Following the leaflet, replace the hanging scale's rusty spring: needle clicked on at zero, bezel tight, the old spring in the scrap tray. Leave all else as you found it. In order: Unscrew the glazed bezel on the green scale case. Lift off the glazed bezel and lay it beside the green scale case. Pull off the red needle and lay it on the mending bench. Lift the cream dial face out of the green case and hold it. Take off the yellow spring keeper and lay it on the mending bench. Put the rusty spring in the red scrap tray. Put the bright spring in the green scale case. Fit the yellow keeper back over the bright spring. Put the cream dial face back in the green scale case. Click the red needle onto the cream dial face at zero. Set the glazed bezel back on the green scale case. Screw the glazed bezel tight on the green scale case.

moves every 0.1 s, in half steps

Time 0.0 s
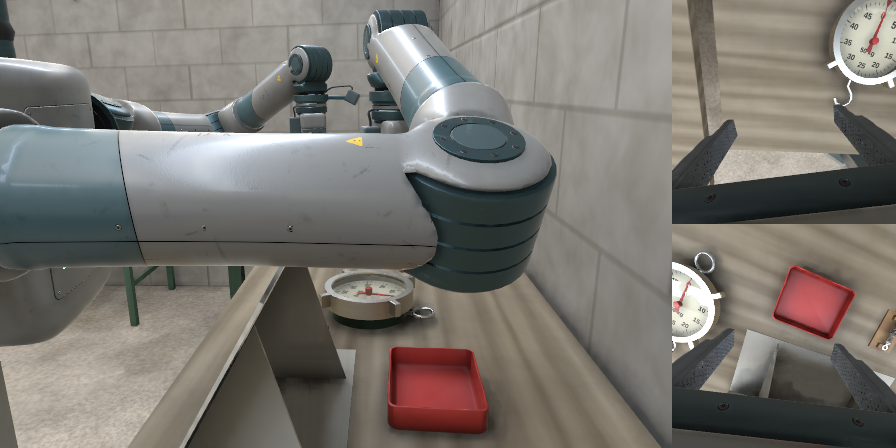C514 R520557416500600500512500401128e522522337 L488559516500600500512500401128e427527562

R499498497 L499498497
R499494497 L499494497
R499486497e499490502 L499486497e502492501
R499474497e499478502 L499474497e503478499
R497462497e500464500 L497460497e503462499
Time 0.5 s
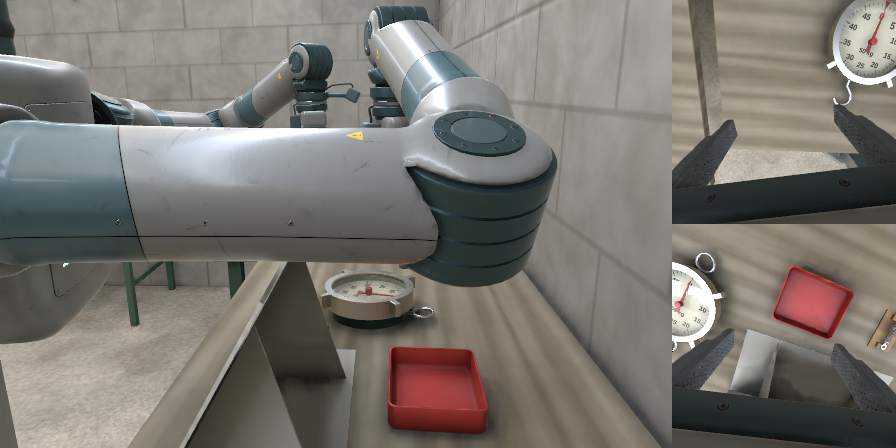C514 R520556416500600500512500401128e522521337 L488557516499600500512500401128e427526562

R497450497e500452500 L497448497e503452499
R497438497e499444502 L497438497e504446499
R499430497e501436504 L498430499e507442498
R499430497e501438504 L499430497e507442498
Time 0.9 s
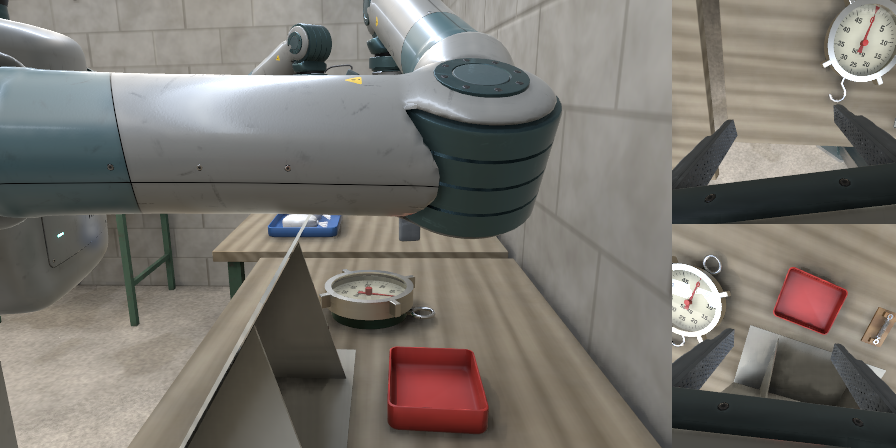C514 R520546416500600500512500401128e522511338 L488547516499600500512500401128e427517562

R499438497e499440502 L499436497e504444499
R497438497e499442502 L499438497e504444499
R497444497e499446502 L499442497e503448499
R497444497e499446502 L497442497e503448499
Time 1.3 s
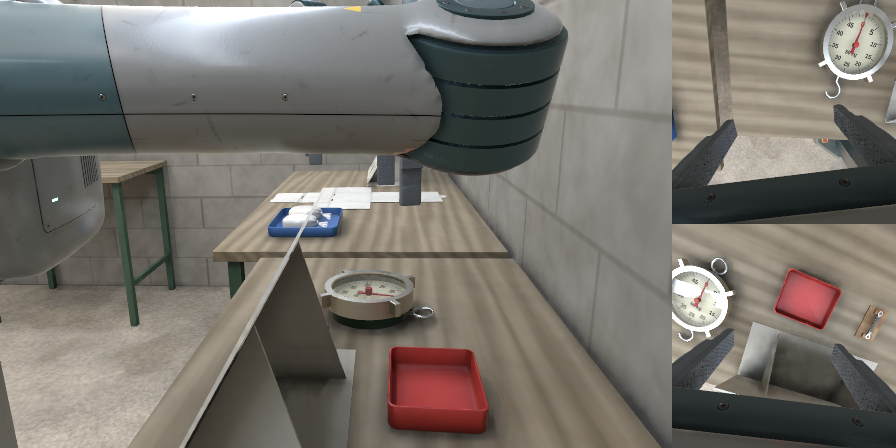C514 R520536415500600500512500401128e522501338 L488537516500600500512500401128e428507562

R498442499e499444502 L497440497e504446499
R498446499e499450502 L497446497e503450499
R499448497e499450502 L499448497e503450499
R497446497e499450502 L499446497e503448499
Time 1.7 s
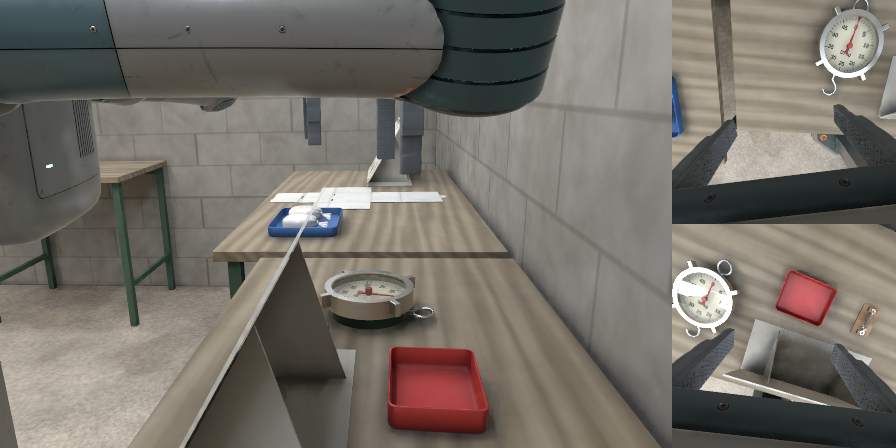C514 R520527416500600500512500401128e522492338 L488528516499600500512500401128e428498562

R497442497e500444500 L499442497e503444499
R497438497e499442502 L497438497e504444499
R499446497e499450502 L497446497e503450499
R499448497e499450502 L497446497e503450499
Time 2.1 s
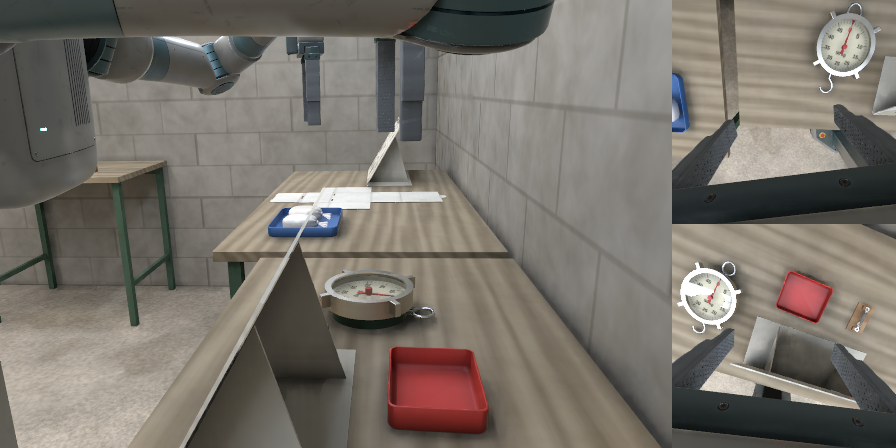C514 R520518416500600500512500401128e522482338 L488519516500600500512500401128e428489562

R499448497e499450502 L499448497e503450499
R499450497e500450500 L499450497e500446500
R497460497e500460500 L499460497e498454499
R497474497e499474497 L497472497e500472500
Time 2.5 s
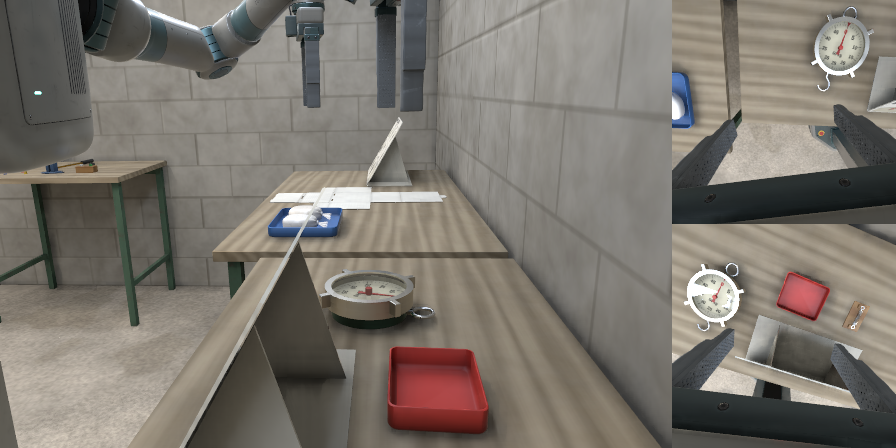C514 R520509416500600500512500401128e522474337 L488510516499600500512500401128e427480562

Le503486499
hold
R499496497
hold
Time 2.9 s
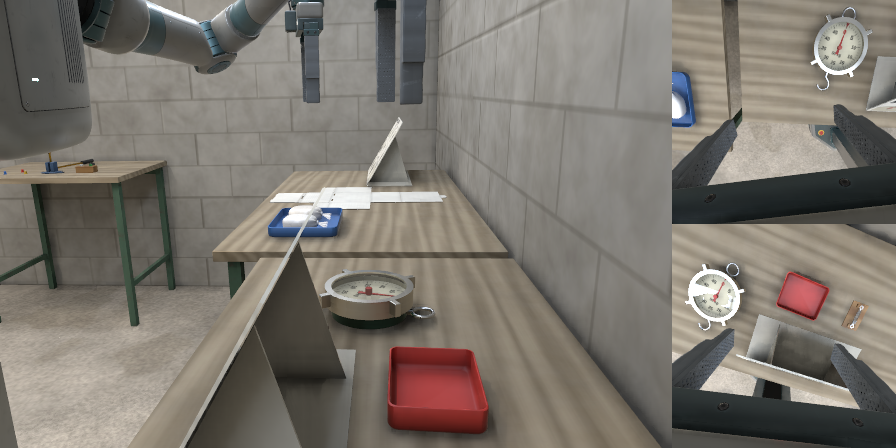C514 R520508416500600500512500401128e522473337 L488509516499600500512500401128e427478562

hold
hold
B500502499
B501508496
B502519492
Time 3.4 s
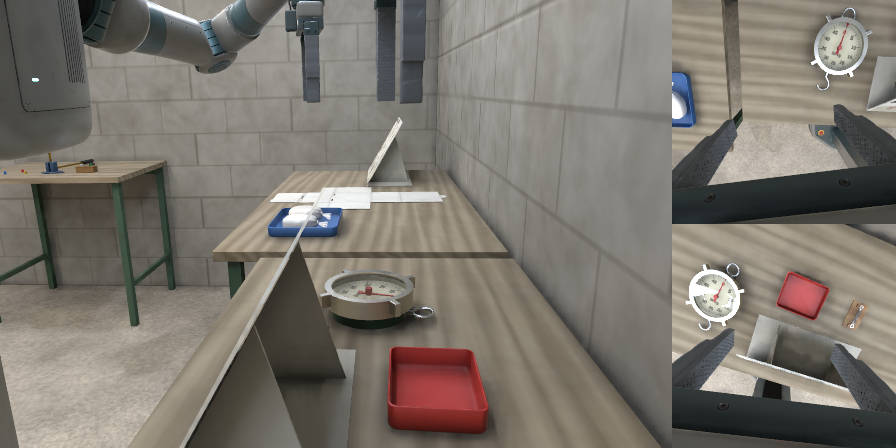C514 R520508416500600500512500401128e522472338 L488509516500600500511500401128e427478563

B503531487
B504541483
B505549480
B506555478
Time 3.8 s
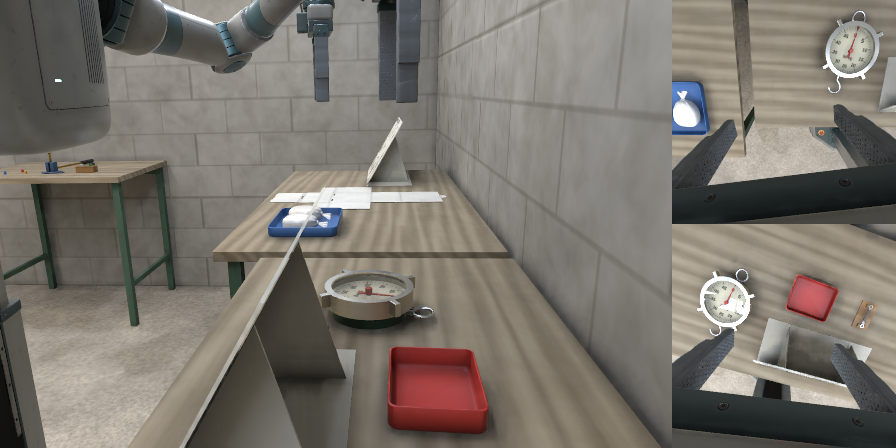C514 R521508426500600500507500400128e519472348 L494509528499600500507500400128e435478578

B506558476
B507559475
B507558475
B506554477
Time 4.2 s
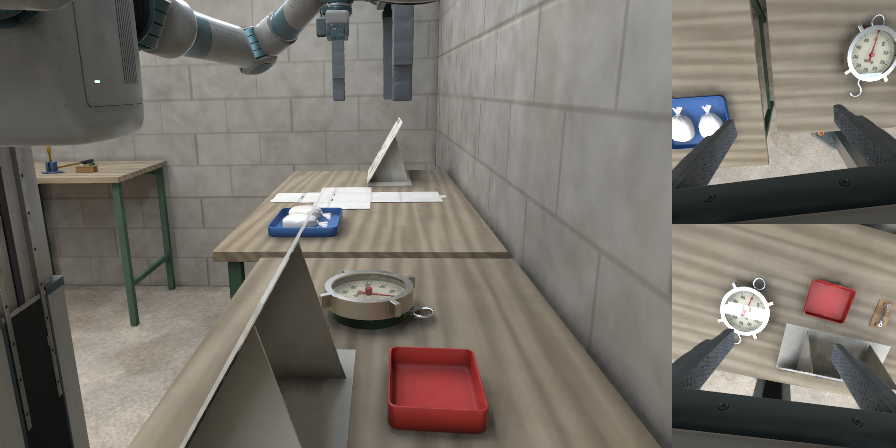C514 R522508440500600500500500400128e515472364 L502509543500600500500500400128e448478599

L499496496 B505548479
B504540483
B503530487
B502519492
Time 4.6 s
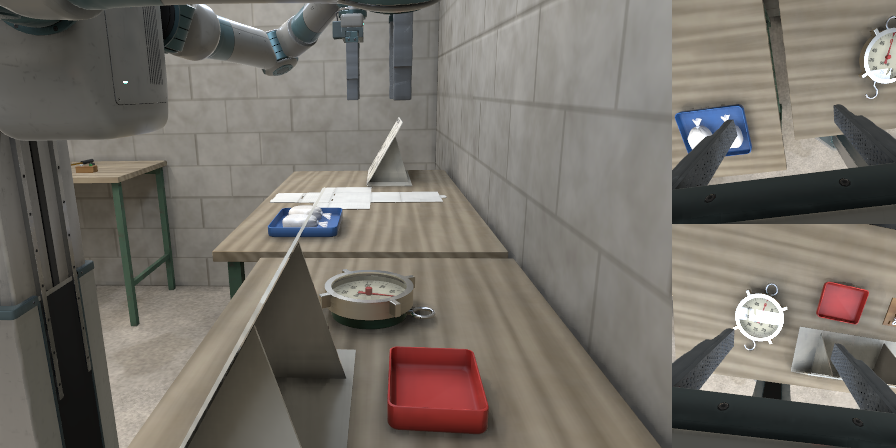C514 R525508453500600499494499400128e513472374 L511509557499600500494500400128e459478613

B501509496
hold
hold
hold
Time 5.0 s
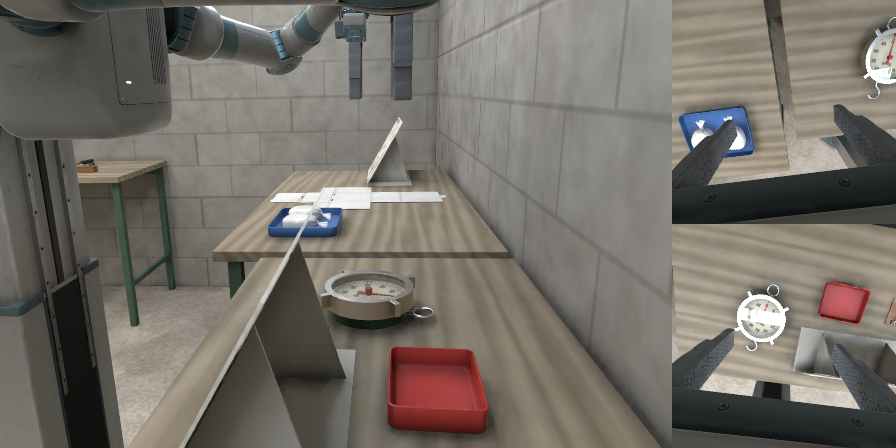C514 R525508453500600500494500400128e513472376 L512509557500600500493500400128e461478615

hold
hold
hold
hold
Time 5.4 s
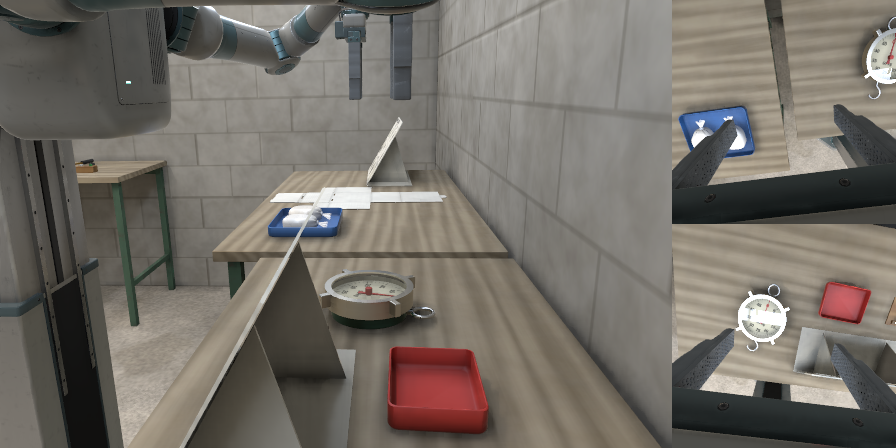C514 R525508454500600500494500400128e513472377 L512509559499600500493500400128e460478615

hold
R496498496
Re499466490
Re496432481
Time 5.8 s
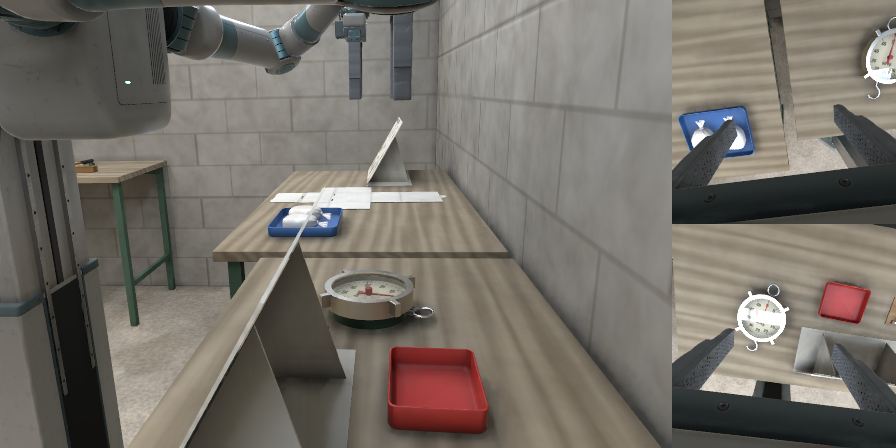C514 R525508454500600500494500400128e513471376 L512509558499600500493500400128e460478615

Re493410475
Re489402477
Re484398478
Re482396486
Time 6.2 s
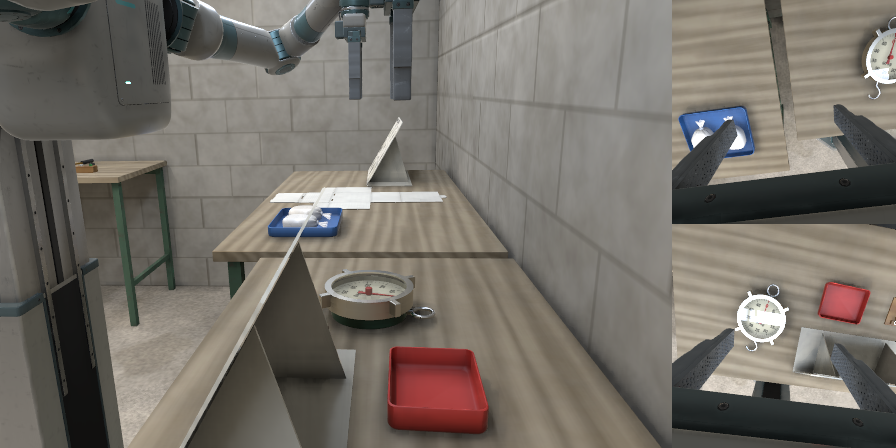C514 R525508454500600499494499400128e511455372 L512509558499600500493500400128e460478615

Re480400496
Re478402501
Re475404505
Re472402513
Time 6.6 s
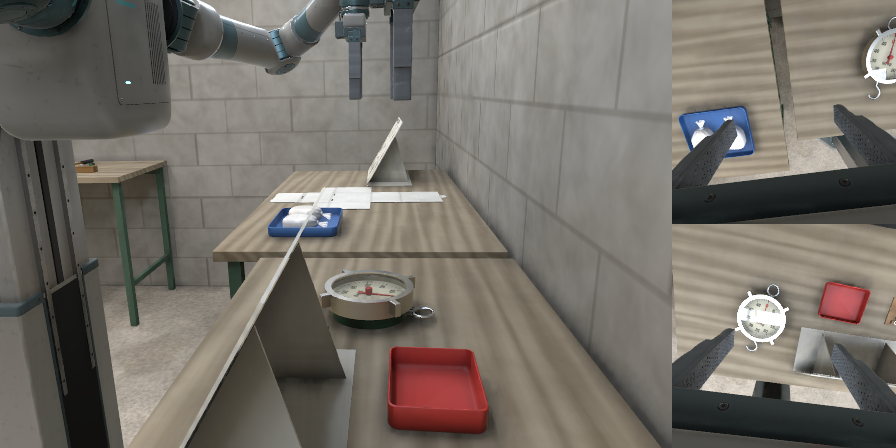C514 R525508454500600499494499400128e508438371 L512509558499600500493500400128e460478615

Re470404519
Re467404524
Re464408532
Re463412538
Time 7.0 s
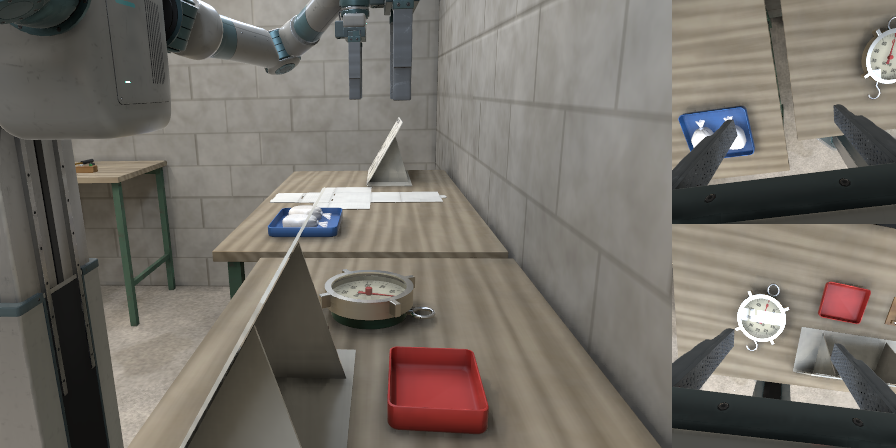C514 R525508454500600500494500400128e502421374 L512509558499600500493500400128e460478615

Re463418542
Re472440535
hold
hold
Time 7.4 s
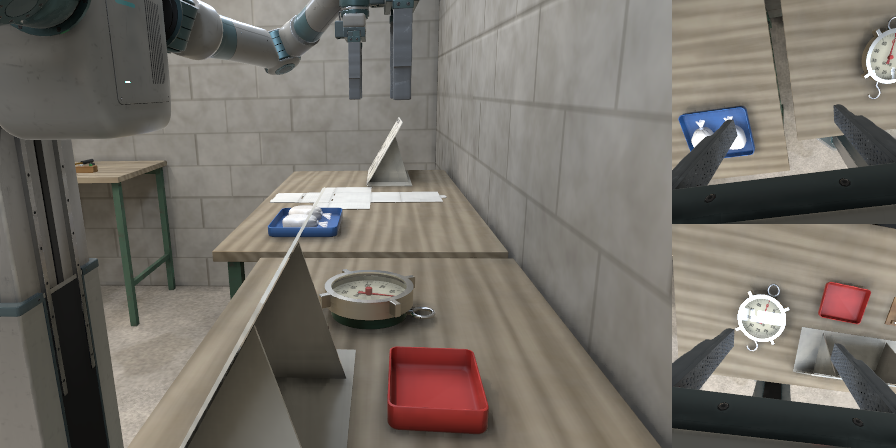C514 R525508454500600500494500400128e496409380 L512509558500600500493500400128e460478615

L498498498
hold
hold
hold
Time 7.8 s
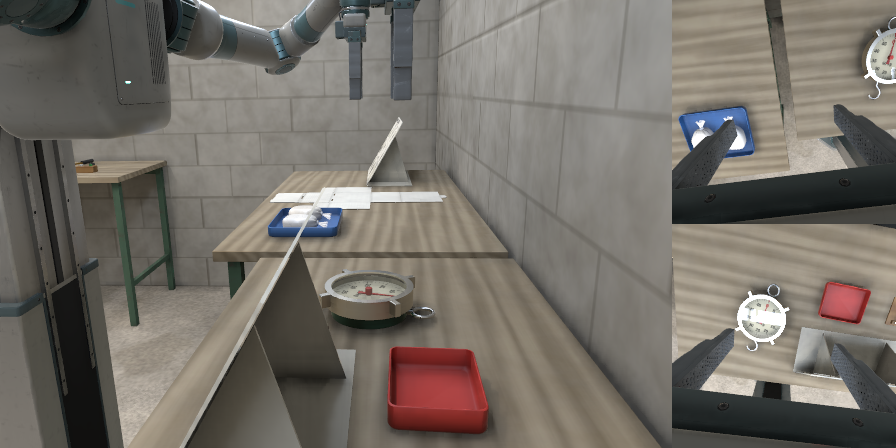C514 R525508454500600500494500400128e496409380 L512509558499600500493500400128e460478615

R492520497500502500460 L492514483500498500460e504502498
R491546495500504500460 L488532464500496500460e506500497
R489580491500506500460 L481556441500492500460e508496497
R489602487500508500460 L477574425500490500479e517506492
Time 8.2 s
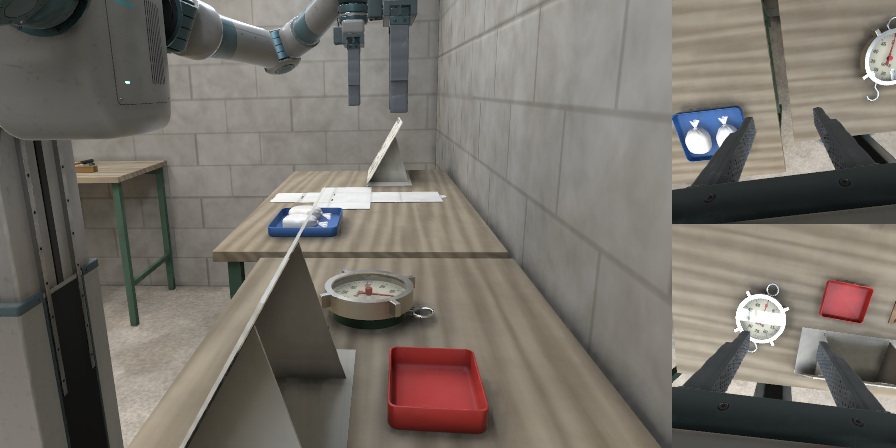C514 R524514454500600500492499400087e498411380 L510514554499600500496500400076e461477615

R488620484500510500460 L470586414500488500500
R486628482500510498460e534558518 L466590409500488500500
R486630482500510498460e534560520 L464592409500490500500
R484628482500510498483 L462592409498490500500
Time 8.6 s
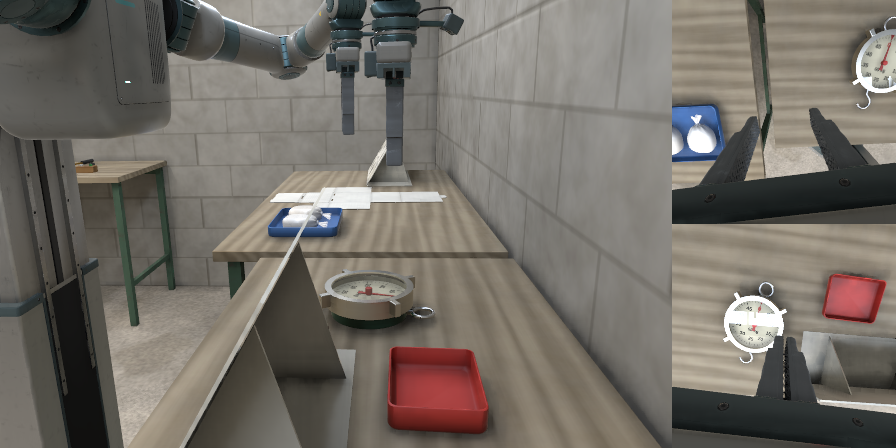C514 R523536451500600499486499401003e503420383 L506529540499600501502501400066e467483611

R484624482502510500500e538590500 L463590407498492500500
R482624484502510500500e540614485 L461588405498492500500
R484624482502510500500e539628478 L463588403
R486624482500510498500e533634478 L465590403500494500500
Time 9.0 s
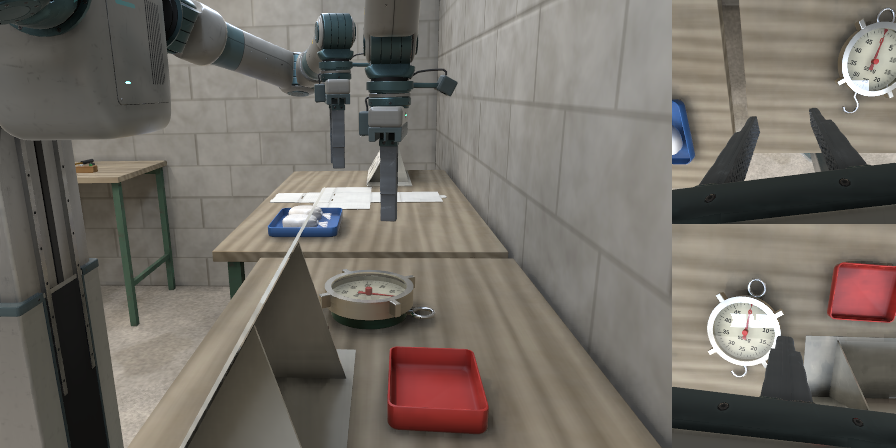C514 R520557449499600500480500402000e510437382 L500545524499600501507501400066e476495603

R488622482500510498500e525630479 L465590401e553580430
R486618484500508498500e519632478 L461590401498496498500e553566426
R487598486500508498500e509616477 L461590401498498498500e549564421
R489572491e504586480 L461592403
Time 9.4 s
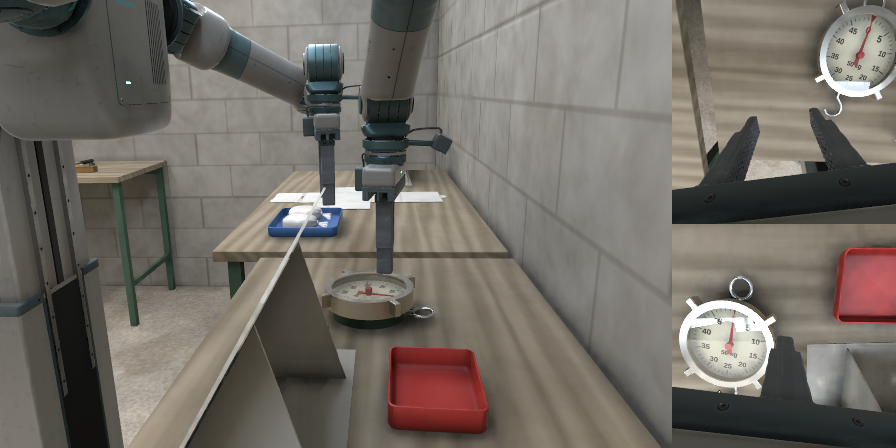C514 R518577446499600500475500403000e513458378 L494561508500600501510501400066e485507590

R493540493 L461594403500498500500
R494518497 L463590405
L462586409498498500500
L466580415
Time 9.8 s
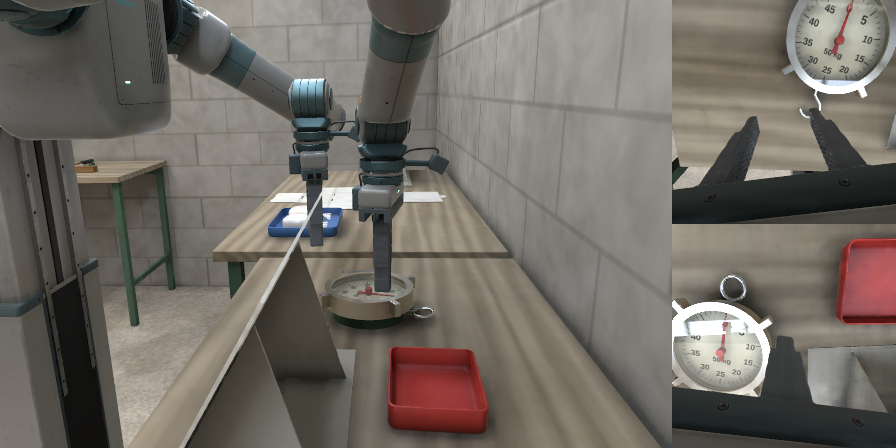C514 R518583445500600500474500403000e513464377 L488576492499600501511501401066e489522575

L470564428
L478546445
L488526466
hold
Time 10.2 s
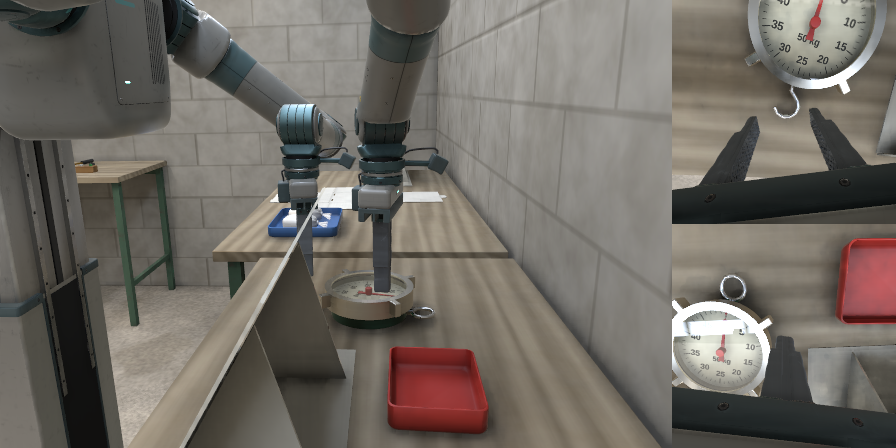C514 R517583445500600500474500403000e514464377 L484586482500600500511500401066e489530565

hold
hold
hold
R498498498
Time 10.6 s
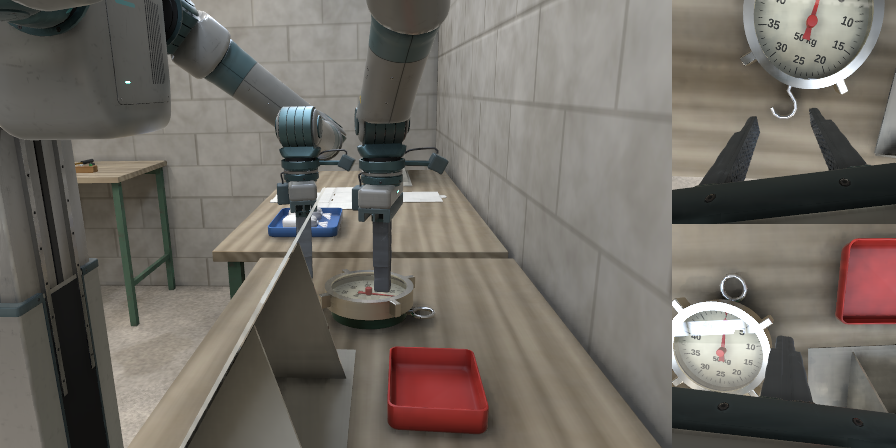C514 R518583445500600500474500403000e514464377 L484586481500600500511500401066e489531565

hold
R498496496 L496498498
hold
hold
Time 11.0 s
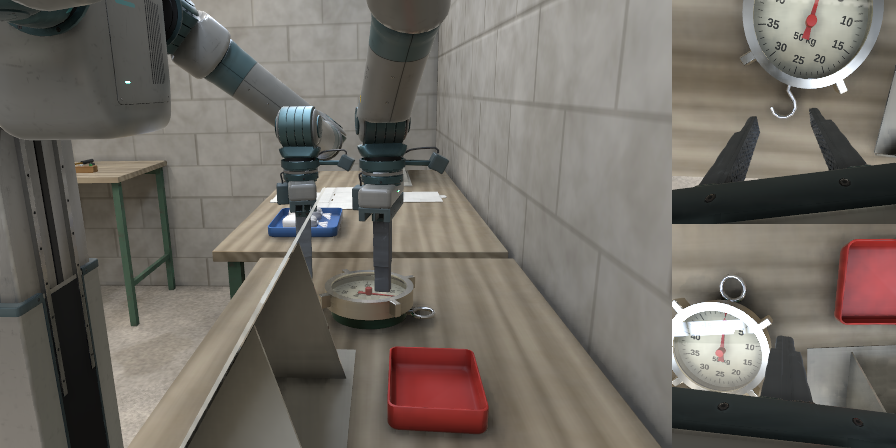C514 R518582445500600500474500403000e513464377 L484586481500600500511500401066e489531565

R496498500
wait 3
R496520502 L500516500
R493540505500502500500 L502538500
R491558505 L502562502
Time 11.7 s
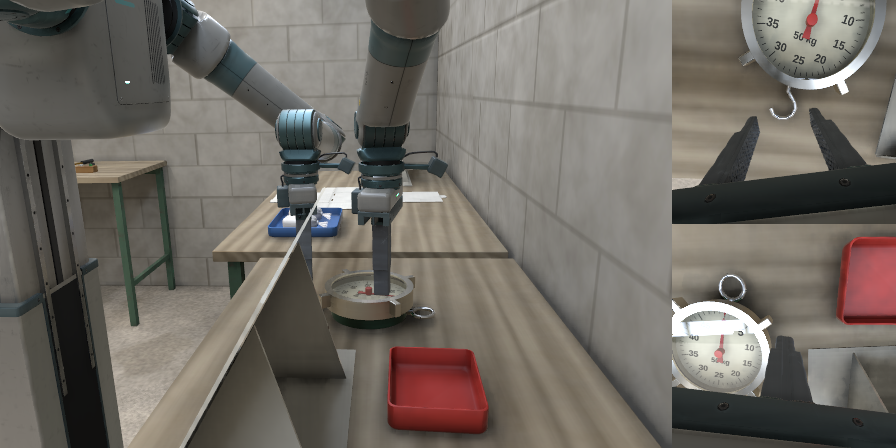C514 R517585445500600500474500404000e514466378 L484589481500600500511500401066e488531565

R494558503e500558504 L500574502
R496542502e498550500 L500570502
L496558500
L498534498
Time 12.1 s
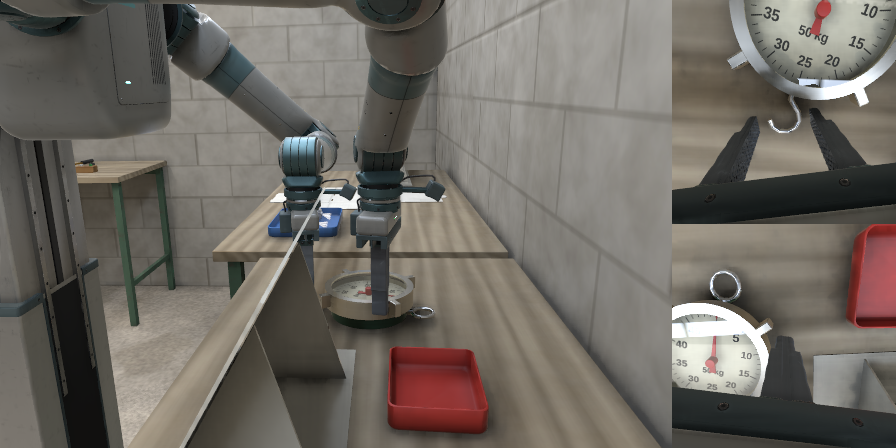C514 R517593446500600500473500404000e514474379 L484601481499600500511500401066e484535566

hold
L498504500
L498500500500498498465
hold
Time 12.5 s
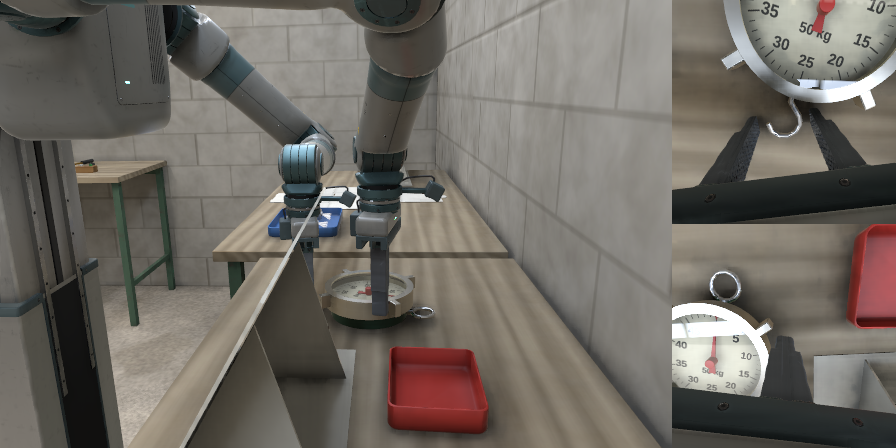C514 R517593446500600500473500404000e514475378 L484603481500600500511500401058e483536566

hold
L498498498500500500500
hold
hold
R508498501
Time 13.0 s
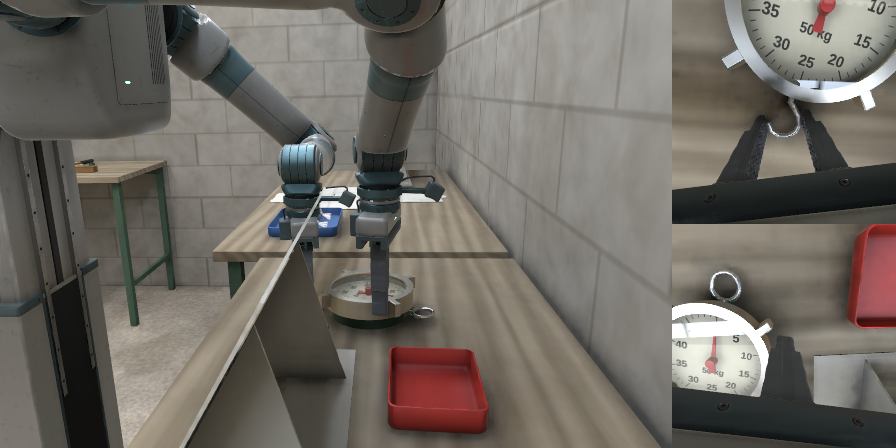C514 R517593446500600500473500404000e514475378 L484603481500600500511500401045e483536566

R520498502
R526498505
R524500505
R522500505
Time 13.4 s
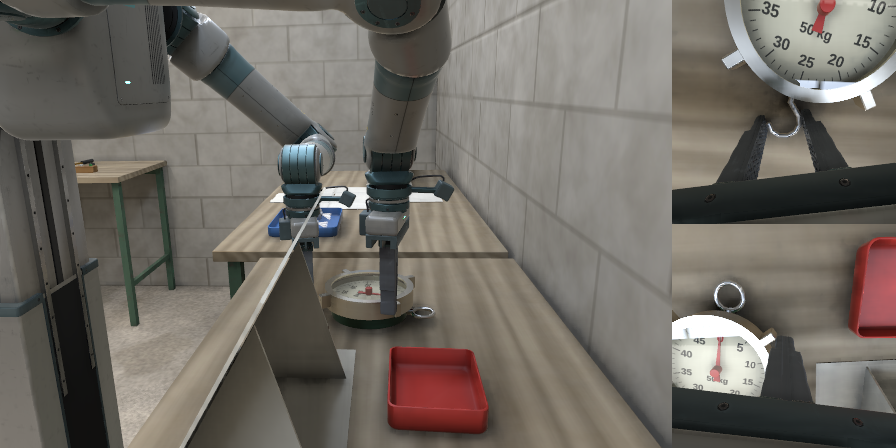C514 R520593447500600500473500404000e514475379 L484603481500600500512500401045e483536566

R523500507 L498498500
R527500509
R527500513
R528500515
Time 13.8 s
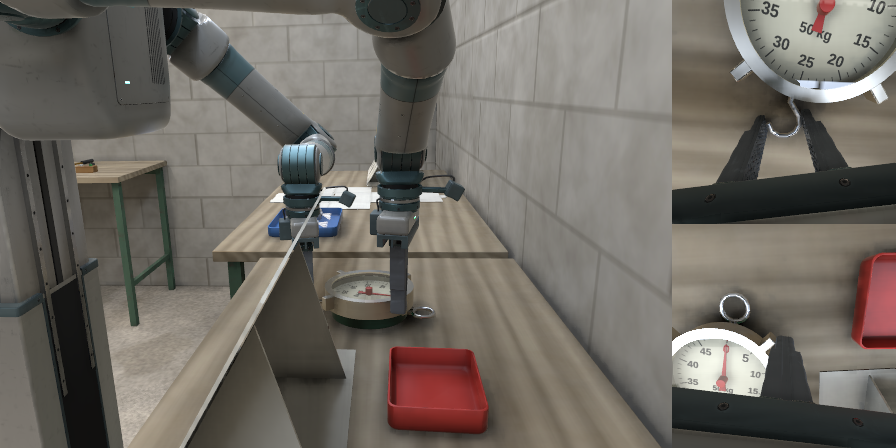C514 R525594448500600500473500404000e514475381 L484603481500600500512500401045e483536566

R530500520
R526500521
R520498518
R513498512
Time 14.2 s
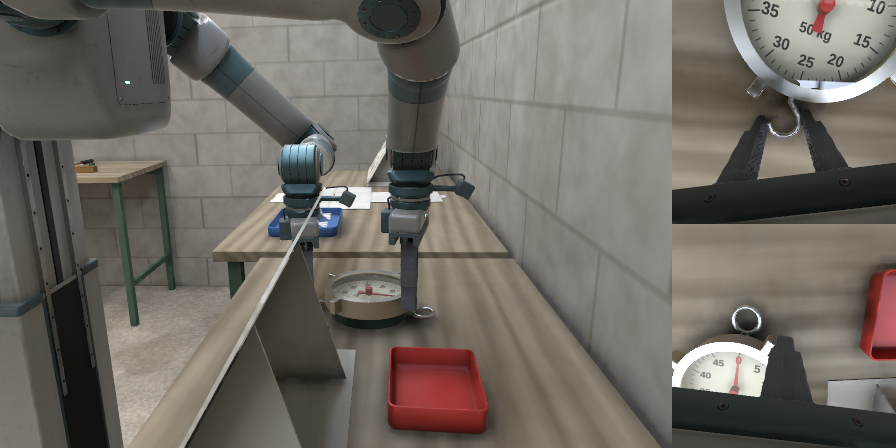C514 R529594451500600500473500404000e514477384 L484603481500600500512500401045e483536566

hold
R500498502
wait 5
R496498502
hold
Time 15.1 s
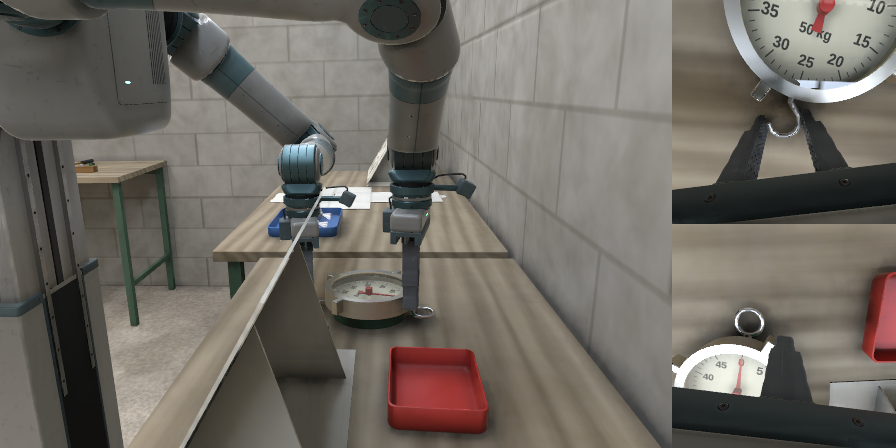C514 R530594452500600500473500404000e514477385 L484603481500600500511500401045e483536566

hold
L498498500502500500521
hold
hold
L498498500500500500500
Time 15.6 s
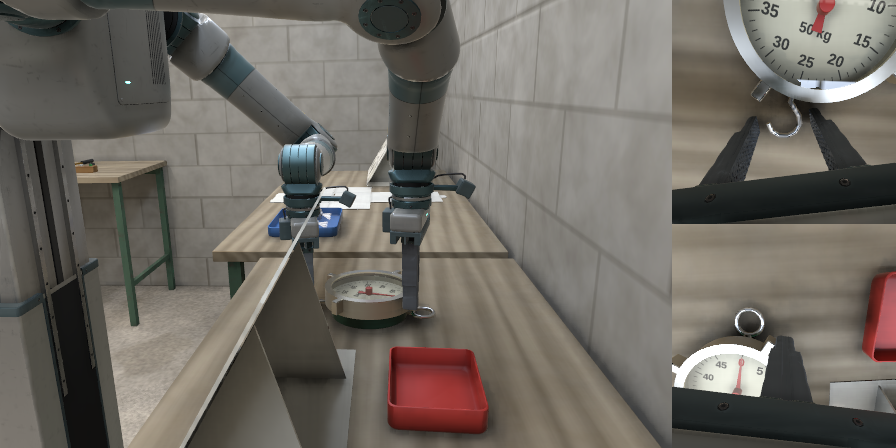C514 R530594452500600499473500404000e514477385 L484603481500600501511501401066e483536566

hold
hold
L498486498
L500462498
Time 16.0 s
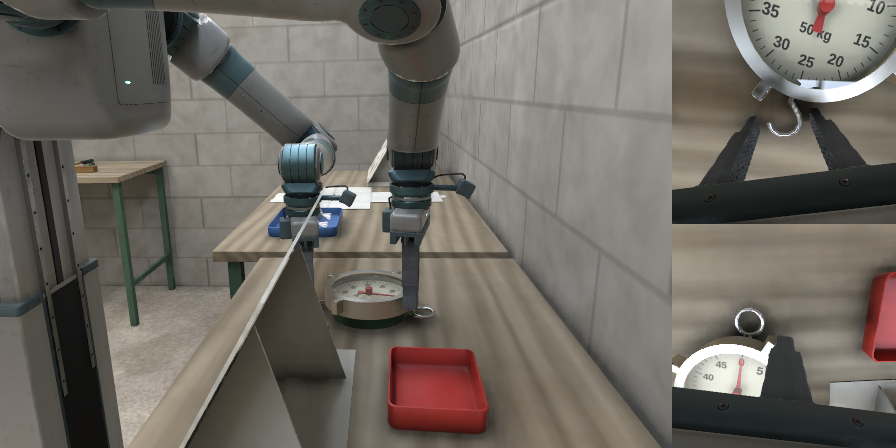C514 R530594452500600499473500404000e514477385 L484602481500600500511500401066e483536566

L502440502
L505428509
L518436522500502500500
L534452540500504500500
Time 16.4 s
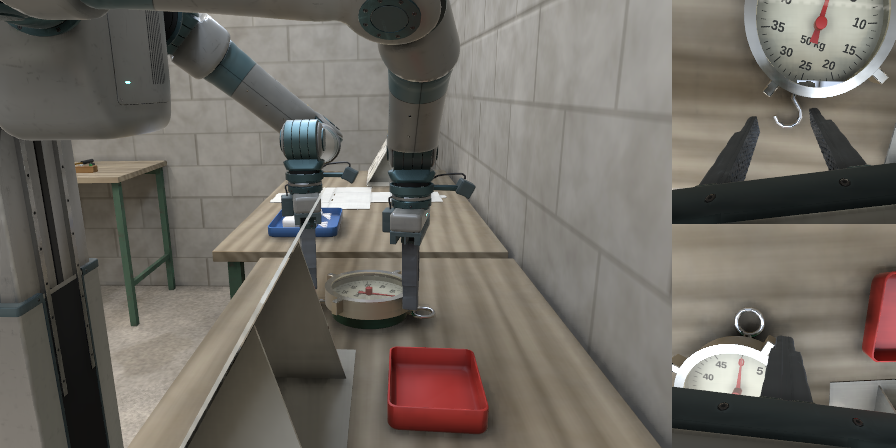C514 R530594452500600500473500404000e514477385 L486591484500600500511500401066e487531567

L553472563500506500500
L571484583500508500500
R501498506 L585490597500510500460
R510498515502498500500 L593490599500514500460
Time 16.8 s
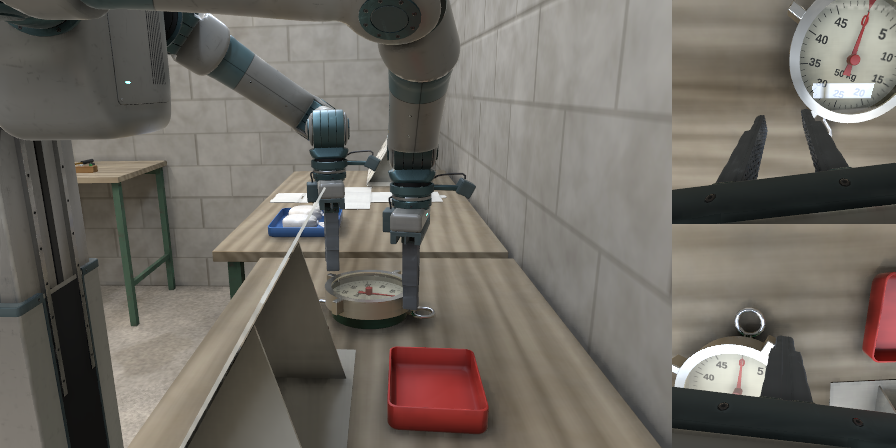C514 R530594453500600500473500404000e514477385 L499588497500600500506500400030e486521579

R519498528 L595490600500516500476
R525496541 L595486600502520500500
R526496551 L595484598502522498500
R523498563 L599482596500524498500
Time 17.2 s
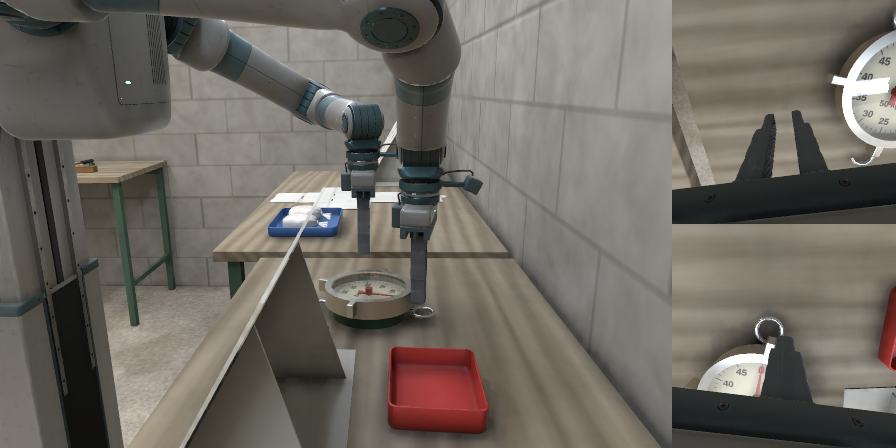C514 R535593460500600500474500403000e515478390 L515587514500600500494500400022e482510590

R520500569e500516568 L602482594500524498500
R515500574 L602480592500526500500
R511496576 L600478588500526500500
R501496577 L599478586500526498500
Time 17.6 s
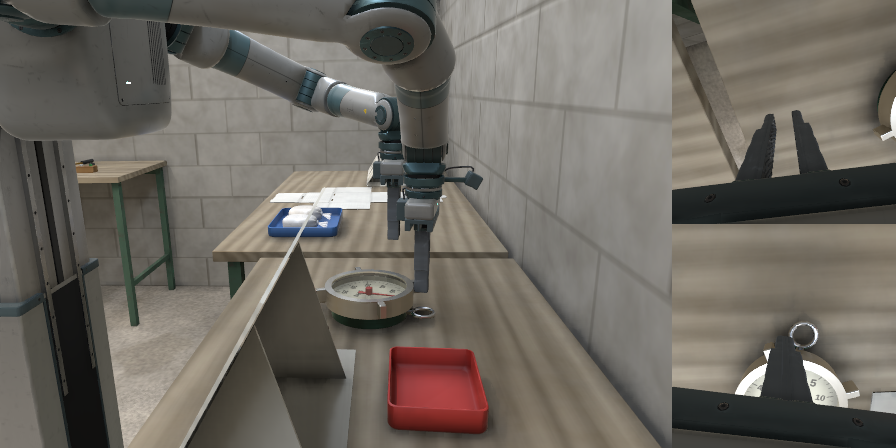C514 R538594473500600500474500404000e515481402 L533584530499600500479500402022e481503596

R491494575 L586480576500522498500
R479496574 L569484560502518498500
R470496571 L546488540502512498500
R458498566 L524492519
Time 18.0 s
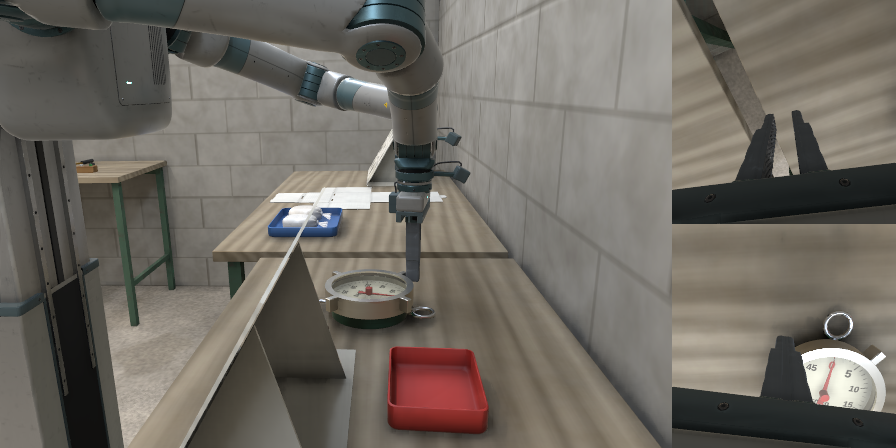C514 R534593485500600500474500404000e513483413 L545582540499600500469500405022e482499596

R447498558
R436498551 L500498500
R429498540 L498498498
R426498532e493520521
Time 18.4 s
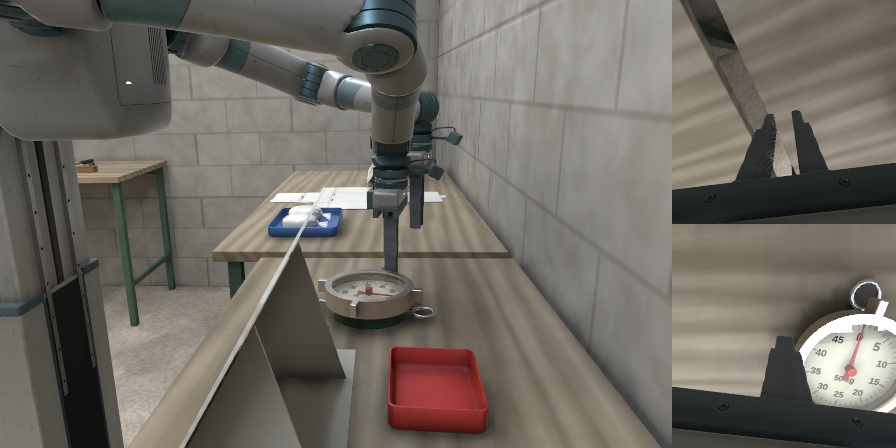C514 R524593494500600500474500404000e512483420 L545581540500600501469501405022e482499596

R425496523e495518511
R421496517e495518505
R419496507e497506508
R416498498
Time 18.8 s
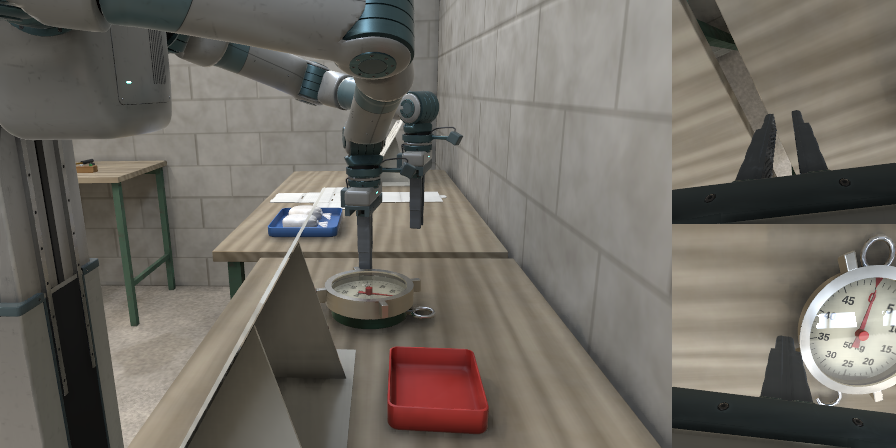C514 R511593497500600500474500404000e511485421 L545581540500600501469501405022e483499596

R417500486
R420500477
R426500461
R431498450
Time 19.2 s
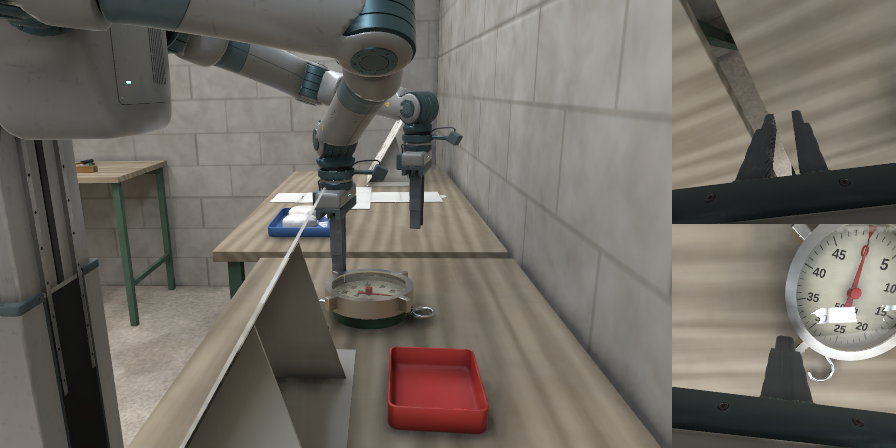C514 R498593493501600501474501403000e512484420 L545582540500600501469501405022e482499596

R440498441
R451500434
R462500429
R470498426
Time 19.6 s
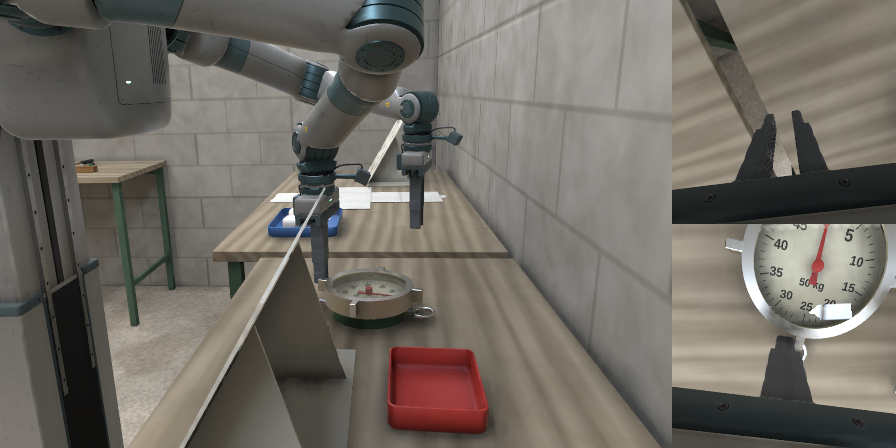C514 R491593482500600501474501403000e513483413 L545581540500600501469501405022e483499596

R479496423
R485496422e507488440
R491498424e507484440
R496498431
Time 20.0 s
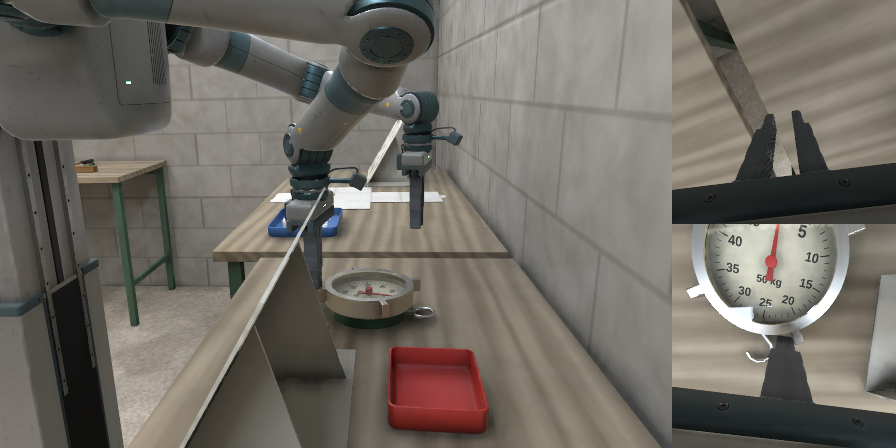C514 R488593470500600501474501403000e515482403 L545582540500600501469501405022e482499596

R501498444
R503498458
R503492474
R497484490
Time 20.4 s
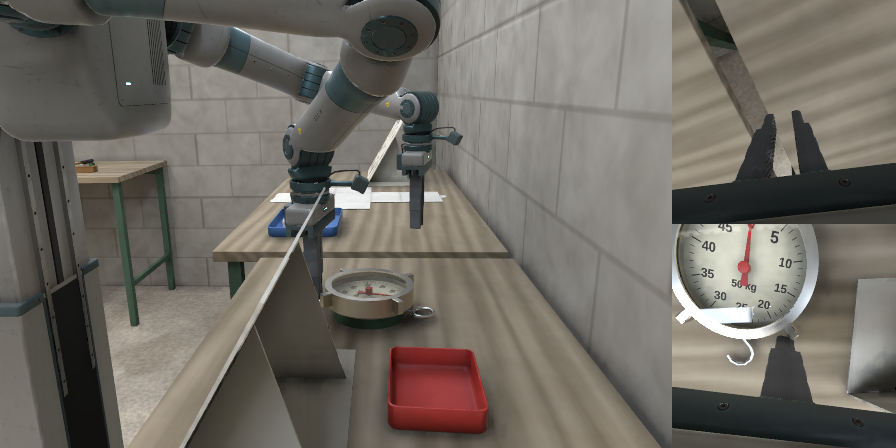C514 R489593463500600501474501404000e515480396 L545581540500600501469501405022e482499596

R498472500
R500462504
R512460503
R528468501
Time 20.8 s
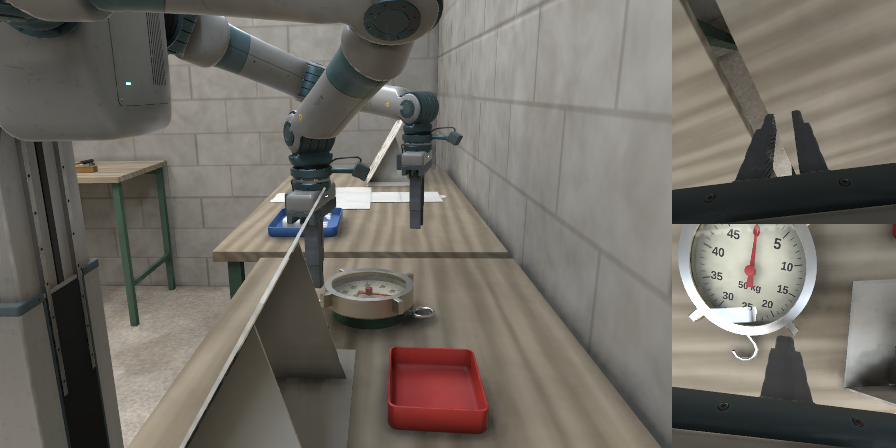C514 R490587464500600500474500403000e515476396 L545582540500600501469501405022e482499596

R555480498
R581488499
R600492488
R606494468e498482464
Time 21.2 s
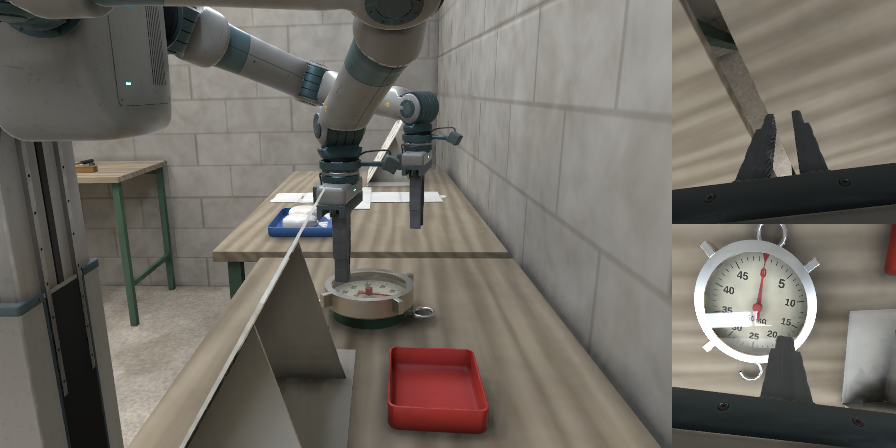C514 R504585463500600500474500403000e515473393 L545582540500600501469501405022e482499596

R597496443
R578496422
R552496417
R529496425
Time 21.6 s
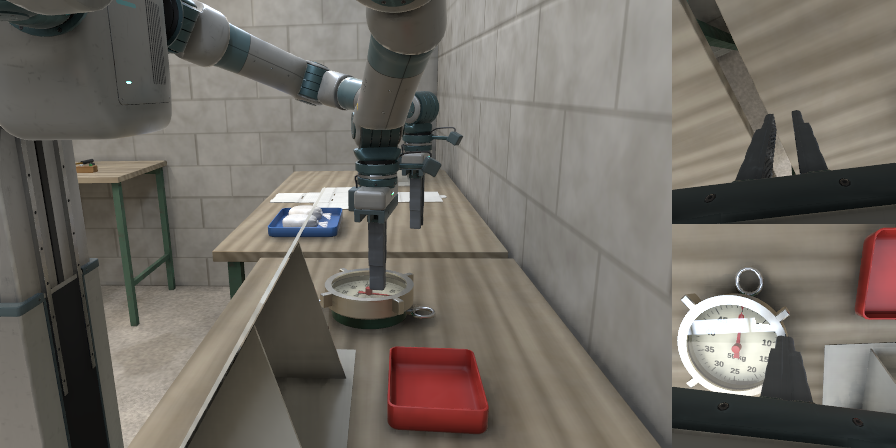C514 R517585451500600500474500404000e514470382 L545582540500600501469501405022e482499596

R512498447
R503498472
hold
hold
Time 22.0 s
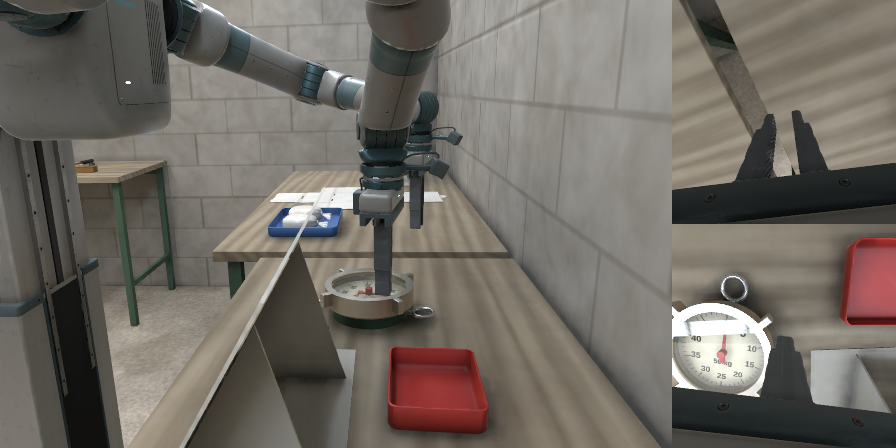C514 R518584446500600500474500403000e513469376 L545582540500600501469501405022e482499596

hold
hold
hold
hold
hold
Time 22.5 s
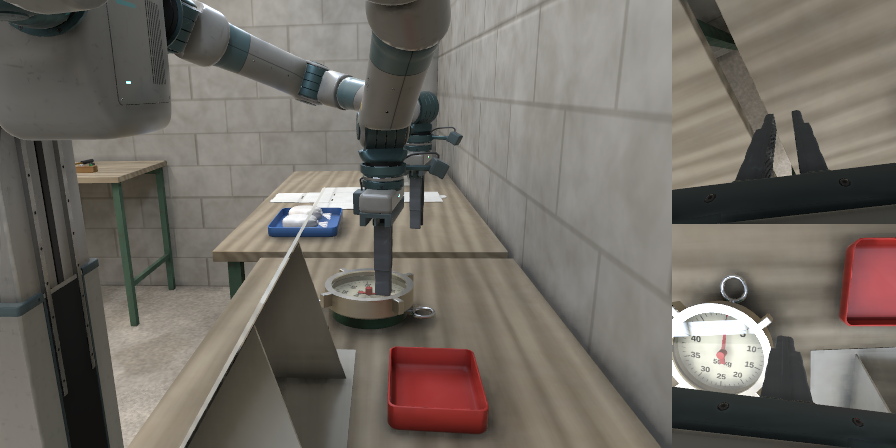C514 R518584446500600500474500404000e513469376 L545582540500600501469501405022e482499596

R498500496
hold
hold
hold
hold
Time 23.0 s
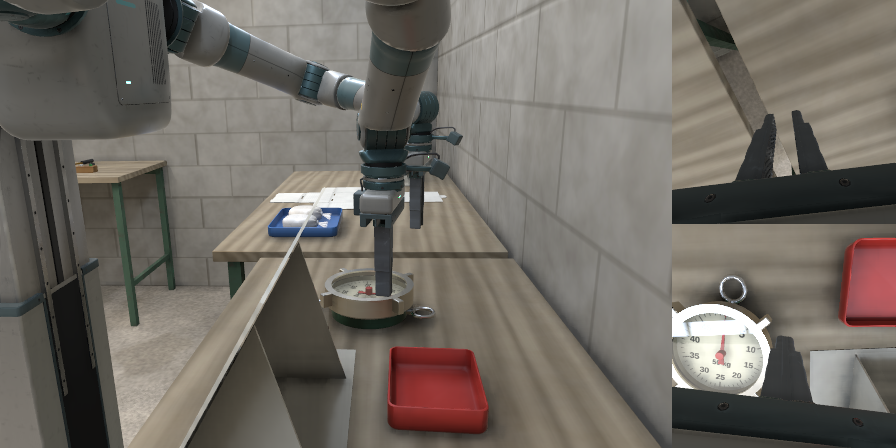C514 R518585446500600500474500404000e513469375 L545582540500600501469501405022e482499596

R496514500
R494530499
R494544501
R498544502
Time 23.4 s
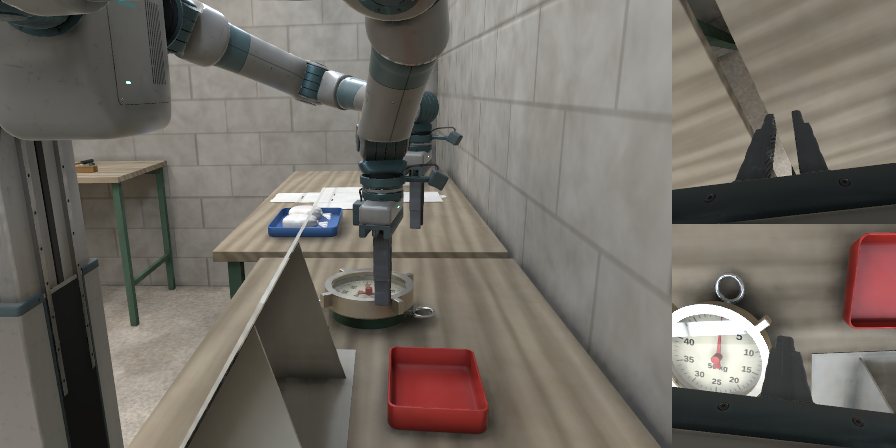C514 R518590446500600500474500404000e513472376 L545582540500600501469501405022e482499596

R510532503
R527518507
R543506513e503508523
R552500522e504506531
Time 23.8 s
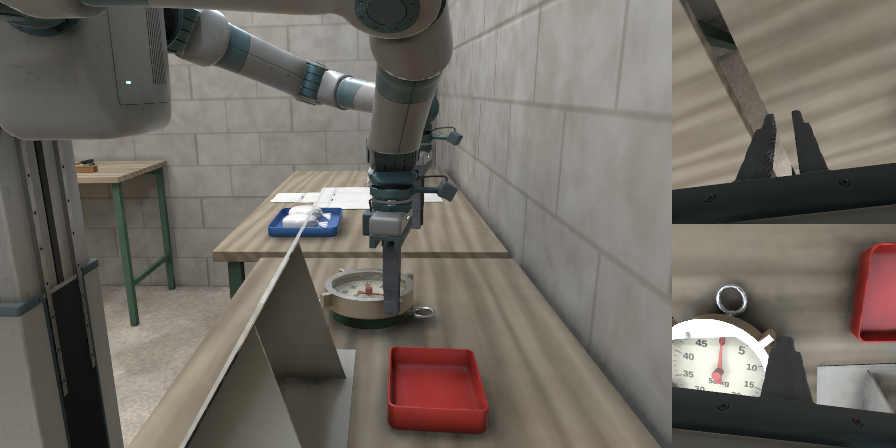C514 R523593448500600500474500403000e513476379 L545581540500600501469501405022e482499596

R555496531e506508539
R556496541e505510543
R551496550
R546494556
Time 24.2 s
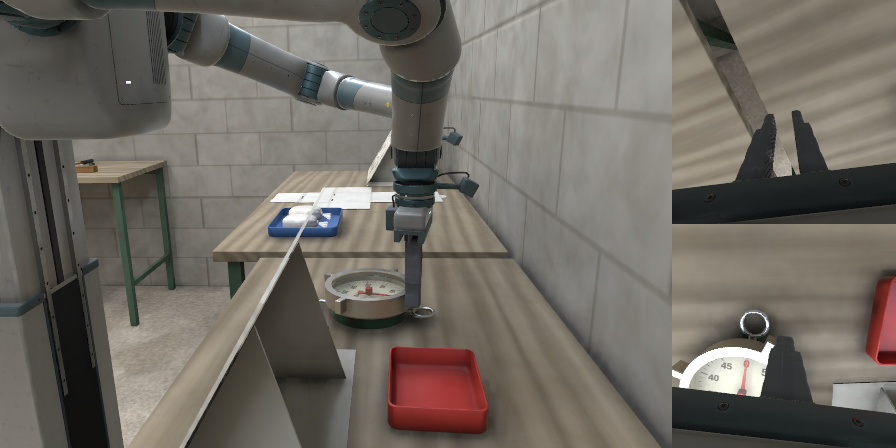C514 R532593455499600500474500403000e514477385 L545582540500600501469501405022e482499596

R535494562
R526494568 L496496498
R520498571
R516498570
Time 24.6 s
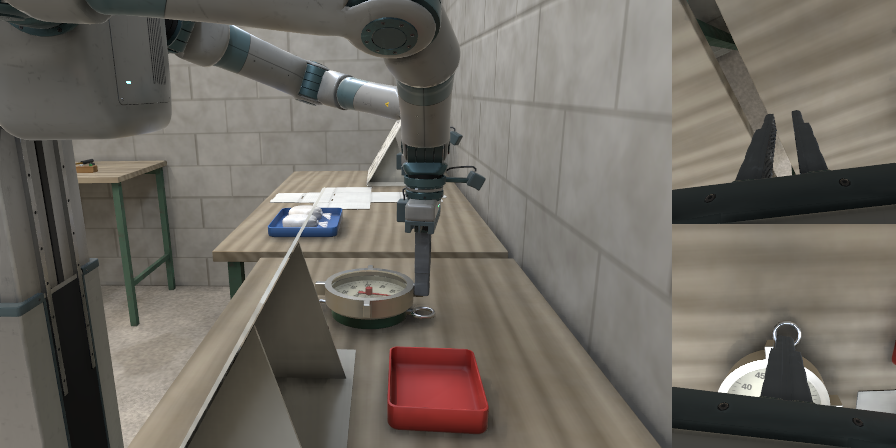C514 R537593467499600500474500403000e515480396 L545581540500600501469501405022e482499596

R510498572
R502496571
R492498566
R487498557
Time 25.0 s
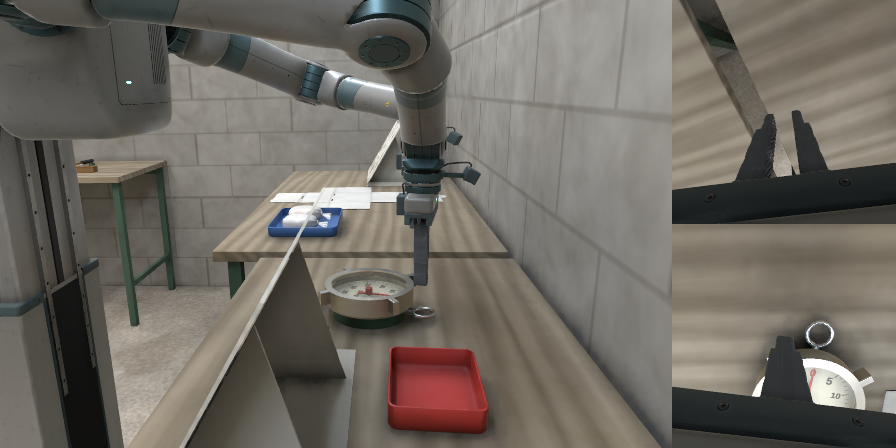C514 R538593478500600500474500404000e514482407 L545581540500600501469501405022e482499596

R485498543
R487498529
R493488509
R498478498500498500500
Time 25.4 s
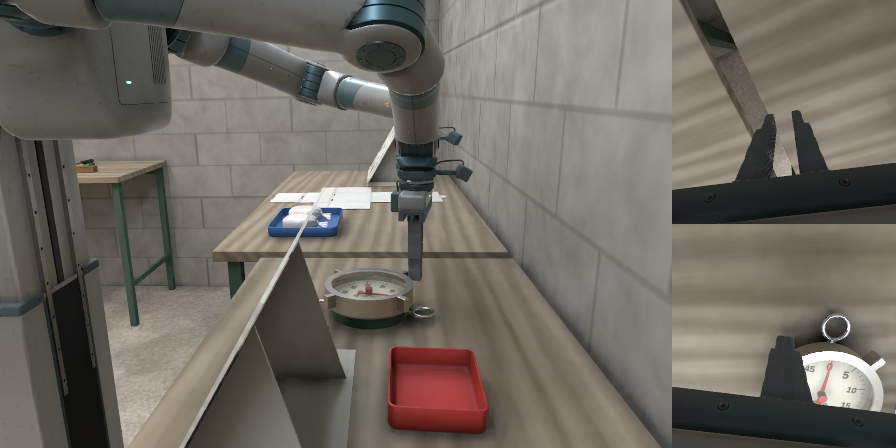C514 R536592483500600500474500403000e514483412 L545581540500600501469501405022e482499596

R501466494500492500500
R498462496500482500500
R494468499500470500500 L498498498
R492476503500460500500
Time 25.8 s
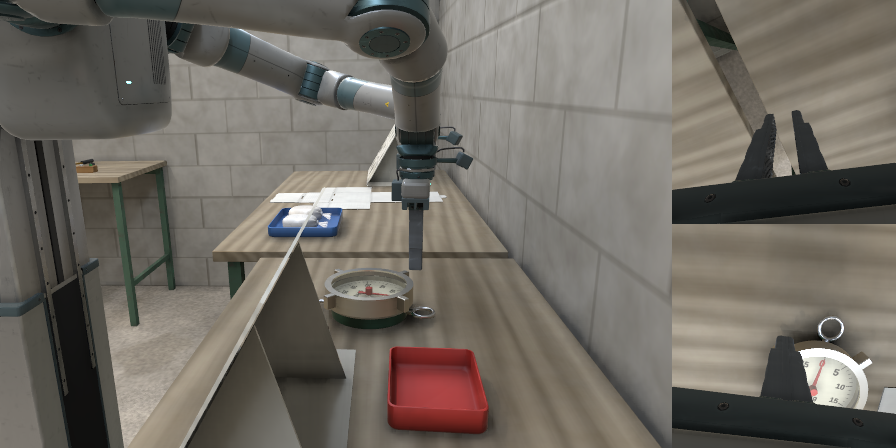C514 R536587483500600500485500401000e514479410 L545581540500600501469501405022e482499596

R490484503500454500500
R489488505500452500532e499492508
R489490505500452500500
R489492505500452500500
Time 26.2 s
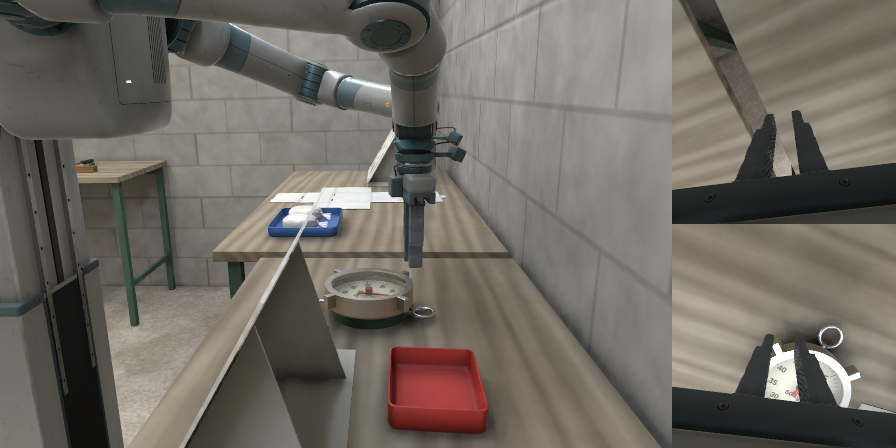C514 R535585484500600500513500401032e514477411 L545581540500600501469501405022e482498596

R487496505500452500500
R487498505500452500500
R488498503500452500500
R490498503500452500500
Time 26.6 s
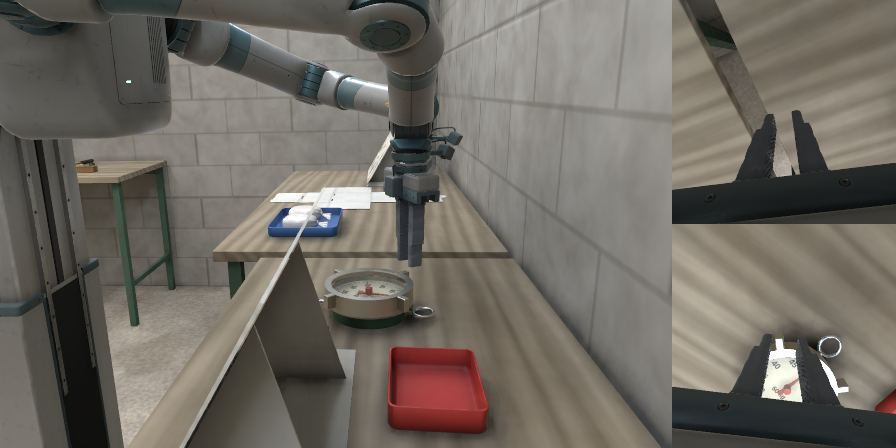C514 R533585485500600500541500409032e514477412 L545582540500600501469501405022e482498596

R490496503500452500500
R489498505500456500500
R492498503500470500500
hold
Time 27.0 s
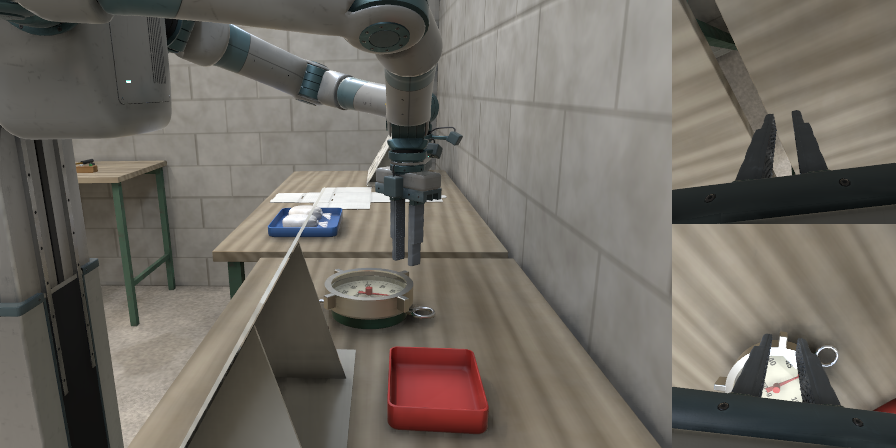C514 R532585486500600500560500420032e514478412 L545581540500600501469501405022e482498596

hold
hold
hold
R498512500
R498526502
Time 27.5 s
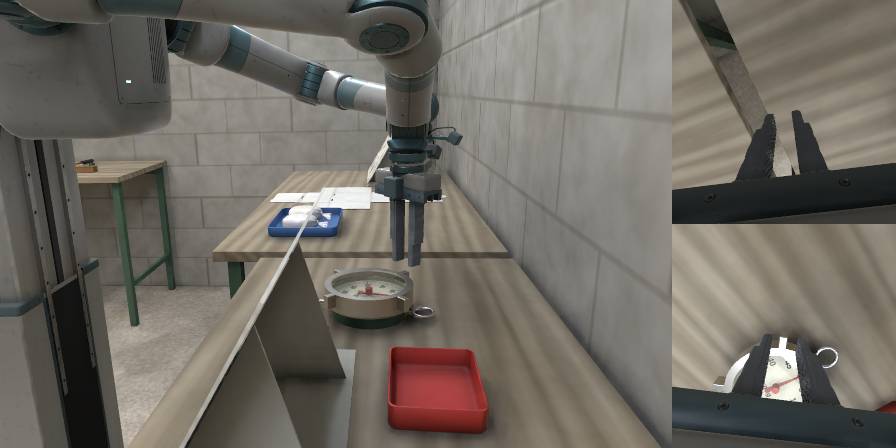C514 R532586486500600500561500421032e514478412 L545581540500600501469501405022e482498596

R496540502500498498500
R498544500
R496542498
R496536498
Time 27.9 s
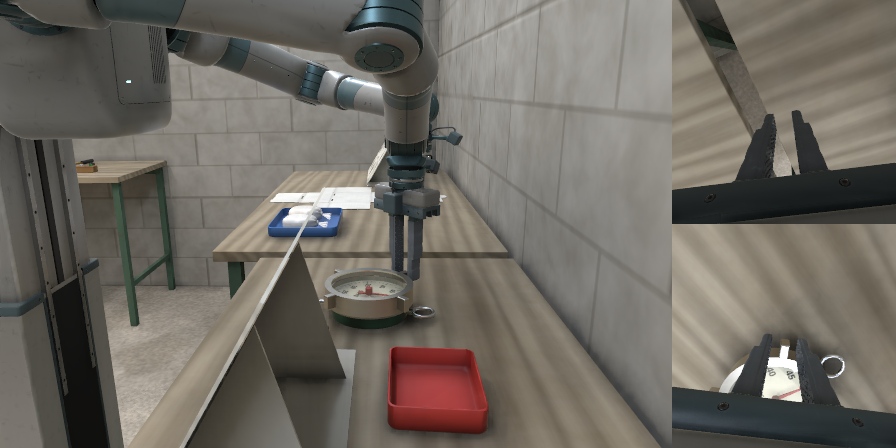C514 R532593486500600500562500421032e513483414 L545582540500600501469501405022e482498596

R496522498
R496512498
hold
hold
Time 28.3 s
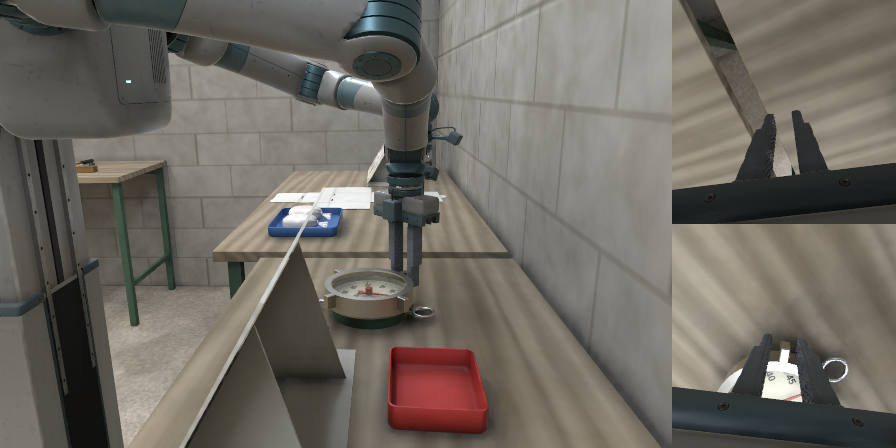C514 R532596486500600500562500421032e513486414 L545581540500600501469501405022e482498596

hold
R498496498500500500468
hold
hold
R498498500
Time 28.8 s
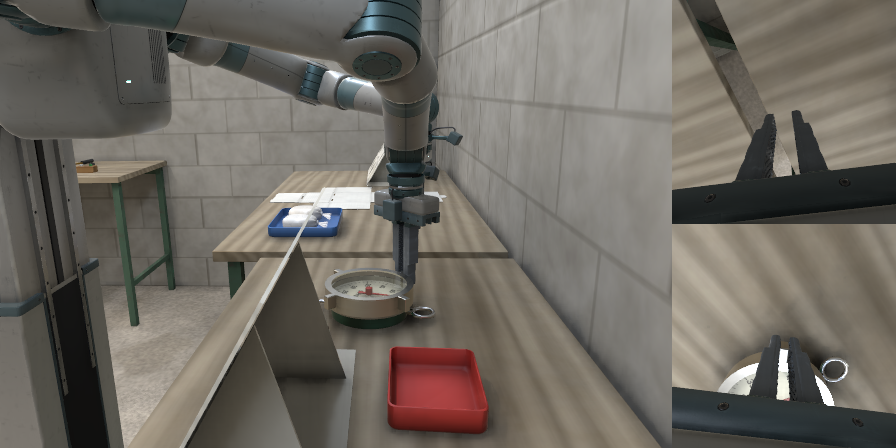C514 R532596486500600500562500421012e513486414 L545582540500600501469501405022e482498596

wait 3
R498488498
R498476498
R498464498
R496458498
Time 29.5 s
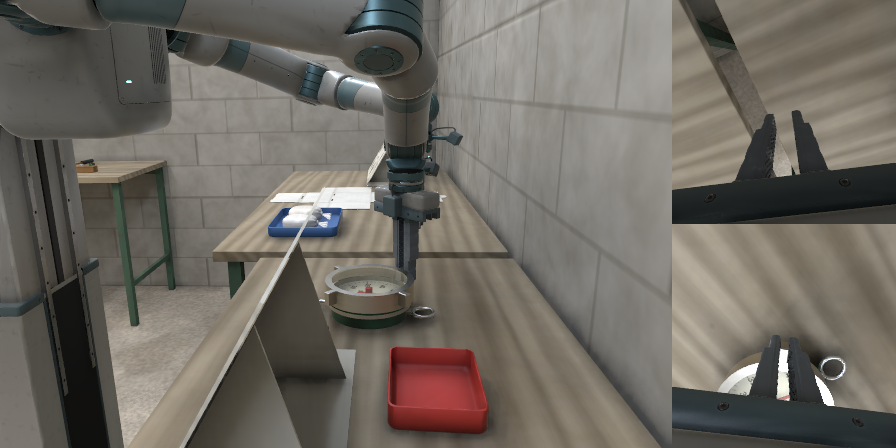C514 R532593486501600500562500421012e513484414 L545582540500600501469501405022e482498596

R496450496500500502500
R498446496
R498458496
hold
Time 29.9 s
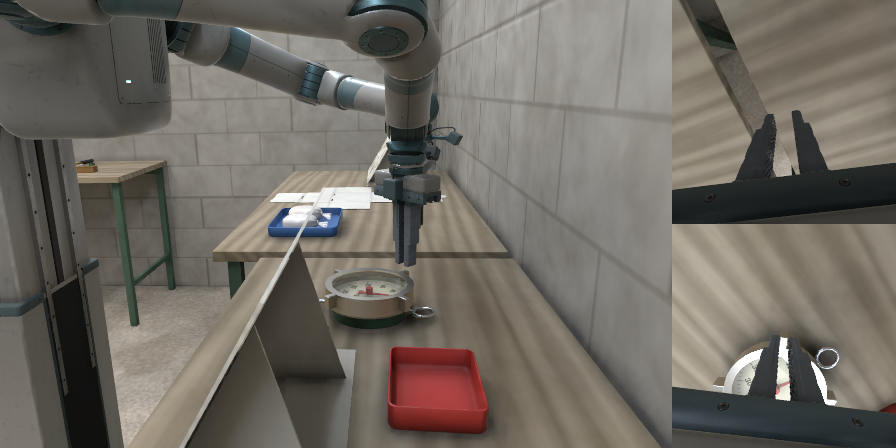C514 R532585486500600500562500421005e514478412 L545581540500600501469501405022e482498596

hold
hold
hold
R496498500500500500532
hold
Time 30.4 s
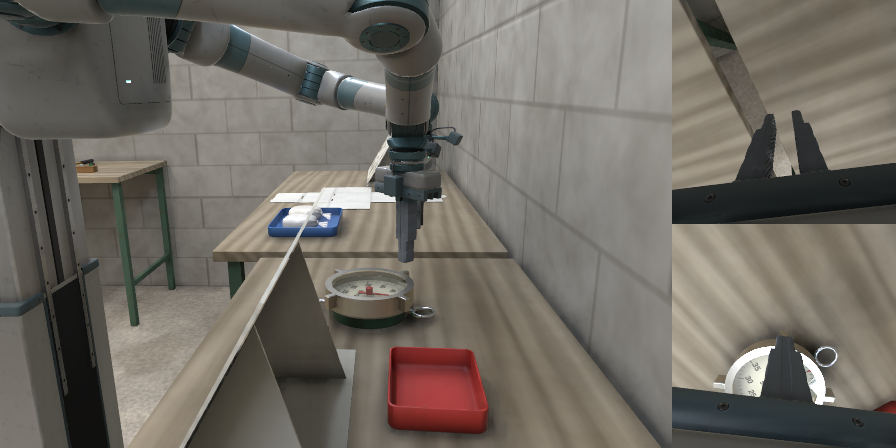C514 R532584486500600500562500421010e514478412 L545582540500600501469501405022e482498596

hold
hold
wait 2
R498514500
R498530502
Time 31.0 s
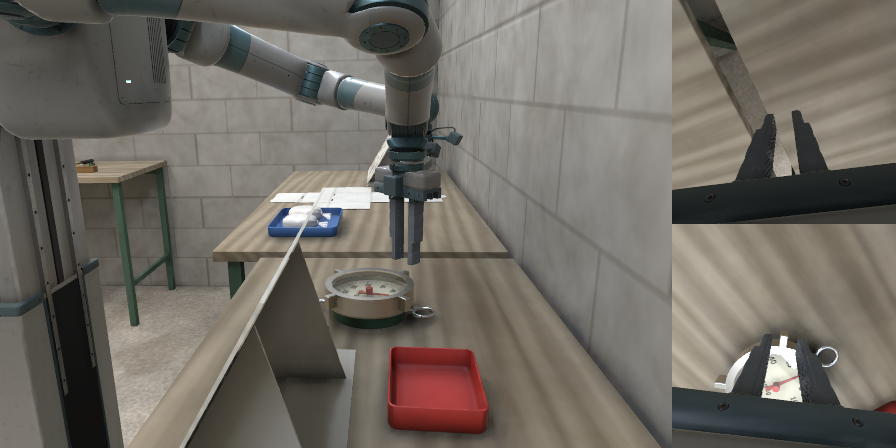C514 R532585486500600500562500421032e514478412 L545581540500600501469501405022e482498596

R498544502
R500544502e492532515
R498542500e494530517
R500536498
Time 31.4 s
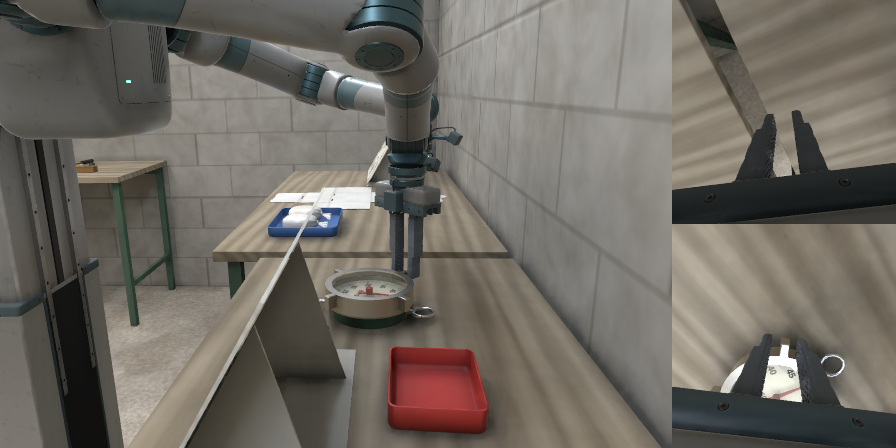C514 R532592487500600500562500421032e513483414 L545582540500600501469501405022e482498596

R498524496
hold
hold
hold
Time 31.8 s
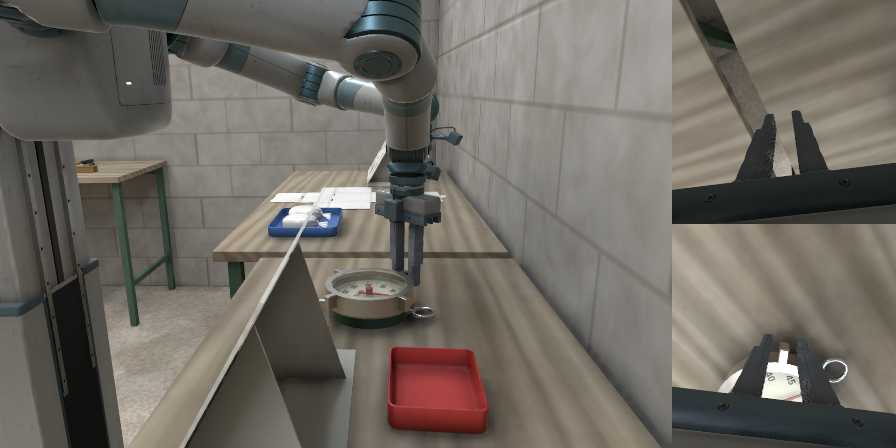C514 R532596486500600500562500421032e513485415 L545581540500600501469501405022e483499596

R496498500500498498468
hold
hold
R498498498
hold
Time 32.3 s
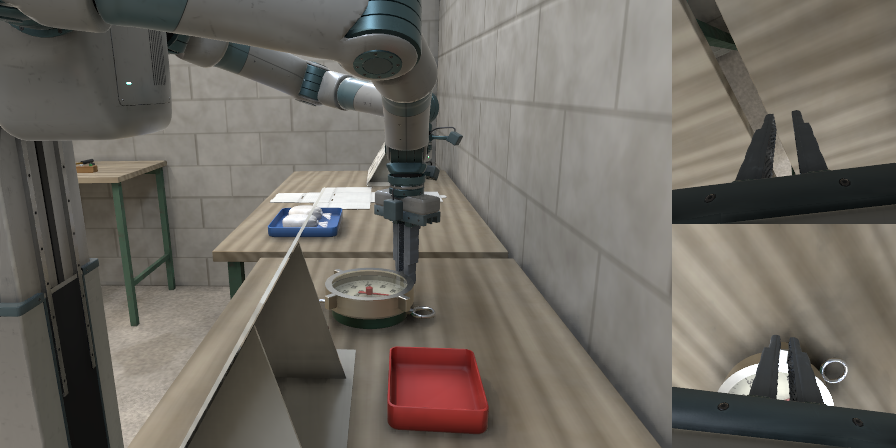C514 R532596486500600500562500422012e513485415 L545582540500600501469501405022e483499596

hold
R498488498
R500478498
R498466498
R498454498
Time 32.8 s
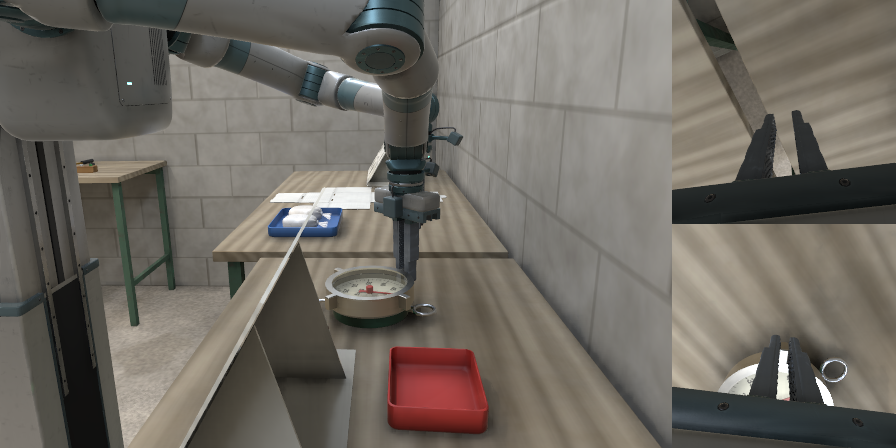C514 R532593486501600501562500422012e513484414 L545582540500600501469501405022e482499596

R498442498
R498436498
R498456498500500502500
hold
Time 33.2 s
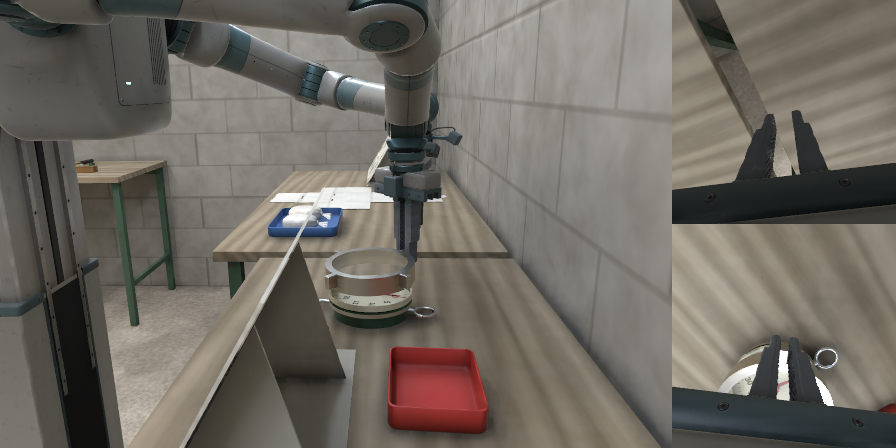C514 R533584487501600500562500422012e514477413 L545581540500600501469501405022e482499596

hold
R496498498
hold
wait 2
R488498503500516502500
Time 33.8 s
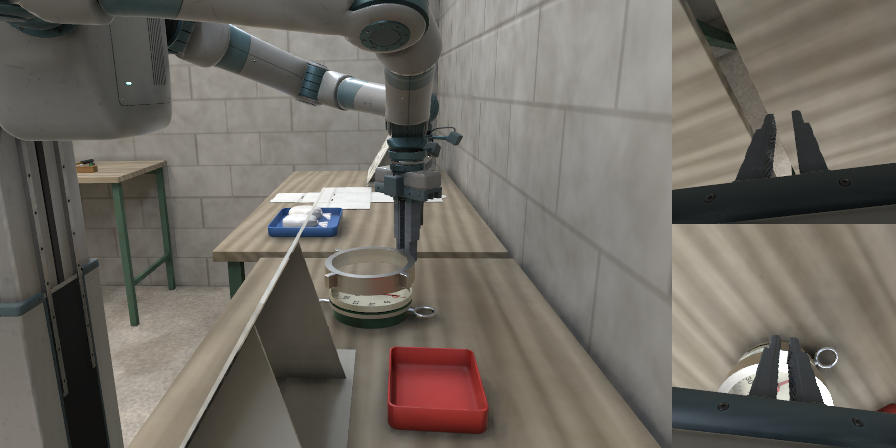C514 R533584487500600500562500422012e514477412 L545581540500600501469501405022e482499596

R477498505500532502500
R469498510498544502500
R469496510498548500500
R468496512498548500500
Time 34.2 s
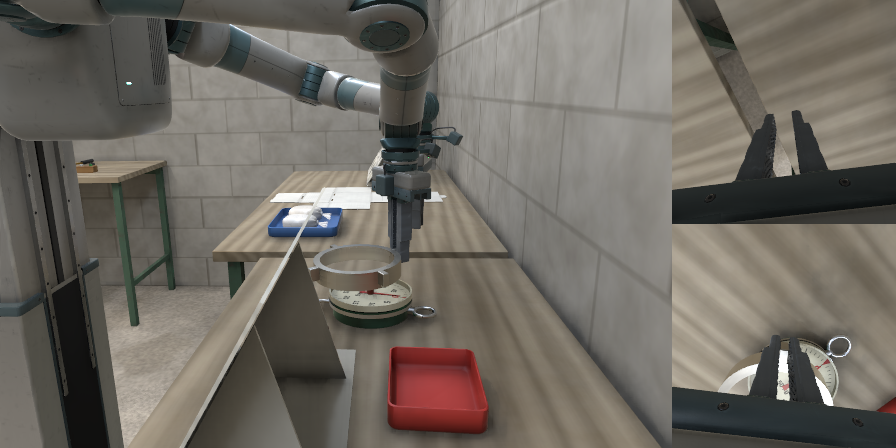C514 R529585488500600500544500410012e514477414 L545582540500600501469501405022e482499596

R468496512500548500500
R468496512500548502500
R469496510500548502500
R468496512500548502500
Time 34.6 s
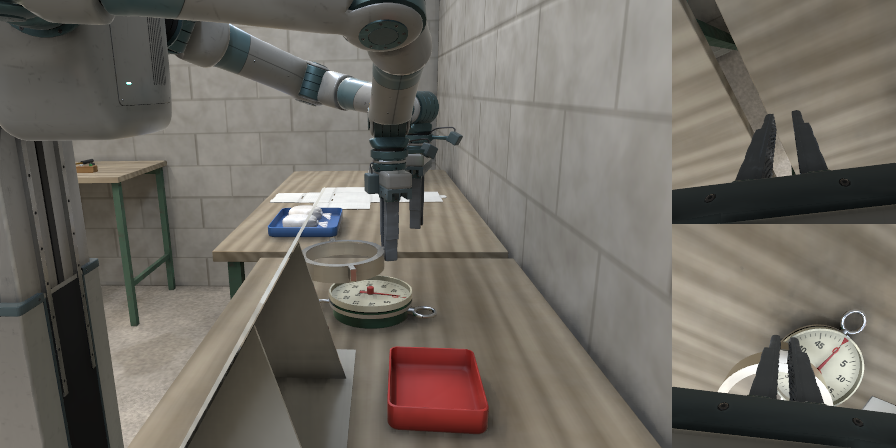C514 R524584491500600500517500401012e514477416 L545581540500600501469501405022e483499596

R468498512500548500500
R468498512500548500500
R469498510500550500500e496498514
R469496510500548502500e496496514
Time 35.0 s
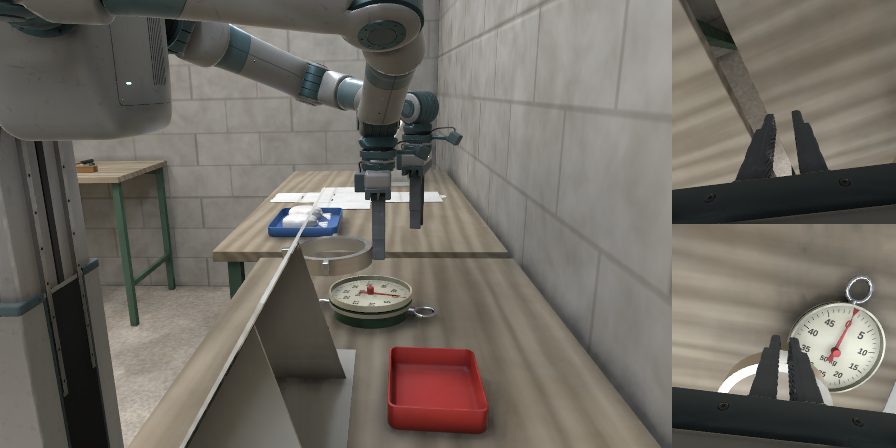C514 R519585493500600500488500401012e513476418 L545581540500600501469501405022e483499596

R469496510502548502500
R469496510502548502500
R469498510500550500500
R469498510500548500500
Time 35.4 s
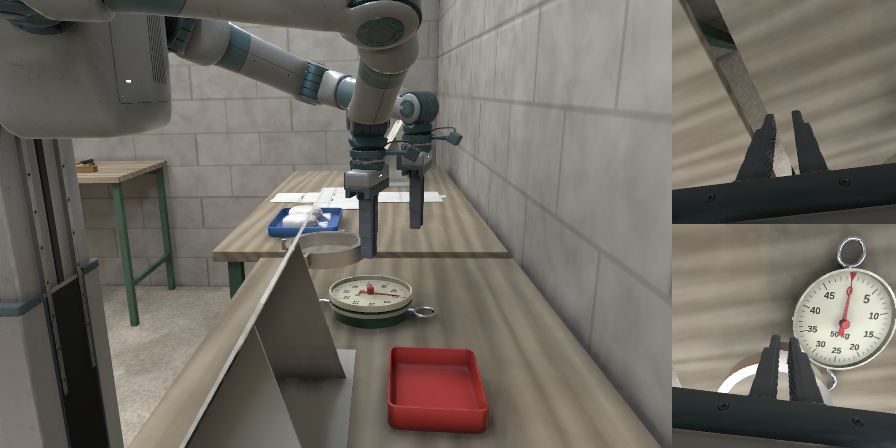C514 R514584495500600500460500409012e513476420 L545582540500600501469501405022e483498596

R468502512500548502500
R468508512502548502500
R469518510502548502500e495536507
R473538509500540500500e492562501
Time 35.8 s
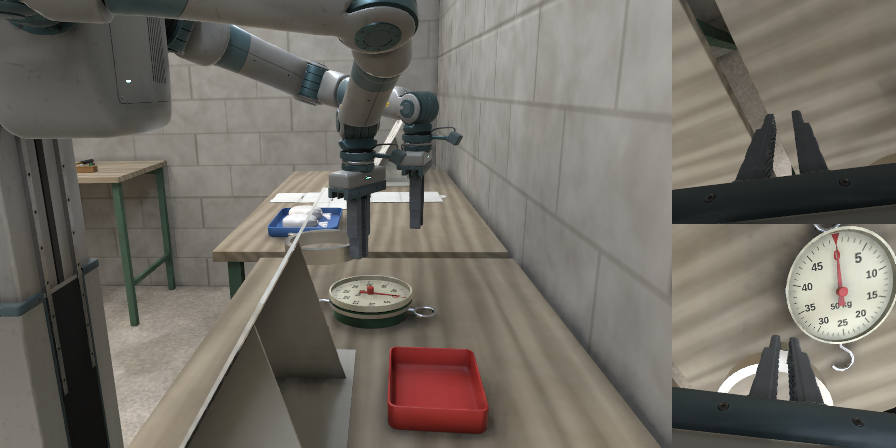C514 R509586498500600500435500424012e512477423 L545582540500600501469501405022e483498596

R477556505500532500500
R485566504
R492564501502508500500e486570500
R496554500e487568494
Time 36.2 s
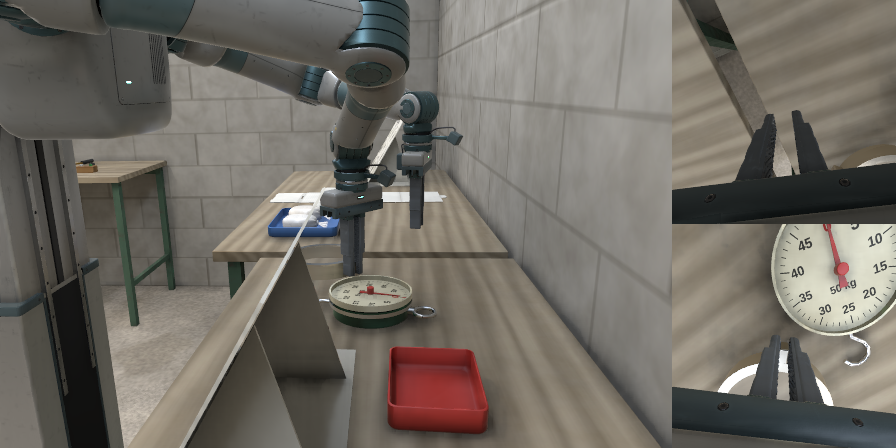C514 R507596499500600500425499434012e510489424 L545581540500600501469501405022e483499596

R498542498e487562490
R498526498e491540495
Re496516500
hold
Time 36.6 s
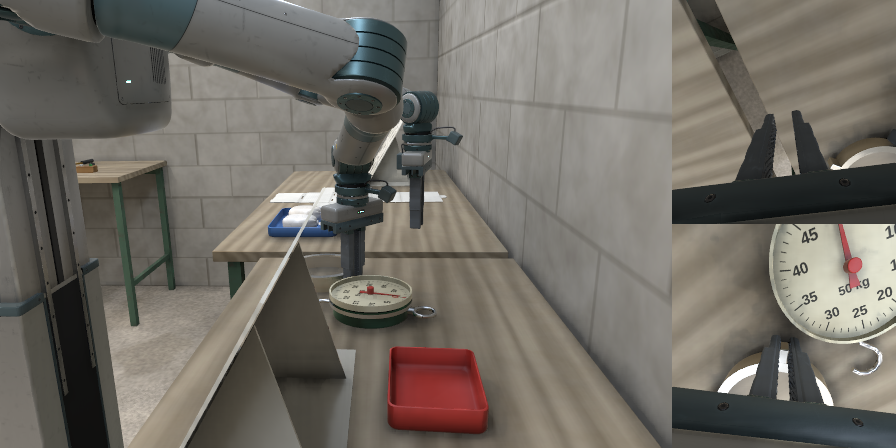C514 R507602499499600501425500434012e509496422 L545581540500600501469501405022e483498596

hold
hold
hold
R498500498496502496521
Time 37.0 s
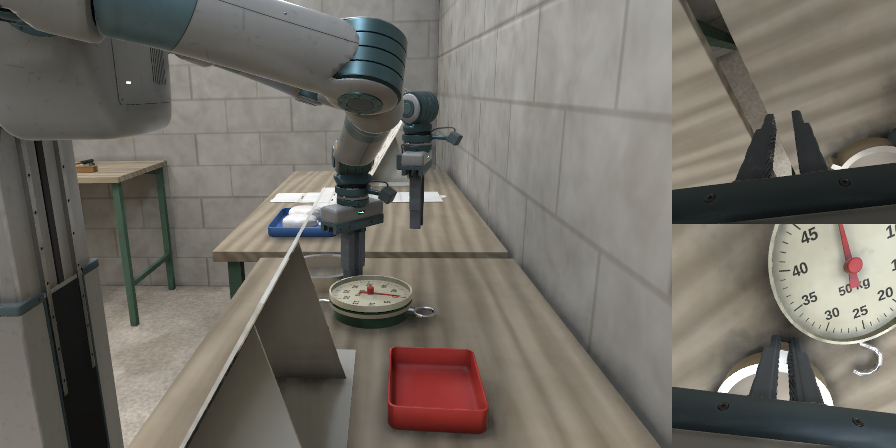C514 R507602499499600501425500434012e509496422 L545582540500600501469501405022e483499596

hold
hold
hold
R498498498500500500500
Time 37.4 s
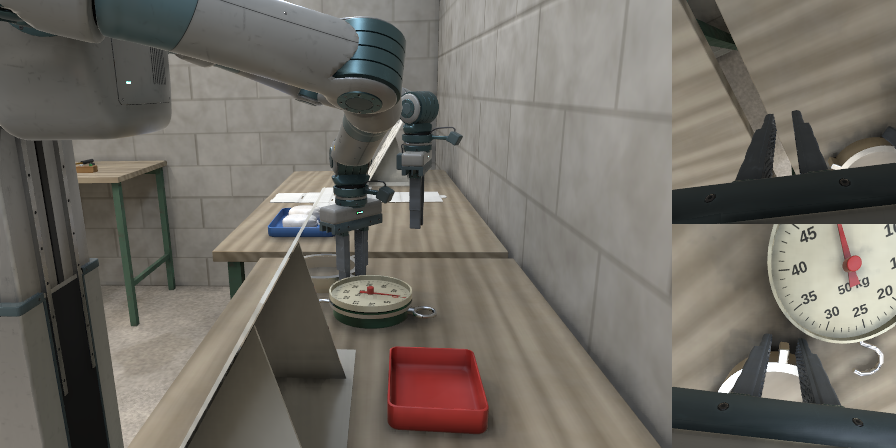C514 R507603499500600500424500434033e509496423 L545582540500600501469501405022e483499596

hold
hold
hold
R498472498
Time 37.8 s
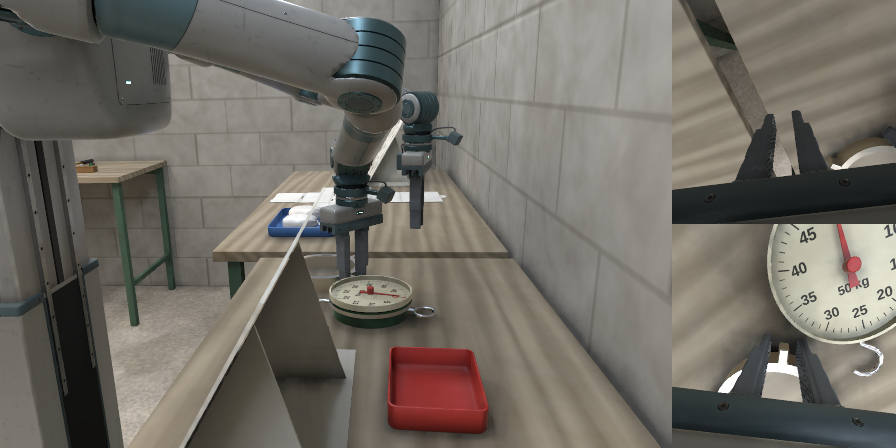C514 R507603499500600500424500434033e509496423 L545581540500600501469501405022e483499596

R498446498
R498418496500498500500
R499410488500494500500
R500422470500482500500
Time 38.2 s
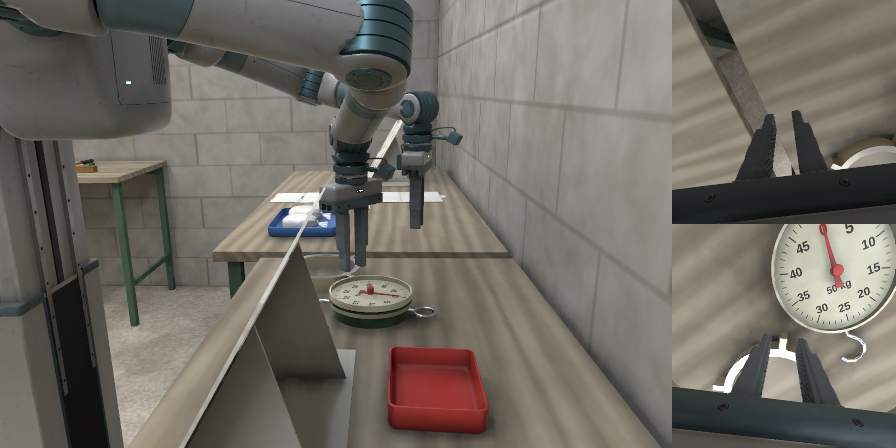C514 R507590498500600500426500433033e511489421 L545581540500600501469501405022e483499596

R502446448500470500500
R502470430500460500500
R503484422500456500493
R503494420500452500500
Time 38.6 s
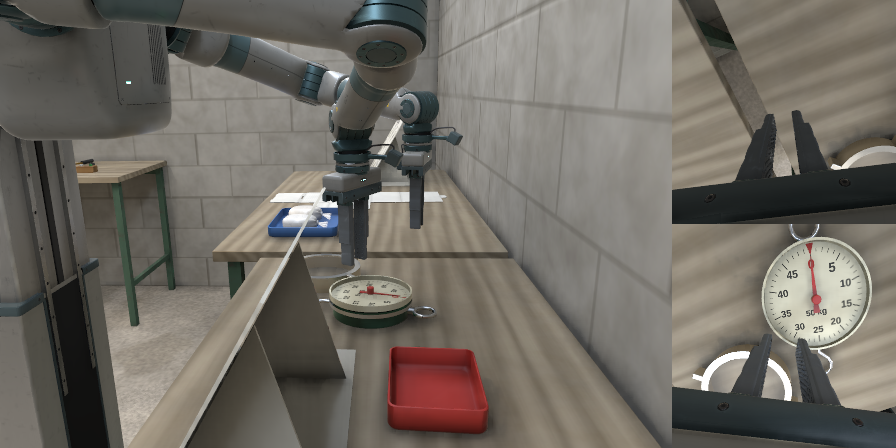C514 R507585487500600501443501418025e514482411 L545581540500600501469501405022e483499596

R503496422498452500500
R502496428498456502500
R499494439498462502500
R501494460500476500500
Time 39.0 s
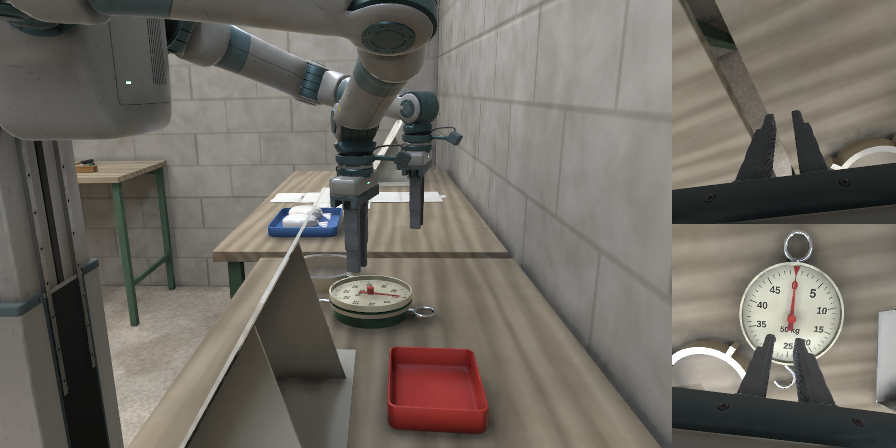C514 R508584475500600500465500406026e515479400 L545581540500600501469501405022e482499596

R499496478500488500500
hold
hold
hold
R509508495
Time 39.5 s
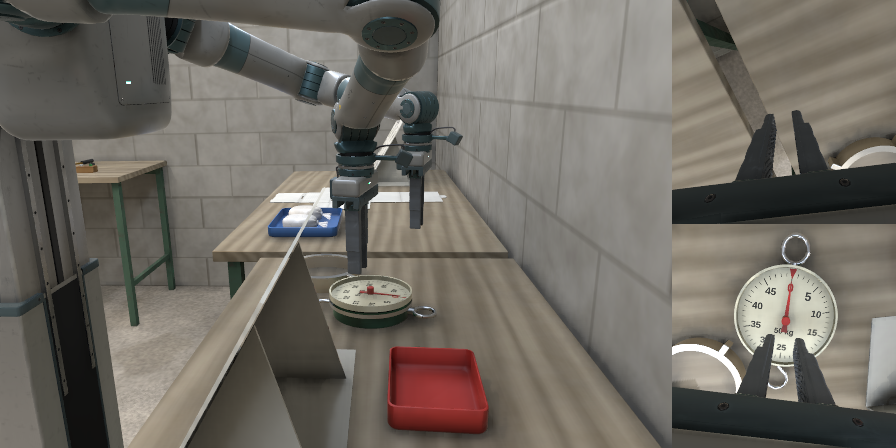C514 R508584474500600500468500405026e515478398 L545582540500600501469501405022e482499596

R519520490
R528532487500498500500
R528540487
R519540490
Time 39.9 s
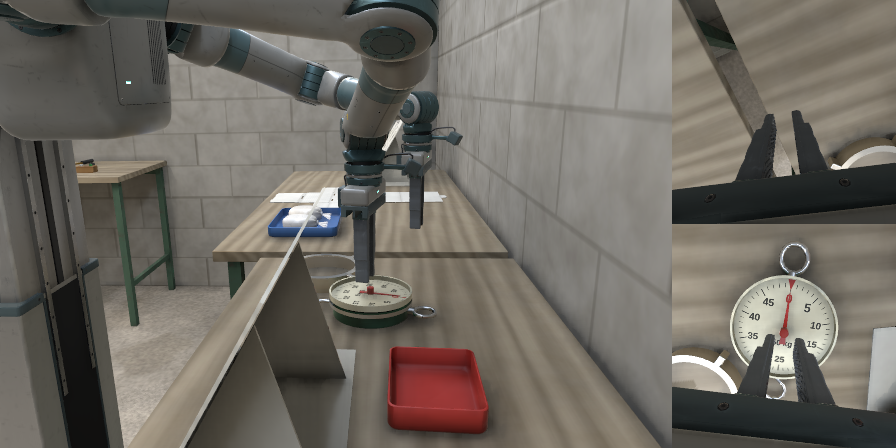C514 R512589472500600500469500405026e515481397 L545581540500600501469501405022e482499596

R509538495
R502524498
hold
R498502498
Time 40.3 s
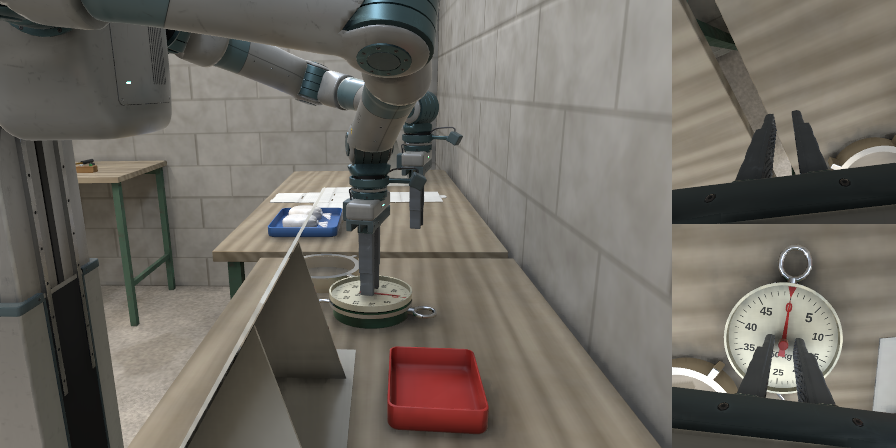C514 R514594472500600500469500405026e514485397 L545581540500600501469501405022e482499596

hold
R498500498500500500475
hold
hold
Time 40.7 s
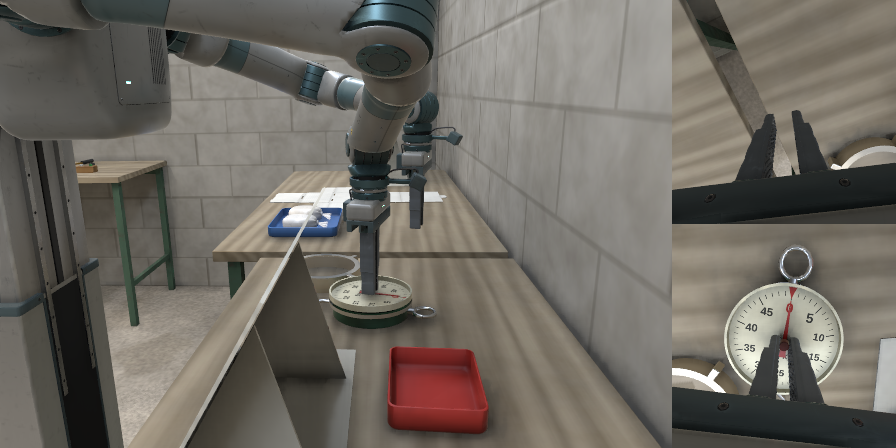C514 R514594472500600500469500405012e514485398 L545582540500600501469501405022e482499596

R496498498
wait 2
R496490498
R496484498
R498474498
R498470498
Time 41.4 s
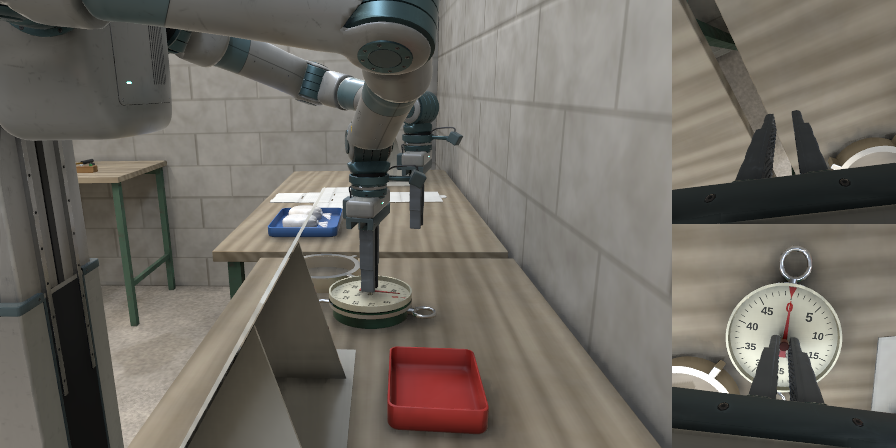C514 R514592472500600500469500405012e514484397 L545581540500600501469501405022e482499596

R500464498
R500460498
R500468498
hold
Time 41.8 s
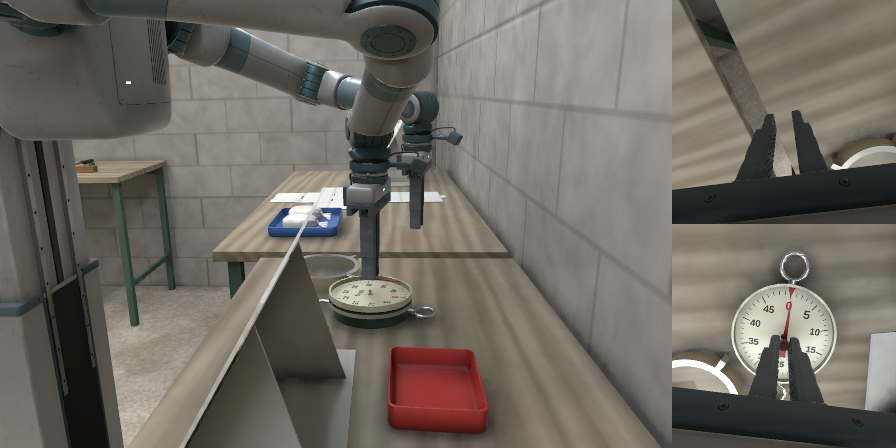C514 R514587472500600500469500405012e515480396 L545581540500600501469501405022e482499596

hold
hold
hold
R510498483 L484498478
R526498465 L471500454
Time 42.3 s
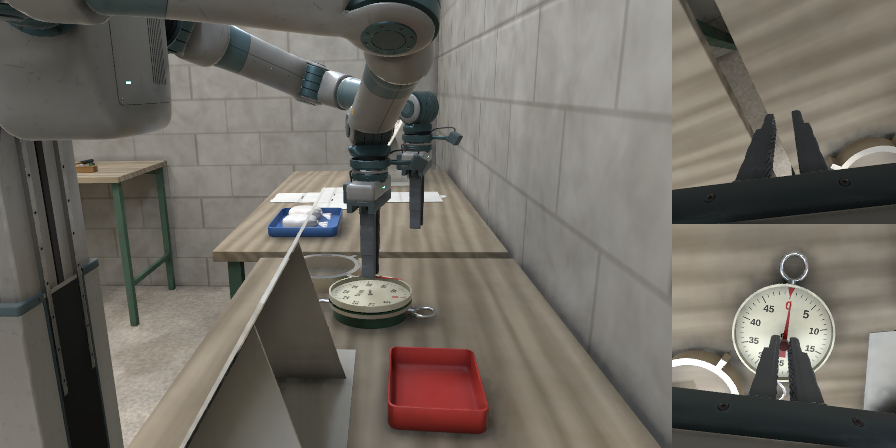C514 R514586472500600500469500405012e515479396 L545581540500600501469501405022e482499596

R548498437 L453504424
R562500417e496488431 L441504402
R576500402 L433506387
R580500401 L429506381
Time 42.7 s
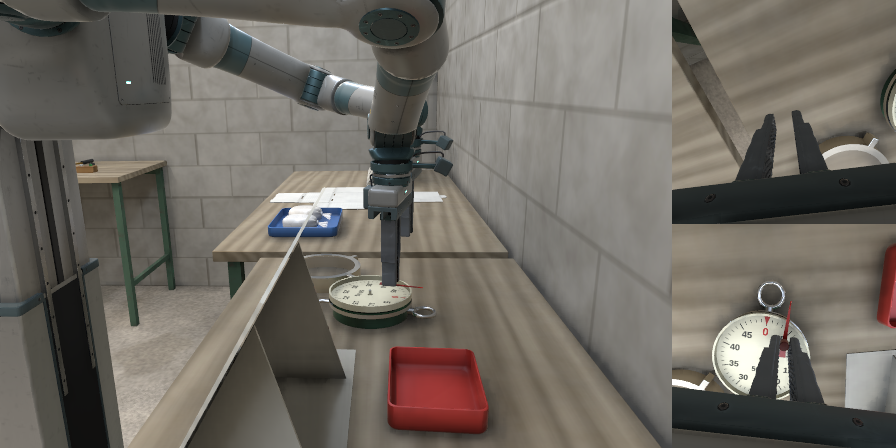C514 R524586459500600500469500405012e514478385 L536583525500600501469501405022e485502592

R575504408 L426506379
R566512421 L423502380
R549528441 L425502383
R531542461 L429502387
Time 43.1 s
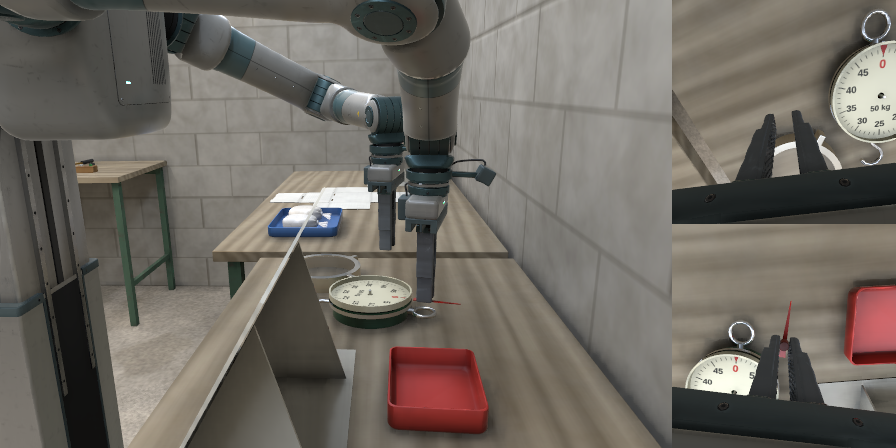C514 R536588446499600500469500405012e513478375 L524584505500600501469501405022e491509583

R515548478 L441502404
R505546491 L454502428
R500546496 L473500459
R498546498500500498500
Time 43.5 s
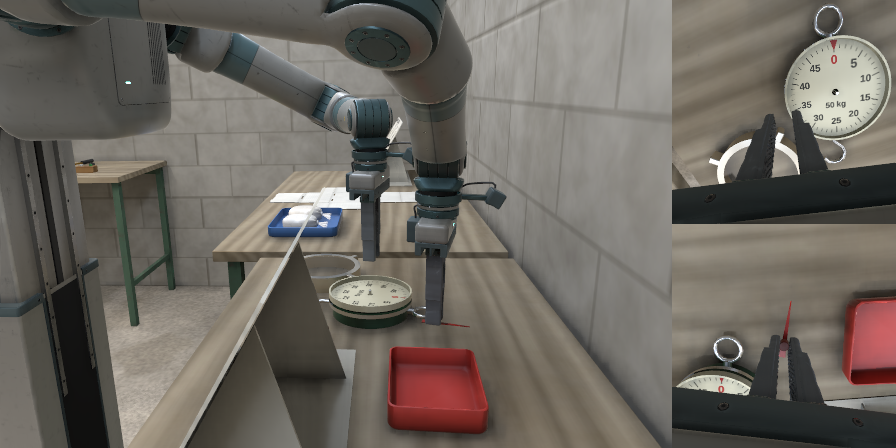C514 R538596443499600500469500405012e512484375 L516584492500600501469501405022e495514574

R498544498 L495498493
R498538498
R498524500
hold
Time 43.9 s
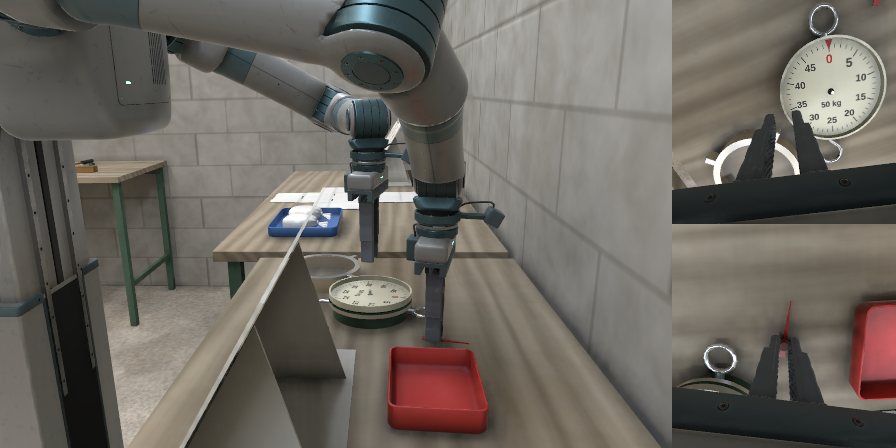C514 R538603443500600500469500405012e511489377 L515584491500600501469501405022e495514573

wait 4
L500500500
hold
hold
L498498500
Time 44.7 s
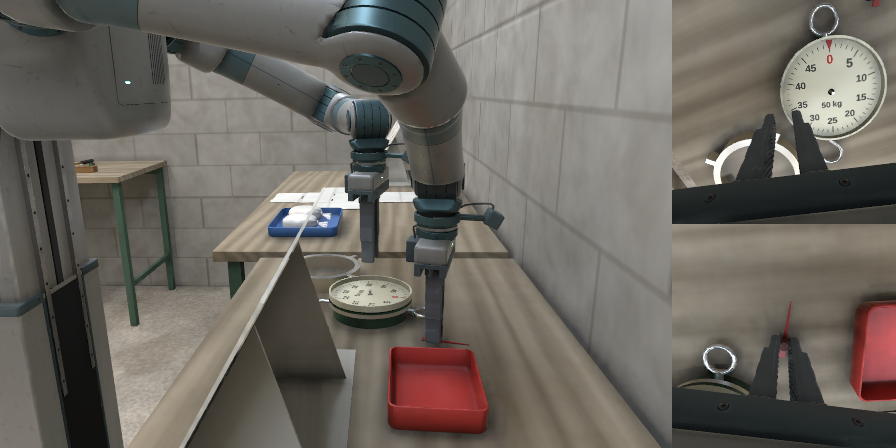C514 R538603443500600500469500405012e511489377 L515584491500600501469501405022e495514573

hold
hold
R498502498500500500515
R498502498500500500514
hold
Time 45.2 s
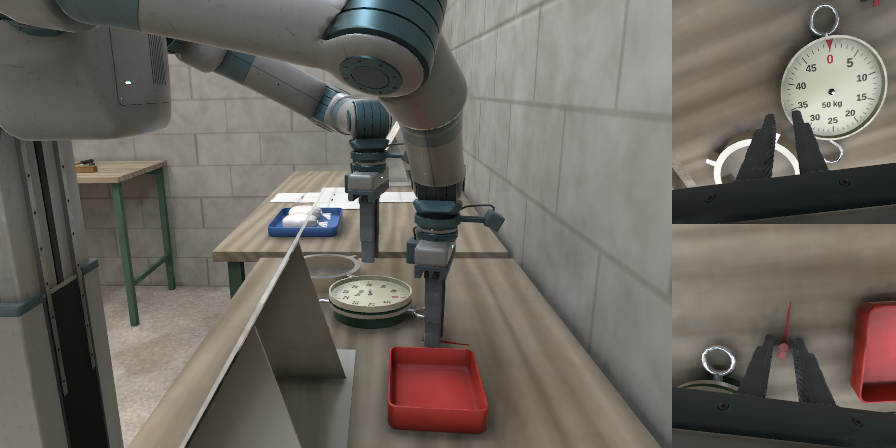C514 R538604443500600500469500405026e511490377 L515584491500600501469501405022e495514573

R498496500
hold
hold
hold
hold
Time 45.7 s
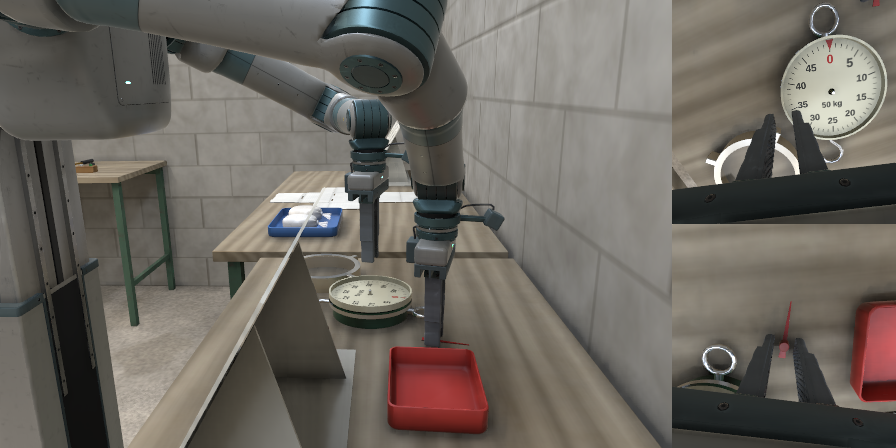C514 R538604443500600500469500405026e511489377 L515584491500600501469501405022e495514573

L507510495500502500500
L515522492
L521536488
L525542489
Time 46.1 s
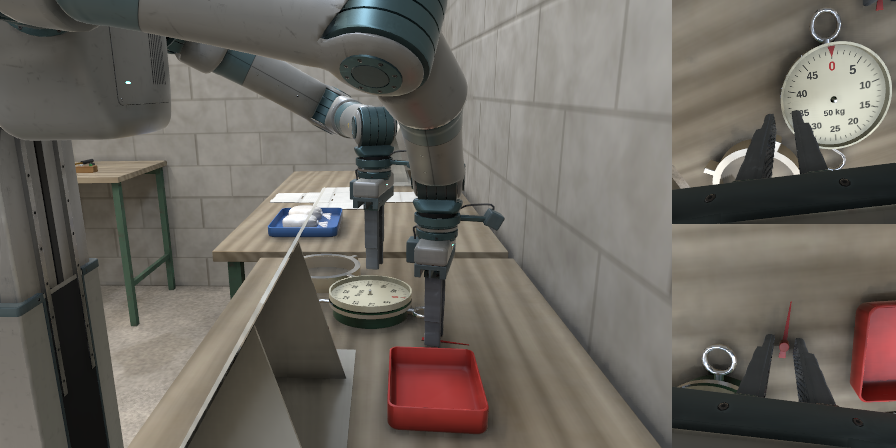C514 R538604443500600500469500405026e511489377 L518589490500600501468500405022e496515572

L519542490
L511536493
L502522496
hold
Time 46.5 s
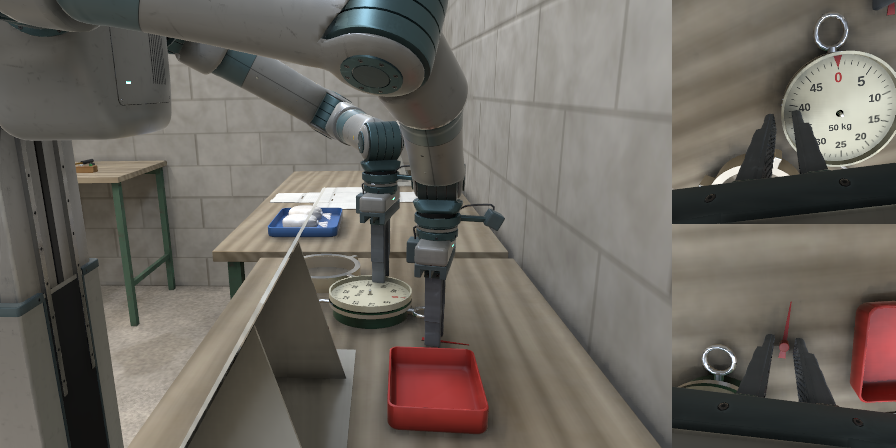C514 R538604443500600500469500405026e511489377 L520594489500600501468501405022e495518570

L498502498
hold
L498498500500500500478
hold
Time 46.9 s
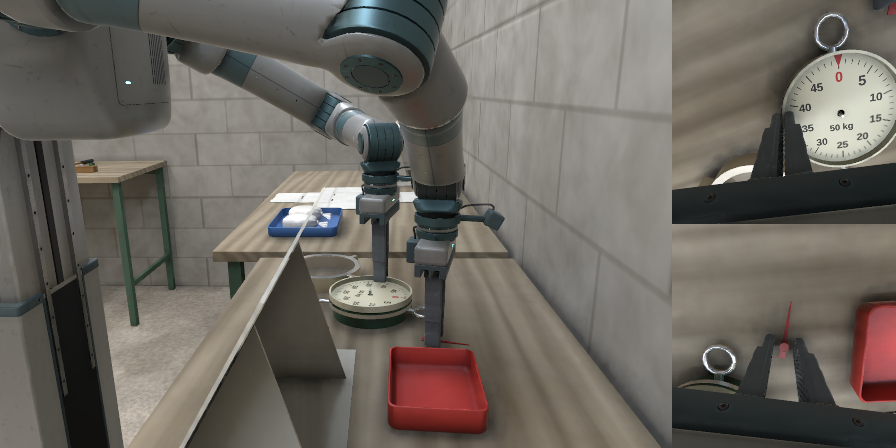C514 R538604443500600500469500405026e511489377 L520595489500600501468501405003e495518570

hold
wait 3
L498488498
L498476500
L498466500
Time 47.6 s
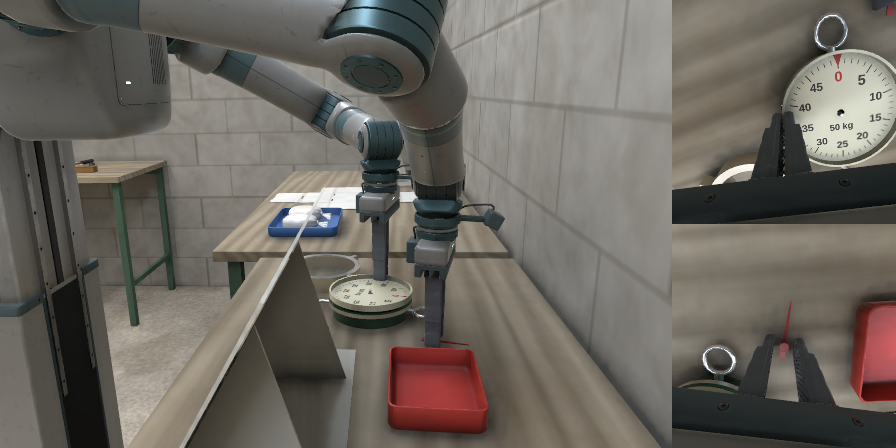C514 R538604443500600500469500405026e511489377 L520593489500600501468501405003e496517570

L496462500
L496458498
L498454496
L498462496
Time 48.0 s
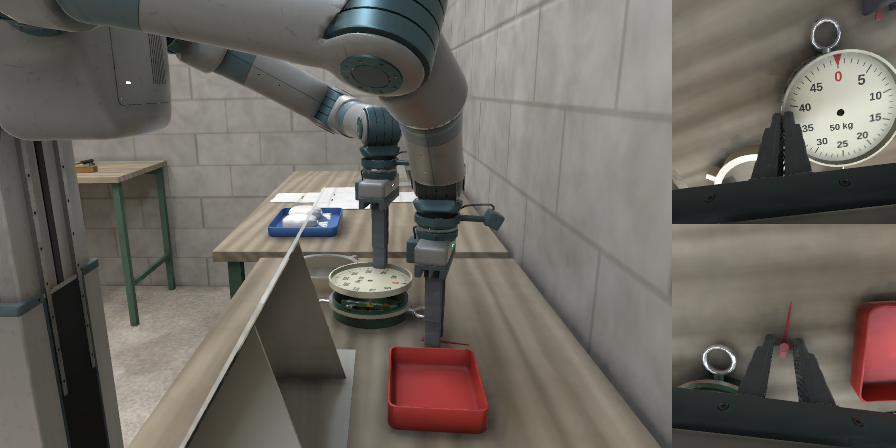C514 R538604443500600500469500405026e511489377 L520587489500600501468501405003e497514570

hold
hold
hold
hold
R498474500 L510498521
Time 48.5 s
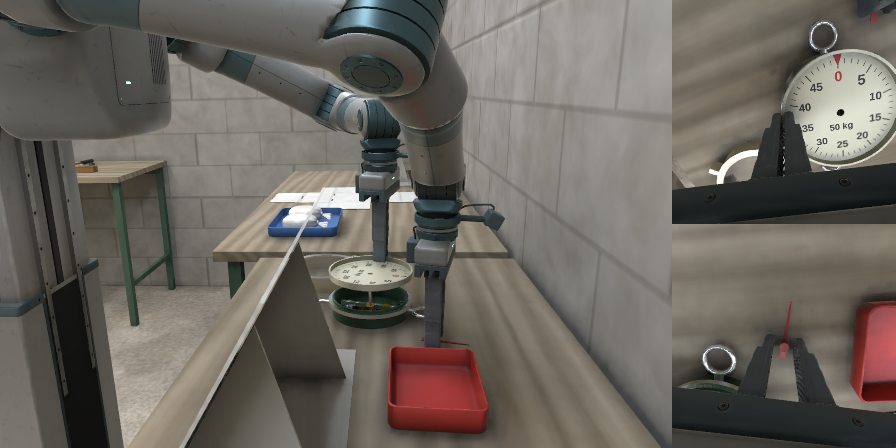C514 R538604443500600500469500405026e511489377 L520584489500600501468501405003e498513570

R498448500e506464497 L521496545498500500500
R496420502 L537496579
R489410507500502500500 L546494602
R476420517500504500500 L555494617
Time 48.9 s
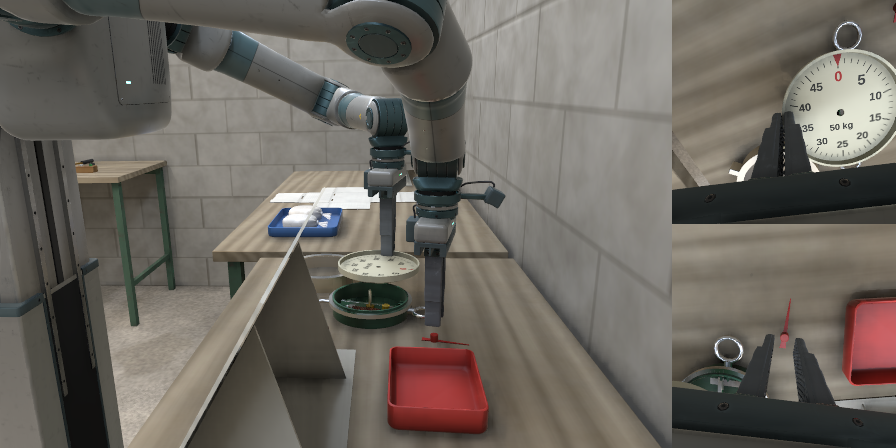C514 R538593443500600500469500405026e512481375 L526584500500600500468500405003e494510578

R462440534500508500500 L556492621
R439466553500512500500 L556492621
R421484571500516500496 L556492621
R412494582500518500500 L555492617
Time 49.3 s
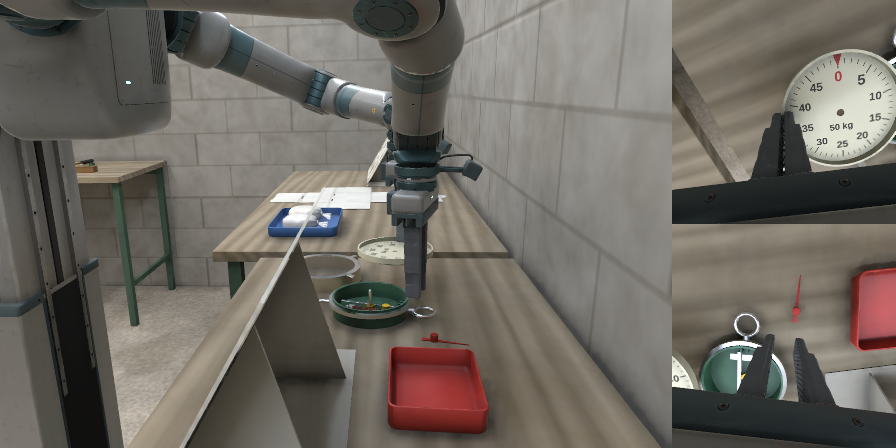C514 R530586451501600500463500407024e513477378 L536583520499600500468500405003e487503590

R410498584500518502500 L553492611
R423498570500516502500e507510563 L544494592
R440498551500512502500 L532494570
R464498528502508500500 L519496541
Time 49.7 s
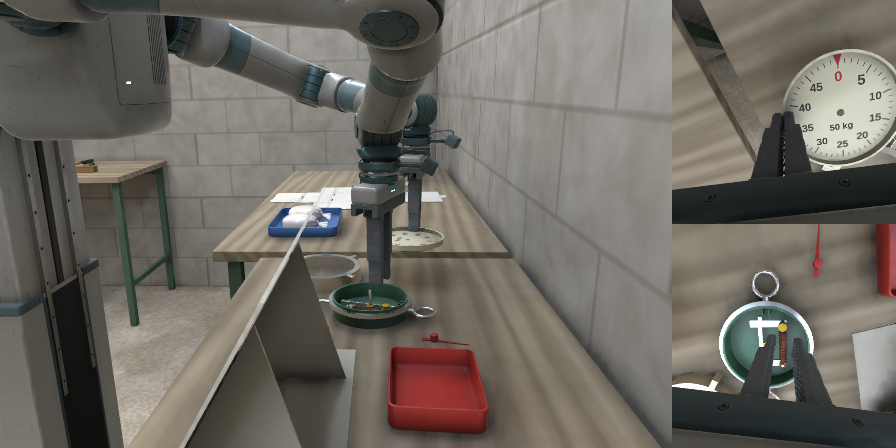C514 R517585464500600499454499411022e515478389 L544583537499600500468499405003e483500595

R480498512
hold
hold
hold
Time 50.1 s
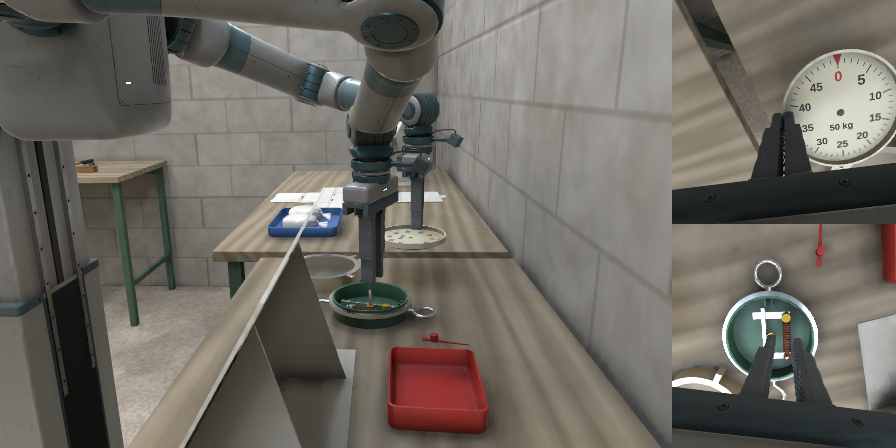C514 R515585466500600500453500412022e515478390 L545583540500600500468500405003e483499596

L496498500
hold
hold
L496496498
L494496497
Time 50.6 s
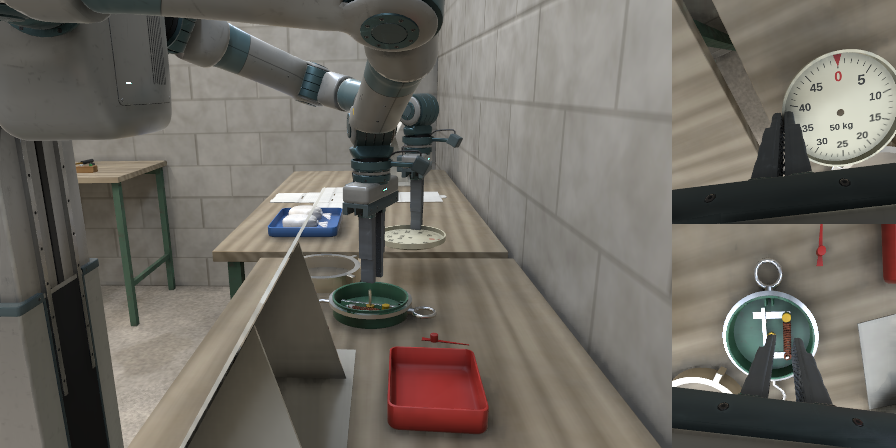C514 R515585466500600500453500412022e515478390 L545583540500600500468500405003e482499596

hold
hold
hold
hold
R507514493
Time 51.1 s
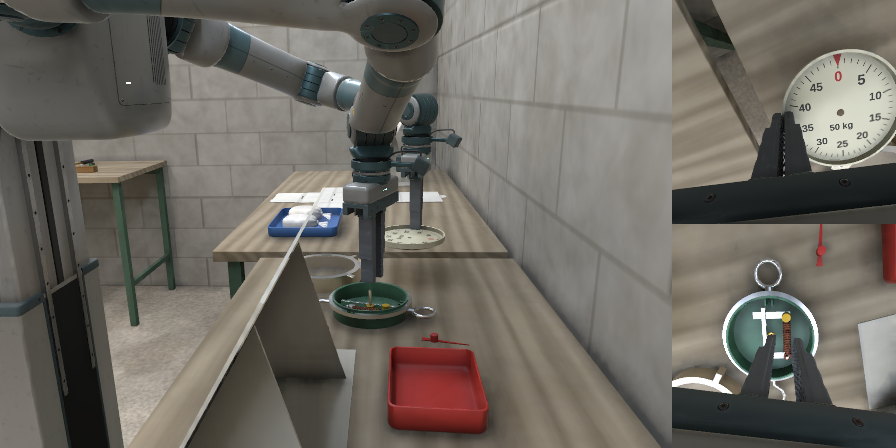C514 R515585466500600500453500412022e515478390 L545583540500600500468500405003e482499596

R514532487
R522550484
R522556484
R518556488
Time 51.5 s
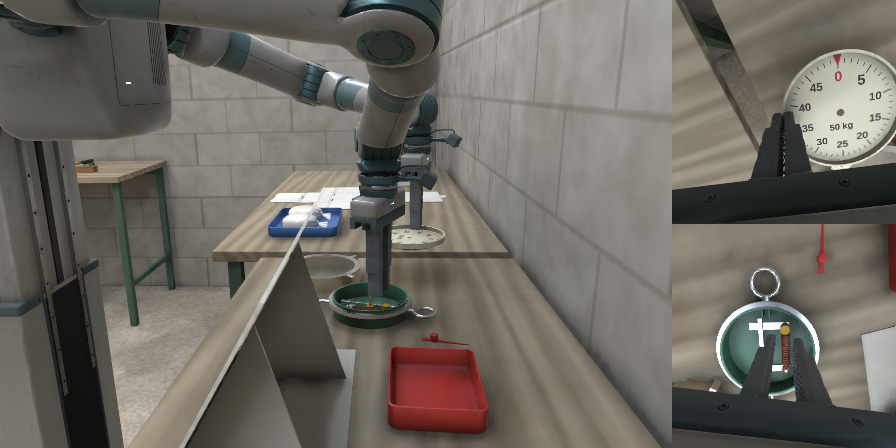C514 R518593464499600500453500412022e514483389 L545583540500600500468500405003e482499596

R509548493
R500532498
hold
hold
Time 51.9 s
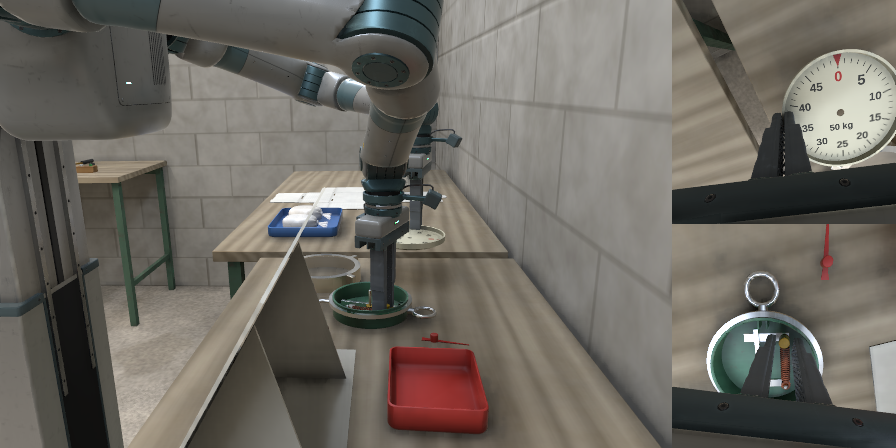C514 R519599463500600500453500412022e513488390 L545583540500600500468500405003e482499596

hold
R498498498
R498498498500500500478
hold
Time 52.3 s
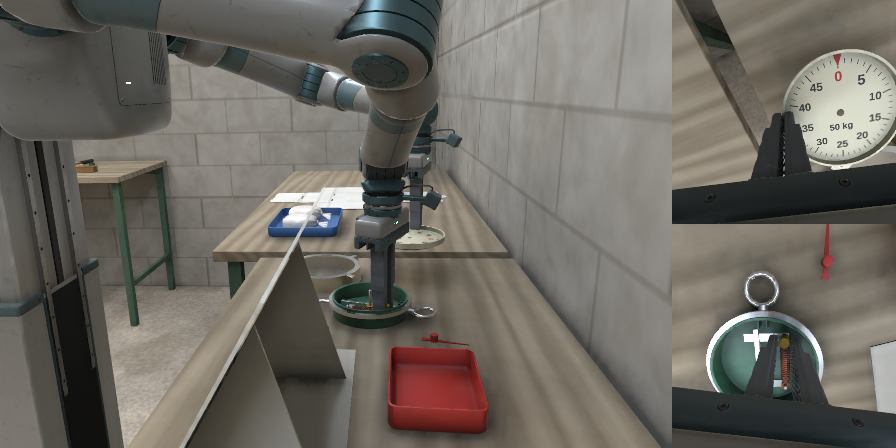C514 R519599463500600500453500412013e513488390 L545583540500600500468500405003e482499596

hold
hold
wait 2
R498490498
R498484498
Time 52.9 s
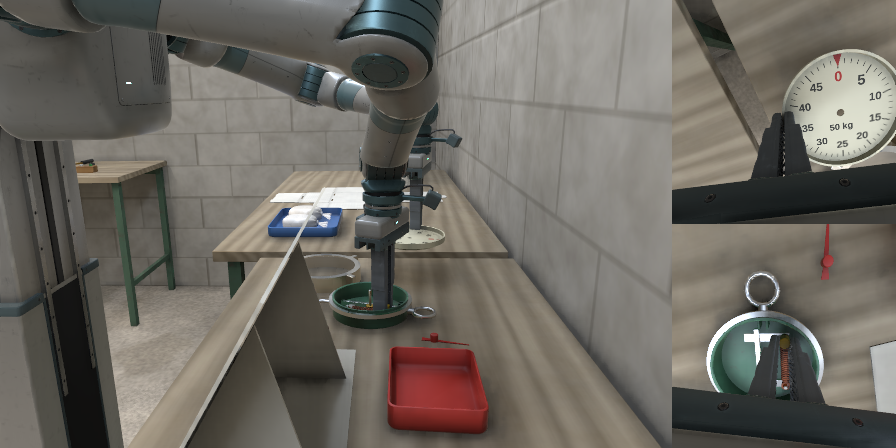C514 R519599463500600500453500412013e513488390 L545583540500600500468500405003e482499596

R498474500 L498496498
R496470500
R496464502
R496458500
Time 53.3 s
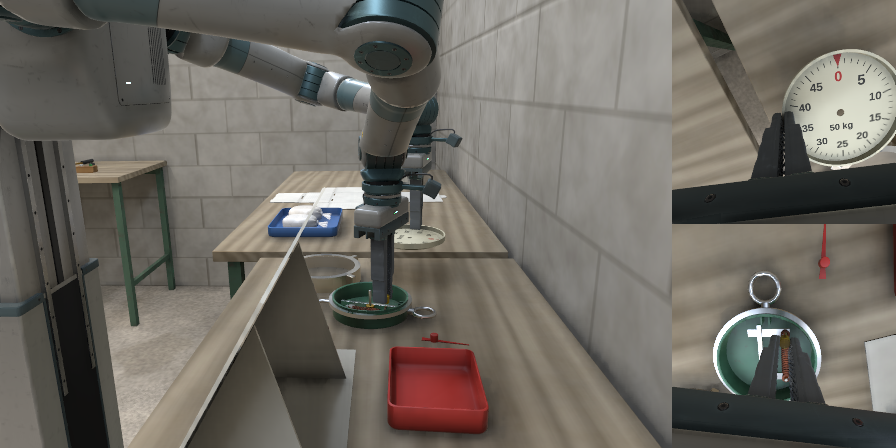C514 R519594464500600500453500412013e514485389 L545583540500600500468500405003e482499596

R496452500
R496452500
R496462500
hold
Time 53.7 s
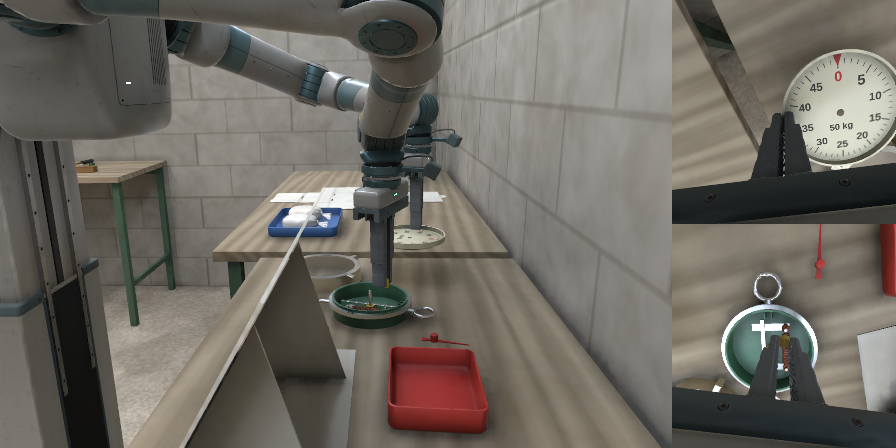C514 R519587464500600500453500412013e514480388 L545583540500600500468500405003e482499596

hold
hold
hold
R515500512e502498520
R535500526500496500500
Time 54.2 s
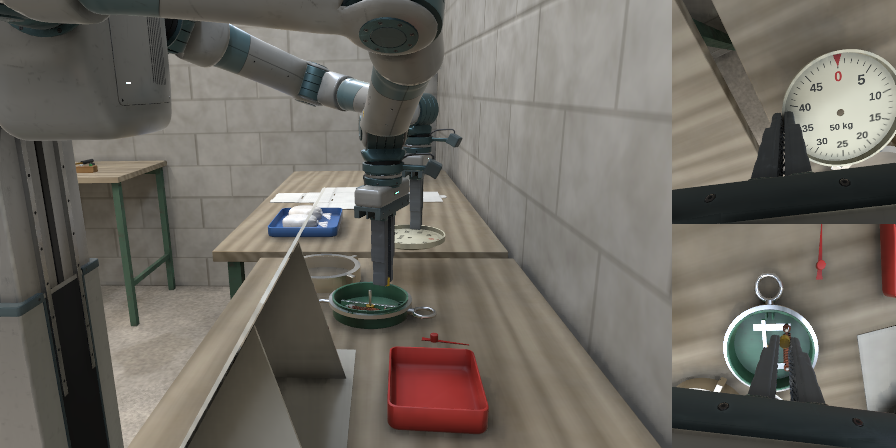C514 R520587465500600500453500412013e515479389 L545582540500600500468500405003e482499596

R563502548500494500500
R581504564500492498500
R592506573500492498500
R592506575500492498500
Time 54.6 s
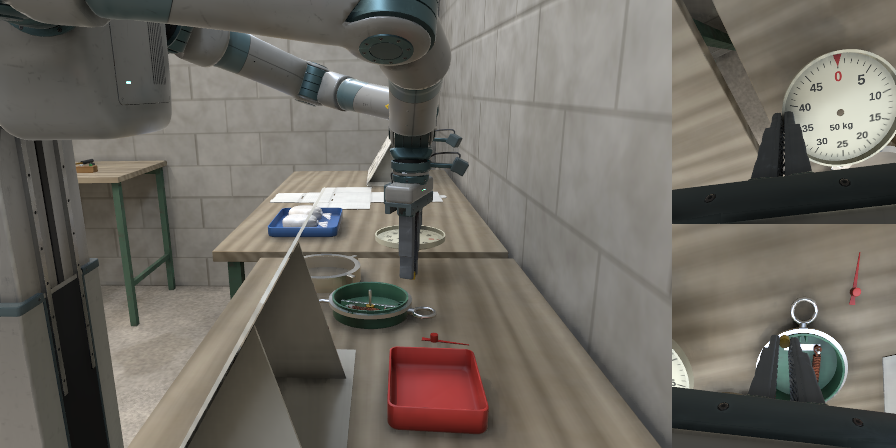C514 R534588476499600500457499410013e515482400 L545583540500600500468500405003e482499596

R577518563500494498500
R559532547500494496500
R533542528
R515542512
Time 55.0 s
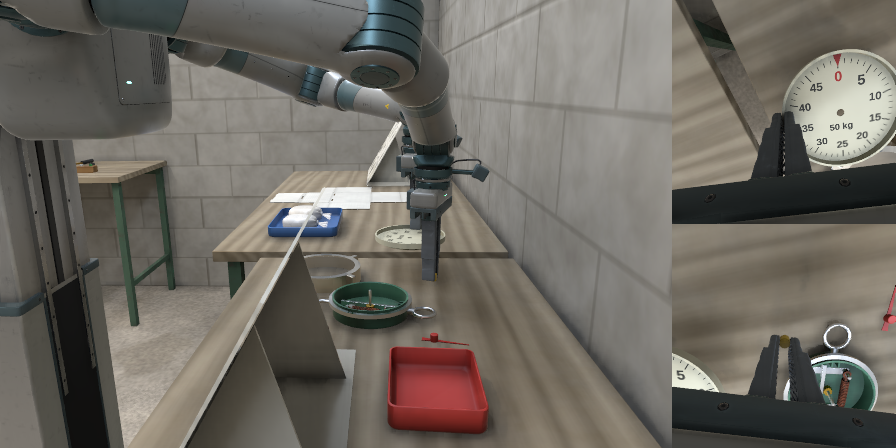C514 R544593483500600499459499409013e513488412 L545583540500600500468500405003e482499596

R502544502502500498500
R498544498
R496544498
R498536498
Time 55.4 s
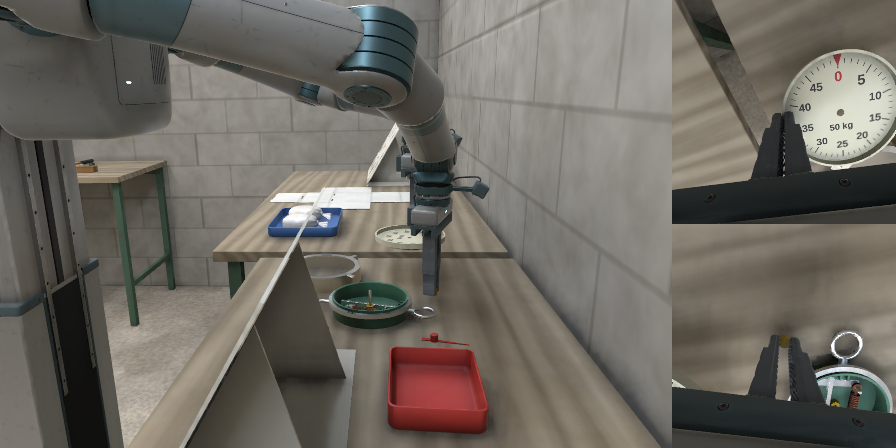C514 R544601484500600500459500409013e511494414 L545583540500600500468500405003e482499596

R498524498
R498510498
hold
hold
hold
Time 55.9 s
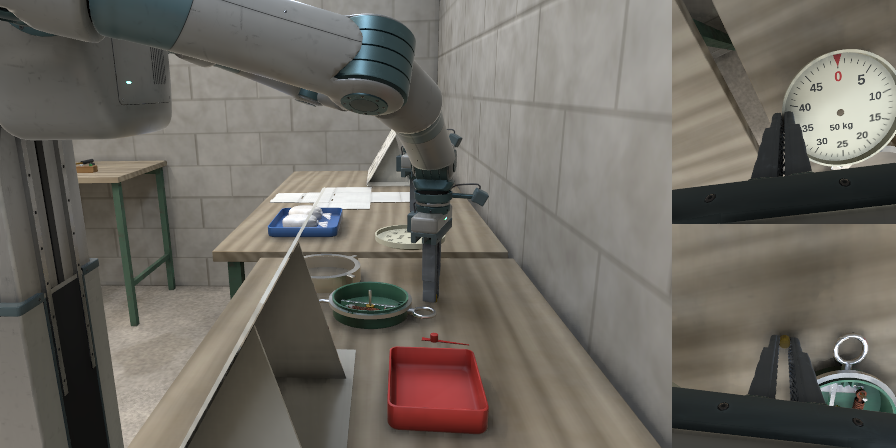C514 R544603484500600500459500409013e510496415 L545583540500600500468500405003e482499596

R496498498500500500514
R496498498500500500513
hold
hold
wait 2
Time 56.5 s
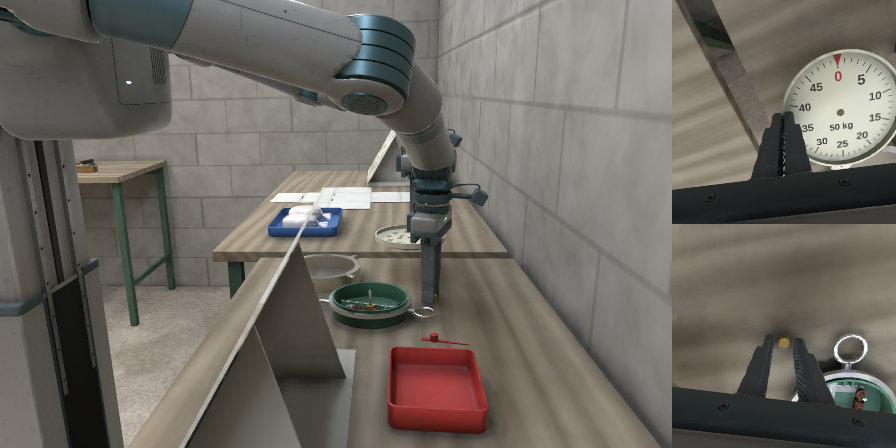C514 R544603484500600500459500409026e510496415 L545583540500600500468500405003e482499596

R498476500
R498452500
R496428500
R489420495
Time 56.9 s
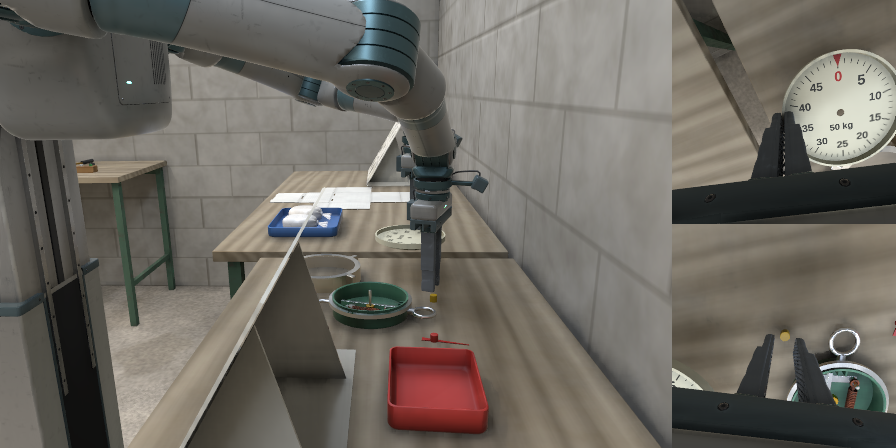C514 R544596484500600500459500409026e512492414 L545583540500600500468500405003e482499596

R471432487500498500500
R450450478500496500500
R423472467500494500500
R402488456500492502495
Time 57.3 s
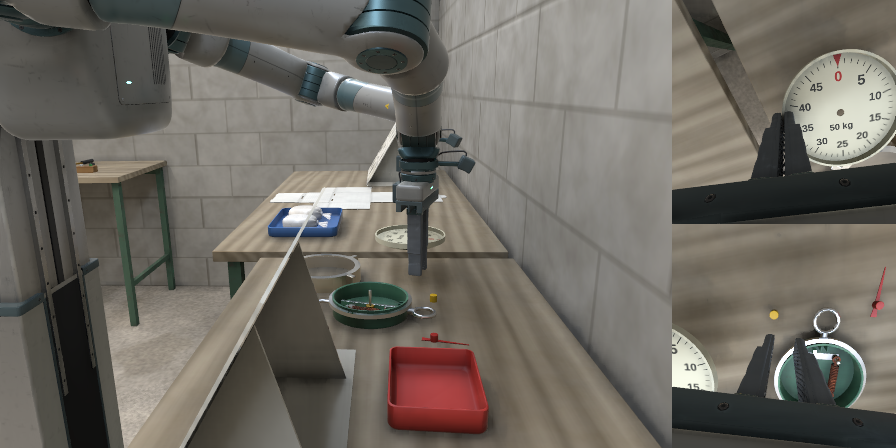C514 R535588480501600500462501408024e514484407 L545583540500600500468500405003e482499596

R389496449500492502500
R381500446500492502500e504484450
R385500448500492502500e503484460
R394500455500492502500
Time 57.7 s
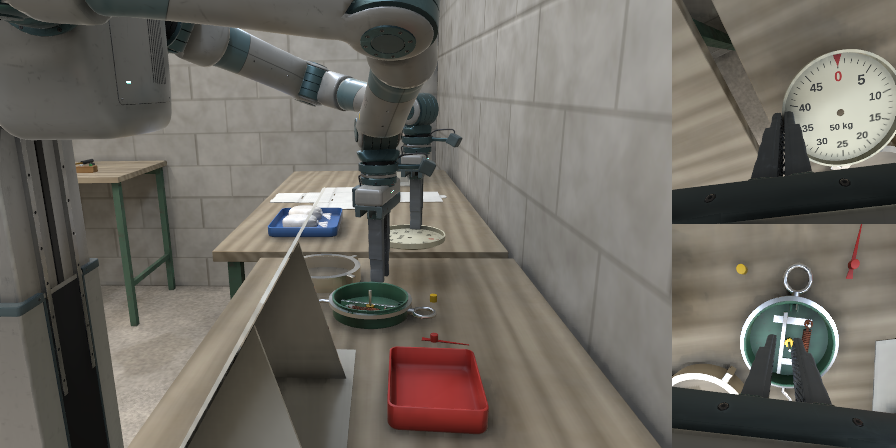C514 R516588472501600500466501406021e515480397 L545583540500600500468500405003e482499596

R413504466
R437506474500496502500
R462506483
hold
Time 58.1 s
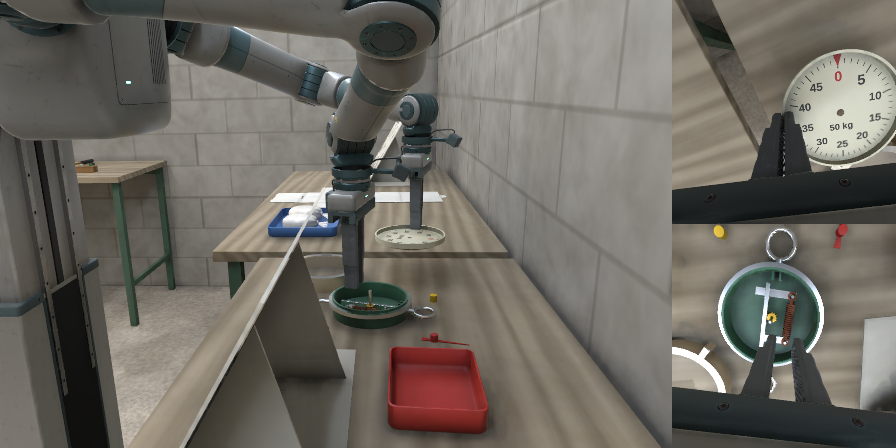C514 R506589468500600500468500405021e515480394 L545583540500600500468500405003e482499596

hold
hold
hold
R500514496
R503532494
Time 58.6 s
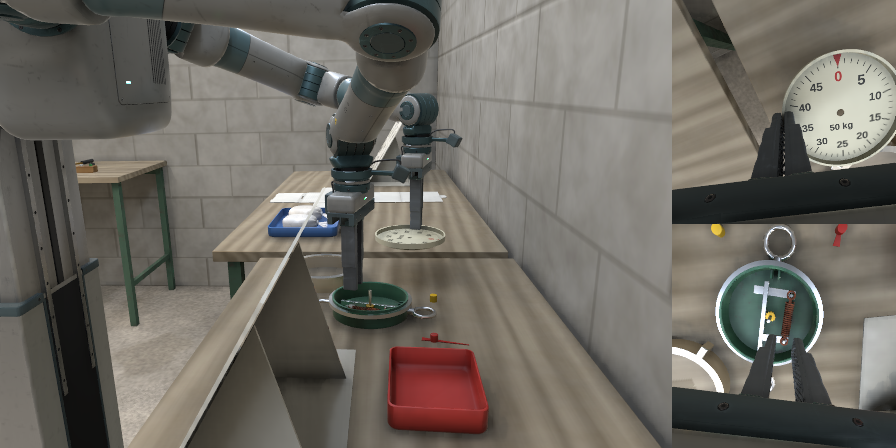C514 R506590468500600500468500405021e515481394 L545583540500600500468500405003e482499596

R505548493
R503554492
R503550494
R500544496
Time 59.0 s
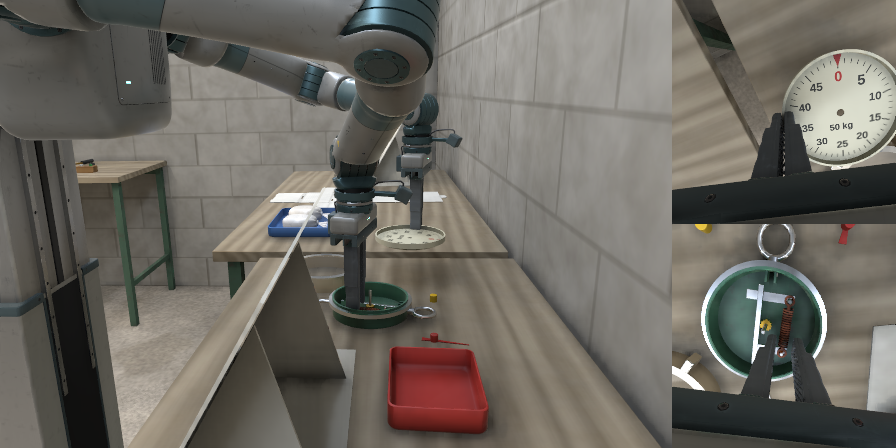C514 R507599467499600500468500405021e514487394 L545583540500600500468500405003e482499596

R500526498
hold
hold
hold
R496498498500500498479
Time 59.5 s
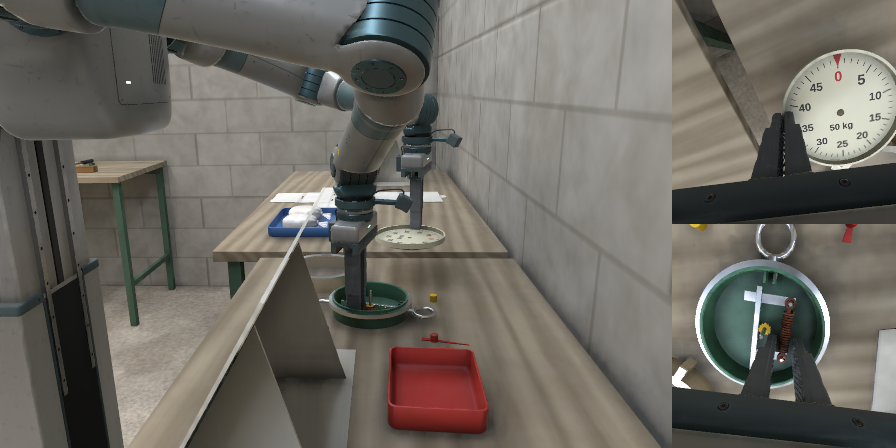C514 R507602467500600500468500405021e513490394 L545583540500600500468500405003e482499596

hold
R498498498
hold
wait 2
R496490498
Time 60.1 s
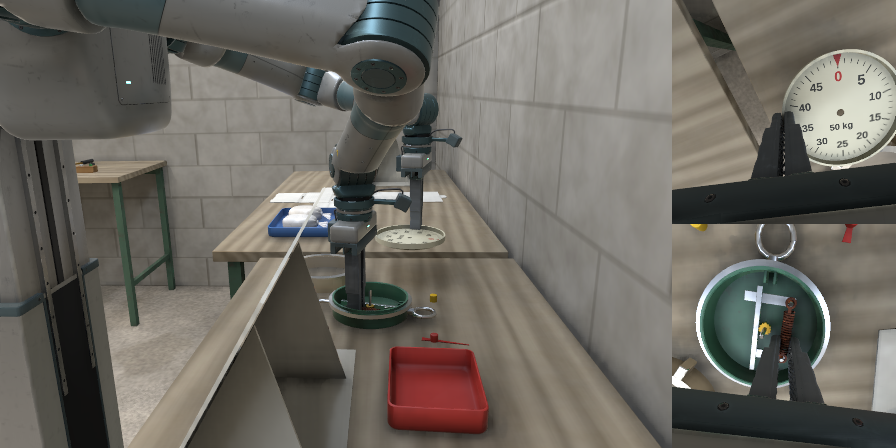C514 R507602467500600500468500405012e513490394 L545583540500600500468500405003e482499596

R496480498
R496472498
R494468497
R494460499
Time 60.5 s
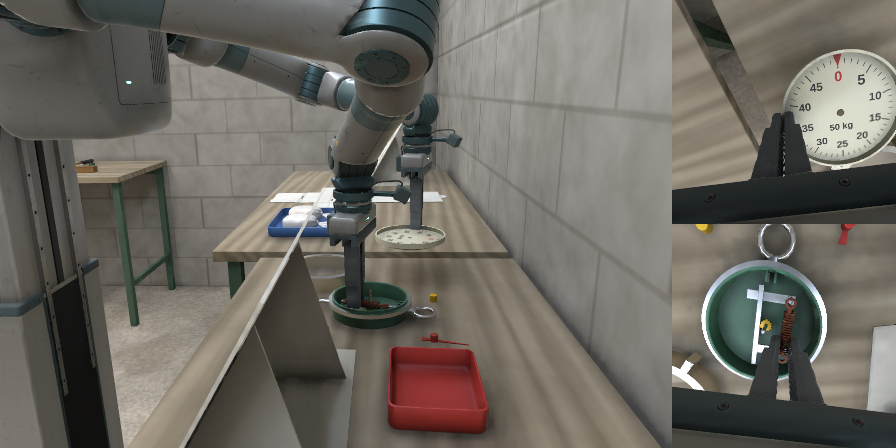C514 R507598467500600500468500405012e514487394 L545583540500600500468500405003e482499596

R496450500
R498442500
R496444498
R498458498
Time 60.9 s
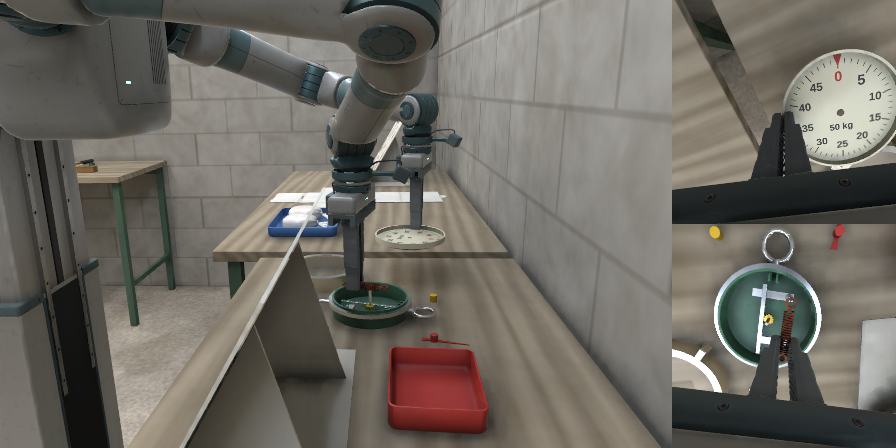C514 R507589467501600500468500405012e515481393 L545583540500600500468500405003e482499596

hold
hold
hold
hold
R516498484500510500500
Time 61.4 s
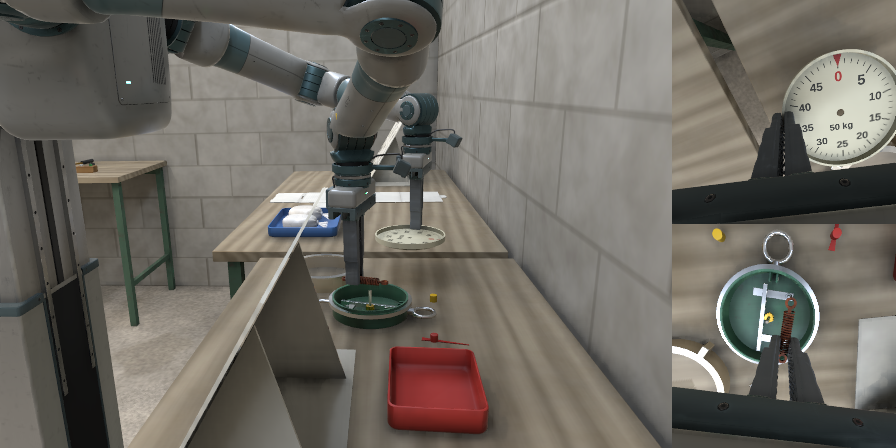C514 R507587467500600500468500405012e515479392 L545583540500600500468500405003e482499596

R534496468500520500500e499492474
R554496448500530500500
R566498435500536500500
R570498418500540500500
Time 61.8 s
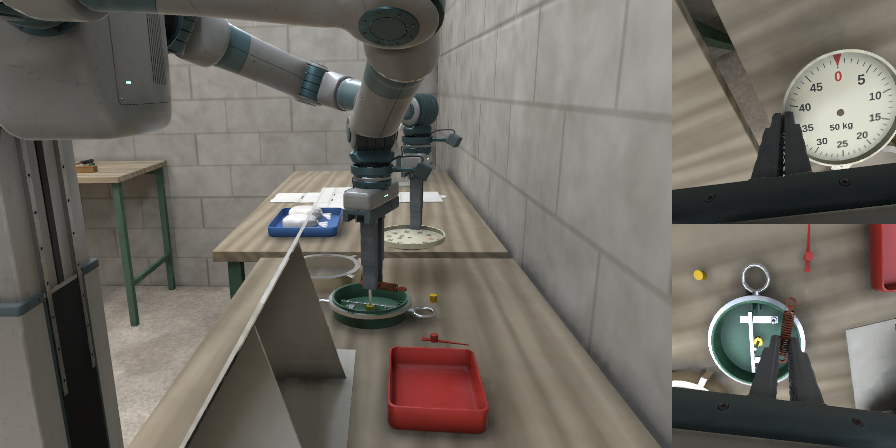C514 R516587459500600500452500412012e514478386 L545583540500600500468500405003e482499596

R570498401500540500500
R561496390500536500500
R552498385500532498500
R540500380500526498500
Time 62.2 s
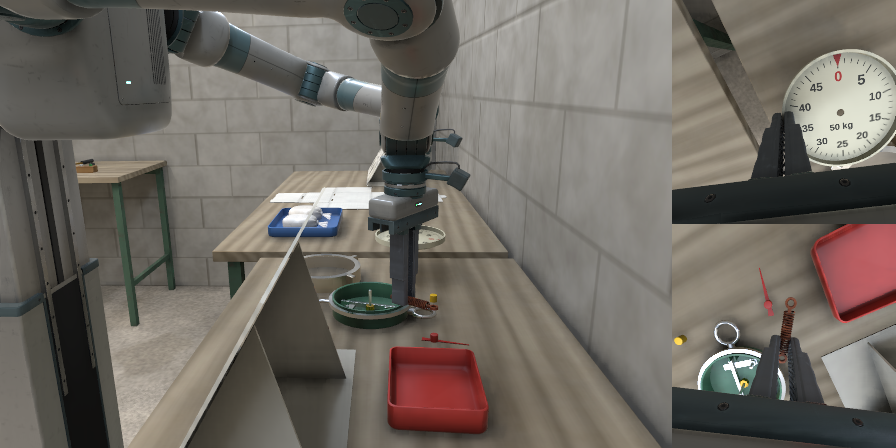C514 R527587441500600500435500424012e511477370 L545583540500600500468500405003e482499596

R529502376500520498500e469490404
R517502371498514500500e467486407
R509500372e462488409
R502498381500506500500e460486413
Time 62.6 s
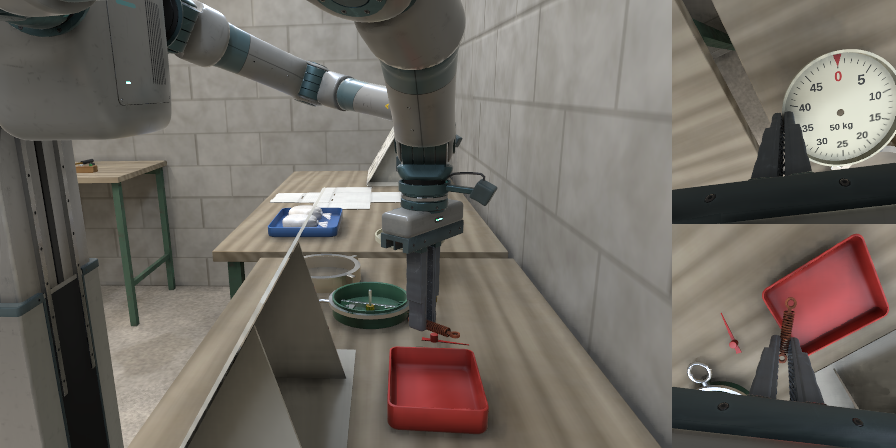C514 R530587420500600500429500430012e506475353 L545583540500600500468500405003e482499596

R498498395500504500500
R497506419500504500500
R498514445
R498516470
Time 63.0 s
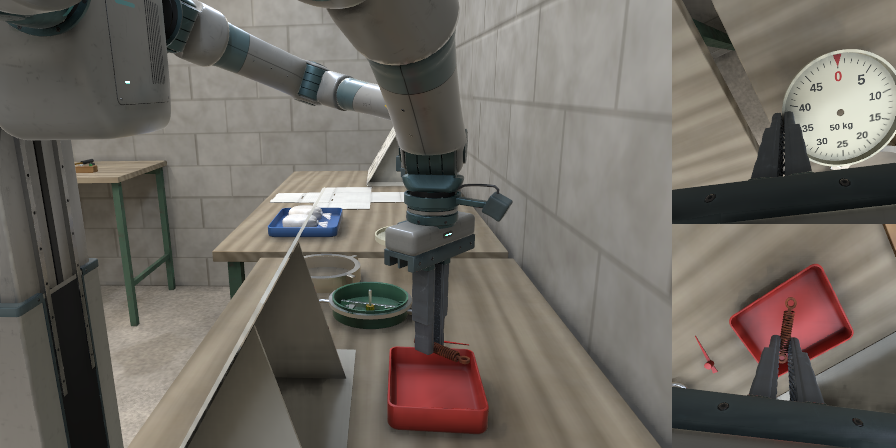C514 R530589407500600500428500431012e500474342 L545582540500600500468500405003e482499596

hold
hold
hold
hold
R496514500
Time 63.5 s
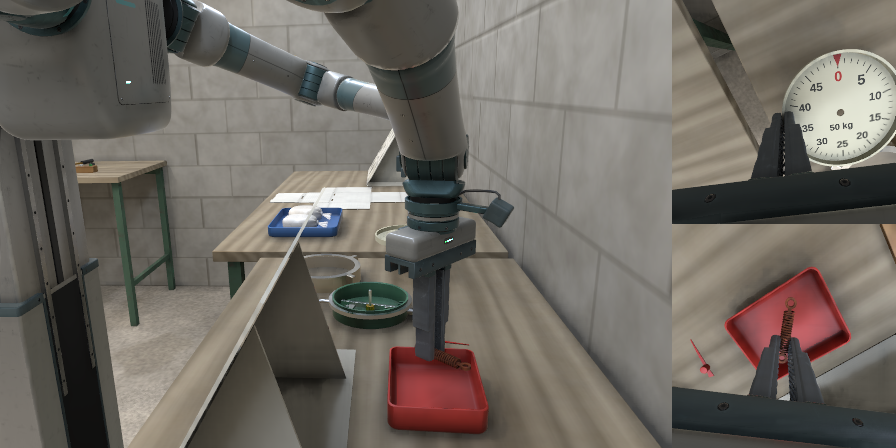C514 R530590406500600500428500431012e499475341 L545583540500600500468500405003e482499596

R496532500
R496550500
R498554500
R498552498
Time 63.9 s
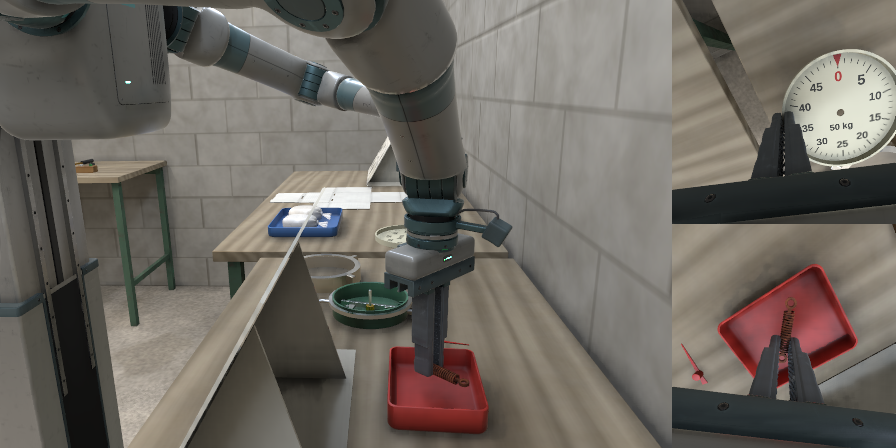C514 R530597406500600500428500431012e499480343 L545583540500600500468500405003e482499596

R498542498
R496526498
hold
R496502500
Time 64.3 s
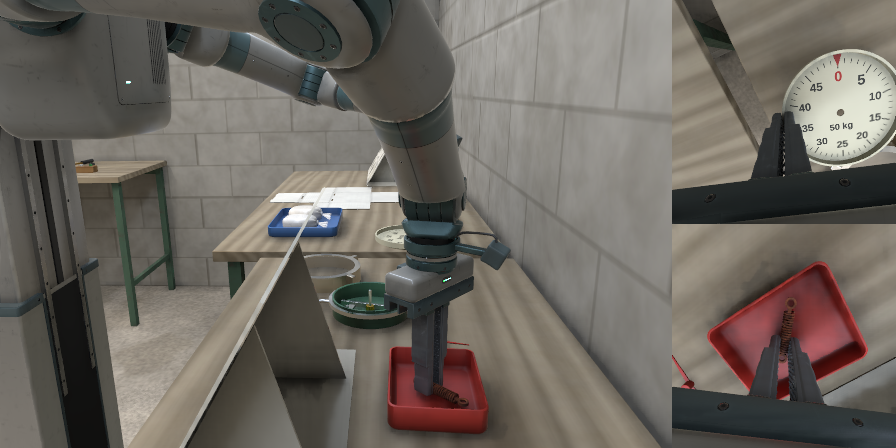C514 R530602405500600500428500431012e499484344 L545583540500600500468500405003e482499596

hold
hold
hold
R498498500500502500516
hold
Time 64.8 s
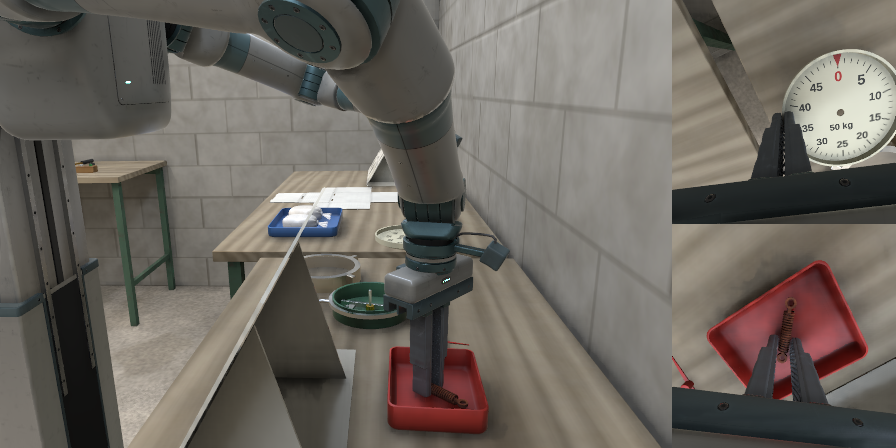C514 R530603405500600500428500431028e499484344 L545583540500600500468500405003e482499596

hold
hold
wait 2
R498476500
R496452498500498500500
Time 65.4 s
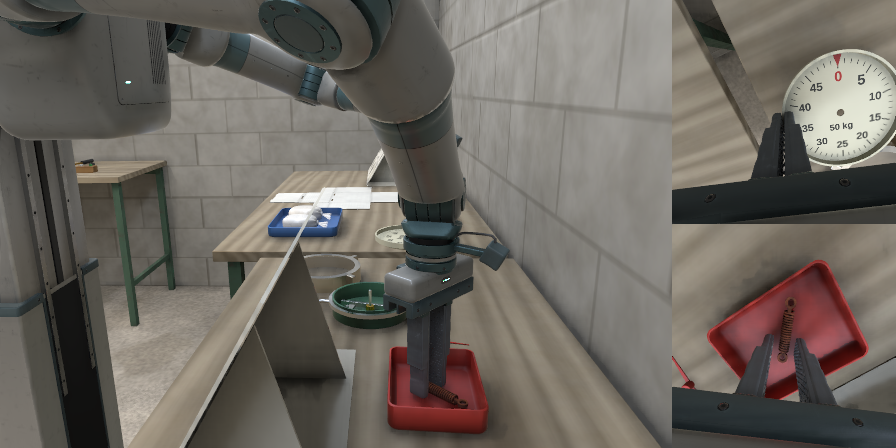C514 R530602406500600500427500432028e500483344 L545583540500600500468500405003e482499596

R497426494e496450481
R496420483500494500500e493444477
R493436459502484502500e480452461
R490460432502474504500e470466450
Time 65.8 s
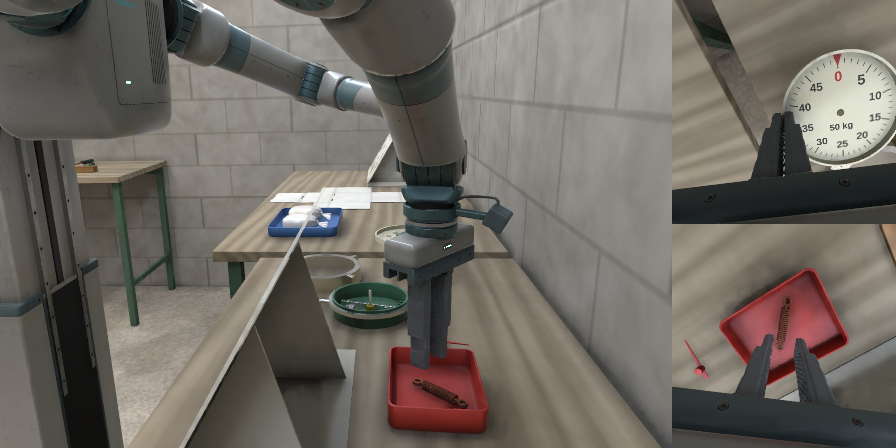C514 R529590403500600500430500429028e498475339 L545583540500600500468500405003e482499596

R487480406502464504500e457480439
R483490389502458504503e446486429 Le503508494
R482496379502456504500e435506422
R480502375502454504495e429512421
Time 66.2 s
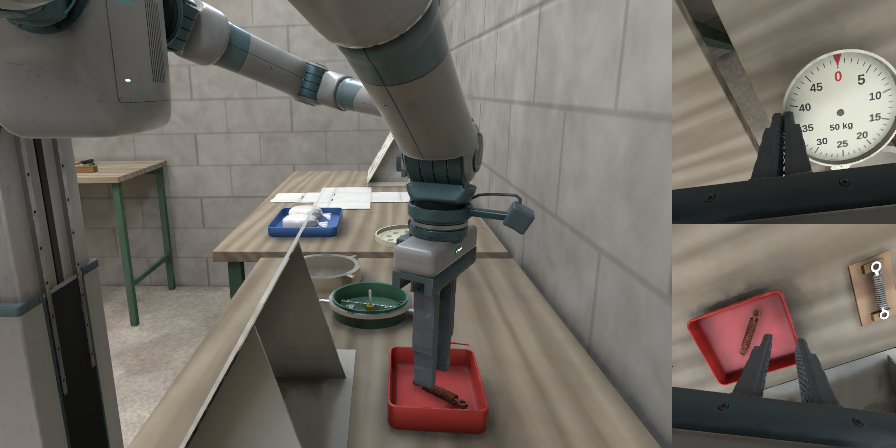C514 R527588386498600501448499415031e489472327 L545583540500600500468500405003e482500596

R480500375502454504500
R480500375502452504500
R482500379502454504500
R483500387502456504500
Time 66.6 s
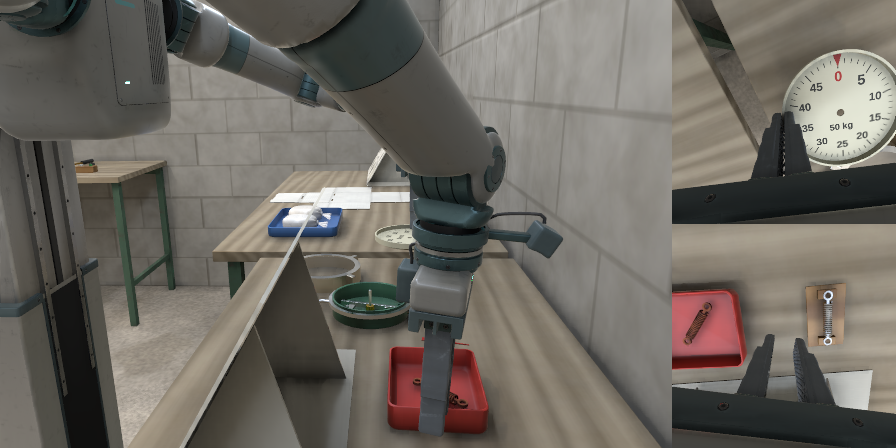C514 R524588365495600501473500404026e476472315 L545582540500600500468500405003e482500596

R483500405500462502500
R484500428500470502500
R489500456
R494498479
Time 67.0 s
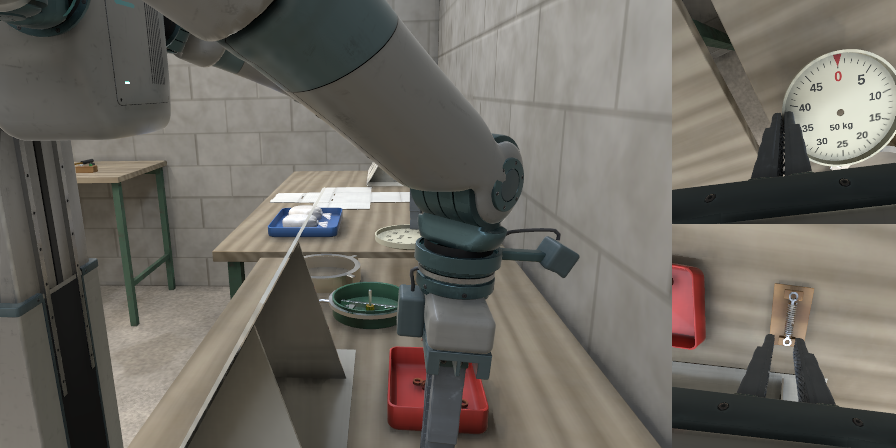C514 R522588351493600501491500400026e469472310 L545582540500600500468500405003e482500596

hold
hold
hold
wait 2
R498498504
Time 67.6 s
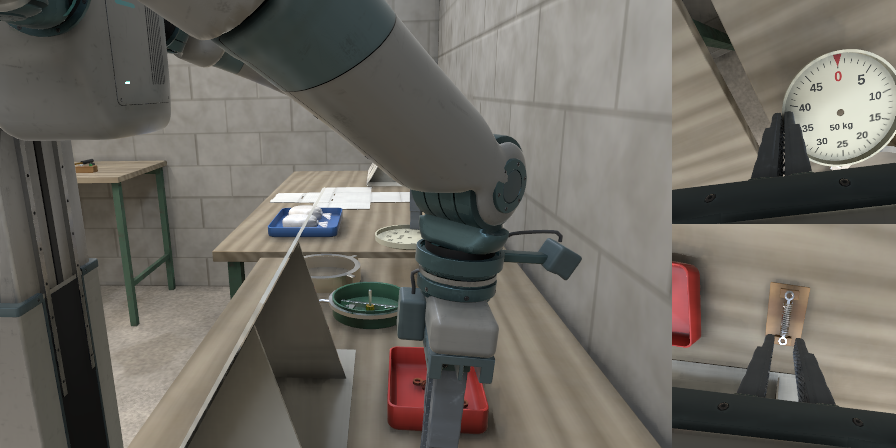C514 R522588351493600501492500400026e469472309 L545582540500600500468500405003e482500596

hold
hold
hold
hold
R498516500500498500500
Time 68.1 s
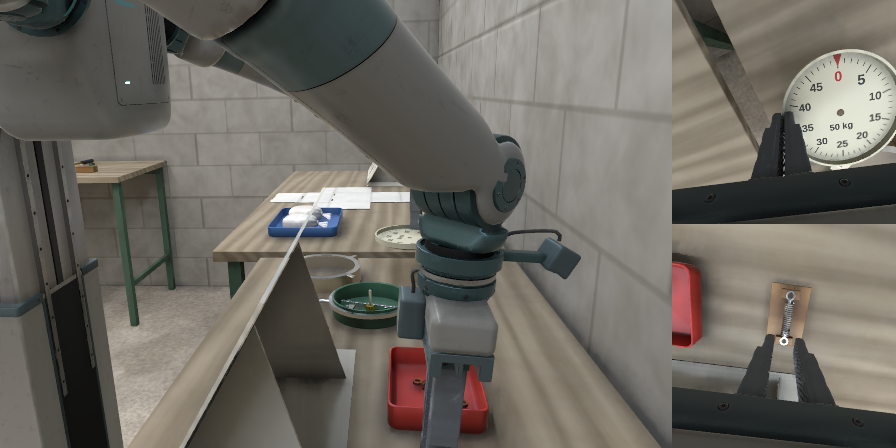C514 R522588351493600500492500400026e469472310 L545582540500600500468500405003e482500596

R500532500e518514514
R502548498
R504552498e518534516
R502550498e505544509
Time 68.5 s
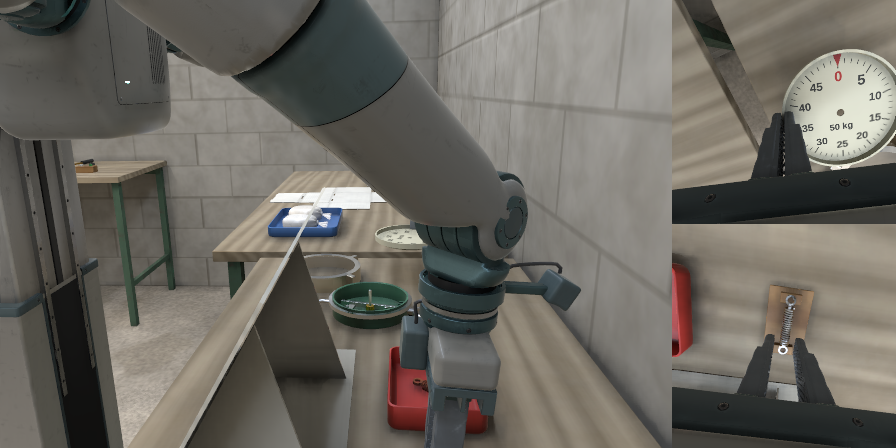C514 R523596351493600500493500400026e472476312 L545583540500600500468500405003e482500596

R500540500e501542506
R496526500
hold
hold
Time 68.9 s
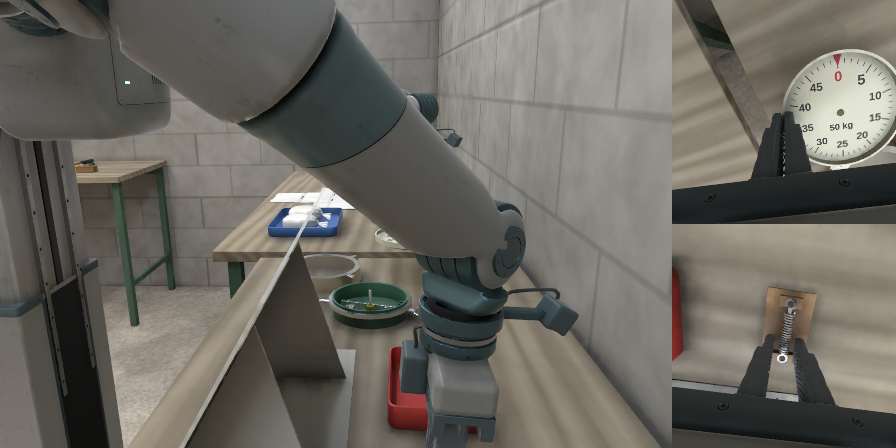C514 R522601351493600500493500400026e471481312 L545582540500600500468500405003e482500596

hold
hold
R498498500500500500474
hold
hold
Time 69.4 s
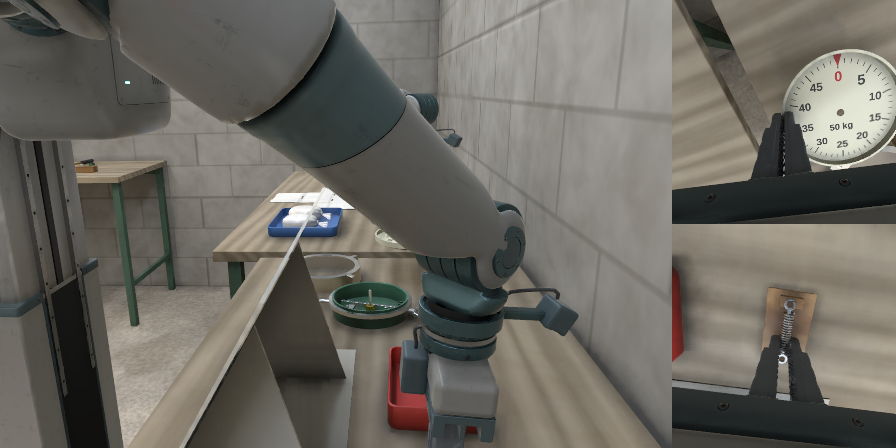C514 R522601351493600500493500400012e471481312 L545583540500600500468500405003e482500596

hold
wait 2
R498490502
R498482502
R498476500
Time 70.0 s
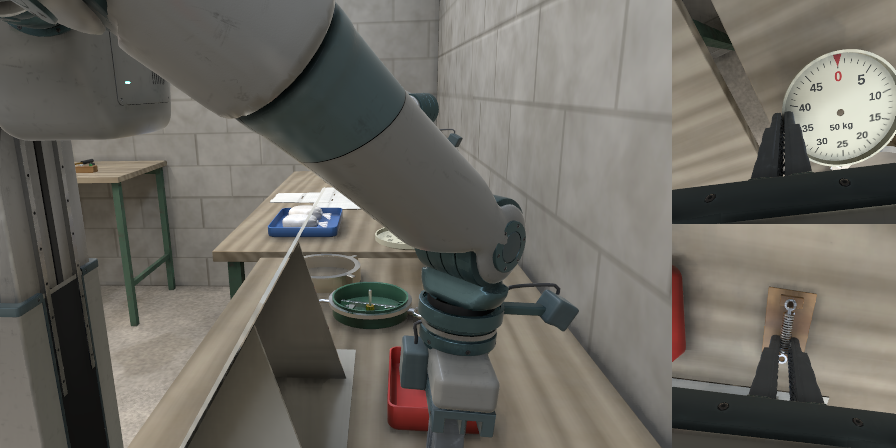C514 R523599351493600500493500400012e471480312 L545583540500600500468500405003e482500596

R498472500
R498464500
R498454502
R498448500
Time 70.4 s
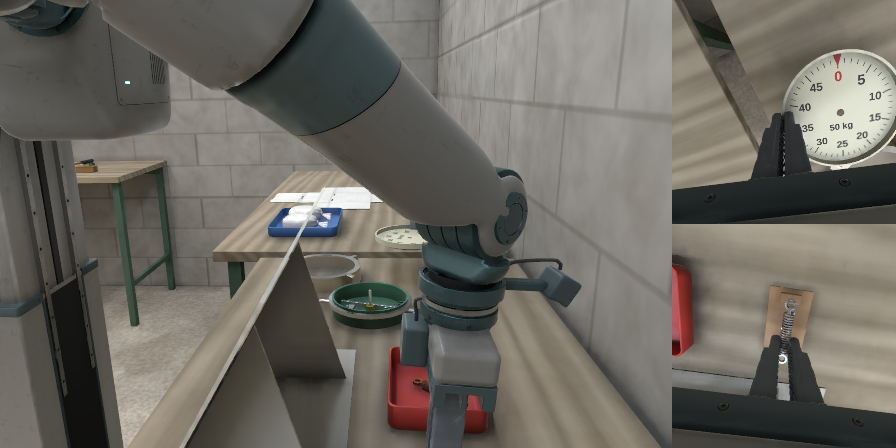C514 R523593351493600500493500400012e470478311 L545582540500600500468500405003e482500596

R496450500
R496462500
hold
R498492500
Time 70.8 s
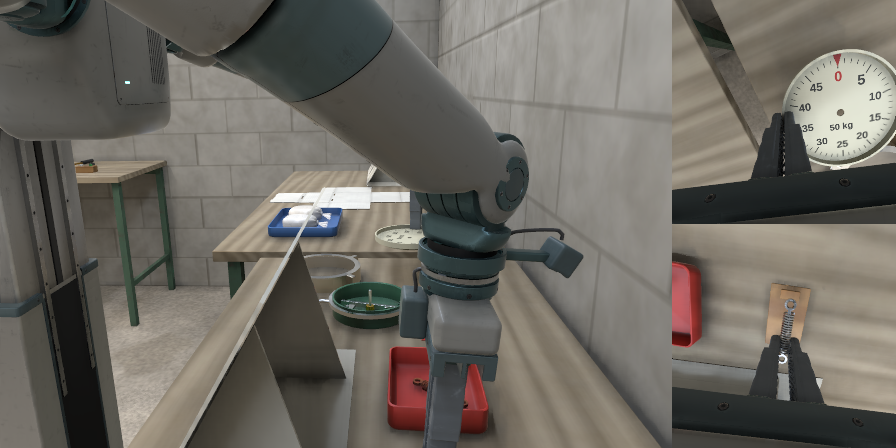C514 R522588351493600500493500400012e468475309 L545582540500600500468500405003e482500596

hold
hold
hold
R499494524
R502492551500504500500
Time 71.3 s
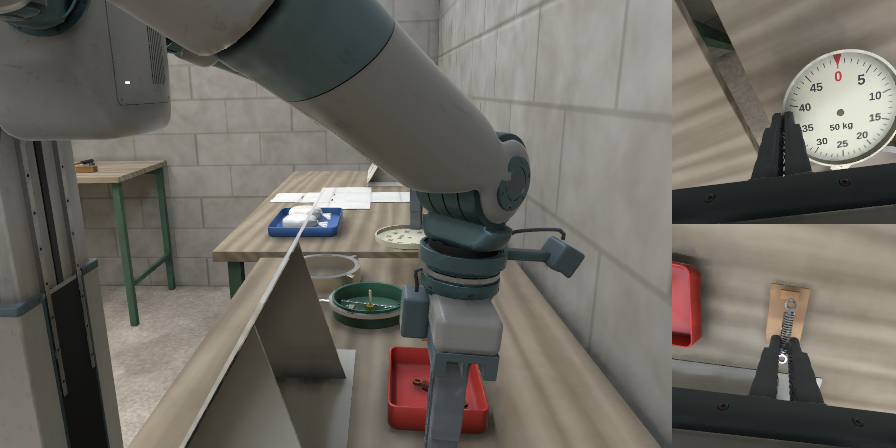C514 R522588351493600501492500400012e468475309 L545582540500600500468500405003e482500596

R506486587500506500500e550494536
R509484614500508500500
R509482632500510500500
R506482640500510500500
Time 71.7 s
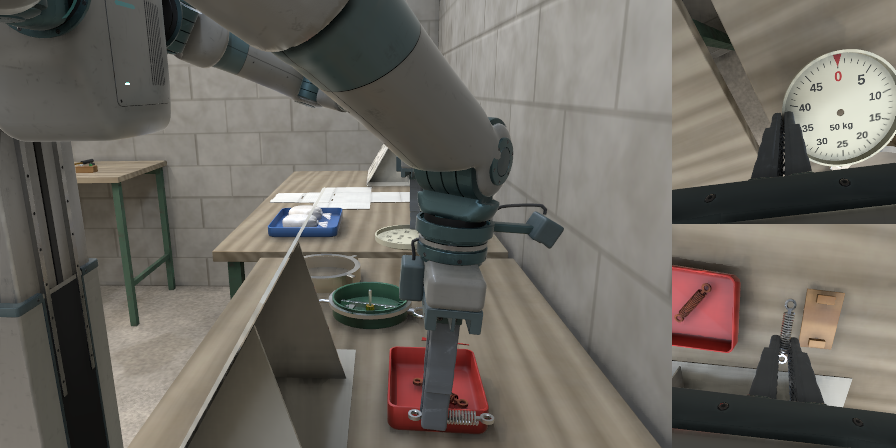C514 R524585368493600500488500401012e477474316 L545583540500600500468500405003e482500596

R504478641502510500500
R502474641502510500500e574502577
R500474641502510500500e573500583
R502474641500510498500e572500589
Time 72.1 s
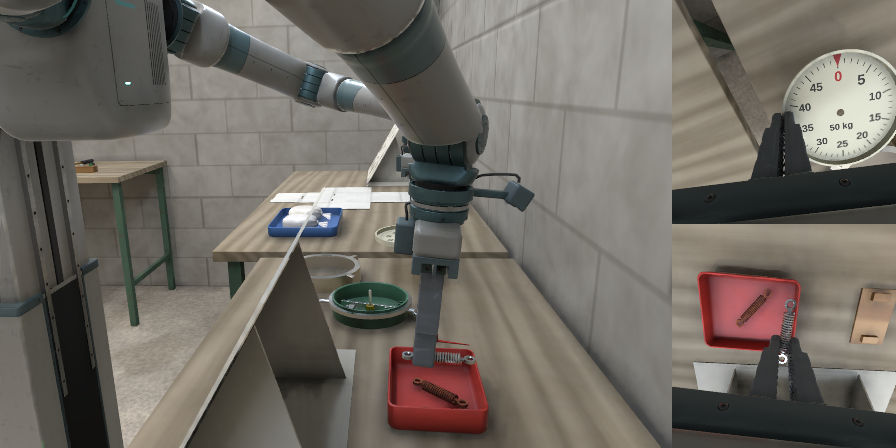C514 R525582392493600501482500402012e489474328 L545582540500600500468500405003e482500596

R500478641500510500500e568502591
R498482639502510500500e565502596
R494484638502510500500e561504600
R488488638502510500500
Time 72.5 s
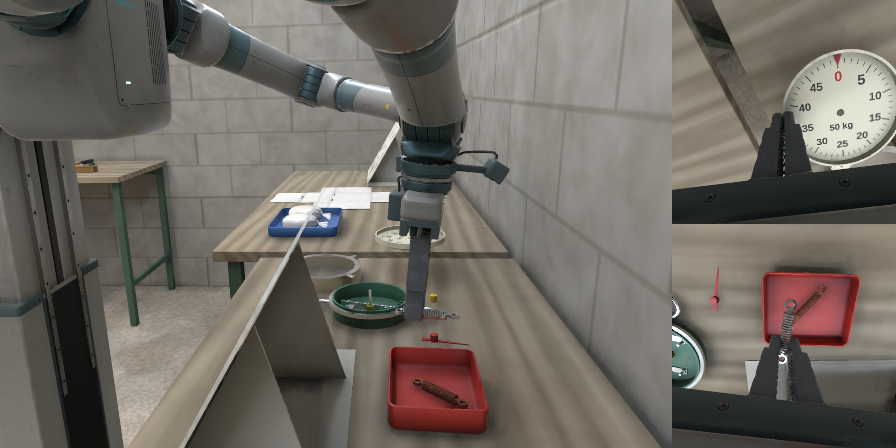C514 R525579416493600502476500403012e501474344 L545583540500600500468500405003e482500596

R480496637500508498500
R472504636500508498500
R460514632500506498500
R447524629502506500500
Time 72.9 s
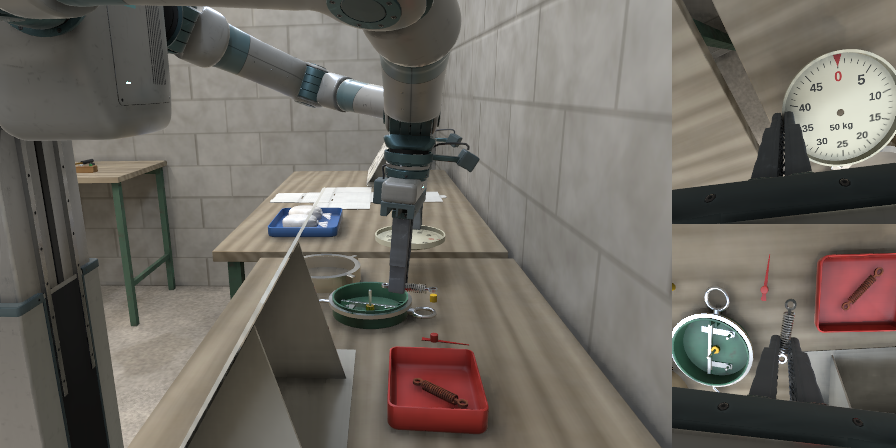C514 R522579439493600501472499404012e509477362 L545583540500600500468500405003e482500596

R435532621502506500500
R430536615e520538607
R436536599e513538596
R446534580502502498500
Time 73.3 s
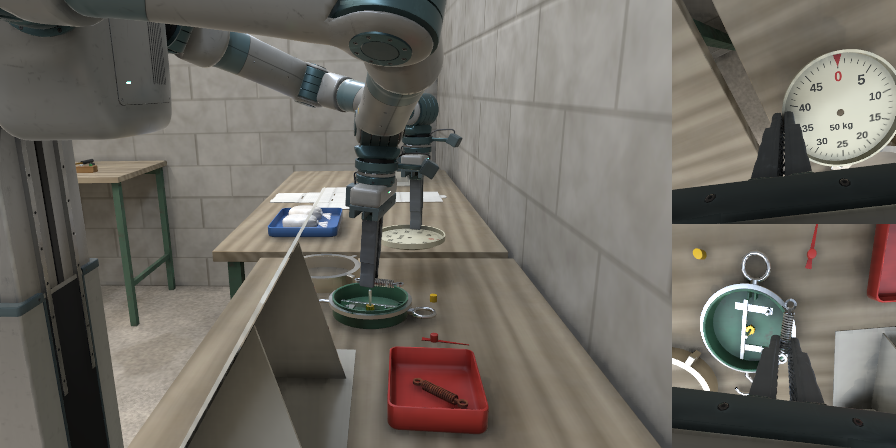C514 R511585459493600502469500405012e513484380 L545583540500600500468500405003e482500596

R462538552
R476540529
R489530511
R494516503
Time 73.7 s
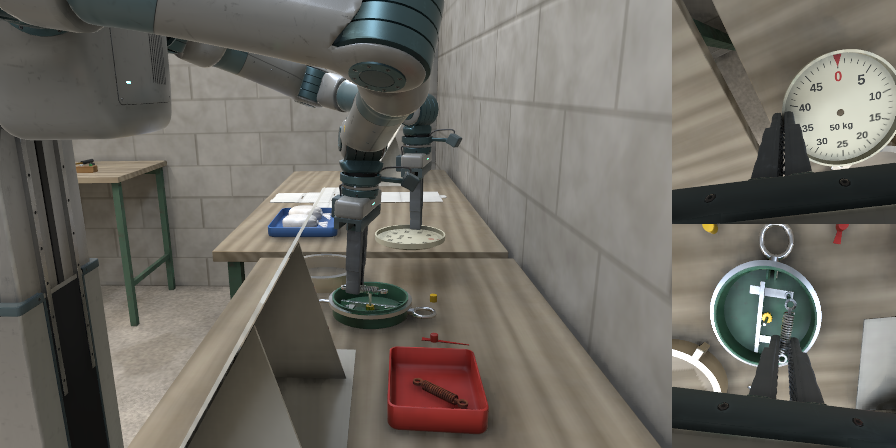C514 R506592467493600502469500405012e513490387 L545583540500600500468500405003e482500596

R498504500500500500500
hold
hold
hold
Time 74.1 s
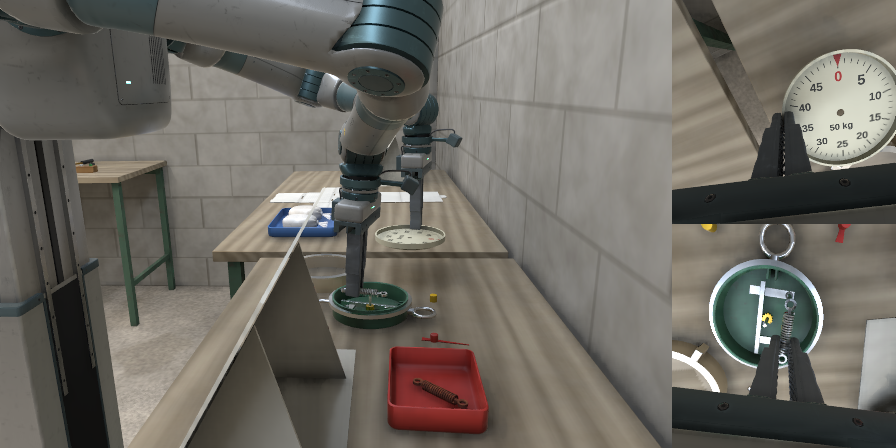C514 R506593467493600502469500405012e513490388 L545583540500600500468500405003e482500596

hold
hold
R496498496
hold
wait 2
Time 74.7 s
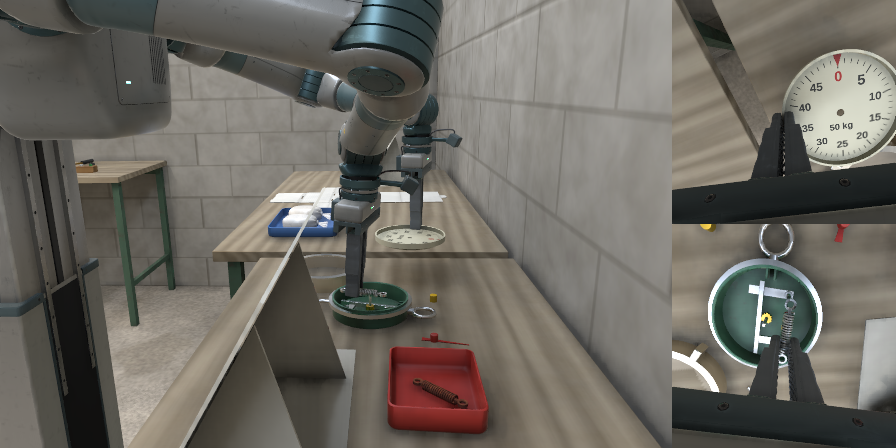C514 R506593467493600502469500405012e513490387 L545583540500600500468500405003e482500596

R502510498500502500500
R506522501
R506530501500502500500
R502530500
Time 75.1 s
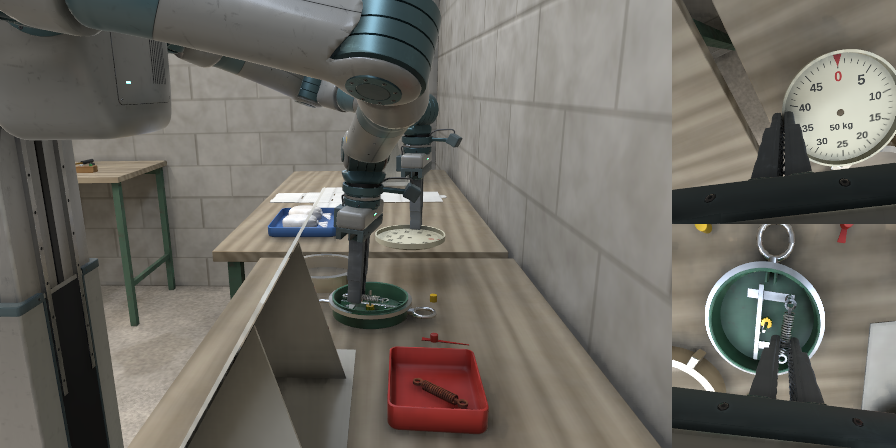C514 R507596467493600502468500405012e512492388 L545583540500600500468500405003e482500596

R500526500500502498500
R498522500
R498518500
R498514498
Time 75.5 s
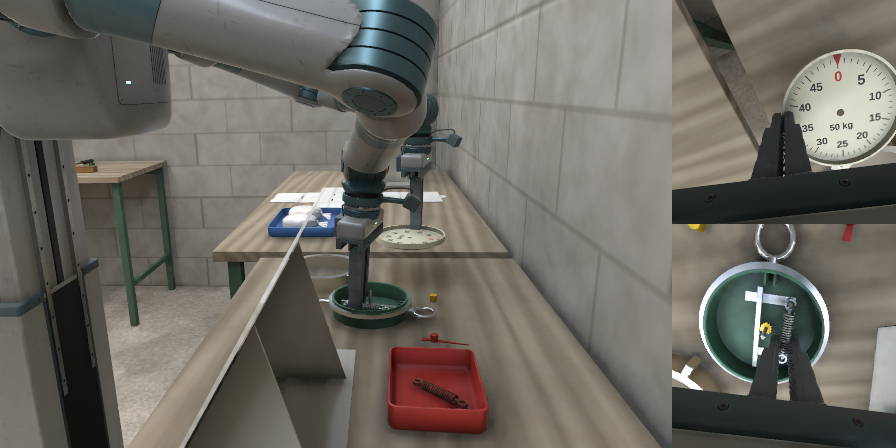C514 R507600467493600502467500406012e512495389 L545583540500600500468500405003e482500596

R498508498
R498504498
hold
hold
hold
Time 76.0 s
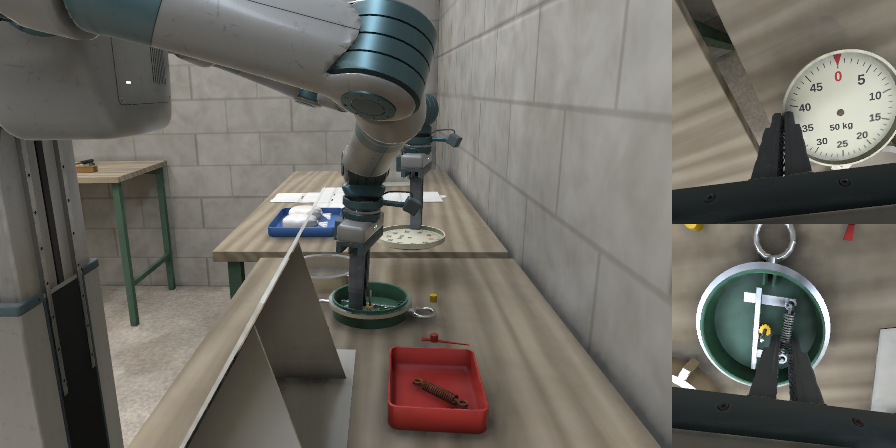C514 R508601467494600502467500406012e511496389 L545583540500600500468500405003e482500596

R498498500500500500514
R498498500500500500505
hold
R498498498
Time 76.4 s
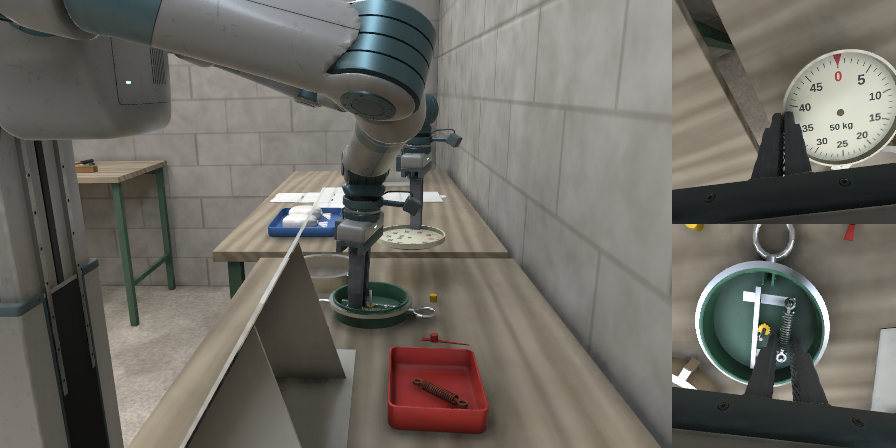C514 R508601467493600502467500406017e511496389 L545583540500600500468500405003e482500596

hold
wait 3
R496474498
R498452500
R506434503
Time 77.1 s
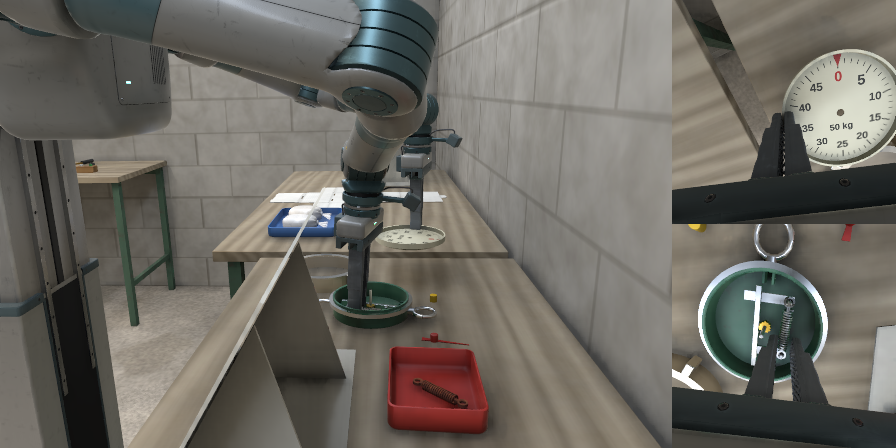C514 R508598467494600502467500406017e512494389 L545583540500600500468500405003e482500596

R517438508
R540454519500502498500
R565474532498504496500
R589492547498506496500
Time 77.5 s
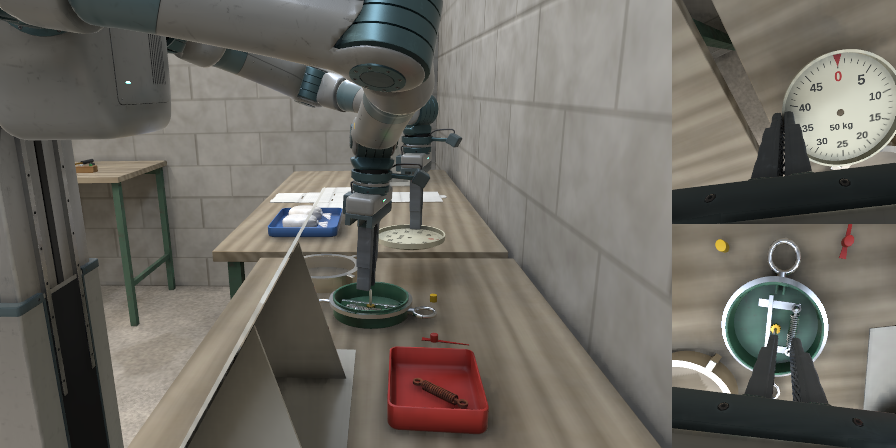C514 R513590470495600502466500406017e513489390 L545583540500600500468500405003e482500596

R606500557497508494509
R614502560497508494500
R612502557497508492500
R593500549499508492500
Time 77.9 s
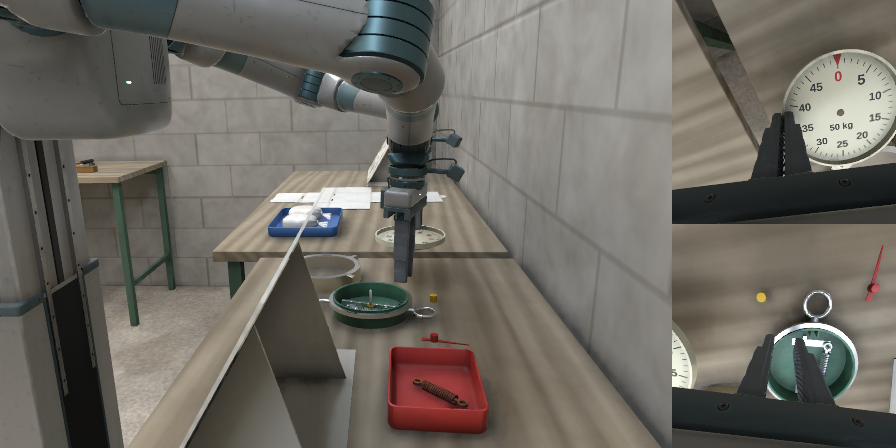C514 R532590480497600500462499408026e513490403 L545583540500600500468500405003e482500596

R568498538
R540498521
hold
hold
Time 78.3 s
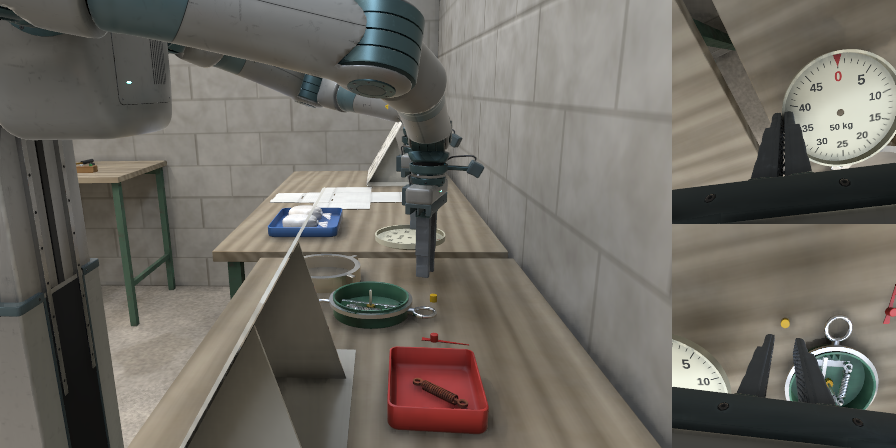C514 R542591485499600500460499409026e512491411 L545583540500600500468500405003e482500596

hold
hold
hold
R502514496
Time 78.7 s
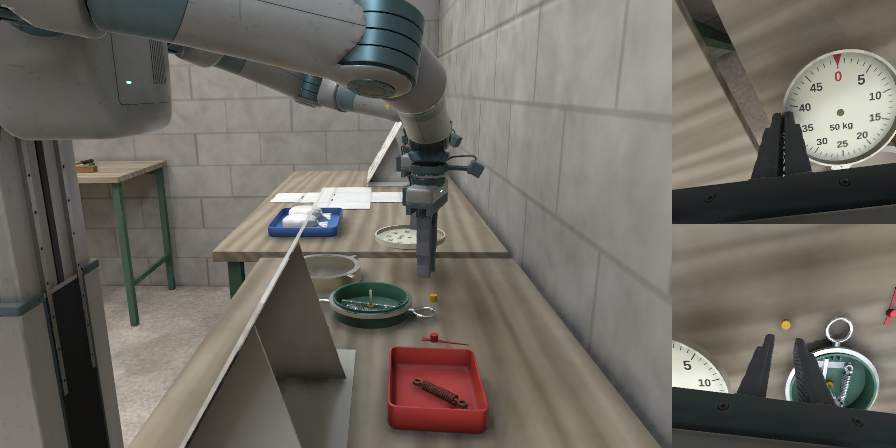C514 R542591485500600500460500409026e512491411 L545583540500600500468500405003e482500596

R509532495
R511550491
R509556491
R505552493
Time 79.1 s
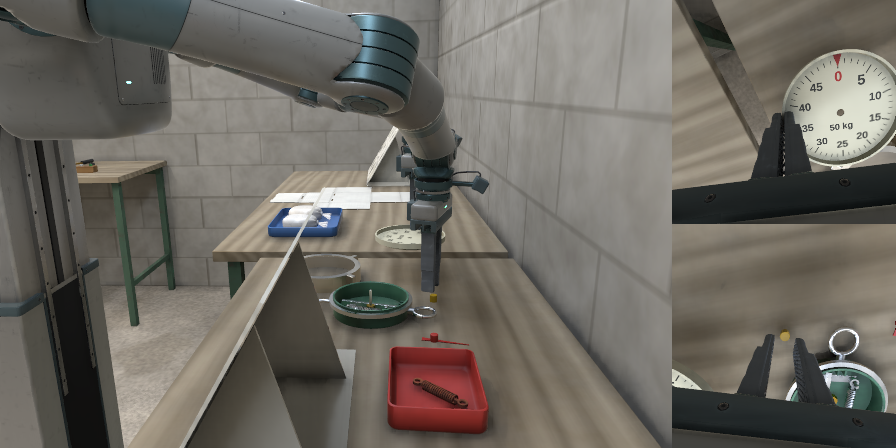C514 R544599484499600500460500409026e511496413 L545583540500600500468500405003e482500596

R500542496
R498526498
R496512498
hold
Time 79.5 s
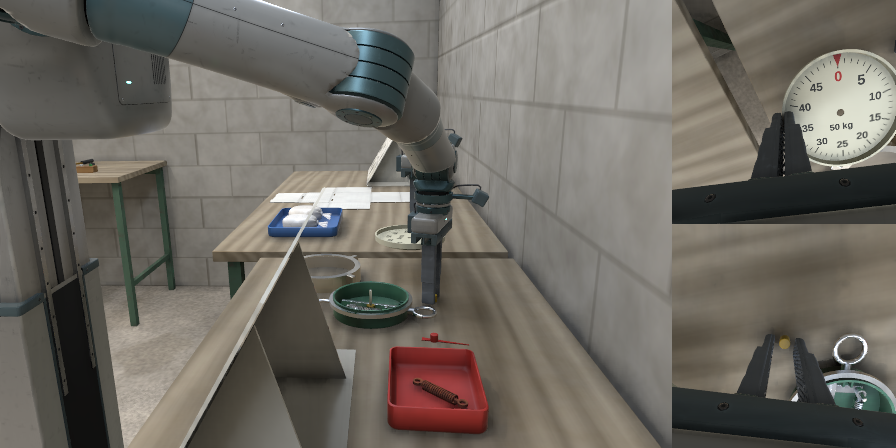C514 R544604484500600500460500409026e509500414 L545583540500600500468500405003e482500596

hold
hold
R498498498500500500474
hold
hold
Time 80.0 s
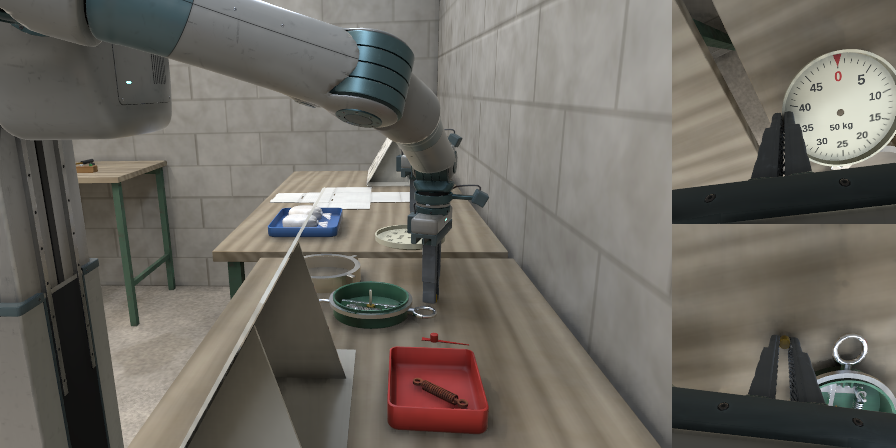C514 R544604484500600500460500409013e509500414 L545583540500600500468500405003e482500596

hold
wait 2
R498486498
R498472498
R498454498
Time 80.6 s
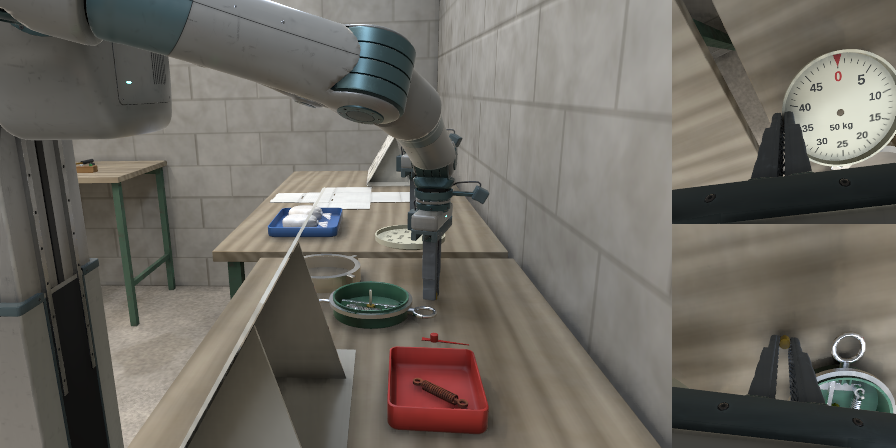C514 R544601484500600500460500408013e510499414 L545583540500600500468500405003e482500596

R496442498
R496432496
R496432496
R496450496
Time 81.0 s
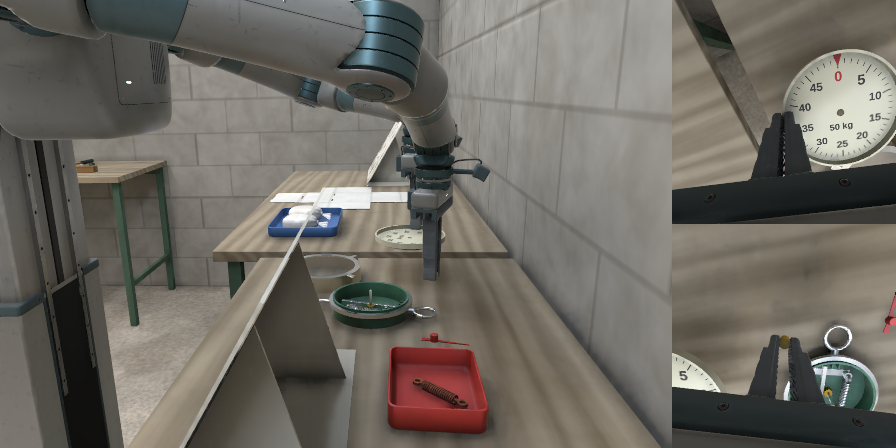C514 R544591483500600500460500409013e512492411 L545583540500600500468500405003e482500596

hold
R498490498
hold
hold
hold
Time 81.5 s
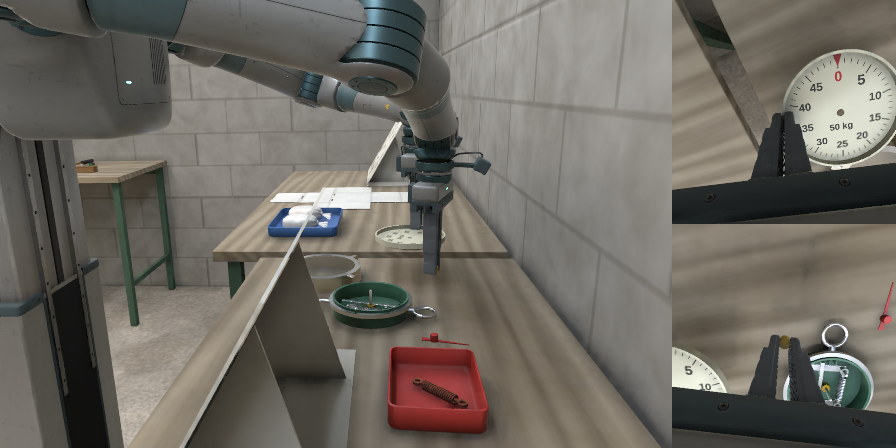C514 R544589483500600500460500409013e512490410 L545583540500600500468500405003e482500596

R482498486500502498500
R465498472500504498500
R439498453500506500500e507486442
R421498438500508502500e506484430
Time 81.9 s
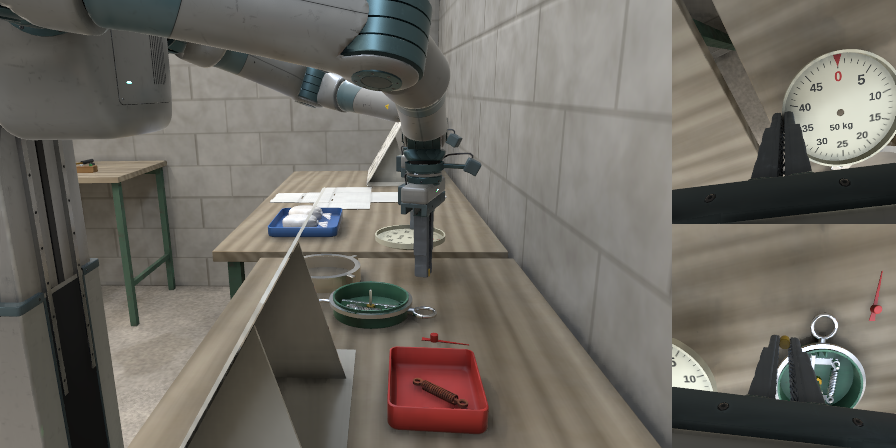C514 R538589479501600500457500410013e513489405 L545583540500600500468500405003e482500596

R410498427500508502500
R408498425500508502500
R417500434500508502500
R434504446500506502500
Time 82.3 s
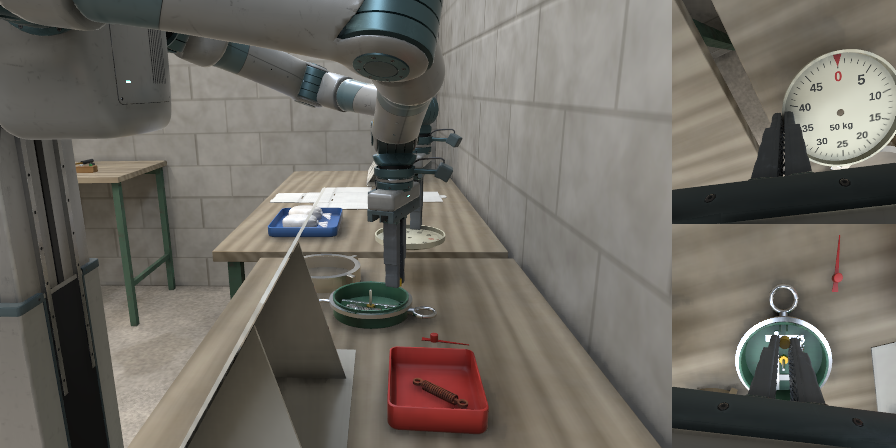C514 R523589467501600500453501412013e514486391 L545583540500600500468500405003e482500596

R456512465
R474520479
R487518490
R493510495
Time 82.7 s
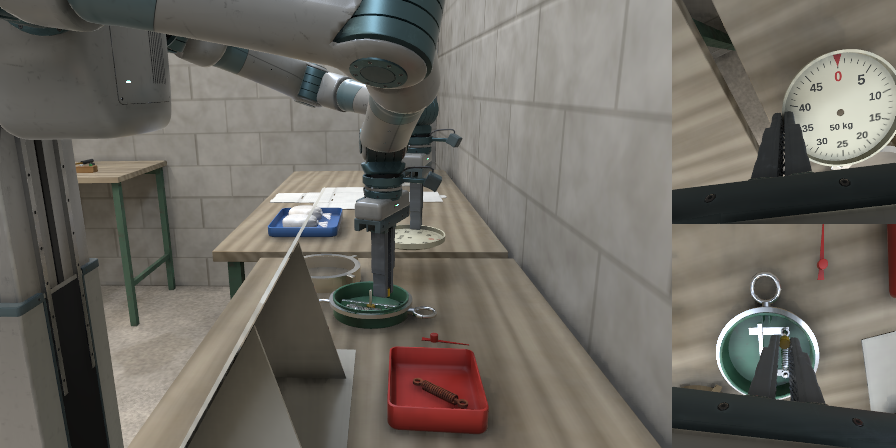C514 R519592464500600500452500412013e513488387 L545583540500600500468500405003e482500596

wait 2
R498498498
hold
R498506498500502500500
R498518500
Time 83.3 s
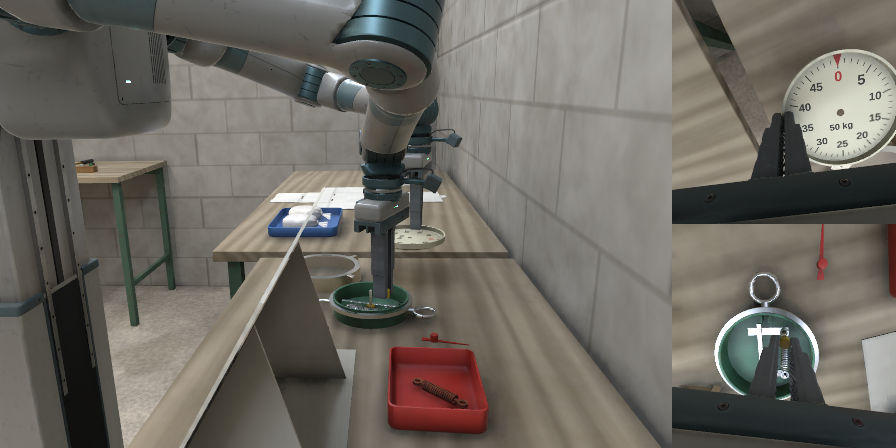C514 R519593464500600500452500412013e513489387 L545583540500600500468500405003e482500596

R498526500
R498526500
R498524500
R496520502
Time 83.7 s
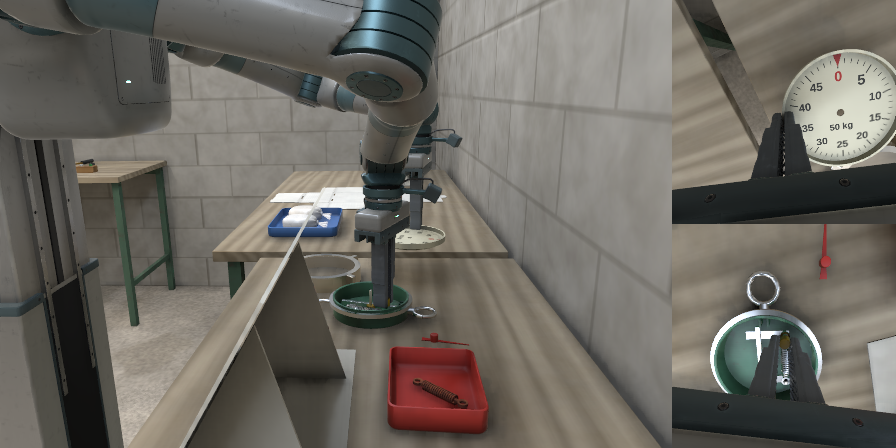C514 R519597464500600500452500412013e512492388 L545583540500600500468500405003e482500596

R498518500
R498518500
R498514500
hold
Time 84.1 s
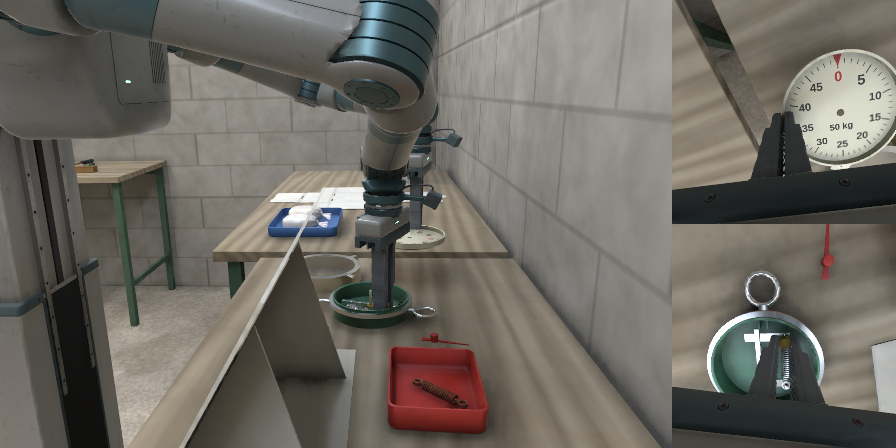C514 R519599464499600500452499412013e512493388 L545582540500600500468500405003e482500596

hold
hold
R498502500
R498496500
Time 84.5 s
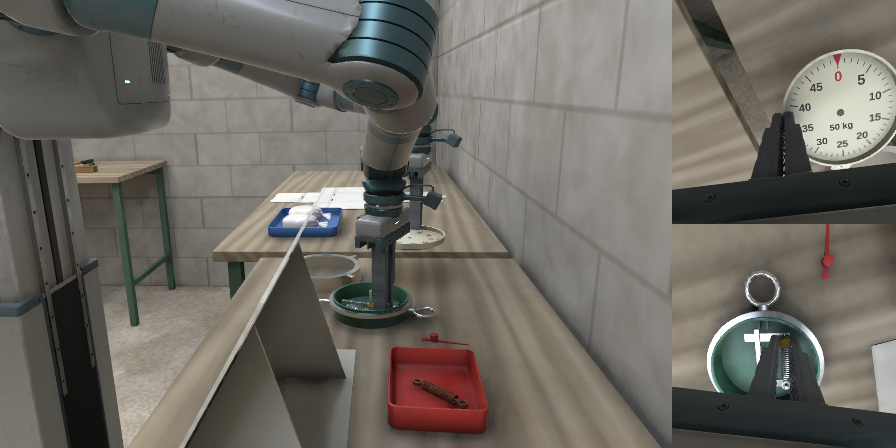C514 R519599464499600500452499412013e512493388 L545583540500600500468500405003e482500596

hold
hold
R498496500
hold
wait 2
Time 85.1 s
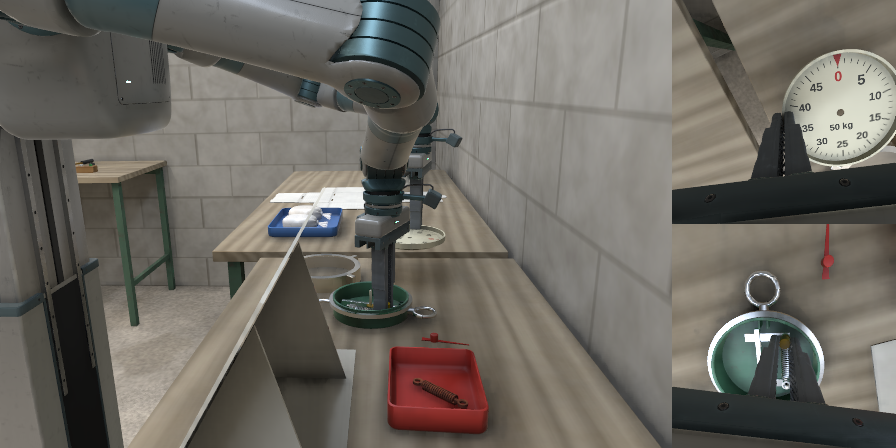C514 R519599464500600500452500413013e512493388 L545583540500600500468500405003e482500596

hold
R498496500500500498514
R498496500500500498509
R498498498
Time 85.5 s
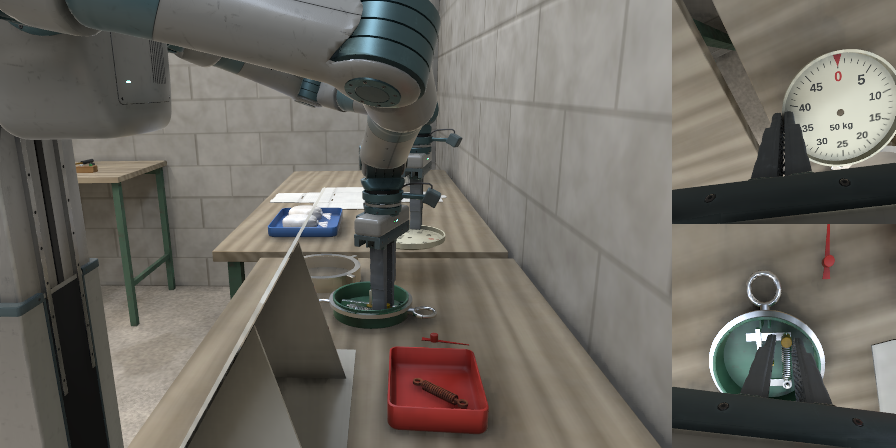C514 R519599464500600500452500413022e512493388 L545583540500600500468500405003e482500596

hold
hold
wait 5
R498498500502500500478
hold
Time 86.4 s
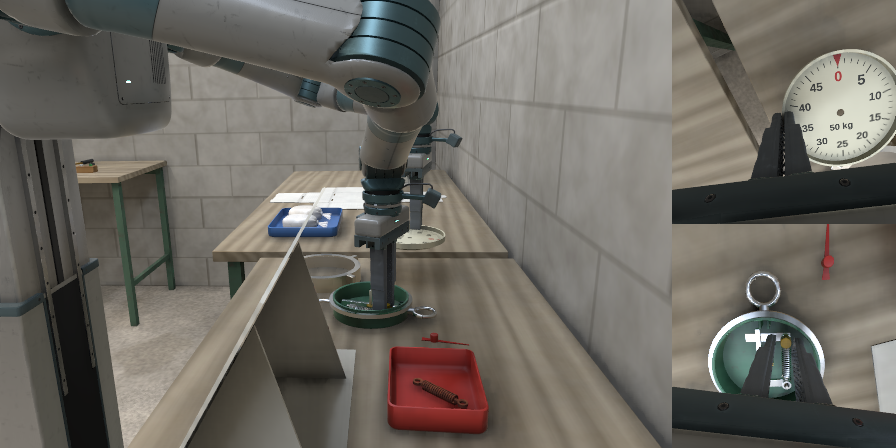C514 R520599464500600500452500413014e512493388 L545583540500600500468500405003e482500596

hold
R498498498500500500500
hold
hold
R498484500
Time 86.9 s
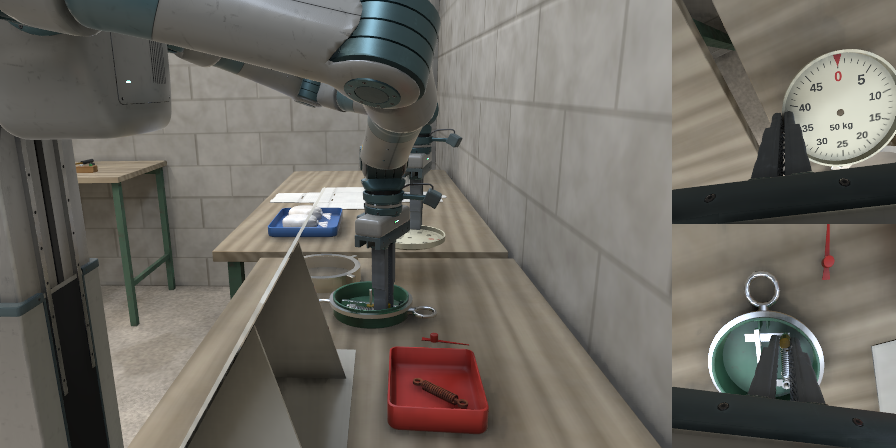C514 R520599464500600500452500413013e512493388 L545583540500600500468500405003e482500596

R498472500
R498462500
R498462500
R496472498
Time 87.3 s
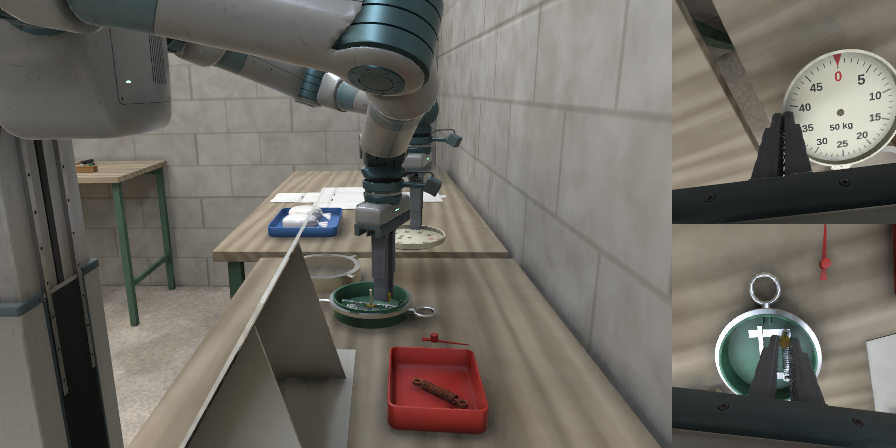C514 R520593464500600500452500412013e513490387 L545583540500600500468500405003e482500596

hold
hold
hold
hold
R498510496
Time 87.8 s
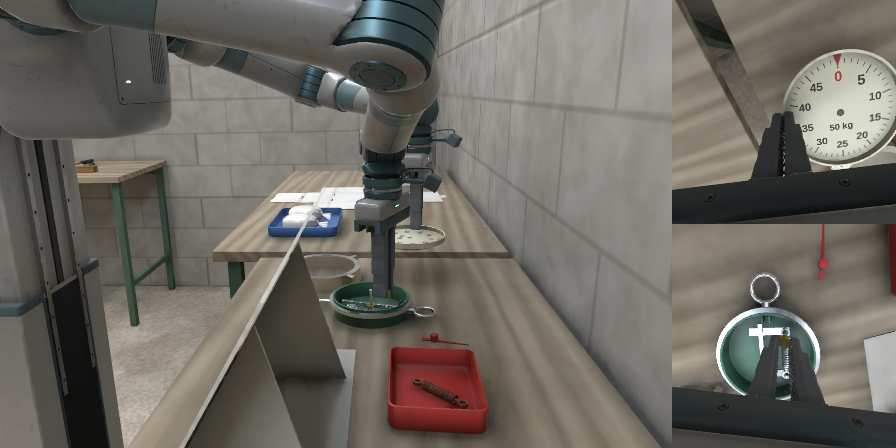C514 R519592464500600500452500413013e513489387 L545583540500600500468500405003e482500596

R498522496
R496528496
R498526496
R498522498
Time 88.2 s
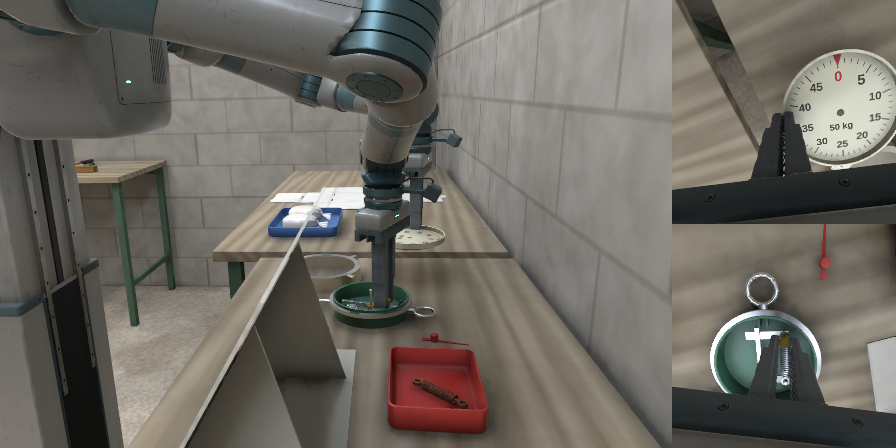C514 R520597464500600500452500413013e512491387 L545583540500600500468500405003e482500596

R498520498
R498520498
R500516496
R500510496
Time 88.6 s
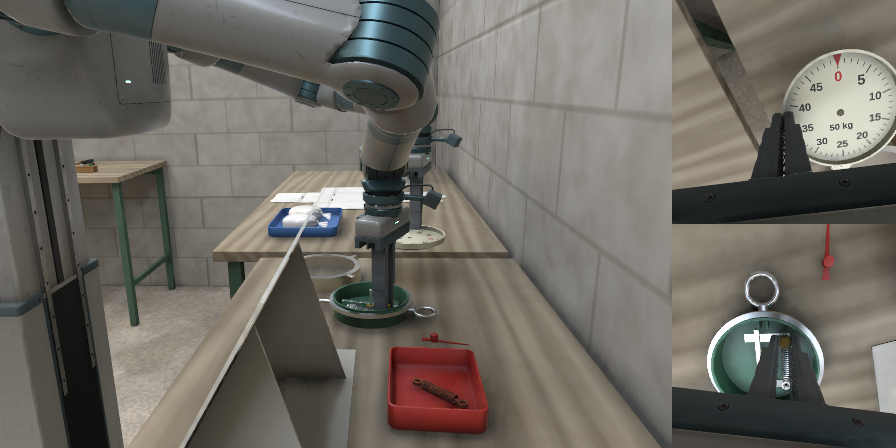C514 R519599464500600500452500412013e512494388 L545582540500600500468500405003e482500596

hold
hold
hold
R500504496
R498498496
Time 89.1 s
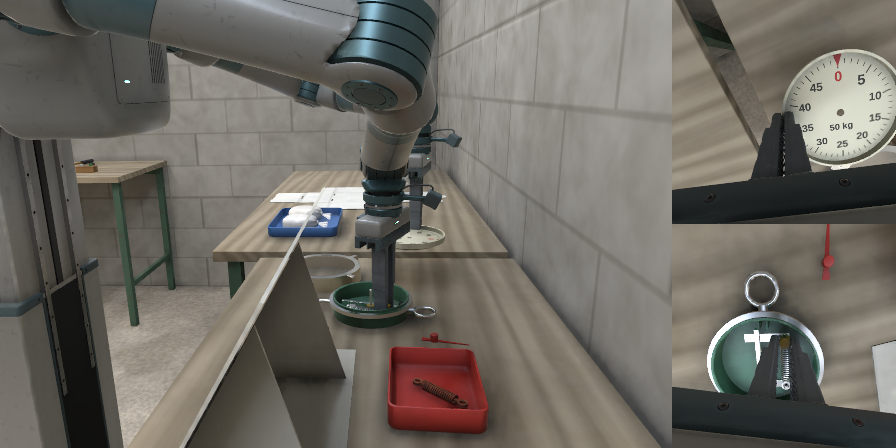C514 R520599464500600500452500412013e512494388 L545583540500600500468500405003e482500596

hold
hold
hold
hold
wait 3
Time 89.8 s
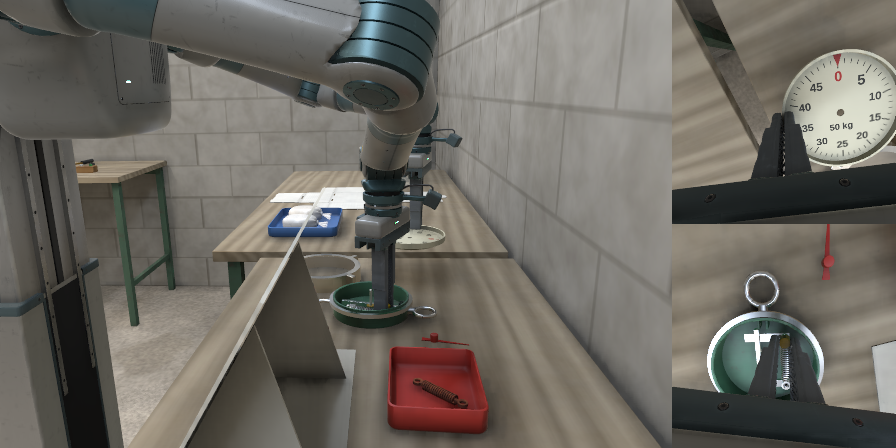C514 R519599464500600500452500412013e512494387 L545583540500600500468500405003e482500596

R500498496500500500514
R500498496500500500509
hold
hold
hold
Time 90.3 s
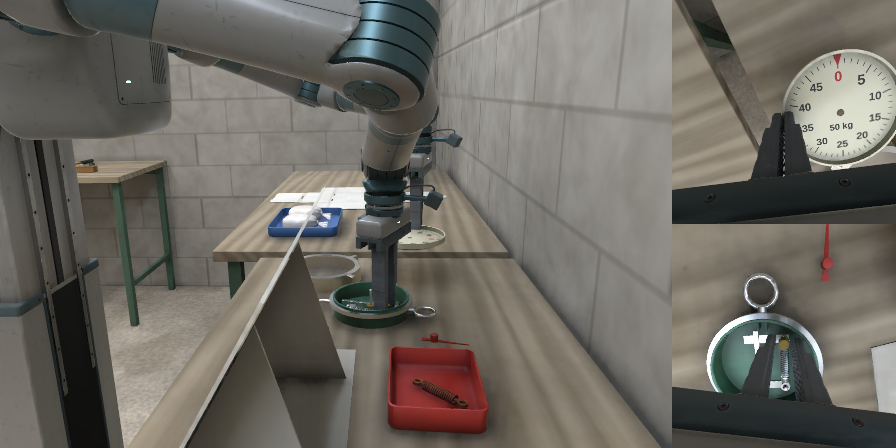C514 R520599463500600500452500412022e512494387 L545583540500600500468500405003e482500596

hold
hold
R496476498e506480503
R496454496 L497498494
R503440488500498500500 L489498477
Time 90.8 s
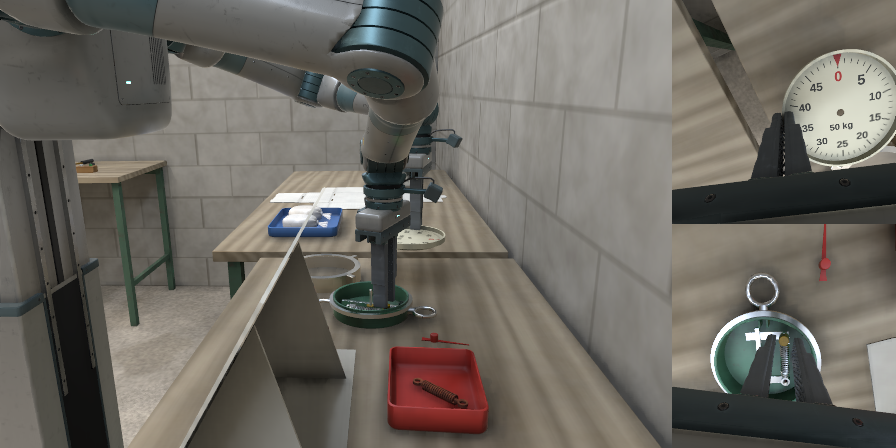C514 R520595463500600500452500412022e512491387 L545583540500600500468500405003e482500596

R509444479500494500500 L477498453
R523462458500488500500 L461500421
R535480440500484500500 L448502397500502500500
R549492425500480500500 L439504382
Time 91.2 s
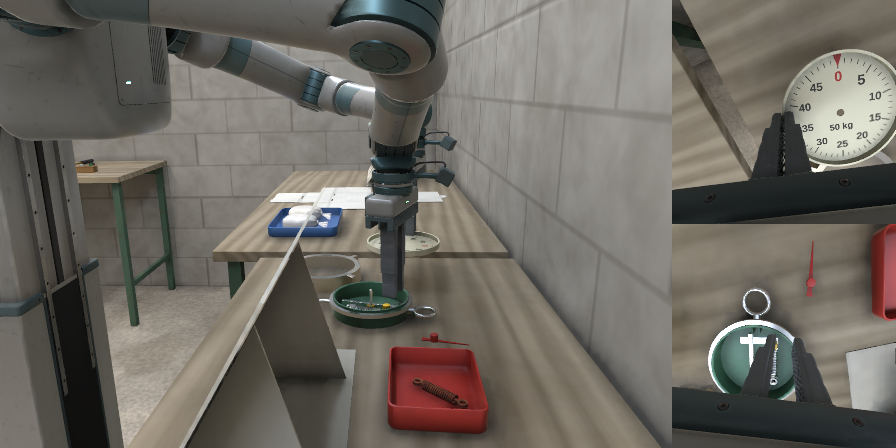C514 R524589456500600500458500409022e513485381 L539583527500600500468500405003e484502593

R553500422500478500504 L438504376498502502500
R546506433500480500500 L440502374498502502500
R534510450500486500500 L440500376
R518508470 L442500378
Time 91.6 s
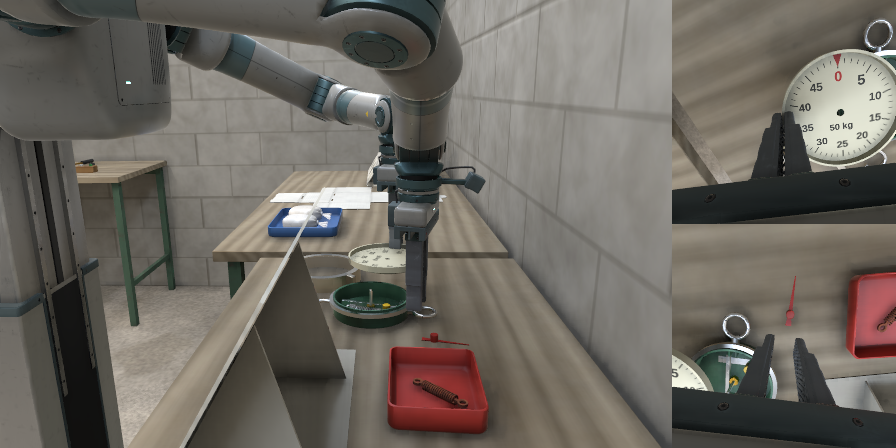C514 R532590446500600501468500405026e511484373 L529584506500600500467500406003e490508584

R508504485 L445500387498502502500
L453502406
L464502431
L479500459
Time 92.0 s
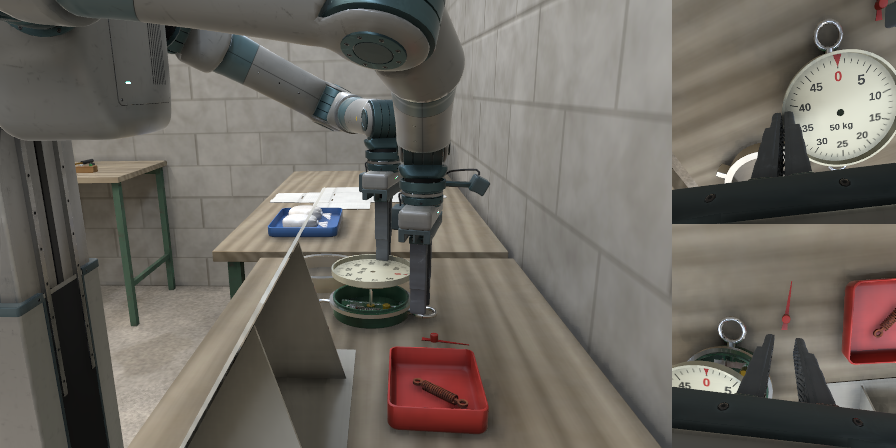C514 R533591445500600500468500405026e511484372 L521585491499600499466499406003e496513573

hold
L495498493
L496498500500500500500
hold
hold
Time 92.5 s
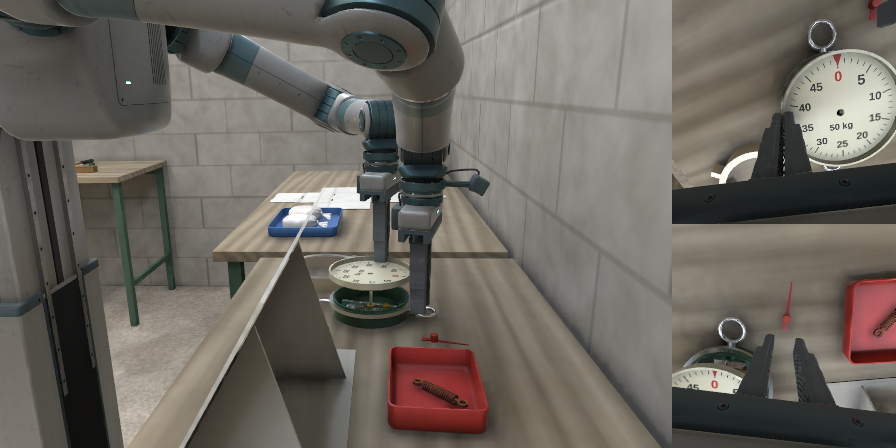C514 R533591445500600500468500405026e511484372 L521585490499600499466499406003e496514571

L498512500
L498528500500500498500
L496538500
L498536498
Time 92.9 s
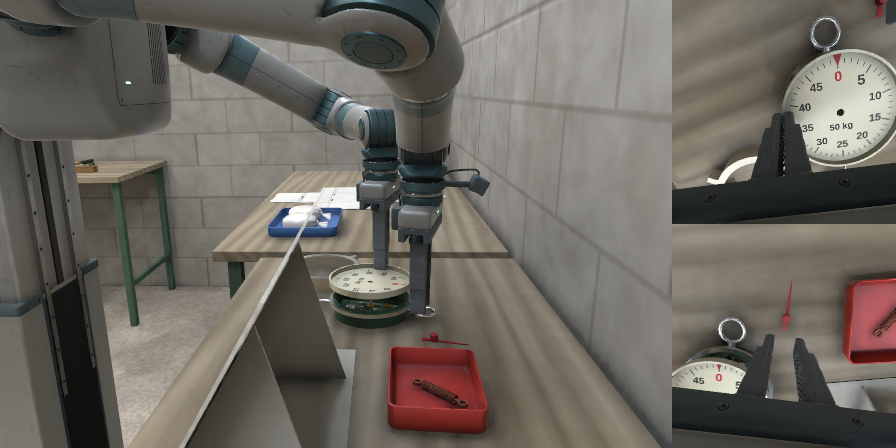C514 R533591445500600500468500405026e511484372 L521589490500600500466499406003e496516571

L498528498
L498524500
L498520500
L498516500
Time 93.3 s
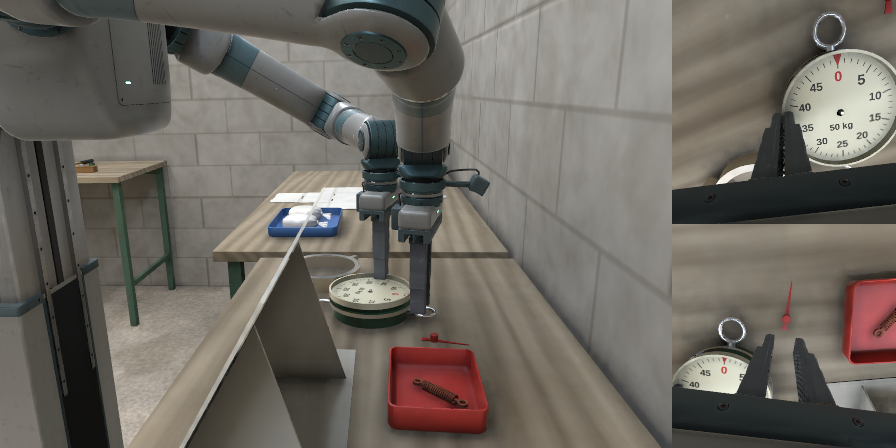C514 R533591445500600500468500405026e511484372 L521594490500600499466499406003e495518571

L498510500
L498504500
hold
hold
L498502500502500500515
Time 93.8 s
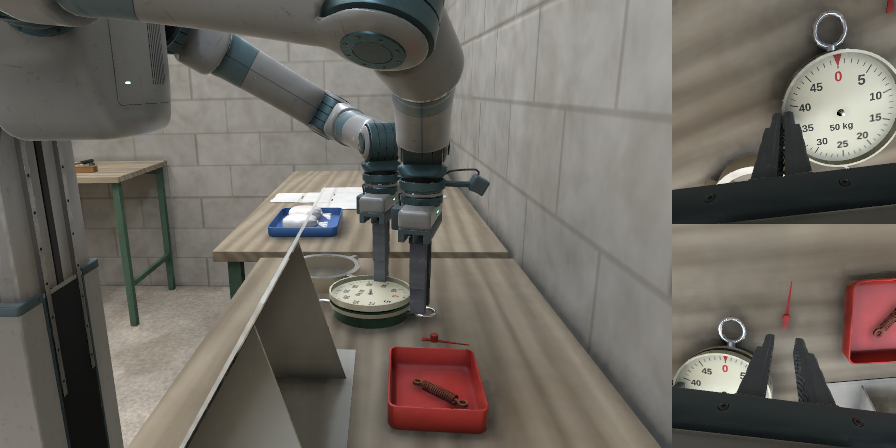C514 R533591445500600500468500405026e511484372 L521595490500600499466499406005e494518571

hold
hold
hold
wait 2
R511512495 L498478500
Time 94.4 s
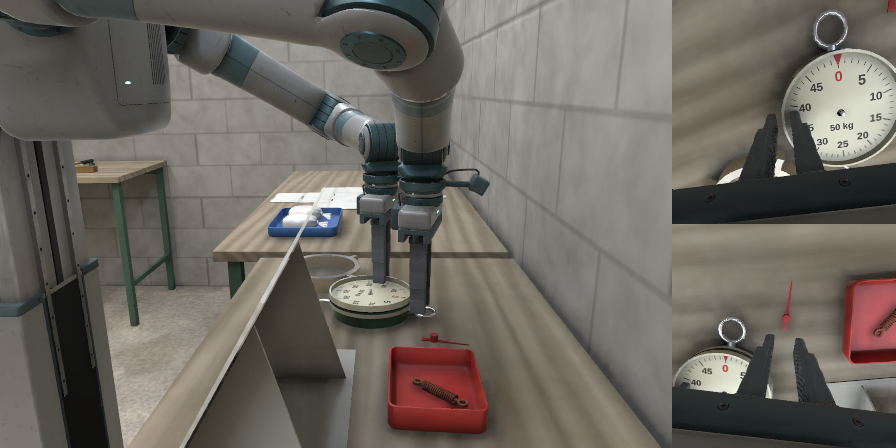C514 R533591445500600500468500405026e511484372 L521595490499600500466500406018e495519570

R521528492 L502456504
R529546489 L508444515
R530552487 L514450534
R521552490 L529464562
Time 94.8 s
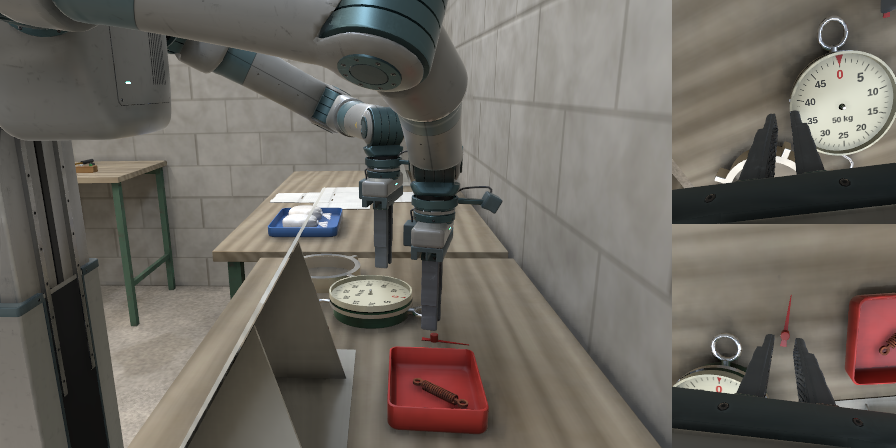C514 R538598443499600500468500405026e511488373 L523587493500600500466500406018e495515573

R511546493 L542476587500498500504
R502528496 L554484609
R498514498498500498474 L558486620
L562484626
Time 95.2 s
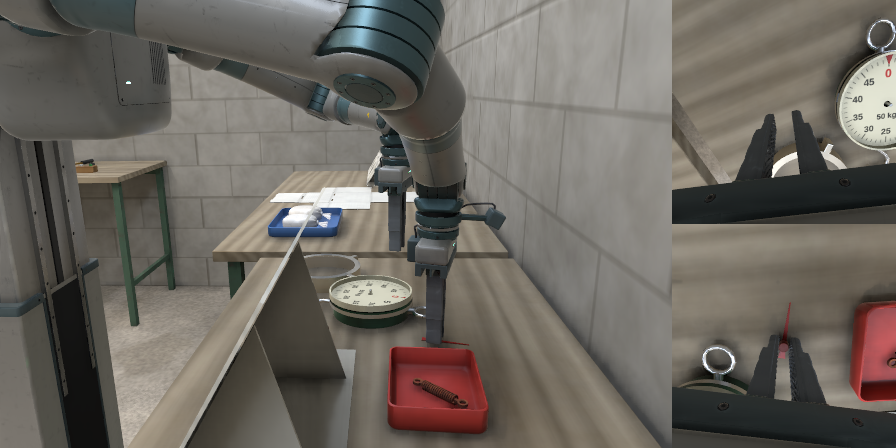C514 R539603443500600500468500405012e510493374 L532584511499600500467500406022e491508584

L562486628502498498500
L560488626
L557490617
L547492596
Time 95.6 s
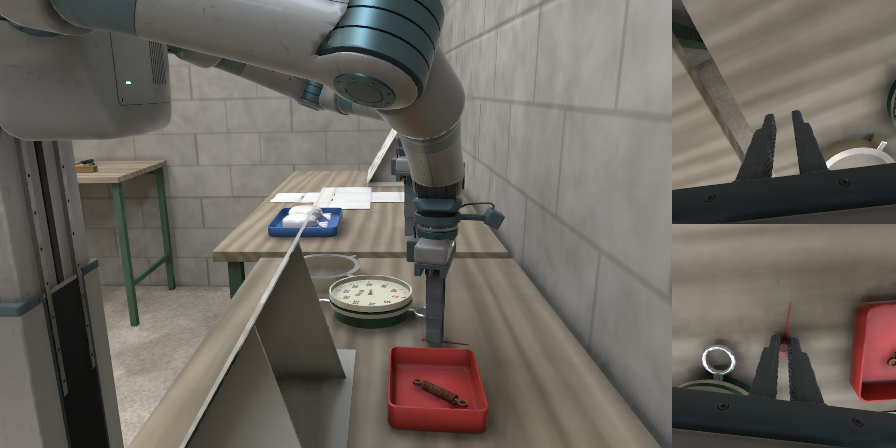C514 R539603443500600500468500405012e510493375 L542583532500600500467500405022e485502593

L534492574500498500500
L519494543
hold
hold
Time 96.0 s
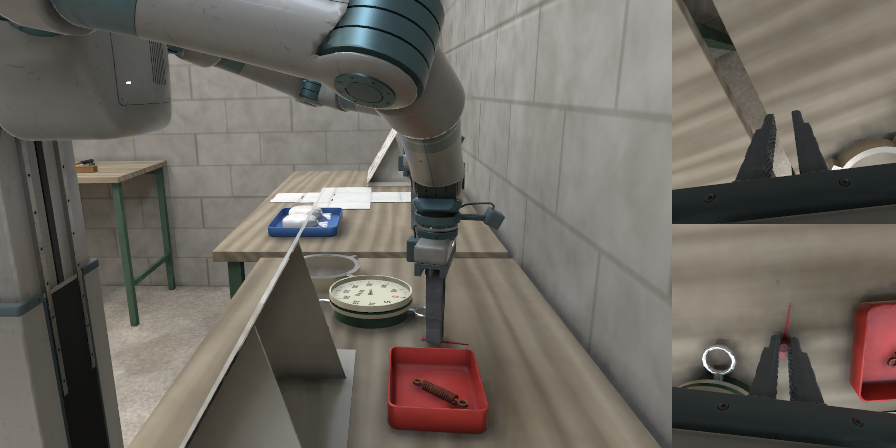C514 R539603443500600500468500405012e510493375 L546582540499600500468500405022e483499595

hold
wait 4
L498498496
hold
hold
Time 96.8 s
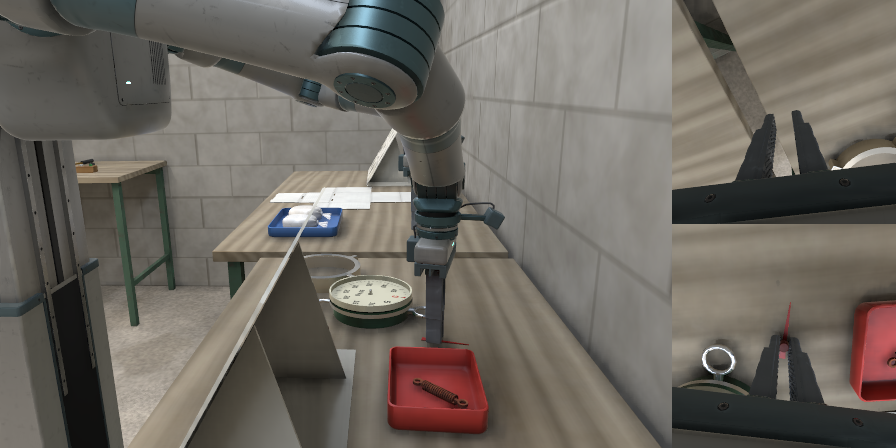C514 R539603443500600500468500405012e510493375 L546582540500600500468500405022e483499595

hold
R498488500
R498474500
R498454498
R498438498
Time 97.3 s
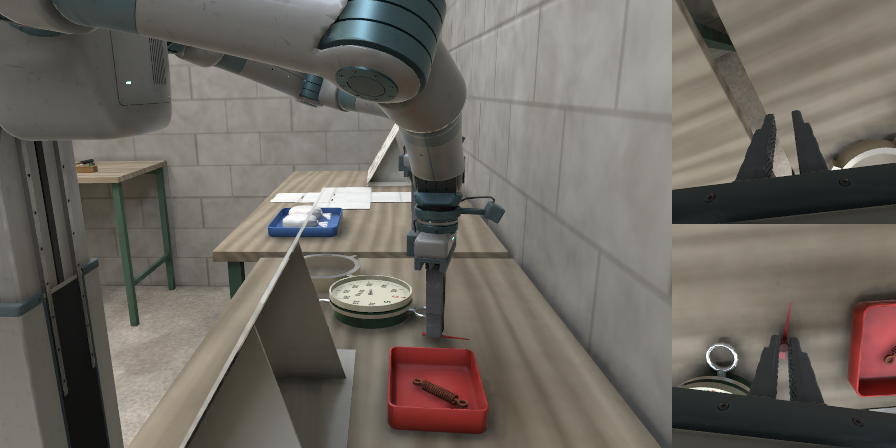C514 R539601443500600500468500405012e510490374 L546582540500600500468500405022e483500595

R498430498
R498430498
R498450498
Re504478502
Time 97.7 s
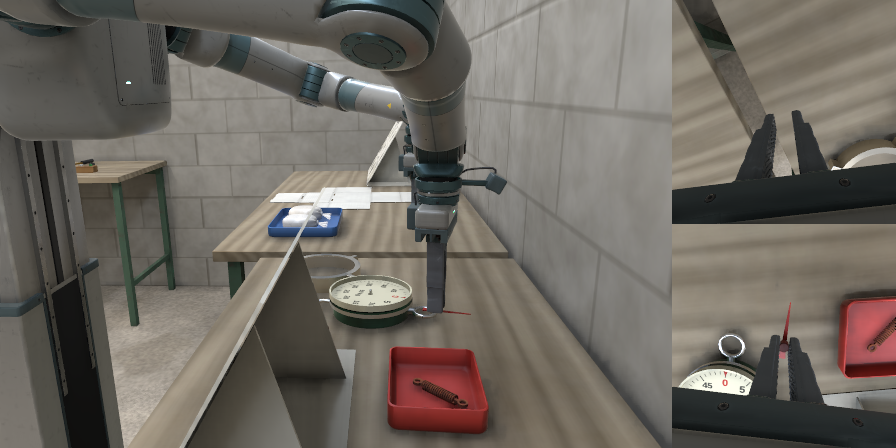C514 R539589443501600500468500405012e511483371 L546582540500600500468500405022e483499595

hold
hold
hold
hold
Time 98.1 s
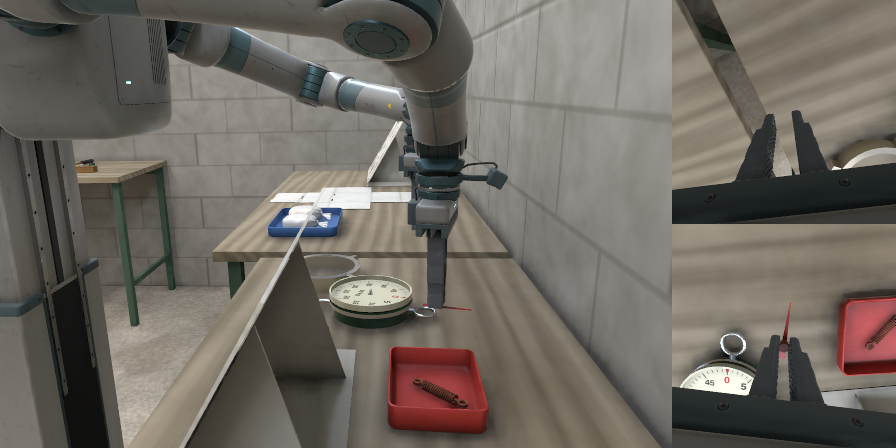C514 R539588443500600500468500405012e511482372 L546582540500600500468500405022e483499595

R482498514
R466496532
R445496560
R431494576
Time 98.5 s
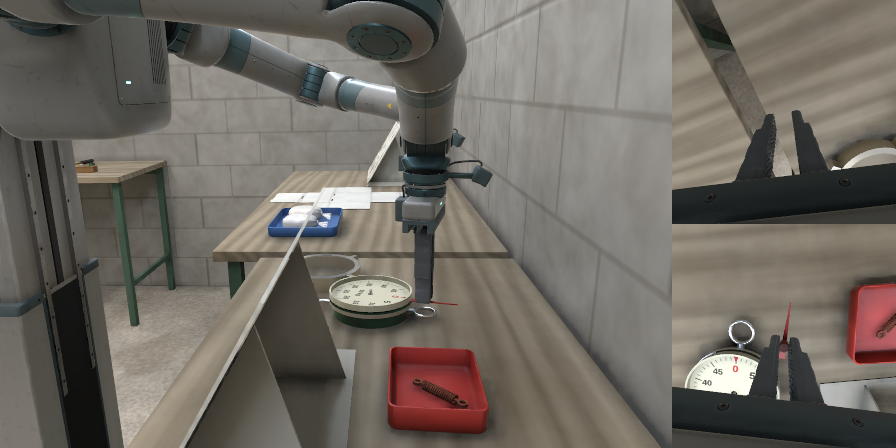C514 R533588449500600500468500405012e512482375 L546582540500600500468500405022e483499595

R421496589
R417496593
R423496590
R432496579
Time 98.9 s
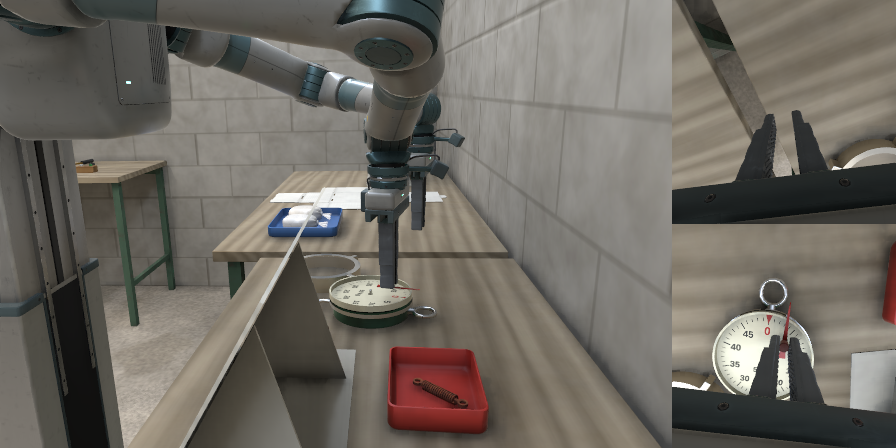C514 R520588465501600499468499405012e514484387 L546582540500600500468500405022e483499595

R449502558502500502500
R463508540
R479508522
hold
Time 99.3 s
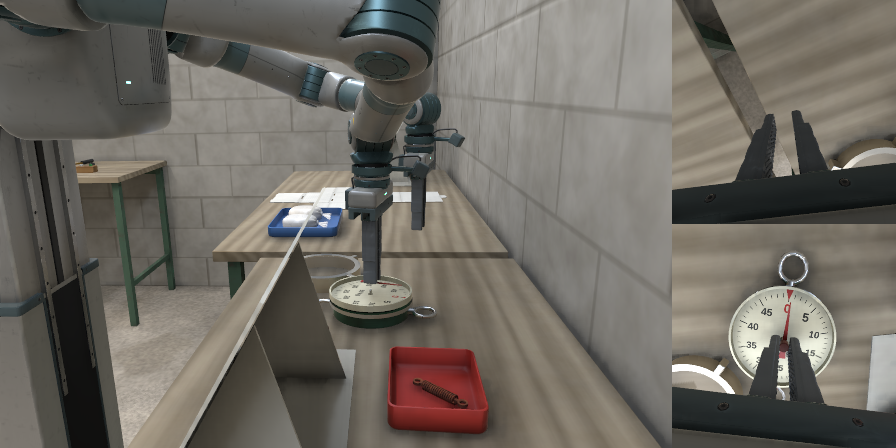C514 R515589472500600500468500405012e514486394 L546582540500600500468500405022e483499595

hold
hold
R496508500500498498500
R496518500
R496524500
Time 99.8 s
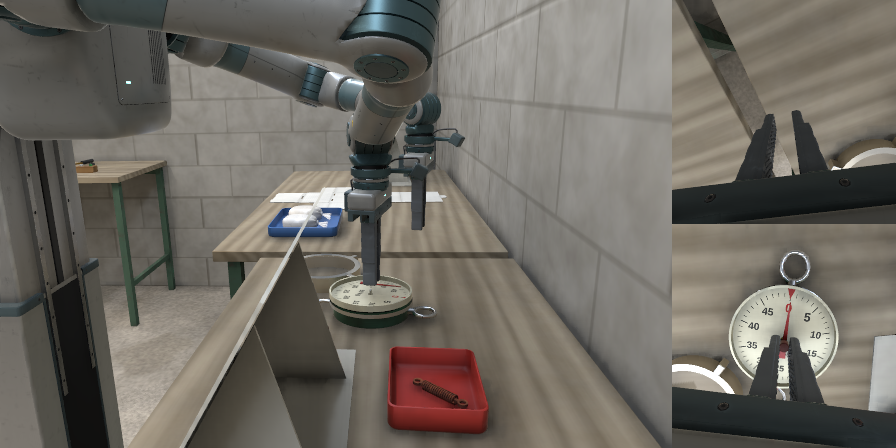C514 R515590472500600500469500405012e514487395 L546582540500600500468500405022e483499595

R496520500
R498512498
hold
R498502498
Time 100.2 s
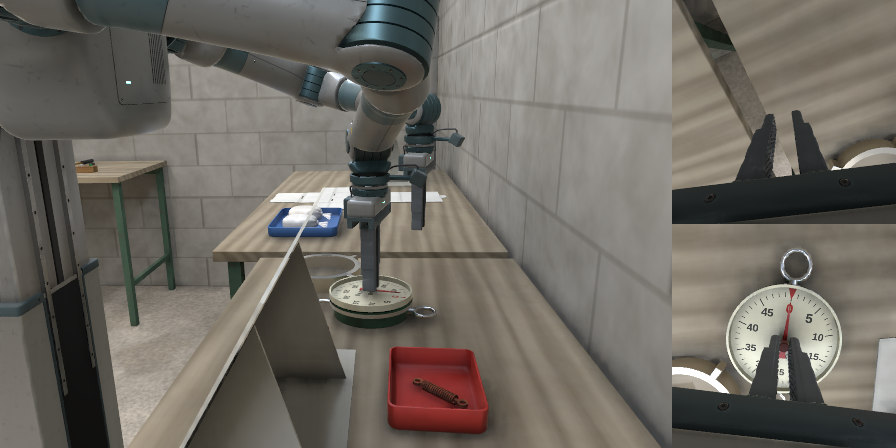C514 R514593472500600500469500405012e513489395 L546582540500600500468500405022e483499595

hold
hold
hold
R498502500
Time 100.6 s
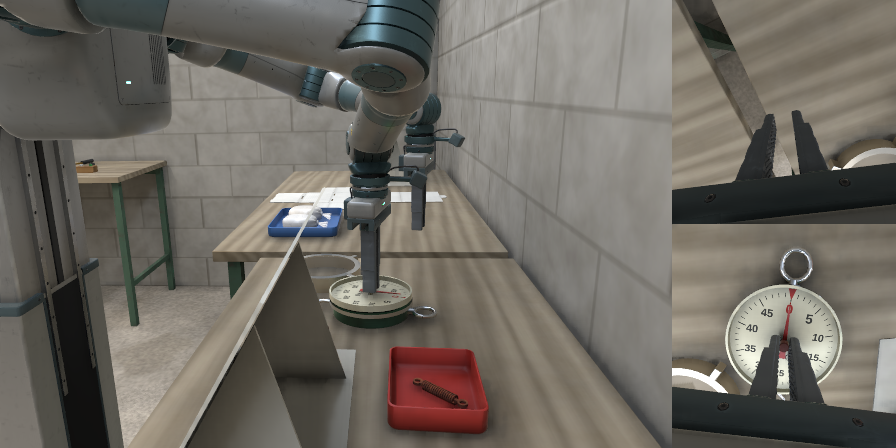C514 R514593472500600500469500405012e513489395 L546582540500600500468500405022e483499595

R498506500
R498512500
R498512500
R498510500
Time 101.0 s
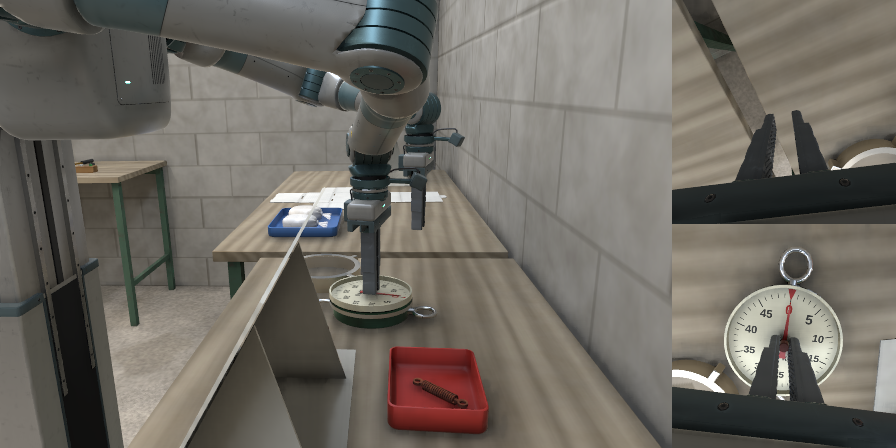C514 R514594472500600500469500405012e513490396 L546582540500600500468500405022e483499595

hold
hold
R498504502
R498500502
hold
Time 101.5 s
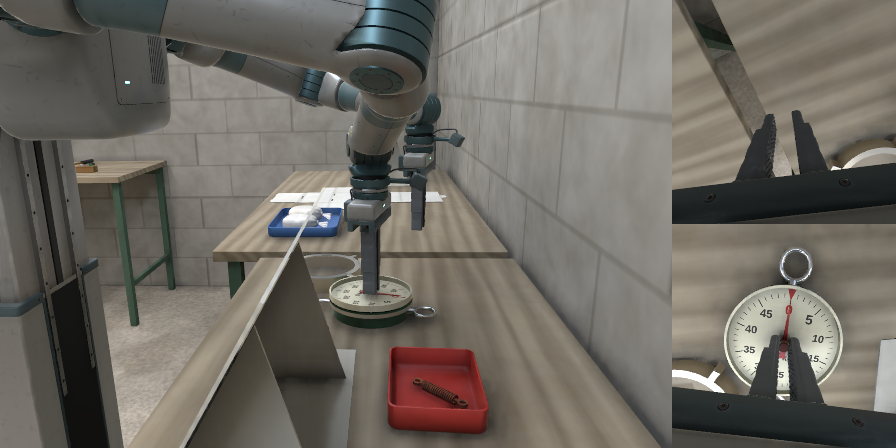C514 R515594472500600499469499405012e513490396 L546582540500600500468500405022e483500595

hold
hold
hold
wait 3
R498498502502500500515
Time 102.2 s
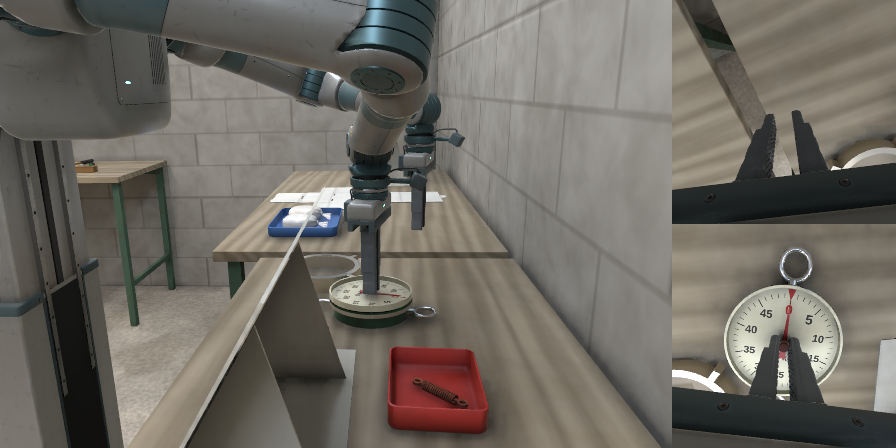C514 R515594472500600499469499405012e513490396 L546582540500600500468500405022e483499595

R498498502502500500514
hold
hold
hold
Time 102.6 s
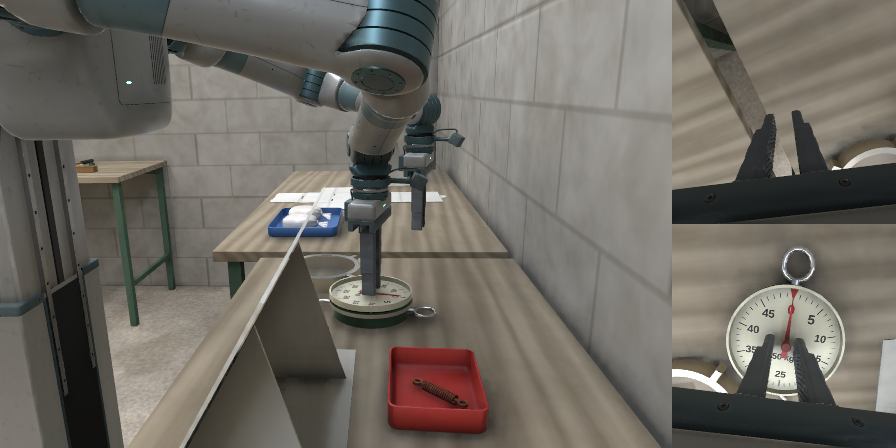C514 R515594473500600500469500405026e513490396 L546582540500600500468500405022e483499595

hold
R498480498
R496462502500502500500
R494454515500510500500
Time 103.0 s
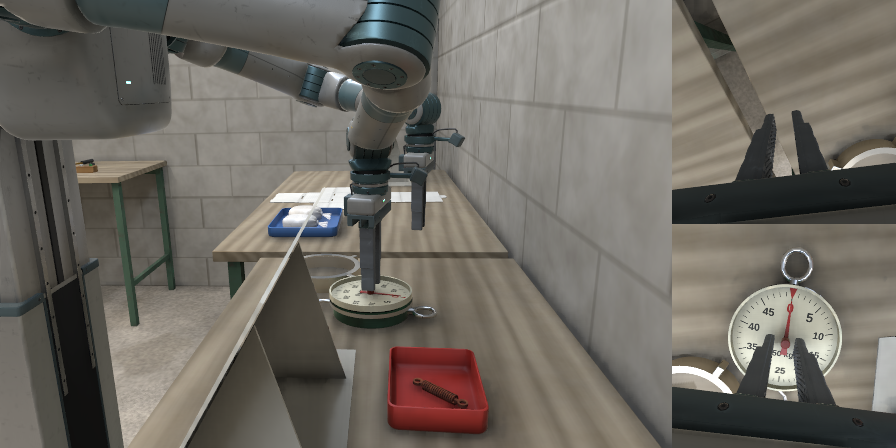C514 R514591473500600500468500405026e513488395 L546582540500600500468500405022e483499595

R490460533500520500500
R482476554500530500500
R478488566500538500506
R475496576500544500500
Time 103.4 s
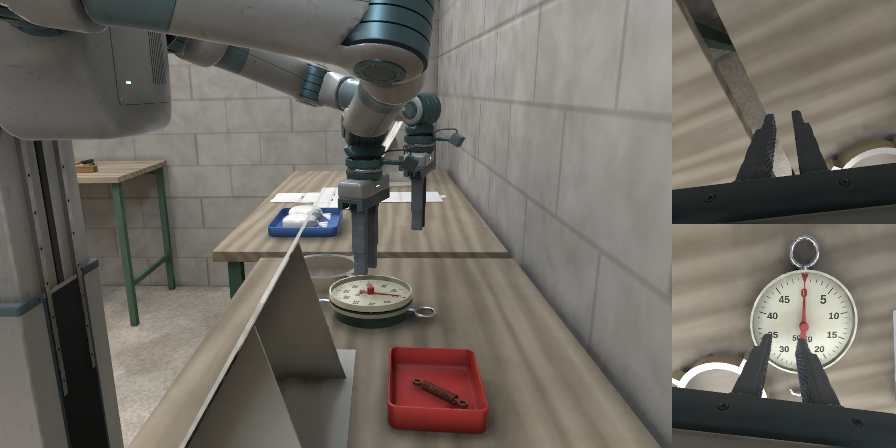C514 R512587482500600500452500412032e514487401 L546582540500600500468500405022e483499595

R477498578500546500500
R475500576500546500500
R476504570500542498500
R479514556500534498500
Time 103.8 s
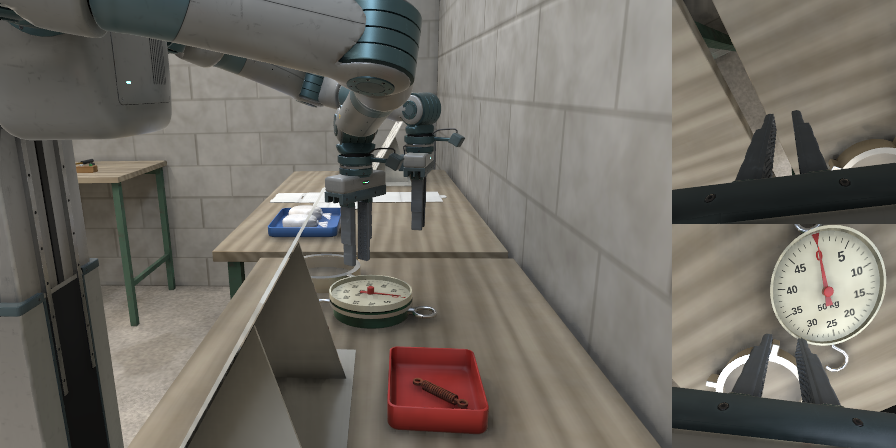C514 R508587495500600500431499428032e512491414 L546582540500600500468500405022e483499595

R485522541500524498500
R491518523502514500500
hold
hold
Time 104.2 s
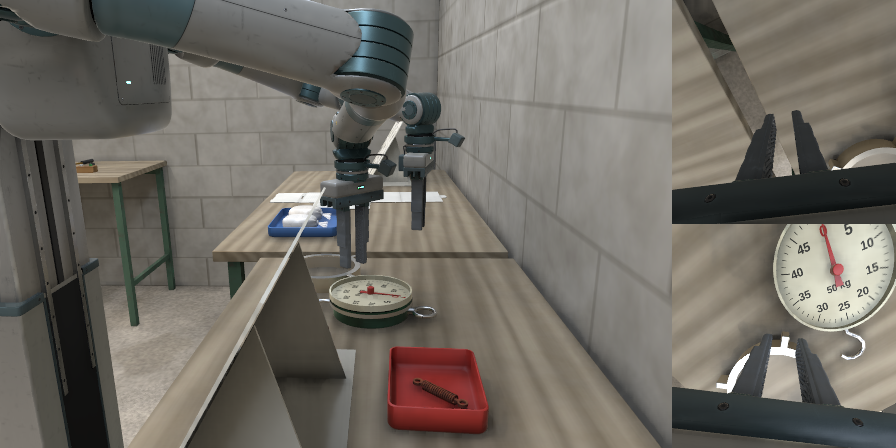C514 R507590499500600500425500434032e510494419 L546582540500600500468500405022e483499595

R498498498
hold
hold
R496514498
R496532498500498498500
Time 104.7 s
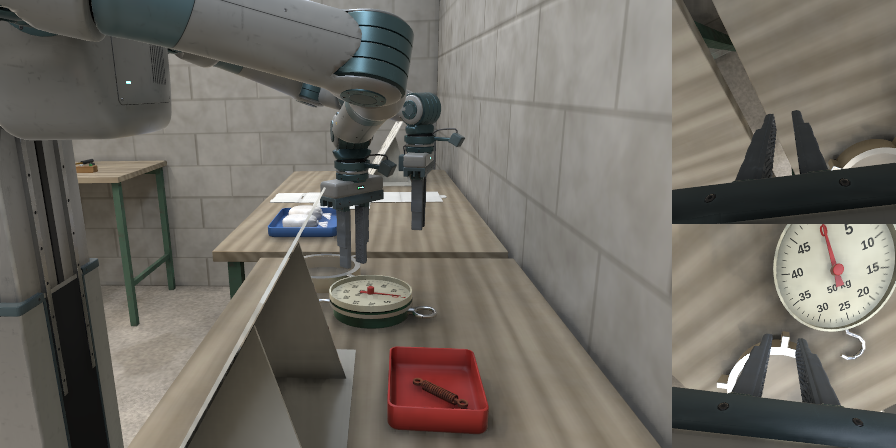C514 R507591499500600500425500434032e510494419 L546582540500600500468500405022e483499595

R496546498
R496548498
R496548498
R496542496
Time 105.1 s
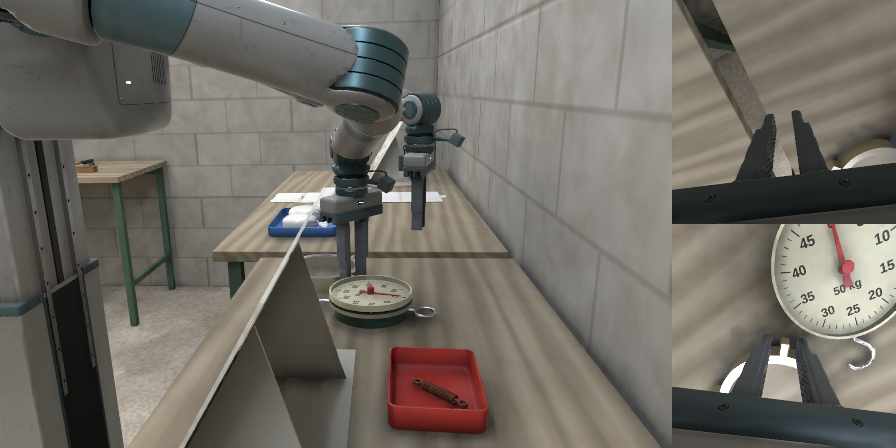C514 R507599499500600500426500433032e508499420 L546582540500600500468500405022e483499595

R496528498
R498512498500500500500
hold
hold
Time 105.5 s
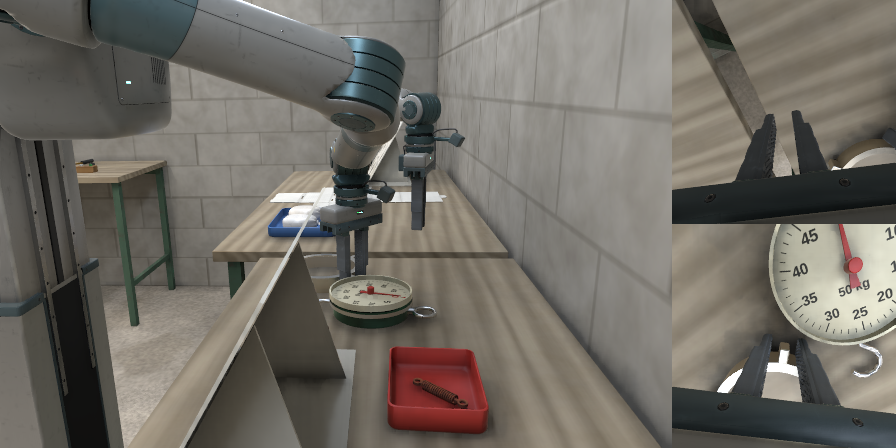C514 R507603499500600500426500433032e507502420 L546582540500600500468500405022e483499595

hold
R498498498500500500468
hold
hold
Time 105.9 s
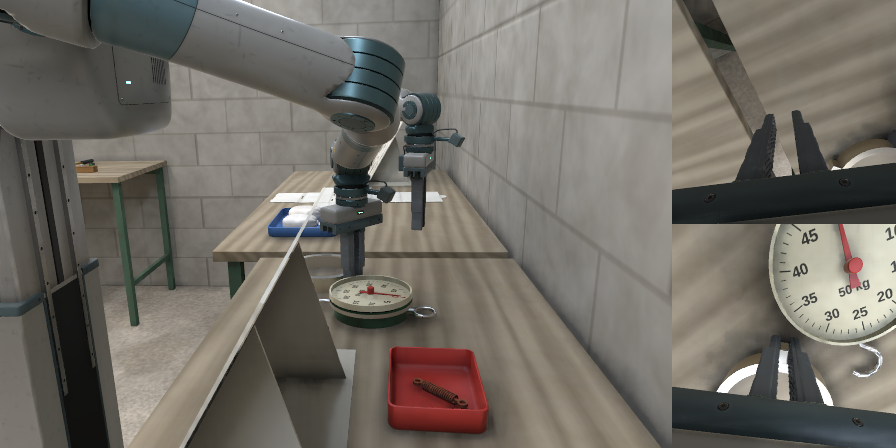C514 R507603499500600500426500433012e507502420 L546582540500600500468500405022e483499595

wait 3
R498490498e502492504
R498480498e504486502
R498468498e508476501
R496460498
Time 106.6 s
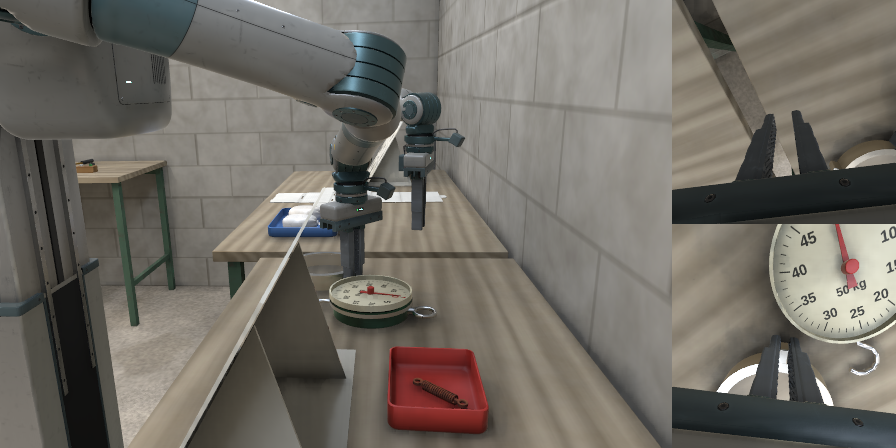C514 R507600499500600500426500433012e508500420 L546582540500600500468500405022e483499595

R496448498
R496436498
R498434498
R498442498
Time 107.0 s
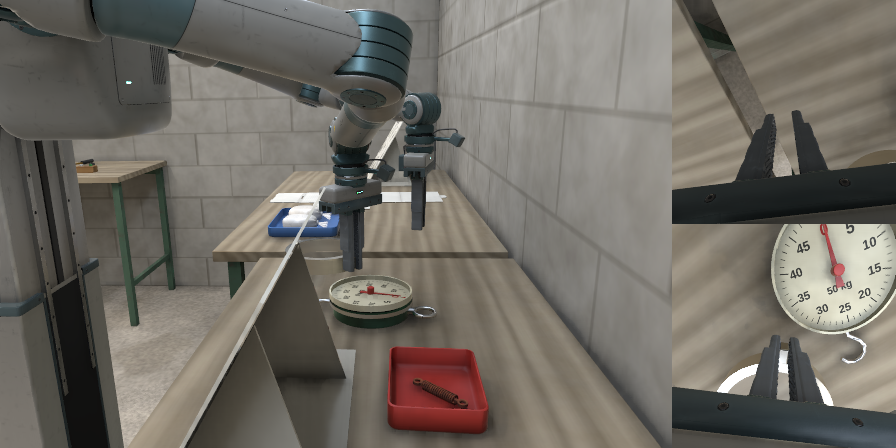C514 R507591499500600500426500433012e510493419 L546582540500600500468500405022e483500595

R498462498
hold
hold
hold
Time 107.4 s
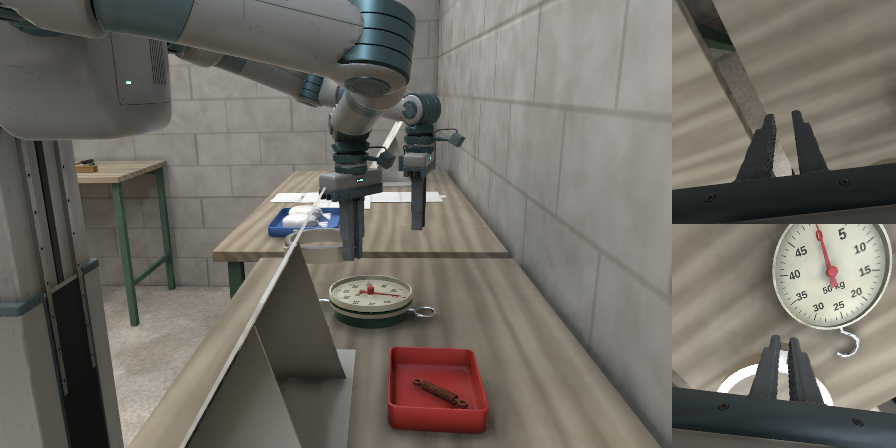C514 R507587498500600499426500433012e511490419 L546582540500600500468500405022e483500595

hold
R507496493502486500500
R518496486502470500500
R528494481502460500500
R533496480502458500500
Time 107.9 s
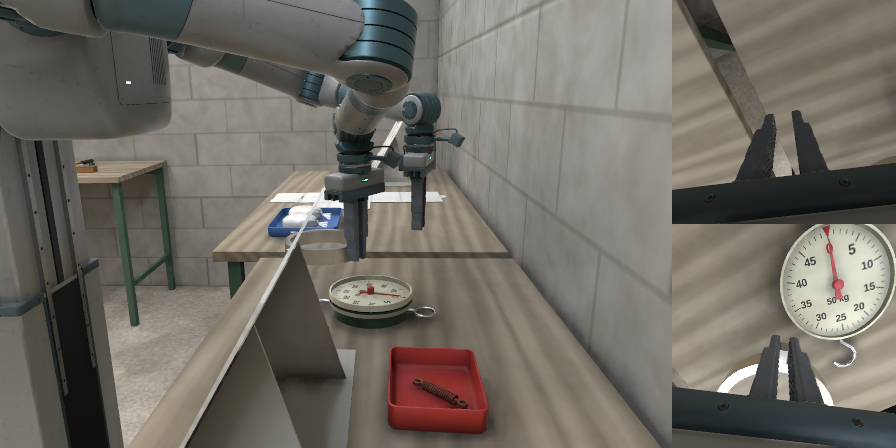C514 R509587497500600500435500424012e512490417 L546582540500600500468500405022e483500595

R533494480502456500500
R532496482500456500500
R530496481500456500500
R530496481500456500500
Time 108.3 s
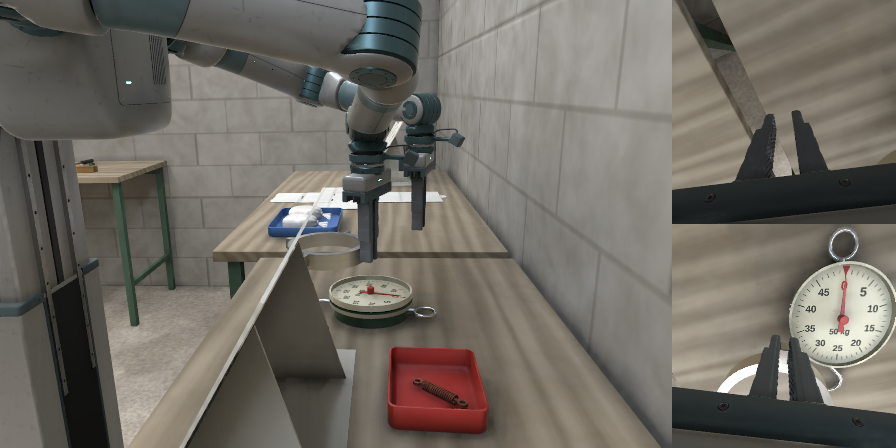C514 R515586494500600500457500410012e512488414 L546582540500600500468500405022e483500595

R531496479500456500500
R533496480500456500500
R533498480500456500500
R533498480500456500500
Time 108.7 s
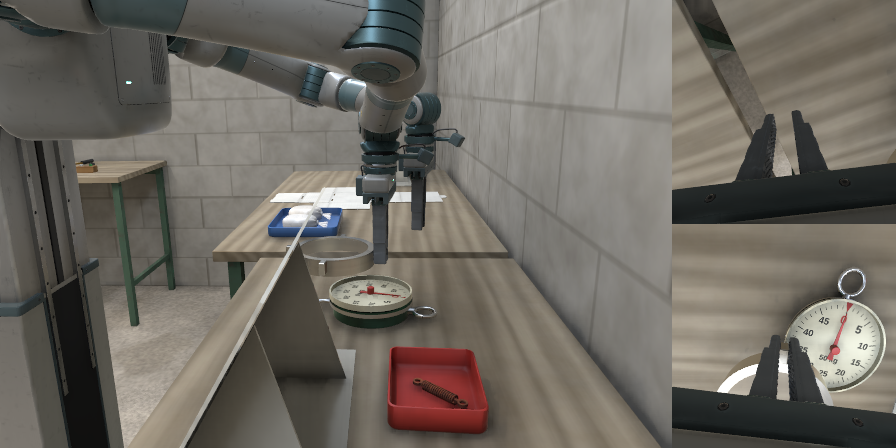C514 R521586491500600500482500402012e513487412 L546582540500600500468500405022e483500595

R531496479500456500500
R533496480500456502500
R533496480500456502500
R533498480500456502500
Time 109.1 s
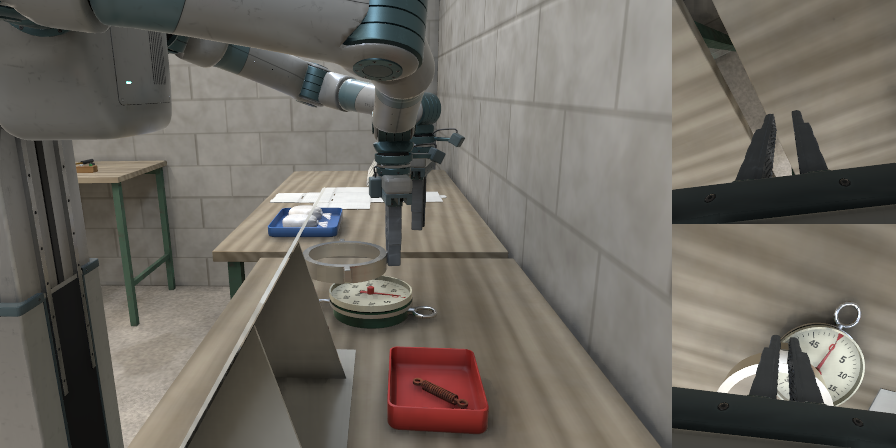C514 R527586488500600500509500400012e513486410 L546582540500600500468500405022e483500595

R531498479500456500500
R530498481500458500500
R528496481500458500500
R526496483500462500500
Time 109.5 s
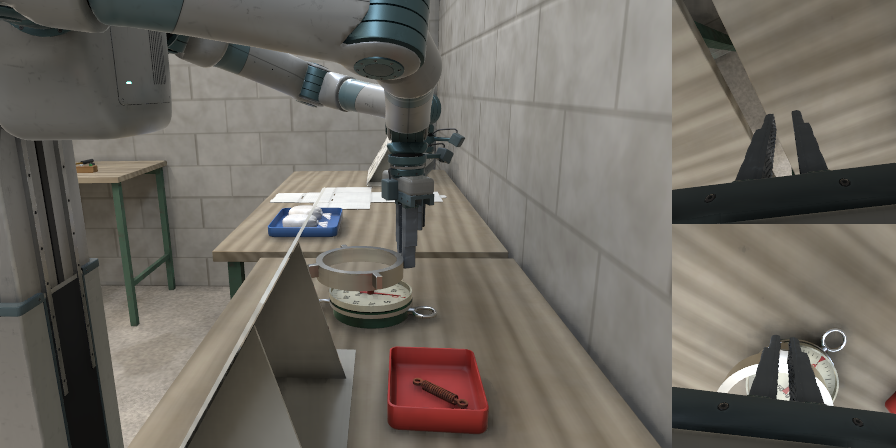C514 R533586485500600500534500406012e514486408 L546582540500600500468500405022e483499595

R518496488500474500500
R509496493500486500500
hold
hold
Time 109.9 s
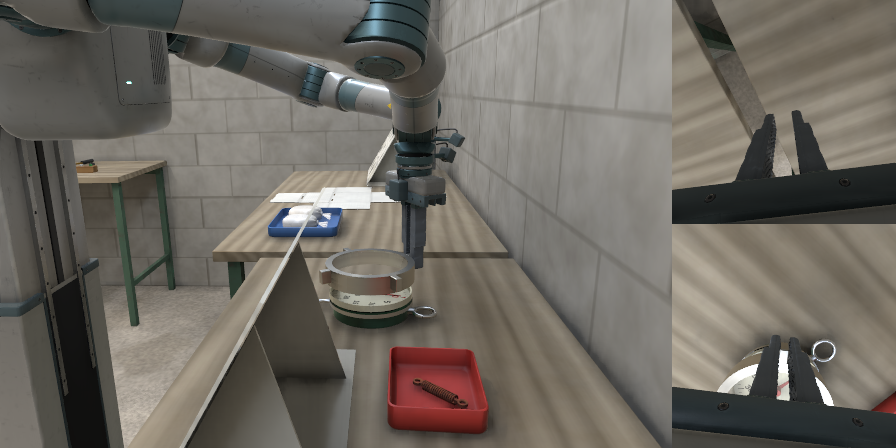C514 R535586483500600500545500411012e514486407 L546582540500600500468500405022e483499595

hold
R497510494
R497522492
R497532492
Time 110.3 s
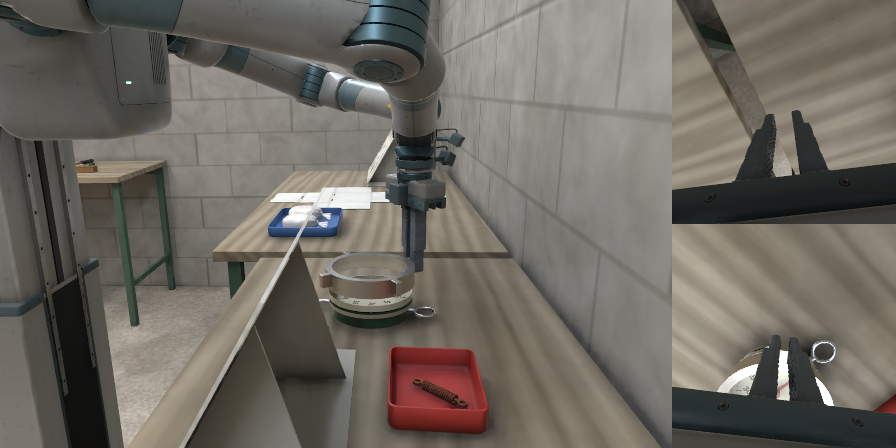C514 R535589483500600500545500411012e513487407 L546582540500600500468500405022e483499595

R496532496500498500500
R498528498
R498522498
R498518498
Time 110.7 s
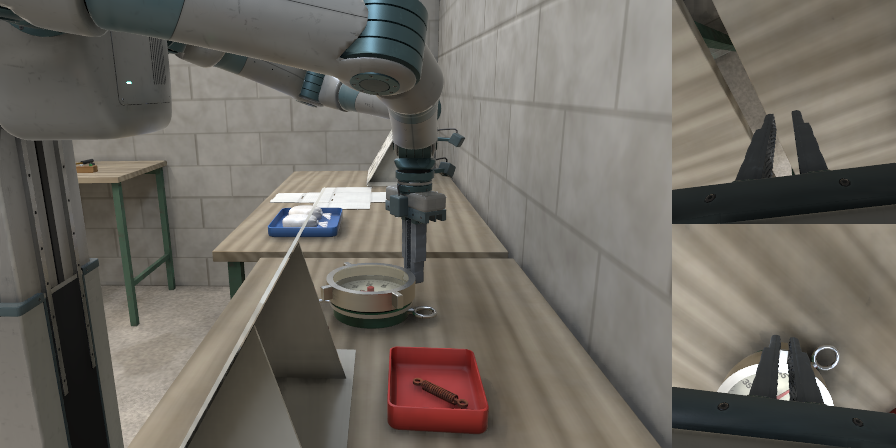C514 R535594482500600500546500411012e513490408 L546582540500600500468500405022e483499595

R496518498
hold
hold
R498498498
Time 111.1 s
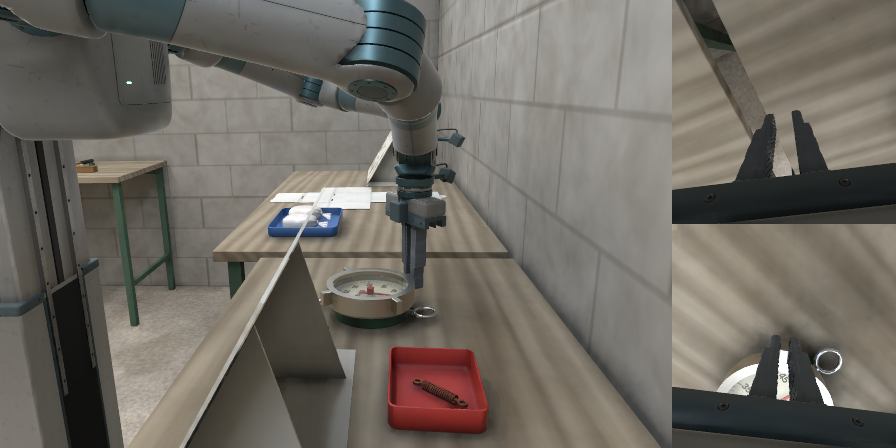C514 R535596482500600500545500411012e512492408 L546582540500600500468500405022e483499595

hold
hold
R498498498500500500521
hold
hold
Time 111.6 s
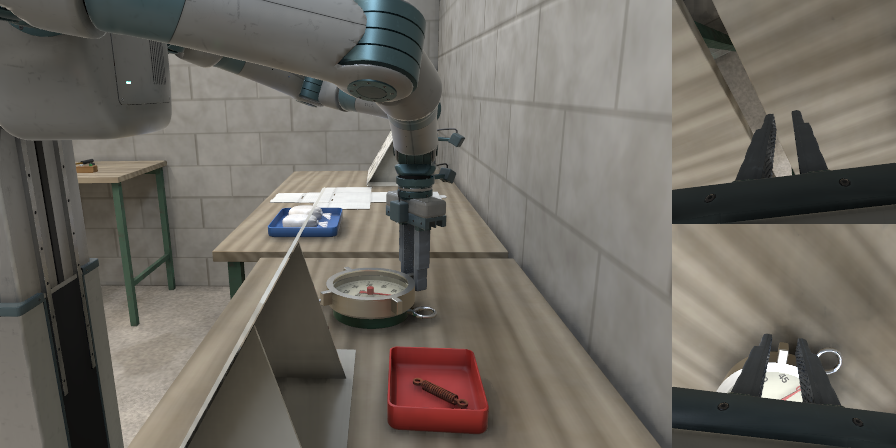C514 R535596482500600500545500411033e512492408 L546582540500600500468500405022e483499595

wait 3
R496476500
R496454500
R494440499500502498500
R486444500500504500500
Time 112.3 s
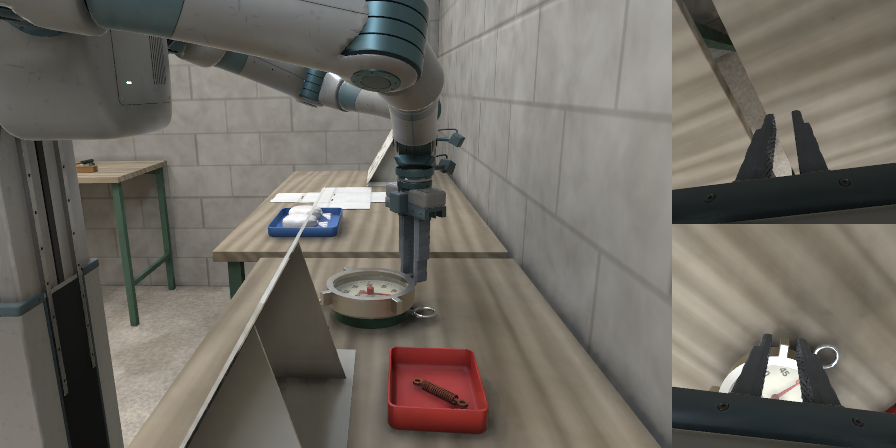C514 R535590483500600500545500411033e513488407 L546582540500600500468500405022e483499595

R467460504500512500500
R445476508500520500500
R418488513500530500500
R397494516500538500468
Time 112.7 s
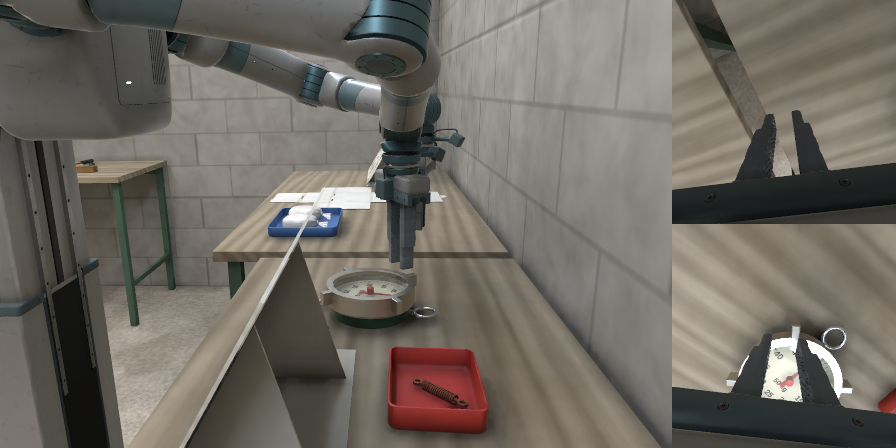C514 R528585484501600500536500407033e514485407 L546582540500600500468500405022e483500595

R385496521500542500500
R379494520500544502500e497502522
R383494521500544502500
R389494517502542502500
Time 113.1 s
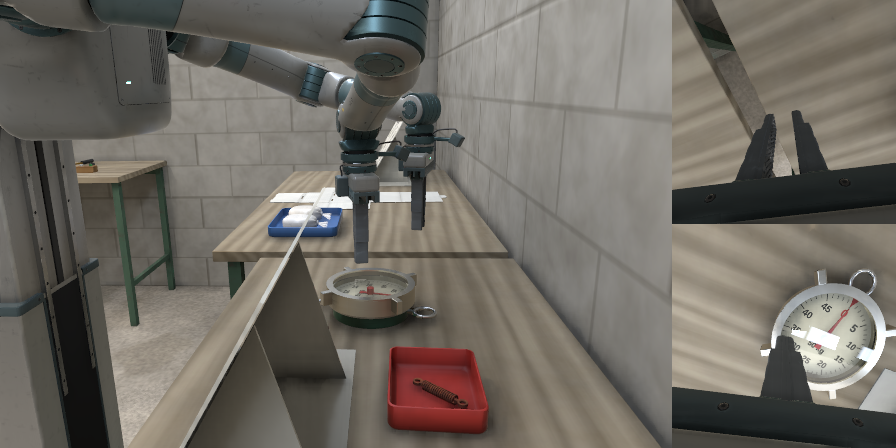C514 R508585488501600500512500401000e514485409 L546582540500600500468500405022e483500595

R408496513502534500500
R429498508500526500500
R457498503
R478500501
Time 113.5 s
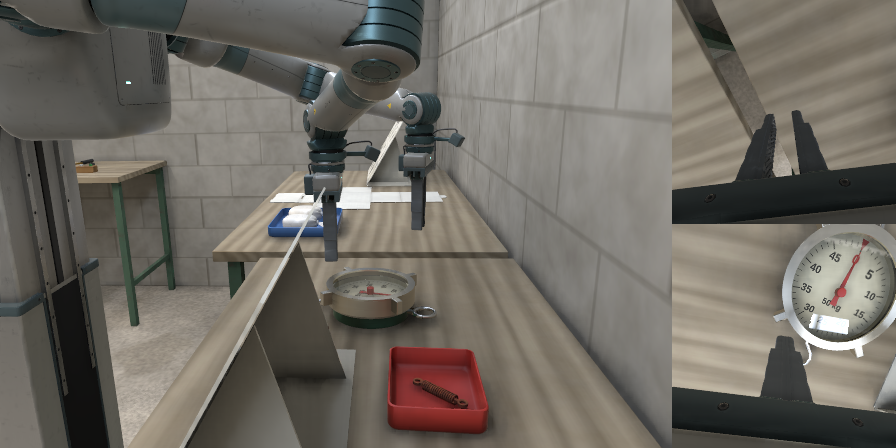C514 R495585490501600500495500400000e513487413 L546582540500600500468500405022e483500595

hold
hold
hold
R500512498
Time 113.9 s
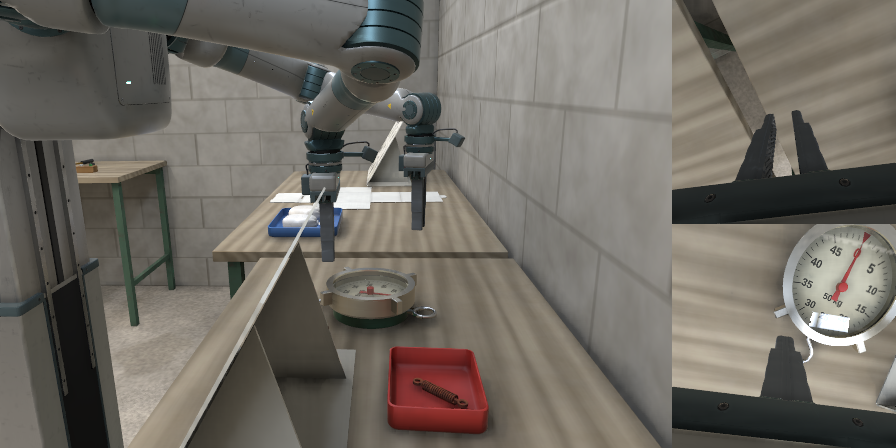C514 R495585490500600500494500400000e513487413 L546582540500600500468500405022e483500595

R502528496
R503540494
R503542494
R513530506
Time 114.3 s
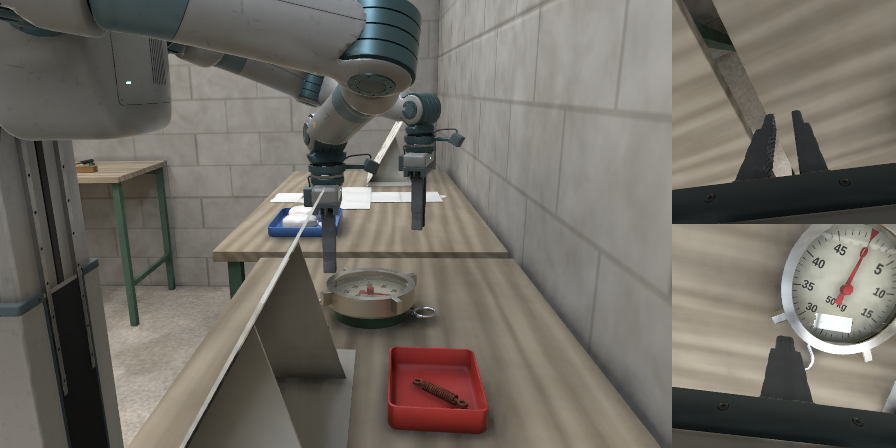C514 R496591490500600499494499400000e512491413 L546582540500600500468500405022e483500595

R524516517
R541504529
R553500532
R565498530
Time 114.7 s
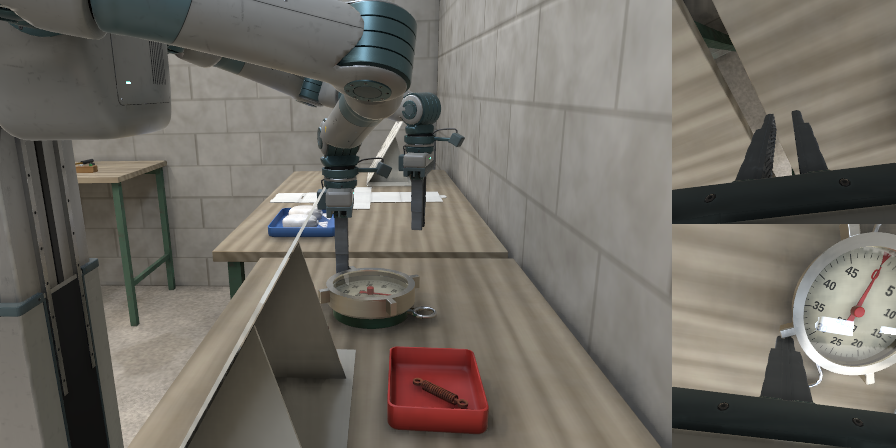C514 R503593494500600499494499400000e511492416 L546582540500600500468500405022e483500595

R572498523
R579498511
R582498502
R582496491
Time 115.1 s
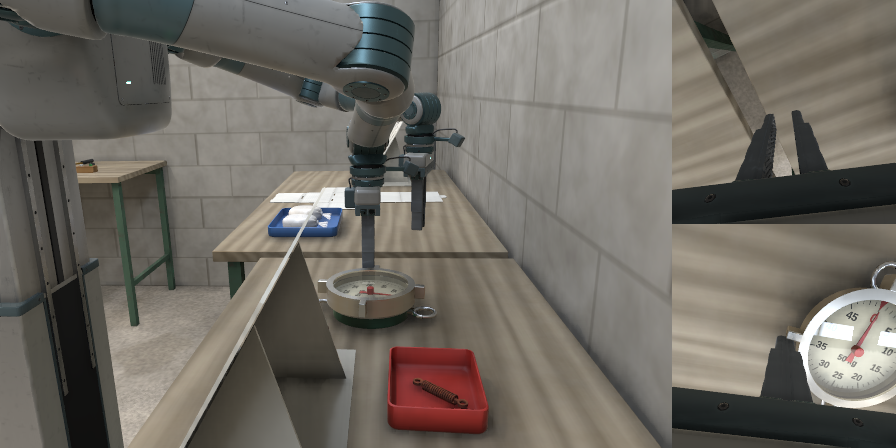C514 R516593497500600499494499400000e511492418 L546582540500600500468500405022e483500595

R580496483
R578494473
R575494460
R569496448
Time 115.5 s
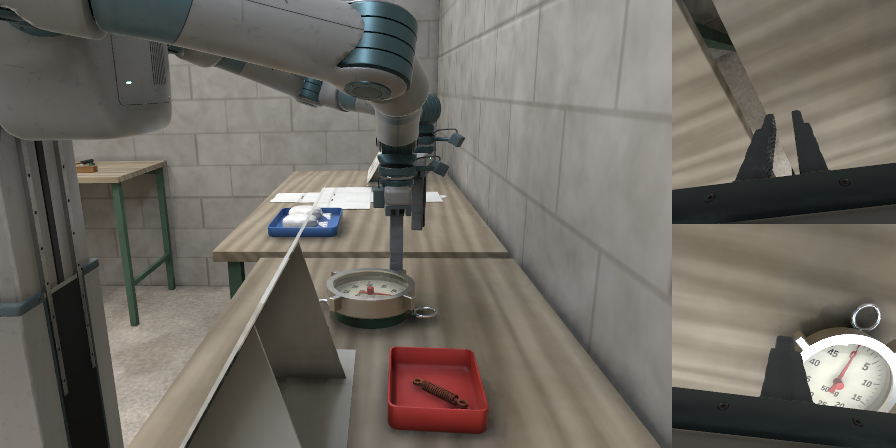C514 R530592492500600500494500400000e511492416 L546582540500600500468500405022e483500595

R558498438
R544500437
R531500439
R520500450
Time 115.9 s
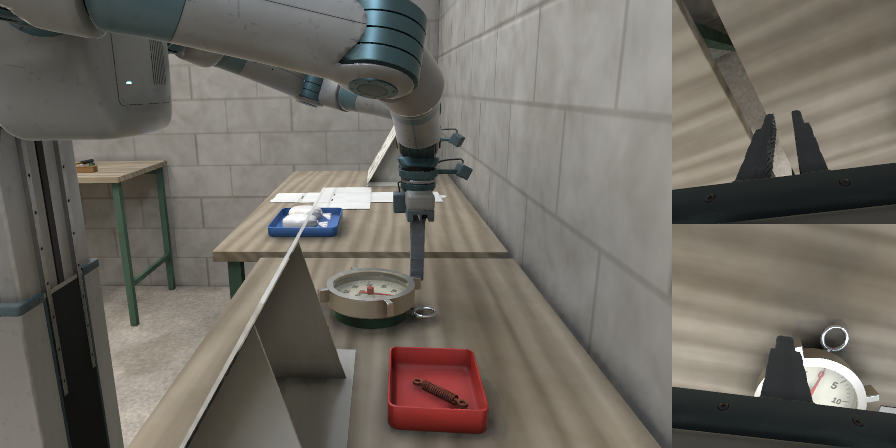C514 R537593482500600500494500400000e512491408 L546582540500600500468500405022e483500595

R510498463
R504490482
R498478500
R495464505
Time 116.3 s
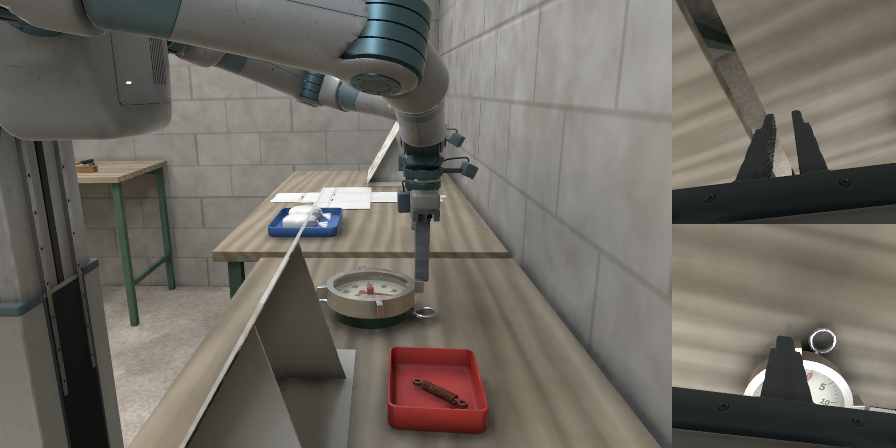C514 R539591479500600500494500400000e513490405 L546582540500600500468500405022e483500595

R490458501
R475462491
R456472481
R429486470
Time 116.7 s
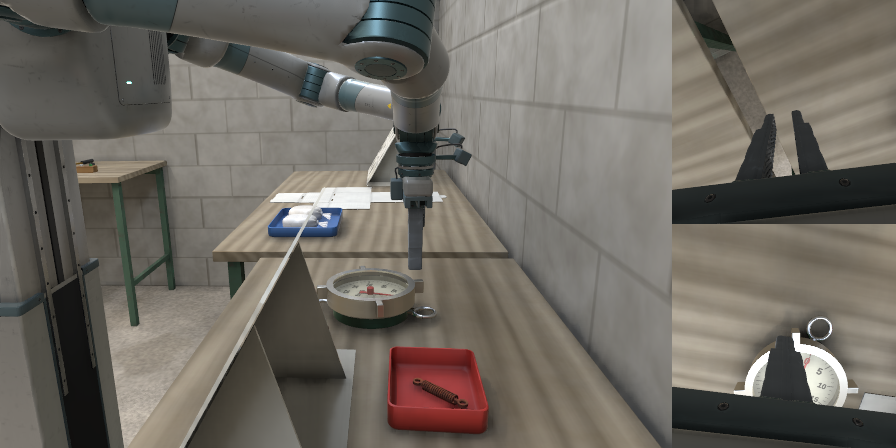C514 R534585478501600500494500400000e514486402 L546582540500600500468500405022e483500595

R408492461
R392494457
R382494456
R379496454
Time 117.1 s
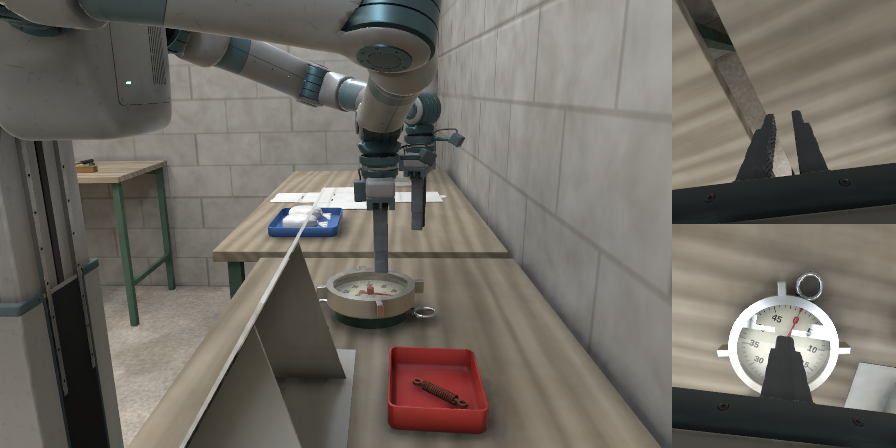C514 R516584471501600500494500400000e514484394 L546582540500600500468500405022e483500595

R377498451e498498464
R383500452
R390500455
R410500461
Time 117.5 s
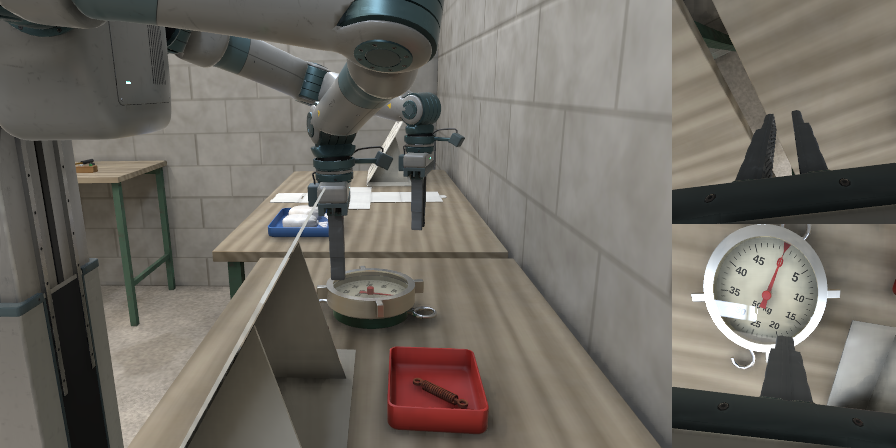C514 R497584464501600500494500400000e514484388 L546582540500600500468500405022e483500595

R429498470
R458500481
hold
R492498497
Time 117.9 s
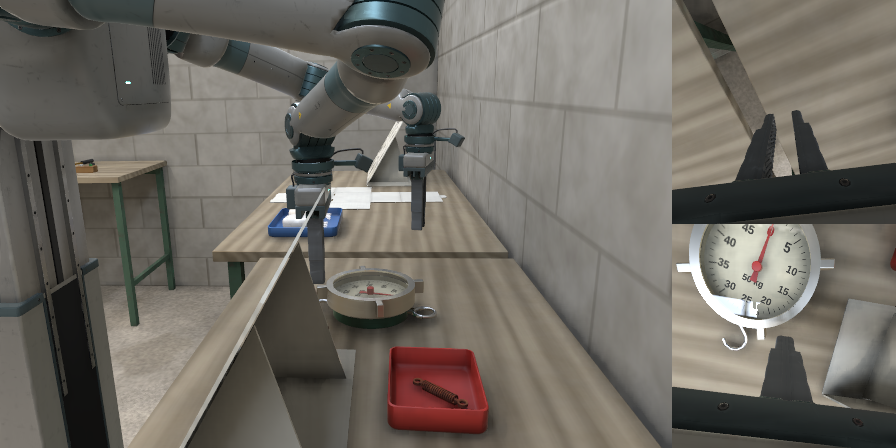C514 R491585461500600500494500400000e513486386 L546582540500600500468500405022e483500595

R496498498
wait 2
R500514498
R502530496
R502544496
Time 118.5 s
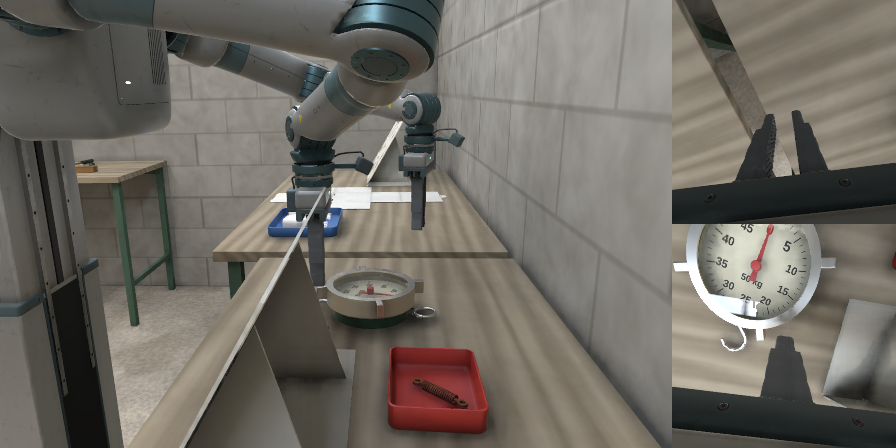C514 R491587461500600500494500400000e513487386 L546582540500600500468500405022e483500595

R502544498
R495532511
R491516527
R486504547
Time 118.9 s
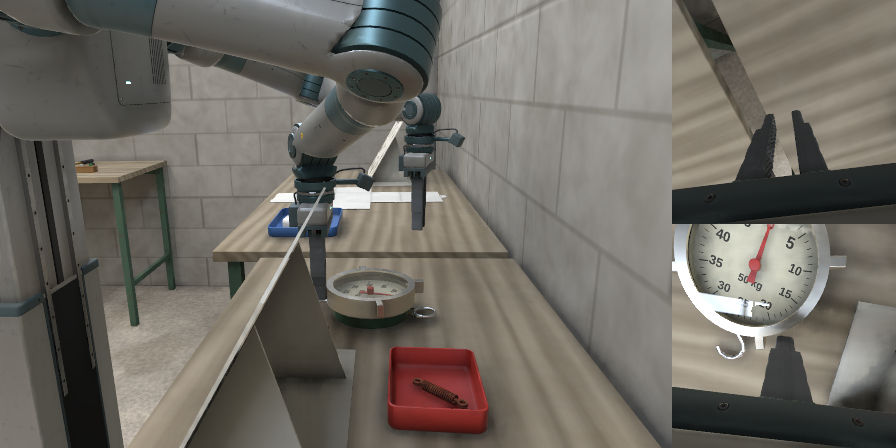C514 R491593462500600500494500400000e512492388 L546582540500600500468500405022e483500595

R489500559
R494500568
R499500574
R505500579502500500500
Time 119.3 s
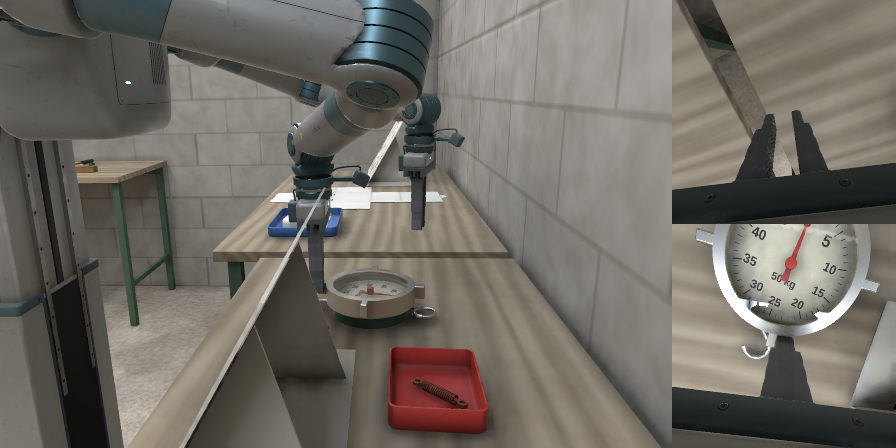C514 R490593473500600499494499400000e512494398 L546582540500600500468500405022e483500595

R511500580
R521500577
R534500572
R547500564
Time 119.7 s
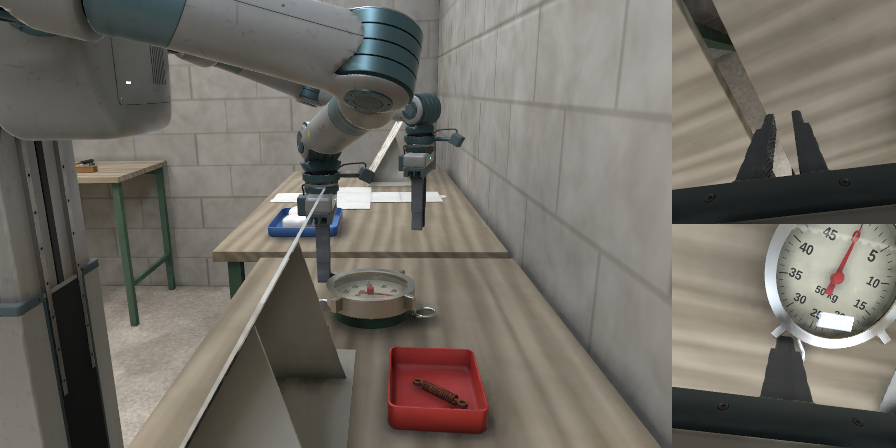C514 R493594487500600499494499400000e511495410 L546582540500600500468500405022e483500595

R558498555
R566498542
R571498532
R576496519
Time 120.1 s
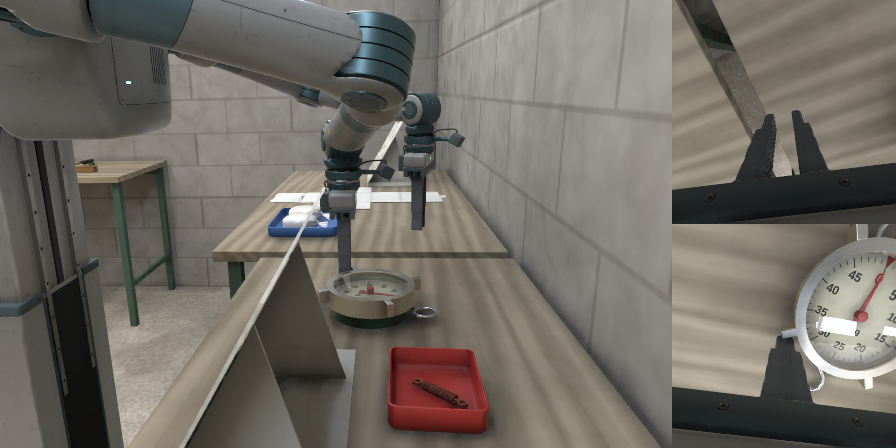C514 R504594495499600500494500400000e510495416 L546582540500600500468500405022e483500595

R580496507
R583498498
R582498491
R580498483
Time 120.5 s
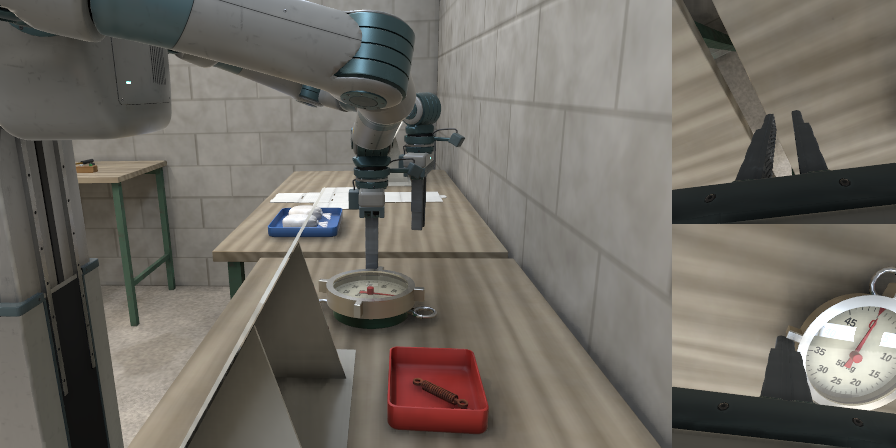C514 R518594496499600500494500400000e510495417 L546582540500600500468500405022e483500595

R577496475
R573496462
R568496454
R557498442
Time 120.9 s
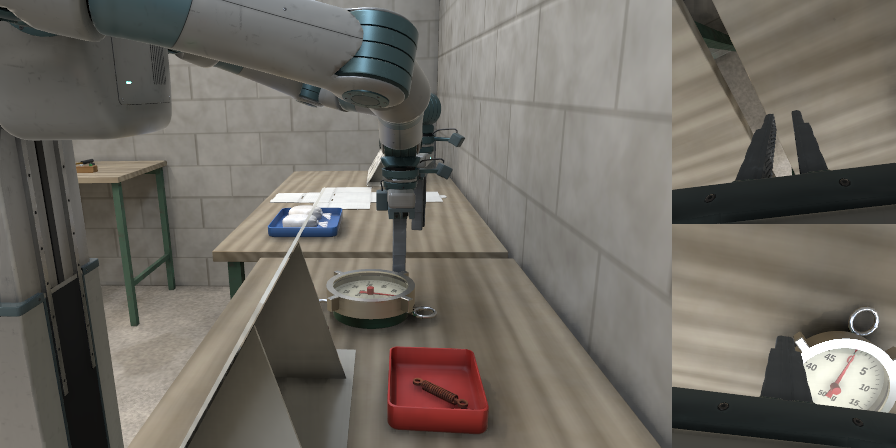C514 R531593491499600500494500400000e511494414 L546582540500600500468500405022e483500595

R546498433 L495498495500500500540
R535498428 L482500486500500498540
R525498424 L463502470500500498540
R513498423 L440502447500500500512
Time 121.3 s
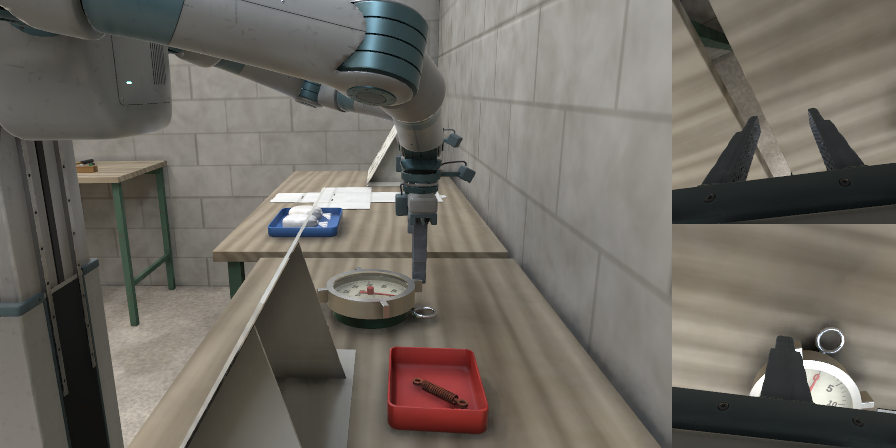C514 R538593480500600500494500400000e512493404 L544583538500600500468500405063e482500596

R501498422 L424504429
R493498421 L411504415
R489498422 L406506408
R486498430e499486439 L404506408
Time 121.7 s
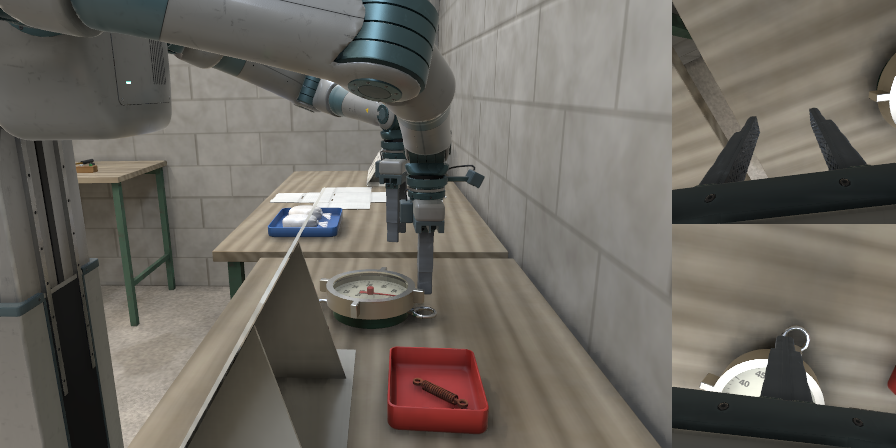C514 R538593467500600500494500400000e513492392 L530584525500600500468500405067e482503594

R481500439 L402510410500500500500
R480500451 L400512410
R478500463 L398512410
R485500476 L400508410
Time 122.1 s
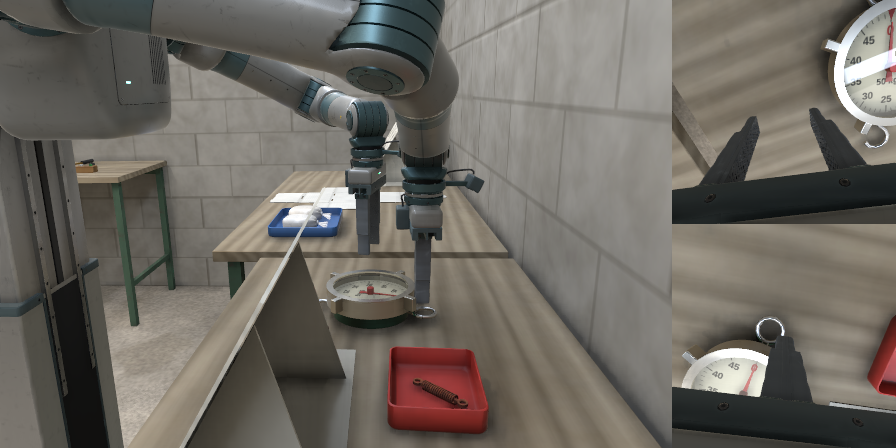C514 R535594458500600500494500400000e512490384 L514586510500600500468501405067e484510589

R491498487 L402506412
L404506412
L404508412
L405508414
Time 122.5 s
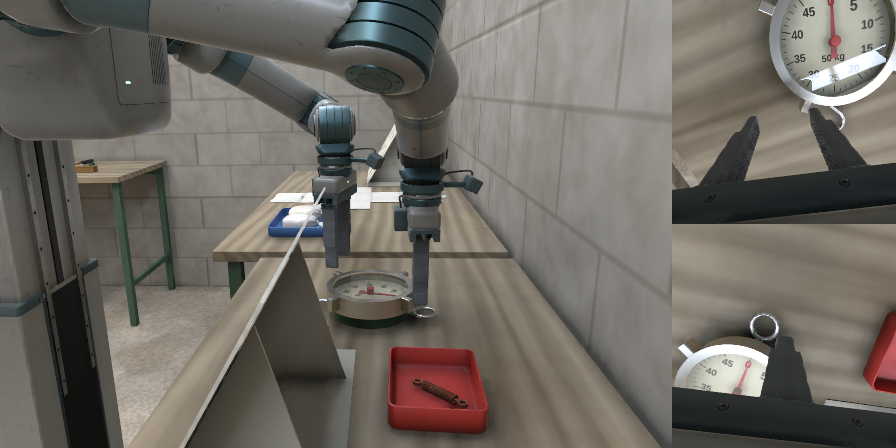C514 R534594456500600500494500400000e512490382 L498587495500600500468500405067e488519579

L413510419
L431506434
L447504450
L469500470
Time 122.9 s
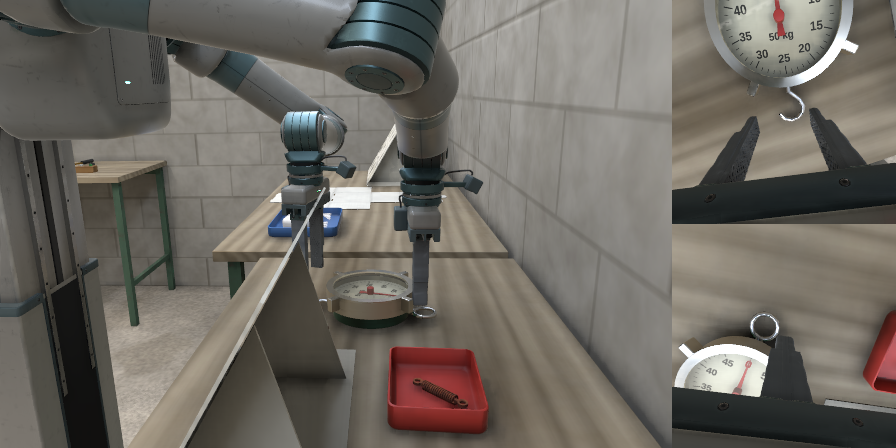C514 R534594456500600500494500400000e512490383 L485589484500600500468500405067e490527568

hold
hold
hold
hold
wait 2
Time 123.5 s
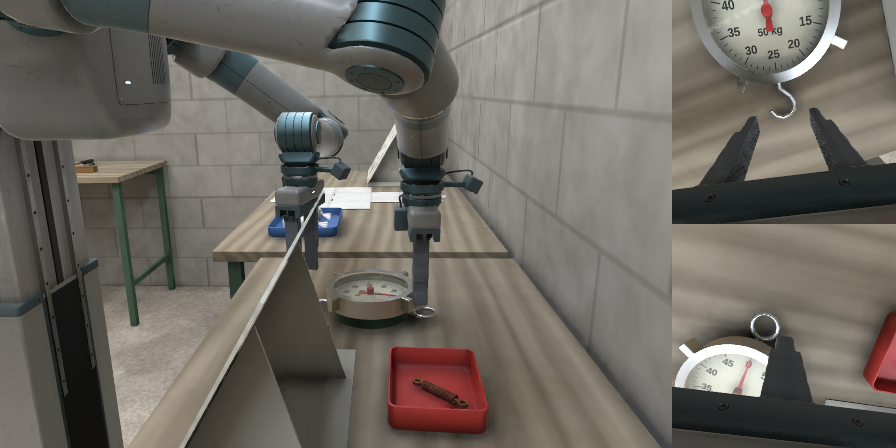C514 R534594456500600500494500400000e512490383 L484589482500600500468500405067e490528566

hold
L498500500
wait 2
L500514500
L500530500500502500500
L500550498
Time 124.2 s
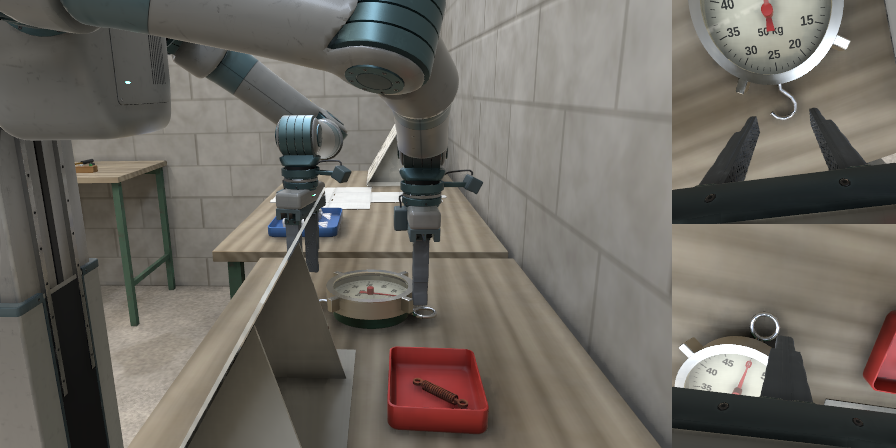C514 R534594456500600500494500400000e512490383 L484591482500600500468500405067e489529566

L502560498
L500558498
L498548500
L496530500
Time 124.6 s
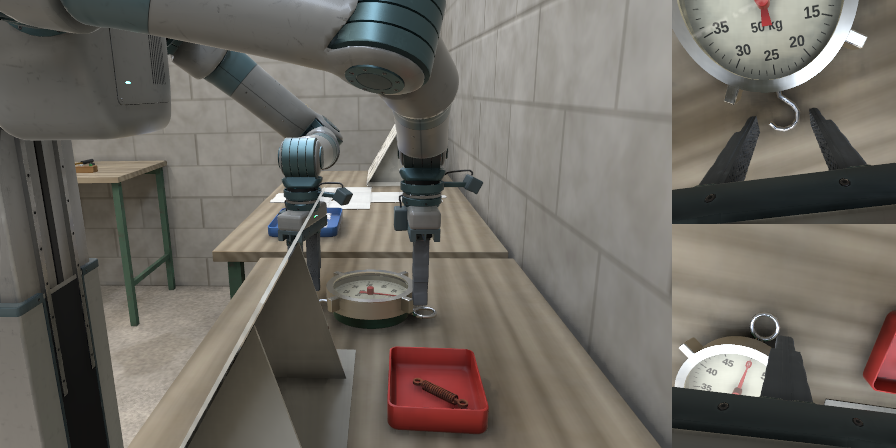C514 R534594457500600500494500400000e512490383 L484601482499600500467500405067e486532567

hold
L498502498
L498498498500500500465
hold
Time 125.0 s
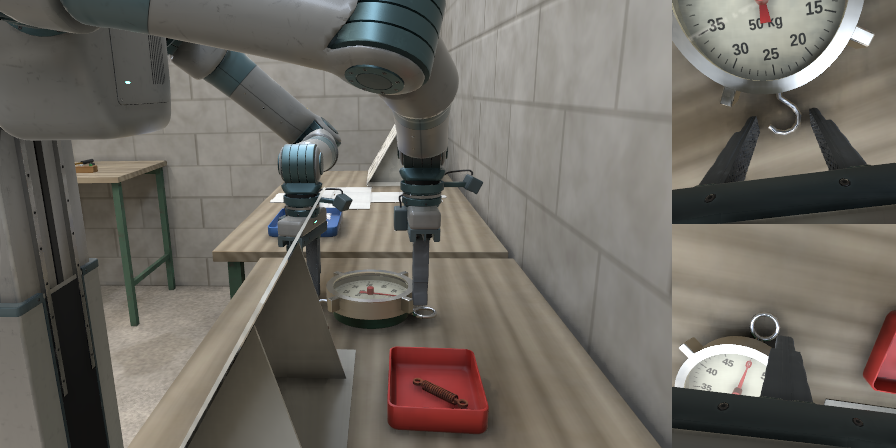C514 R534594456500600500494500400000e512490383 L484603482500600500467500405065e486533567

hold
hold
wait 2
R495498493
R489498487500502500500
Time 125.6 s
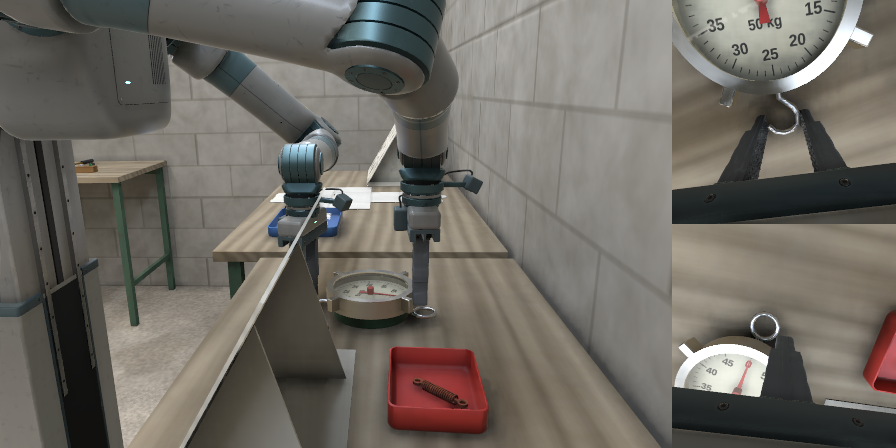C514 R534594456500600500494500400000e512490383 L484603482500600500467500406044e486533567

R486498480
R482500478
R480500478
R478498479
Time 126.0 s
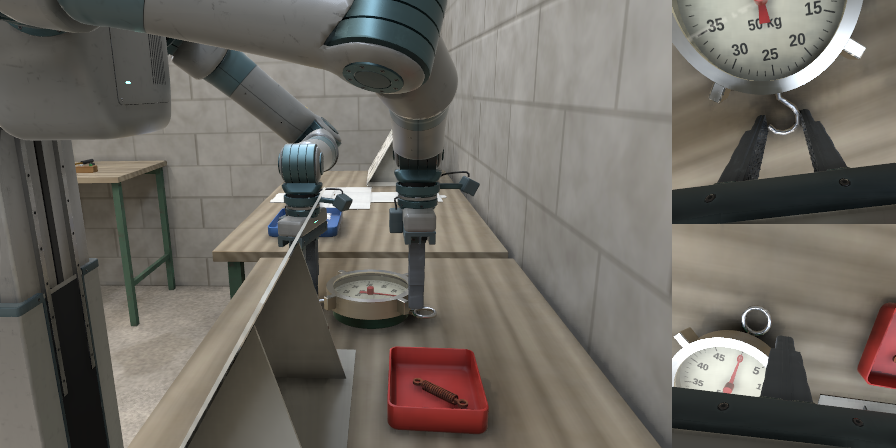C514 R532594453500600500493500400000e512489379 L484603482500600500467500406044e486533567

R478498481
R480498484
R480498484
R482498484
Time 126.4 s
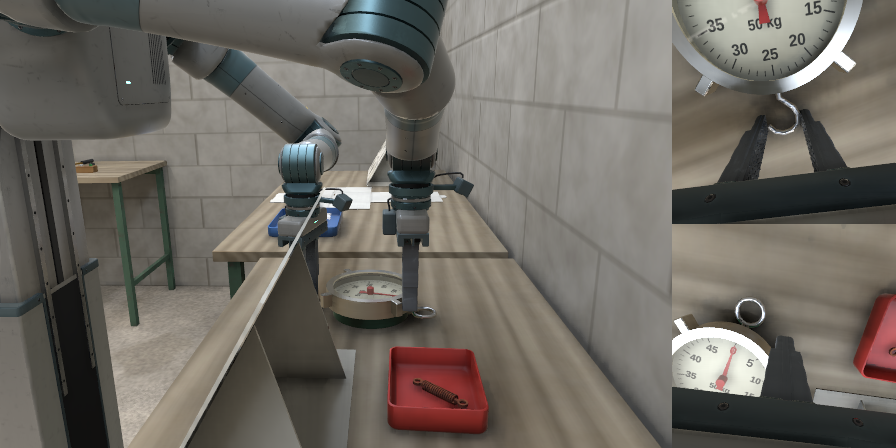C514 R529594451500600500493500400000e511489376 L484603482500600500467500406044e486533567

R484498486
R487498490
hold
R488500497 L500498498500496498500
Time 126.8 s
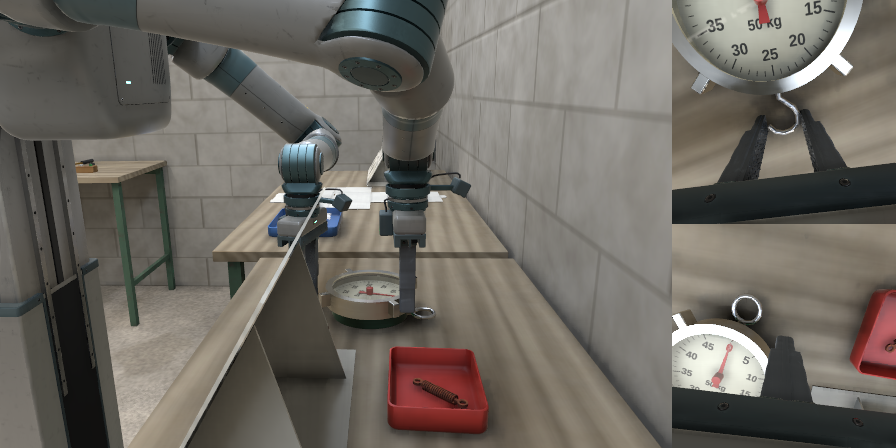C514 R528594449500600500493500400000e511489374 L484603482499600500466500406044e486533567

hold
hold
hold
R500498504
R505492507500502502500 L500498498500494498523
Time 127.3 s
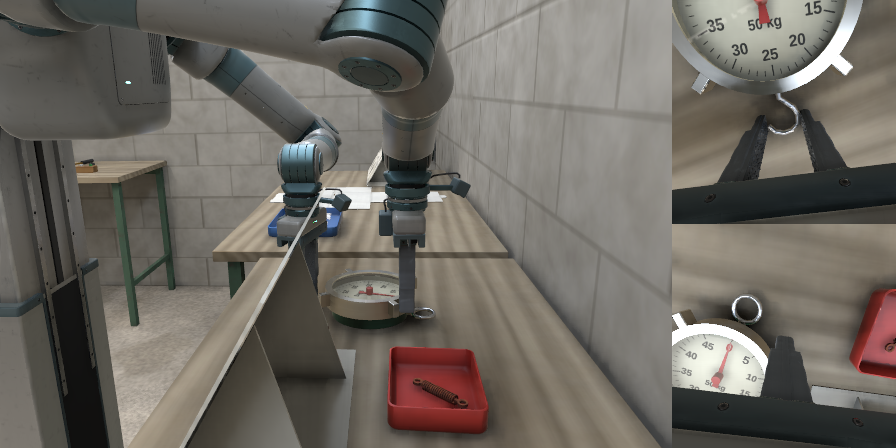C514 R528594449500600500493500400000e511489374 L484603482500600500466500406044e486533567

R507474507
R506454503
R507438493 L498500500500498500500
R509430479 L498496500
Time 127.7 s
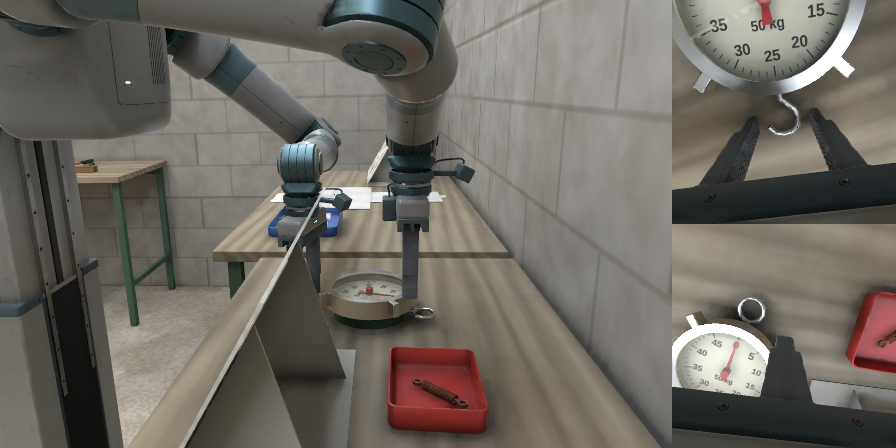C514 R529586450500600500492500400000e511485374 L484603482500600500468500405067e486533567

R503432454 L496482498
R490440432 L496462498
R464452427 L496434496
R439460433500500500540 L500412496
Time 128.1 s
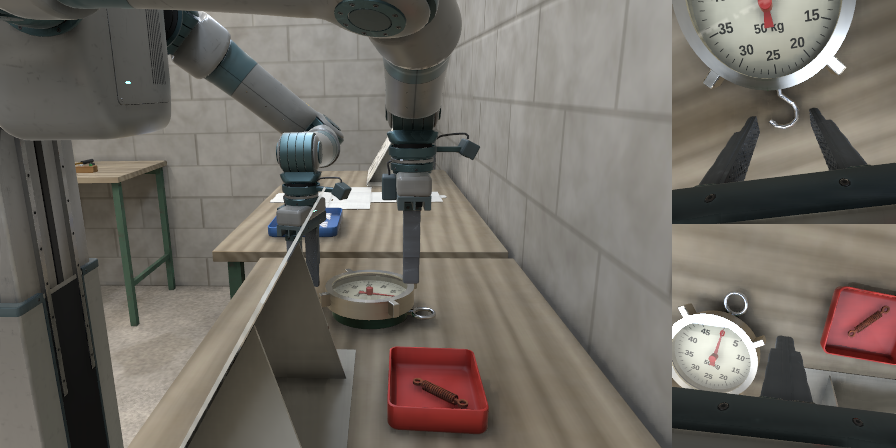C514 R527577440500600500492500400000e510478364 L484596482500600500468500405067e487531567

R433468450500498500540 L504400496500498500500
R444476465500498500540e486480462 L512398497502494500500
R464486482500500502537 L530408498502488500500
L547420497502482500510e551434492
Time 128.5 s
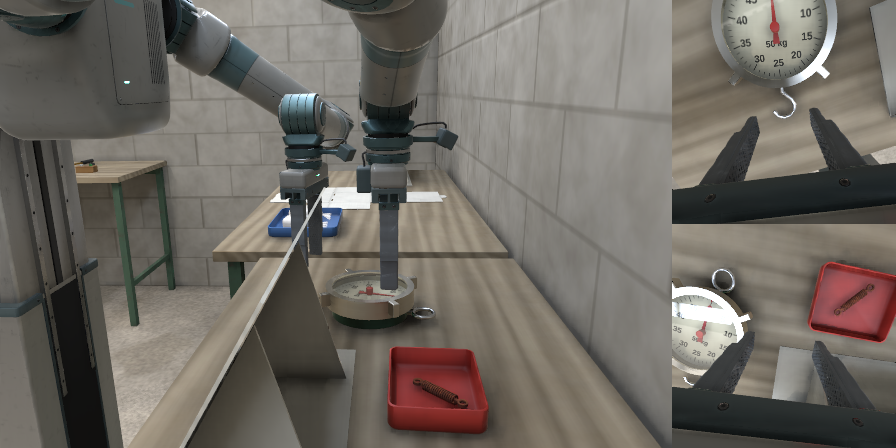C514 R519573434500600500493501400077e507474356 L487579481500600500472501404068e494524565

L547440497500482502500e543436497
L538454498500484500500
L522474499
hold
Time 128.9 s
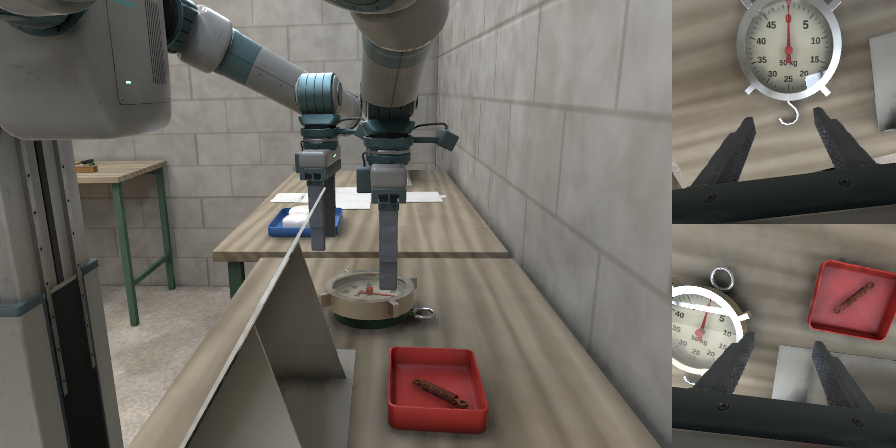C514 R518573434500600500492500400077e507474356 L494572481500600500480500402077e500516564

hold
L498498500
R498498500
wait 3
R498498502
hold
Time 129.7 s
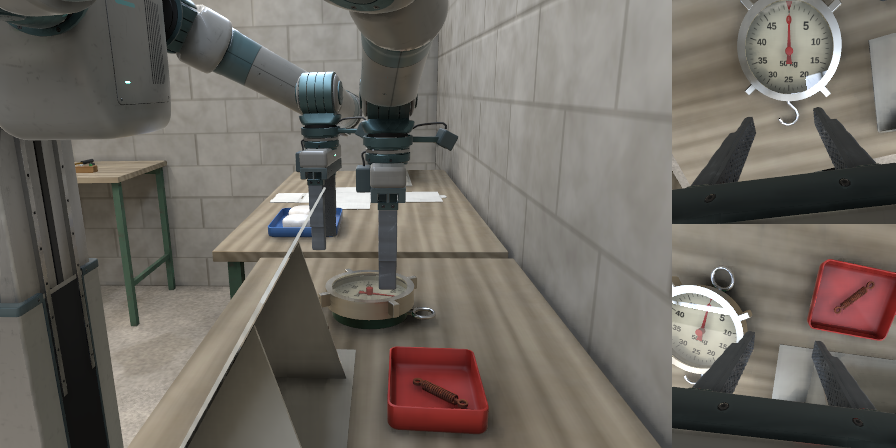C514 R518573434500600500492500400077e507474356 L494572481500600501480501402077e500516564

R498498502
hold
hold
hold
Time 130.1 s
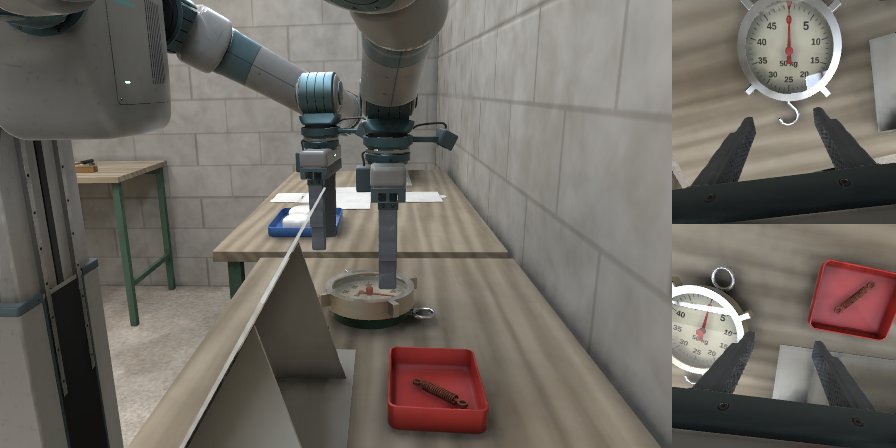C514 R518573434500600500492500400077e507474356 L494572481500600501480501402077e500516564

hold
hold
hold
hold
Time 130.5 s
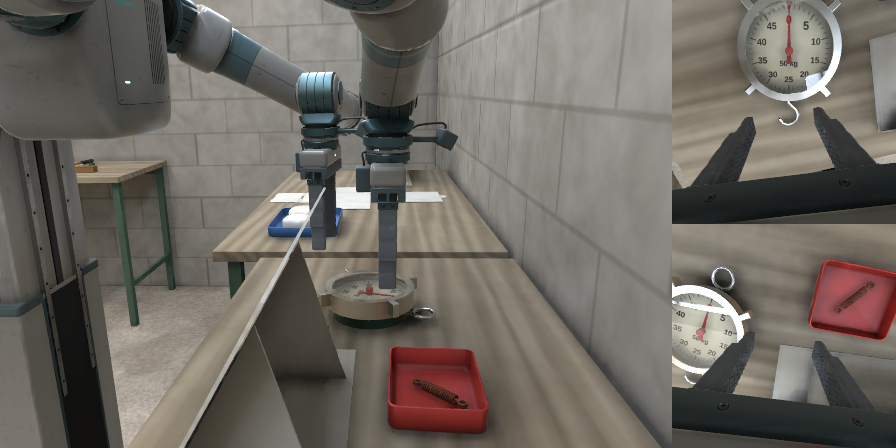C514 R518573434500600500492500400077e507474356 L494572481500600501480501402077e500516564

done
